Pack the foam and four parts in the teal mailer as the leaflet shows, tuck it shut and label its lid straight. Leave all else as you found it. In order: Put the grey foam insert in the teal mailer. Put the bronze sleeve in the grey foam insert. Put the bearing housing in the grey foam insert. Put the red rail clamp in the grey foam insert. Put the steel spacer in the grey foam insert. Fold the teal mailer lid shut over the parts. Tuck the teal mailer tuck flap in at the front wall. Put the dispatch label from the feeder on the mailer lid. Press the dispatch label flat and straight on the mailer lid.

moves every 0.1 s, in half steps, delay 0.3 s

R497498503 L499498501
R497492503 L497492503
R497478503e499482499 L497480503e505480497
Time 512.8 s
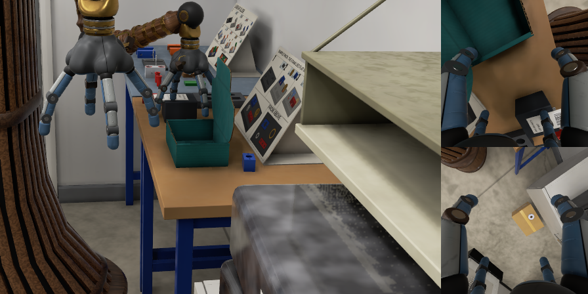C519 R448603582501600500537500407195t500390679i609500679m500609679r391500679e475528682 L483650788501600498414500449196t500610679i610500679m500390679r390500679e398614841

R497462503e499466499 L499464501e504462498
R497454503e499458499 L499456501e504454498
R497460503e499462499 L497462503e504458498
R497472503e499474499 L497474503e503470497
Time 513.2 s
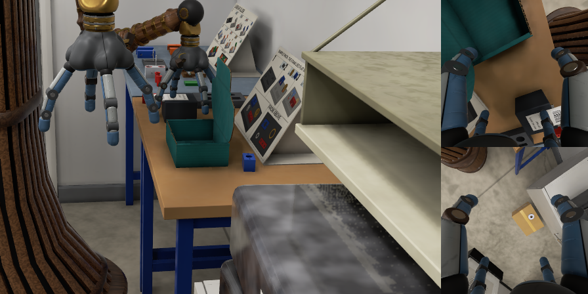C519 R448600582501600501537500407195t500390679i609500679m500609679r391500679e475527682 L483647788501600498414500449196t500610679i610500679m500390679r390500679e398612841

hold
hold
hold
hold
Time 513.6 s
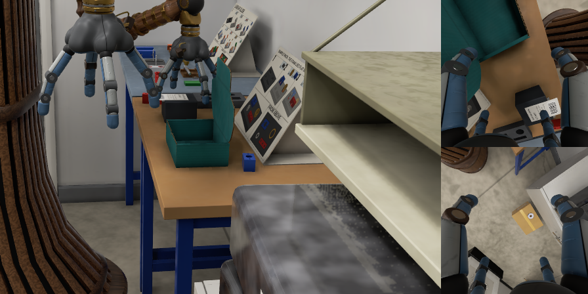C519 R448593582501600501537500407195t500390679i609500679m500609679r391500679e475518682 L483640788501600498414500449196t500610679i610500679m500390679r390500679e398604841

hold
Lt500499499i496500500m500504500r504500500
Lt500478506i481500505m500519505r519500505
Lt500471508
Lt500471507i481500504m500519504r519500504
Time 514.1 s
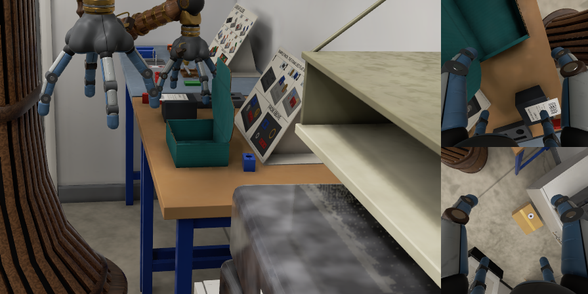C519 R448593582501600501537500407195t500390679i609500679m500609679r391500679e475518682 L483640788501600498414500449196t500610679i610500679m500390679r390500679e398604841

Lt500471504i481500503m500519503r519500503
Lt500475501i481500502m500519502r519500502
Lt500480499i481500501m500519501r519500501
Lt500487498i481500500m500519500r519500500
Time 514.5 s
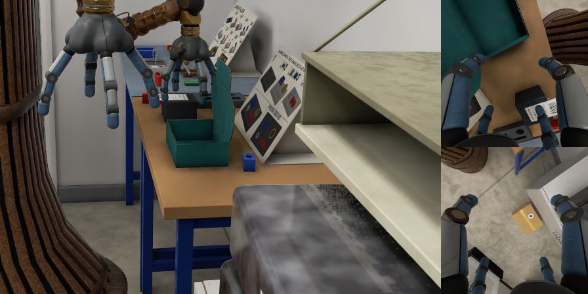C519 R448593582501600501537500407195t500390679i609500679m500609679r391500679e475518682 L483640788501600498414500449150t500580686i590500684m500410684r410500684e398604841

Lt500489497i481500499m500519499r519500499
Lt500488495i482500498m500518498r518500498
Lt500488494i482500497m500518497r518500497
Lt500490495i482500497m500515497r518500497
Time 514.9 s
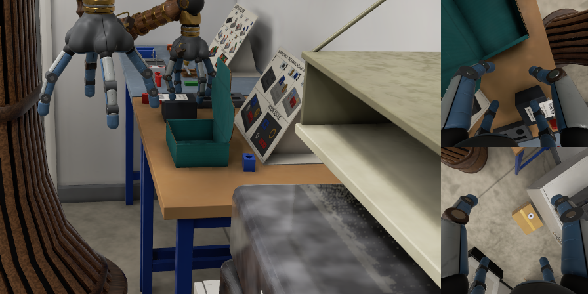C519 R448593582501600501537500407195t500390679i609500679m500609679r391500679e475518682 L483640788501600498414500449103t500555686i567500685m500433685r433500685e398604841

Li484500496m500512496r518500495
Li485500497m500508497r517500495
L497498503r517500494
L496498504i494500499r516500493
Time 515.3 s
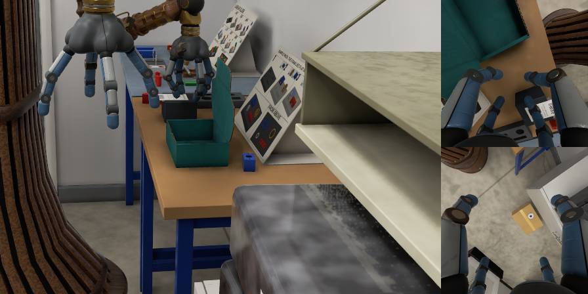C519 R448593582501600501537500407195t500390679i609500679m500609679r391500679e475518682 L483640788501600498414500449068t500541680i545500682m500454682r455500682e398604841

Lr516500492
Lr516500492
Lr515500491
Lr514500491
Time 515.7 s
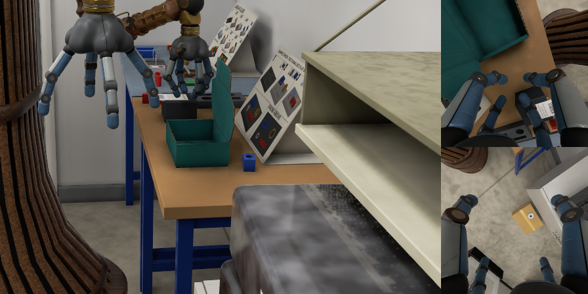C519 R448593582501600501537500407195t500390679i609500679m500609679r391500679e475518682 L483640789501600498414500449061t500540679i533500679m500459679r475500674e397604841

L499498507500502497500r514500490
L504498517500506494500r513500489
L509498532498510490500r512500489
L514500547498516485500r512500488
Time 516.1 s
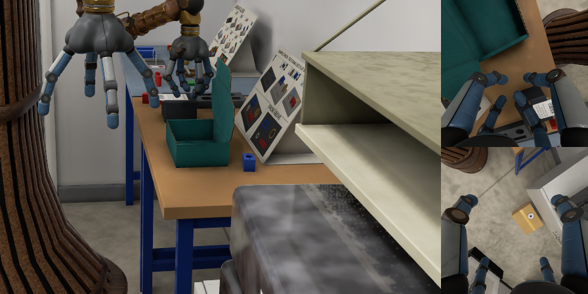C519 R448593582501600501537500407195t500390679i609500679m500609679r391500679e475518682 L483640789501600498414500449061t500540679i533500679m500459679r493500664e397604841

L519500565499522480500r511500488
L525500581500526476500r510500487
L530500593499524475500r510500487
L530502602494520476500r509500487
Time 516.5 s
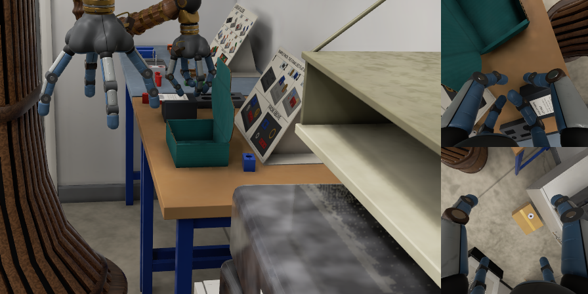C519 R448593582501600501537500407195t500390679i609500679m500609679r391500679e475518682 L486640796510599496410507458061t500540679i533500679m500460679r507500651e393604844

L530502607488510481500r508500486
L532502609481500486500r507500486
L531504610476492494500r507500486
L528506610468486503500r504500488
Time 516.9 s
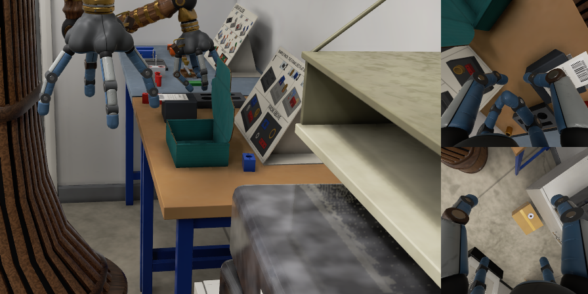C519 R448593582501600501537500407195t500390679i609500679m500609679r391500679e475518682 L493640817525596490406522473061t500540679i533500679m500460679r519500635e382605851

R499498501 L526506612468488509500r502500491
L526506612474496511500r500500493
L522508608480504514500r500500495
L517508601487512512500
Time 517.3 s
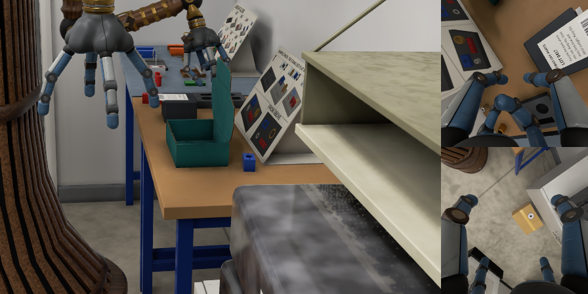C519 R448593582501600501537500407195t500390679i609500679m500609679r391500679e475518682 L500641837529592475409518464061t500540679i533500679m500460679r526500621e380605854

L514506590495518509500
L510504573499522507500
L505502555502522504500
L502502540503516503500
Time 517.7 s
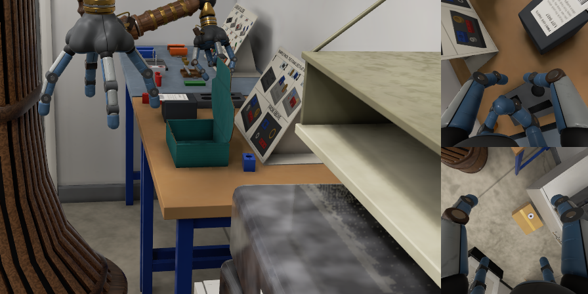C519 R448593582501600501537500407195t500390679i609500679m500609679r391500679e475518682 L505643862518589458406503466061t500540679i533500679m500460679r526500614e396604854

L501500523503510503500
L499498510
hold
hold
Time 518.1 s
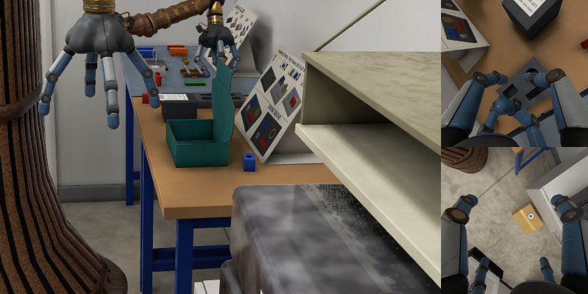C519 R448593582501600501537500407195t500390679i609500679m500609679r391500679e475518682 L506643873509589455402500480061t500540679i533500679m500460679r526500613e409601856

hold
hold
hold
L499502501
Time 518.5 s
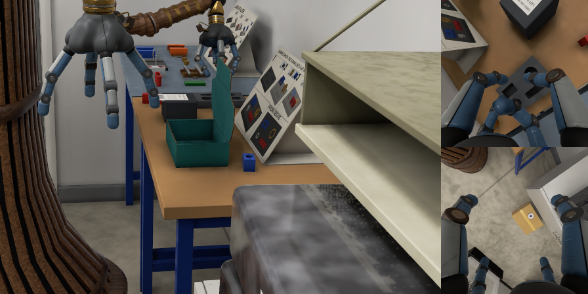C519 R448593582501600501537500407195t500390679i609500679m500609679r391500679e475518682 L506643873509589456402500481061t500540679i533500679m500460679r526500613e411601856

hold
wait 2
L499512501
L500528500
L504548498
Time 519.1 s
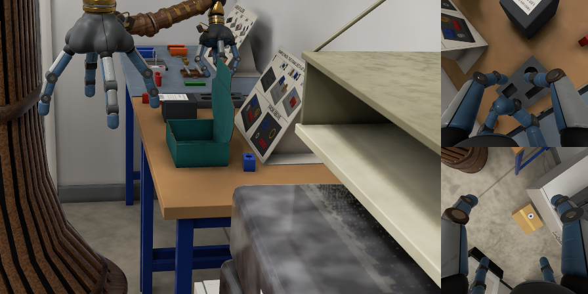C519 R448593582501600501537500407195t500390679i609500679m500609679r391500679e475518682 L506644873508590456402500481061t500540679i533500679m500460679r526500613e411601856

L505562497
L503564497501498499500
L501558499
L500546500
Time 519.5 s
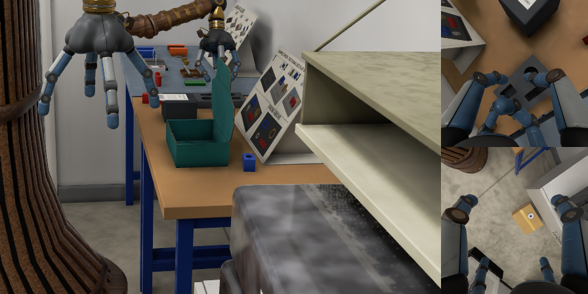C519 R448593582501600501537500407195t500390679i609500679m500609679r391500679e475518682 L507648873508589456402500481061t500540679i533500679m500460679r526500613e410601856

L499536501
L499524501
L499514501
L499506501
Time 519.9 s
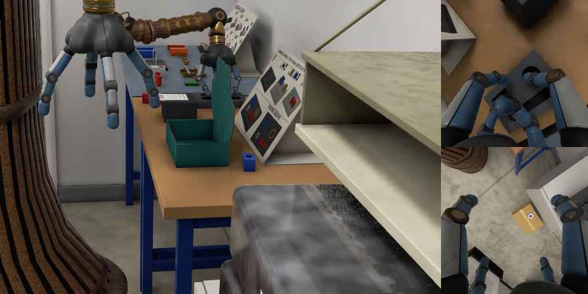C519 R448593582501600501537500407195t500390679i609500679m500609679r391500679e475518682 L508663872509590456402500480061t500540679i533500679m500460679r526500613e409602856

hold
Li499500500
Li498500500
Li498500499
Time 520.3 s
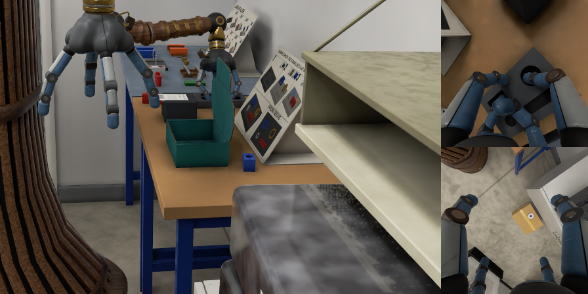C519 R448593582501600501537500407195t500390679i609500679m500609679r391500679e475518682 L508666872509590457402500480061t500540679i533500679m500460679r526500613e409602856

Li497499499
Lt500493500i498500499m500505501
hold
Li498499500m500505501
Lt500496500i497499500m500507500
Lt500494498i497500500m500508499
Lt500492497m500508498
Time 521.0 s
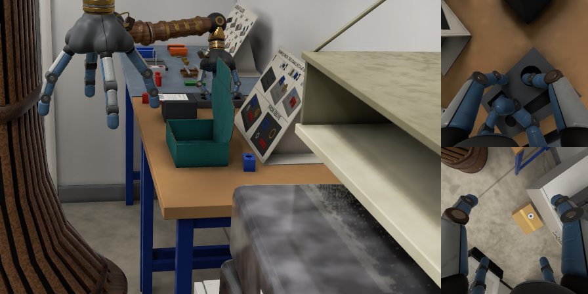C519 R448593582501600501537500407195t500390679i609500679m500609679r391500679e475518682 L508666872509590456402501480053t500535679i533500679m500462680r526500613e409602856

Lt500490496i497501499m500510497
L499502501500500500500t500489495i497502499m500511496
Lt500488494m500512495
hold
hold
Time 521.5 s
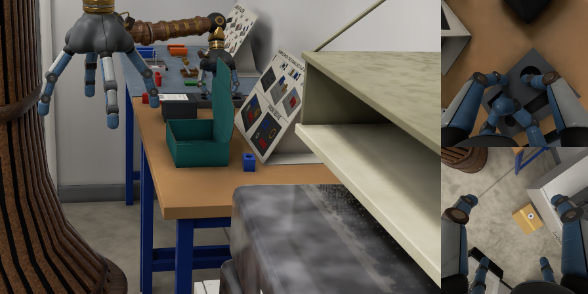C519 R448593582501600501537500407195t500390679i609500679m500609679r391500679e475518682 L508666872509589456402501480046t500533679i532499679m500467681r526500613e409602856

L496494502
L496486502
L497476497501496501500t500501500i501500500m500508497
L497464492501492501500t500502501i503498500m500511496
L493452481500486503500t500502502i505498501
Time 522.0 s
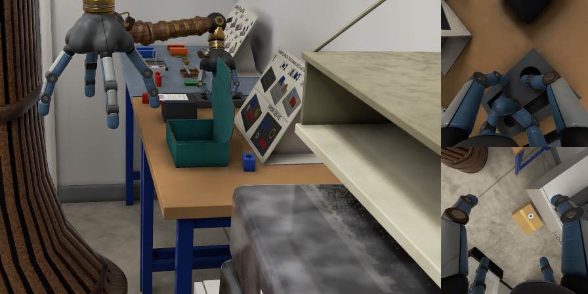C519 R448593582501600501537500407195t500390679i609500679m500609679r391500679e475518682 L508666872509589456402501480045t500532678i531500679m500467681r526500613e408602856

L488442468500478503500t500498501i504497501m500511495
L485440454500470503500t500493498i501500500m501511495
L477444439500462503500t500487495i498501500m501511495
L471450424500456503500
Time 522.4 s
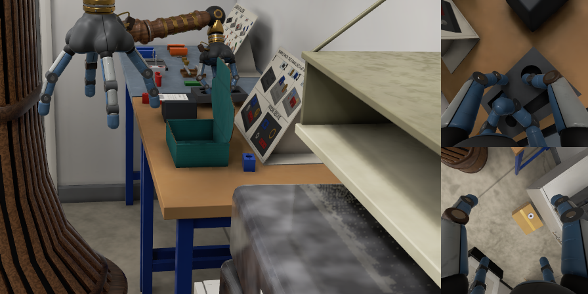C519 R448593582501600501537500407195t500390679i609500679m500609679r391500679e475518682 L507659870511590458403500474047t500536680i533499679m500470680r526500613e406602855

L467458414500452503500
L462468407500450500500t500494496i498501499m499504499
L459476402500448497500t500493495i497501499m499507498
L459482402500450497500t500492495m499508498
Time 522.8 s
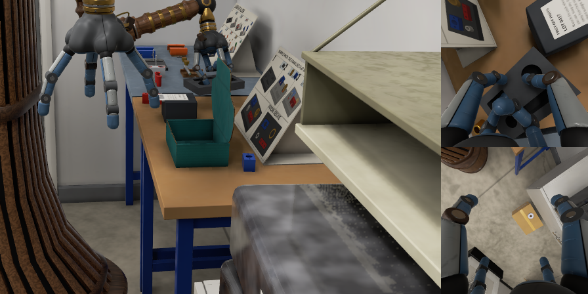C519 R448593582501600501537500407195t500390679i609500679m500609679r391500679e475518682 L504648859519591463412499452046t500536681i534499679m500471679r526500613e392605853

L459484402498450496500t500490495i499500500m500510497
L460486400497450497500t500488495i501500500m500512495
L463488400499450499500t500487496i502499501m501512496
L466488403499450499500
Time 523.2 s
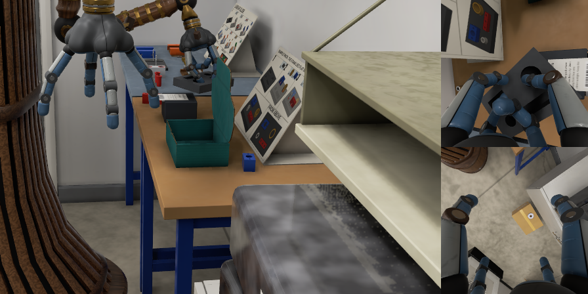C519 R448593582501600501537500407195t500390679i609500679m500609679r391500679e475518682 L496640835533591476441500419046t500533678i531500679m499468681r526500613e373605855

L469490403499450499500
L472492408500452497500
L475494416500456497500
L477496429500464497500
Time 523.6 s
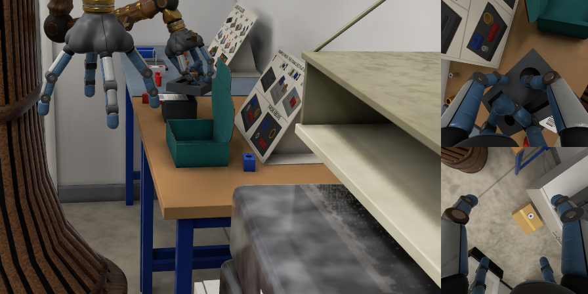C519 R448593582501600501537500407195t500390679i609500679m500609679r391500679e475518682 L488638814541591490476500403045t500530678i532500679m500465682r526500613e365604855

L483496444500472497500
L486496461500480497500
L489496474499486499500
L494498486
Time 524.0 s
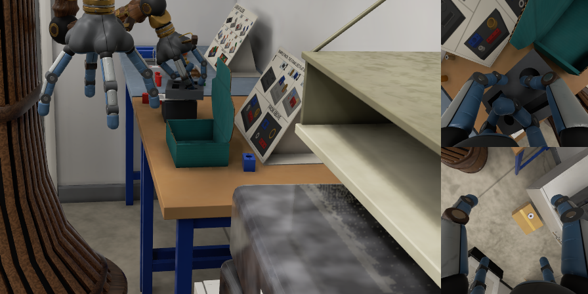C519 R448593582501600501537500407195t500390679i609500679m500609679r391500679e475518682 L484637795544590505509501400045t500530678i533499679m500465683r526500613e372605851

L496500499500498500500
hold
hold
hold
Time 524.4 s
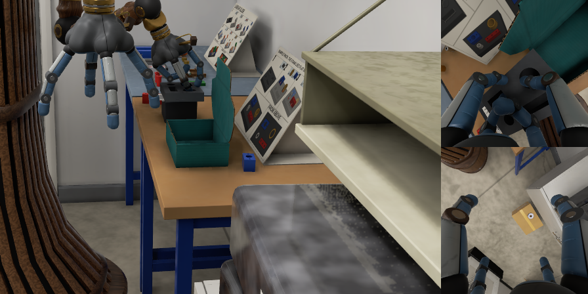C519 R448593582501600501537500407195t500390679i609500679m500609679r391500679e475518683 L482636789544589510521500402045t500530678i533499679m500465683r526500613e376605849

B501495500
B502486500
L499498499 B504477500
B505468500
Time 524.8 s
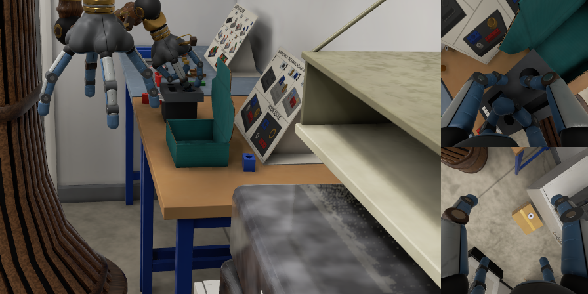C519 R448593582501600501537500407195t500390679i609500679m500609679r391500679e475518682 L482636789544589510521500402045t500530678i533499679m500465683r526500613e376605849

B507461500
B508455500
B508452500
L499498504500498500500 B508451500
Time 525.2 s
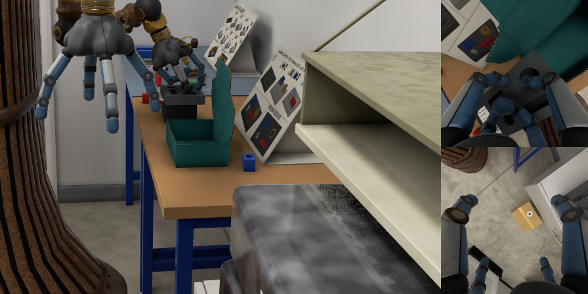C519 R449592574501600500537500407195t500390679i609500679m500609679r391500679e476518673 L483636780544589509521500402045t500530678i533499679m500465683r526500613e377605839

B508451500
L498498506 B508453500
B507458500
B506465500
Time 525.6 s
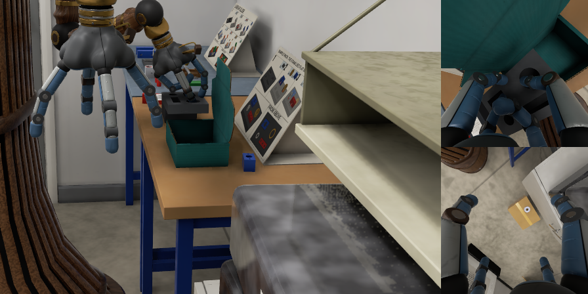C519 R453593549501600501536500407195t500390679i609500679m500609679r391500679e479518652 L486636756544589510522501402045t500530678i533499679m500465683r526500613e380605819

B504472500
B503480500
B502490500
hold
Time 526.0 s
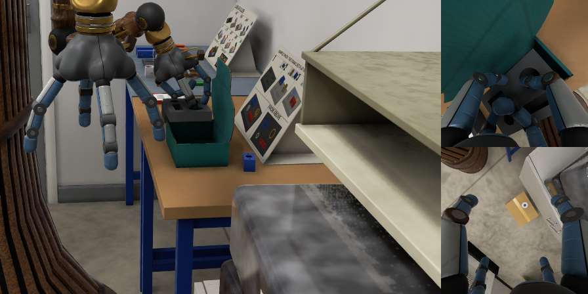C519 R455593531501600501537500407195t500390679i609500679m500609679r391500679e482518634 L489636738544589511522501402045t500530678i533499679m500465683r526500613e383605800

hold
L502504504500500500500 B500500500
L508510500503500500500
L517520496504498501500
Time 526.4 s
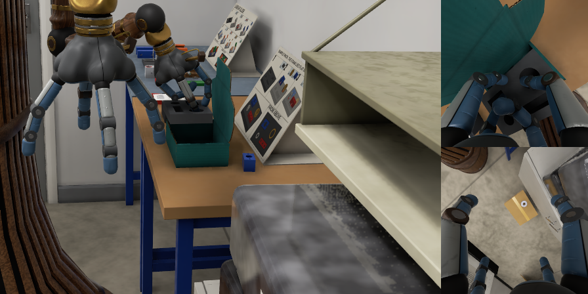C519 R456593528501600501537500407195t500390679i609500679m500609679r391500679e483518629 L489636734544589510522501402045t500530678i533499679m500465683r526500613e383605795

L524526497506498502500
L524532503506498502500
L522536506506498502500
L516540506504498501500
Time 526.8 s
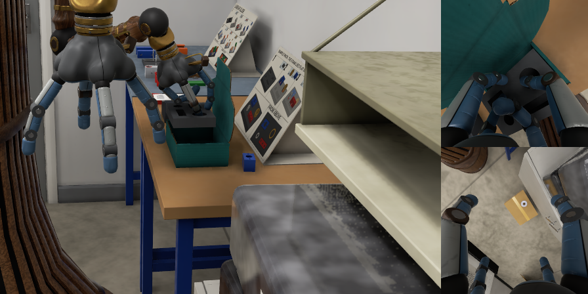C519 R455593528501600501537500407195t500390679i609500679m500609679r391500679e482518628 L492640735543589513523503403045t500530678i533499679m500465683r526500613e386605794

L509542502
L501542501
L499542501
L499542501
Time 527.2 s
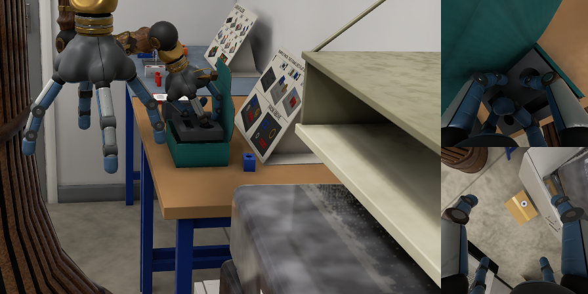C519 R456593528501600500537500407195t500390679i609500679m500609679r391500679e483518628 L497648735542589518524508403045t500530678i533499679m500465683r526500613e390605792

L497540503
L497534503
L496530502
L496522502
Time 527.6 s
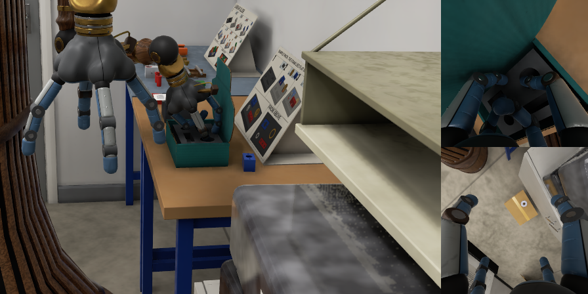C519 R455593528501600501537500407195t500390679i609500679m500609679r391500679e482518628 L497658735542589518524508403045t500530678i533499679m500465683r526500613e389605792

L499514501
L499508501
L499506501
hold
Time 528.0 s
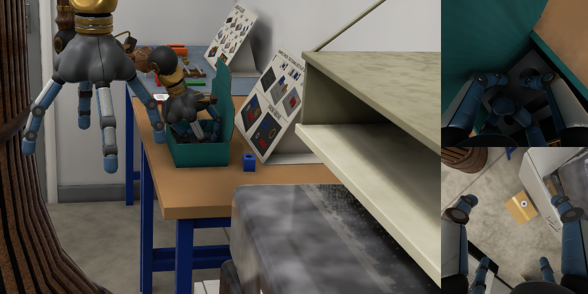C519 R456593528501600501537500407195t500390679i609500679m500609679r391500679e482518628 L497664735542589517524507403045t500530678i533499679m500465683r526500613e389605792

hold
Lt500505502i499501500
Lt500507502
Lt500509502
Lt500504500i500500499m500510496
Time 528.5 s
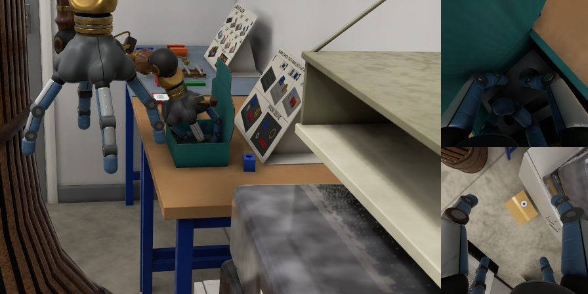C519 R455593528501600501537500407195t500390679i609500679m500609679r391500679e483518628 L497666735542589517524507403045t500529678i533499679m500465683r526500613e389605792

Lt500497498i500498499
Lt500488495
Lt500498499i500499501m500497500
Lt500502498m500495500
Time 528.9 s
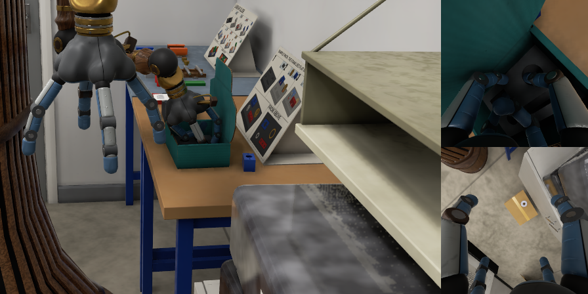C519 R456593528501600501537500407195t500390679i609500679m500609679r391500679e482518628 L497666735542589517524507403048t500540680i532501679m500472680r526500613e388605792

Lt500506498i500502501m500495500
Lt500508498i500503501m500495500
Lt500502500i501503500m500494500
Lt500498501
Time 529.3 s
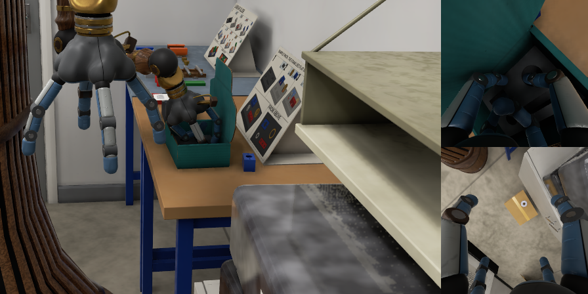C519 R455593528501600501537500407195t500390679i609500679m500609679r391500679e482518628 L497666735542589517524507403051t500539679i532499679m500469680r526500613e389605792

Li500502498
Lt500497501i500500498
Li500498498
Li500498500
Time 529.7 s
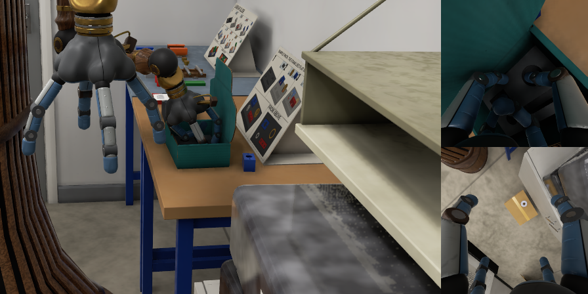C519 R456593528501600501537500407195t500390679i609500679m500609679r391500679e482518628 L497666735542589517524507403059t500542678i533502679m500463680r526500613e389605792

Li500498502
Li498498502
Li500499502
Li500500501
Li501500500
Li502500499
L497498503i503501499
L497496503i503501499
L498496506i501500500m500499499
L495496509i499500501
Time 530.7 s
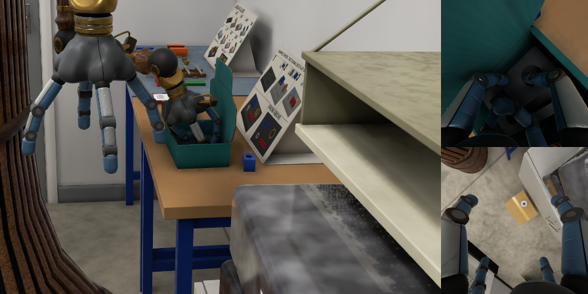C519 R455593528501600501537500407195t500390679i609500679m500609679r391500679e482518628 L497665735542589517524507403058t500540679i532500679m500462680r526500613e389605792

L495498512i498499501
L496500510
hold
hold
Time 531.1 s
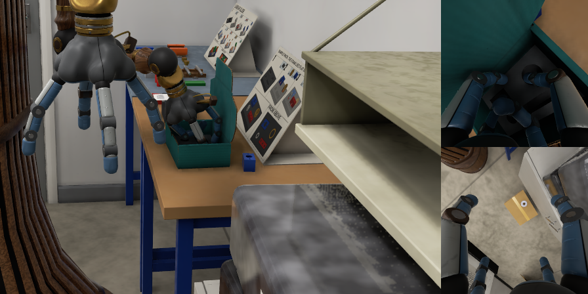C519 R456593528501600501537500407195t500390679i609500679m500609679r391500679e483518628 L497665736542589517524507403059t500540679i534500679m500462680r526500613e388605793

L497490503
L497482503
L496474507
L492466515501498499500
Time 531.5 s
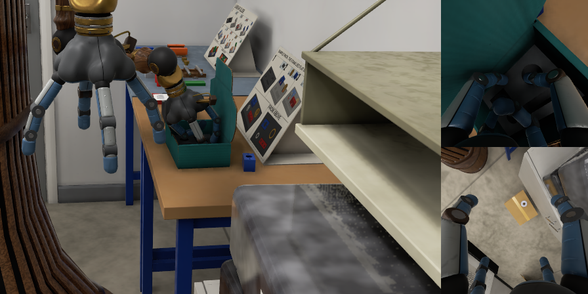C519 R455593528501600501537500407195t500390679i609500679m500609679r391500679e483518628 L497665737542589517524507403059t500540679i532500679m500461679r526500613e387605793

L486460528500498497500
L479460545501500496500m500499500
L471464565502498494500
L467470583501498493500
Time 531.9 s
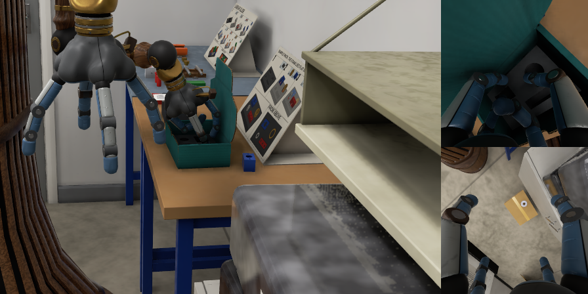C519 R456593528501600501537500407195t500390679i609500679m500609679r391500679e483518628 L496661738542589517524507403059t500540679i532500679m500461679r526500613e386605794

L466476596501498493500
L468482605504500493500
L474484611505500494500
L483484613505500497500e444484527
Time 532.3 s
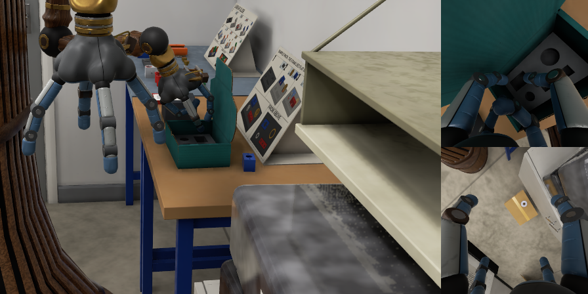C519 R456593528501600501537500407195t500390679i609500679m500609679r391500679e482518628 L492652749545588518525507404060t500540679i532500679m500461679r526500613e373604799

L493484614505500497500e459486522
L502484615505498497500e470490513
L514486614504496496500e483494504
L525488610501492496500e499498499
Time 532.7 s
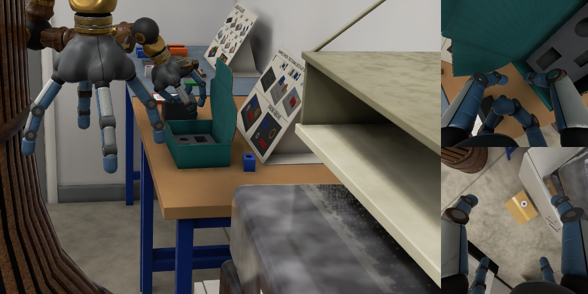C519 R455593528501600501537500407195t500390679i609500679m500609679r391500679e482518628 L485648775549585520525508404060t500540679i532500679m500460680r526500613e357601805

L536490607497486492500e512504492
L546492602495482488500e523510489
L554494599494480486500e536514487
L560494598491480486500
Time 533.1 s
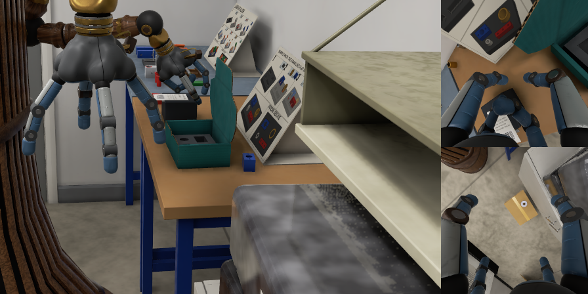C519 R455593528501600501537500407195t500390679i609500679m500609679r391500679e482518628 L489645800550584522528509404060t500540679i532500679m500460680r526500613e352599807

L562494598489480485500
L562494598492480485500
L561494597494482486500
L562496596494488489500
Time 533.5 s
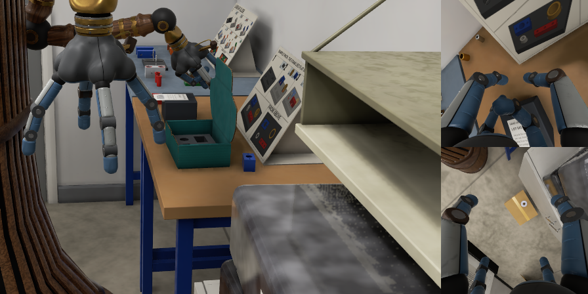C519 R456593528501600501537500407195t500390679i609500679m500609679r391500679e482518628 L501643822554580525542500409060t500540679i532500679m500460680r526500613e359601804

L566500594498492493500
L569502594501496496500
L569506594504500498500
L569506594508504500500
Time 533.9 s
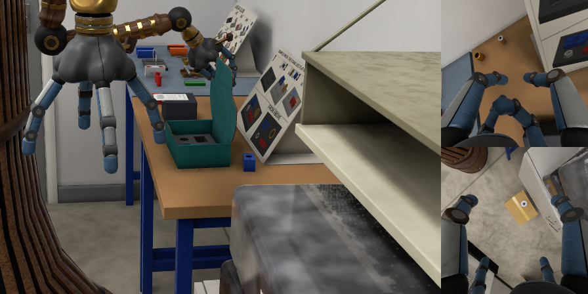C519 R456593528501600501537500407195t500390679i609500679m500609679r391500679e482518628 L515642843558577527552490415060t500540679i532500679m500460680r526500613e373604801

L569506591508506500500
L566506591507504501500
L566506588509504502500
L563506583509504502500
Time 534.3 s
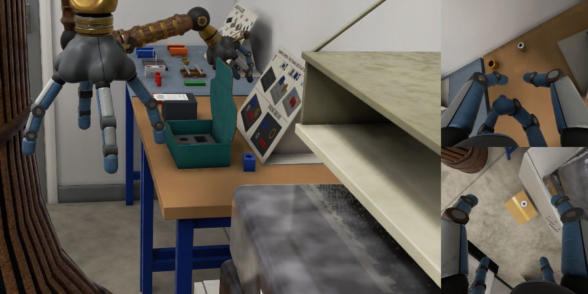C519 R456593528501600501537500407195t500390679i609500679m500609679r391500679e482518628 L531643864559575529552492415060t500540679i532500679m500460680r526500613e395605801

L554504572507504501500
L543502557
L531502541504502501500
L520502526
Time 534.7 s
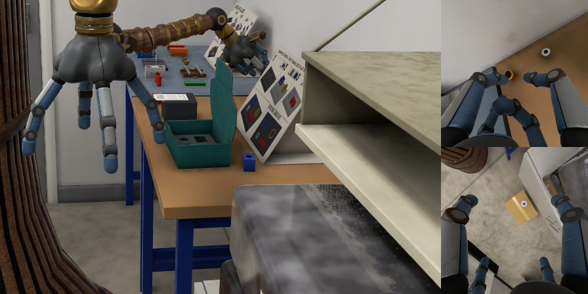C519 R456593528501600501537500407195t500390679i609500679m500609679r391500679e482518628 L544645881559575531550497413060t500540679i532500679m500460680r526500613e417601804

L511500512
hold
hold
hold
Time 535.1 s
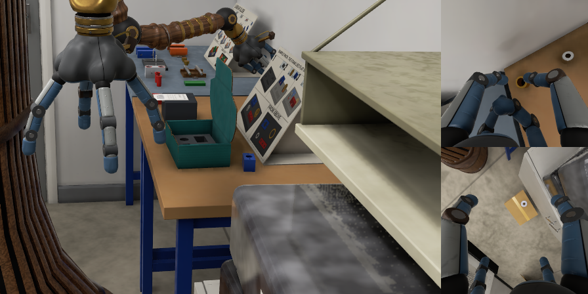C519 R456593528501600501537500407195t500390679i609500679m500609679r391500679e482518627 L553646893559574532548500412060t500540679i532500679m500460680r526500613e428597807

hold
Lt500493500i505500499m500507499
hold
Lt500494500i505500499
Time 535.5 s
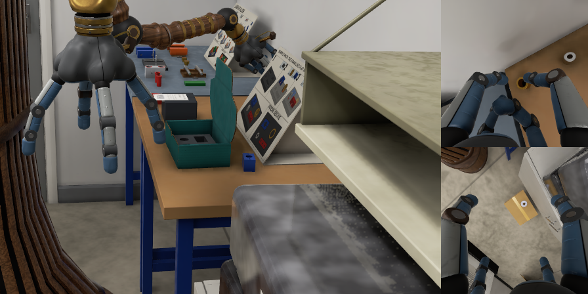C519 R455593528501600501537500407195t500390679i609500679m500609679r391500679e482518628 L554646893559574532548500412060t500540679i532500679m500460680r526500613e429597807

Li506500500
Li507500500
Li508500501
Li508500501
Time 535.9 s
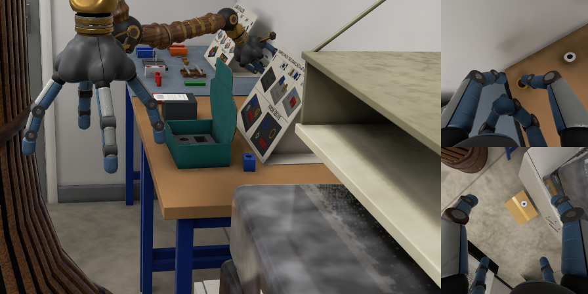C519 R456593528501600501537500407195t500390679i609500679m500609679r391500679e482518628 L554646893559574532548500412047t500533679i537500678m500467679r526500613e429597807

Li509500501
Li508500501
Li508500501
Li508500500
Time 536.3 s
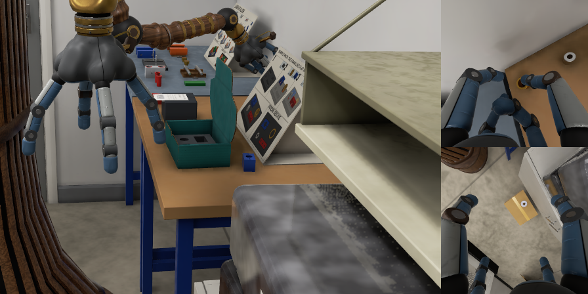C519 R456593528501600501537500407195t500390679i609500679m500609679r391500679e482518628 L554646893559574532548500412046t500533679i545500679m500467678r526500613e429597807

Li508500500
Li508500500
L502510504i508500500
L507524507i508500500
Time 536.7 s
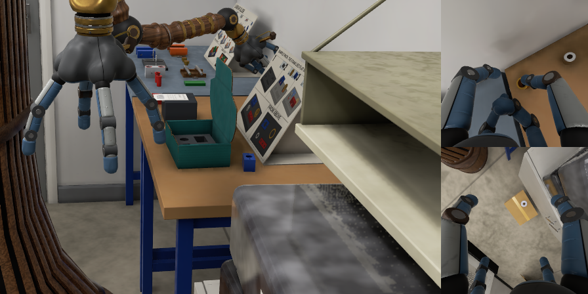C519 R456593528501600501537500407195t500390679i609500679m500609679r391500679e482518628 L554646893559574532548500412046t500533679i555500680m500467678r526500613e429597807

L513540509i508500499
L516552512500502500500i507500499
L513554512
L507548507
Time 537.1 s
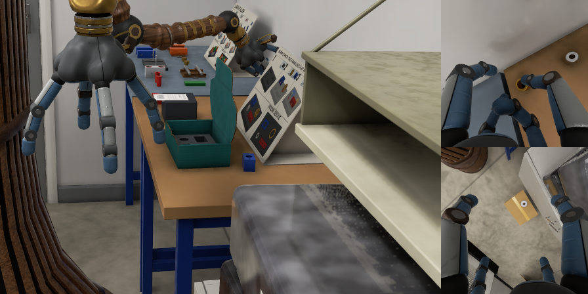C519 R455593528501600501537500407195t500390679i609500679m500609679r391500679e482518628 L555649894559574532548500412046t500533679i563500680m500467678r526500613e430597808

L500542503499500499500
L497532503
L497522503
L497514500
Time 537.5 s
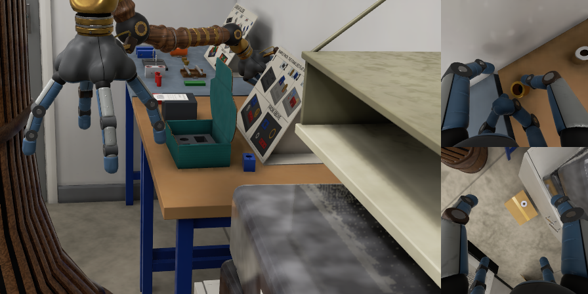C519 R456593528501600501537500407195t500390679i609500679m500609679r391500679e482518628 L558660896559574532547501412046t500533679i569500679m500467678r526500613e434595810

L497508500
hold
hold
L499498501
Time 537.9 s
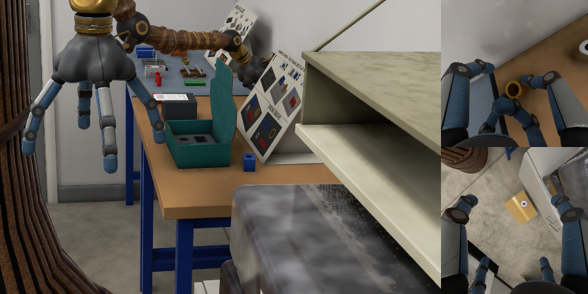C519 R455593528501600501537500407195t500390679i609500679m500609679r391500679e482518627 L558666896559574531547500412046t500533679i570500679m500467678r526500613e435594811

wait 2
Lt500492500m500505501
hold
Lm500505500
Lt500496499m500505499
Lt500495498m501507499
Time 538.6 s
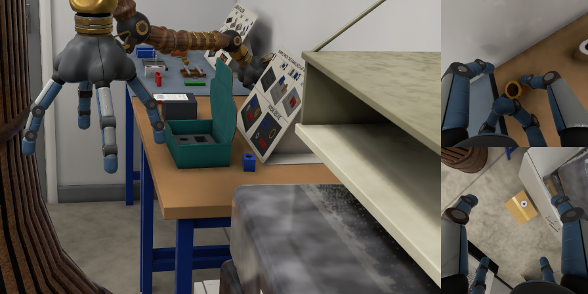C519 R456593528501600501537500407195t500390679i609500679m500609679r391500679e482518628 L558666896559574531547500412046t500533679i570500679m500467679r526500613e435594811

Lt500494498m501506500
Lt500492497m501506499
Lt500492496m500509497
Lt500492496m499512495
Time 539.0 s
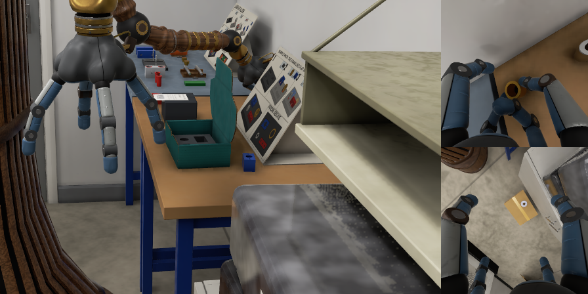C519 R456593528501600501537500407195t500390679i609500679m500609679r391500679e482518628 L558666896559574531547500412035t500526680i570500679m500471680r526500613e435594811

Lt500493495m498512495
hold
hold
R499498501497496500500 L499492501
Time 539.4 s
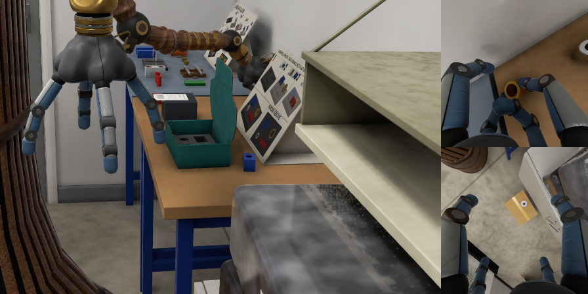C519 R456593528501600501537500407195t500390679i609500679m500609679r391500679e482518628 L558666896559574531547500412034t500524679i570500679m501471681r526500613e435594811

R499498501493492499500 L497484500
R501500501487486499500 L493476496
R503502503483480501500 L485468492500502500500
R504504501478474504500 L473462482499506501500
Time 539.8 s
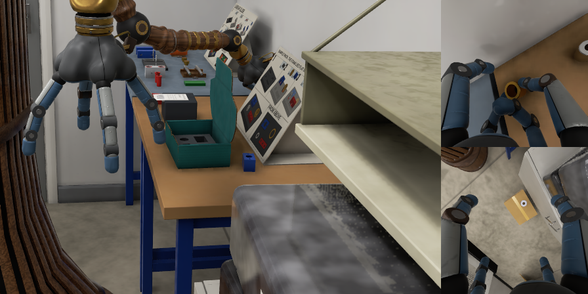C519 R456593528501600499539499408195t500390679i609500679m500609679r391500679e482519628 L558665896559574531547500412034t500524678i570500679m499471681r526500613e435594811

R506506500472468504500 L460460470497510503500
R506508500468464506500 L446460455496512504500
R506508500467462510500e502564576 L434460444495514503500
R508508500465464512500e493572577 L424464438495516503500
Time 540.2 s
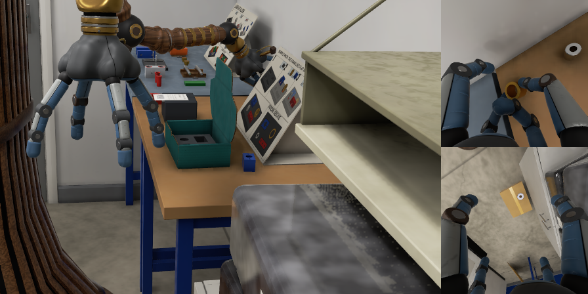C519 R457594527501599485554487417195t500390679i609500679m500609679r391500679e485523636 L554658892559575529545500410034t500524678i570500679m499471681r526500613e430596809

R508508500467464513500e486576576 L418466433495518503500
R507510498467466516500 L418468430495520503500
R508510497466466518500 L419470431495520503500
R508508497466468520500 L421468430493520502500
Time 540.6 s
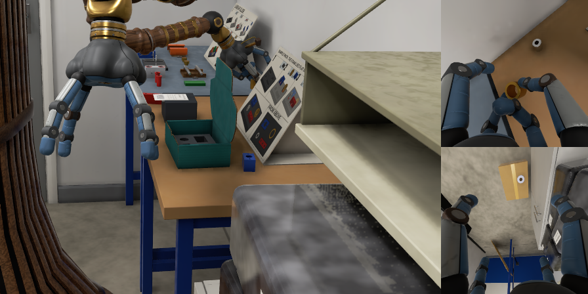C519 R459596526501592461576474441195t500390679i609500679m500609679r391500679e485535651 L539650879560577521535498406034t500524678i570500679m499471681r526500613e414602804

R507510498466470523500 L419468428493520502500
R507510498466470523500 L416470428493520502500
R507510498465470525500 L416470428493520502500
R507510498465474528500e417590554 L416470428493522502500
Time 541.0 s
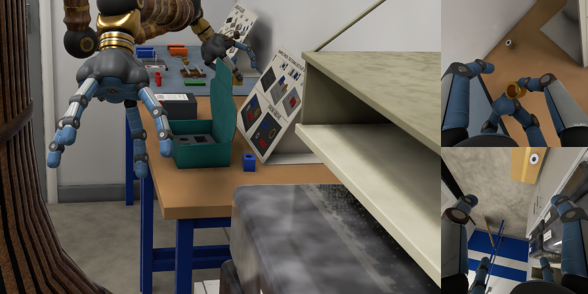C519 R461598524501580440592476469195t500390679i609500679m500609679r391500679e479553666 L522643863561579510521496402034t500524678i570500679m498471681r526500613e394605802

R507512498466476529500 L419472428493522499500
R508512497466478532500 L426474424494520498500
R507512495466478532500 L434476417496520499500e419482500
R507512495466480532500 L444480410496520499500
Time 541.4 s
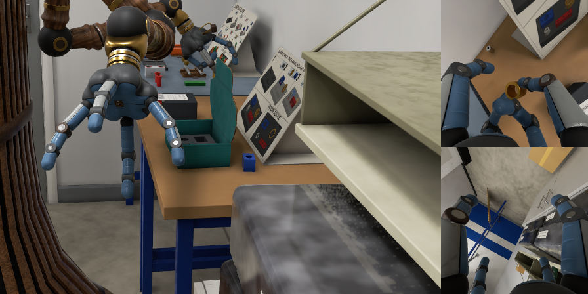C519 R463599523501562422599491494195t500390679i609500679m500609679r391500679e463573679 L504636847561579498506492400034t500524678i570500679m498471681r526500613e374605800

R507512495465484533500 L449482404494518498500
R508512497465486536500 L454484401496518496500
R508512497467488535500 L464486402497518495500
R505508497476492524500 L474490426497514497500
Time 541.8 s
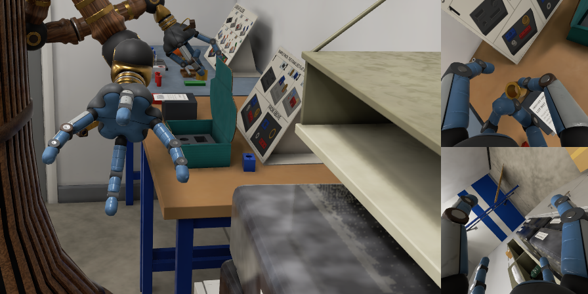C519 R465601521501541409598517509195t500390679i609500679m500609679r391500679e445587685 L490631827561578487492490401034t500524678i570500679m498471681r526500613e355600799

R504504498487496515500 L483494456499508499500
R500502500489500512500 L488496468499506499500
R500502500491500510500e542474510 L488496471499506499500
R496500499489500509500e560460511 L487496470497506497500
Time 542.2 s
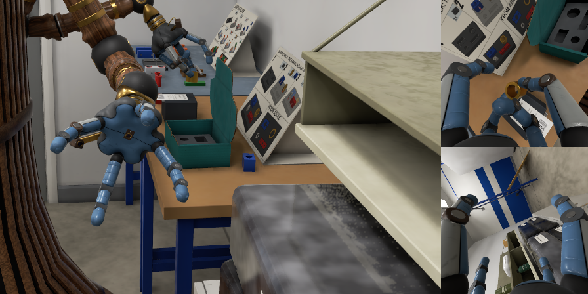C519 R467603519502522402591541511195t500390679i610500679m500609679r391500679e438591689 L483629809561577480482489402034t500524678i570500679m498471681r526500613e342595798

R493500499488500511500e591434509 L486494471497506497500
R501504501491498510500e612412501 L487494470500506497500
R506508500494496510500e618398485 L488496468500506497500
R499500499489500512500e616390469 L487496467499506499500
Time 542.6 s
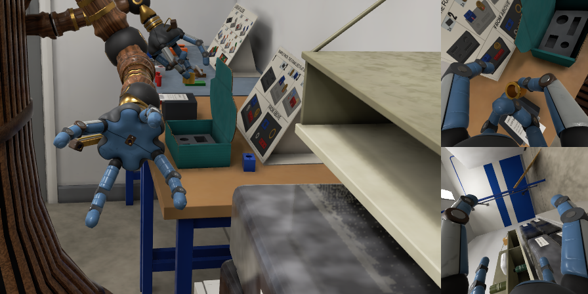C519 R467603519501513401587549507195t500390679i610500679m500609679r391500679e446586691 L481628802561576477478488403034t500524678i570500679m498471681r526500613e338594798

R504498501491500510500e577418467 L488494465499506499500
R501498499491500510500 L488494465500506497500
R499500499491500510500 L485494468500506497500
R499502499488500511500 L486496461500506497500
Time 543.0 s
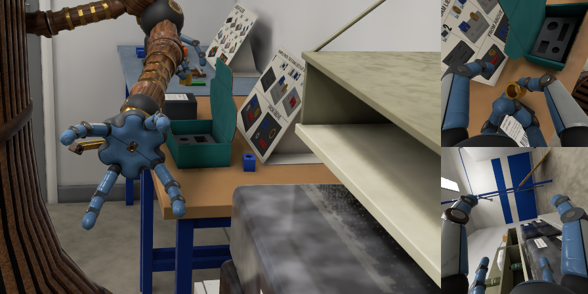C519 R468604519502507400582557505195t500390679i610500679m500609679r391500679e468566688 L479627794561575474473489404034t500524678i570500679m498471681r526500613e334592798

R501502499484500515500 L491500435500508497500e493496507
R501504499484500518500 L498504409501512496500
R500504497488502513500 L507508399502514494500
R501502499492502509500 L518512401504512496500
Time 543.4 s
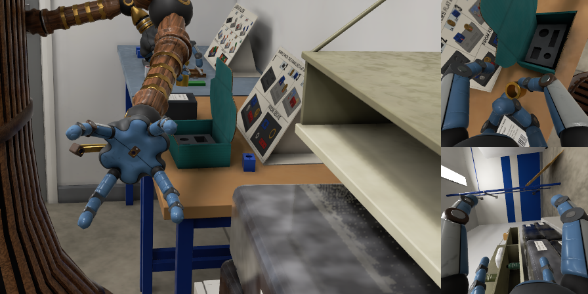C519 R469604518501500400577564501195t500390679i610500679m500609679r391500679e474560683 L477627787561574472469489405034t500524678i570500679m498471681r526500613e331590799

R499500501496500504500 L531518402505510497500
R497498503 L540520401505510497500
L543520404504510496500
L544522405504510496500
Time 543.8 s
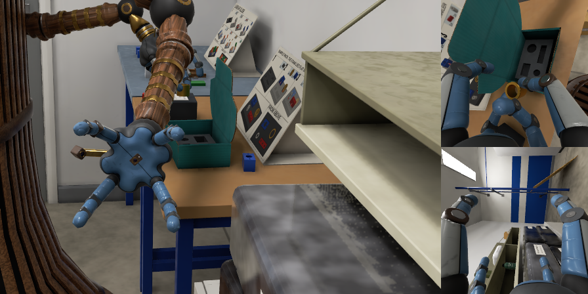C519 R470605518501490400569572494195t500390679i610500679m500609679r391500679e475559678 L480629763561573468460493409034t500524678i570500679m498471681r526500613e333591799

L540526410505510497500
L538528418504510498500
L533530433504508498500
L527532449503506497500
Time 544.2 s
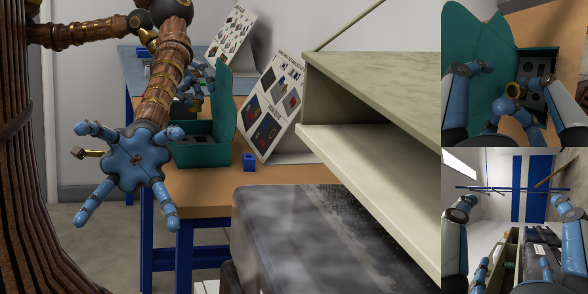C519 R470605518501490400569572494195t500390679i610500679m500609679r391500679e475560678 L490635741560573467453499412034t500524678i570500679m498471681r526500613e347598796

L518530465
L510526480500502500500
L505520494
L500516500
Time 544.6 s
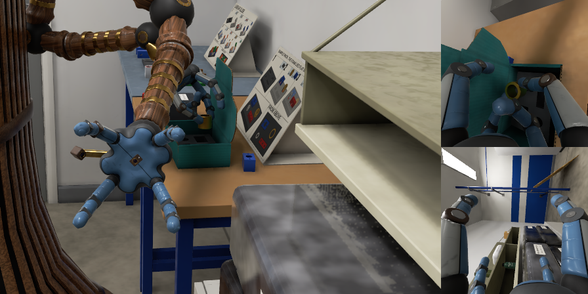C519 R470605518501490400569572494195t500390679i610500679m500609679r391500679e475560678 L497643726559573467449502414034t500524678i570500679m498471681r526500613e360602795

hold
hold
hold
hold
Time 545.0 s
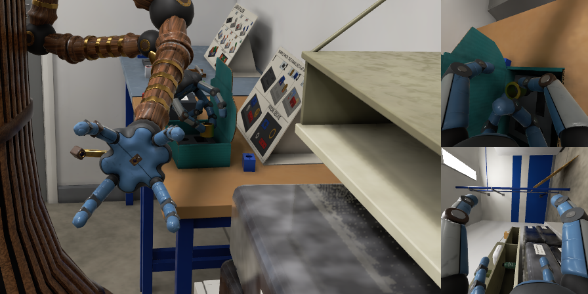C519 R470605518501490400569572494195t500390679i610500679m500609679r391500679e475560678 L499647724559574467448502414034t500524678i570500679m498471681r526500613e363603794

hold
R497496503
R497494503 L497496503
hold
R497496503
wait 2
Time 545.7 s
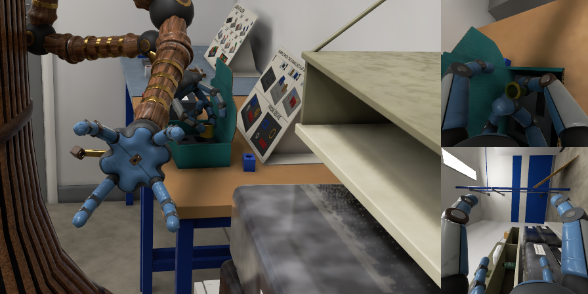C519 R470605518501490400569572494195t500390679i610500679m500609679r391500679e475560678 L499647724559573466448502414034t500524678i570500679m498471681r526500613e363603794

L500506503503500500500
L502518504506500502500
L502528504506500502500
L502534504
L500530503
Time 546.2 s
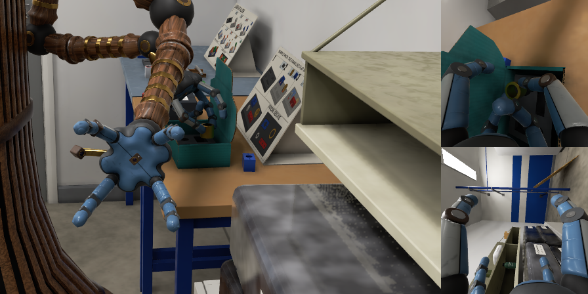C519 R470605518501490400569572494195t500390679i610500679m500609679r391500679e475560678 L499648724559574468448503414034t500524678i570500679m498471681r526500613e363603794

L499520501500498500500
L497508503
L497500503500500500500
hold
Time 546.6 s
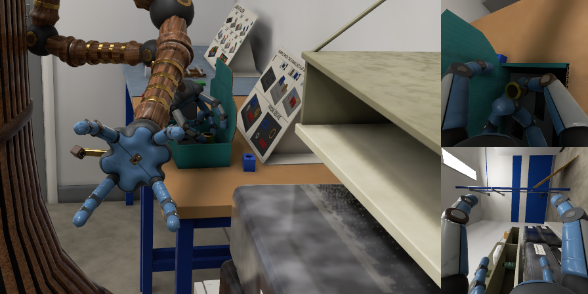C519 R470605518501490400569572494195t500390679i610500679m500609679r391500679e475560678 L500655725558575469449505414034t500524678i570500679m498471681r526500613e365603794

hold
hold
L497500500500500503500
L496502499502500504500
L497504500
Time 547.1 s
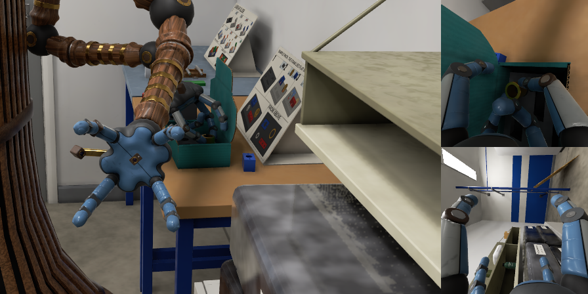C519 R470605518501490400569572494195t500390679i610500679m500609679r391500679e475560678 L500656725558576470449505414034t500524678i570500679m498471681r526500613e365603794

L497504503
L497502503
L496500502
L496502502
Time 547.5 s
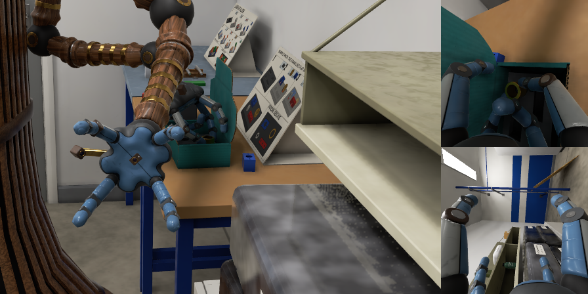C519 R470605518501490400569572494195t500390679i610500679m500609679r391500679e475560678 L499657725557577470449505414034t500524678i570500679m498471681r526500613e366603794

L496504502
L499504501
L499506501
L497508503
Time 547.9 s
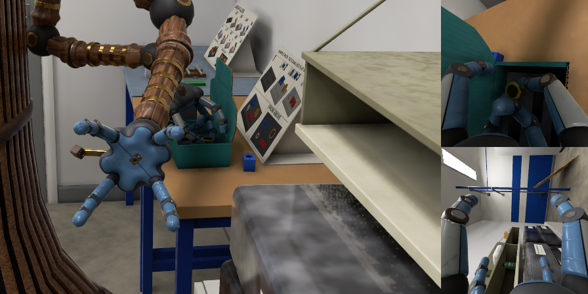C519 R470605518501490400569572494195t500390679i610500679m500609679r391500679e475560678 L499658725556577470449504414034t500524678i570500679m498471681r526500613e366603794

L497508503
L497508503
L497506503
L499502501
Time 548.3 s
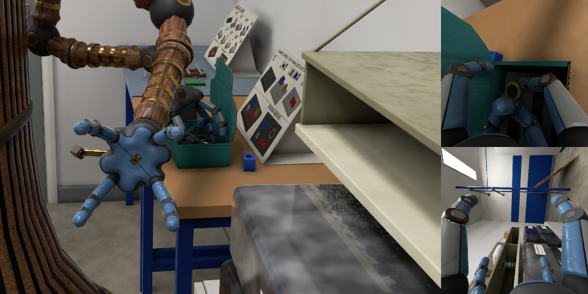C519 R470605518501490400569572494195t500390679i610500679m500609679r391500679e475560678 L499660725557577470449504414034t500524678i570500679m498471681r526500613e366603794

hold
hold
Lt500508502m500498499
Lt500513503m500496499
Lt500513503m501495500
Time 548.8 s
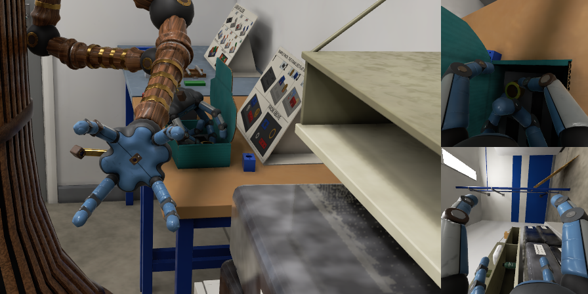C519 R470605518501490400569572494195t500390679i610500679m500609679r391500679e475560678 L499661725557577470449505414034t500524678i570500679m499471681r526500613e366603794

Lt500507501
Lt500500499m500499501
Lt500493498
Lt500487497m499502500
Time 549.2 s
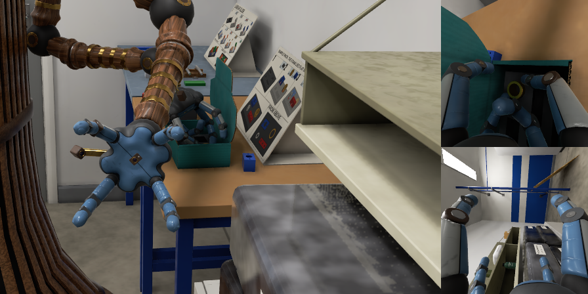C519 R470605518501490400569572494195t500390679i610500679m500609679r391500679e475560678 L499661725557577470449504414047t500535680i570500679m499468680r526500613e366603794

Lt500488497m500501500
Lt500497500m501500499
Lt500504501m501499499
Lt500509503
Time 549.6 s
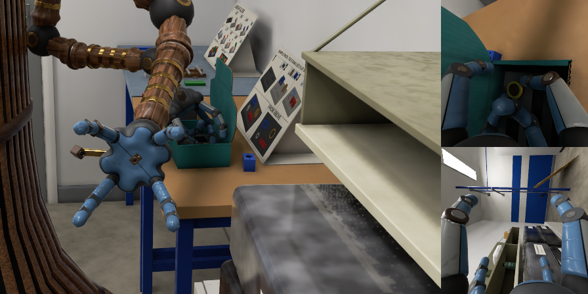C519 R470605518501490400569572494195t500390679i610500679m500609679r391500679e475560678 L499661725556577470449504414041t500527678i570500679m499467681r526500613e366603794

Lt500505502m500499499
Rt500501499i498500499m500498499r502500499 Lt500501500m500499499
Rt500515504i482500505m500482505r518500505 Lt500498499m500499499
Rt500529508i481500505m500481505r519500505 Lt500497499
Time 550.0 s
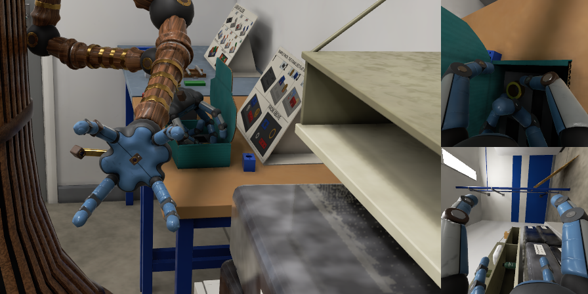C519 R470605518501490400569572494195t500390679i610500679m500609679r391500679e475560678 L499661725557577470449504414044t500531679i570500679m500467680r526500613e366603794

Rt500529507i481500504m500481504r519500504 Lt500499500
Rt500529504i481500503m500481503r519500503 Lm500499500
Rt500520501i481500502m500481502r519500502
Rt500516500i481500501m500484502r519500501
Rt500512498i481500500m500486501r519500500
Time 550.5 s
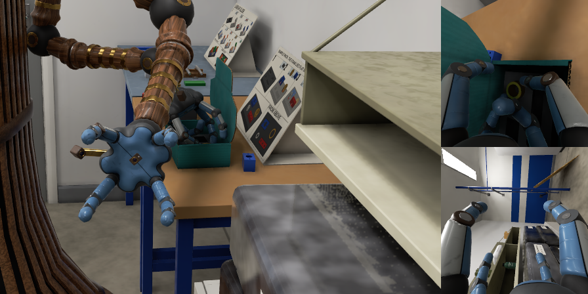C519 R470605518501490400569572494157t500415686i592500683m500592683r408500683e475560678 L499661725557577470449504414043t500529679i570500679m500466679r526500613e366603794

Rt500510497i481500499m500487501r519500499
Rt500510496i482500498m500487501r518500498
Rt500512495i482500497m500488501r518500497
Rt500511495i482500496m500488500r518500496
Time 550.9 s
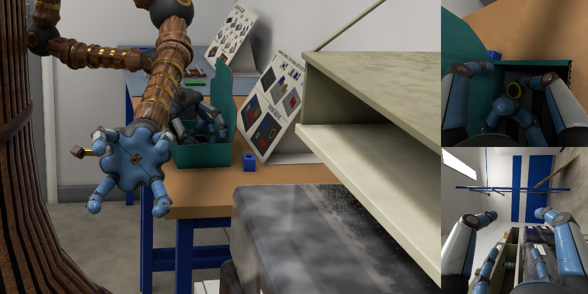C519 R470605518501490400569572494115t500438686i570500685m500572686r430500685e475560678 L499661725557577470449504414044t500529679i570500679m500465679r526500613e366603794

Ri483500496m500487500r518500496
Ri487500497m500487500r517500495
R496498504502500504500m500487499r517500494 L497492503
R495498506505498510500m500486498r516500493 L497482503
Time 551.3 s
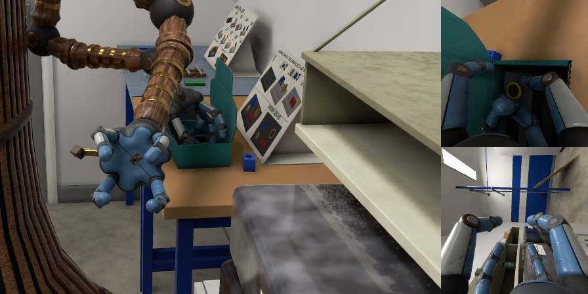C519 R470605518501490400569572494086t500452680i548500682m500558687r452500682e475560678 L499661725557577470449504414044t500529679i570500679m500465679r526500613e366603794

R493496507508496515500m500486497r516500492 L495472506499498499500
R492496509508496521500m500487498r515500492 L489466512497496500500
R489494509511492526500m500488498r515500491 L482460527496490499500
R486494509513490530500m500488497r514500490 L475460540493486499500e461490508
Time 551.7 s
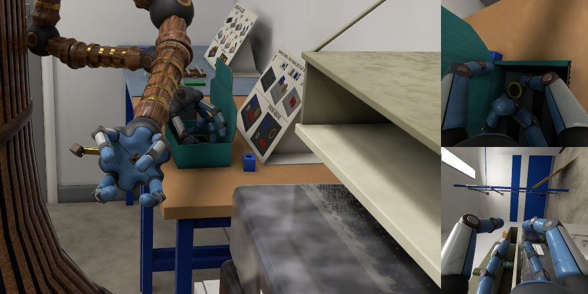C519 R469605518502492400567574496068t500455679i536500679m500543686r472500675e474560680 L499660725557577470449504414044t500529679i570500679m500465679r526500613e366603794

R485494511510490528500m500487496r514500490e448552537 L470470546490484499500
R488492511507490525500m500487496r513500489e473526521 L473478546491484498500
R489492509507490525500r512500489e513484503 L474484544491484498500
R488494508510488528500r512500488e547448486 L470484551489482498500
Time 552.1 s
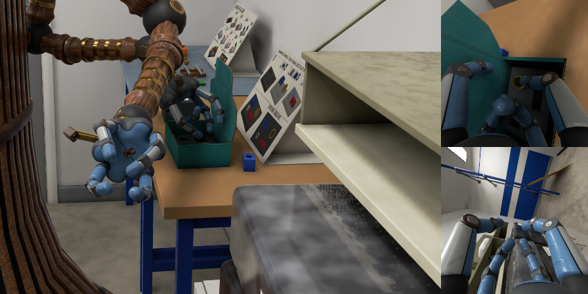C519 R468605519508500400554584504054t500455679i535500679m500529684r488500667e468567687 L497653729559576471453502412044t500529679i570500679m500465679r526500613e359602795

R489496509511482536500r511500488e555440477 L456484573484476497500
R485496514511478542500r510500487 L445482593482470500500
R481494515510474543500r510500487 L439480601482468505500
R480492514507470544500r509500487 L441482603485468511500
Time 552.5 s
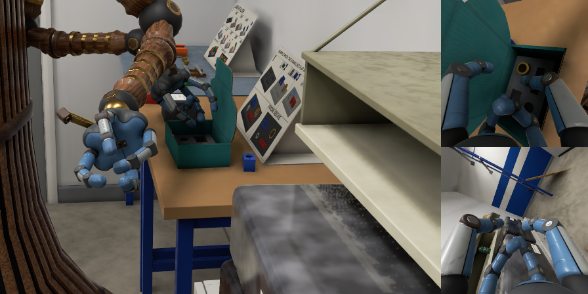C519 R466604521515510402532594515040t500455679i535500679m500515679r505500652e469565689 L490647740563573473466494406044t500529679i570500679m500465679r526500613e347597795

R481494512505466542500r508500486 L445486604490468520500e456470483
R481494512504464541500r507500486 L451488603496470529500e482486478
R482494514500462540500r506500486 L455490605499470534500e505502473
R484494512497460537500r505500487 L455492605502468537500e522514482
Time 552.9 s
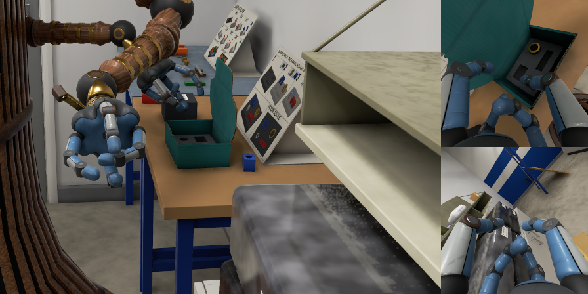C519 R463604524528524407496597524040t500456679i535500679m500515679r517500637e474560685 L478643761566572479489481402044t500529679i570500679m500465679r526500613e328588793

R484494512494458534500r503500490 L455494607502464534500e525516496
R481494512491456532500r501500493 L457496609502460528500e523514499
R481494512488456529500 L458498610500454521500e515510498
R481494512485454526500 L461500610499450513500e506504505
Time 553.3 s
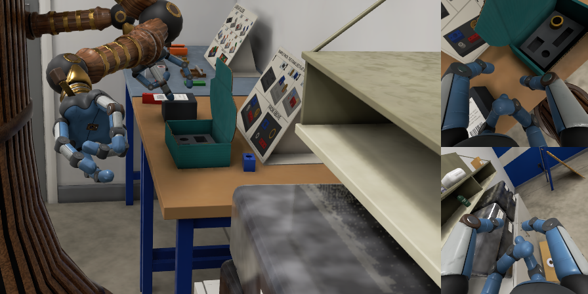C519 R460603527543535417461590518039t500456679i535500679m500515679r525500620e467569682 L467641784551585491517479404044t500529679i570500679m500465679r526500613e326587789

R482494514482454524500 L463502611499450507500e500500516
R482494514479454521500 L464504613498448506500e505504512
R484494512476452518500 L465506611498448509500e513510512
R484494512473452516500 L464506610499450510500e525516511
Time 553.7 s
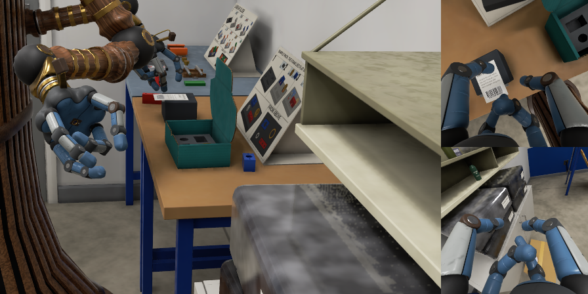C519 R457603530559541430438578494039t500456679i535500679m500515679r526500614e449585677 L458641808539592504550483415044t500529679i570500679m500465679r526500613e328588789

R484496512472452513500 L464508613499450513500e540524506
R484496515471454509500 L466510614498450514500e557532508
R483498519468456506500 L468510608498452517500e568534507
R486500525463458505500 L470510599501456517500e573534506
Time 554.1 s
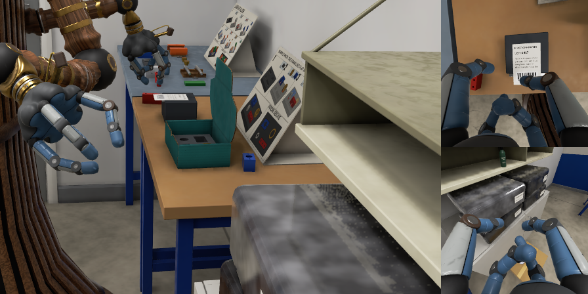C519 R454602533573542446434564460039t500456679i535500679m500515679r526500614e426597669 L449642833530594515579484441044t500529679i570500679m500465679r526500613e330589792

R489502533462462504500 L474508587501464514500e564528506
R494504543462466504500e471508509 L478506566503472511500
R496504547465474503500e503502521 L486504543503480508500
R500504548468480503500e528496525 L493504526503488505500
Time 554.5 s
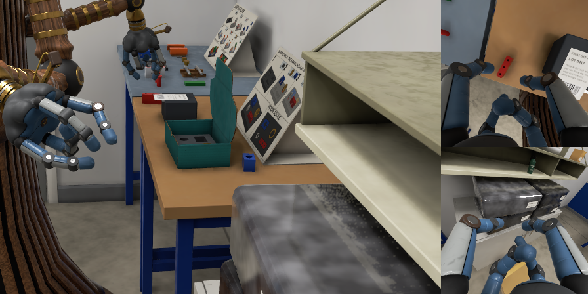C519 R452602537585537462448545427039t500456679i535500679m500515679r526500614e408602663 L442644857513597521596493473045t500529679i570500679m500465679r526500613e343596793

R504504549471482506500e543492527 L495502517502494504500
R506508556469482507500e547490534
R508510563469484507500e548490543
R506508556475486507500
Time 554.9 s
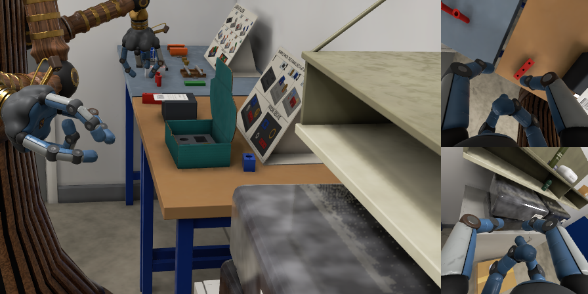C519 R451603547590531471463521409039t500456679i535500679m500515679r526500614e407602667 L438645867504597523599499489045t500529679i570500679m500465679r526500613e351599794

R502502531488492505500
hold
hold
R499500499
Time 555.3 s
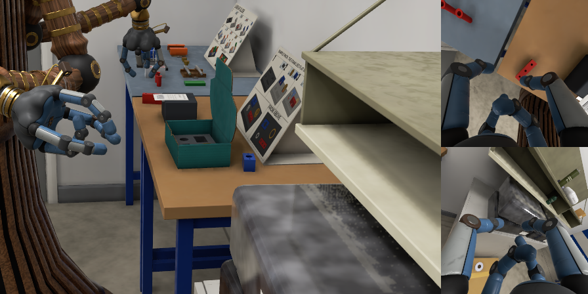C519 R453605559592530473473498404039t500456679i535500679m500515679r526500614e419600676 L438646868502597524599500490045t500529679i570500679m500465679r526500613e352600794

hold
hold
R500500500 L497502500
L497502500
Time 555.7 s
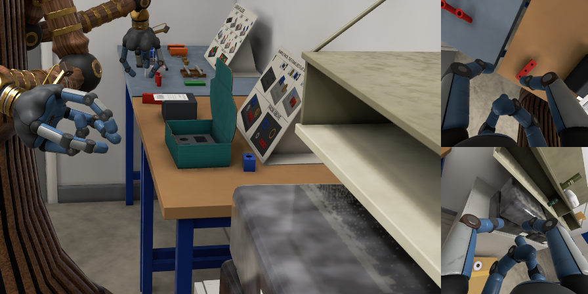C519 R453605560592531474474497404039t500456679i535500679m500515679r526500614e419600676 L438645868502597524599500490045t500529679i570500679m500465679r526500613e352600794

hold
hold
hold
R497500503499496501500
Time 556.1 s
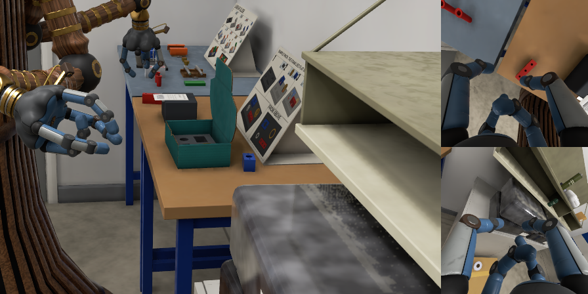C519 R453606560592531474474497403039t500456679i535500679m500515679r526500614e418600676 L438646868502597524599500490045t500529679i570500679m500465679r526500613e352600794

R496500507496490504500
R496502510496484507500
R498504514496478510500
R498504517494472510500
R497504519492466509500
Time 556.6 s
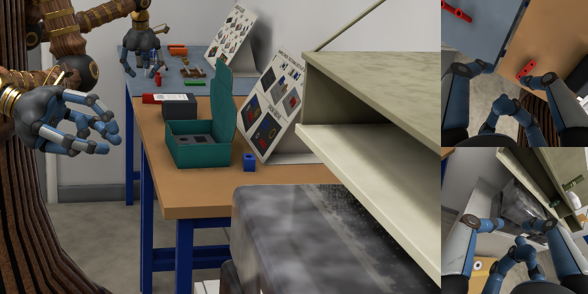C519 R453606561592532477478495403039t500456679i535500679m500515679r526500614e416601675 L438646868502597524599500490045t500529679i570500679m500465679r526500613e352600794

R497506519493470507500e395510468
R497506519493476505500
R501506520493478502500e390498477
R500508521492478500500e389494474
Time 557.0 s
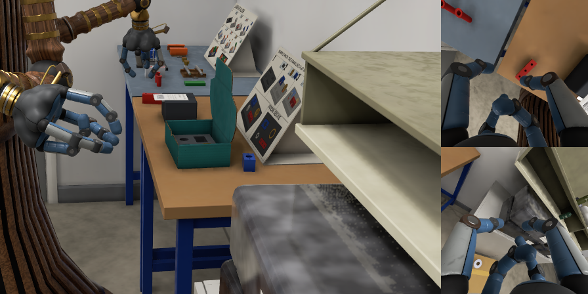C519 R453607565592539495499489401039t500456679i535500679m500515679r526500614e397604669 L438646868502597524599500490045t500529679i570500679m500465679r526500613e352600794

R500510533487476499500e437494487
R504514549480472498500e459496501
R509514553477476499500e446494513
R507514549480484498500e426488517
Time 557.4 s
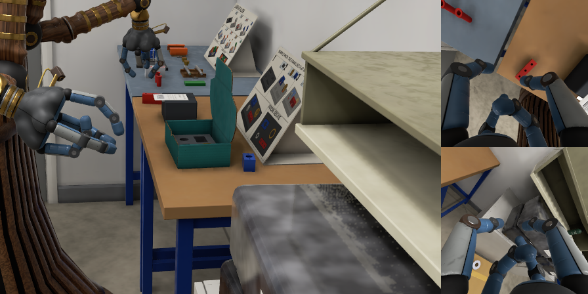C519 R453609569590542509517484403039t500456679i535500679m500515679r526500614e374604663 L438646868502597524599500490045t500529679i570500679m500465679r526500613e352599794

R506512548480488498500e429486520 L499500501
R506512548480490498500e436488524
R509514556476492500500e427482534
R511518569470494500500
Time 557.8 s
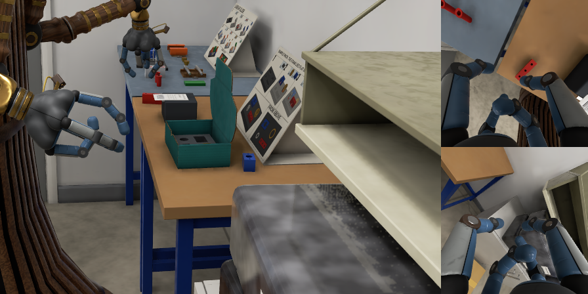C519 R455613580588544517533470410039t500456679i535500679m500515679r526500614e361602665 L438646868502597524599500490045t500529679i570500679m500465679r526500613e352599794

R513520579466496499500
R515522583463496499500
R515524586462496501500e418460550
R516524587462496501500e408448531
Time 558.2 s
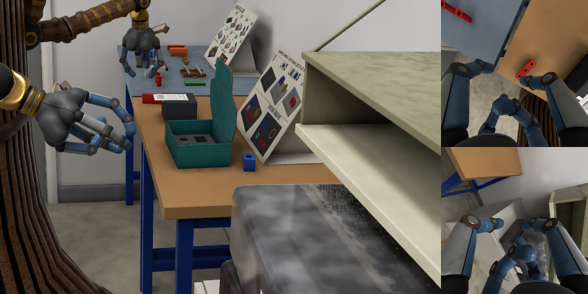C519 R457617593587547514538454420039t500456679i535500679m500515679r526500614e345598672 L438646868502597524599500490045t500529679i570500679m500465679r526500613e352599794

R515526588460496502500e404440511
R517526590459496504500e426450514
R521526591461494505500e454466515
R528526592465492509500e478482515
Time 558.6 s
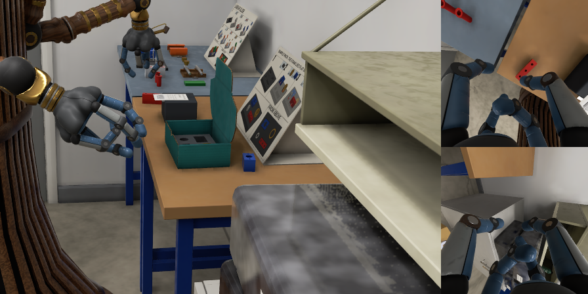C519 R461623611586550502540433437039t500456679i535500679m500515679r526500614e326589683 L438646868502597524599500490045t500529679i570500679m500465679r526500613e352599794

R538526590471488514500e502500507
R548526585479486521500e527520497
R558526579490482526500e554540487
R564524570500480530500e581556475
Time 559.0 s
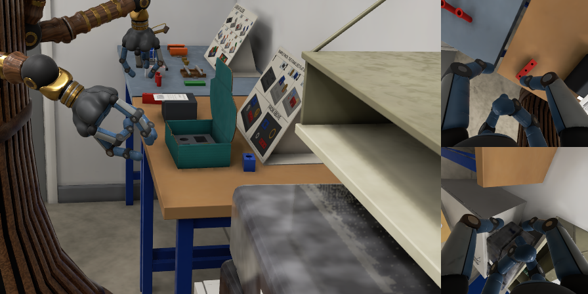C519 R465628628585553492545421458039t500456679i535500679m500515679r526500614e315581686 L437646868502597524599500490045t500529679i570500679m500465679r526500613e352599794

R569524558508478534500e605564463
R572524551515476535500
R574522547520476534500
R571520547522476533500
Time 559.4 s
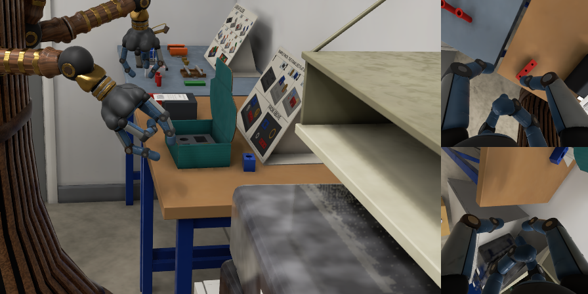C519 R477635649574567495564427476039t500456679i535500679m500515679r526500614e326589684 L438646868502597524599500490045t500529679i570500679m500465679r526500613e352599794

R571518547523474531500
R572518548526474531500
R574520549526474531500
R575522548527474530500
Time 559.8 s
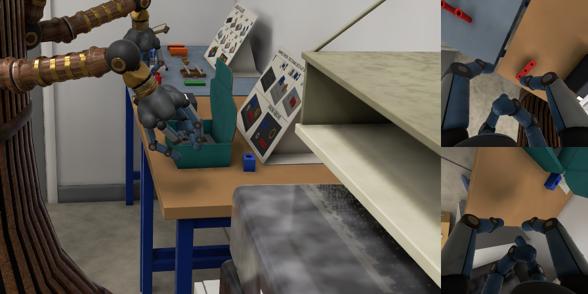C519 R492641661555582516583448481039t500456679i535500679m500515679r526500614e354601676 L438646868502597524599500490045t500529679i570500679m500465679r526500613e352599794

R575522548530472529500
R572520548530474527500
R569520548530476524500
R564520546528478520500
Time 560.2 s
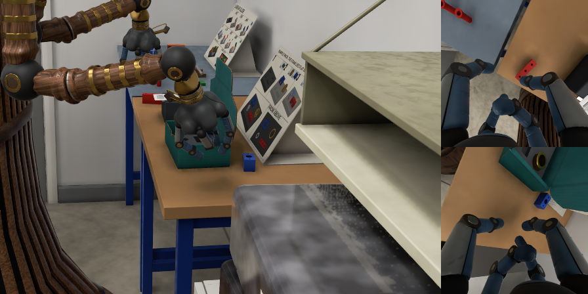C519 R508647673531586541595471491039t500456679i535500679m500515679r526500614e388605673 L438646868502597524599500490045t500529679i570500679m500465679r526500613e352599794

R558516541525480517500
R552516538524482516500
R547516534521486513500
R539514529518490510500
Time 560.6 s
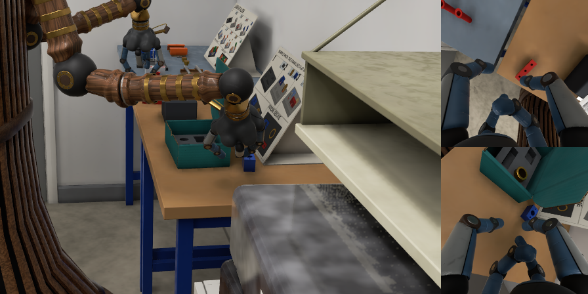C519 R523651684505577563599489505039t500456679i535500679m500515679r526500614e420599671 L438646868502597524599500490045t500529679i570500679m500465679r526500613e352599794

R528510520515492508500
R516504512509494505500
R506500505
hold
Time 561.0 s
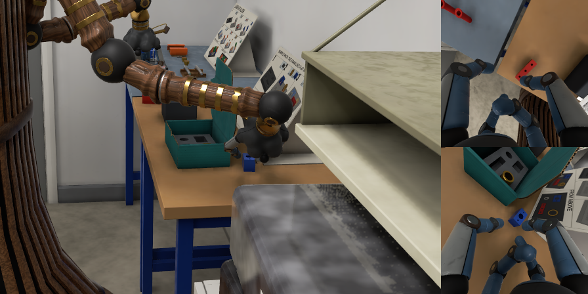C519 R533654692489565575599498516039t500456679i535500679m500515679r526500614e443588668 L438646868502597524599500490045t500529679i570500679m500465679r526500613e352599794

hold
hold
hold
hold
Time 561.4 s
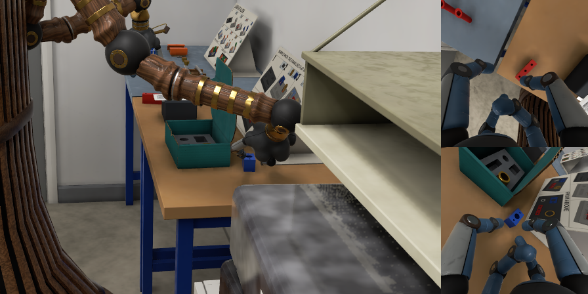C519 R536655694485561578598500519039t500456679i535500679m500515679r526500614e449584667 L438646868502597524599500490045t500529679i570500679m500465679r526500613e351599794

hold
hold
hold
hold
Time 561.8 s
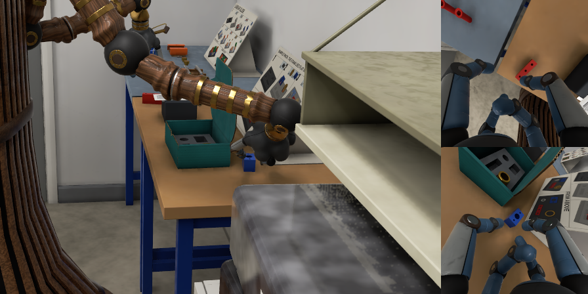C519 R536655694485562577598500519039t500456679i535500679m500515679r526500614e449584667 L438646868502597524599500490045t500529679i570500679m500465679r526500613e352599794

R493506507503504500500
R493514517503508500500
R492526530503512500500
R492530539504516498500
R490530539503512500500
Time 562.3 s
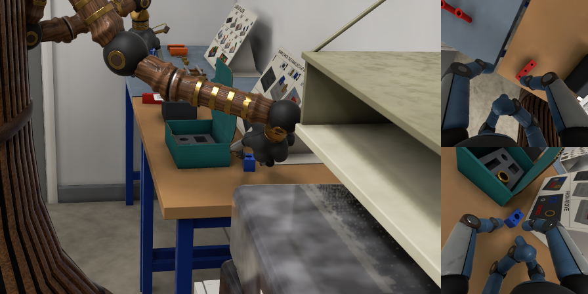C519 R535656695486561578598500518039t500456679i535500679m500515679r526500614e448585667 L438646868502597524599500490045t500529679i570500679m500465679r526500613e352599794

R492522539503508500500
R495516536
R498510530
R498504520
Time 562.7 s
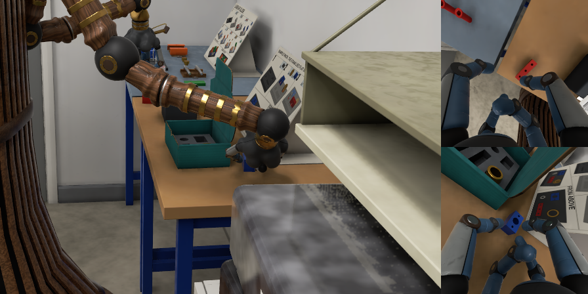C519 R534663704494559580600500508039t500456679i535500679m500515679r526500614e442589671 L438646868502597524599500490045t500529679i570500679m500465679r526500613e352599794

R497502513
hold
R497500500
hold
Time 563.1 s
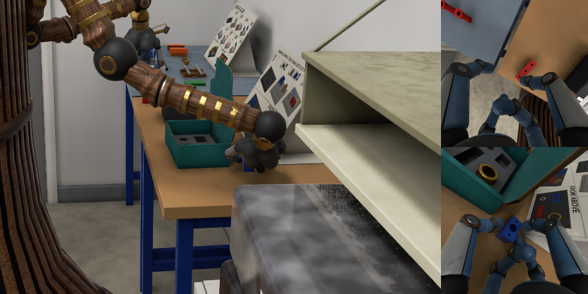C519 R534665710495559581600500507039t500456679i535500679m500515679r526500614e441590673 L438646868502597524599500490045t500529679i570500679m500465679r526500613e352599794

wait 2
Rt500507500m500493498
hold
Rm500493497
Rt500504500m500494498
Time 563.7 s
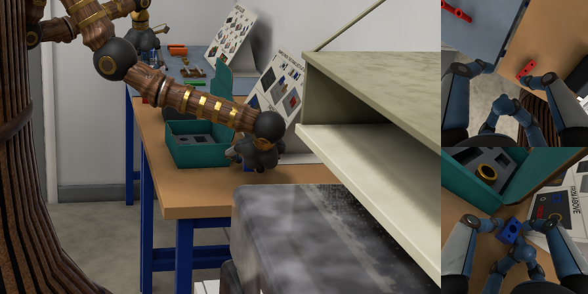C519 R534665710495559581600500507039t500456679i535500679m500515679r526500614e441590673 L438646868502597524599500490045t500529679i570500679m500465679r526500613e352599794

Rt500506499m500491496
Rt500508498m500491495
R497498500t500510497m500489494
Rt500512495
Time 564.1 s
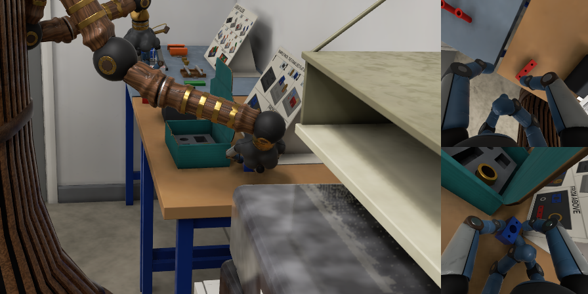C519 R534665710495559581600500507029t500461679i535500679m500510678r526500614e441590673 L438646868502597524599500490045t500529679i570500679m500465679r526500613e352599794

Rt500512494m500489493
Rt500511495
hold
hold
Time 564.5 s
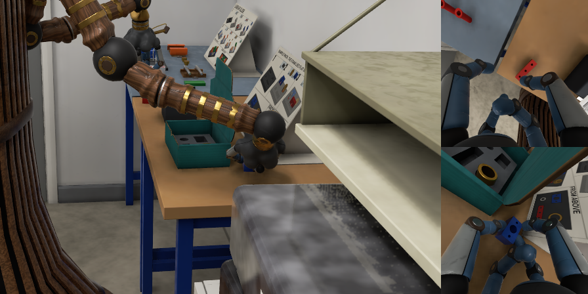C519 R534665710495559581600500507027t500463680i535500679m500509678r526500614e441590673 L438646868502597524599500490045t500529679i570500679m500465679r526500613e352599794

R498494493
R499492486
R501488472
R500486455
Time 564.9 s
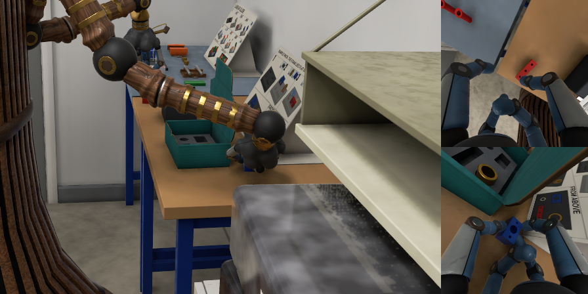C519 R534665710495559581600500507027t500464679i535500679m500510678r526500614e441590673 L438646868502597524599500490045t500529679i570500679m500465679r526500613e352599794

R498488439
R493492430
R479494430
R465496437
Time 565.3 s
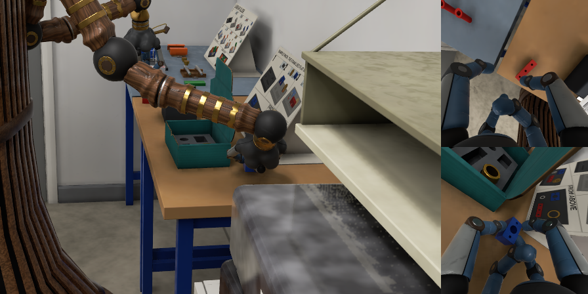C519 R534663704495559581600500507027t500464679i535500679m499510678r526500614e441589671 L438646868502597524599500490045t500529679i570500679m500465679r526500613e352599794

R451500443
R449502449
R458506463
R473508476
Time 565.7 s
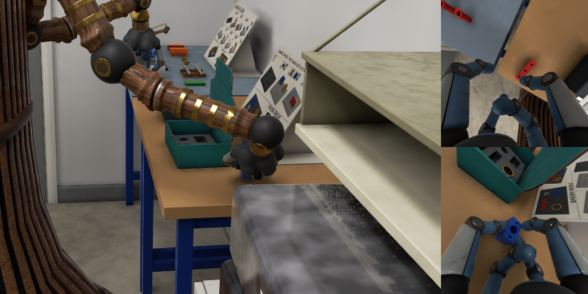C519 R530662689495559581600499507027t500464679i535500679m499510678r526500614e440590666 L438646868502597524599500490045t500529679i570500679m500465679r526500613e352599794

R488510489
R496508496
hold
hold
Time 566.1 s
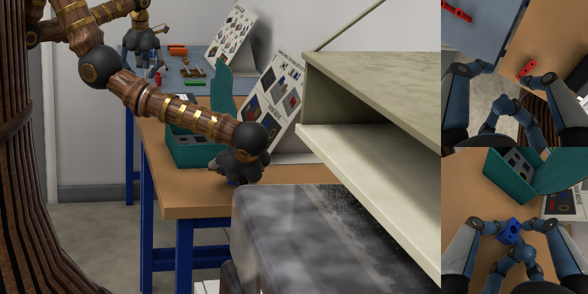C519 R522664681495559581600499507027t500464679i535500679m499510678r526500614e433593664 L438646868502597524599500490045t500529679i570500679m500465679r526500613e352599794

R497498500
hold
hold
Rt500490500i494500500m500505501
Rt500491499
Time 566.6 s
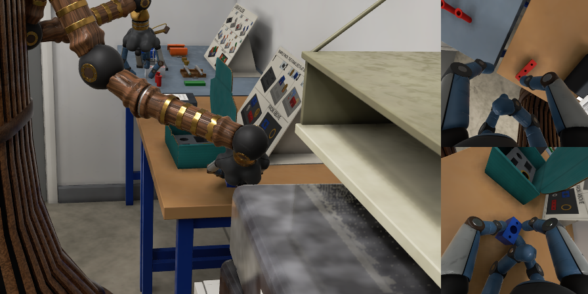C519 R521665680495559581600500507027t500464679i535500679m500510678r526500614e434593664 L438646868502597524599500490045t500529679i570500679m500465679r526500613e352599794

Rt500493498i495500500
Rt500489500m500505501
Rt500485502m500502500
Rt500483502m500500499
Rt500484501m500499500
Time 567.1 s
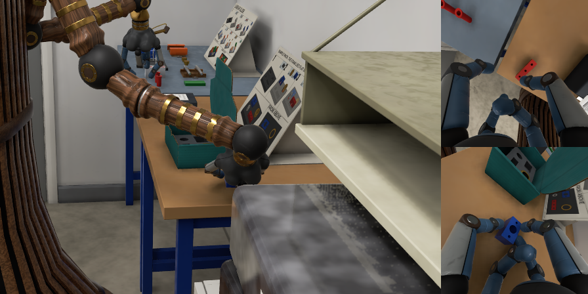C519 R521665680495559581600500507039t500456678i530500679m500514679r526500614e434593664 L438646868502597524599500490045t500529679i570500679m500465679r526500613e352599794

Rt500490500
hold
hold
hold
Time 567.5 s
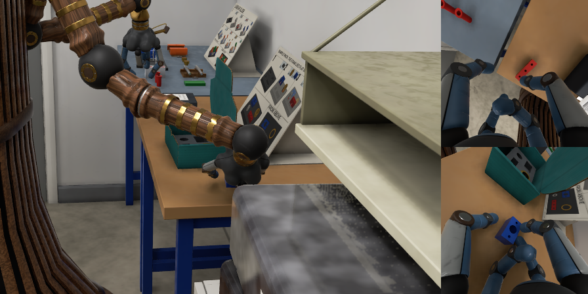C519 R521665680495559581600500507056t500440679i530500679m500515679r526500614e434593664 L438646868502597524599500490045t500529679i570500679m500465679r526500613e352599794

R499490499
R499480499
R497470500496504502500
R494466500492512506500
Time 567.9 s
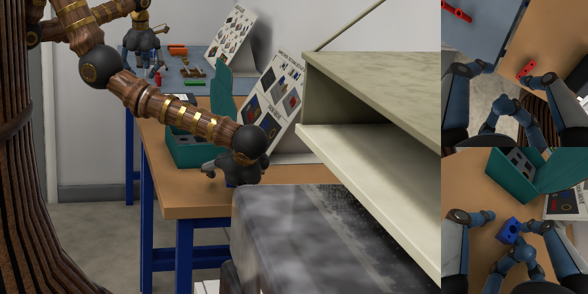C519 R521665680495559581600500507063t500433679i530500679m500515679r526500614e434593664 L438646868502597524599500490045t500529679i570500679m500465679r526500613e352599794

R494472500486522509500
R494480500481530512500
R494488500477536514500
R492494500478540513500
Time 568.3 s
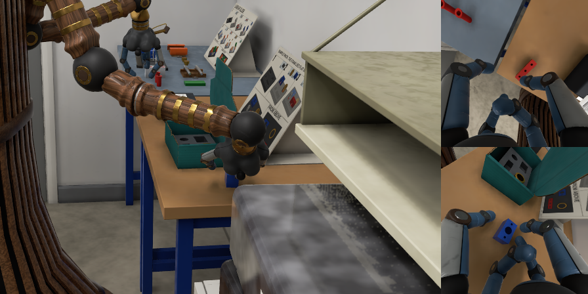C519 R521660680497562579600502502063t500433679i530500679m500515679r526500614e430595666 L438646868502597524599500490045t500529679i570500679m500465679r526500613e352599794

R492496500479542511500
R492494500481544510500
R492494500483546507500
R493496499485546505500
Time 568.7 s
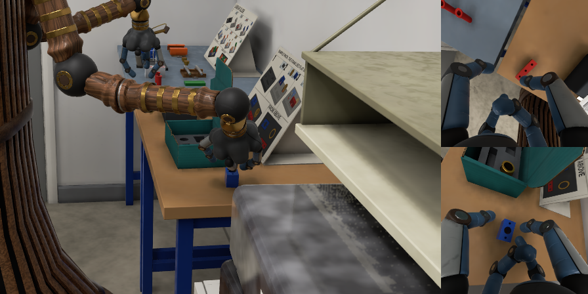C519 R521657679511576564595511471063t500433679i530500679m500515679r526500614e417600670 L438646868502597524599500490045t500529679i570500679m500465679r526500613e352599794

R491496498486546504500
R493496499489548501500
R493496499490548496500
R492496500491548495500
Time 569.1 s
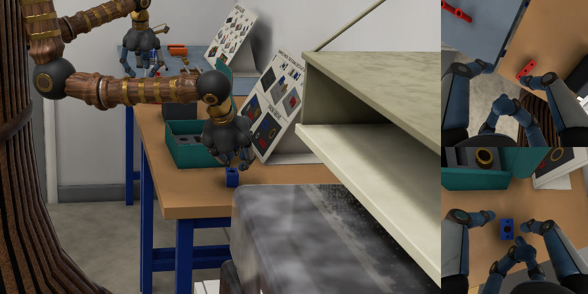C519 R520657678526584547578510439063t500433679i530500679m500515679r526500614e403604673 L438646868502597524599500490045t500529679i570500679m500465679r526500613e352599794

R492496500493546493500
R492498500495542493500
R494498498498532493500
R496498499498518493500
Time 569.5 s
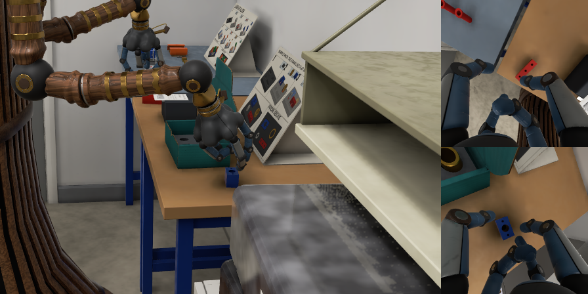C519 R520656677541587528551503414063t500433679i530500679m500515679r526500614e390605674 L438646868502597524599500490045t500529679i570500679m500465679r526500613e352599794

R497500500498508496500
hold
hold
hold
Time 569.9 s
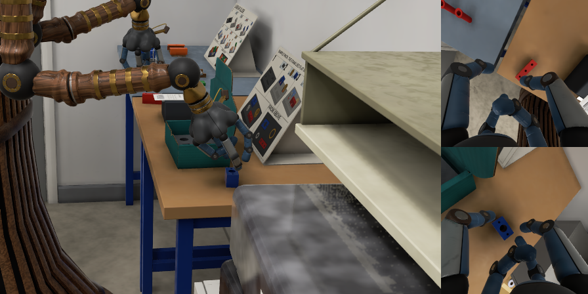C519 R519656677549585517533500406063t500433679i530500679m500515679r526500614e381605674 L438646868502597524599500490045t500529679i570500679m500465679r526500613e352599794

hold
R497504497
R497512497
R499522499501500501500
R499528499
R499528499
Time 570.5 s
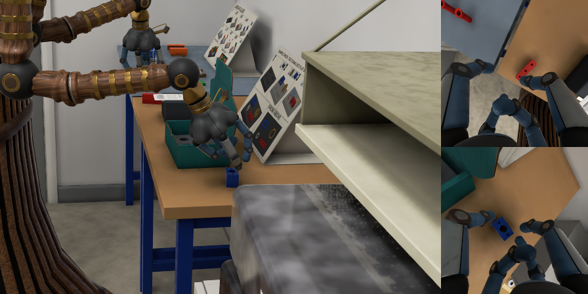C519 R519656677550585517532500405063t500433679i530500679m500515679r526500614e381605674 L438646868502597524599500490045t500529679i570500679m500465679r526500613e352599794

R496524499
R496518499
R499512499
hold
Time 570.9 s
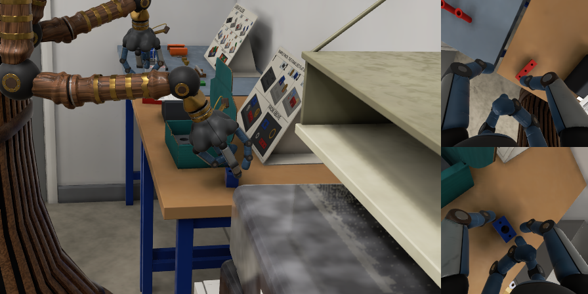C519 R519662677549585517532500405063t500433679i530500679m500515679r526500614e381605674 L438646868502597524599500490045t500529679i570500679m500465679r526500613e352599794

hold
R497498500
hold
hold
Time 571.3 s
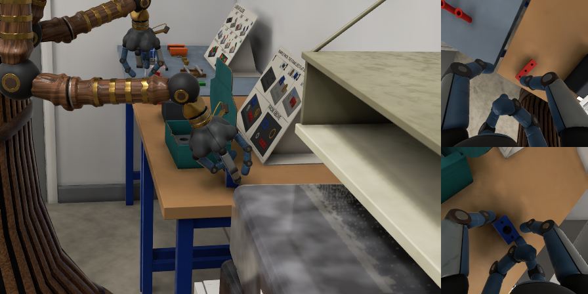C519 R519665677550585517532500405063t500433679i530500679m500515679r526500614e381605674 L438646868502597524599500490045t500529679i570500679m500465679r526500613e352599794

hold
Rt500508500m500494499
hold
Rm500494499
Rm500494498
Rt500505499m501491496
Rt500508498m501489494
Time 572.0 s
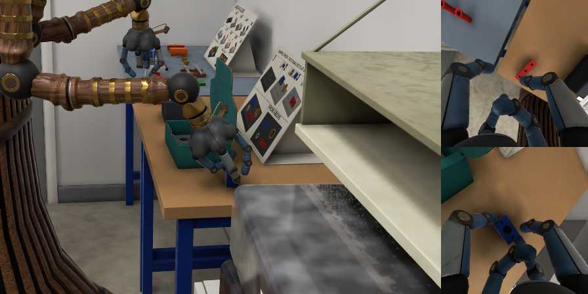C519 R519665677550585517532500405054t500438679i530500679m500512679r526500614e381605674 L438646868502597524599500490045t500529679i570500679m500465679r526500613e352599794

Rt500509497m501489494
Rt500510497
Rt500511497m499489494
Rt500512497
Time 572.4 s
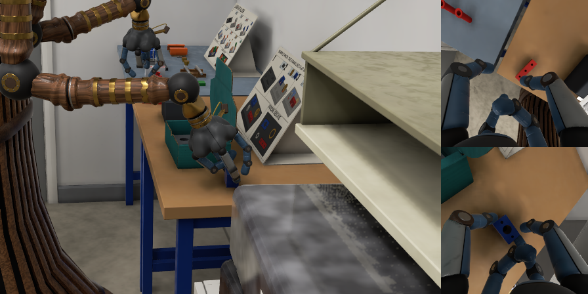C519 R519665677549585517532500405051t500439679i530500679m501510679r526500614e381605674 L438646868502597524599500490045t500529679i570500679m500465679r526500613e352599794

hold
hold
R499492499
R497484500
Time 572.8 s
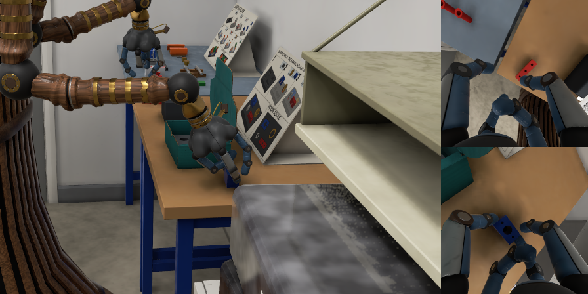C519 R519665677550585517532500405050t500441678i530500679m501511680r526500614e381605674 L438646868502597524599500490045t500529679i570500679m500465679r526500613e352599794

R493474505500498500500
R488466511503496500500
R479454521507494498500
R468448533510492498500
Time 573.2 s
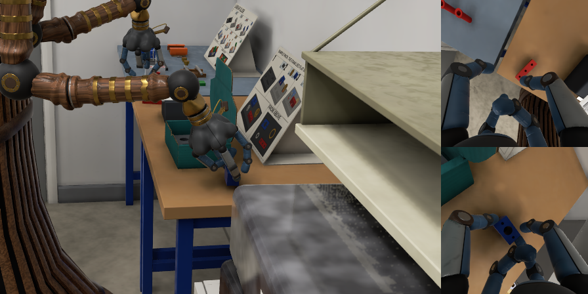C519 R519664677550585517532500405050t500442678i530500679m500512680r526500614e380605674 L438646868502597524599500490045t500529679i570500679m500465679r526500613e352599794

R457446548511488497500
R448448561511488497500
R446450573506490500500
R450456584499492501500
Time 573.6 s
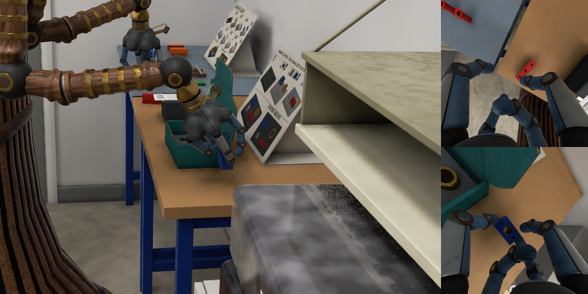C519 R515654682549584523536504407050t500442678i530500679m500512680r526500614e376605673 L438646868502597524599500490045t500529679i570500679m500465679r526500613e352599794

R454464593493496502500
R462470600489498503500
R469478604486500504500
R478484606489502503500
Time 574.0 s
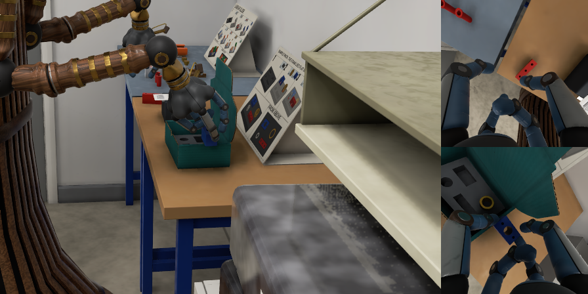C519 R502643700548583528543506410050t500442678i530500679m500512680r526500614e367604673 L438646868502597524599500490045t500529679i570500679m500465679r526500613e352599794

R485494604495502503500
R490502598500500503500
R495510584504498501500
R498518565506498500500
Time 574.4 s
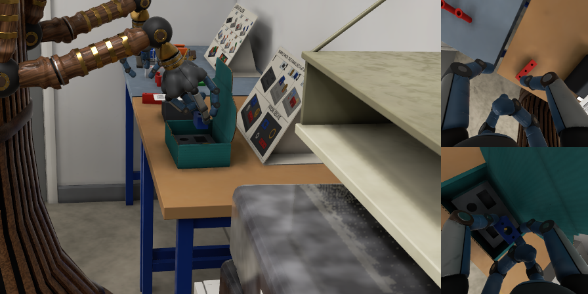C519 R497639723546586520542498409050t500442678i530500679m500512680r526500614e369604673 L438646868502597524599500490045t500529679i570500679m500465679r526500613e352599794

R497520546506496500500
R497520527
R498518511
R499514501503500500500
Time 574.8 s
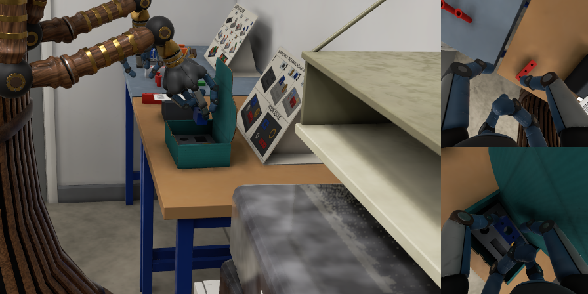C519 R496642741545586522543500410050t500442678i530500679m500512680r526500614e375605676 L438646868502597524599500490045t500529679i570500679m500465679r526500613e352599794

R500508497
hold
hold
hold
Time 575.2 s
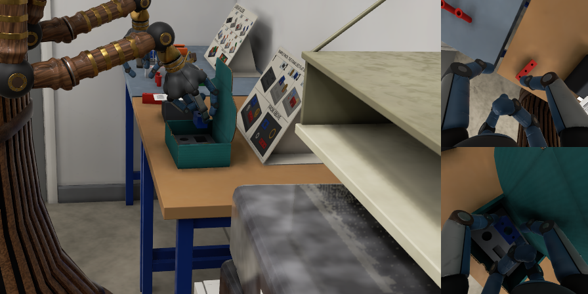C519 R496646744545586523544501410050t500442678i530500679m500512680r526500614e376605676 L438646868502597524599500490045t500529679i570500679m500465679r526500613e352599794

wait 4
R499506499497500500500
R500518500494502500500
R499530501
R499536501497500500500
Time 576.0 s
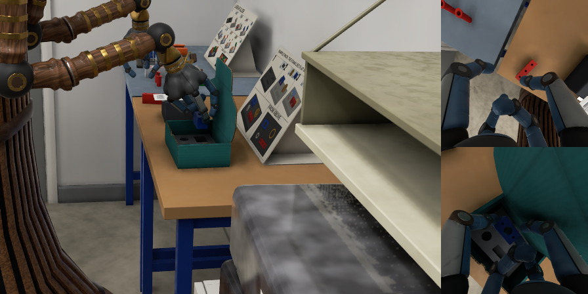C519 R496647743545586523544501410050t500442678i530500679m500512680r526500614e376605676 L438646868502597524599500490045t500529679i570500679m500465679r526500613e352599794

R497530500
R497520497
R497510497
hold
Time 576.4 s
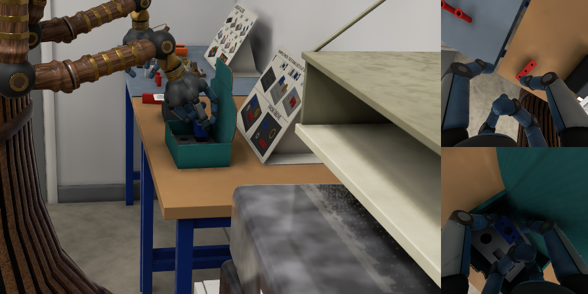C519 R497654744545587520543498410050t500442678i530500679m500512680r526500614e377605676 L438646868502597524599500490045t500529679i570500679m500465679r526500613e352599794

hold
hold
R499498499500502500500
R497502500499504501500
R497504500
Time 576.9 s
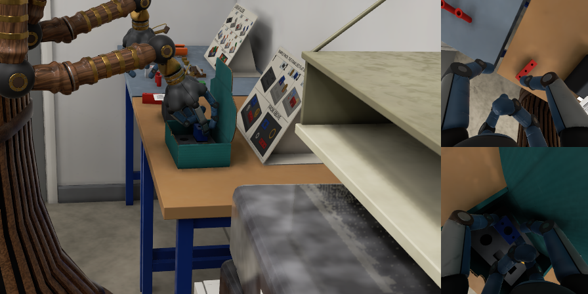C519 R497656744545587520543499410050t500442678i530500679m500512680r526500614e376605676 L438646868502597524599500490045t500529679i570500679m500465679r526500613e352599794

R499504499
R499502499500500500500
R500502500
R499502499
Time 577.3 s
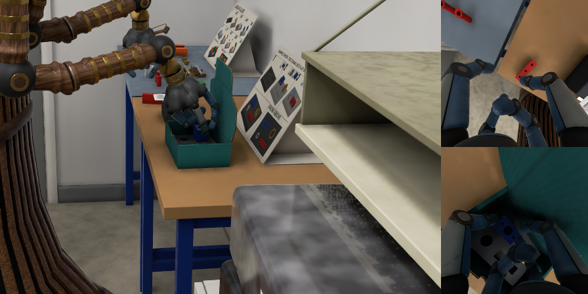C519 R497657744545588519542498409050t500442678i530500679m500512680r526500614e377605676 L438646868502597524599500490045t500529679i570500679m500465679r526500613e352599794

R496502499
R497502497
R497506497
R497498497
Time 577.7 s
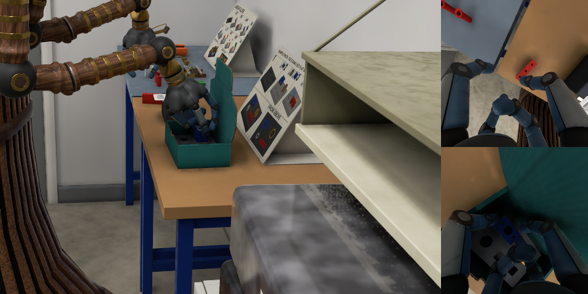C519 R497658744545588518542498409050t500442678i529500679m500512680r526500614e377605676 L438646868502597524599500490045t500529679i570500679m500465679r526500613e352599794

R497496497
hold
hold
hold
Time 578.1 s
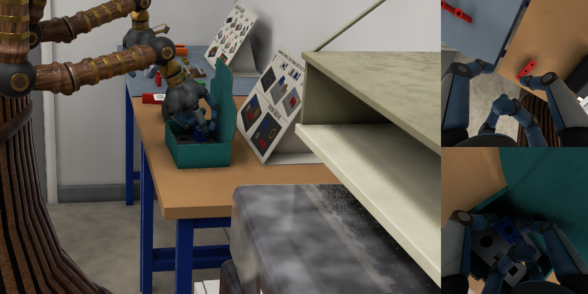C519 R497658744545588519541498409050t500442677i529500679m501512680r526500614e377605676 L438646868502597523599500490045t500529679i570500679m500465679r526500613e352599794

hold
R499492499
R497488497
R499484499
R500484497
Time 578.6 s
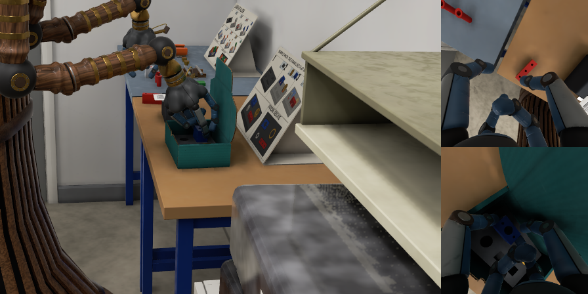C519 R497658744545588518542498409050t500442677i529500679m500512680r526500614e377605676 L438646868502597524599500490045t500529679i570500679m500465679r526500613e352599794

hold
hold
hold
R496496499505498494500
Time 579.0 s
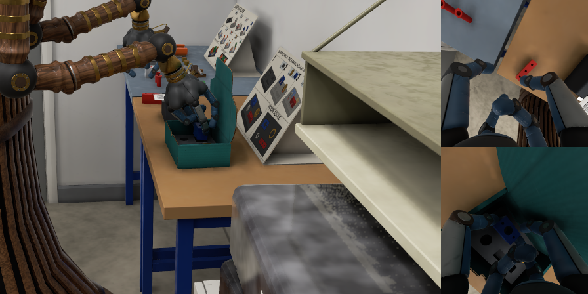C519 R497655744545588519542498409050t500442677i529500679m500512680r526500614e377605676 L438646868502597524599500490045t500529679i570500679m500465679r526500613e352599794

R494496500511496491500
R493500499511496491500
R496502499508496491500
hold
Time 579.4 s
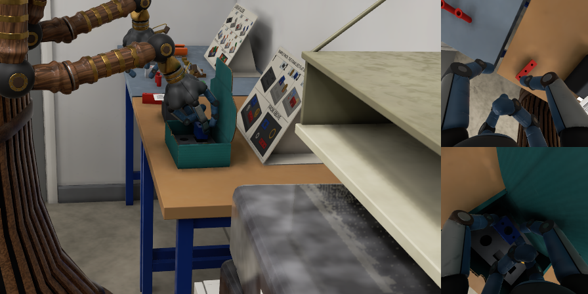C519 R497655744547586521543499410050t500442677i529500679m500512680r526500614e376605676 L438646868502597523599500490045t500529679i570500679m500465679r526500613e352599794

hold
R499498499501500499500
hold
R497498497
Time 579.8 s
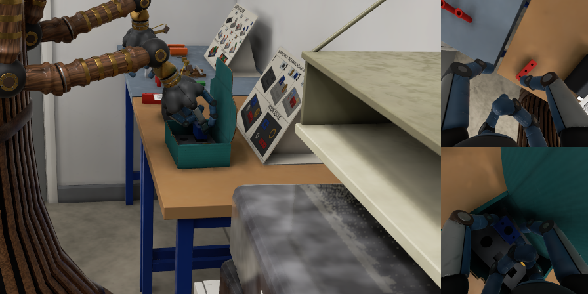C519 R496655745550583526545501410050t500442677i529500679m500512680r526500614e371605674 L438646868502597524599500490045t500529679i570500679m500465679r526500613e352599794

hold
hold
R498500496500502506500
R498504496496504510500
R500504497
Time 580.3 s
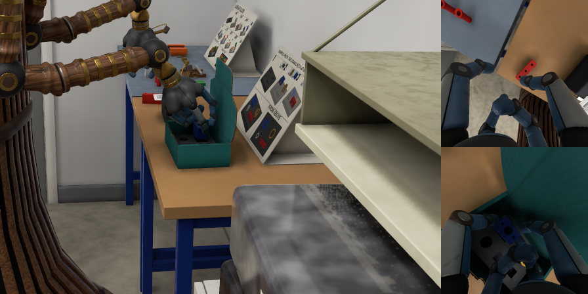C519 R496655745550582526545501410050t500442677i529500679m500512680r526500614e371604674 L438646868502597523599500490045t500529679i570500679m500465679r526500613e352599794

R499506499500502503500
R497504497
R497502497
R497502497
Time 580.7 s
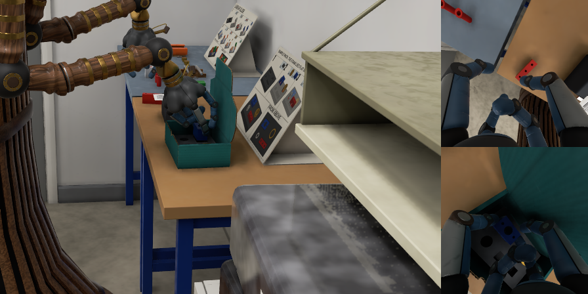C519 R496656744547585524543502410050t500442677i529500679m500512680r526500614e374605675 L438646868502597524599500490045t500529679i570500679m500465679r526500613e352599794

R499502499
R499502499
R496502499
R496504499
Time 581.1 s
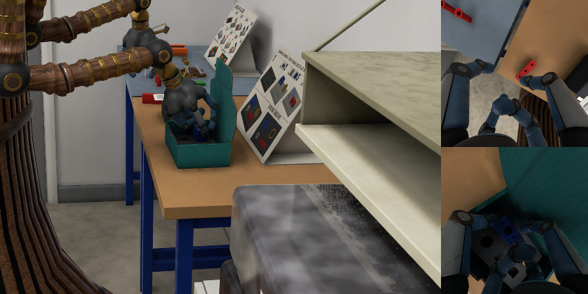C519 R496657744547585524542502409050t500442677i529500679m500512680r526500614e374605675 L438646868502597524599500490045t500529679i570500679m500465679r526500613e352599794

R499498499
R497496497
hold
hold
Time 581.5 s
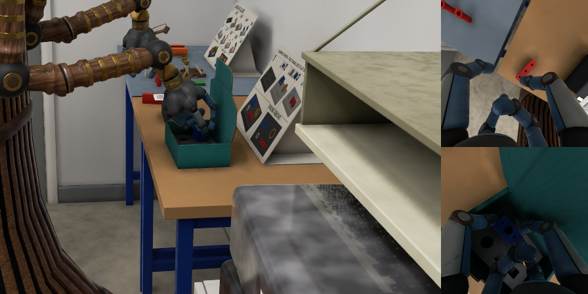C519 R496658744547585524542503409050t500442677i529500679m501512680r526500614e374605675 L438646868502597524599500490045t500529679i570500679m500465679r526500613e352599794

hold
hold
R497496497
R497492497
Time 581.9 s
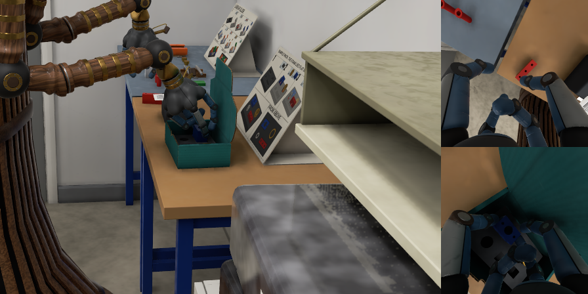C519 R496658744547585524542502409050t500442677i529500679m500512680r526500614e374605675 L438646868502597523599500490045t500529679i570500679m500465679r526500613e352599794

R499488499
R499484499
R499486499
R497490497
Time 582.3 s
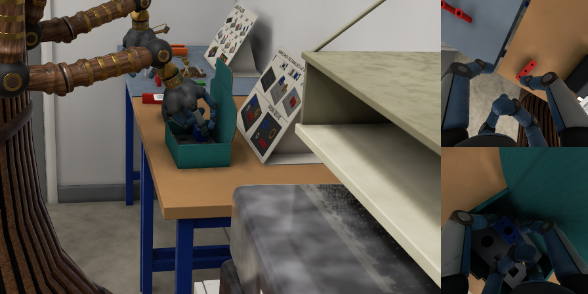C519 R496657744547585524542502409050t500442677i529500679m500512680r526500614e373605675 L438646868502597524599500490045t500529679i570500679m500465679r526500613e352599794

hold
hold
R499498499
hold
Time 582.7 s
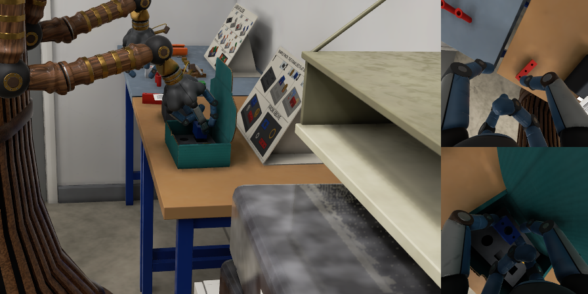C519 R496654744547585524542502409050t500442677i529500679m500512680r526500614e374605675 L438646868502597523599500490045t500529679i570500679m500465679r526500613e352599794

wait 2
R499502499
R500506500500500497500
R500506500
R497506497
R497506497
R498506496
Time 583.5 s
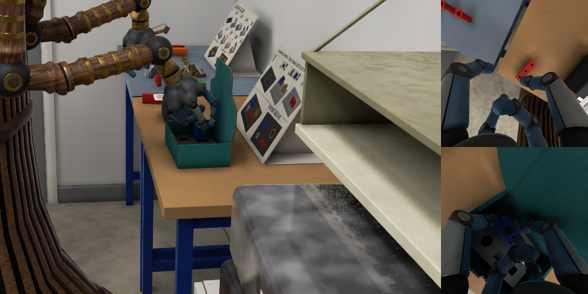C519 R496655745547585524542502409050t500442677i529500679m500512680r526500614e374605675 L438646868502597524599500490045t500529679i570500679m500465679r526500613e352599794

R499502499
R497502500
hold
R496500499
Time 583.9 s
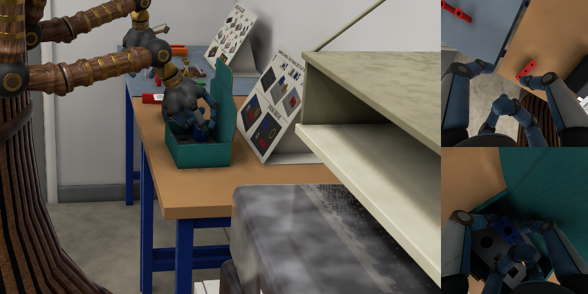C519 R496657744548585524542502409050t500442677i529500679m500512680r526500614e373605675 L438646868502597524599500490045t500529679i570500679m500465679r526500613e352599794

R497502497
R497506497
R498508496
R499498499
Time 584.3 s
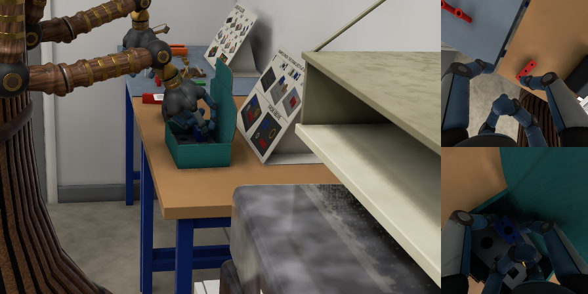C519 R496658745548585524542502409050t500442677i529500679m500512680r526500614e373605675 L438646868502597523599500490045t500529679i570500679m500465679r526500613e352599794

hold
hold
R497498497
hold
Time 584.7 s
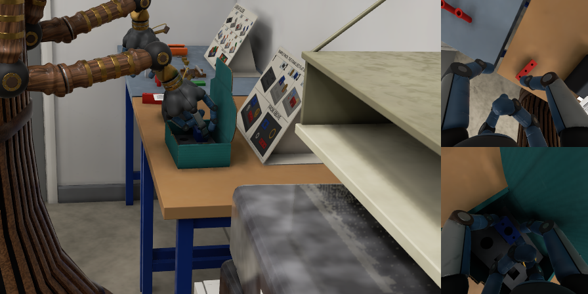C519 R496658745548584524542502409050t500443677i529500679m500512680r526500614e373605675 L438646868502597524599500490045t500529679i570500679m500465679r526500613e352599794

hold
hold
R498498496500502500500
R498496493
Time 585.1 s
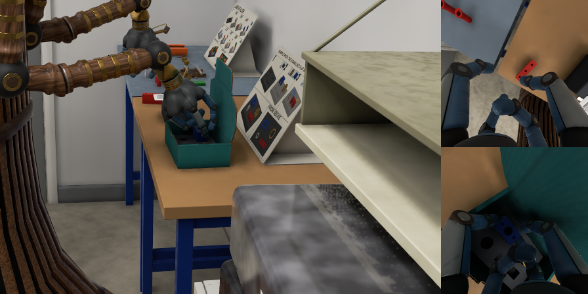C519 R496658745548585524542502409050t500443677i529500679m500512680r526500614e373605675 L438646868502597523599500490045t500529679i570500679m500465679r526500613e352599794

R498496493500502500500
R498498493500504500500
hold
R499502499499500499500
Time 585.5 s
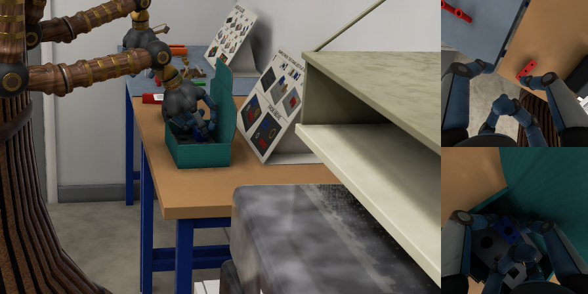C519 R496658744548585523542502409050t500443677i529500679m500512680r526500614e373605675 L438646868502597524599500490045t500529679i570500679m500465679r526500613e352599794

R497504500496500499500
R497506500496500499500
R497506500
R497506500499500499500
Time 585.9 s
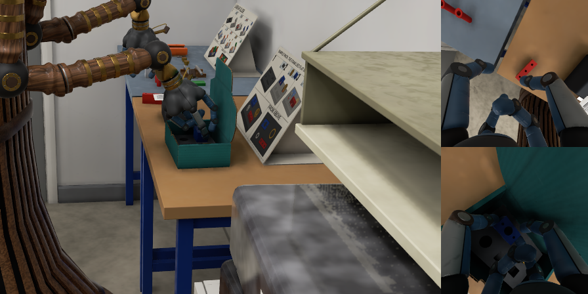C519 R496658743548585522540501408050t500443677i529500679m500512680r526500614e373605675 L438646868502597524599500490045t500529679i570500679m500465679r526500613e352599794

R497506500
R499506499499500499500
hold
R497500497t500497502m500495497
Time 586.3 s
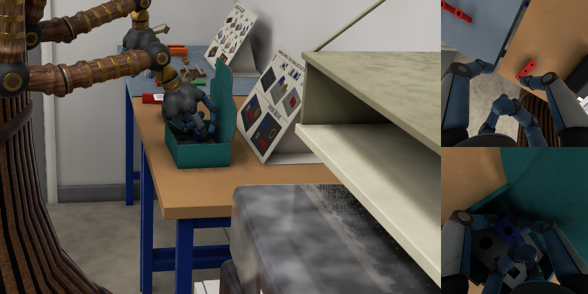C519 R496660744549585520540498408050t500443677i529500679m500512680r526500614e373605675 L438646868502597524599500490045t500529679i570500679m500465679r526500613e352599794

Rt500495503m500493496
R499500499t500495504m500492496
R499500499m500491495
Rt500500501m500490494
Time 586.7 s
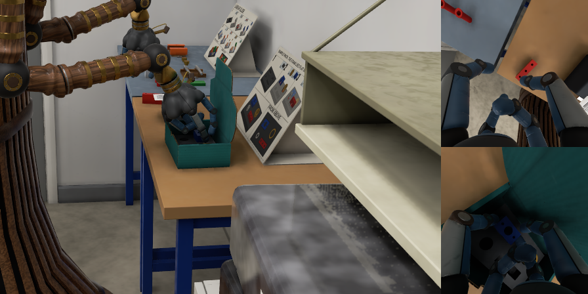C519 R496661744549585519540497408051t500442678i529500679m500512680r526500614e373605675 L438646868502597524599500490045t500529679i570500679m500465679r526500613e352599794

Rt500504498
Rt500504497
hold
Rt500505497m499493495
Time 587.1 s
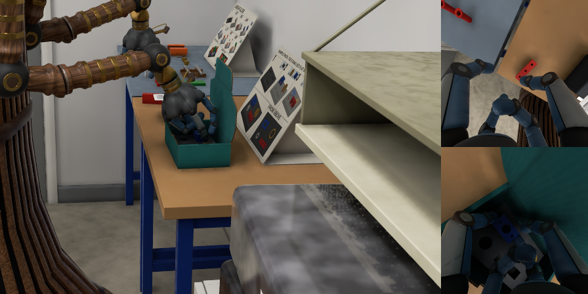C519 R496661743549585520540498408052t500437681i529500679m500508678r526500614e373605675 L438646868502597524599500490045t500529679i570500679m500465679r526500613e352599794

Rt500509497m498493496
Rt500503498m499505501
Rt500499499
Rt500495501m501505501
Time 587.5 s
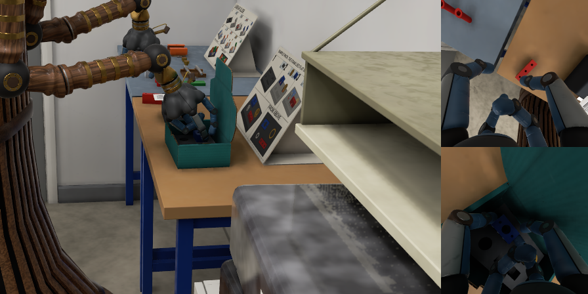C519 R497661744549585520540498408051t500437679i529500679m500508678r526500614e373605675 L438646868502597524599500490045t500529679i570500679m500465679r526500613e352599794

Rt500491503m502505501
Rt500495502m501505501
Rt500497502m500503500
Rt500501501m500501499
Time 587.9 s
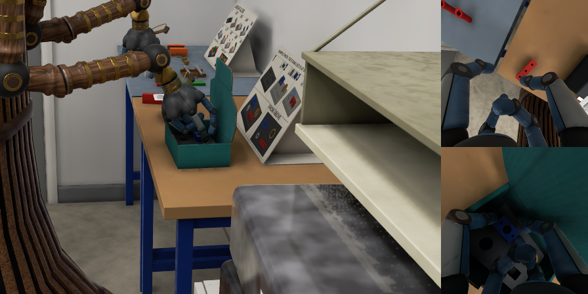C519 R496661744549585519540497408056t500437677i529500679m499513679r526500614e373605675 L438646868502597523599500490045t500529679i570500679m500465679r526500613e352599794

Rt500502500
Rt500503499
Rm500501500
Rt500504498
Rt500506498
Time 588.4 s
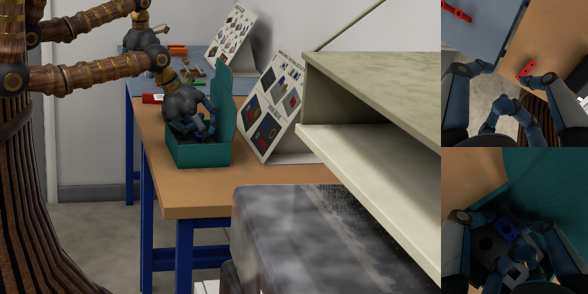C519 R496661744549585519540497408063t500433680i529500679m501517678r526500614e373605675 L438646868502597523599500490045t500529679i570500679m500465679r526500613e352599794

Rt500507498
Rt500508498
hold
Rt500502500
Rt500495502 Lt500507498m500505500
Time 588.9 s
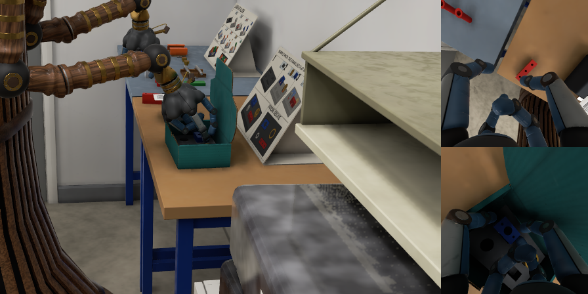C519 R496661744549585519540497408061t500437678i529500679m501517679r526500614e373605675 L438646868502597523599500490045t500529679i570500679m500465679r526500613e352599794

Rt500493502 Lt500511501
Lt500516503m500505500
Rt500494501 Lt500519504m500505500
Rt500497501 Lt500518503m500505500
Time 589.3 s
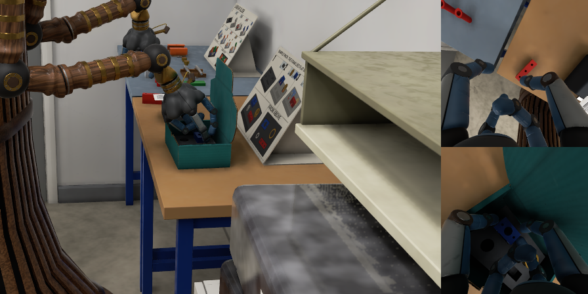C519 R496661744549585519540497408057t500441677i529500679m501518679r526500614e373605675 L438646868502597524599500490045t500530679i570500679m500466679r526500613e352599794

Rt500499500 Lt500516501m500505500
Rt500502500 Lt500515500m500505500
Rt500504499 Lt500515500m500505500
Rt500505498 Lt500515499m500505500
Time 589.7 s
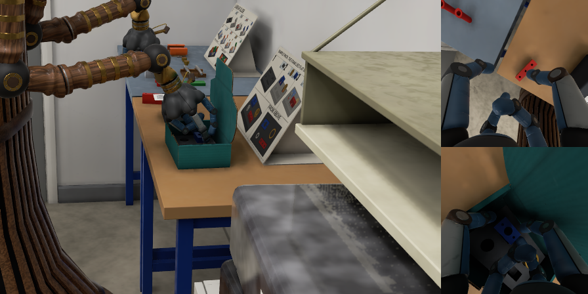C519 R496661744549585519540497408063t500434679i529500679m501518679r526500614e373605675 L438646868502597524599500490060t500552682i570500679m500472679r526500613e352599794

Rt500501500 Lt500514498m500505500
Rt500498501 Lt500513498m500505500
Rt500496501 Lt500513498m500505500
Lm500505499
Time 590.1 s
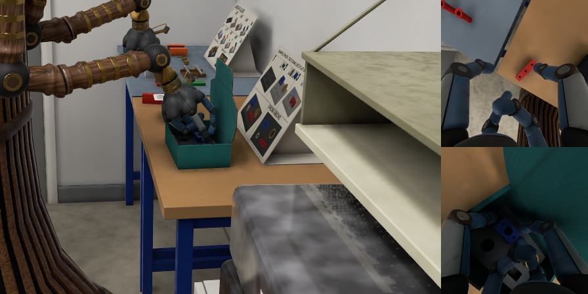C519 R496661744549585519540497408060t500437678i529500679m501518679r526500614e373605675 L438646868502597524599500490073t500571682i570500679m500478680r526500613e352599794

Rt500499500 Lt500505499
hold
Rt500502500 L497498497
Rt500503499 L496496496
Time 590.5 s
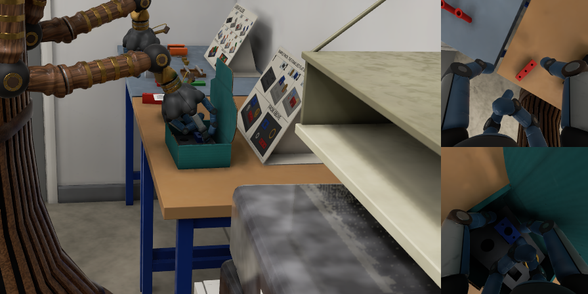C519 R496661744549585519540497408063t500435679i529500679m501518679r526500614e373605675 L438646868502597524599500490084t500586680i570500679m500483680r526500613e352599794

Rt500502499
Rt500499500
hold
hold
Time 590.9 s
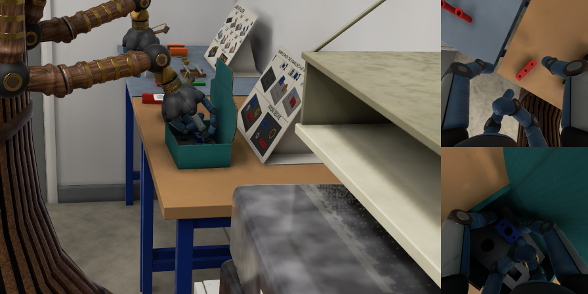C519 R496661744549585519540497408061t500437678i529500679m501518679r526500614e373605675 L438646868502597524599500490083t500588679i570500679m500485679r526500613e352599794

L499506499
L500516500
L500532503
L502548504500498500500
L500554503
L499552501
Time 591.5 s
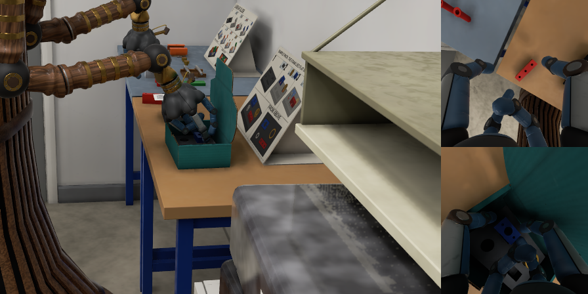C519 R496661744549585519540497408062t500436679i529500679m501518679r526500614e373605675 L438648868502597523599500490083t500588679i570500679m500485679r526500613e352599794

L497542500501500499500
L497532497
L497524497
L499514499
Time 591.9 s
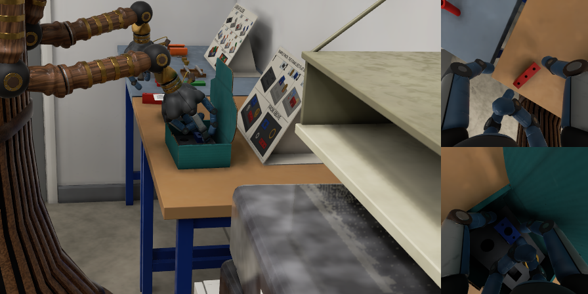C519 R496661744549585519540497408062t500436679i529500679m501518679r526500614e373605675 L439659869501597523600501491083t500588679i570500679m500485679r526500613e352599793

L499506499
R499498499
hold
hold
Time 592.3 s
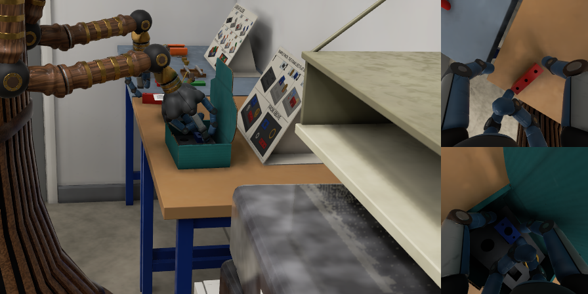C519 R496661744549585519540497408062t500436679i529500679m501518679r526500614e373605675 L438665869502597524600500491083t500588679i570500679m500485679r526500613e351599793

Lt500492500m500505499
hold
Lm500505499
Lm501506498
Lt500496499m501506499
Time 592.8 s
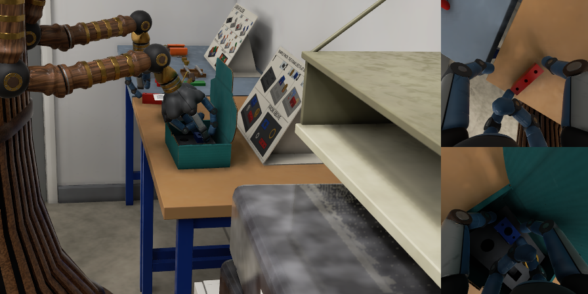C519 R496661744549585519540497408062t500436679i529500679m501518679r526500614e373605675 L438665869502597524600500491083t500588679i570500679m500485679r526500613e351599793

Lt500495499
Lt500493499m501507498
Lt500492499m501510495
Lt500492500m500510494
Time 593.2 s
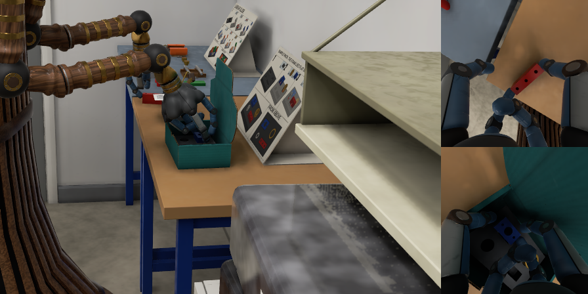C519 R496661744549585519540497408062t500436679i529500679m501518679r526500614e373605675 L438665869502597524600500491073t500581679i570500679m500489679r526500613e351599793

Lm500508495
hold
hold
R499492499 L497492497
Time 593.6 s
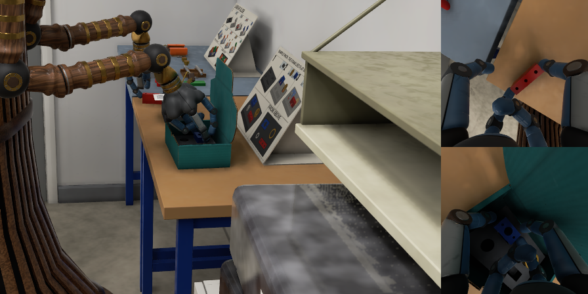C519 R496661744549585519540497408062t500436679i529500679m501518679r526500614e373605675 L438665869502597524600500491071t500580678i570500679m501490680r526500613e351599793

R499482499 L497482497
R498470496 L500472492501500499500e490496505
R498462490497496500500 L503464481503502500500
R500452479493490499500 L508452464504504498500
R501444466489484498500 L512444447505506497500
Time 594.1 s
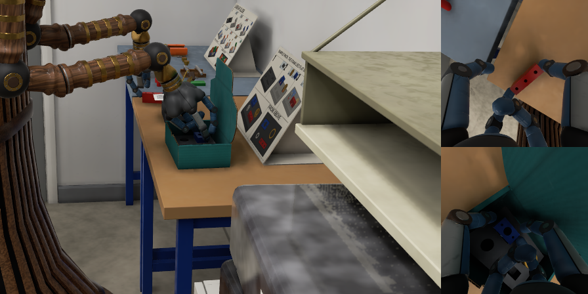C519 R497659744549585519540497408062t500436679i529500679m501518679r526500614e373605675 L438664869502597524600500491072t500580678i570500679m501489680r526500613e351599793

R503436452486476495500 L517442430505508497500
R505434440481470494500 L522442418507510495500
R507434429476464494500 L524446406507514495500e469488505
R508434422473460495500 L525452399508516497500e474490511
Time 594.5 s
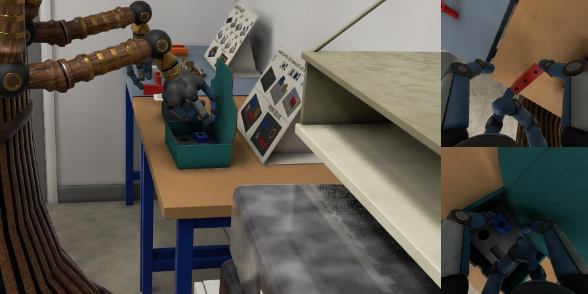C519 R497651741549585519545494411062t500436679i529500679m501518679r526500614e373605675 L440656864504596526599499489072t500580678i570500679m501489680r526500613e347597793

R511438421471460493500 L527458398505516497500e484492512
R514444424470460492500 L529466395504518498500e495496514
R517452427468460491500 L529478392501522499500e502502515
R520460432468460491500 L530486391500526500500e509506516
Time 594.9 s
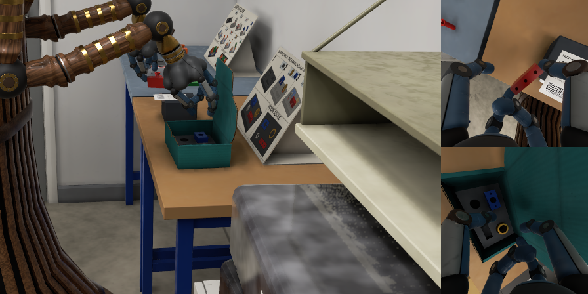C519 R498636727549586518565478427062t500436679i529500679m501518679r526500614e373605674 L446644845509595531598497480072t500580678i570500679m500489680r526500613e340595793

R523466441467460492500 L532494392499528499500e518508516
R527472446465462491500 L533502390497530500500e522510514
R525478450467462489500 L533506390497532500500e529512512
R523482456467462489500 L532506389497532500500e533514511
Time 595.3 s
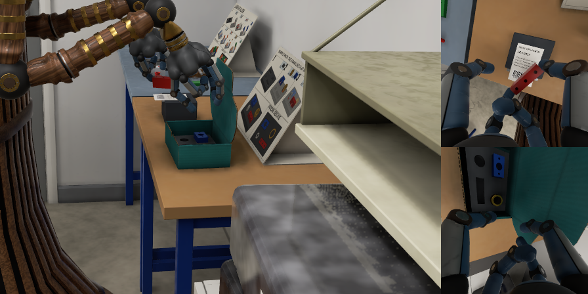C519 R502624709550586513582458462062t500436679i529500679m501518679r526500614e376605674 L453637819516593532593497462072t500580678i570500679m500489680r526500613e340595797

R519486461468462491500 L530506391499532499500e537516509
R516492464470460492500 L530502391499532499500e546516506
R514496469470458492500 L532502392497532500500e557518500
R511500475471458490500 L533502390497534503500
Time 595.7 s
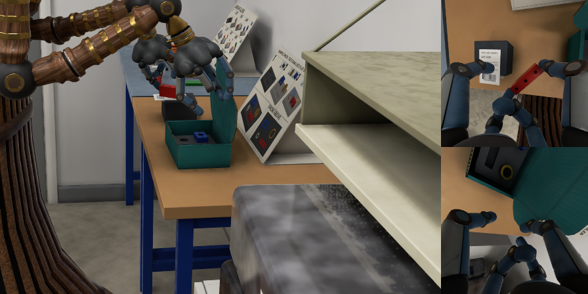C519 R508619699552585508585448495062t500436679i529500679m501518679r526500614e379605674 L460638798522593528583497444072t500580678i570500679m500489680r526500613e347597800

R510502480471458490500 L538502392498538506500
R509502478473458492500 L539502393499540507500
R509502478473458492500 L541502397498540509500
R509502481471458490500 L540504404496538510500
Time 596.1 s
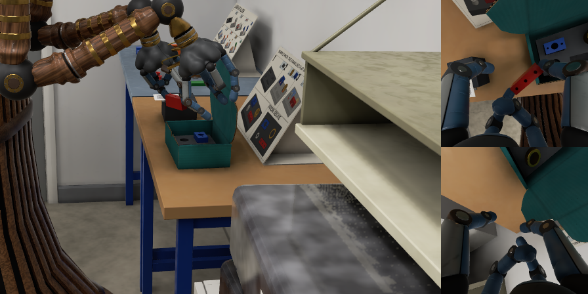C519 R512618691556582506575446538062t500436679i529500679m501518679r526500614e379605673 L469639770528594521564498423072t500580678i570500679m500489680r526500613e359601800

R507502480468460491500 L535510421496534510500
R506504481468462491500 L529518437496528507500
R502506480468462491500 L520520456496520504500
R499506480467462489500 L514520472496514502500
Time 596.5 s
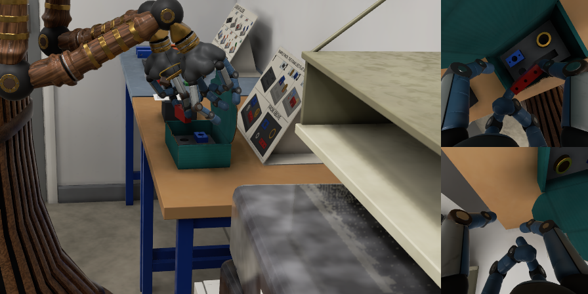C519 R515619686559580507554454571062t500436679i529500679m501518679r526500614e378605672 L478640746527596513539502408072t500580678i570500679m500489680r526500613e378605795

R497506479465464488500 L506518490
R495510479464466489500 L503514500
R492512479464470489500 L500506503
R493512481464474489500
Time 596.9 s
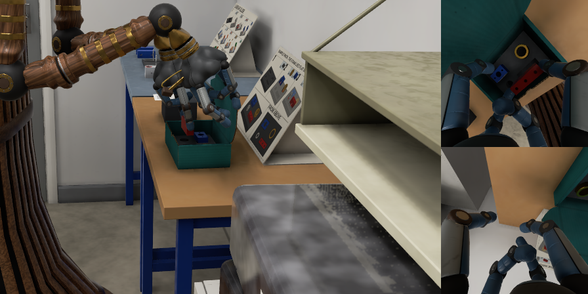C519 R516620682563578506530469590062t500436679i529500679m501518679r526500614e375605670 L483644736524597509524503403072t500580678i570500679m500489680r526500613e387605792

R493510483470478492500
R495506488477482493500
R495504493483486495500
R496502496487492497500
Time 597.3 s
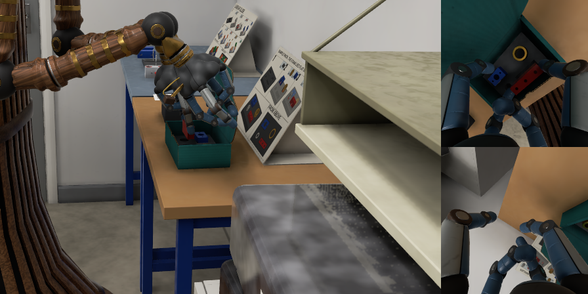C519 R515623676568573501502498600062t500436679i529500679m501518679r526500614e368604667 L484647735524597507522502403072t500580678i570500679m500489680r526500613e387605792

hold
R497500500
hold
hold
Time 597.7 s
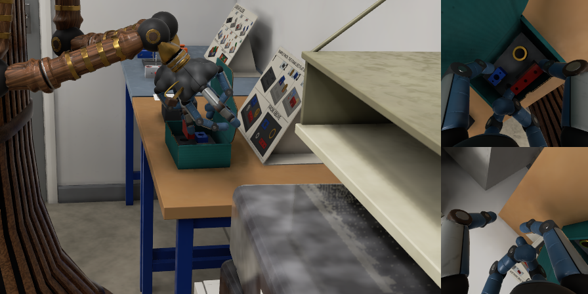C519 R515624673571571498491512599062t500436679i529500679m501518679r526500614e365603665 L484647735524597507522501403072t500580678i570500679m500489680r526500613e387605792

hold
hold
R497498503
R498498506 L499500504
R498498506
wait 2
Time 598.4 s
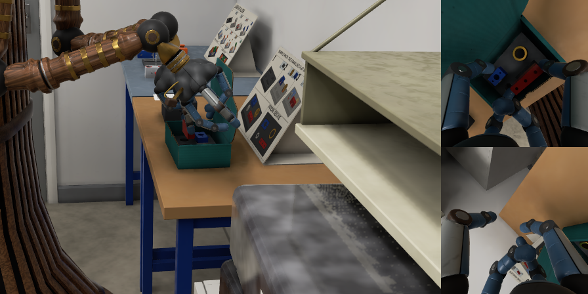C519 R515624673571570498491513599062t500436679i529500679m501518679r526500614e365603665 L484647735524597507522501403072t500580678i570500679m500489680r526500613e387605792

L499508501
L500520500
L501530499497502500500
L501536499
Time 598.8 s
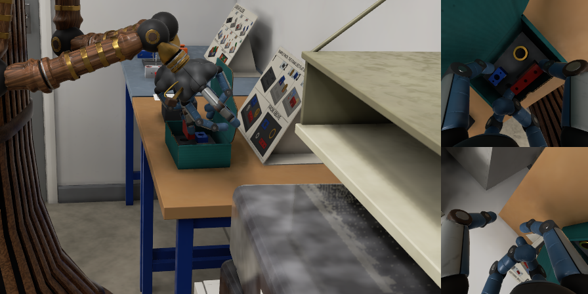C519 R515624674571570498491513599062t500436679i529500679m501518679r526500614e365603665 L484647735524597507522501403072t500580678i570500679m500489680r526500613e387605792

L499532501
L496520502
L497508500
hold
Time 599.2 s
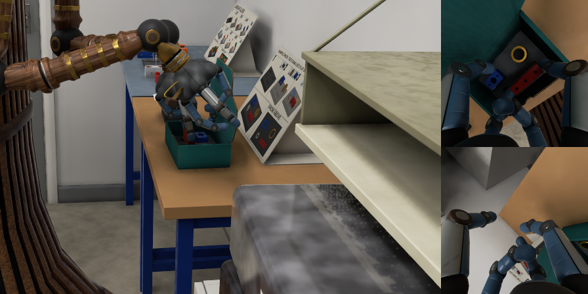C519 R515624674571570498491513599062t500436679i529500679m501518679r526500614e365603665 L485654735524597506522501402072t500580678i570500679m500489680r526500613e386605793

L499498501
hold
hold
hold
hold
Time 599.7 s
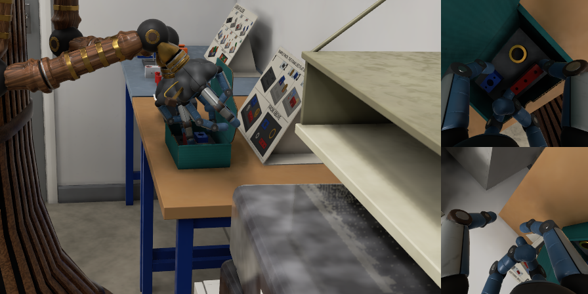C519 R515624674571570498491513599062t500436679i529500679m501518679r526500614e365603665 L484657735524597506521501402072t500580678i570500679m500489680r526500613e385605793

L499498501499500499500
L499500501
L500502500499500499500
L499504501
hold
L497500503
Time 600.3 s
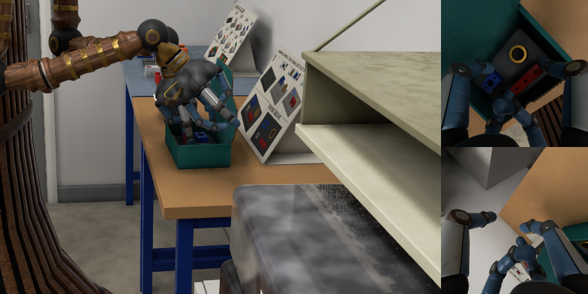C519 R515624674571570498491513599062t500436679i529500679m501518679r526500614e365603665 L485657735525597505521500402072t500580678i570500679m500489680r526500613e385605793

L496500502
L496504502
L499506501
L500506500
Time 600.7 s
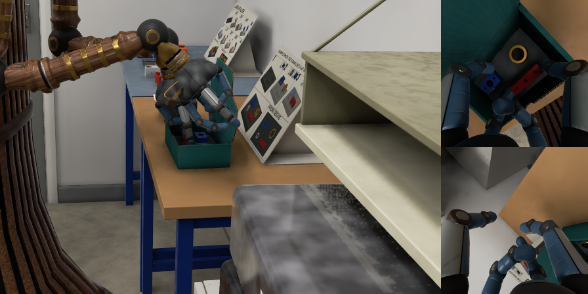C519 R515624674571570498491513599062t500436679i529500679m501518679r526500614e365603665 L485658735525597505521500402072t500580678i570500679m500489680r526500613e384605793

L500508500
L499508501
L499508501
L497506500
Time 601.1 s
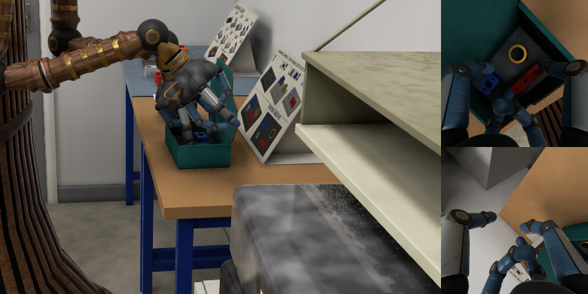C519 R515624674571570498491513599062t500436679i529500679m501518679r526500614e365603665 L485660735525597505522500402072t500580678i570500679m500489680r526500613e384605793

hold
L499498501t500500501m499506496
L499498501m498507496
Lt500499502m497508495
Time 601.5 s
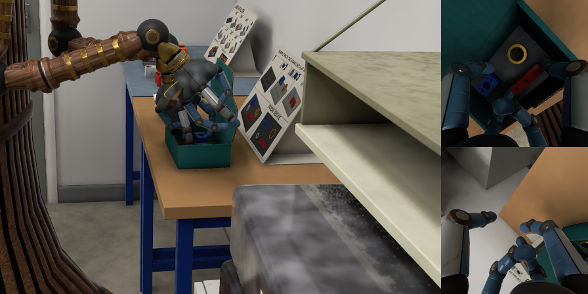C519 R515624674571570498491513599062t500436679i529500679m501518679r526500614e365603665 L485661735525597505522500402072t500580678i570500679m501489680r526500613e384605793

Lt500496501m498509494
Lt500494501m499510494
Lt500492500m501511494
Lt500508500m500495501
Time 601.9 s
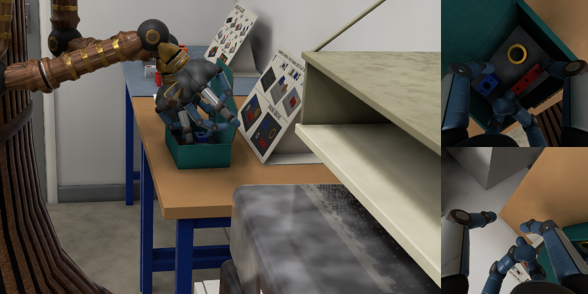C519 R515624674571570498491513599062t500436679i529500679m501518679r526500614e365603665 L485662735525597505521500402073t500583680i570500679m499490678r526500613e384605793

Lt500512499
Lt500516498m499495501
Lt500508498m499495500
Lt500496500m501497500
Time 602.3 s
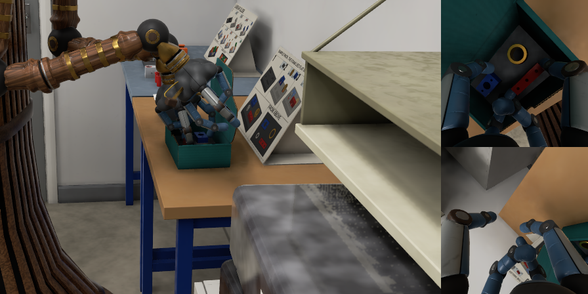C519 R515624674571570498491513599062t500436679i529500679m501518679r526500614e365603665 L485661735525597505521500402076t500585680i570500679m499490678r526500613e384605793

Lt500490501m501499500
Lt500490501m502500501
hold
Lm501501500
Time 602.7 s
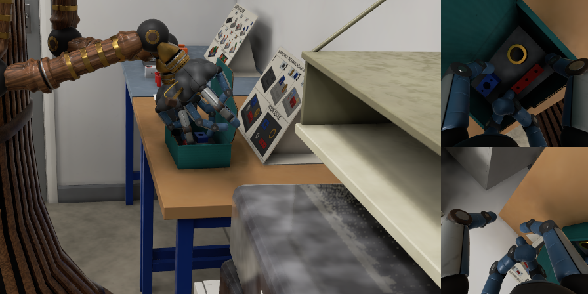C519 R515624674571570498491513599062t500436679i529500679m501518679r526500614e365603665 L485661735525597505521500402091t500595678i570500679m498485678r526500613e384605793

hold
Lt500499500
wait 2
L499492501
L497484503
L496474504
L494466510501498499500
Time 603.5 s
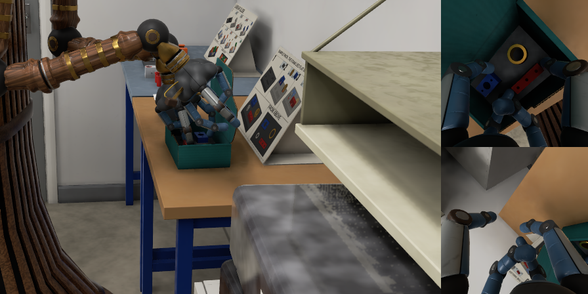C519 R515624674571570498491513599062t500436679i529500679m501518679r526500614e365603665 L485661735525597505521500402081t500585679i570500679m500485679r526500613e384605793

L490458523501496499500
L485454538501494496500
L479454556502490494500
L476458572502488494500
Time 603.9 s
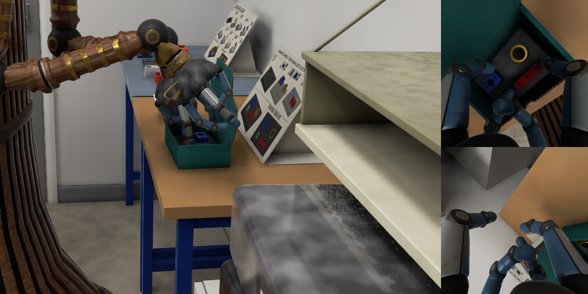C519 R515624674571570498491513599062t500436679i529500679m501518679r526500614e365603665 L484657735525597505522499402080t500585679i570500679m500485679r526500613e384605793

L471464587504486493500
L467466597505484491500
L468468602505486491500
L475468603504490493500
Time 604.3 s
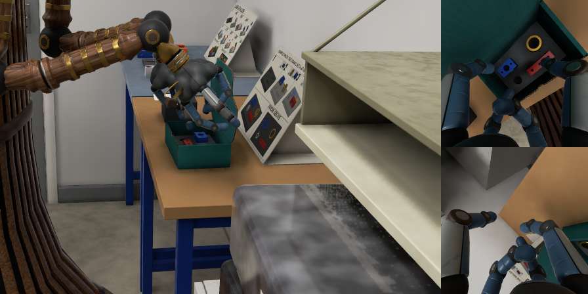C519 R515624674571570498491513599062t500436679i529500679m501518679r526500614e365603665 L481647745528596507527499404080t500585679i570500679m500485679r526500613e375604796

L488472601504498496500
L502476600506506500500
L519480599506514502500
L531482600506520505500e526508504
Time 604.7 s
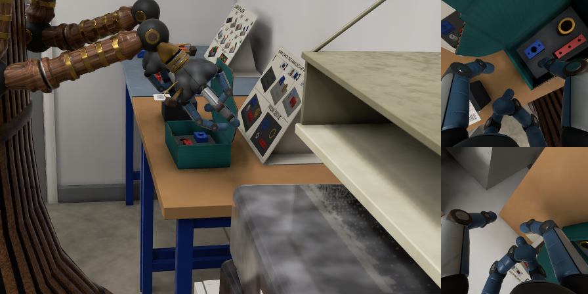C519 R515624674571570498491513599062t500436679i529500679m501518679r526500614e365603665 L475639769533593512537499407080t500585679i570500679m500485679r526500613e359601800

L544482598506528508500e550514504
L552486595505532510500
L558490592503532505500
L562492590503532503500
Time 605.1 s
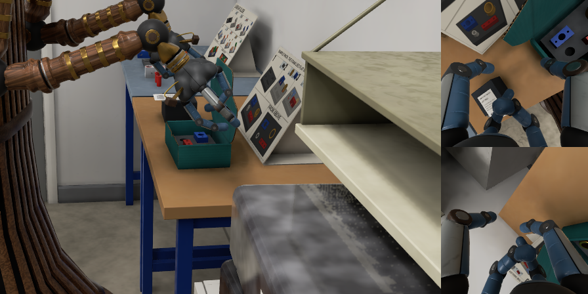C519 R515624674571570498491513599062t500436679i529500679m501518679r526500614e365603665 L478634791533594512527503404080t500585679i570500679m500485679r526500613e357601800

L565496587501530499500
L570500584502528494500
L573502581504528490500
L577504579502526489500
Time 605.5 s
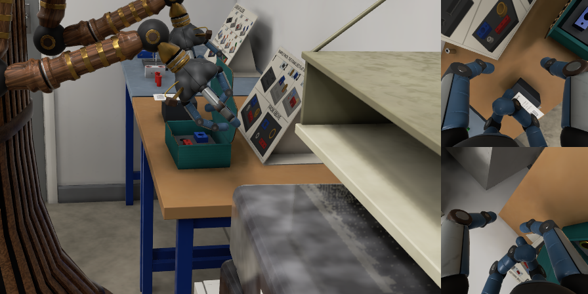C519 R515624674571570498491513599062t500436679i529500679m501518679r526500614e365603665 L491632811531595506502506400080t500585679i570500679m500485679r526500613e373604800

L578504578502524486500
L580506576503524484500
L579508573503524487500
L582510570504522490500
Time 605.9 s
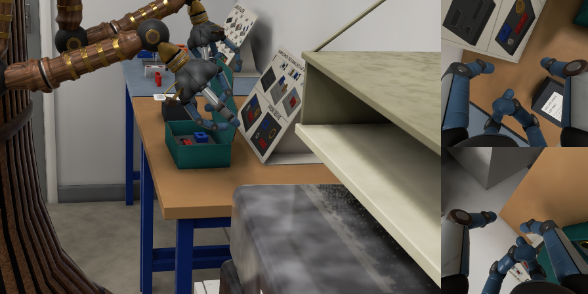C519 R515624674571570498491513599062t500436679i529500679m501518679r526500614e365603665 L508633829536593499481507402080t500585679i570500679m500485679r526500613e390605800

L585512564505520494500
L587514556504516501500
L592518547503512508500
L596522540504510514500
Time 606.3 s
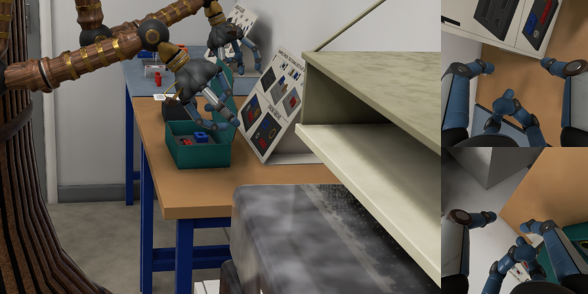C519 R515624674571570497491513599062t500436679i529500679m501518679r526500614e365603665 L527635845544590492463510407080t500585679i570500679m500485679r526500613e410603802

L593522531504508520500
L585520525504504522500
L575516518504502520500
L562514515504502517500
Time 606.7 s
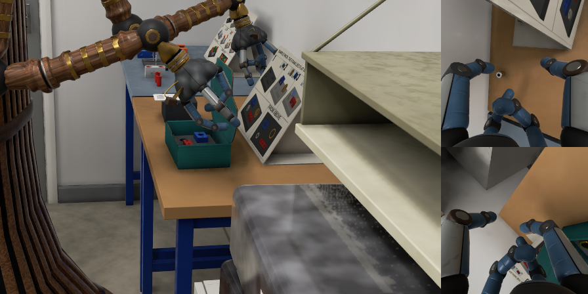C519 R515624674571570497491513599062t500436679i529500679m501518679r526500614e365603665 L547640857537592489452508412080t500585679i570500679m500485679r526500613e435594808

L545510510504502514500
L530504505503502508500
L514500502503500505500
L503498500
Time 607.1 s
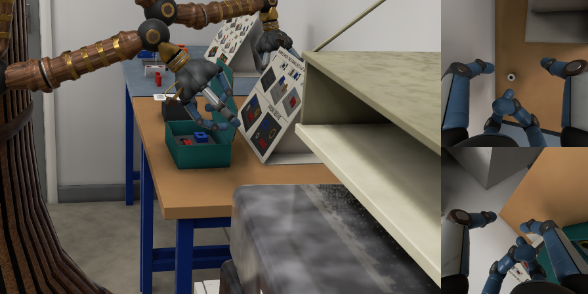C519 R515624674571570497491513599062t500436679i529500679m501518679r526500614e364603665 L564645862522597488448501414080t500585679i570500679m500485679r526500613e458578817

hold
L497498497501500499500
hold
hold
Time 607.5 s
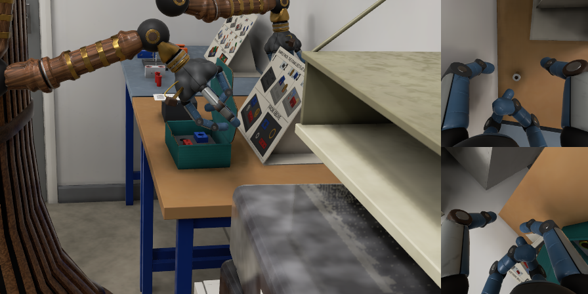C519 R515624674571570497491513599062t500436679i529500679m501518679r526500614e364603665 L568646863517598489448499415080t500585679i570500679m500485679r526500613e465571820

hold
hold
L497496497
hold
L497496495
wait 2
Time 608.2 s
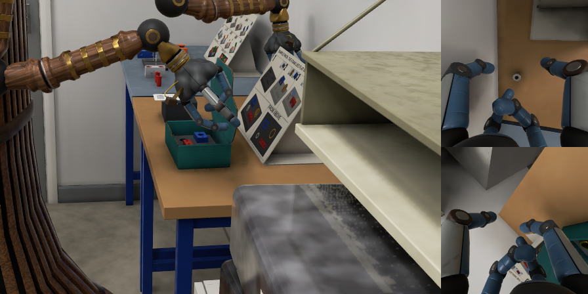C519 R515624674571570497491513599062t500436679i529500679m501518679r526500614e364603665 L568646863517598489448500415080t500585679i570500679m500485679r526500613e465572819

hold
Lt500478500i491500501m500495501
L497496500t500485502i495500502m500495500
Lt500490503i495500502m500495500
Lt500493503i495500502m500495500
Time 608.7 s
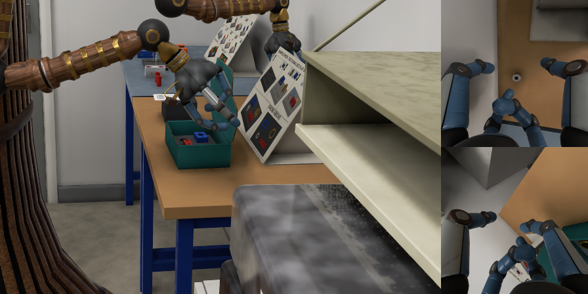C519 R515624674571570497491513599062t500436679i529500679m501518679r526500614e364603665 L568646862517598489448500415080t500585679i570500679m500485679r526500613e464572819

Lt500491502i495500502m500495500
Lt500488501i495500502m500495500
Lt500487501i495500502
Lt500487500i494500501
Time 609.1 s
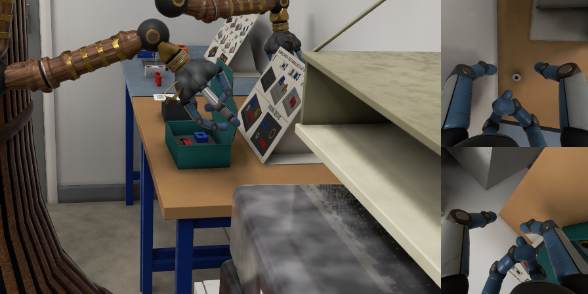C519 R515624674571570497491513599062t500436679i529500679m501518679r526500614e364603665 L568646863517598489448500415070t500570682i564500681m500481679r526500613e464572819

Lt500486500i493500501
Lt500486499i492500500
Lt500486498i492500500
Lt500485497i491500499
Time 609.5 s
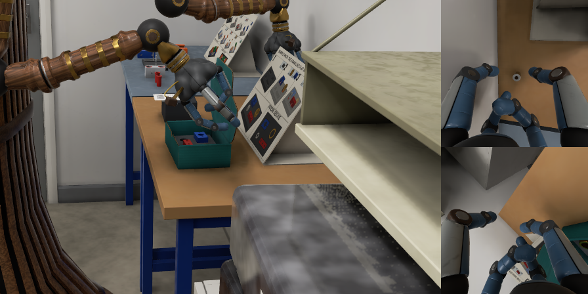C519 R515624674571570497491513599062t500436679i529500679m501518679r526500614e364603665 L568646863517598489448500415058t500553683i558500683m500476679r526500613e464572819

L497500497t500485497i491500499
L500508497t500489497i491500499
L501520496i492500499
L501536496i492500499
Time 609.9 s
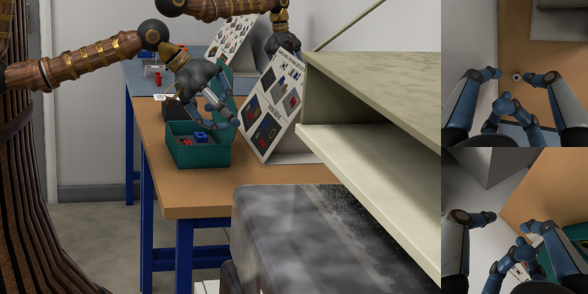C519 R515624674571570497491513599062t500436679i529500679m501518679r526500614e364603665 L568646863517598489448500415041t500536682i548500683m500475679r526500613e464572819

L502550494i491500499
L504552496i491500498
L501546496i491500498
L499538499i492500498
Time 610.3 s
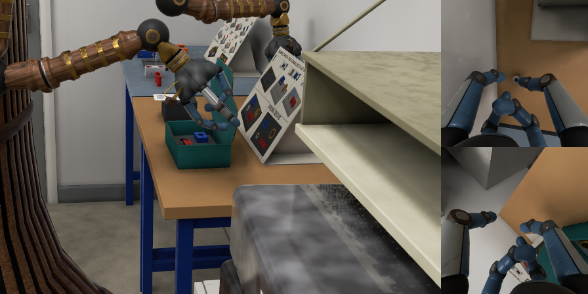C519 R515624674571570497491513599062t500436679i529500679m501518679r526500614e364603665 L569649862517598489448500415031t500525679i540500682m500475679r526500613e465571820

L499528499
L497518497
L497510497
L497502497
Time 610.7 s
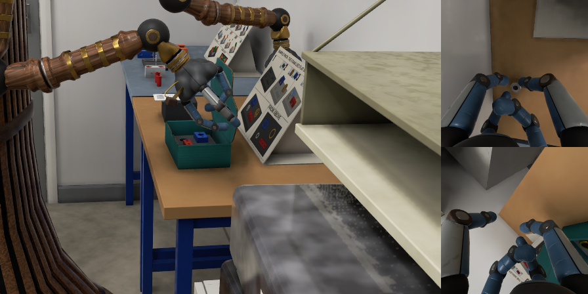C519 R515624674571570497491513599062t500436679i529500679m501518679r526500614e364603665 L570661862517598489448500415030t500525679i529500680m500475679r526500613e467568823

L497498497
hold
hold
Lt500495501m500505500
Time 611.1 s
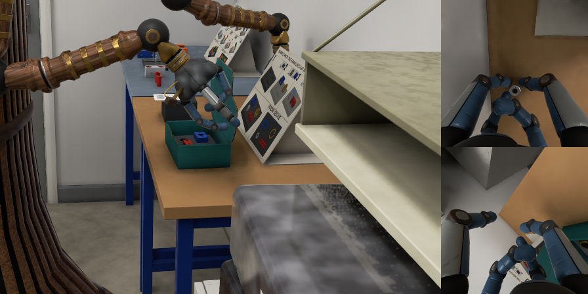C519 R515624674571570497491513599062t500436679i529500679m501518679r526500614e364603665 L570665862517598489448500415030t500525679i525500679m500475679r526500613e468567824

hold
Lt500496500m500505500
Lt500498499m500505500
Lt500497498m500505500
Lt500495497m500505500
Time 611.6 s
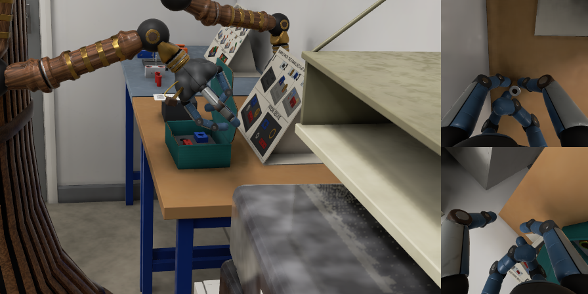C519 R515624674571570497491513599062t500436679i529500679m501518679r526500614e364603665 L570665862517598489448500415026t500523679i525500679m500477679r526500613e468567824

Lt500493497m500505500
Lt500492496m500506499
Lt500492496m499508497
Lm499512495
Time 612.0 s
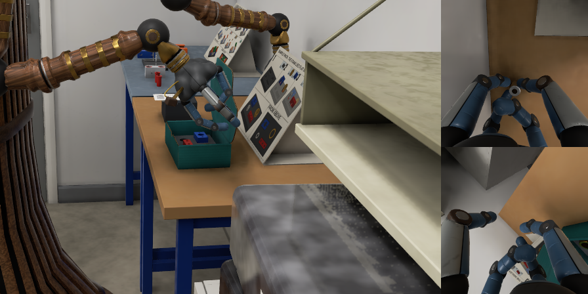C519 R515624674571570497491513599062t500436679i529500679m501518679r526500614e364603665 L570665862517598489448500415021t500520679i525500679m500480681r526500613e468567824

hold
hold
L497490497
L496482499
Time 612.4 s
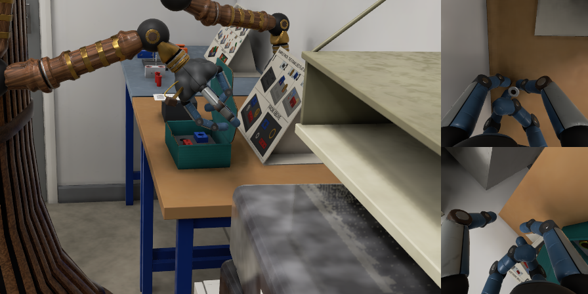C519 R515624674571570497491513599062t500436679i529500679m501518679r526500614e364603665 L570665862518598489448500415019t500518678i525500679m500479682r526500613e468567824

L490474496500500497500
L478468494
L461464490500502497500
L447460485500504494500
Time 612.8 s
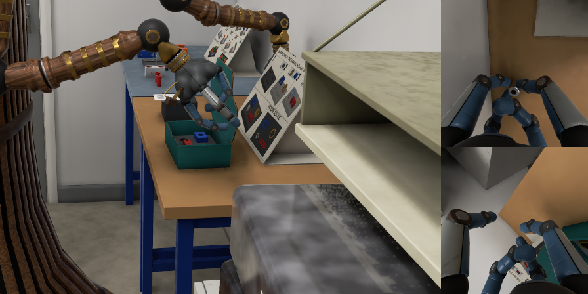C519 R515624674571570497491513599062t500436679i529500679m501518679r526500614e364603665 L570664862517598489448500415019t500518678i525500679m500479683r526500613e467568823

L428464479500504492500
L416468477498504490500
L406474470497504492500
L401476460498502493500
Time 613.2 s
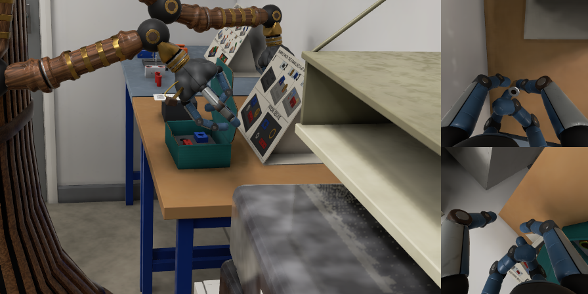C519 R515624674571570497491513599062t500436679i529500679m501518679r526500614e364603665 L562657860521597489446502416019t500518678i525500679m500479683r526500613e457579816

L401476452498500493500
L404476442498498496500
L409476430497496497500
L416476423497494500500
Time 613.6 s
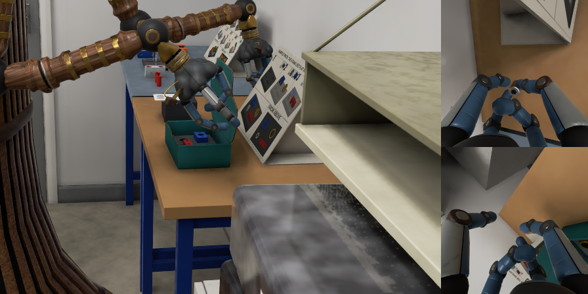C519 R515624674571570497491513599062t500436679i529500679m501518679r526500614e364603665 L543650853528595488445506417019t500518678i525500679m499480683r526500613e435594808

L419476420497492500500
L420478418497492500500
L419478417496492502500
L420476415496492502500
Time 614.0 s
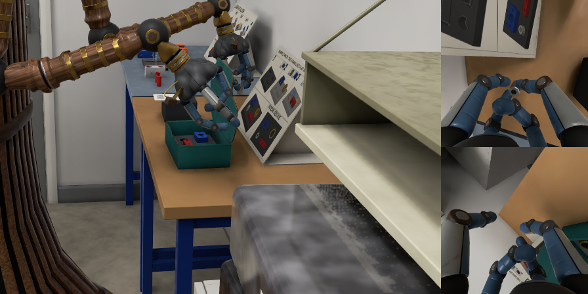C519 R515624674571570497491513599062t500436679i529500679m501518679r526500614e364603665 L523645839531594489448507415019t500518678i525500679m499480683r526500613e411603802

L420478415497490500500
L420478415497490500500
L420478415497492500500
L423480415499492501500
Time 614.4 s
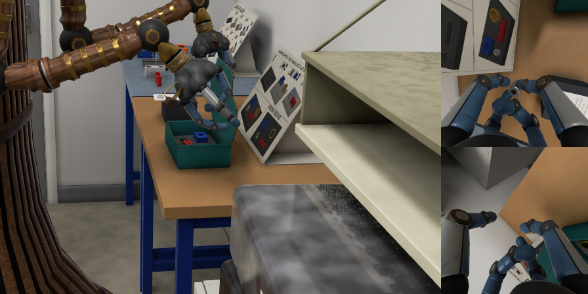C519 R515624674571570498491513599062t500436679i529500679m501518679r526500614e365603665 L508640823532594490453506412019t500518678i525500679m499480683r526500613e389605799

L431486412497492503500
L442490408497492503500
L459496405499492504500
L473500401500494506500
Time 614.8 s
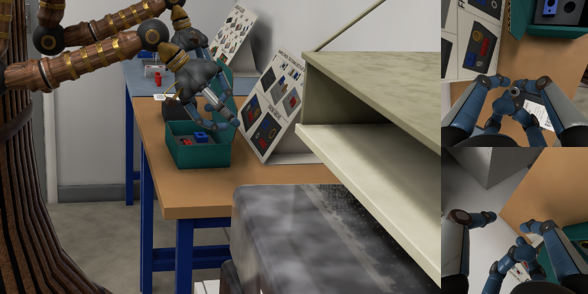C519 R515624674571570498491513599062t500436679i529500679m501518679r526500614e365603665 L489635803533594492461506408019t500518678i525500679m499480683r526500613e368603800

L487506395500494508500
L498510388502494510500
L505514389502494510500
L505518395500496508500
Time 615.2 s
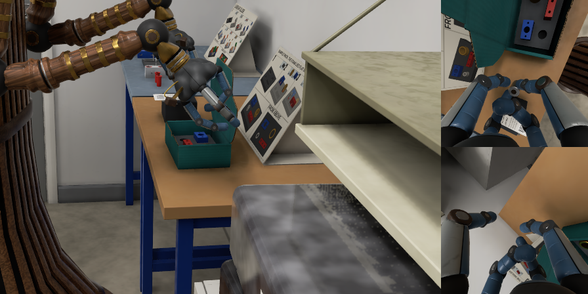C519 R515624674571570497491513599062t500436679i529500679m501518679r526500614e365603665 L479634782531595494466505406019t500518678i525500679m499480683r526500613e361602800

L505524410500496508500
L504528429500496506500
L504526450500498503500
L501524469499498501500
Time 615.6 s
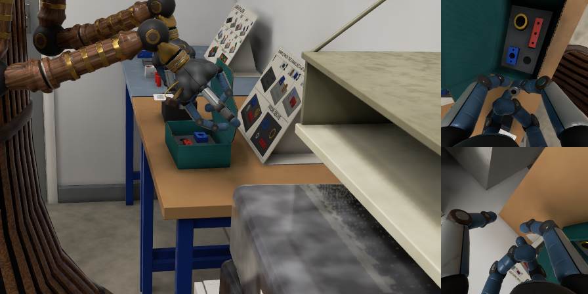C519 R515624674571570497491513599062t500436679i529500679m501518679r526500614e365603665 L480637760525597497470505405019t500518678i525500679m499480683r526500613e372604798

L500520484
L500516497
L499508501
hold
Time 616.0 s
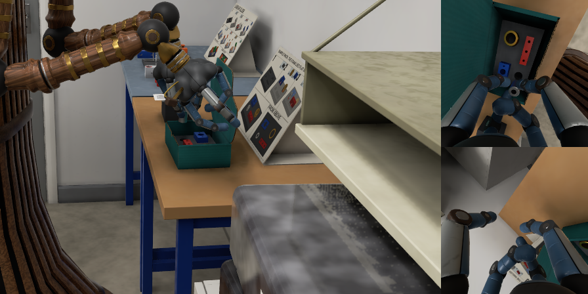C519 R515624674571570498491513599062t500436679i529500679m501518679r526500614e365603665 L481644745521598499473505404019t500518678i525500679m499480683r526500613e380605796

hold
hold
hold
L500500503
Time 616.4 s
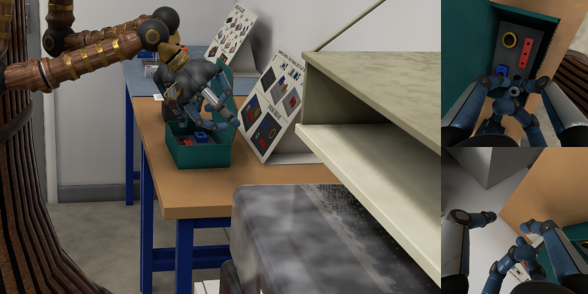C519 R515624674571570498491513599062t500436679i529500679m501518679r526500614e365603665 L481647745521598499473505404019t500518678i525500679m499480683r526500613e379605796

L499500504
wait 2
L499498501
hold
L499502501501500501500
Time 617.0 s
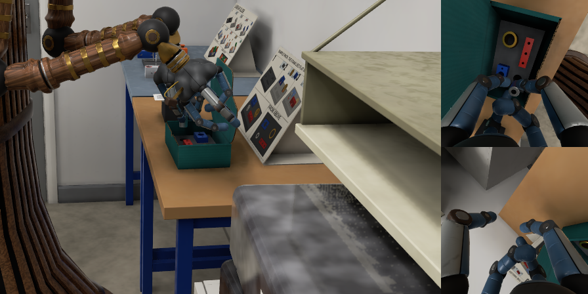C519 R515624674571570498491513599062t500436679i529500679m501518679r526500614e365603665 L481647745521598499473504404019t500518678i525500679m499480683r526500613e379605796

L500512503506500500500
L500522503507500498500
L499532501508500497500
L499534501507500498500
L500528500
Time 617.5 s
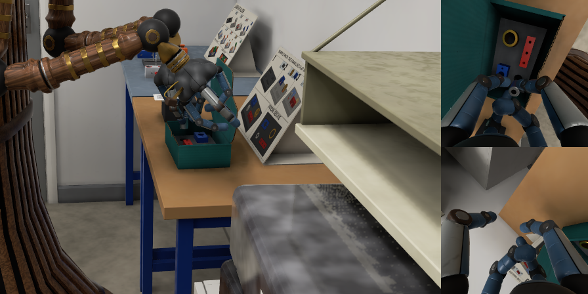C519 R515624674571570498491513599062t500436679i529500679m501518679r526500614e365603665 L482648745521598501473506404019t500518678i525500679m499480683r526500613e380605796

L500518500
hold
L497500503
hold
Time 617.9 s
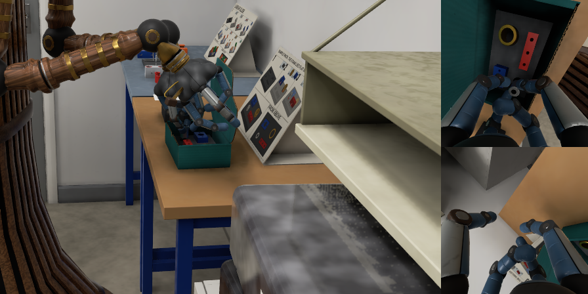C519 R515624674571570498491513599062t500436679i529500679m501518679r526500614e365603665 L482656746522598505473511404019t500518678i525500679m499480683r526500613e379605796

hold
L497498500
L497500500
L497504500
L497506500
L500504500
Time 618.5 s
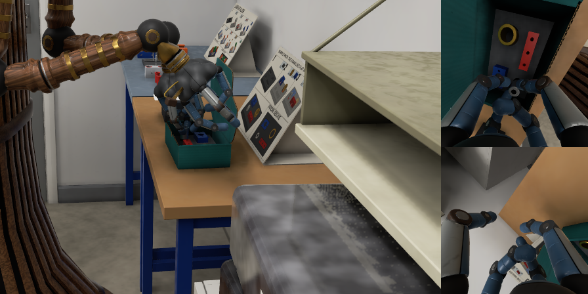C519 R515624674571570498491513599062t500436679i529500679m501518679r526500614e365603665 L482656746522597505473511404019t500518678i525500679m499480683r526500613e379605796

L500502500
L499502501
L496502502
hold
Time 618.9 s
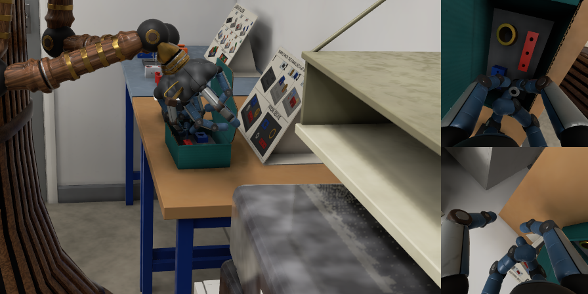C519 R515624674571570498491513599062t500436679i529500679m501518679r526500614e365603665 L482658746522598505473511404019t500518678i525500679m499480683r526500613e379605796

L496502502
L499506501
L499508501
L499508501
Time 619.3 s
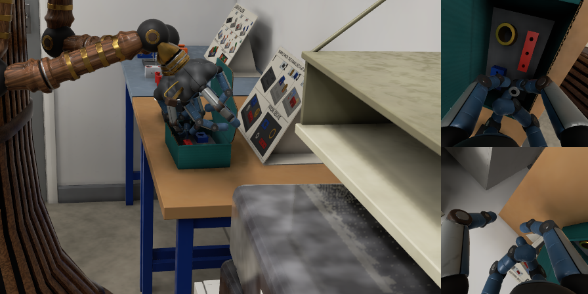C519 R515624674571570498491513599062t500436679i529500679m501518679r526500614e365603665 L482658746522598505473511404019t500518678i525500679m499480683r526500613e378605796

L499508501
L499506501
hold
L497500500
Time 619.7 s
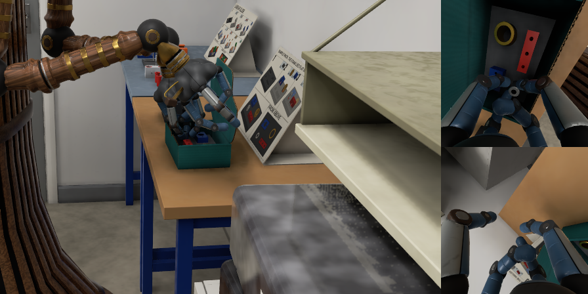C519 R515624674571570498491513599062t500436679i529500679m501518679r526500614e365603665 L482660746522598505473511404019t500518678i525500679m499480683r526500613e378605796

hold
Lt500502502
Lt500503502
Lt500504502
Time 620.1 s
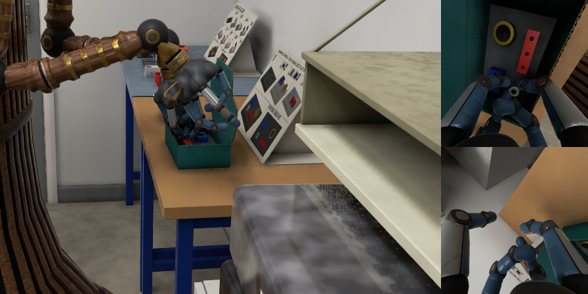C519 R515624674571570498491513599062t500436679i529500679m501518679r526500614e365603665 L482661746522597505473511404019t500518678i525500679m499480683r526500613e378605796

hold
Lt500501499
Lt500498498
hold
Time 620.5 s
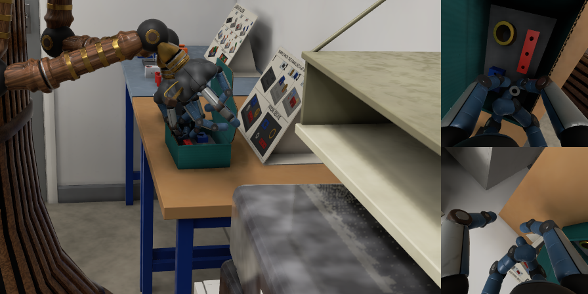C519 R515624674571570498491513599062t500436679i529500679m501518679r526500614e365603665 L482661746522597505473511404020t500520679i525500679m499481682r526500613e378605796

hold
hold
Lt500505500m501495500
Lt500507500
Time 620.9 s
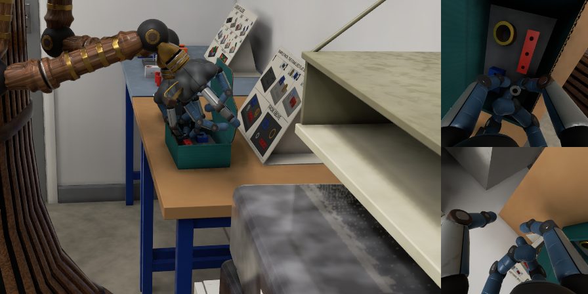C519 R515624674571570498491513599062t500436679i529500679m501518679r526500614e365603665 L482661746522597505473511404020t500521679i525500679m499482681r526500613e378605796

Lt500509500m502495500
Lt500508501m501495500
Lt500505503m500495500
Lt500500503m499498499
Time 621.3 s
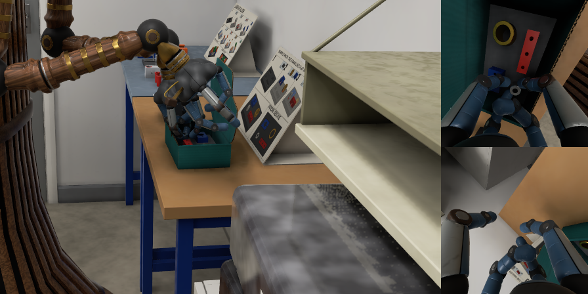C519 R515624674571570498491513599062t500436679i529500679m501518679r526500614e365603665 L482661746522598505473511404025t500524678i525500679m500480681r526500613e378605796

L499500501t500494502m499501498
Lt500494502m499503498
Lt500493501
Lt500495499m500501499
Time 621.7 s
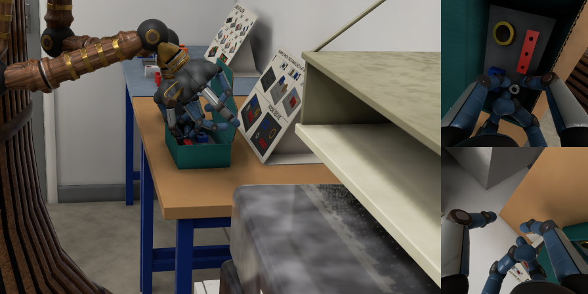C519 R515624674571570498491513599062t500436679i529500679m501518679r526500614e365603665 L482661746522598505473511404034t500528679i525500679m501475681r526500613e378605796

Lt500498498
Lt500505498
Lt500505498
Ri506500500m499505500r498500508 Lt500505498
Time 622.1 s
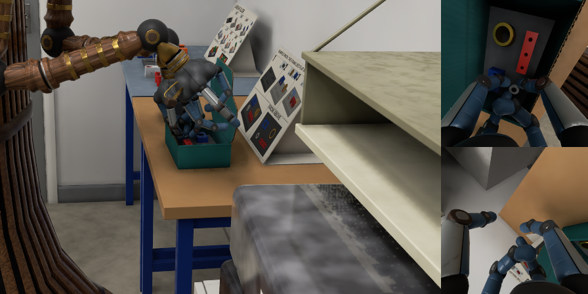C519 R515624674571570498491513599062t500436679i529500679m501518679r526500614e365603665 L482661745522598504473510404023t500520680i525500679m500477679r526500613e378605796

Rr497500510 Lt500506499
Ri505500500m500505500r496500510 Lt500502501
Rm500505500r496500510 Lt500500502
Rm500505500r496500510 Lt500498502
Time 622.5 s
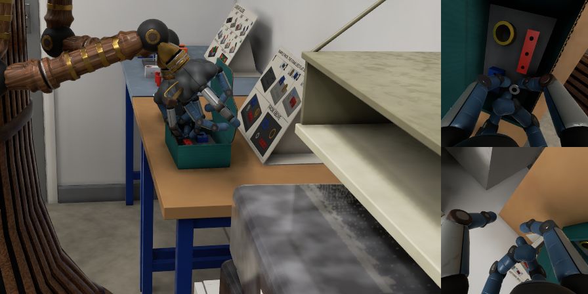C519 R515624674571570498491513599063t500436679i530500679m500518678r526500615e365603665 L482661746522598505473511404027t500524677i525500679m500477679r526500613e378605796

Rm500505500r495500510 Lt500497502
Rm500505500r495500509 Lt500496502
Rm500505500r494500509 Lt500496501
Rm500505500r494500509 Lt500497500
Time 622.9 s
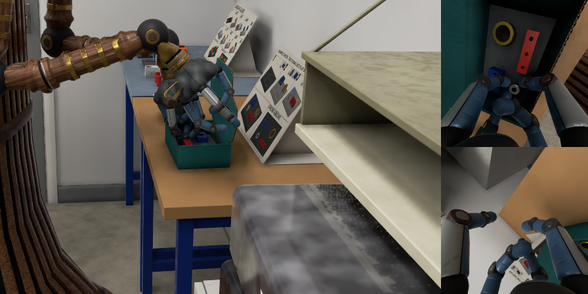C519 R515624674571570498491513599069t500436679i535500679m500524678r521500628e365603665 L482661746522598505473511404028t500525678i525500679m500477679r526500613e378605796

Rm500505499r494500509 Lt500500498
Rm500505499r493500509 Lt500507499
Rm500506500r493500509 Lt500508500
Rm500508501r493500509 Lt500509500
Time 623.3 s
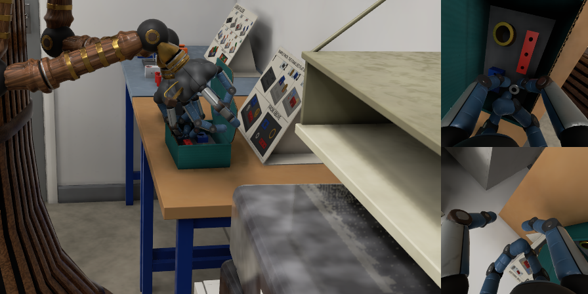C519 R515624674571570498491513599075t500436679i535500679m500530678r515500639e365603665 L482661745522598505473511404024t500521680i525500679m500477679r526500613e378605796

Rm500508501r492500508
Rm500508501r492500508 L497492500t500503500
Rm500509501r492500508 L497482500t500497501
Rm500509501r491500508 L499468501501502499500t500495501
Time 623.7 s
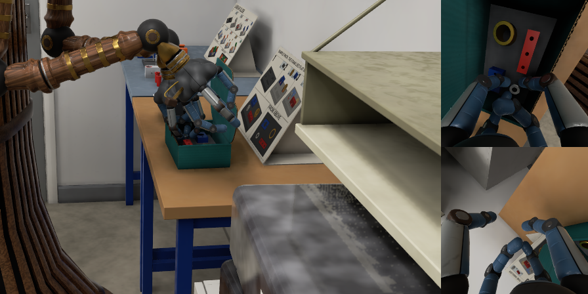C519 R515624674571570498491513599081t500435679i535500679m500536678r507500649e365603665 L482661746522598505473511404029t500526678i525500679m500477679r526500613e378605796

Rm500509501r491500507 L497456500
Rm500509501r491500507 L492448500504508496500
Rm500509501r490500507 L485444502507516493500
Rm500509500r490500506 L476444503511524488500
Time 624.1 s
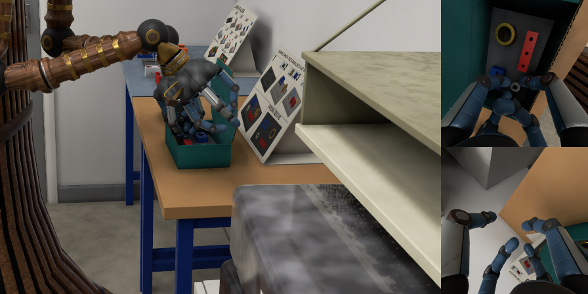C519 R515624674571570498491513599091t500435679i535500679m500546679r498500659e365603665 L482657746522597505472511405030t500527679i525500679m500477679r526500613e378605796

Rm500508500r490500506 L472446504515530484500
Rm500508500r490500506 L470452503517532483500
Rm500508500r489500506 L472458504516530485500
Rm500508499r489500505 L480470504512522489500
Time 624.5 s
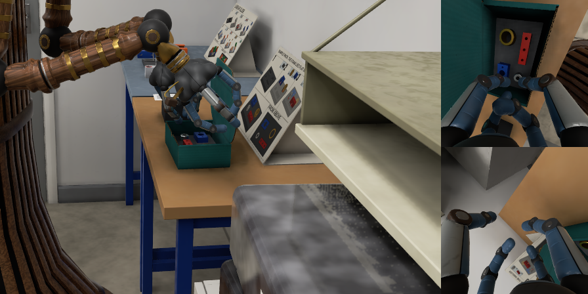C519 R515624674571570498491513599101t500435679i535500679m500557680r487500667e365603665 L479645746528596507462517409028t500525679i525500679m500477679r526500613e375605797

Rm500508499r489500505 L487480502509512492500
Rm500507499r490500504 L494490500505506497500
Rr490500503
Rm500502500r491500502
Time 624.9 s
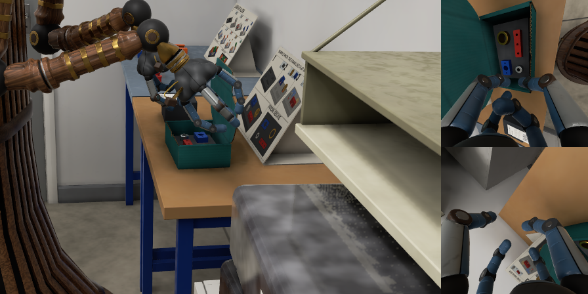C519 R515624674571570498491513599111t500435679i535500679m500566680r474500674e365603665 L474636747540591509447532422028t500525679i525500679m500477679r526500613e368603801

Rr492500501
hold
hold
R499498501504504498500 L501494511499498499500
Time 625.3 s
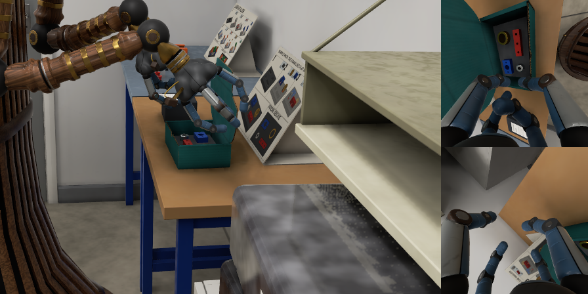C519 R515624674571570498491513599117t500435679i535500679m500572679r463500678e365603665 L474635747542590510445534424028t500525679i525500679m500477679r526500613e367603801

R500496503510508498500 L506486524500496497500
R500494503515514498500 L509476541498494496500
R503492503523520499500 L513468554498492496500
R504492504528526498500 L521460570498490493500
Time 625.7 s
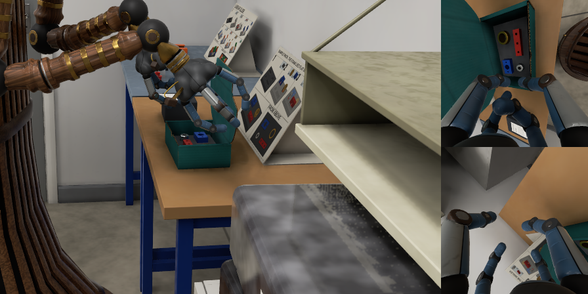C519 R515624674571570498492511599117t500435679i535500679m500572679r458500679e365603665 L474635748542590510446534423028t500525679i525500679m500477679r526500613e367603802

R506490505534530498500 L530454580495488490500
R507490504538534496500 L539450586488488489500
R507490507538534496500 L548448585482490487500
R507490507540534498500 L557446580476490484500
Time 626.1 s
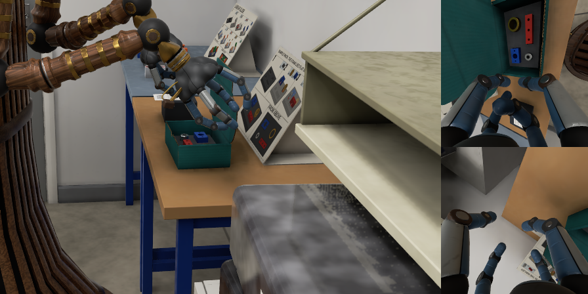C519 R516623674572570499507495600117t500435679i535500679m500572679r458500679e365603667 L478628759545589511451535420028t500525679i525500679m500477679r526500613e364603802

R506488505540536498500 L565448577471490485500
R507490504541536499500 L574456571468492482500
R507490504541534499500 L579464565466492481500
R506488505540534498500 L586476560471490482500
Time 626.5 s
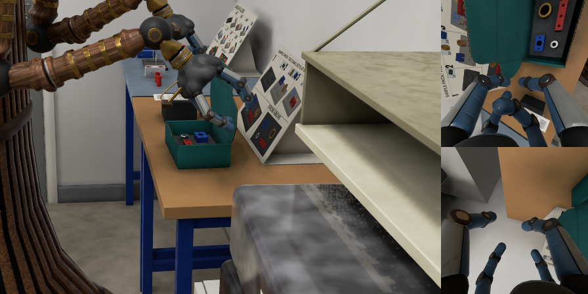C519 R518621676573568500532466588117t500435679i535500679m500572679r458500679e367604669 L489617777552585504461527412028t500525679i525500679m500477679r526500613e363602801

R507488504540536498500 L590486558476488482500
R507490504540536500500 L591496554482488481500
R506490502540534500500 L588502551488486481500
R506488505540534500500 L573506541492488485500
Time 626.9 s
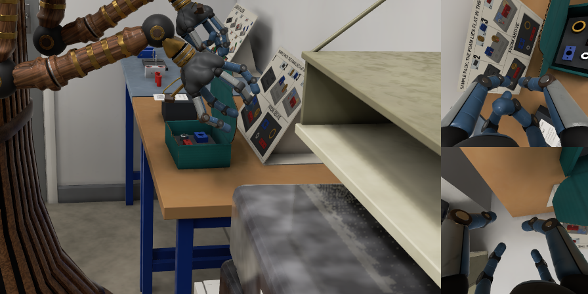C519 R520619677574567501550444566117t500435679i535500679m500572679r458500679e369604671 L505609789561578489468511406028t500525679i525500679m500477679r526500613e373604798

R507488504540536500500 L558506531495490488500
R507488504541536499500 L542504519497492489500
R507488504541534499500 L525504511
R507486504540534500500 L510502504500498497500
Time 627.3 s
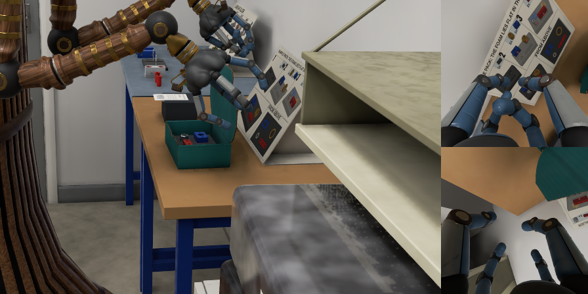C519 R522617678574567502565428525117t500435679i535500679m500572679r458500679e372605673 L527608802572568486479502402028t500525679i525500679m500477679r526500613e383605798

R509488505540536500500 L501500501
R510488504540536500500
R507488504540534500500
R507490504541534502500
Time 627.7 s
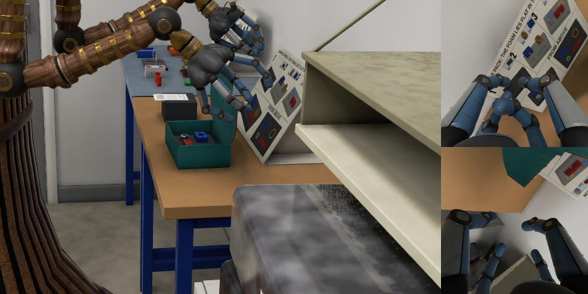C519 R525614679574567502566427483117t500435679i535500679m500572679r458500679e375605675 L534609805576564487483500402028t500525679i525500679m500477679r526500613e387605798

R507490501543534500500
R506490502541534499500
R504492504541532499500
R506492502544532499500
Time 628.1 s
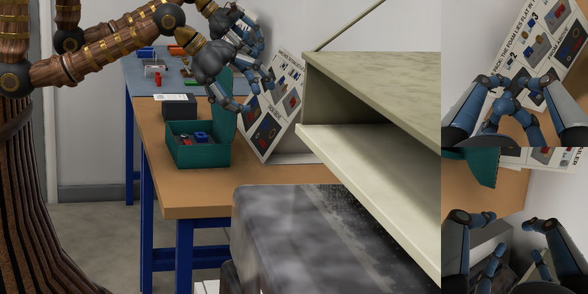C519 R527612680575567502558437449117t500435679i535500679m500572679r458500679e378605676 L534609806576564487483500401028t500525679i525500679m500477679r526500613e387605798

R504492501544532499500
R504492501541530499500
R503494500538528499500
R501496501534524501500
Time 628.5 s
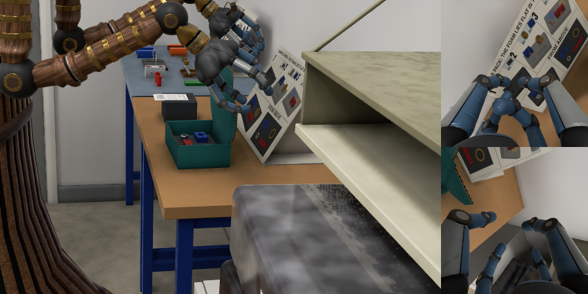C519 R529610681576565505538462416117t500435679i535500679m500572679r458500679e380605676 L534609805576564487483501401028t500525679i525500679m500477679r526500613e387605798

R501496501526518501500
R501496501518512500500
R499496501513508501500
R497498500506504500500
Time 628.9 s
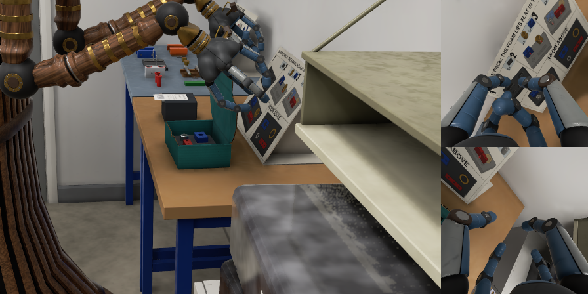C519 R530609681577564507518490402117t500435679i535500679m500572679r458500679e380605676 L534609805576564487483501401028t500525679i525500679m500477679r526500613e387605798

hold
hold
hold
R499498499
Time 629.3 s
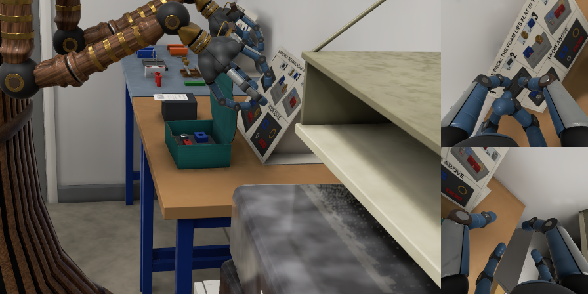C519 R531609681577563509511500401117t500435679i535500679m500572679r458500679e381605676 L534609805576564487483501401028t500525679i525500679m500477679r526500613e387605798

hold
R500498497 L497498497
hold
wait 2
B498498502
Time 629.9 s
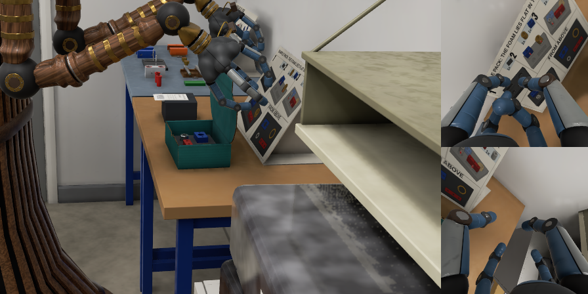C519 R531609681577563508511500401117t500435679i535500679m500572679r458500679e381605676 L534609805576564487483501401028t500525679i525500679m500477679r526500613e387605798

B491492507
B482483514
B474474521
B467466526
B461460530
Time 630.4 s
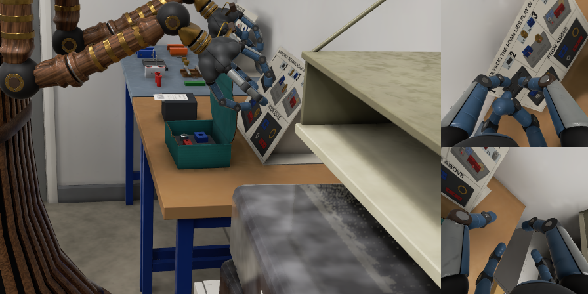C519 R531609682577563509512500401117t500435679i535500679m500572679r458500679e380605675 L533609806576564488484500401028t500525679i525500679m500477679r526500613e384605797

R497500495 B457457534
B456456535
B458457534
B461460532
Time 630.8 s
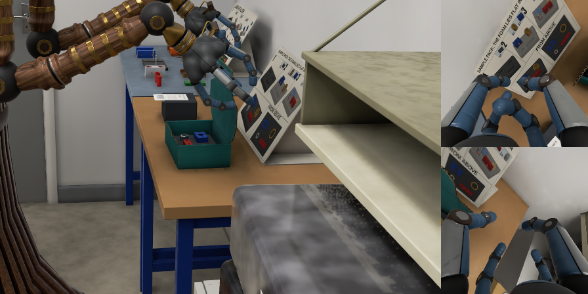C519 R519608680576563515520500402117t500435679i535500679m500572679r458500679e370605663 L512609804577564494491500400028t500525679i525500679m500477679r526500613e365605784

B465465529
B471471524
B479479517
B487488510
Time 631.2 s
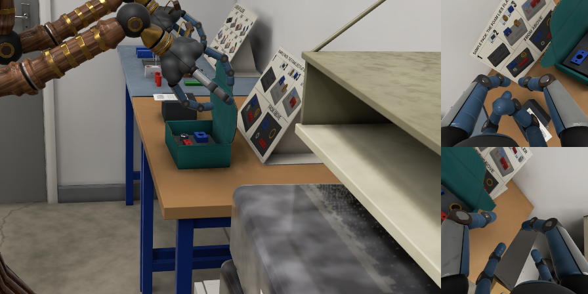C519 R505609677574563523530500405117t500435679i535500679m500572679r458500679e359605645 L485608800577564502502501400028t500525679i525500679m500477679r526500613e342605765

hold
hold
hold
hold
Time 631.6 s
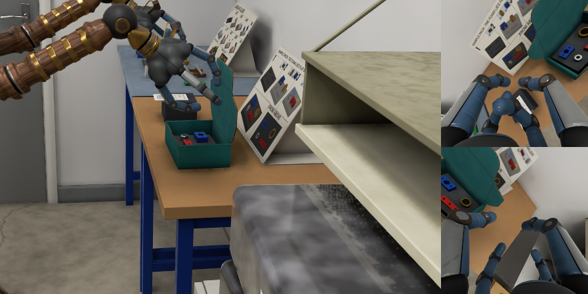C519 R498609675573563527535500406117t500435679i535500679m500572679r458500679e354605635 L471608796577564506507501400028t500525679i525500679m500477679r526500613e330605754

hold
hold
hold
hold
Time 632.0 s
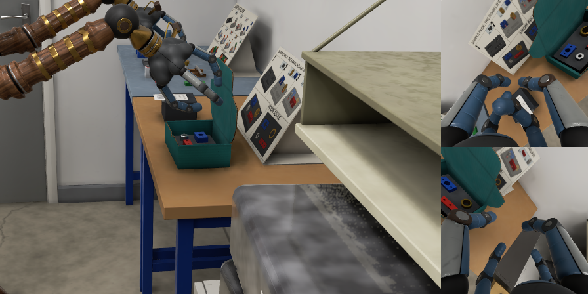C519 R499609677573563527535500406117t500435679i535500679m500572679r458500679e354605635 L472609798577564506507500400028t500525679i525500679m500477679r526500613e330605754

hold
hold
Rt500512501i495500501
Rt500506503i491500497
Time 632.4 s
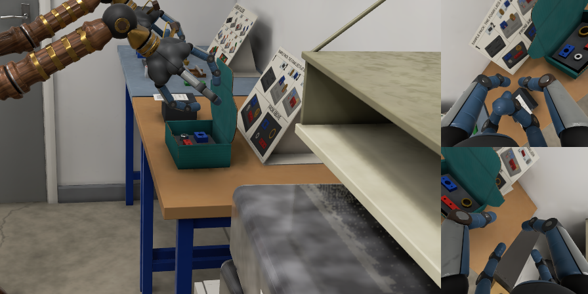C519 R498609676573563527535500406117t500435679i535500679m500572679r458500679e354605635 L471609797577564506507501400028t500525679i525500679m500477679r526500613e330605754

Rt500509502i489500495
Rt500512500i489500495
Rt500520495i489500495
Rt500520495i489500494
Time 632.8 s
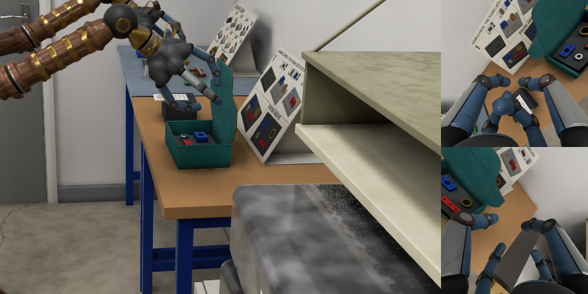C519 R499609676573563527535500406110t500443680i531500679m500572679r458500679e354605635 L472609797577564506507501400028t500525679i525500679m500477679r526500613e330605754

Rt500518495i490500494
Rt500515496i490500494
Rt500514496i491500495
Rt500514495i491500495
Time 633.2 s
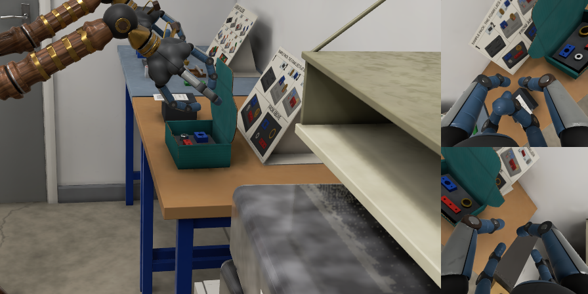C519 R499609676573563527535500406092t500461677i518500673m500572679r458500679e354605635 L472609797577564506507501400028t500525679i525500679m500477679r526500613e330605754

Rt500514495i492500495
Rt500513494i492500495
Rt500513494i492500495 Lt500505500i505500500m500495500r498500508
Rt500513493i493499496 Lr497500510
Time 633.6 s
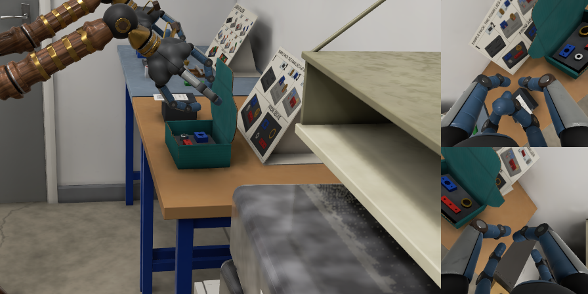C519 R499609676573563527535500406076t500477673i508500667m500572679r458500679e354605635 L472609797577564506507501400028t500525679i525500679m500477679r526500613e330605754

Rt500513493i493497496 Li505500500m500495500r496500510
Rt500514491i493496495 Li505500500m500495500r496500510
Rt500514491i492495495 Li505500500m500495500r496500510
Rt500514490 Lm500495500r495500510
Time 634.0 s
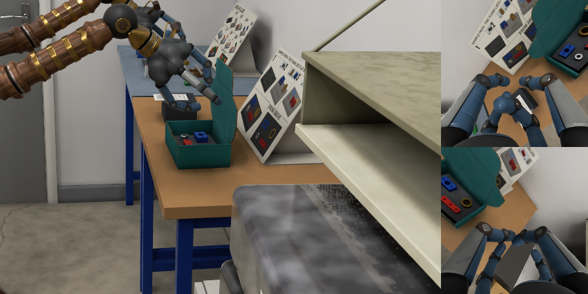C519 R499609676573563527535500406062t500490669i501504663m500572679r458500679e354605635 L472609797577564506507501400034t500528679i528500679m500475678r525500619e330605754

Rt500514490 Lm500495499r495500509
Rt500514489i492493495 Lm500495499r494500509
Rt500515489 Lm500494500r494500509
Rt500515488i492493495 Lm500492501r494500509
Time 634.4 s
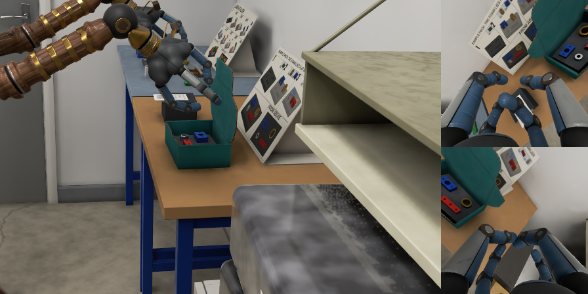C519 R499609676573563527535500406058t500495668i500508662m500572679r458500679e354605635 L472609797577564506507501400041t500530679i533500679m500469678r520500631e330605754

Rt500515488 Lm500492502r493500509
Rt500515487i492493495 Lm500492501r493500509
Rt500515487 Lm500492501r493500509
Rt500515487i493493495 Lm500492501r492500509
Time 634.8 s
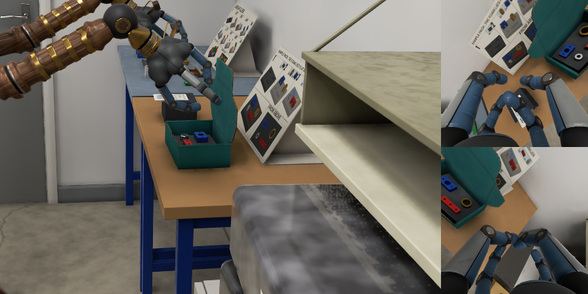C519 R499609676573563527535500406055t500497667i499511661m500572679r458500679e354605635 L472609797577564506507501400047t500530679i534500679m500463678r513500641e330605754

R499498501496496499500t500515487i493493496 L500498497504502501500m500492501r492500508
R502498504491492498500t500515486i493493496 L501496496510506501500m500492501r492500508
R505498507486488495500t500515485 L504496493517512502500m500492500r491500508
R506496508478484494500t500516483i493493496 L505494491523516504500m500492500r491500508
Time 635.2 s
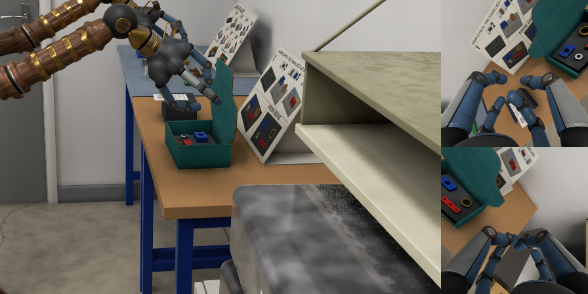C519 R499609676573563527535500406052t500500666i498514660m500572679r458500679e354605635 L472609797577564506507501400057t500530679i534500679m500454679r505500652e330605754

R508494512473478492500t500516482 L508494488530520505500m500492500r491500507
R511494515467474489500t500515485i493493497 L510492485536524508500m500492500r490500507
R512496516462472488500i494493498 L512492484540526509500m500492500r490500507
R512494516461470490500t500514486i494493498 L513492485542526507500m500492499r490500506
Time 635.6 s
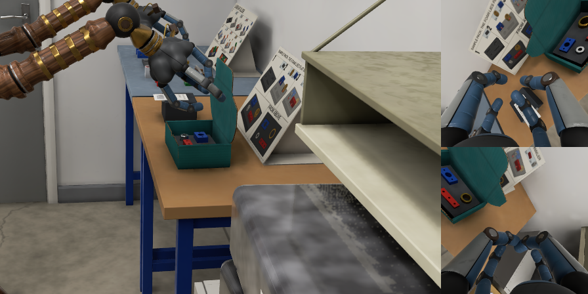C519 R500608677572564526543488411049t500503664i496516657m500572679r458500679e356605636 L473608796576565508499513401066t500530679i534500679m500444680r495500661e331605755

R511494515461468490500t500515485i494493497 L513492485543528509500m500492499r490500506
R509496514461466490500i493493497 L510490485542530510500m500492499r489500506
R509496511461466490500t500515484i493493497 L510492485539530510500r489500505
R506496508463466491500i493493497 L509494487539530510500r490500504
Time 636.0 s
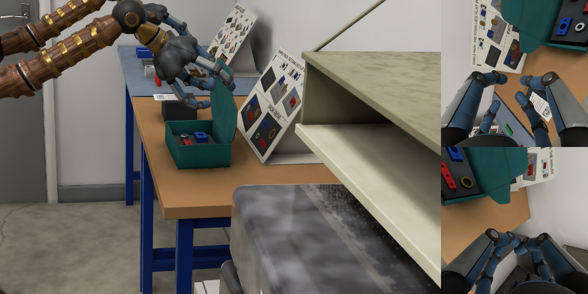C519 R503608681572565524559461429047t500506663i494518656m500572679r458500679e361605637 L476607794574566513479541411075t500530679i534500679m500435680r484500670e334605755

R503498505464466489500t500514487i493493496 L508496491540530509500m500499500r491500503
R502498504465466488500t500514487 L504496493540532509500r491500503
R499498501465464488500t500514487i493493496 L501496496539534508500r491500502
R499498501462464488500t500514487 L500496497537534506500r492500501
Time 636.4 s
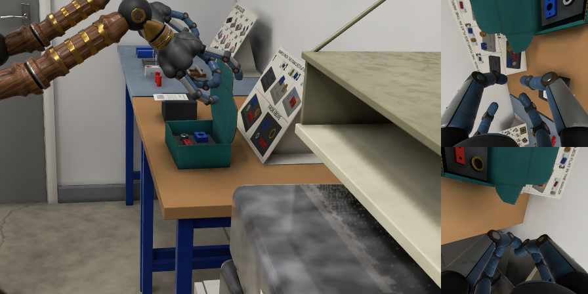C519 R505607684571566523569439461044t500509661i492521654m500572679r458500679e365605638 L478606791572567516456562435083t500530679i534500679m500428679r472500676e338605755

R500498500462466488500t500514486 L500500497536534508500r494500501
R500498500465466488500 L500500497537534509500
R500498500464464489500t500514485 L501498499537534509500
R501498501463464491500 L501498499537534509500r499500500
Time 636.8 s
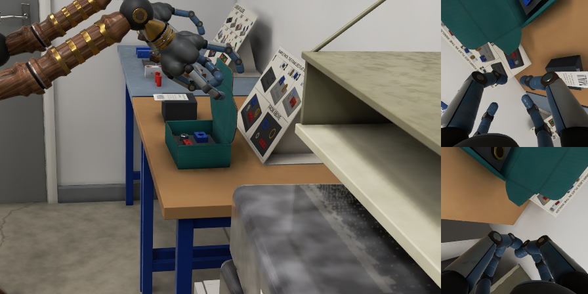C519 R505607685571567524569427500042t500511661i491523654m500572679r458500679e366605638 L479605790572566518440574470083t500530679i534500679m500428679r461500679e338605755

R501498501463466491500t500515484i493492495 L500498497536534511500
R500498503463466491500t500515483 L500498497536536511500
R502498504463466494500t500515482 L501496499535536512500
R502498504463466494500 L501496499535534512500
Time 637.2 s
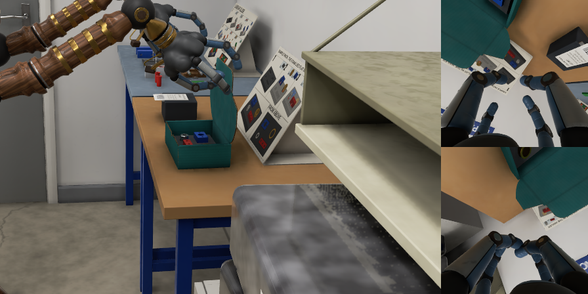C519 R506607685570568525557427538041t500511662i491523654m500572679r458500679e367605639 L480606790572566518431572509083t500530679i534500679m500428679r458500679e338605755

R504496504463466494500t500515481 L503496497535536512500
R504498504463466494500t500515481 L502498494535536512500
R506498508461464495500 L505500494535536512500
R506498514461464495500t500515481 L511502491535536515500
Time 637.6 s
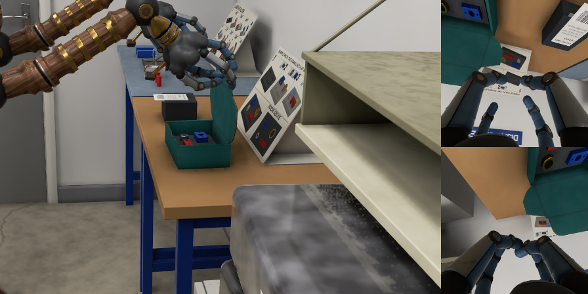C519 R507608686567570523539440570041t500511662i491523654m500572679r458500679e370604640 L481605790571568517433558546083t500530679i534500679m500428679r458500679e341605755

R511500521461466495500t500515481 L519504488535534515500
R513502525462466498500 L526504483534534516500
R514504529462466498500t500515481 L530508481534534519500
R517504532462466498500 L536508478534534519500
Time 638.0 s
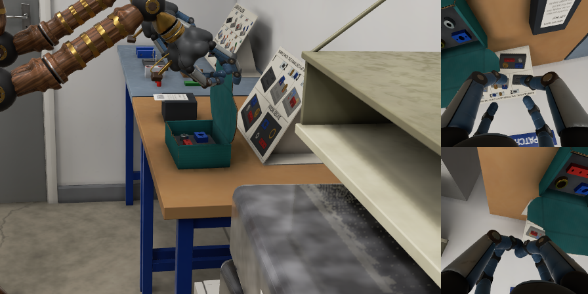C519 R508608687565573520517460590041t500511661i491523654m500572679r458500679e376604641 L482606789569570516444539573083t500530679i534500679m500428679r458500679e345604756

R517506532463468499500t500515481 L534510477531532519500
R514504529466470502500 L531508477527530518500
R510502525472474502500t500515481 L527506481521526516500
R508502521477478501500 L520504486518522513500
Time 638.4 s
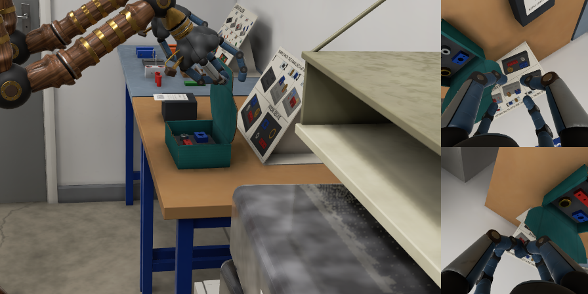C519 R512609693561578514487492599042t500511660i491523654m500572679r458500679e384602645 L490608785563576518466507594083t500530679i534500679m500428679r458500679e354603756

R505502515486484501500t500514481 L514502491513516509500
R502498510492490500500 L507502493509510505500
R499498504496494499500t500514481 L502500494
R497498500499498499500t500514481 L500498497500502500500
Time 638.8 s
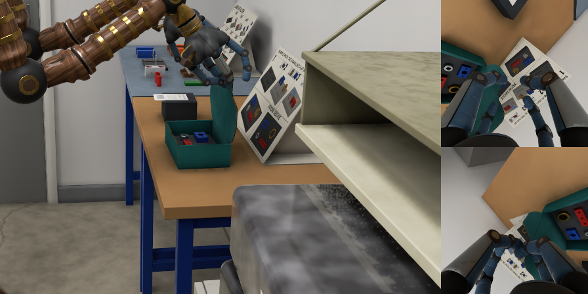C519 R515611699558581508467514593042t500510660i490522653m500572679r458500679e391599648 L496610781557580519486486598083t500530679i534500679m500428679r458500679e363601756

hold
Rt500514481 L497498500500500500500
Rt500514481i494493497
hold
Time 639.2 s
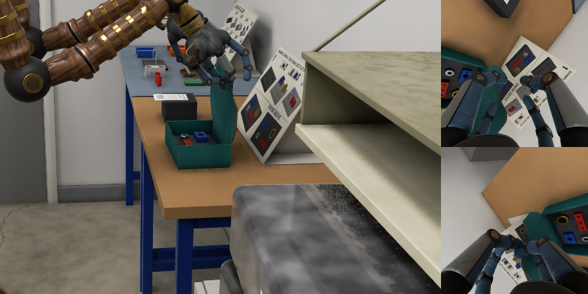C519 R516611700558581508462518591042t500510659i490522652m500572679r458500679e393599648 L497611780556581519492482598083t500530679i534500679m500428679r458500679e365600756

Rt500514481 Lt500493501i495500501
Lt500491500
Rt500514481 Lt500483493i489500495
Lt500479487i489500495
Lt500479486i489500495
Rt500514481i494493497 Lt500482486i489500494
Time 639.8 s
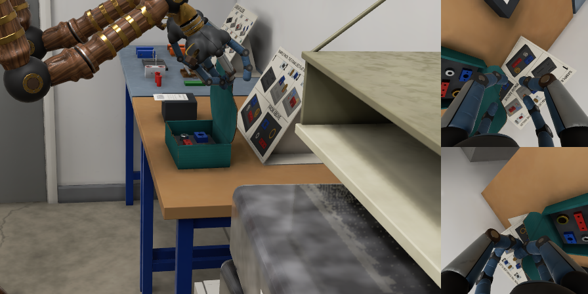C519 R516611700558581508463518591042t500510659i490522652m500572679r458500679e393599648 L497611780556581519492482598078t500525680i532500680m500428679r458500679e365600756

Lt500485488i489500494
Lt500487489i490500494
Rt500514481 Lt500487486i490500493
Lt500487486i490500493
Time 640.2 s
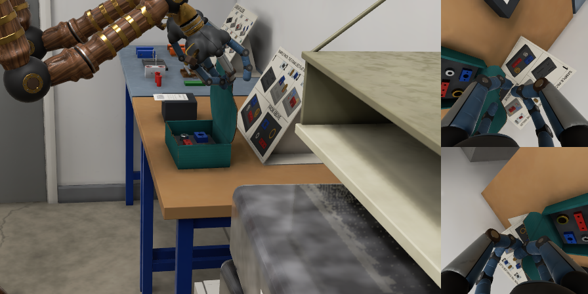C519 R516611700558581508463518591043t500510658i490522651m500572679r458500679e393599648 L497611780556581519492482598053t500500665i519500674m500428679r458500679e365600756

Ri494493497 Lt500487487i491500494
Rt500514482 Lt500488486i492500495
Rt500514481 Lt500489486i493500496
R499502499499502501500 L499502499t500492487i493500495
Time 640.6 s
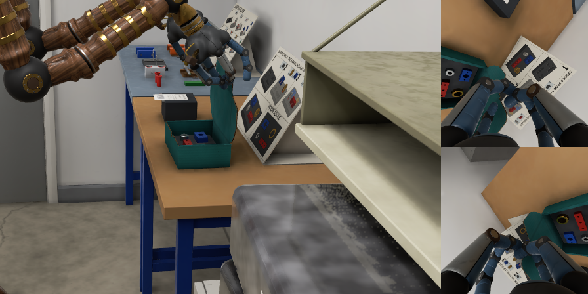C519 R516611700558581508463518591043t500510658i490522651m500572679r458500679e393599648 L497611780556581519492482598036t500483648i507500666m500428679r458500679e365600756

R497514503499506507500i494493497 L501516493498496506500t500495491i493500495
R496532510499508513500 L501534487495490512500t500497494i493500495
R497554516500512518500 L502556480494486516500t500498495i493500496
R497568516500516521500t500514482 L501574477491484519500t500499496i493500496
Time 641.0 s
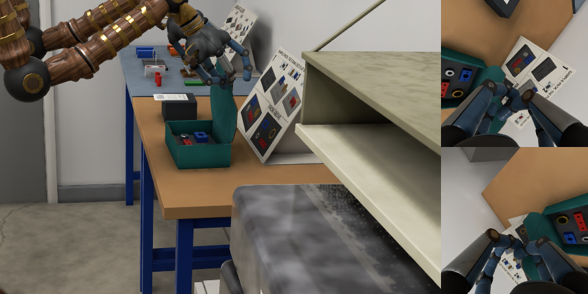C519 R516611700558581507463518591043t500510658i489522651m500572679r458500679e393599649 L497611780556581519492482598022t500469632i498500661m500428679r458500679e365600756

R495572509502514515500 L499576486492486515500t500499496i493500495
R490568505505512510500t500514481i494493497 L495570490493488507500i493500494
R482552508509518508500 L489550485487482502500
R477530511514528505500 L483528480484472497500
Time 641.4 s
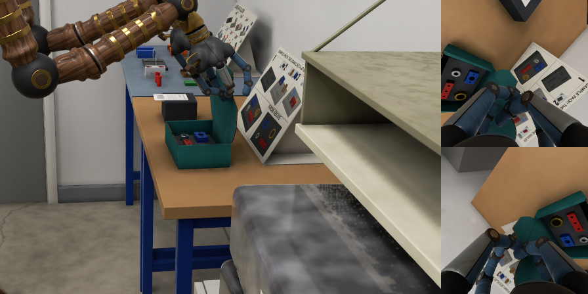C519 R515623703547588502470514594043t500510658i489522651m500572679r458500679e398597651 L498623776544588520484486598019t500466624i490500656m500428679r458500679e369599756

R475516510520534496500 L483516480484466488500
R475512510522534490500 L483512480483466480500
R475512507525532484500t500513482 L481510483484468475500
R476512506529532480500 L479510484484468470500t500500499
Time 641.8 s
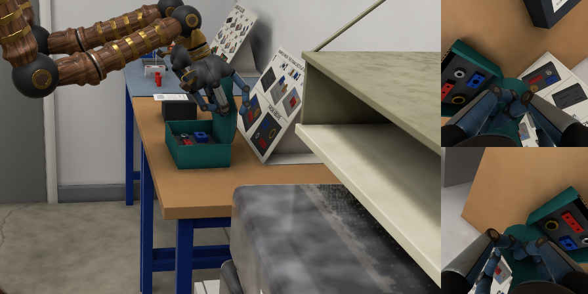C519 R512634705542591501484506598043t500510658i489522651m500572679r458500679e396597652 L496635773539590518470494595018t500465622i484500650m500428679r458500679e368599755

R475512504530532478500t500514481m497501500r502500500 L479512484483470468500t500501499r502500499
R476512506530530478500m494503499r505499499 L481514483483472468500m497499500r506501498
R479512508533524478500m492506500r509498499 L485514484481476464500m494497499r510503497
R485512511535518475500m492510500r510496498 L491512484481482461500t500500501m492494500r512505497
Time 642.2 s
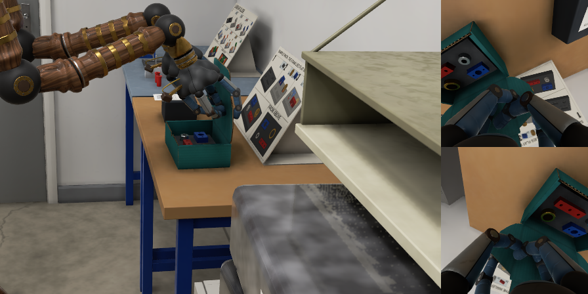C519 R508637707552585506509488599041t500510658i488522650m503571679r455501679e385601649 L493638770550585519447513584017t500465621i483500650m502429679r455499680e356603753

R488512513537512471500m492512500r512495497 L496510483481488459500m492491499r512507496
R493508517538506469500t500513483m492512500r511495497 L502510480480494456500m492489500r512507496
R493508520538502469500 L501510477480498456500
R492508525540502474500 L503510473476498457500
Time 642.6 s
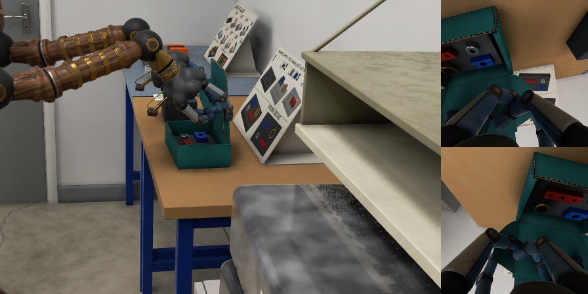C519 R504640709566573515522462590039t500510658i488522650m502569678r455501680e370604643 L491640766567572518440538570016t500466621i483500650m501431678r455499679e340605753

R488508535542502483500t500513481m504495501r499505499 L505506464470498465500t500500499m508507501r497492501
R490504542544502493500m508490501r498508499 L507504458463500475500t500500499m508510501r494492503
R494500540543498503500t500514481r497508499 L513498461461504484500t500500499m507508501r493492503
R496496531536494508500t500513482m502497500r502508498 L512494471464506489500m501502500r497492502
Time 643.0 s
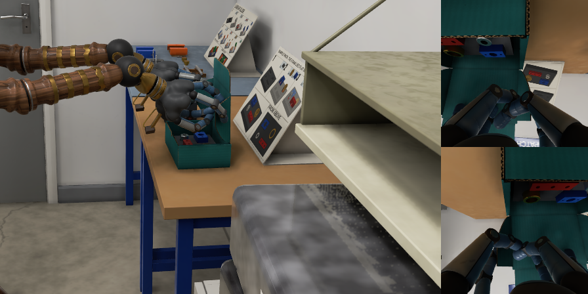C519 R503641714580551530514434574049t500510658i488522650m495578678r459495679e358605637 L492641761586551511454566559025t500466621i483500650m494421678r460507677e327605753

R498496514t500513484m498501500r508507497 L506496487483504495500t500500501m499499499r504492499
R497498497494498498500m497503500r512506497 L497500500507502501500r512492497
R496502480474500493500t500513481r511505497 L490502515527500505500m499499500r512493497
R497502468463502491500t500513481 L482502527537498509500t500500501m499499500
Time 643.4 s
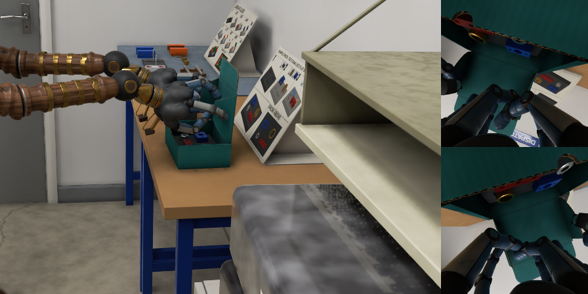C519 R502640723580540544515415550040t500510657i488522650m503569679r449501680e357605637 L495641753592540498464585538017t500466620i483500650m502430679r450501681e326605754

R490500454463502494500r507503498 L468500536536498511500r507496497
R480496445470500498500t500513481r506503498 L457494539528500511500r507496497
R472492451482498500500t500513482r506503497 L452492530517502507500r506496497
R469492462t500513484r506503497 L457492518r506496498
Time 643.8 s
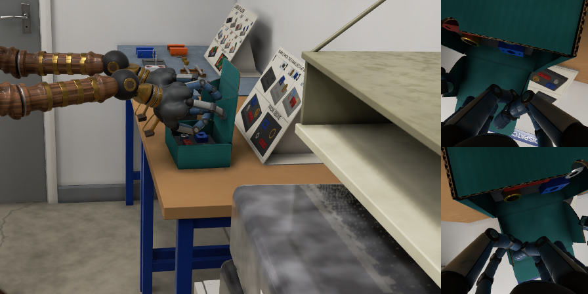C519 R502641719582543538513422562042t500509657i487522650m500572679r457505678e356605636 L493642757590543504461578549018t500466621i483500650m500428679r457495680e325605753

R480496480r504502498 L475496507
R493500493499500499500t500513481 L493498502501500501500
Rt500513481
hold
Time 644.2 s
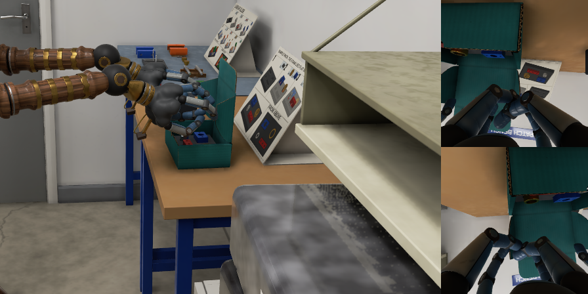C519 R497640709582548532511432572043t500509657i487522650m500572679r463509675e349605633 L484641763588546509458568560018t500466622i483500650m500428679r464490677e317604753

Rt500513481 L497498500
Rt500513483
Rt500512484 L493496499t500500498
R496496499
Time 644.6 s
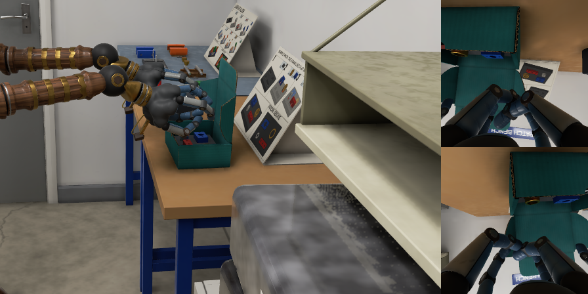C519 R496641708582547532511432573043t500509657i487522649m500572679r465510674e348605633 L483641764588547510457568560018t500466622i483500650m500428679r466489676e317604754

Rt500513481
Rt500513482
R499500499t500513481 Lt500500501
Lt500500502
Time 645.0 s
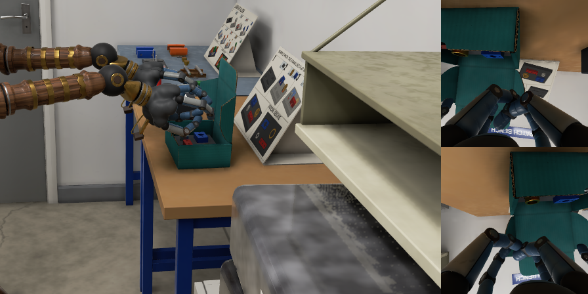C519 R496640708582547532511432573043t500509657i487522649m500572679r465510674e348605633 L483641764588547510457568560018t500466620i483500650m500428679r466489676e316604754

R493492496501500501500t500513483 L490496494496498499500
R482480490504496504500t500512485 L475494486486496498500
R471468482510492509500 L459490474474494496500
R462456477515488513500t500513481 L443486462463490497500t500500498
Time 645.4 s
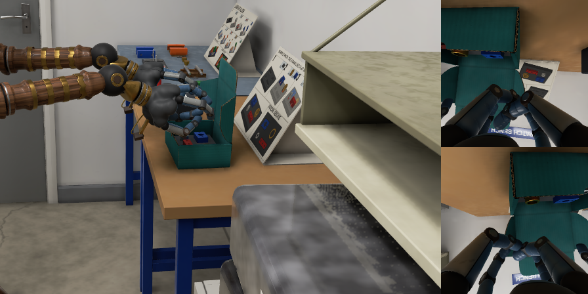C519 R496640708582547532511432573043t500509656i487522649m500572679r465510674e348605633 L483641764588547510457568560018t500466621i483500650m500428679r466489676e316604754

R465446479515486513500t500513482 L444486458457488497500
R478444489514488515500t500513481 L459490458454490497500
R494444500512488516500 L478498462454490497500
R508444509510490519500t500513483 L491502465455490500500t500500501
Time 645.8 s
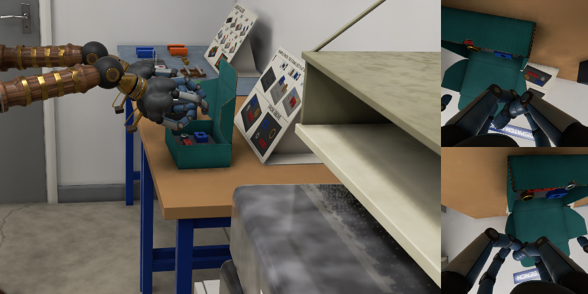C519 R490634705577550539512428569043t500509657i487521649m500572679r465510674e343604629 L475639758588547506456578544018t500466621i483500650m500428679r466489676e308603752

R512442513508492521500t500512485 L497504465455492500500t500500502
R511440512510492519500 L496502462455492500500
R508440512510490519500t500513481 L494500462456492501500
R508440512508490521500t500513482 L492498464455492503500
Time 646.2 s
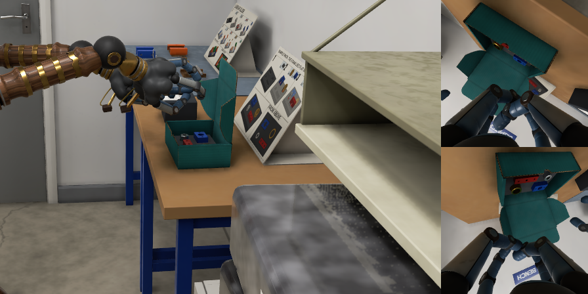C519 R488622704567555550516424563043t500509656i487522649m500572679r465510674e346605629 L469638749589546497454588511018t500466620i483500650m500428679r466489676e302601750

R512446516507492519500t500513481 L495498463453492504500t500500499
R520454523505494518500 L500494467455492505500t500501498
R525462533504494520500t500513483 L505488473456494507500t500501499
R528468538501494520500t500512485 L508484475456494507500
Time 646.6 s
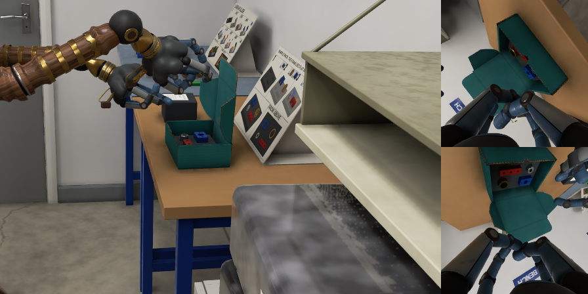C519 R490610708555560558523423559043t500509656i486521649m500572679r465510674e359605635 L468639741589544487454586476018t500466621i483500650m500428679r466489676e301601749

R526468540500494518500 L508482475455494508500t500500501
R526470540500494518500t500513481 L507480474454494510500t500499501
R526470540500494518500t500513482 L507480474454494510500t500499501
R528470538501494517500t500513481 L508482475457494510500t500500501
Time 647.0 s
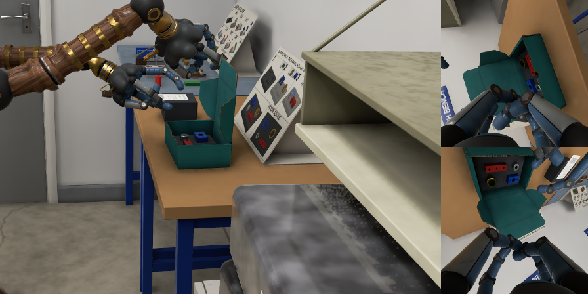C519 R494602713545565561530424558043t500509656i486521649m500572679r465510674e376604642 L469637734588543479453572450019t500466620i483500650m500428679r466489676e303601748

R529474542500494516500 L516482479457496512500
R536486550497492516500t500513483 L529478486455496514500t500500499
R542498558497492516500t500512485 L539476492457496515500t500500498
R543508563497492513500 L545474497460496518500t500500499
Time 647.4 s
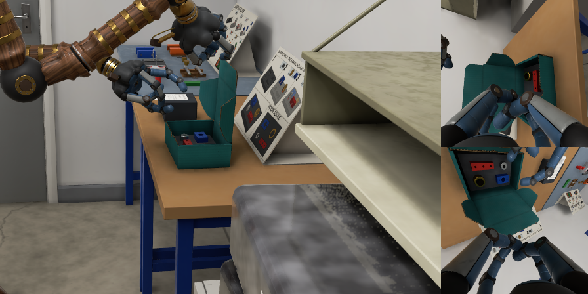C519 R500595723532571563539429559043t500509656i486521649m500572679r465510674e393599650 L471633728586540468451543424018t500466621i483500650m500428679r466489676e306602747

R535518557496492510500t500513481 L547476501465496515500
R521532546498496509500t500513482 L544484504478498510500t500500501
R507536531t500513481 L534490504488500505500t500500502
R498534517500500500500 L524494503
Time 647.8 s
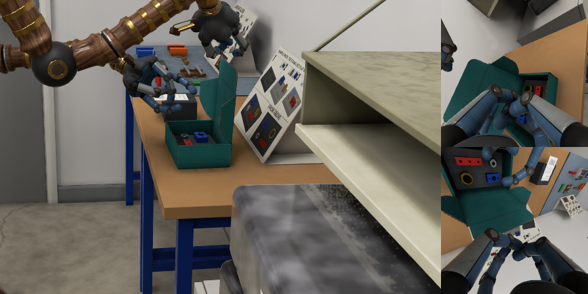C519 R509595736519575563543436563043t500509656i486521649m500572679r465510674e409590659 L480627725582538458451510413018t500466620i483500650m500428679r466489676e317604748

R495524506t500513483 L514496502
R496510502t500512485
Lt500500498
Rt500513481
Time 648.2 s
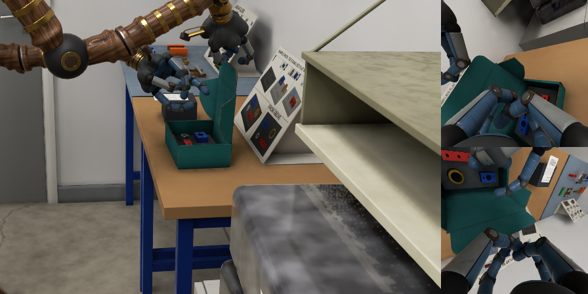C519 R512603744514577563545439565043t500509656i486521649m500572679r465510674e413587662 L488625726581537454452497412018t500466621i483500650m500428679r466489676e327605750

Rt500513482 L499498499
Rt500513481
Rt500513482 Lt500500501
R499498499t500512483 L500500497t500500502
Rt500512485
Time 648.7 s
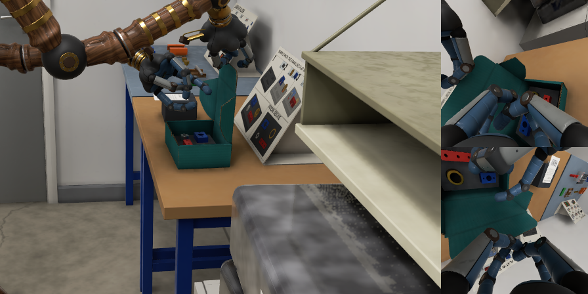C519 R512604744514577563544439565043t500509656i486521649m500572679r465510674e412587662 L489625726581537454452497412018t500466620i483500650m500428679r466489676e328605750

hold
Rt500513482 L499498499
Lt500500499
R497500497 L500498500t500501498
R484502494 L511496502t500501499
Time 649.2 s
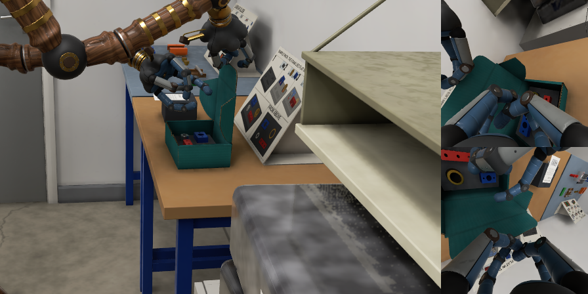C519 R512604744514577563544439565043t500509656i486521648m500572679r465510674e412587662 L490625726581537454452497412018t500466622i483500650m500428679r466489676e328605750

R470504492t500512483 L523494504
R454504489501502501500t500512485 L527496505t500500501
R444504488502506504500 L527500505499500499500t500499501
R440506489500512508500t500513482 L517506505495500493500t500499501
R441510491501518514500 L506514502495498488500t500500501
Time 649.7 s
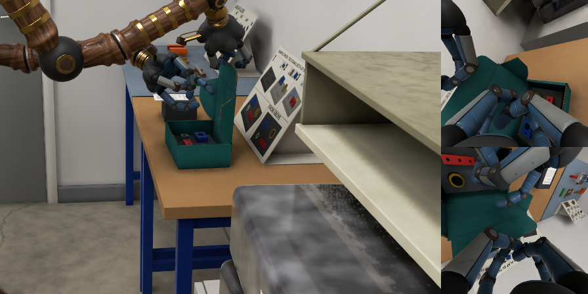C519 R509605743514577563544438565043t500509656i486521648m500572679r465510674e409589661 L492625727581537454452497412019t500466620i483500650m500428679r466489676e331605751

R447522493501522517500 L501524501494498486500m500498501
R456536496501524520500 L503530500492500485500t500500499m500494501
R469548499501524520500t500512484 L503532500492500485500t500500498m500490500
R480552501501524520500t500512486 L503530503494500486500t500500499m499488500
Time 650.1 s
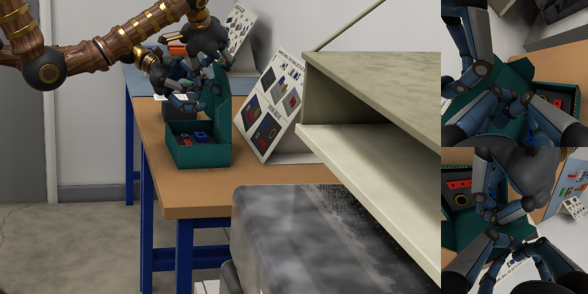C519 R498606741516577562554441560043t500509656i485521648m500572679r463513675e399595658 L497626728583532454452497412014t500466621i483500650m500432678r466489676e334605752

R493548505501522517500 L503526503495500488500m498488500
R502540507501518514500t500513482 L500518503495500490500t500500501m497488500
R502528504500510508500 L493510499497500495500t500500502m497489500
R500516503500504506500 L481504497500500497500m497490500
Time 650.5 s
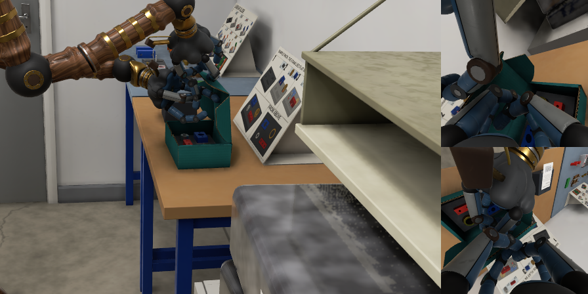C519 R491613740517578560569447549043t500509656i485521648m500572679r467516672e392598655 L497632727586522453453498412013t500466620i483500650m501433678r466489676e333605752

R500508500 L455502487504500501500m499495501
R500504500t500512484 L431502481510500504500m501502501
R501504501503502500500t500512485r497497502 L420500482512500505500t500500499m502506501
R506504502504506501500 L420496488512502505500t500501498m502507500
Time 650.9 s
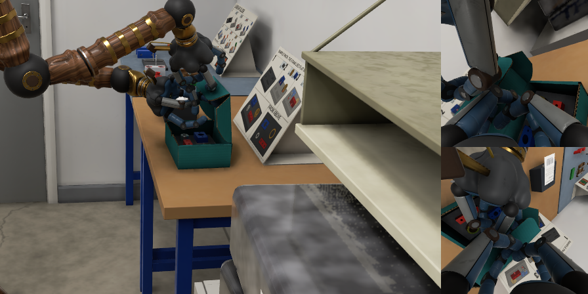C519 R492620741517579558578453541043t500509656i485521648m500572679r469513672e391598656 L495635727587515454453499412024t500466621i483500649m498422678r466489676e331605751

R510504501509510502500t500513482 L427490494514504505500t500501499
R516506503511512502500 L435486504514506505500
R519510503511512502500 L444488515514510505500t500500501
R521512503511514502500 L453490525514512502500t500499501
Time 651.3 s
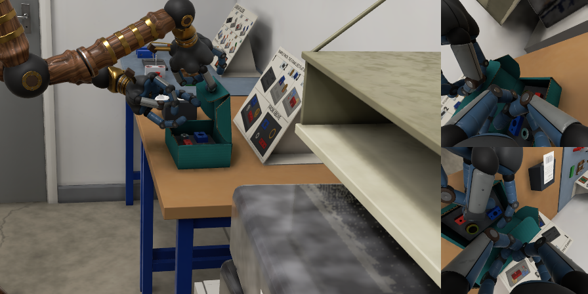C519 R492620741519579559579453538043t500509656i485521648m500572679r469512673e391598656 L479636724587522455453504412021t500466620i483500650m499425679r466489676e315604748

R521514503511512502500t500512483 L459492534514516502500t500499501
R519512503511510502500t500512485 L464496540514518502500t500500501
R511506499509508502500 L472498553516522500500
R501498499504506501500t500513482 L478500564516528500500t500500499
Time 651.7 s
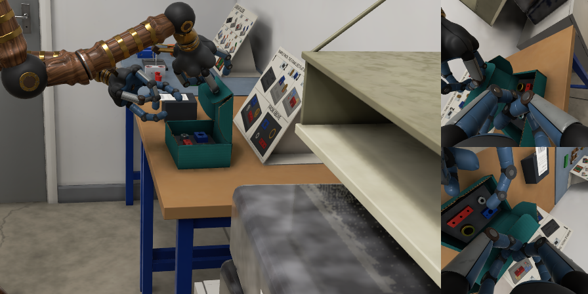C519 R496621742524574562583451527043t500509656i485521648m500572679r470512672e390599655 L466633727583530453448513416019t500466621i483500650m500427679r466489676e305602746

R491482498506506500500 L490498577516532500500t500500498
R486468495508508500500 L502494591516534500500t500500499
R494456495509510502500 L515490594514534499500
R505450497510510504500t500512483 L525488592511536499500t500500501
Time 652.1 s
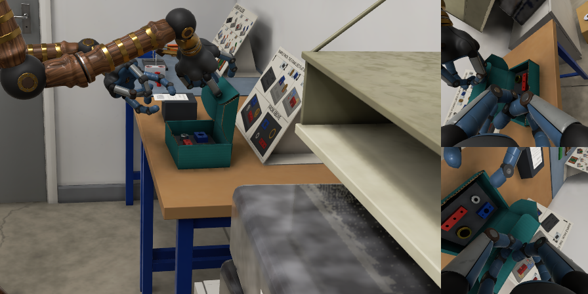C519 R499621743527571565585450519043t500509656i485521648m500572679r470511673e389599654 L459634739575537444435521427019t500466621i483500650m500428679r466489676e307602748

R523448499510506504500t500512485 L539486586511536499500t500500502
R537448495507500504500t500512486 L548484578511534499500
R538452472509492505500t500513482e544482517 L561484567510534498500
R529456443512486505500t500513482 L571484558508532500500e648464568
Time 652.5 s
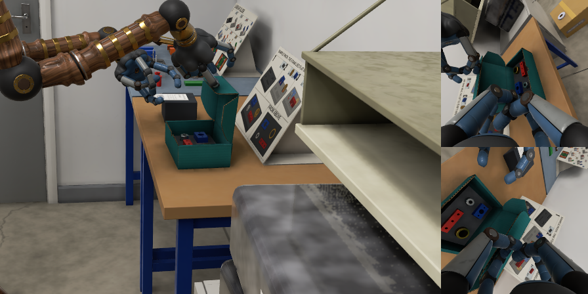C519 R498612742531568567586450510043t500509656i485521648m500572679r468510674e387600653 L461633758559542432420529448019t500466620i483500650m500428679r466489676e328605755

R521468419512480505500 L575480545508530500500t500500498e632456574
R520484405513478506500 L570480536510526498500t500501498
R522508400513476509500t500512483 L565480515508522497500
R527526398512474511500t500512485 L558480501507518498500
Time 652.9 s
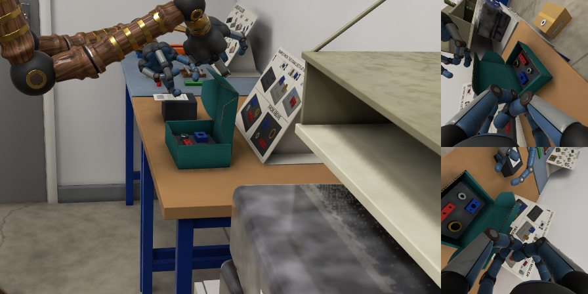C519 R505602737526564572588453511043t500509656i485521648m500572679r466510674e395597656 L473631773542546421410533471019t500466622i483500650m500428679r466489676e360601766

R526542405512474511500 L549482493506516500500t500500501
R521554419512476511500t500513482 L542486492504512498500t500499502
R509568441509478511500t500513482 L526492491503506497500
R498582466506478511500 L509498492501502499500
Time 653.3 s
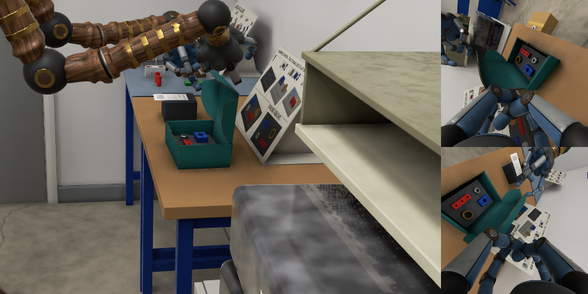C519 R510603717509558581587456522043t500509656i485521648m500572679r466510674e405594651 L487627778528549417407535489019t500466619i483500650m500428679r466489676e381591778

R491578484505482507500 L498500493
R492560491502488504500t500512483 L497500495t500501499
R494536495500494503500t500512485 L498500496t500501498
R498512496 Lt500501499
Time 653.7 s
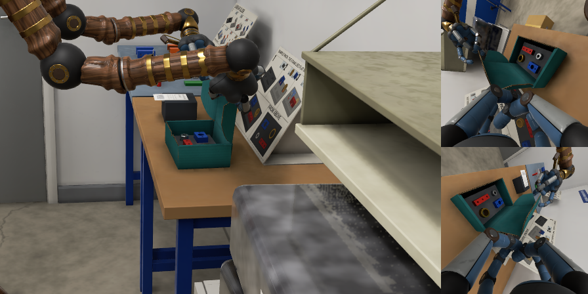C519 R513615704491551585586461532043t500509656i485521647m500572679r466510674e415589647 L494626776523550416407536496019t500466621i483500650m500428679r466489676e388586780

Rt500513482
Rt500513482 Lt500500501
Lt500499501
R495502506 L500500492t500499502
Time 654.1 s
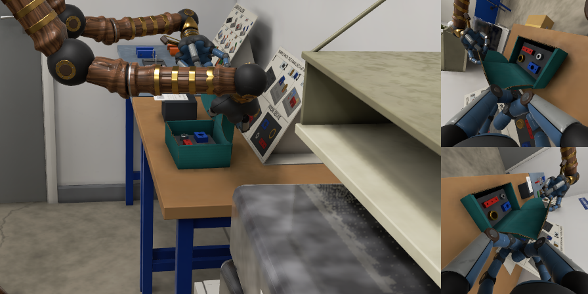C519 R512627702483548586584462538043t500509656i484521647m500572679r466510674e419586646 L494626776523550417407536496019t500466620i483500650m500428679r466489676e388586780

R491504516t500512484 L499504480
R486506528499500501500t500512485 L501508466
R482508538 L503512454501502499500t500501498
R483508541t500513482 L501512453
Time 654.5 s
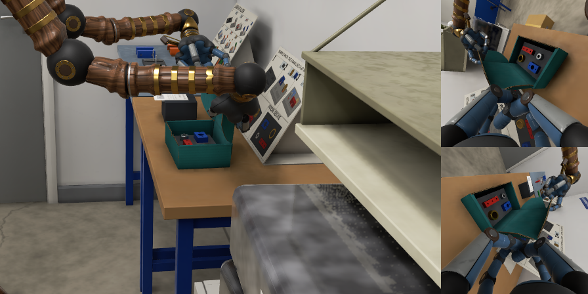C519 R511627703483549585584463538043t500509656i485521647m500572679r466510674e418587646 L494627775524550417407536495019t500466621i483500650m500428679r466489676e388587780

R482504538499498499500 L499506459501500499500
R476504524500496494500 L491504465502502494500i499500499
R467506510502496489500 L476508473504504490500t500500501
R457512500502494483500t500512484 L462512480506508484500
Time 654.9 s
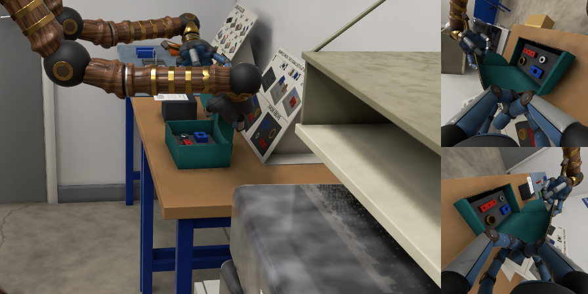C519 R508629711482549585585464539043t500509656i484521647m500572679r466510674e416588648 L495629767523550417407537497019t500466620i483500650m500428679r466489676e386588776

R451514492503490479500t500512486 L455514481507510480500t500499502
R453518490503488476500 L454518486507512477500
R457524488502486470500t500513482 L458526487511516472500m501501501
R461532490502484467500m501500499 L464534489514518469500t500500499m502501501
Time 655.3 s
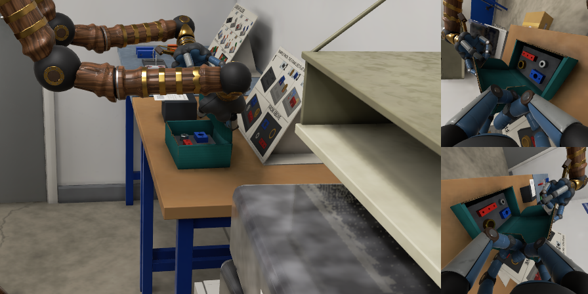C519 R502631714484551584580457542043t500509656i484521647m500572679r466510674e409592648 L491631761524552418410544501019t500466620i482500649m500427679r466488676e380593772

R465538491502482464500 L465538491514518467500m502502501
R470540492502480464500m502498498 L468540493514518467500t500501499m502503500
R474542493502480464500t500512484m502497499 L471542493515518468500m501504500
R480538493501484469500t500512486m502496500 L478538494514516472500t500500501m500504499
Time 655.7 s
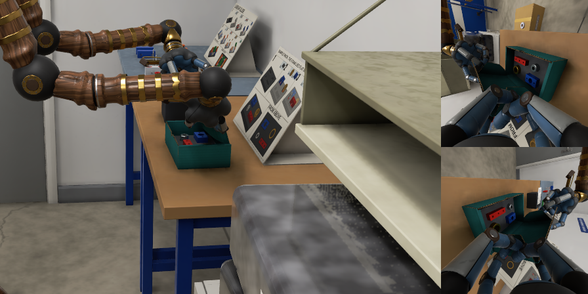C519 R493636711487553584564440548044t500510656i484521647m499573679r465510674e398597645 L482637759527554420421560514019t500465621i483500649m500427679r466489676e370597769

R487528494499488477500 L483530495512512481500
R491516498499492486500t500513482m499497502 L490518496508508488500
R496506499
hold
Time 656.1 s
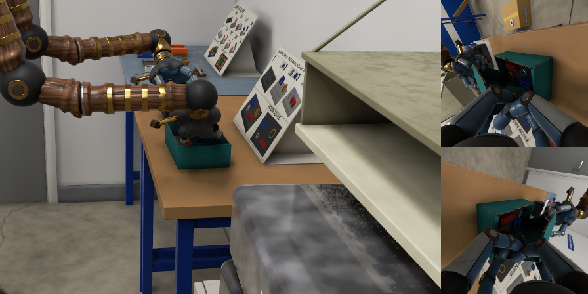C519 R488645709490555583540426554043t500509656i484521647m501572678r466509674e391600643 L477645759530555422440574529018t500466620i482500649m501428679r466489676e362600766

hold
R499498499
R506490490497502500500 L497502497
R517476481494506500500 L496502496500502500500
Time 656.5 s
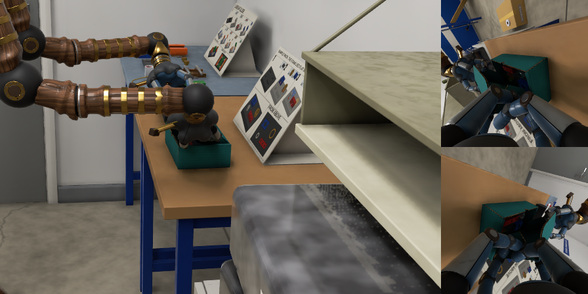C519 R488647709491556583534424555042t500509656i484521647m501571679r466508674e389600642 L476648759531556423445577533017t500465621i482500649m501429678r466490676e361601766

R529454480492512500500m500502499 L496502496
R533438487487516502500 L496504496
R487514502503496500500 L499498499500500500500
hold
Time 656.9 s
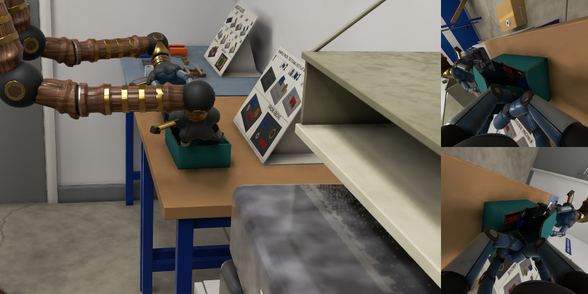C519 R489646707492557582535425556041t500509655i484521647m500570680r466508674e390600642 L476648759531556423445577534017t500465621i482500649m501429678r466490676e361601766

Rt500512484
Rt500512485
hold
R504482504497504500500t500513482 L497500497
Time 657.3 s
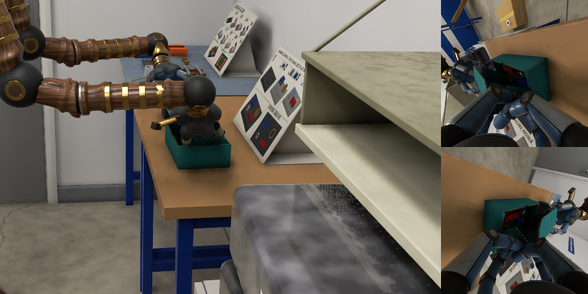C519 R490645706493558581536426556043t500509656i484521647m500572679r466509674e390600642 L476648759531555423445577533018t500465621i482500649m501428678r466490676e361601766

R525426514488520505500 L496500496
R534390531479532508500 L497502495
R508416558482530508500
R478460579491526508500t500512484
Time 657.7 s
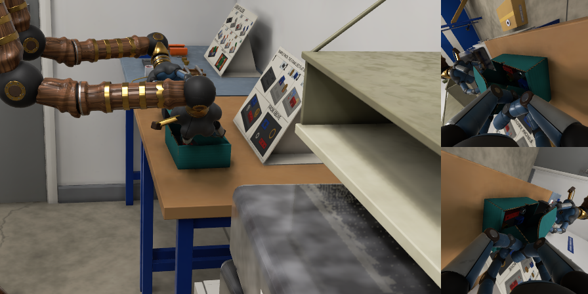C519 R491643706495559581537426556043t500509656i484521647m500572679r466509674e390600642 L476648759531555423445577533018t500465621i482500649m501428678r466490676e361601766

R464482589493524507500t500512485
R461488586493524507500
R459500579493524507500t500513482
R460510569495522506500 L496498502
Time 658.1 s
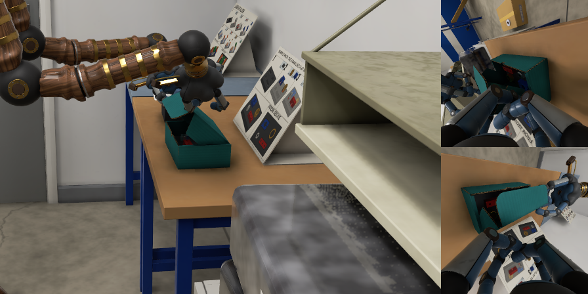C519 R494626718507568573554436555043t500509655i484521647m500572679r466509674e388601646 L476648759531555423445577533018t500465621i482500649m501428678r466490676e361601766

R468512551496516504500 L493494517500500503500
R475510534497510503500 L487488536500498503500
R484506515t500512484 L472478555500492503500m499500500
R490504505t500512485 L454472561503482503500t500500501m499500501
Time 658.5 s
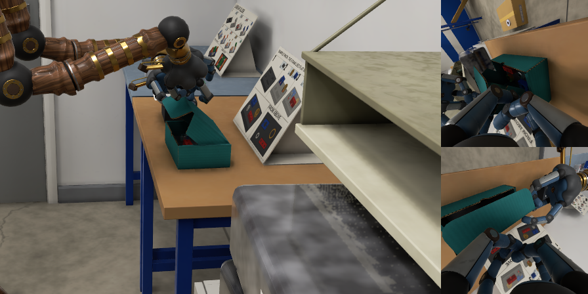C519 R486626736516573566567442547043t500510656i484521647m500572679r466509674e382602648 L475648759531555423445577533018t500465621i482500649m500428679r466490676e361601766

L432470549504472498500m498499501
R497496497500500500500t500513482 L505500488499504499500m499500501
Lm501500500
Lt500501499
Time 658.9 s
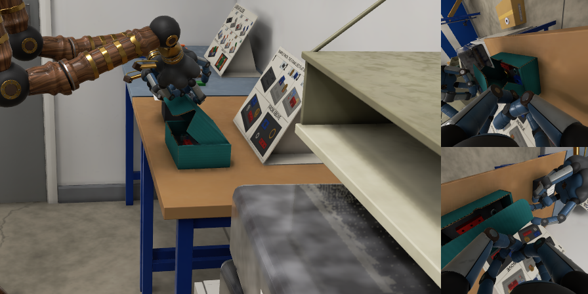C519 R483629741518574565570444545043t500509656i484521647m500572679r466509674e380602648 L470644770535557426441575529019t500465621i482500649m499427679r466489676e356602766

L501502499501500501500t500501498
Rt500512484 Lt500501499
Rt500512485
L491496498501498499500t500500501
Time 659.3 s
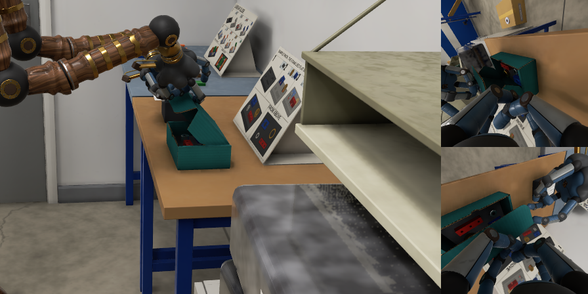C519 R483628741518574564570444545043t500510656i484521647m500572679r466510674e380602648 L471645769534556424442576530018t500465621i482500649m500428679r466489676e358601767

R497498497t500513482 L465490501503486500500t500500502
R496496496 L431484503506470500500
R494494495501502499500 L411480504507464498500
R493492496 L406478500505464497500
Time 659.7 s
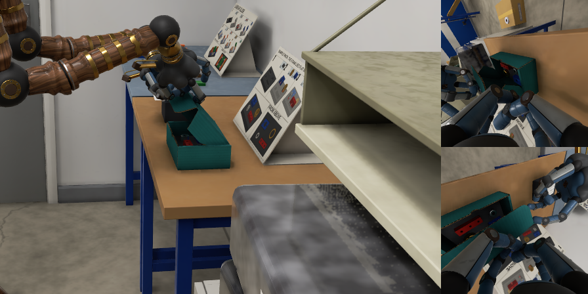C519 R482628741518574564570444545043t500509656i483521647m500572679r465511675e380602648 L470644769535556425442576530019t500466620i482500649m500428679r466489676e357602766

R496496496t500512484 L412490475504468498500t500500499
Rt500512485 L420504448504472501500t500500499
Rt500512486 L435512432503474503500
Rt500513482 L450510424501476501500
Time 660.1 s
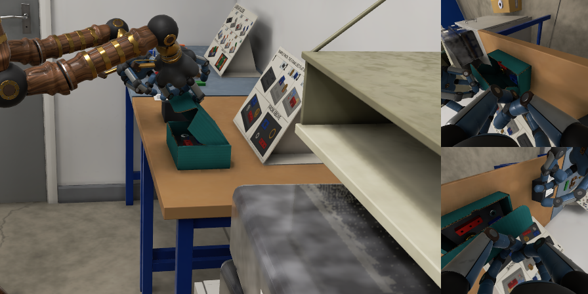C519 R482627740519574565570444544043t500510655i483521647m500572679r465511675e379603648 L454640771552560439436574519019t500466621i483500649m500428679r466489676e331605755

L475506416501478501500t500500501
L499504414500476503500
L510506413500476503500t500500501e452482484
Rt500512483 L513506416501478501500t500500501e460484491
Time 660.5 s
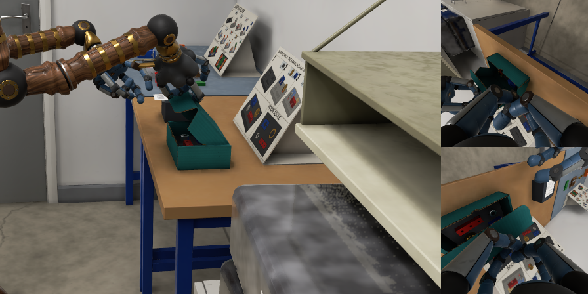C519 R482627740519574565570444544043t500510656i483521646m500572679r466511674e379602648 L440642758562563452432573507019t500466620i482500649m500428679r466489676e305602741

Rt500512485 L510504429500482500500
L505502449500486500500t500500499
Rt500513482 L501502472500492500500
Rt500513482 L499500489
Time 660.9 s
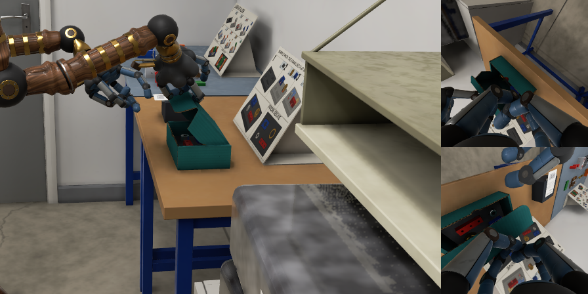C519 R482627740519574565570444544043t500509655i483521646m500572679r467511674e380602648 L442644740567564464430571496018t500466621i482500649m500428679r466489676e294597737

R497498500
Lt500500501
Rt500512483 Lt500500502
Rt500512485
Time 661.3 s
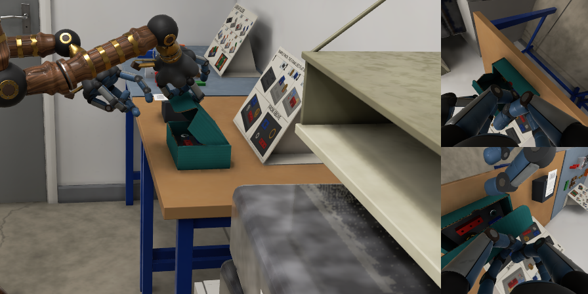C519 R482627740519574565570444544043t500510656i483521646m500572679r467511674e379602648 L443644733570565469430571491018t500466620i482500649m500428679r466489676e292596734

hold
Rt500513482 L499500501
Rt500513482 Lt500501499
Lt500501498
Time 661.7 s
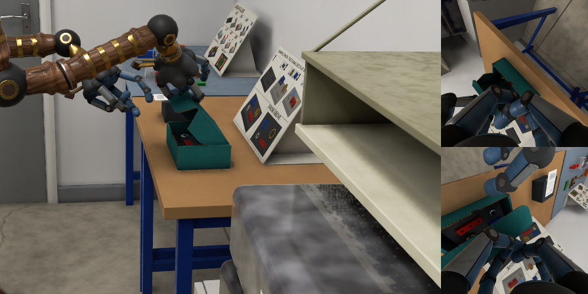C519 R482627740519574565570444544043t500509655i483521646m500572679r466511674e379602648 L443644733570565468430571491018t500465621i482500649m500428679r466489676e292596734

Lt500501499
Rt500512484
R497500497t500512485 L504498501t500500501
R500504494 L520496504t500499502
R502508491500502500500t500513482 L537492509
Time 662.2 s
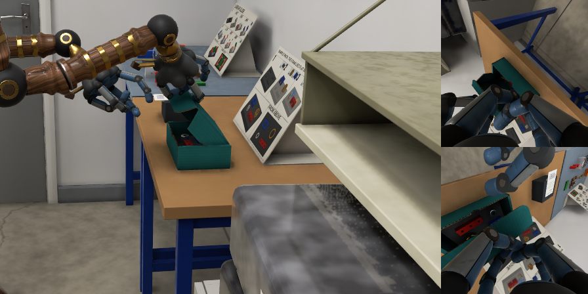C519 R482627740519574565570444544043t500510655i483521646m500572679r466511674e379602648 L443644733570564468430571491019t500466619i482500649m500428679r466489676e292596734

R505512486 L559486515500502500500
R503516484501502501500 L565490517
R501516487501502501500 L550506513500502500500t500501499
R495512490500502500500t500512484 L529524507t500501499
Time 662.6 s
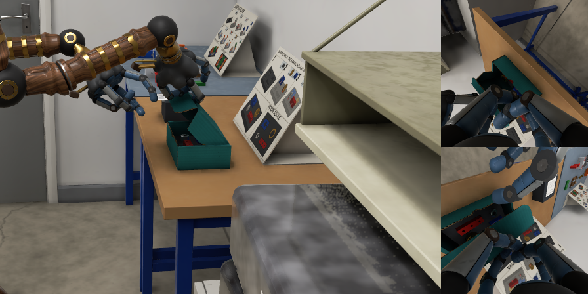C519 R482628739519574565570444544043t500510656i483521646m500572679r467511674e379602648 L448644734570564468430571491018t500466621i482500649m500428679r466489676e296598736

R490510494t500512485 L510536504
R487512497 L501546501
R487514497t500513482 L504548501t500500501m500500499
R489514498 L510544504500500500500
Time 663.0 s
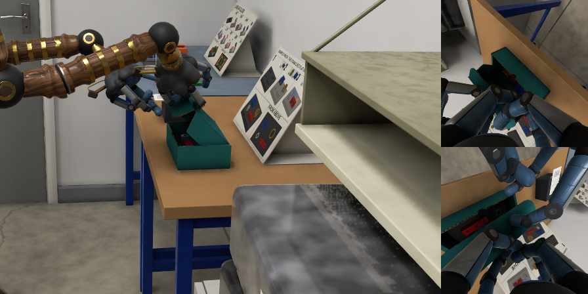C519 R483632737519574565571444543043t500510655i483521646m500572679r467512674e378603646 L459645737569564467430571492019t500466620i482500649m501428679r466489676e308602741

R491514498 L510536504t500500502m500501500
R493510499 L507524501t500500501
Rt500512483 L503510500
Rt500512485 Lt500500499m499499500
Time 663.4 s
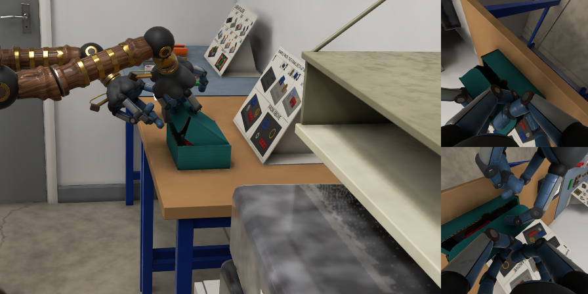C519 R481635736520574565571444543043t500510656i483521646m500572679r467510674e375603645 L460655738570564467431572492019t500466621i482500649m503428678r466489676e309602742

Lt500500498
Rt500513482 Lt500500499
hold
R497502500 L500502500t500500501
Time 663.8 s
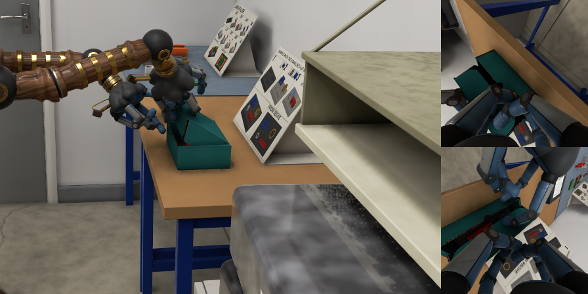C519 R480636736520574564571444543043t500509655i483521646m500572679r467511674e374604644 L462658738570564467431572492017t500466621i483500649m503429678r466489676e310603742

R494508498 L499510499t500500502
R490518496t500512484 L496518499
R486528495t500512485 L493524499
R483532495t500512486 L487520497
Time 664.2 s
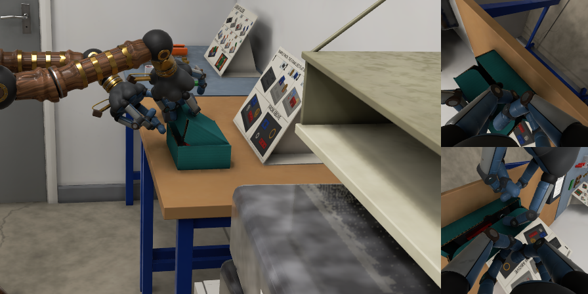C519 R480636736520574564571444543043t500510655i483521646m500572679r467511674e374604644 L462659738570564467431572492017t500466620i482500649m504430678r466489676e310603742

R481534497t500513482 L476506497499500501500t500500499
R481530497 L465492501
R484524497 L459484507499502501500t500501499
R490518496500502500500 L460478512497504500500
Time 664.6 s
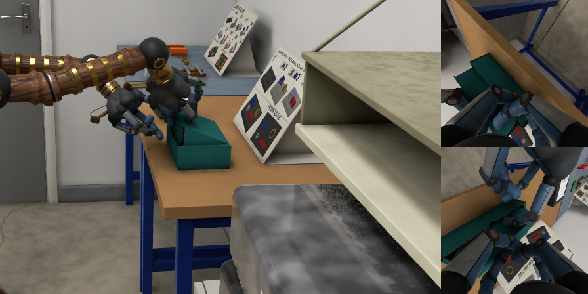C519 R477642735520574565571444543043t500510656i483521646m500572679r468513673e371604643 L459663738569564467430571492015t500465621i483500649m504431678r466489676e309602742

R491516498t500512484 L464478516496504499500t500500501
R491516498t500512485 L468480517496504499500
R494514498 L473482519496502499500t500500502
R494516498t500513482 L477486514496502499500t500500501
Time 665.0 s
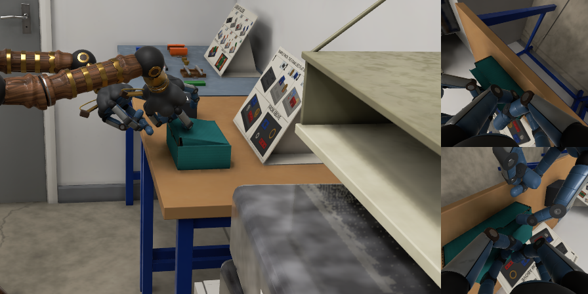C519 R475647735520574564571443542043t500510655i483521646m500572679r467513674e369604641 L451660740569564465430571492018t500466620i482500649m502428678r466489676e303601740

R494518498 L485490508496502499500
R496518499 L493494505t500500499
R497514500 Lt500501498
R497510500t500512483 Lt500501499
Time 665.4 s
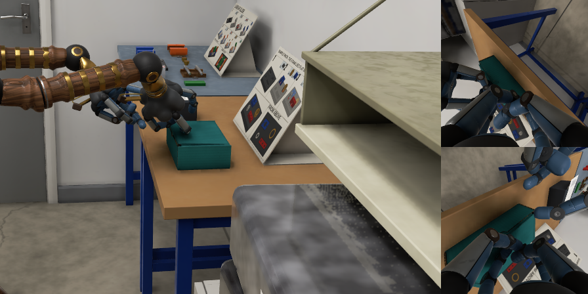C519 R474651734520574564571444543043t500510656i483521646m500572679r467512674e367605641 L446656743569562462430571491018t500466621i483500649m502428678r466489676e299599739

Rt500512485
Lt500500501
Rt500513482 Lt500499502
hold
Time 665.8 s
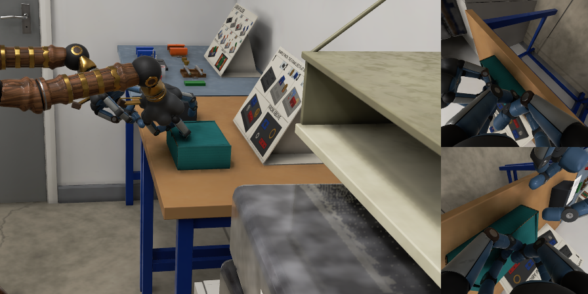C519 R474653734521574564571443542043t500510655i483521646m500572679r469513673e367605640 L445656743568562461430571491019t500466620i482500649m502428678r466489676e298599739

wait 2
R497494500t500512484 L497498500499496501500t500501499
R497486500500498500500t500512485 L496496502496490502500e495498485
R503476500498496496500 L496496502494482500500t500501499
R508468500497494492500t500513481 L496496504492474500500e479492487
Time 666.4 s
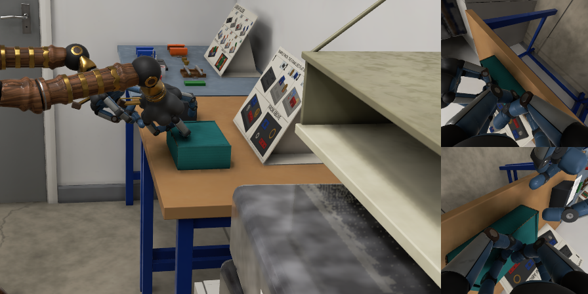C519 R474653734521574564571443542043t500510655i483521646m500572679r469514673e367605640 L445656743568562461430571491018t500465621i483500649m502428678r466489676e299599739

R513462501492490485500t500513482 L495494512486466501500t500500501e473488495
R516462503490484478500 L494490524483462501500e473488495
R523464504486480471500 L492488539479458503500t500500502e477490490
R527470505482478466500t500512483 L492486554476456503500e481492491
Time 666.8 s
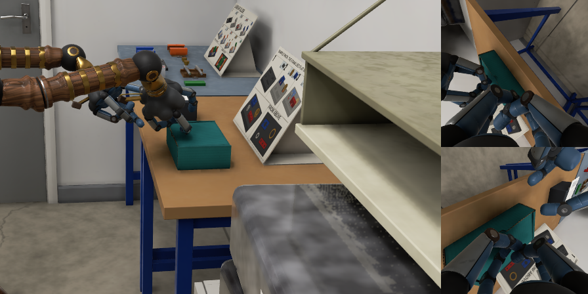C519 R475649734522574564568442545043t500510656i483521646m500572679r466510674e367605641 L445655744572561467431569478019t500466620i482500649m502428678r466489676e296598736

R530476505479476463500t500512485 L492482573475454501500e486494495
R530478505478474462500 L491478586475456501500t500500499e492496503
R530476505477472463500t500513482 L489476594473456500500t500500498e495500509
R530478505475472462500 L489476600472456499500t500500499e503502505
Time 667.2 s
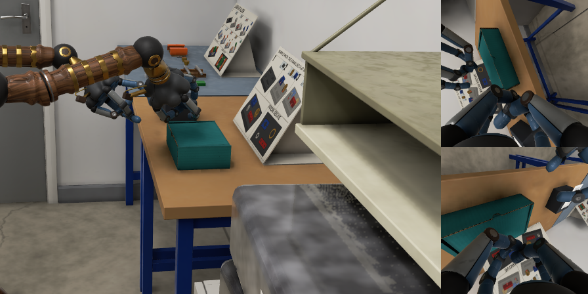C519 R479642735527575560550436558043t500510655i483521646m500572679r466510674e370604643 L444653751578559480440563451018t500466621i482500649m502428678r466489676e290596734

R529480504475474462500 L488476601473458497500e506504505
R528478501475474465500 L488474601473458495500t500500501e509504508
R527478500475470467500t500512483 L489476600471458493500t500500502e509506516
R525480499476468470500t500512485 L489478603470460492500e519510512
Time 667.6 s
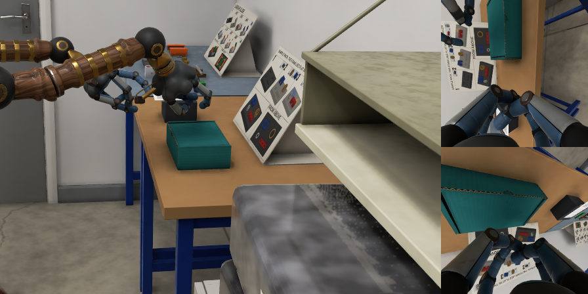C519 R488637736538576553513439578043t500510655i482521645m500572679r466510674e373604645 L442648774582557496464547419018t500466620i482500649m502428678r466489676e289596735

R521484495479464473500 L490482598468466491500e531512504
R522484490480462477500t500513482 L493482593470470489500
R520482486482460478500 L493486577474476490500t500500499
R518484486485456478500 L495490563477482493500t500501498
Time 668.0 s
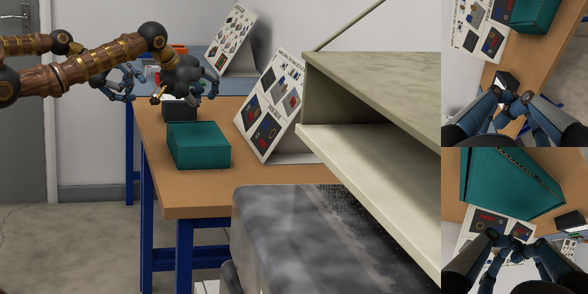C519 R494633736545575548480456587043t500510655i482521645m500572679r466510674e376603647 L440643798584554509493527404018t500466621i482500649m502428678r466489676e292597738

R519482482486456480500 L496492544483486495500t500501499
R524480479486456480500t500512483 L496494529490492496500
R532474470486454480500t500512485 L497496513t500500501
R542470462486452482500 L497496503500498500500t500499502
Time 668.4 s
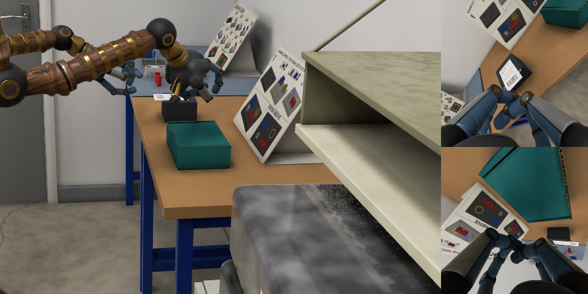C519 R499630734543574552447474581043t500510655i482521645m500572679r466510674e380602648 L440640816585551514513505401018t500466620i482500649m502428678r466489676e299600739

R552462453488452484500t500513482
R561458447489452485500
R566456444491454486500
R565456445494456489500 Lt500501499
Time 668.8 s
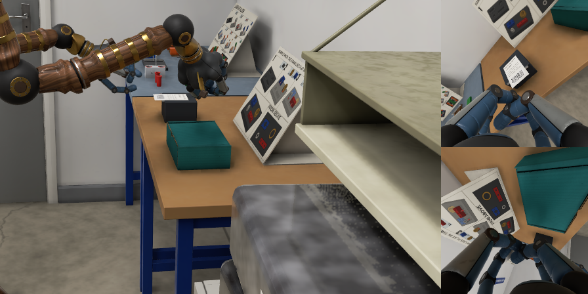C519 R506625729534574557419492558043t500510656i482520645m500572679r466510674e389600648 L439639820585550514517500401018t500466621i482500649m502428678r466489676e301600740

R554462452495464490500t500512484 Lt500501499
R543468458498470490500t500512485
R529476470498478493500
R519484479498488496500t500513482 Lt500500501
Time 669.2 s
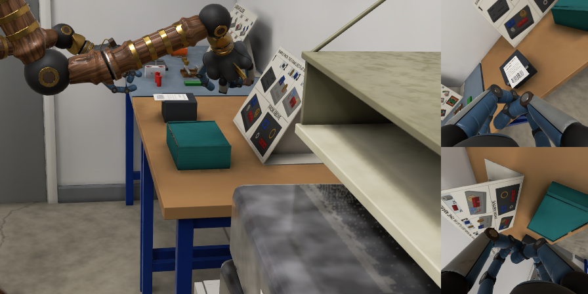C519 R520616717521575562404505527043t500510655i482521645m500572679r466510674e408593648 L439639820585550515517500401018t500465621i482500649m502428678r466489676e301600740

R506492490500494497500
Lt500500501
Lt500500501
Rt500512483
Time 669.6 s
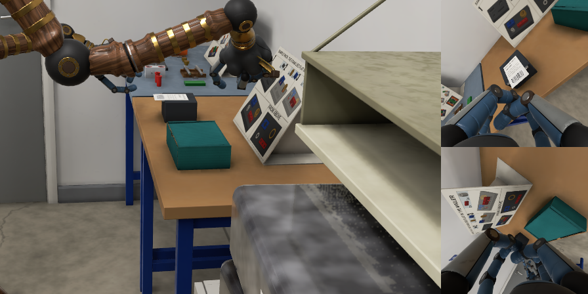C519 R527611710514575564401510509043t500510656i482520645m500572679r466510674e418587646 L439639820585550515517500401019t500466620i482500649m502428678r466489676e301600740

Rt500512485 Lt500500499
hold
Rt500513482 Li505500507m498489500r505508501
Li508500509m498488500
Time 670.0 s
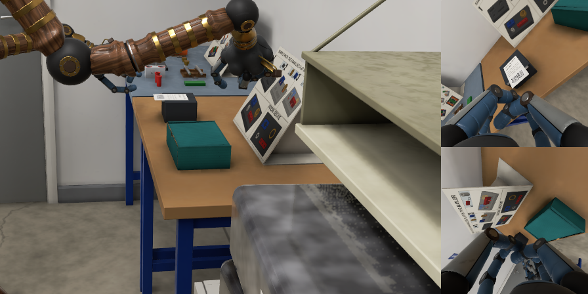C519 R528610710514575565401511509043t500510655i482521645m500572679r466510674e419586646 L439639820585550515517500401018t500466621i483500649m502428678r466489676e301600740

Lt500500501i508500509m498489500r505508501
Lt500500502i509500509m499492500r505506501
Rt500512483 Li509500508m499494500r503504501
Rt500512485 Li509500508m500495500r501502501
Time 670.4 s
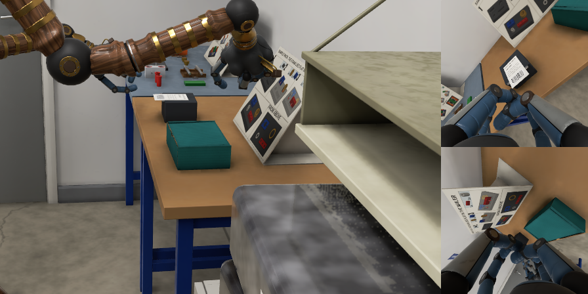C519 R528611710514575565401511509042t500510655i482520645m500572679r466510674e419586646 L439639820585550515517500401026t500466620i486500654m501421678r469494677e301600740

Li510500508m500496501
Rt500513482 Li510500507m500498500
Li510500507
Li511500507
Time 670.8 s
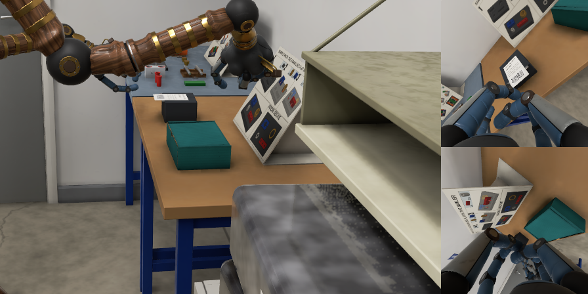C519 R528611710514575565401511509043t500510655i482520645m500572679r466510674e419586646 L439639820585550515517500401034t500466622i496500664m500413678r473500678e301600740

Li511500506
Rt500512483 Li511500506
Rt500512485 Li508500504
L499500499
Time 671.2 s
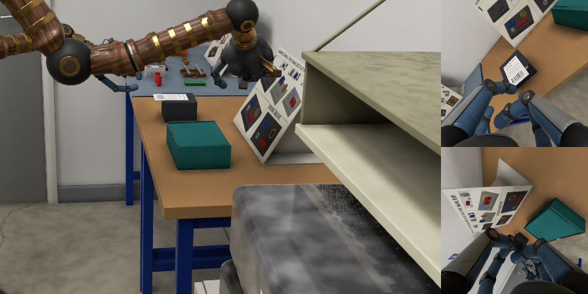C519 R528611710514575565401511509042t500510655i482520645m500572679r466510674e419586646 L439639820585550515517500401036t500466622i508500673m500411679r473500678e301600740

Rt500513482 L506510500
L514522502
L523538504t500500501
L530550505
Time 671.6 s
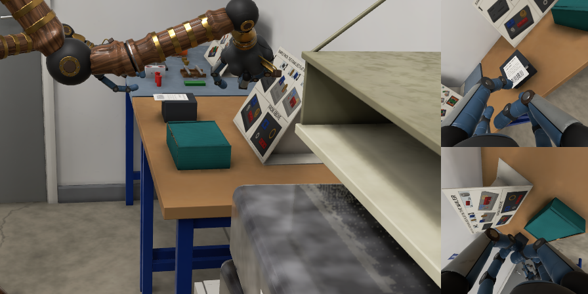C519 R528611710514575565401511509042t500510656i482520645m500572679r466510674e419586646 L439639820585550515517500401036t500466622i518500678m500411679r473500678e301600740

Rt500512483 L537544506t500500499
Rt500512485 L539530508t500500499
L536514505
Rt500513482 L530506502
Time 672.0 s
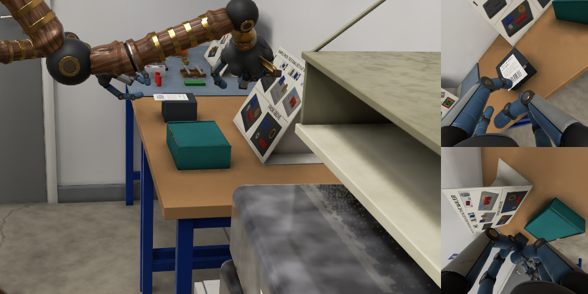C519 R528611710514575565401511509042t500510655i482520645m500572679r466510674e419586646 L444647821585550515517500401036t500466623i519500678m500411679r473500678e306602742

L523500501
L513500503t500500501
L506498502
Rt500512483
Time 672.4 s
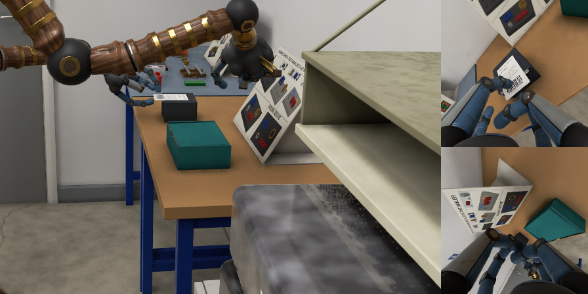C519 R528611710514575565401511509042t500510656i482520645m500572679r466510674e419586646 L453652823585550515517500401036t500466621i519500678m500411679r473500678e312603746

Rt500512485 Lt500500499
hold
Rt500513481
Rt500513482
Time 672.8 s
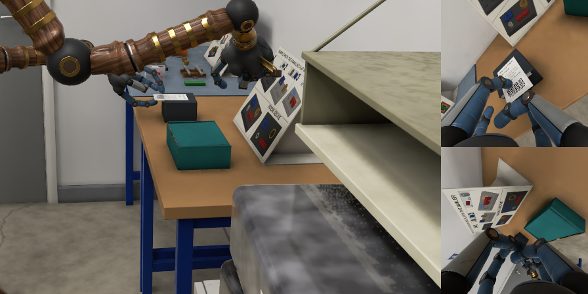C519 R528611710514575565401511509042t500510655i482520645m500572679r466510674e419586646 L455652823585550515517500401036t500466622i519500678m500411679r473500678e314604747

Rt500513481 Lt500500502i495500500r505500500
Li493500498
Rt500512483 Lt500499500i493500497r505500500
Rt500512485 Lt500500499i491500496r505500500
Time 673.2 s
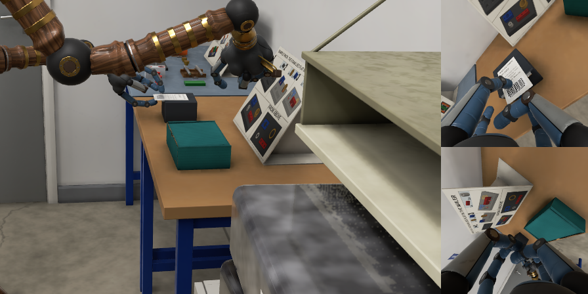C519 R528611710514575565401511509042t500510655i482520645m500572679r466510674e419586646 L455652823585550515517500401036t500466621i519500678m500411679r473500678e314604747

Li492500497r505500500
Rt500513481 Li493500497r505500500
Rt500513482 Li492500496r505500500
Rt500513481 Lt500500501i492500496r505500499
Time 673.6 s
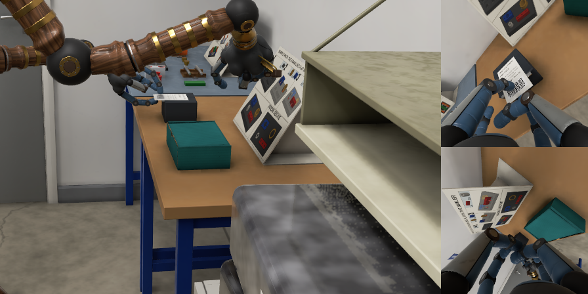C519 R528611710514575565401511509042t500510655i482520645m500572679r466510674e419586646 L455652823585550515517500401035t500465622i512500676m500411679r478500679e314604747

Lr505500499
Rt500512483 Lt500500499r505500499
Rt500512485 Lt500500499i497500498r505500499
Li495501497r505500499
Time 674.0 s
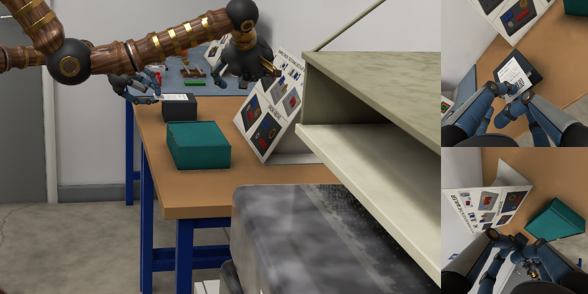C519 R528611710514575565401511509042t500510655i482520644m500572679r466510674e419586646 L455652823585550515517500401036t500466622i502500672m500411679r483500679e314604747

Rt500513481 Li494501496r505500499
Rt500513482 Li492501494r505500499
Rt500513481 Lt500500501i492501494
L499496499r507500498
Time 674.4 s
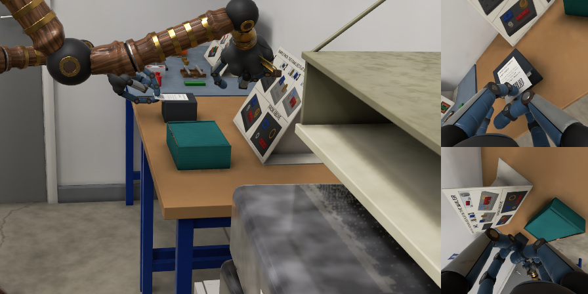C519 R528611710514575565401511509042t500510655i482520644m500572679r466510674e419586646 L455652823585550515517500401036t500466621i501500672m500411679r485500679e314604747

Rt500512483 L497492497i494500495r509500496
Rt500512485 L493486496
L487478497
Rt500513481 L481470494t500500499i502499502r502500498
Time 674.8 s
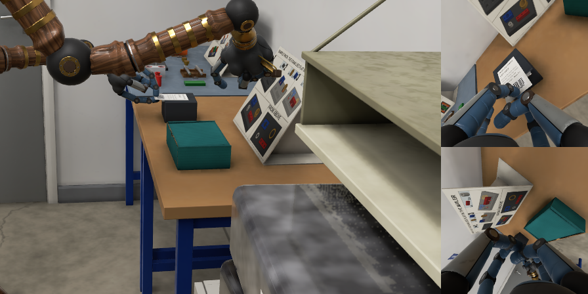C519 R528611710514575565401511509042t500510655i481520644m500572679r466510674e419586646 L455652823585550515517500401036t500466622i498501669m500411679r485500681e314604747

Rt500513482 L478458491i504499503r502501498
Rt500513481 L480456480t500500501i505498504r501501498
L488456468i505499504r503501497
Rt500512483 L500462452499500501500t500500499r505501497
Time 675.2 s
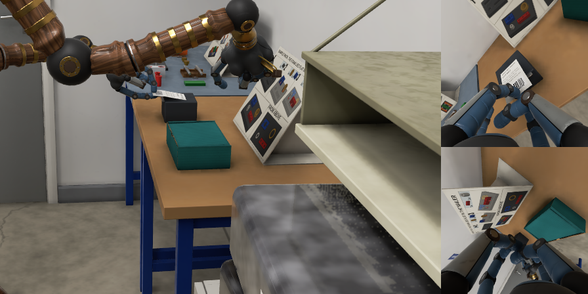C519 R528611710514575565401511509042t500510655i481520644m500572679r466510674e419586646 L453648822585550515517500401035t500465622i497500669m500411679r485500681e312603745

Rt500512485 L509470436t500500499i499500500r507500496
L522478421500498503500
Rt500513481 L531486407499498504500
Rt500513482 L538492400499500504500i495501495r501499500e500500494
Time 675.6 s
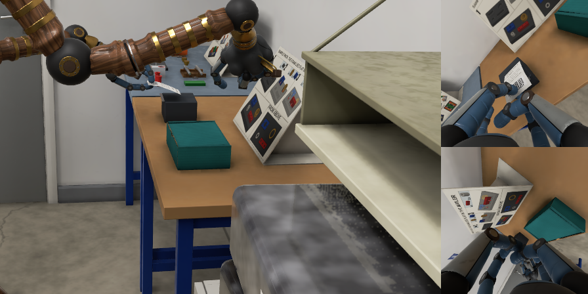C519 R528610710514575565401511509042t500510655i481520644m500572679r466510674e419586646 L450639816585551515517500401035t500465623i503499673m500411679r486501679e307602742

Rt500513481 L541496397499500504500t500500501i493502494r502498500e505500497
L542496396i491503493r504498499e512502495
Rt500512483 L542496398499498504500t500500499i490503493r505498499e517504499
R497504503499502499500t500512485 L541498397t500500499r506499498
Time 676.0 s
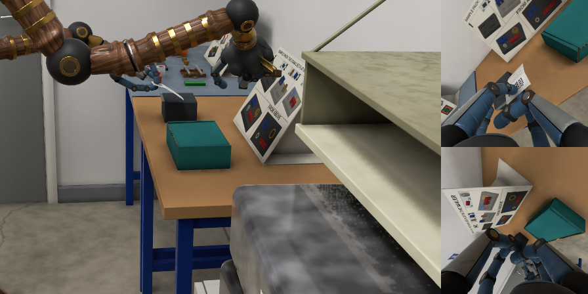C519 R528611710514575565401511509042t500510655i481520644m500572679r466510674e419586646 L456636799583553515518500402035t500465622i503499674m500411679r487501679e305601739

R498514511497506500500 L542496398499500504500i493501496r508499497
R497528521496508499500t500513481 L542498398499500504500
R496542531494508495500t500513482 L544498397499498504500
R497556540496506496500t500513481 L541498400499498504500
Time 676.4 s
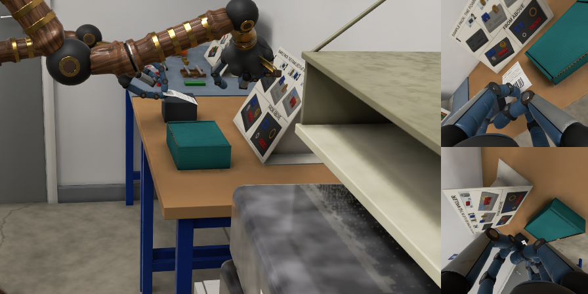C519 R528611710515575564401511509042t500510655i481520644m500572679r466510674e418587646 L467635774581556516519500402035t500465622i497502669m500411679r484499681e308601737

R496570547498504496500 L537498404499500504500
R494572548500500497500t500512483 L532498416
R496564544503496500500t500512485 L527498430499500501500
R498546533504494501500 L518498447497500503500
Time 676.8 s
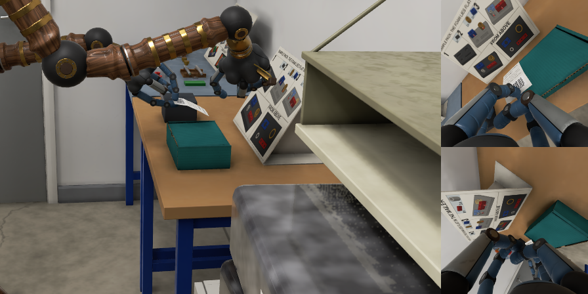C519 R528619715519577561402513514042t500511655i481520644m500572679r466510674e415588648 L475635754579559517521500402035t500465622i497502669m500411679r484499682e316603738

R496532523506492502500t500513481 L512496462
R495518514504494501500t500513482 L506496478
Rt500513481 L501498493
L499498499500500500500
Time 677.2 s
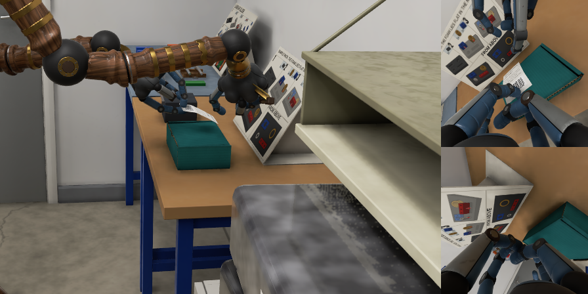C519 R528635726517576562401513512042t500510656i481520644m500572679r466510674e416588651 L483635735577561517522500402035t500465622i497502669m500411679r484499682e326605742

Rt500512483
Rt500512485
hold
Rt500513481
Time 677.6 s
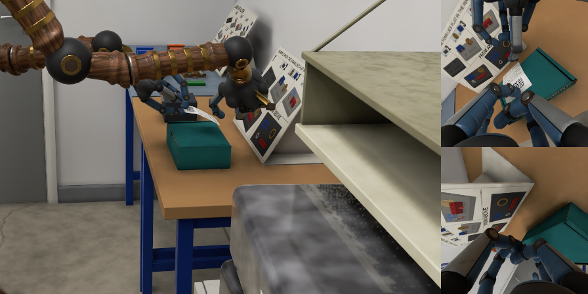C519 R527637728515575564401512509042t500510655i481520644m500572679r466510674e417587651 L484635733577561517522500402035t500466622i497502669m500411679r484499682e328605743

Rt500513482
Rt500513481
R499498501
Rt500512483
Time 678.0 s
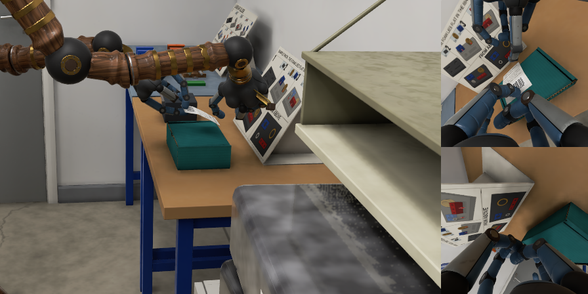C519 R527637728515575564401512509042t500511655i481520644m500572679r466510674e417587651 L484635733577561517521500402035t500465622i497502669m500411679r484499682e328605743

Rt500512485
hold
R497498500t500513481
R496500502t500513482 L497500500
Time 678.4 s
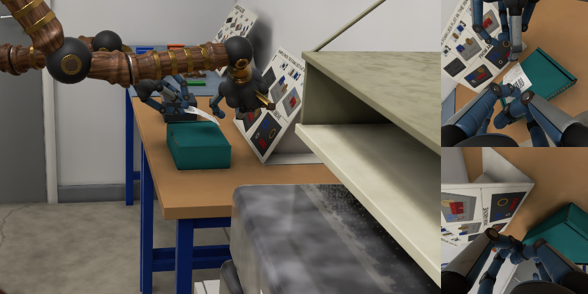C519 R528637728515575564401512509042t500510655i481520644m500572679r466510674e417587651 L484635733577561517521500402035t500465622i497502669m500411679r484499682e328605743

R490504505t500513481e499500510 L497508500500502500500
R485512511 L496520499
R477520520t500512483 L494532500500502500500
R472526526t500512485 L493538502500502500500
R473524521 L494534500
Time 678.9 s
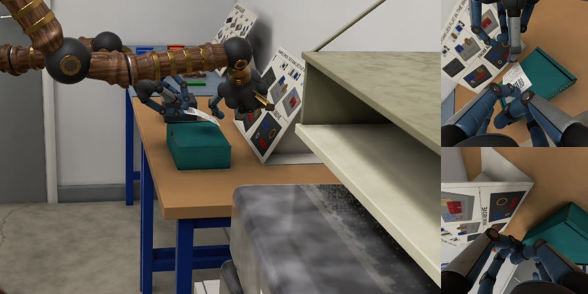C519 R527638729515575564401512509042t500511655i481520644m500572679r466510674e416587652 L484637732577561516521500402035t500466622i497502669m500411679r484499682e328605743

R481516515503500500500t500513481 L497526500
R489506509t500513482 L497518500
R495502503500500500500t500513481 L497512500
R497498500
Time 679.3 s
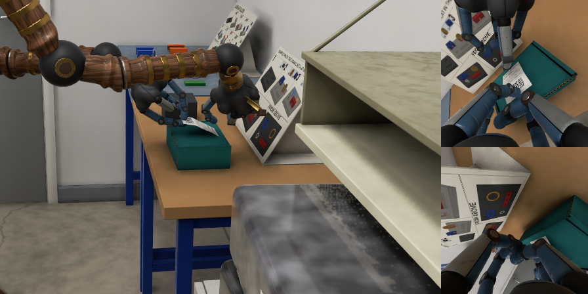C519 R522643733515575564401512509042t500511656i481520644m500572679r466510674e413589653 L483644732577562515520500402035t500465622i496502669m500411679r484499682e326605742

Rt500512482
Rt500512484
Rt500512485
Rt500513481
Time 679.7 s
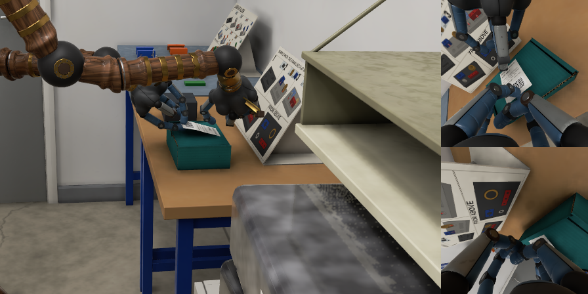C519 R521644734515575565401512509042t500511655i481520644m500572679r466510674e412590653 L483647732577562515520500402035t500466622i496502669m500411679r484499682e326605742

Rt500513481
R497500500
R497506500
R497512500t500512483
R497518500t500512485
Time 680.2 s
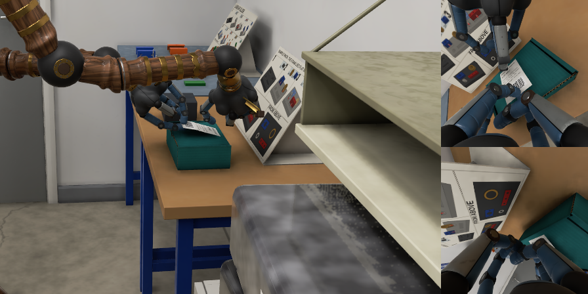C519 R521644734515575565401512509042t500511655i481520643m500572679r466510674e412590653 L483647732577562515520500402035t500465622i496502669m500411679r484499682e326605742

R499522499499502499500
R499520499t500513481
R497514500t500513481
R497508500
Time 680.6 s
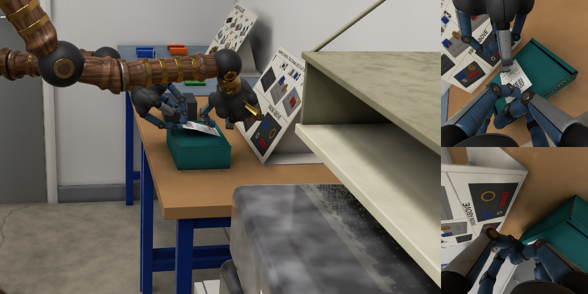C519 R521647734515575565401512509042t500510655i481520643m500572679r466510674e412590653 L483647732577562515520500402035t500465622i496502669m500411679r484499682e326605742

R497508500m502500501
Rt500512483m504500502
Rt500512485m507499502
R497504503500500497500m508499502
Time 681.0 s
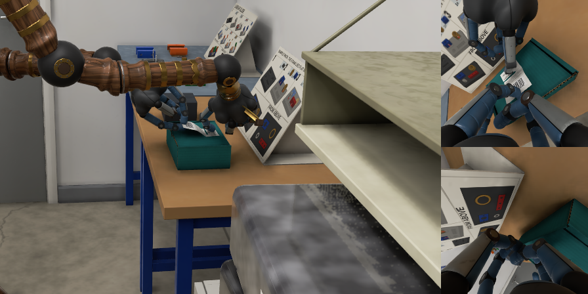C519 R521650734515575564401511510042t500511655i481520643m498572678r466510674e412590653 L484647732577562515520500402035t500466622i496502669m500411679r484499682e326605742

Rt500513481
Rt500513481m508501500
Rm508502500
Rm508503499 Lt500500501i510500507r502502498
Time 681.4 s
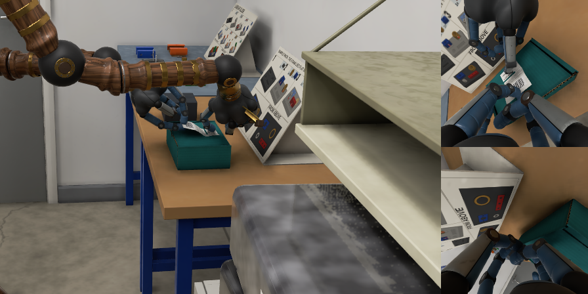C519 R521650734514575565401510510041t500511655i481520643m498572679r466510674e412589653 L483647732577562515520500402035t500465622i496502669m500411679r484499682e326605742

Rt500512483 Li506500503r502503498
Rt500512485m508503499 Li505500501r501504498
Rm508503500 Lt500500499i505500501r502504498
Rt500513481m508504500 Li506500502r504504497
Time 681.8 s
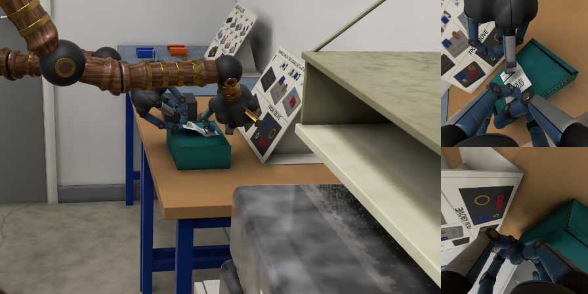C519 R521650734514575565401510510041t500511655i481520643m498572679r466510674e413589653 L484647732577562515520500402035t500466622i497502670m500411679r484499682e326605742

Rt500513481m508502501 Li508500504r507503496
Rm508500502 Lt500500502i509500504r508502496
Rm508498502 Lt500500502i509500504r509501496
Rt500512483 Lt500501500i508500503r508500496
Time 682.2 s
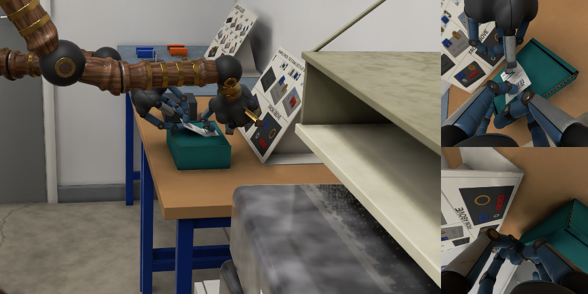C519 R521650734514575565401510510042t500511655i481520643m499572678r466510674e413589653 L484647733577562515520500402035t500465622i505502673m500411679r485501680e326605742

Rt500512485m507499501 Lr505499497
Lt500500499r502498499
Rt500513481 Lr498498501
Rt500513481 L497498500r494498502
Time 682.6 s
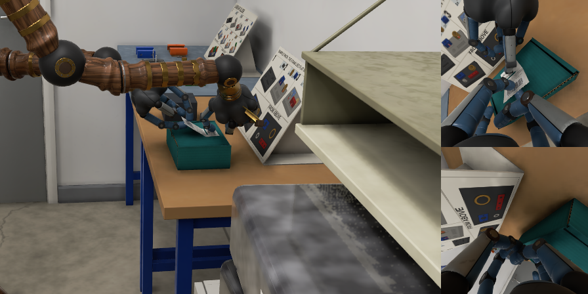C519 R521650734514575565401510510041t500511655i481520643m499572679r466510674e412589653 L484647733577562515520500402035t500465623i515502677m500411679r491501678e326605742

Lt500500501r492499503
Rm506500500 Lr492499503
Rt500512483 Lt500500499r494500502
Rt500512484 L496498502t500500499r498500501
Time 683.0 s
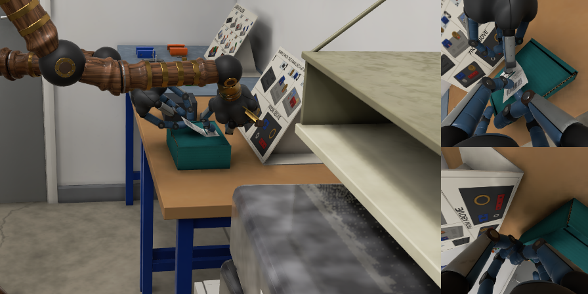C519 R521650734514575565401510510041t500511655i480520643m499571679r466510674e413589653 L483647732577562515520500402035t500465622i517502678m500411679r490499678e326605742

L492498500r503501499
Rt500513481 L487498499r507500498
Rt500513482m505499501 L486496498r508500497
Rt500513481 L480494496t500500501r509499496
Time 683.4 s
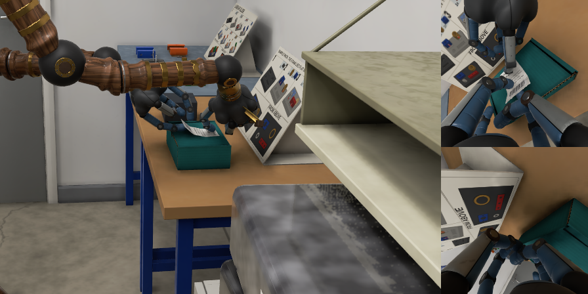C519 R521650734514575565401510510041t500511655i480520643m499571679r466510674e413589653 L483647732577562515520500402035t500465622i517502678m500411679r482500681e326605742

L476492494r511498494
Rt500512482 L474492493t500500499
Rt500512484m506496500 L471492493t500500499
Rt500512485m505499500 L471492496r504501497
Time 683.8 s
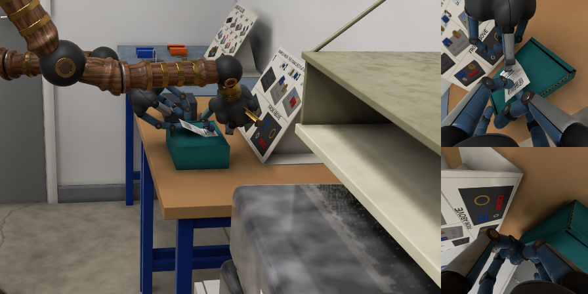C519 R521650734514575565401510510043t500511655i480520643m498574679r466510674e413589653 L481647732577562515520500402036t500466622i517502678m500411679r486500681e323604741

Rt500513481 L476492497r496502501
Rt500513481 L484496497r492504503
Lt500500501r490504505
L499498499r488502505
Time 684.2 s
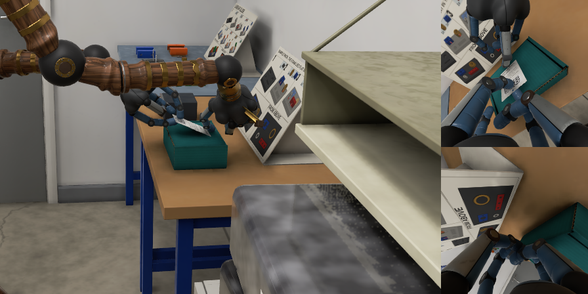C519 R521651734514575565401510510041t500511655i480520643m498572679r466510674e413589653 L475645731577562515520500402035t500466621i517502678m500411679r495499675e317603738

Rt500512483 Lr491499504
Rt500512485 Lt500500499r495496503
Lr503494500
Rt500513481 Lr506493498
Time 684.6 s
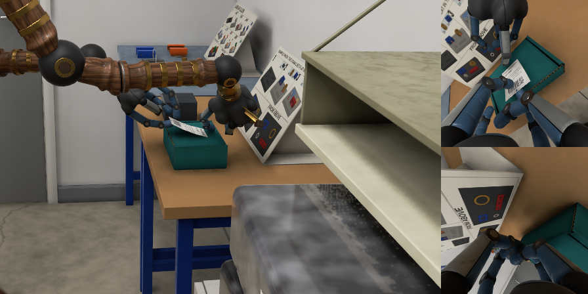C519 R521651734514575565401510510042t500511655i480520643m497572679r466510674e412589653 L474645731577562515520500402036t500466622i517502678m500411679r485503680e316603737

Rt500513482 Lr507495497
Rt500513481 Lt500500502
hold
Rt500513482 Lt500501500r501500500
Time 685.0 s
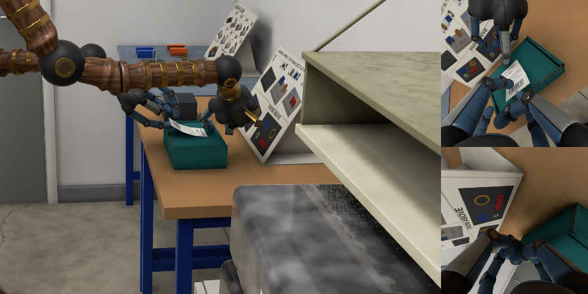C519 R521651734514575565401510510041t500511655i480520643m497572679r466510674e412589653 L474645730577562515520500402035t500465621i517502678m500411679r483497681e316603737

Rt500512484 Lt500500499
hold
Rt500513481
R499502501
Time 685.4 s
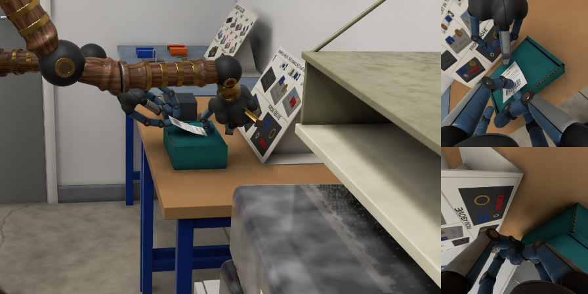C519 R521651734514575565401510510042t500511655i480520643m497572679r466510674e412589653 L474645730577562515520500402035t500466623i517502678m500411679r487494679e316603737

R497496500 Lt500500501
R497488500m505499501 L499500501
R493480499t500512482 L501500501t500500499
R487476499t500512484m502499500 L506500502t500500499
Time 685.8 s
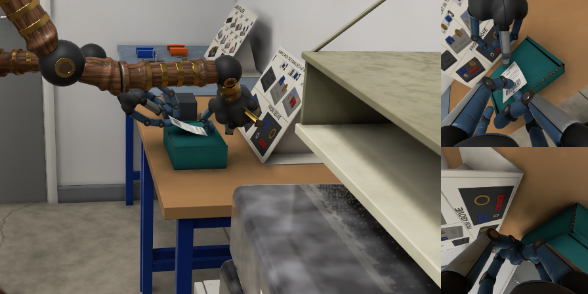C519 R521650734514575565401511510041t500511655i480520643m498572679r466510674e413589653 L474645730577562515520500402035t500466622i517502678m500411679r487494680e316603737

R477484496 L511502502
R473494495500498497500t500513481 L514502502
R477498496t500513481 L516502503
R483498498 L516504503t500500501
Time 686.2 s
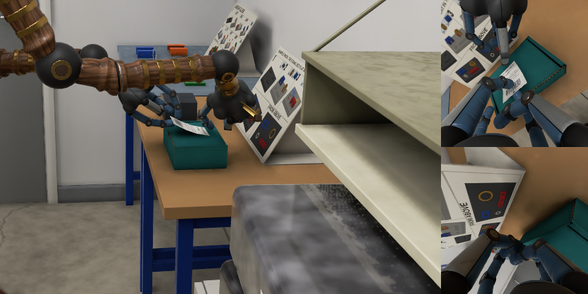C519 R519647734516575564401512510041t500511655i480520643m503571679r466509674e410591653 L475645731577562515520500402035t500465622i517502678m500411679r487494680e316603738

R490498499 L511504502
Rt500512482 L506502502t500500499
Rt500512484 Lt500500499
hold
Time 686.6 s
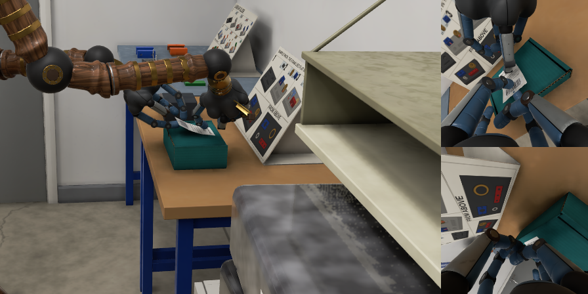C519 R515647733516575564401513509040t500511655i480520643m503571679r466510674e406593651 L479646731577562516520500402036t500466622i517502678m500411679r487494680e321604740

Rt500513481
Rt500513481
Lt500500502
hold
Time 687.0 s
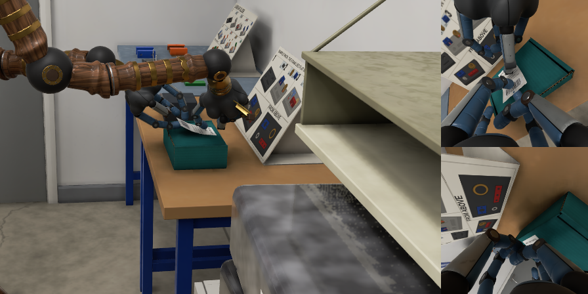C519 R515647733516575564401513509040t500511655i480520643m503571679r466510674e405593651 L479646732577562515520500402035t500465621i517502678m500411679r487494680e322604740

R497500500t500512482 Lt500500499
R496504502t500512484 L499496501500502500500t500500499
R495508503 L497494503
R496512502t500513481 L497494503500502500500
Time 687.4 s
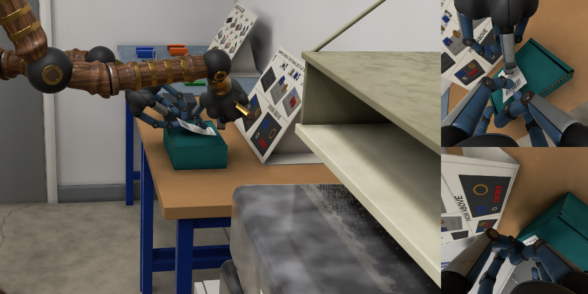C519 R515647733516575564401513509040t500511655i480520643m503571679r466510674e405593651 L479646732577562515520500402035t500465623i517502678m500411679r487494680e322604740

R496514502501500501500t500513481 L497494503500502500500
R496516502 Lt500500501
R497514500
R497514500499500499500t500512482 Lt500500499
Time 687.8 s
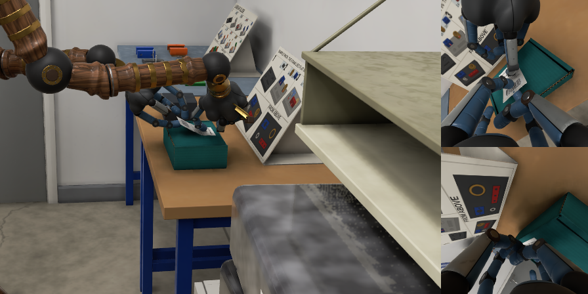C519 R514649733516575565401513509040t500511655i480520643m503571679r466510674e405593651 L479645732577562514518500402035t500465622i517502678m500411679r487494680e321604740

R497514503t500512484 Lt500500499r503498499
R497512503m504501500 Lr504497498
Rt500513481m504501501 Lr505497498
Rt500513481m505501501 Lr505496498
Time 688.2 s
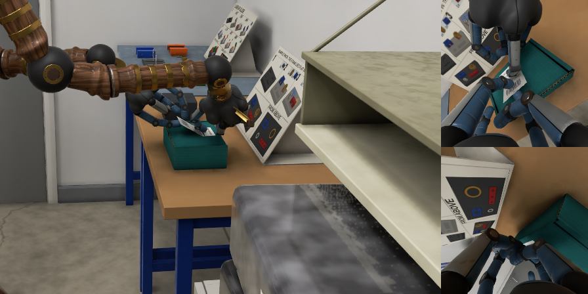C519 R514651733514575565401511509039t500511655i480520643m497570678r466510674e406593651 L479645732577562514518500402035t500465622i517502678m500411679r487494680e321604740

Lt500500501
hold
Rt500512482m504501501 Lt500500499
Rt500512484 Lt500500499i505498500r495497500
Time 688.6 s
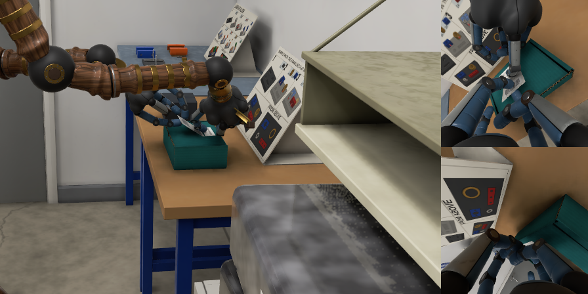C519 R514651733513575565401510508039t500511655i480520642m496570678r466510674e407593651 L480645732577562514518500402035t500465622i517502678m500411679r490493679e322604740

hold
Rt500513481 Li506499501r495497501
Rt500513481 Li505500501r495498500
Rm504500501 Lt500500502i503500501r495502501
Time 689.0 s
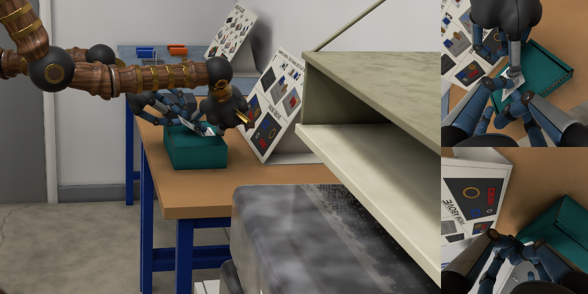C519 R514651733513575565401510508039t500511655i480520642m496570678r466510674e407593651 L479645732577562514518500402035t500465621i519501678m500411679r489492679e321604740

Lr495507501
Rt500512482 Lt500501500r495508501
Rt500512484 Lt500500498r495506500
Lt500500499r495504500
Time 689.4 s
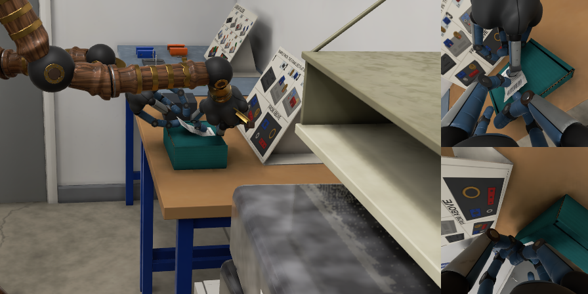C519 R514651733513575565401510508039t500511655i480520642m495570677r466510674e407593651 L479645732577562514518500402035t500465622i524500679m500411679r484490679e321604740

Rt500513481 Lr495502500
Rt500513482 Lr495501500
Rt500513481 Lt500500501r495500500
Rt500513480
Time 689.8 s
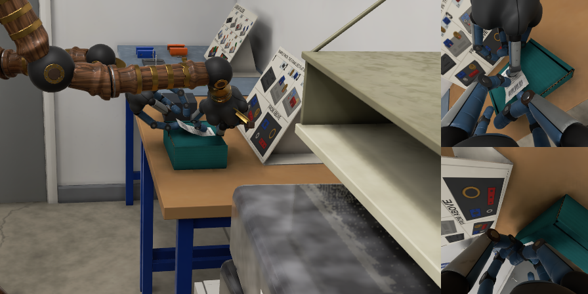C519 R514651733514575565401510509038t500511655i480520642m495569677r466510674e407593651 L479645732577562514518500402036t500466622i524500679m500411679r478499680e321604740

Rt500513481 Lt500500499r498500499
Rt500512483 Lt500500499
Rt500512484 L497498500
Rt500513481 L493498499
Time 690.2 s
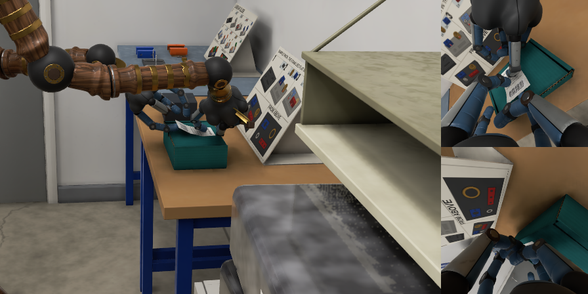C519 R514651733514575565401511509038t500511655i480520642m495569677r466510674e407593651 L479645732577562514518500402035t500466623i524500679m500411679r473500680e321604740

Rt500513482 L491498498
Rm504501501 L489498498t500500501
Rt500513481 L487498499
L487498499t500500499
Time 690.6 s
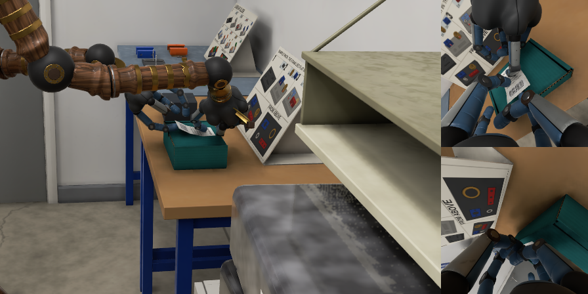C519 R514651733514575565401511509038t500511655i480520642m494569677r466510674e407593651 L479645732577562514518500402035t500465622i524500679m500411679r473500679e321604740

Rt500512483 L489498498t500500499
L489498498
Rt500513482 L489498498
L489498498
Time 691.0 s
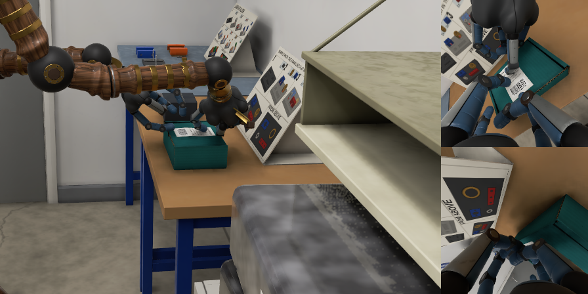C519 R514651733514575565401511509038t500511655i480520642m494569677r466510674e407593651 L476645732577562514518500402035t500465622i524500679m500411679r473500679e319604739

L490498499t500500502
Rt500513481 L493498499
Lt500501500
Rt500512483 Lt500500499
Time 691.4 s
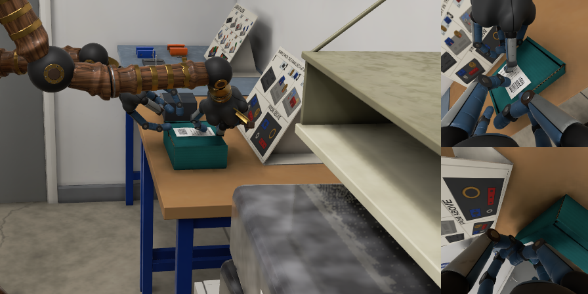C519 R514651733514575565401511509038t500512655i480520642m494569677r466510674e407593651 L474644731577562514518500402035t500465621i524500679m500411679r473500679e316603738

hold
R500504503t500513482 L496498502
R511504499 L484492500
R518504498 L467482500t500500501
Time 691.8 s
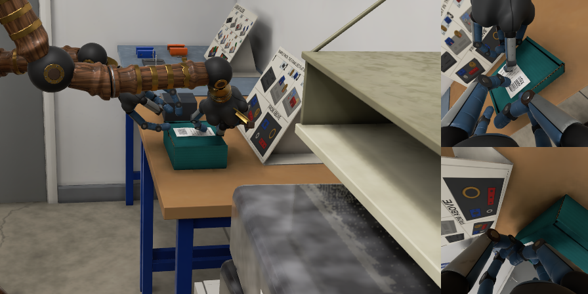C519 R514651733514575565401511509038t500511655i480520642m494569677r466510674e407593651 L474644731577562514518500402036t500466622i524500679m500411679r473500679e316603738

R515502508t500513481 L453472514e456492501
R505502518 L442466532t500500499e447492512
R493504529t500512482 L441462549t500500499e444488512
R482504529t500512483m504499501 L444462560
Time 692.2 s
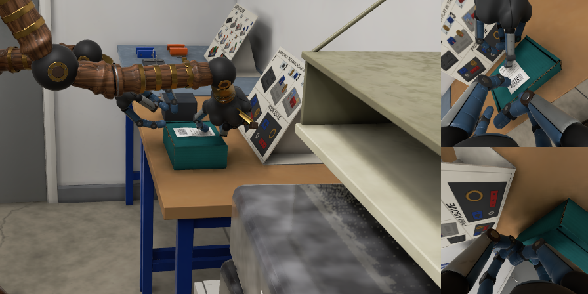C519 R517651733513575565401510509042t500512655i480520642m493574678r466509674e409592652 L469642731577562514518500402035t500466623i524500679m500411679r473500679e312602736

R478506507t500513481m504501501 L456468552
R480506480 L469478534
R481506464 L484490515t500500501
R480504466
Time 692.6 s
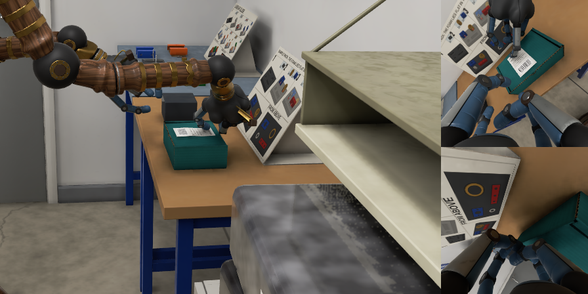C519 R516651738514575565401511509037t500511655i480520642m494568678r466510674e409591653 L457634742577562514518500402035t500465622i524500679m500411679r473500679e299599738

R474506490 Lt500500499
R470506513t500513484 L500498500t500500499
R466506526t500513485
R466504523
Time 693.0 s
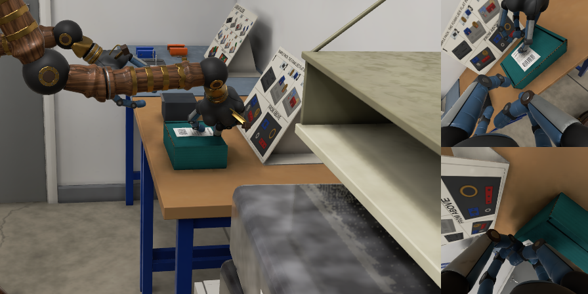C519 R512652732515575565401512510037t500512655i479520642m492568678r466510674e404594650 L454632745577562514518500402035t500465623i524500679m500411679r473500679e295598737

R472506499t500513484
R476506476t500513483 Lt500500502
R477506463t500513482
R478504467 Lt500500499
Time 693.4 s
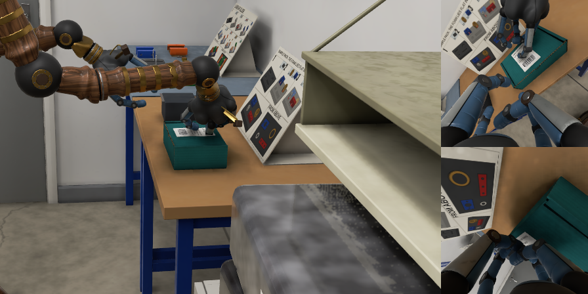C519 R506652735515575565401511509032t500512656i480520642m494563677r466510674e400596650 L454632745577562514518500402035t500465621i524500679m500411679r473500679e295598737

R474504493t500513485 Lt500500499
R470506519t500513486
R467506525
R470506516t500513485
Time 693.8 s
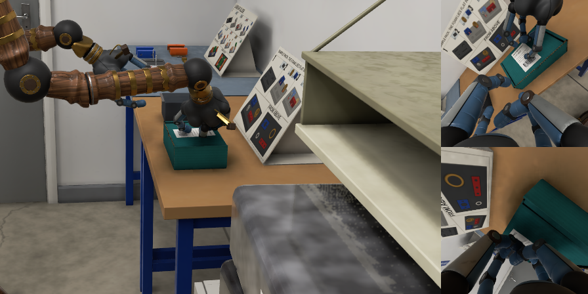C519 R502652729515575565401512510035t500512656i480520642m492568678r466509674e394599647 L454632745577562514518500402035t500465622i524500679m500411679r473500679e295598737

R477506499 Lt500500501
R484506485t500513484
R491506486t500513483 Lt500500499
Rt500513482 Lt500500499
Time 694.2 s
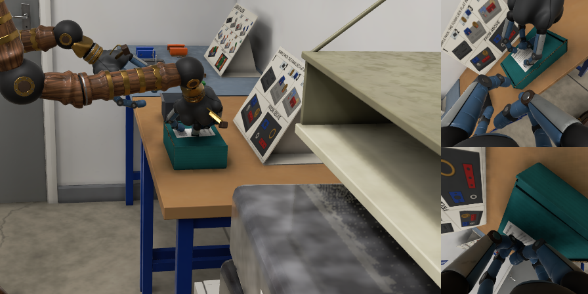C519 R496652733515575565401511509032t500513657i480520643m493565677r466510674e390600647 L454632745577562514518500402035t500465622i524500679m500411679r473500679e295598737

Rt500513481
R497504497t500513481
R497500497t500494504i531487528m507474503r503490505 Lt500516524i509500500m500532504r494500500
R497488497t500454523i548485534m510457500r498490505 L496496502t500553551i515500500m500550500r488500500
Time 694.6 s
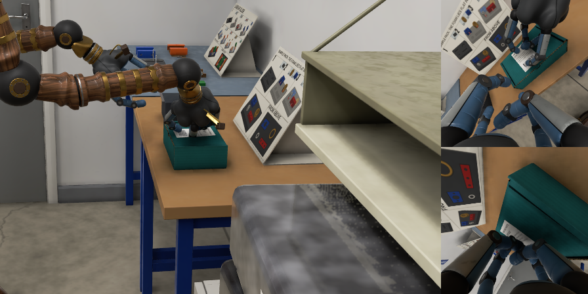C519 R495653731515575565401511510034t500513657i480520643m491567678r466510674e388601646 L454632745577562514518500402035t500465622i524500679m500411679r473500679e295598737

R497472497t500453521i554486534m511458498r492492504 L493492505t500576552i519500500m500541499r483500500
R497452492t500460512i547492521m509479496r486498500 L489490509t500565533i520500500m500516497r481500500
R493438481t500473503i538496507m502514499r482500500 L485486514t500541510i519500500m500494498r481500500
R489436464t500473502i531494503m499529501r481500500 L482484514t500525502i519500500m500485500r481500500
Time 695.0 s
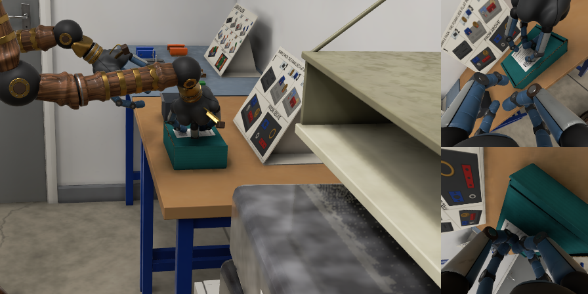C519 R495651730515575565401511509033t500488672i505509666m498542681r466501679e388601646 L454631745577562514518500402032t500495658i533500679m500444681r466500679e295598737

R489440450t500477500i527495501m498532501r481500500 L484484512t500520500i519500500m500482500r481500500
R487442443t500479500i522497501m498527501r481500500 L485486514t500520500i519500500m500481500r481500500
R485442441t500481499i519499500m499523500r481500500 L487486515t500521500i519500500m500481500r481500500
R487442443t500481500i519500500m499521500r481500500 L487486515t500521500i519500500m500481500r481500500
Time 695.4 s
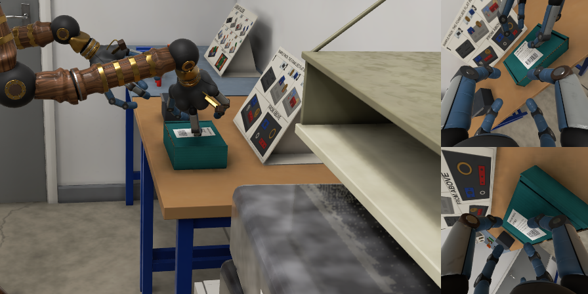C519 R494638725516575564401513509080t500448680i552502679m501548679r446500679e386601644 L451629748577562514518500402090t500554678i556500679m500444679r444500679e293597737

R486446447t500481500i519500500m500520500r481500500 L487486512t500520500i519500500m500481500r481500500
R489458458t500482500i519500500m500519500r481500500 L489490509t500519500i519500500m500481500r481500500
R494470471t500482500i519500500m500519500r481500500 L492492506t500518500i519500500m500481500r481500500
R496484486t500486500i518500499m500518499r481500499 Lt500518500i519500500m500481500r481500500
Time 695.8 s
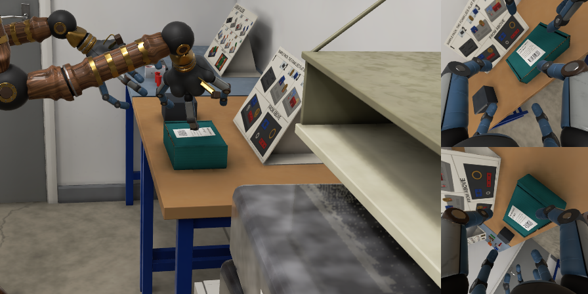C519 R491626712516575564401513510133t500423679i576500679m500576679r424500679e383602642 L449626751577562514518500402139t500580679i579500679m500421679r421500679e291596737

Rt500482499i518500499m500518499r482500499 Lt500514500i517500499m500484499r484500499
Rt500487499i513500499m500514499r487500499
Rt500491500i508500500m500508500 Lt500506500
Rt500497500 Lt500503500i501500500
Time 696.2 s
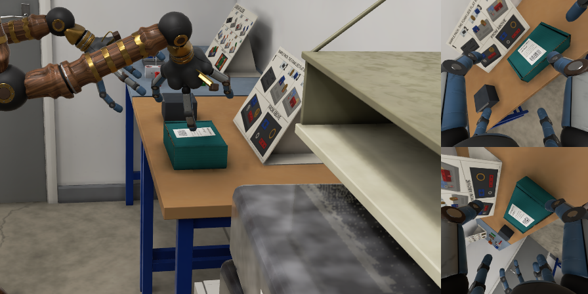C519 R490620707516575565401513509177t500402679i599500679m500599679r401500679e383602640 L448624752577562514518500402187t500603679i603500679m500397679r397500679e289596737

Lt500501500
hold
hold
hold
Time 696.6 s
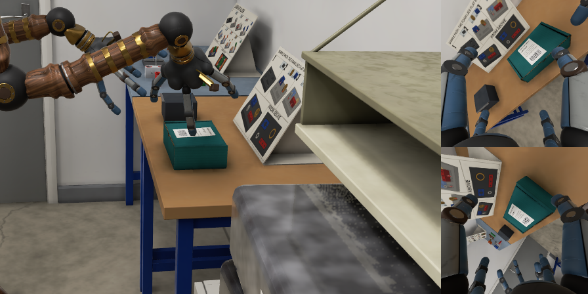C519 R490621707515575565401512509195t500390679i610500679m500610679r391500678e383602641 L448624752577562514518500402196t500611679i610500678m500391679r391500678e289596737

hold
hold
hold
hold
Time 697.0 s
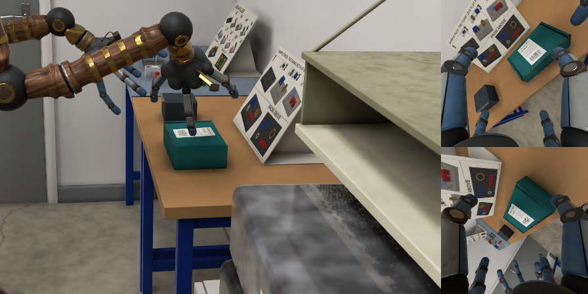C519 R490621707515575565401512509195t500390679i610500679m500610679r391500678e383602641 L448624752577562514518500402196t500610679i610500679m500391679r391500678e289596737

hold
hold
hold
hold
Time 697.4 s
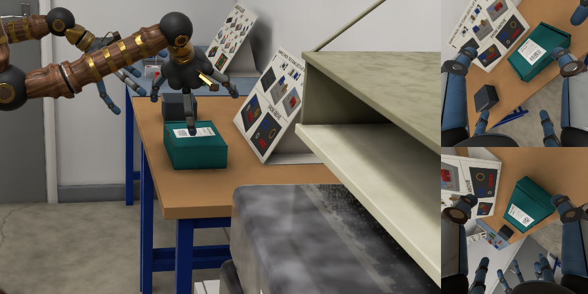C519 R490621707515575565401512509195t500390679i610500679m500610679r391500678e383602641 L448624752577562514518500402196t500610679i610500679m500391679r391500678e289596737

done
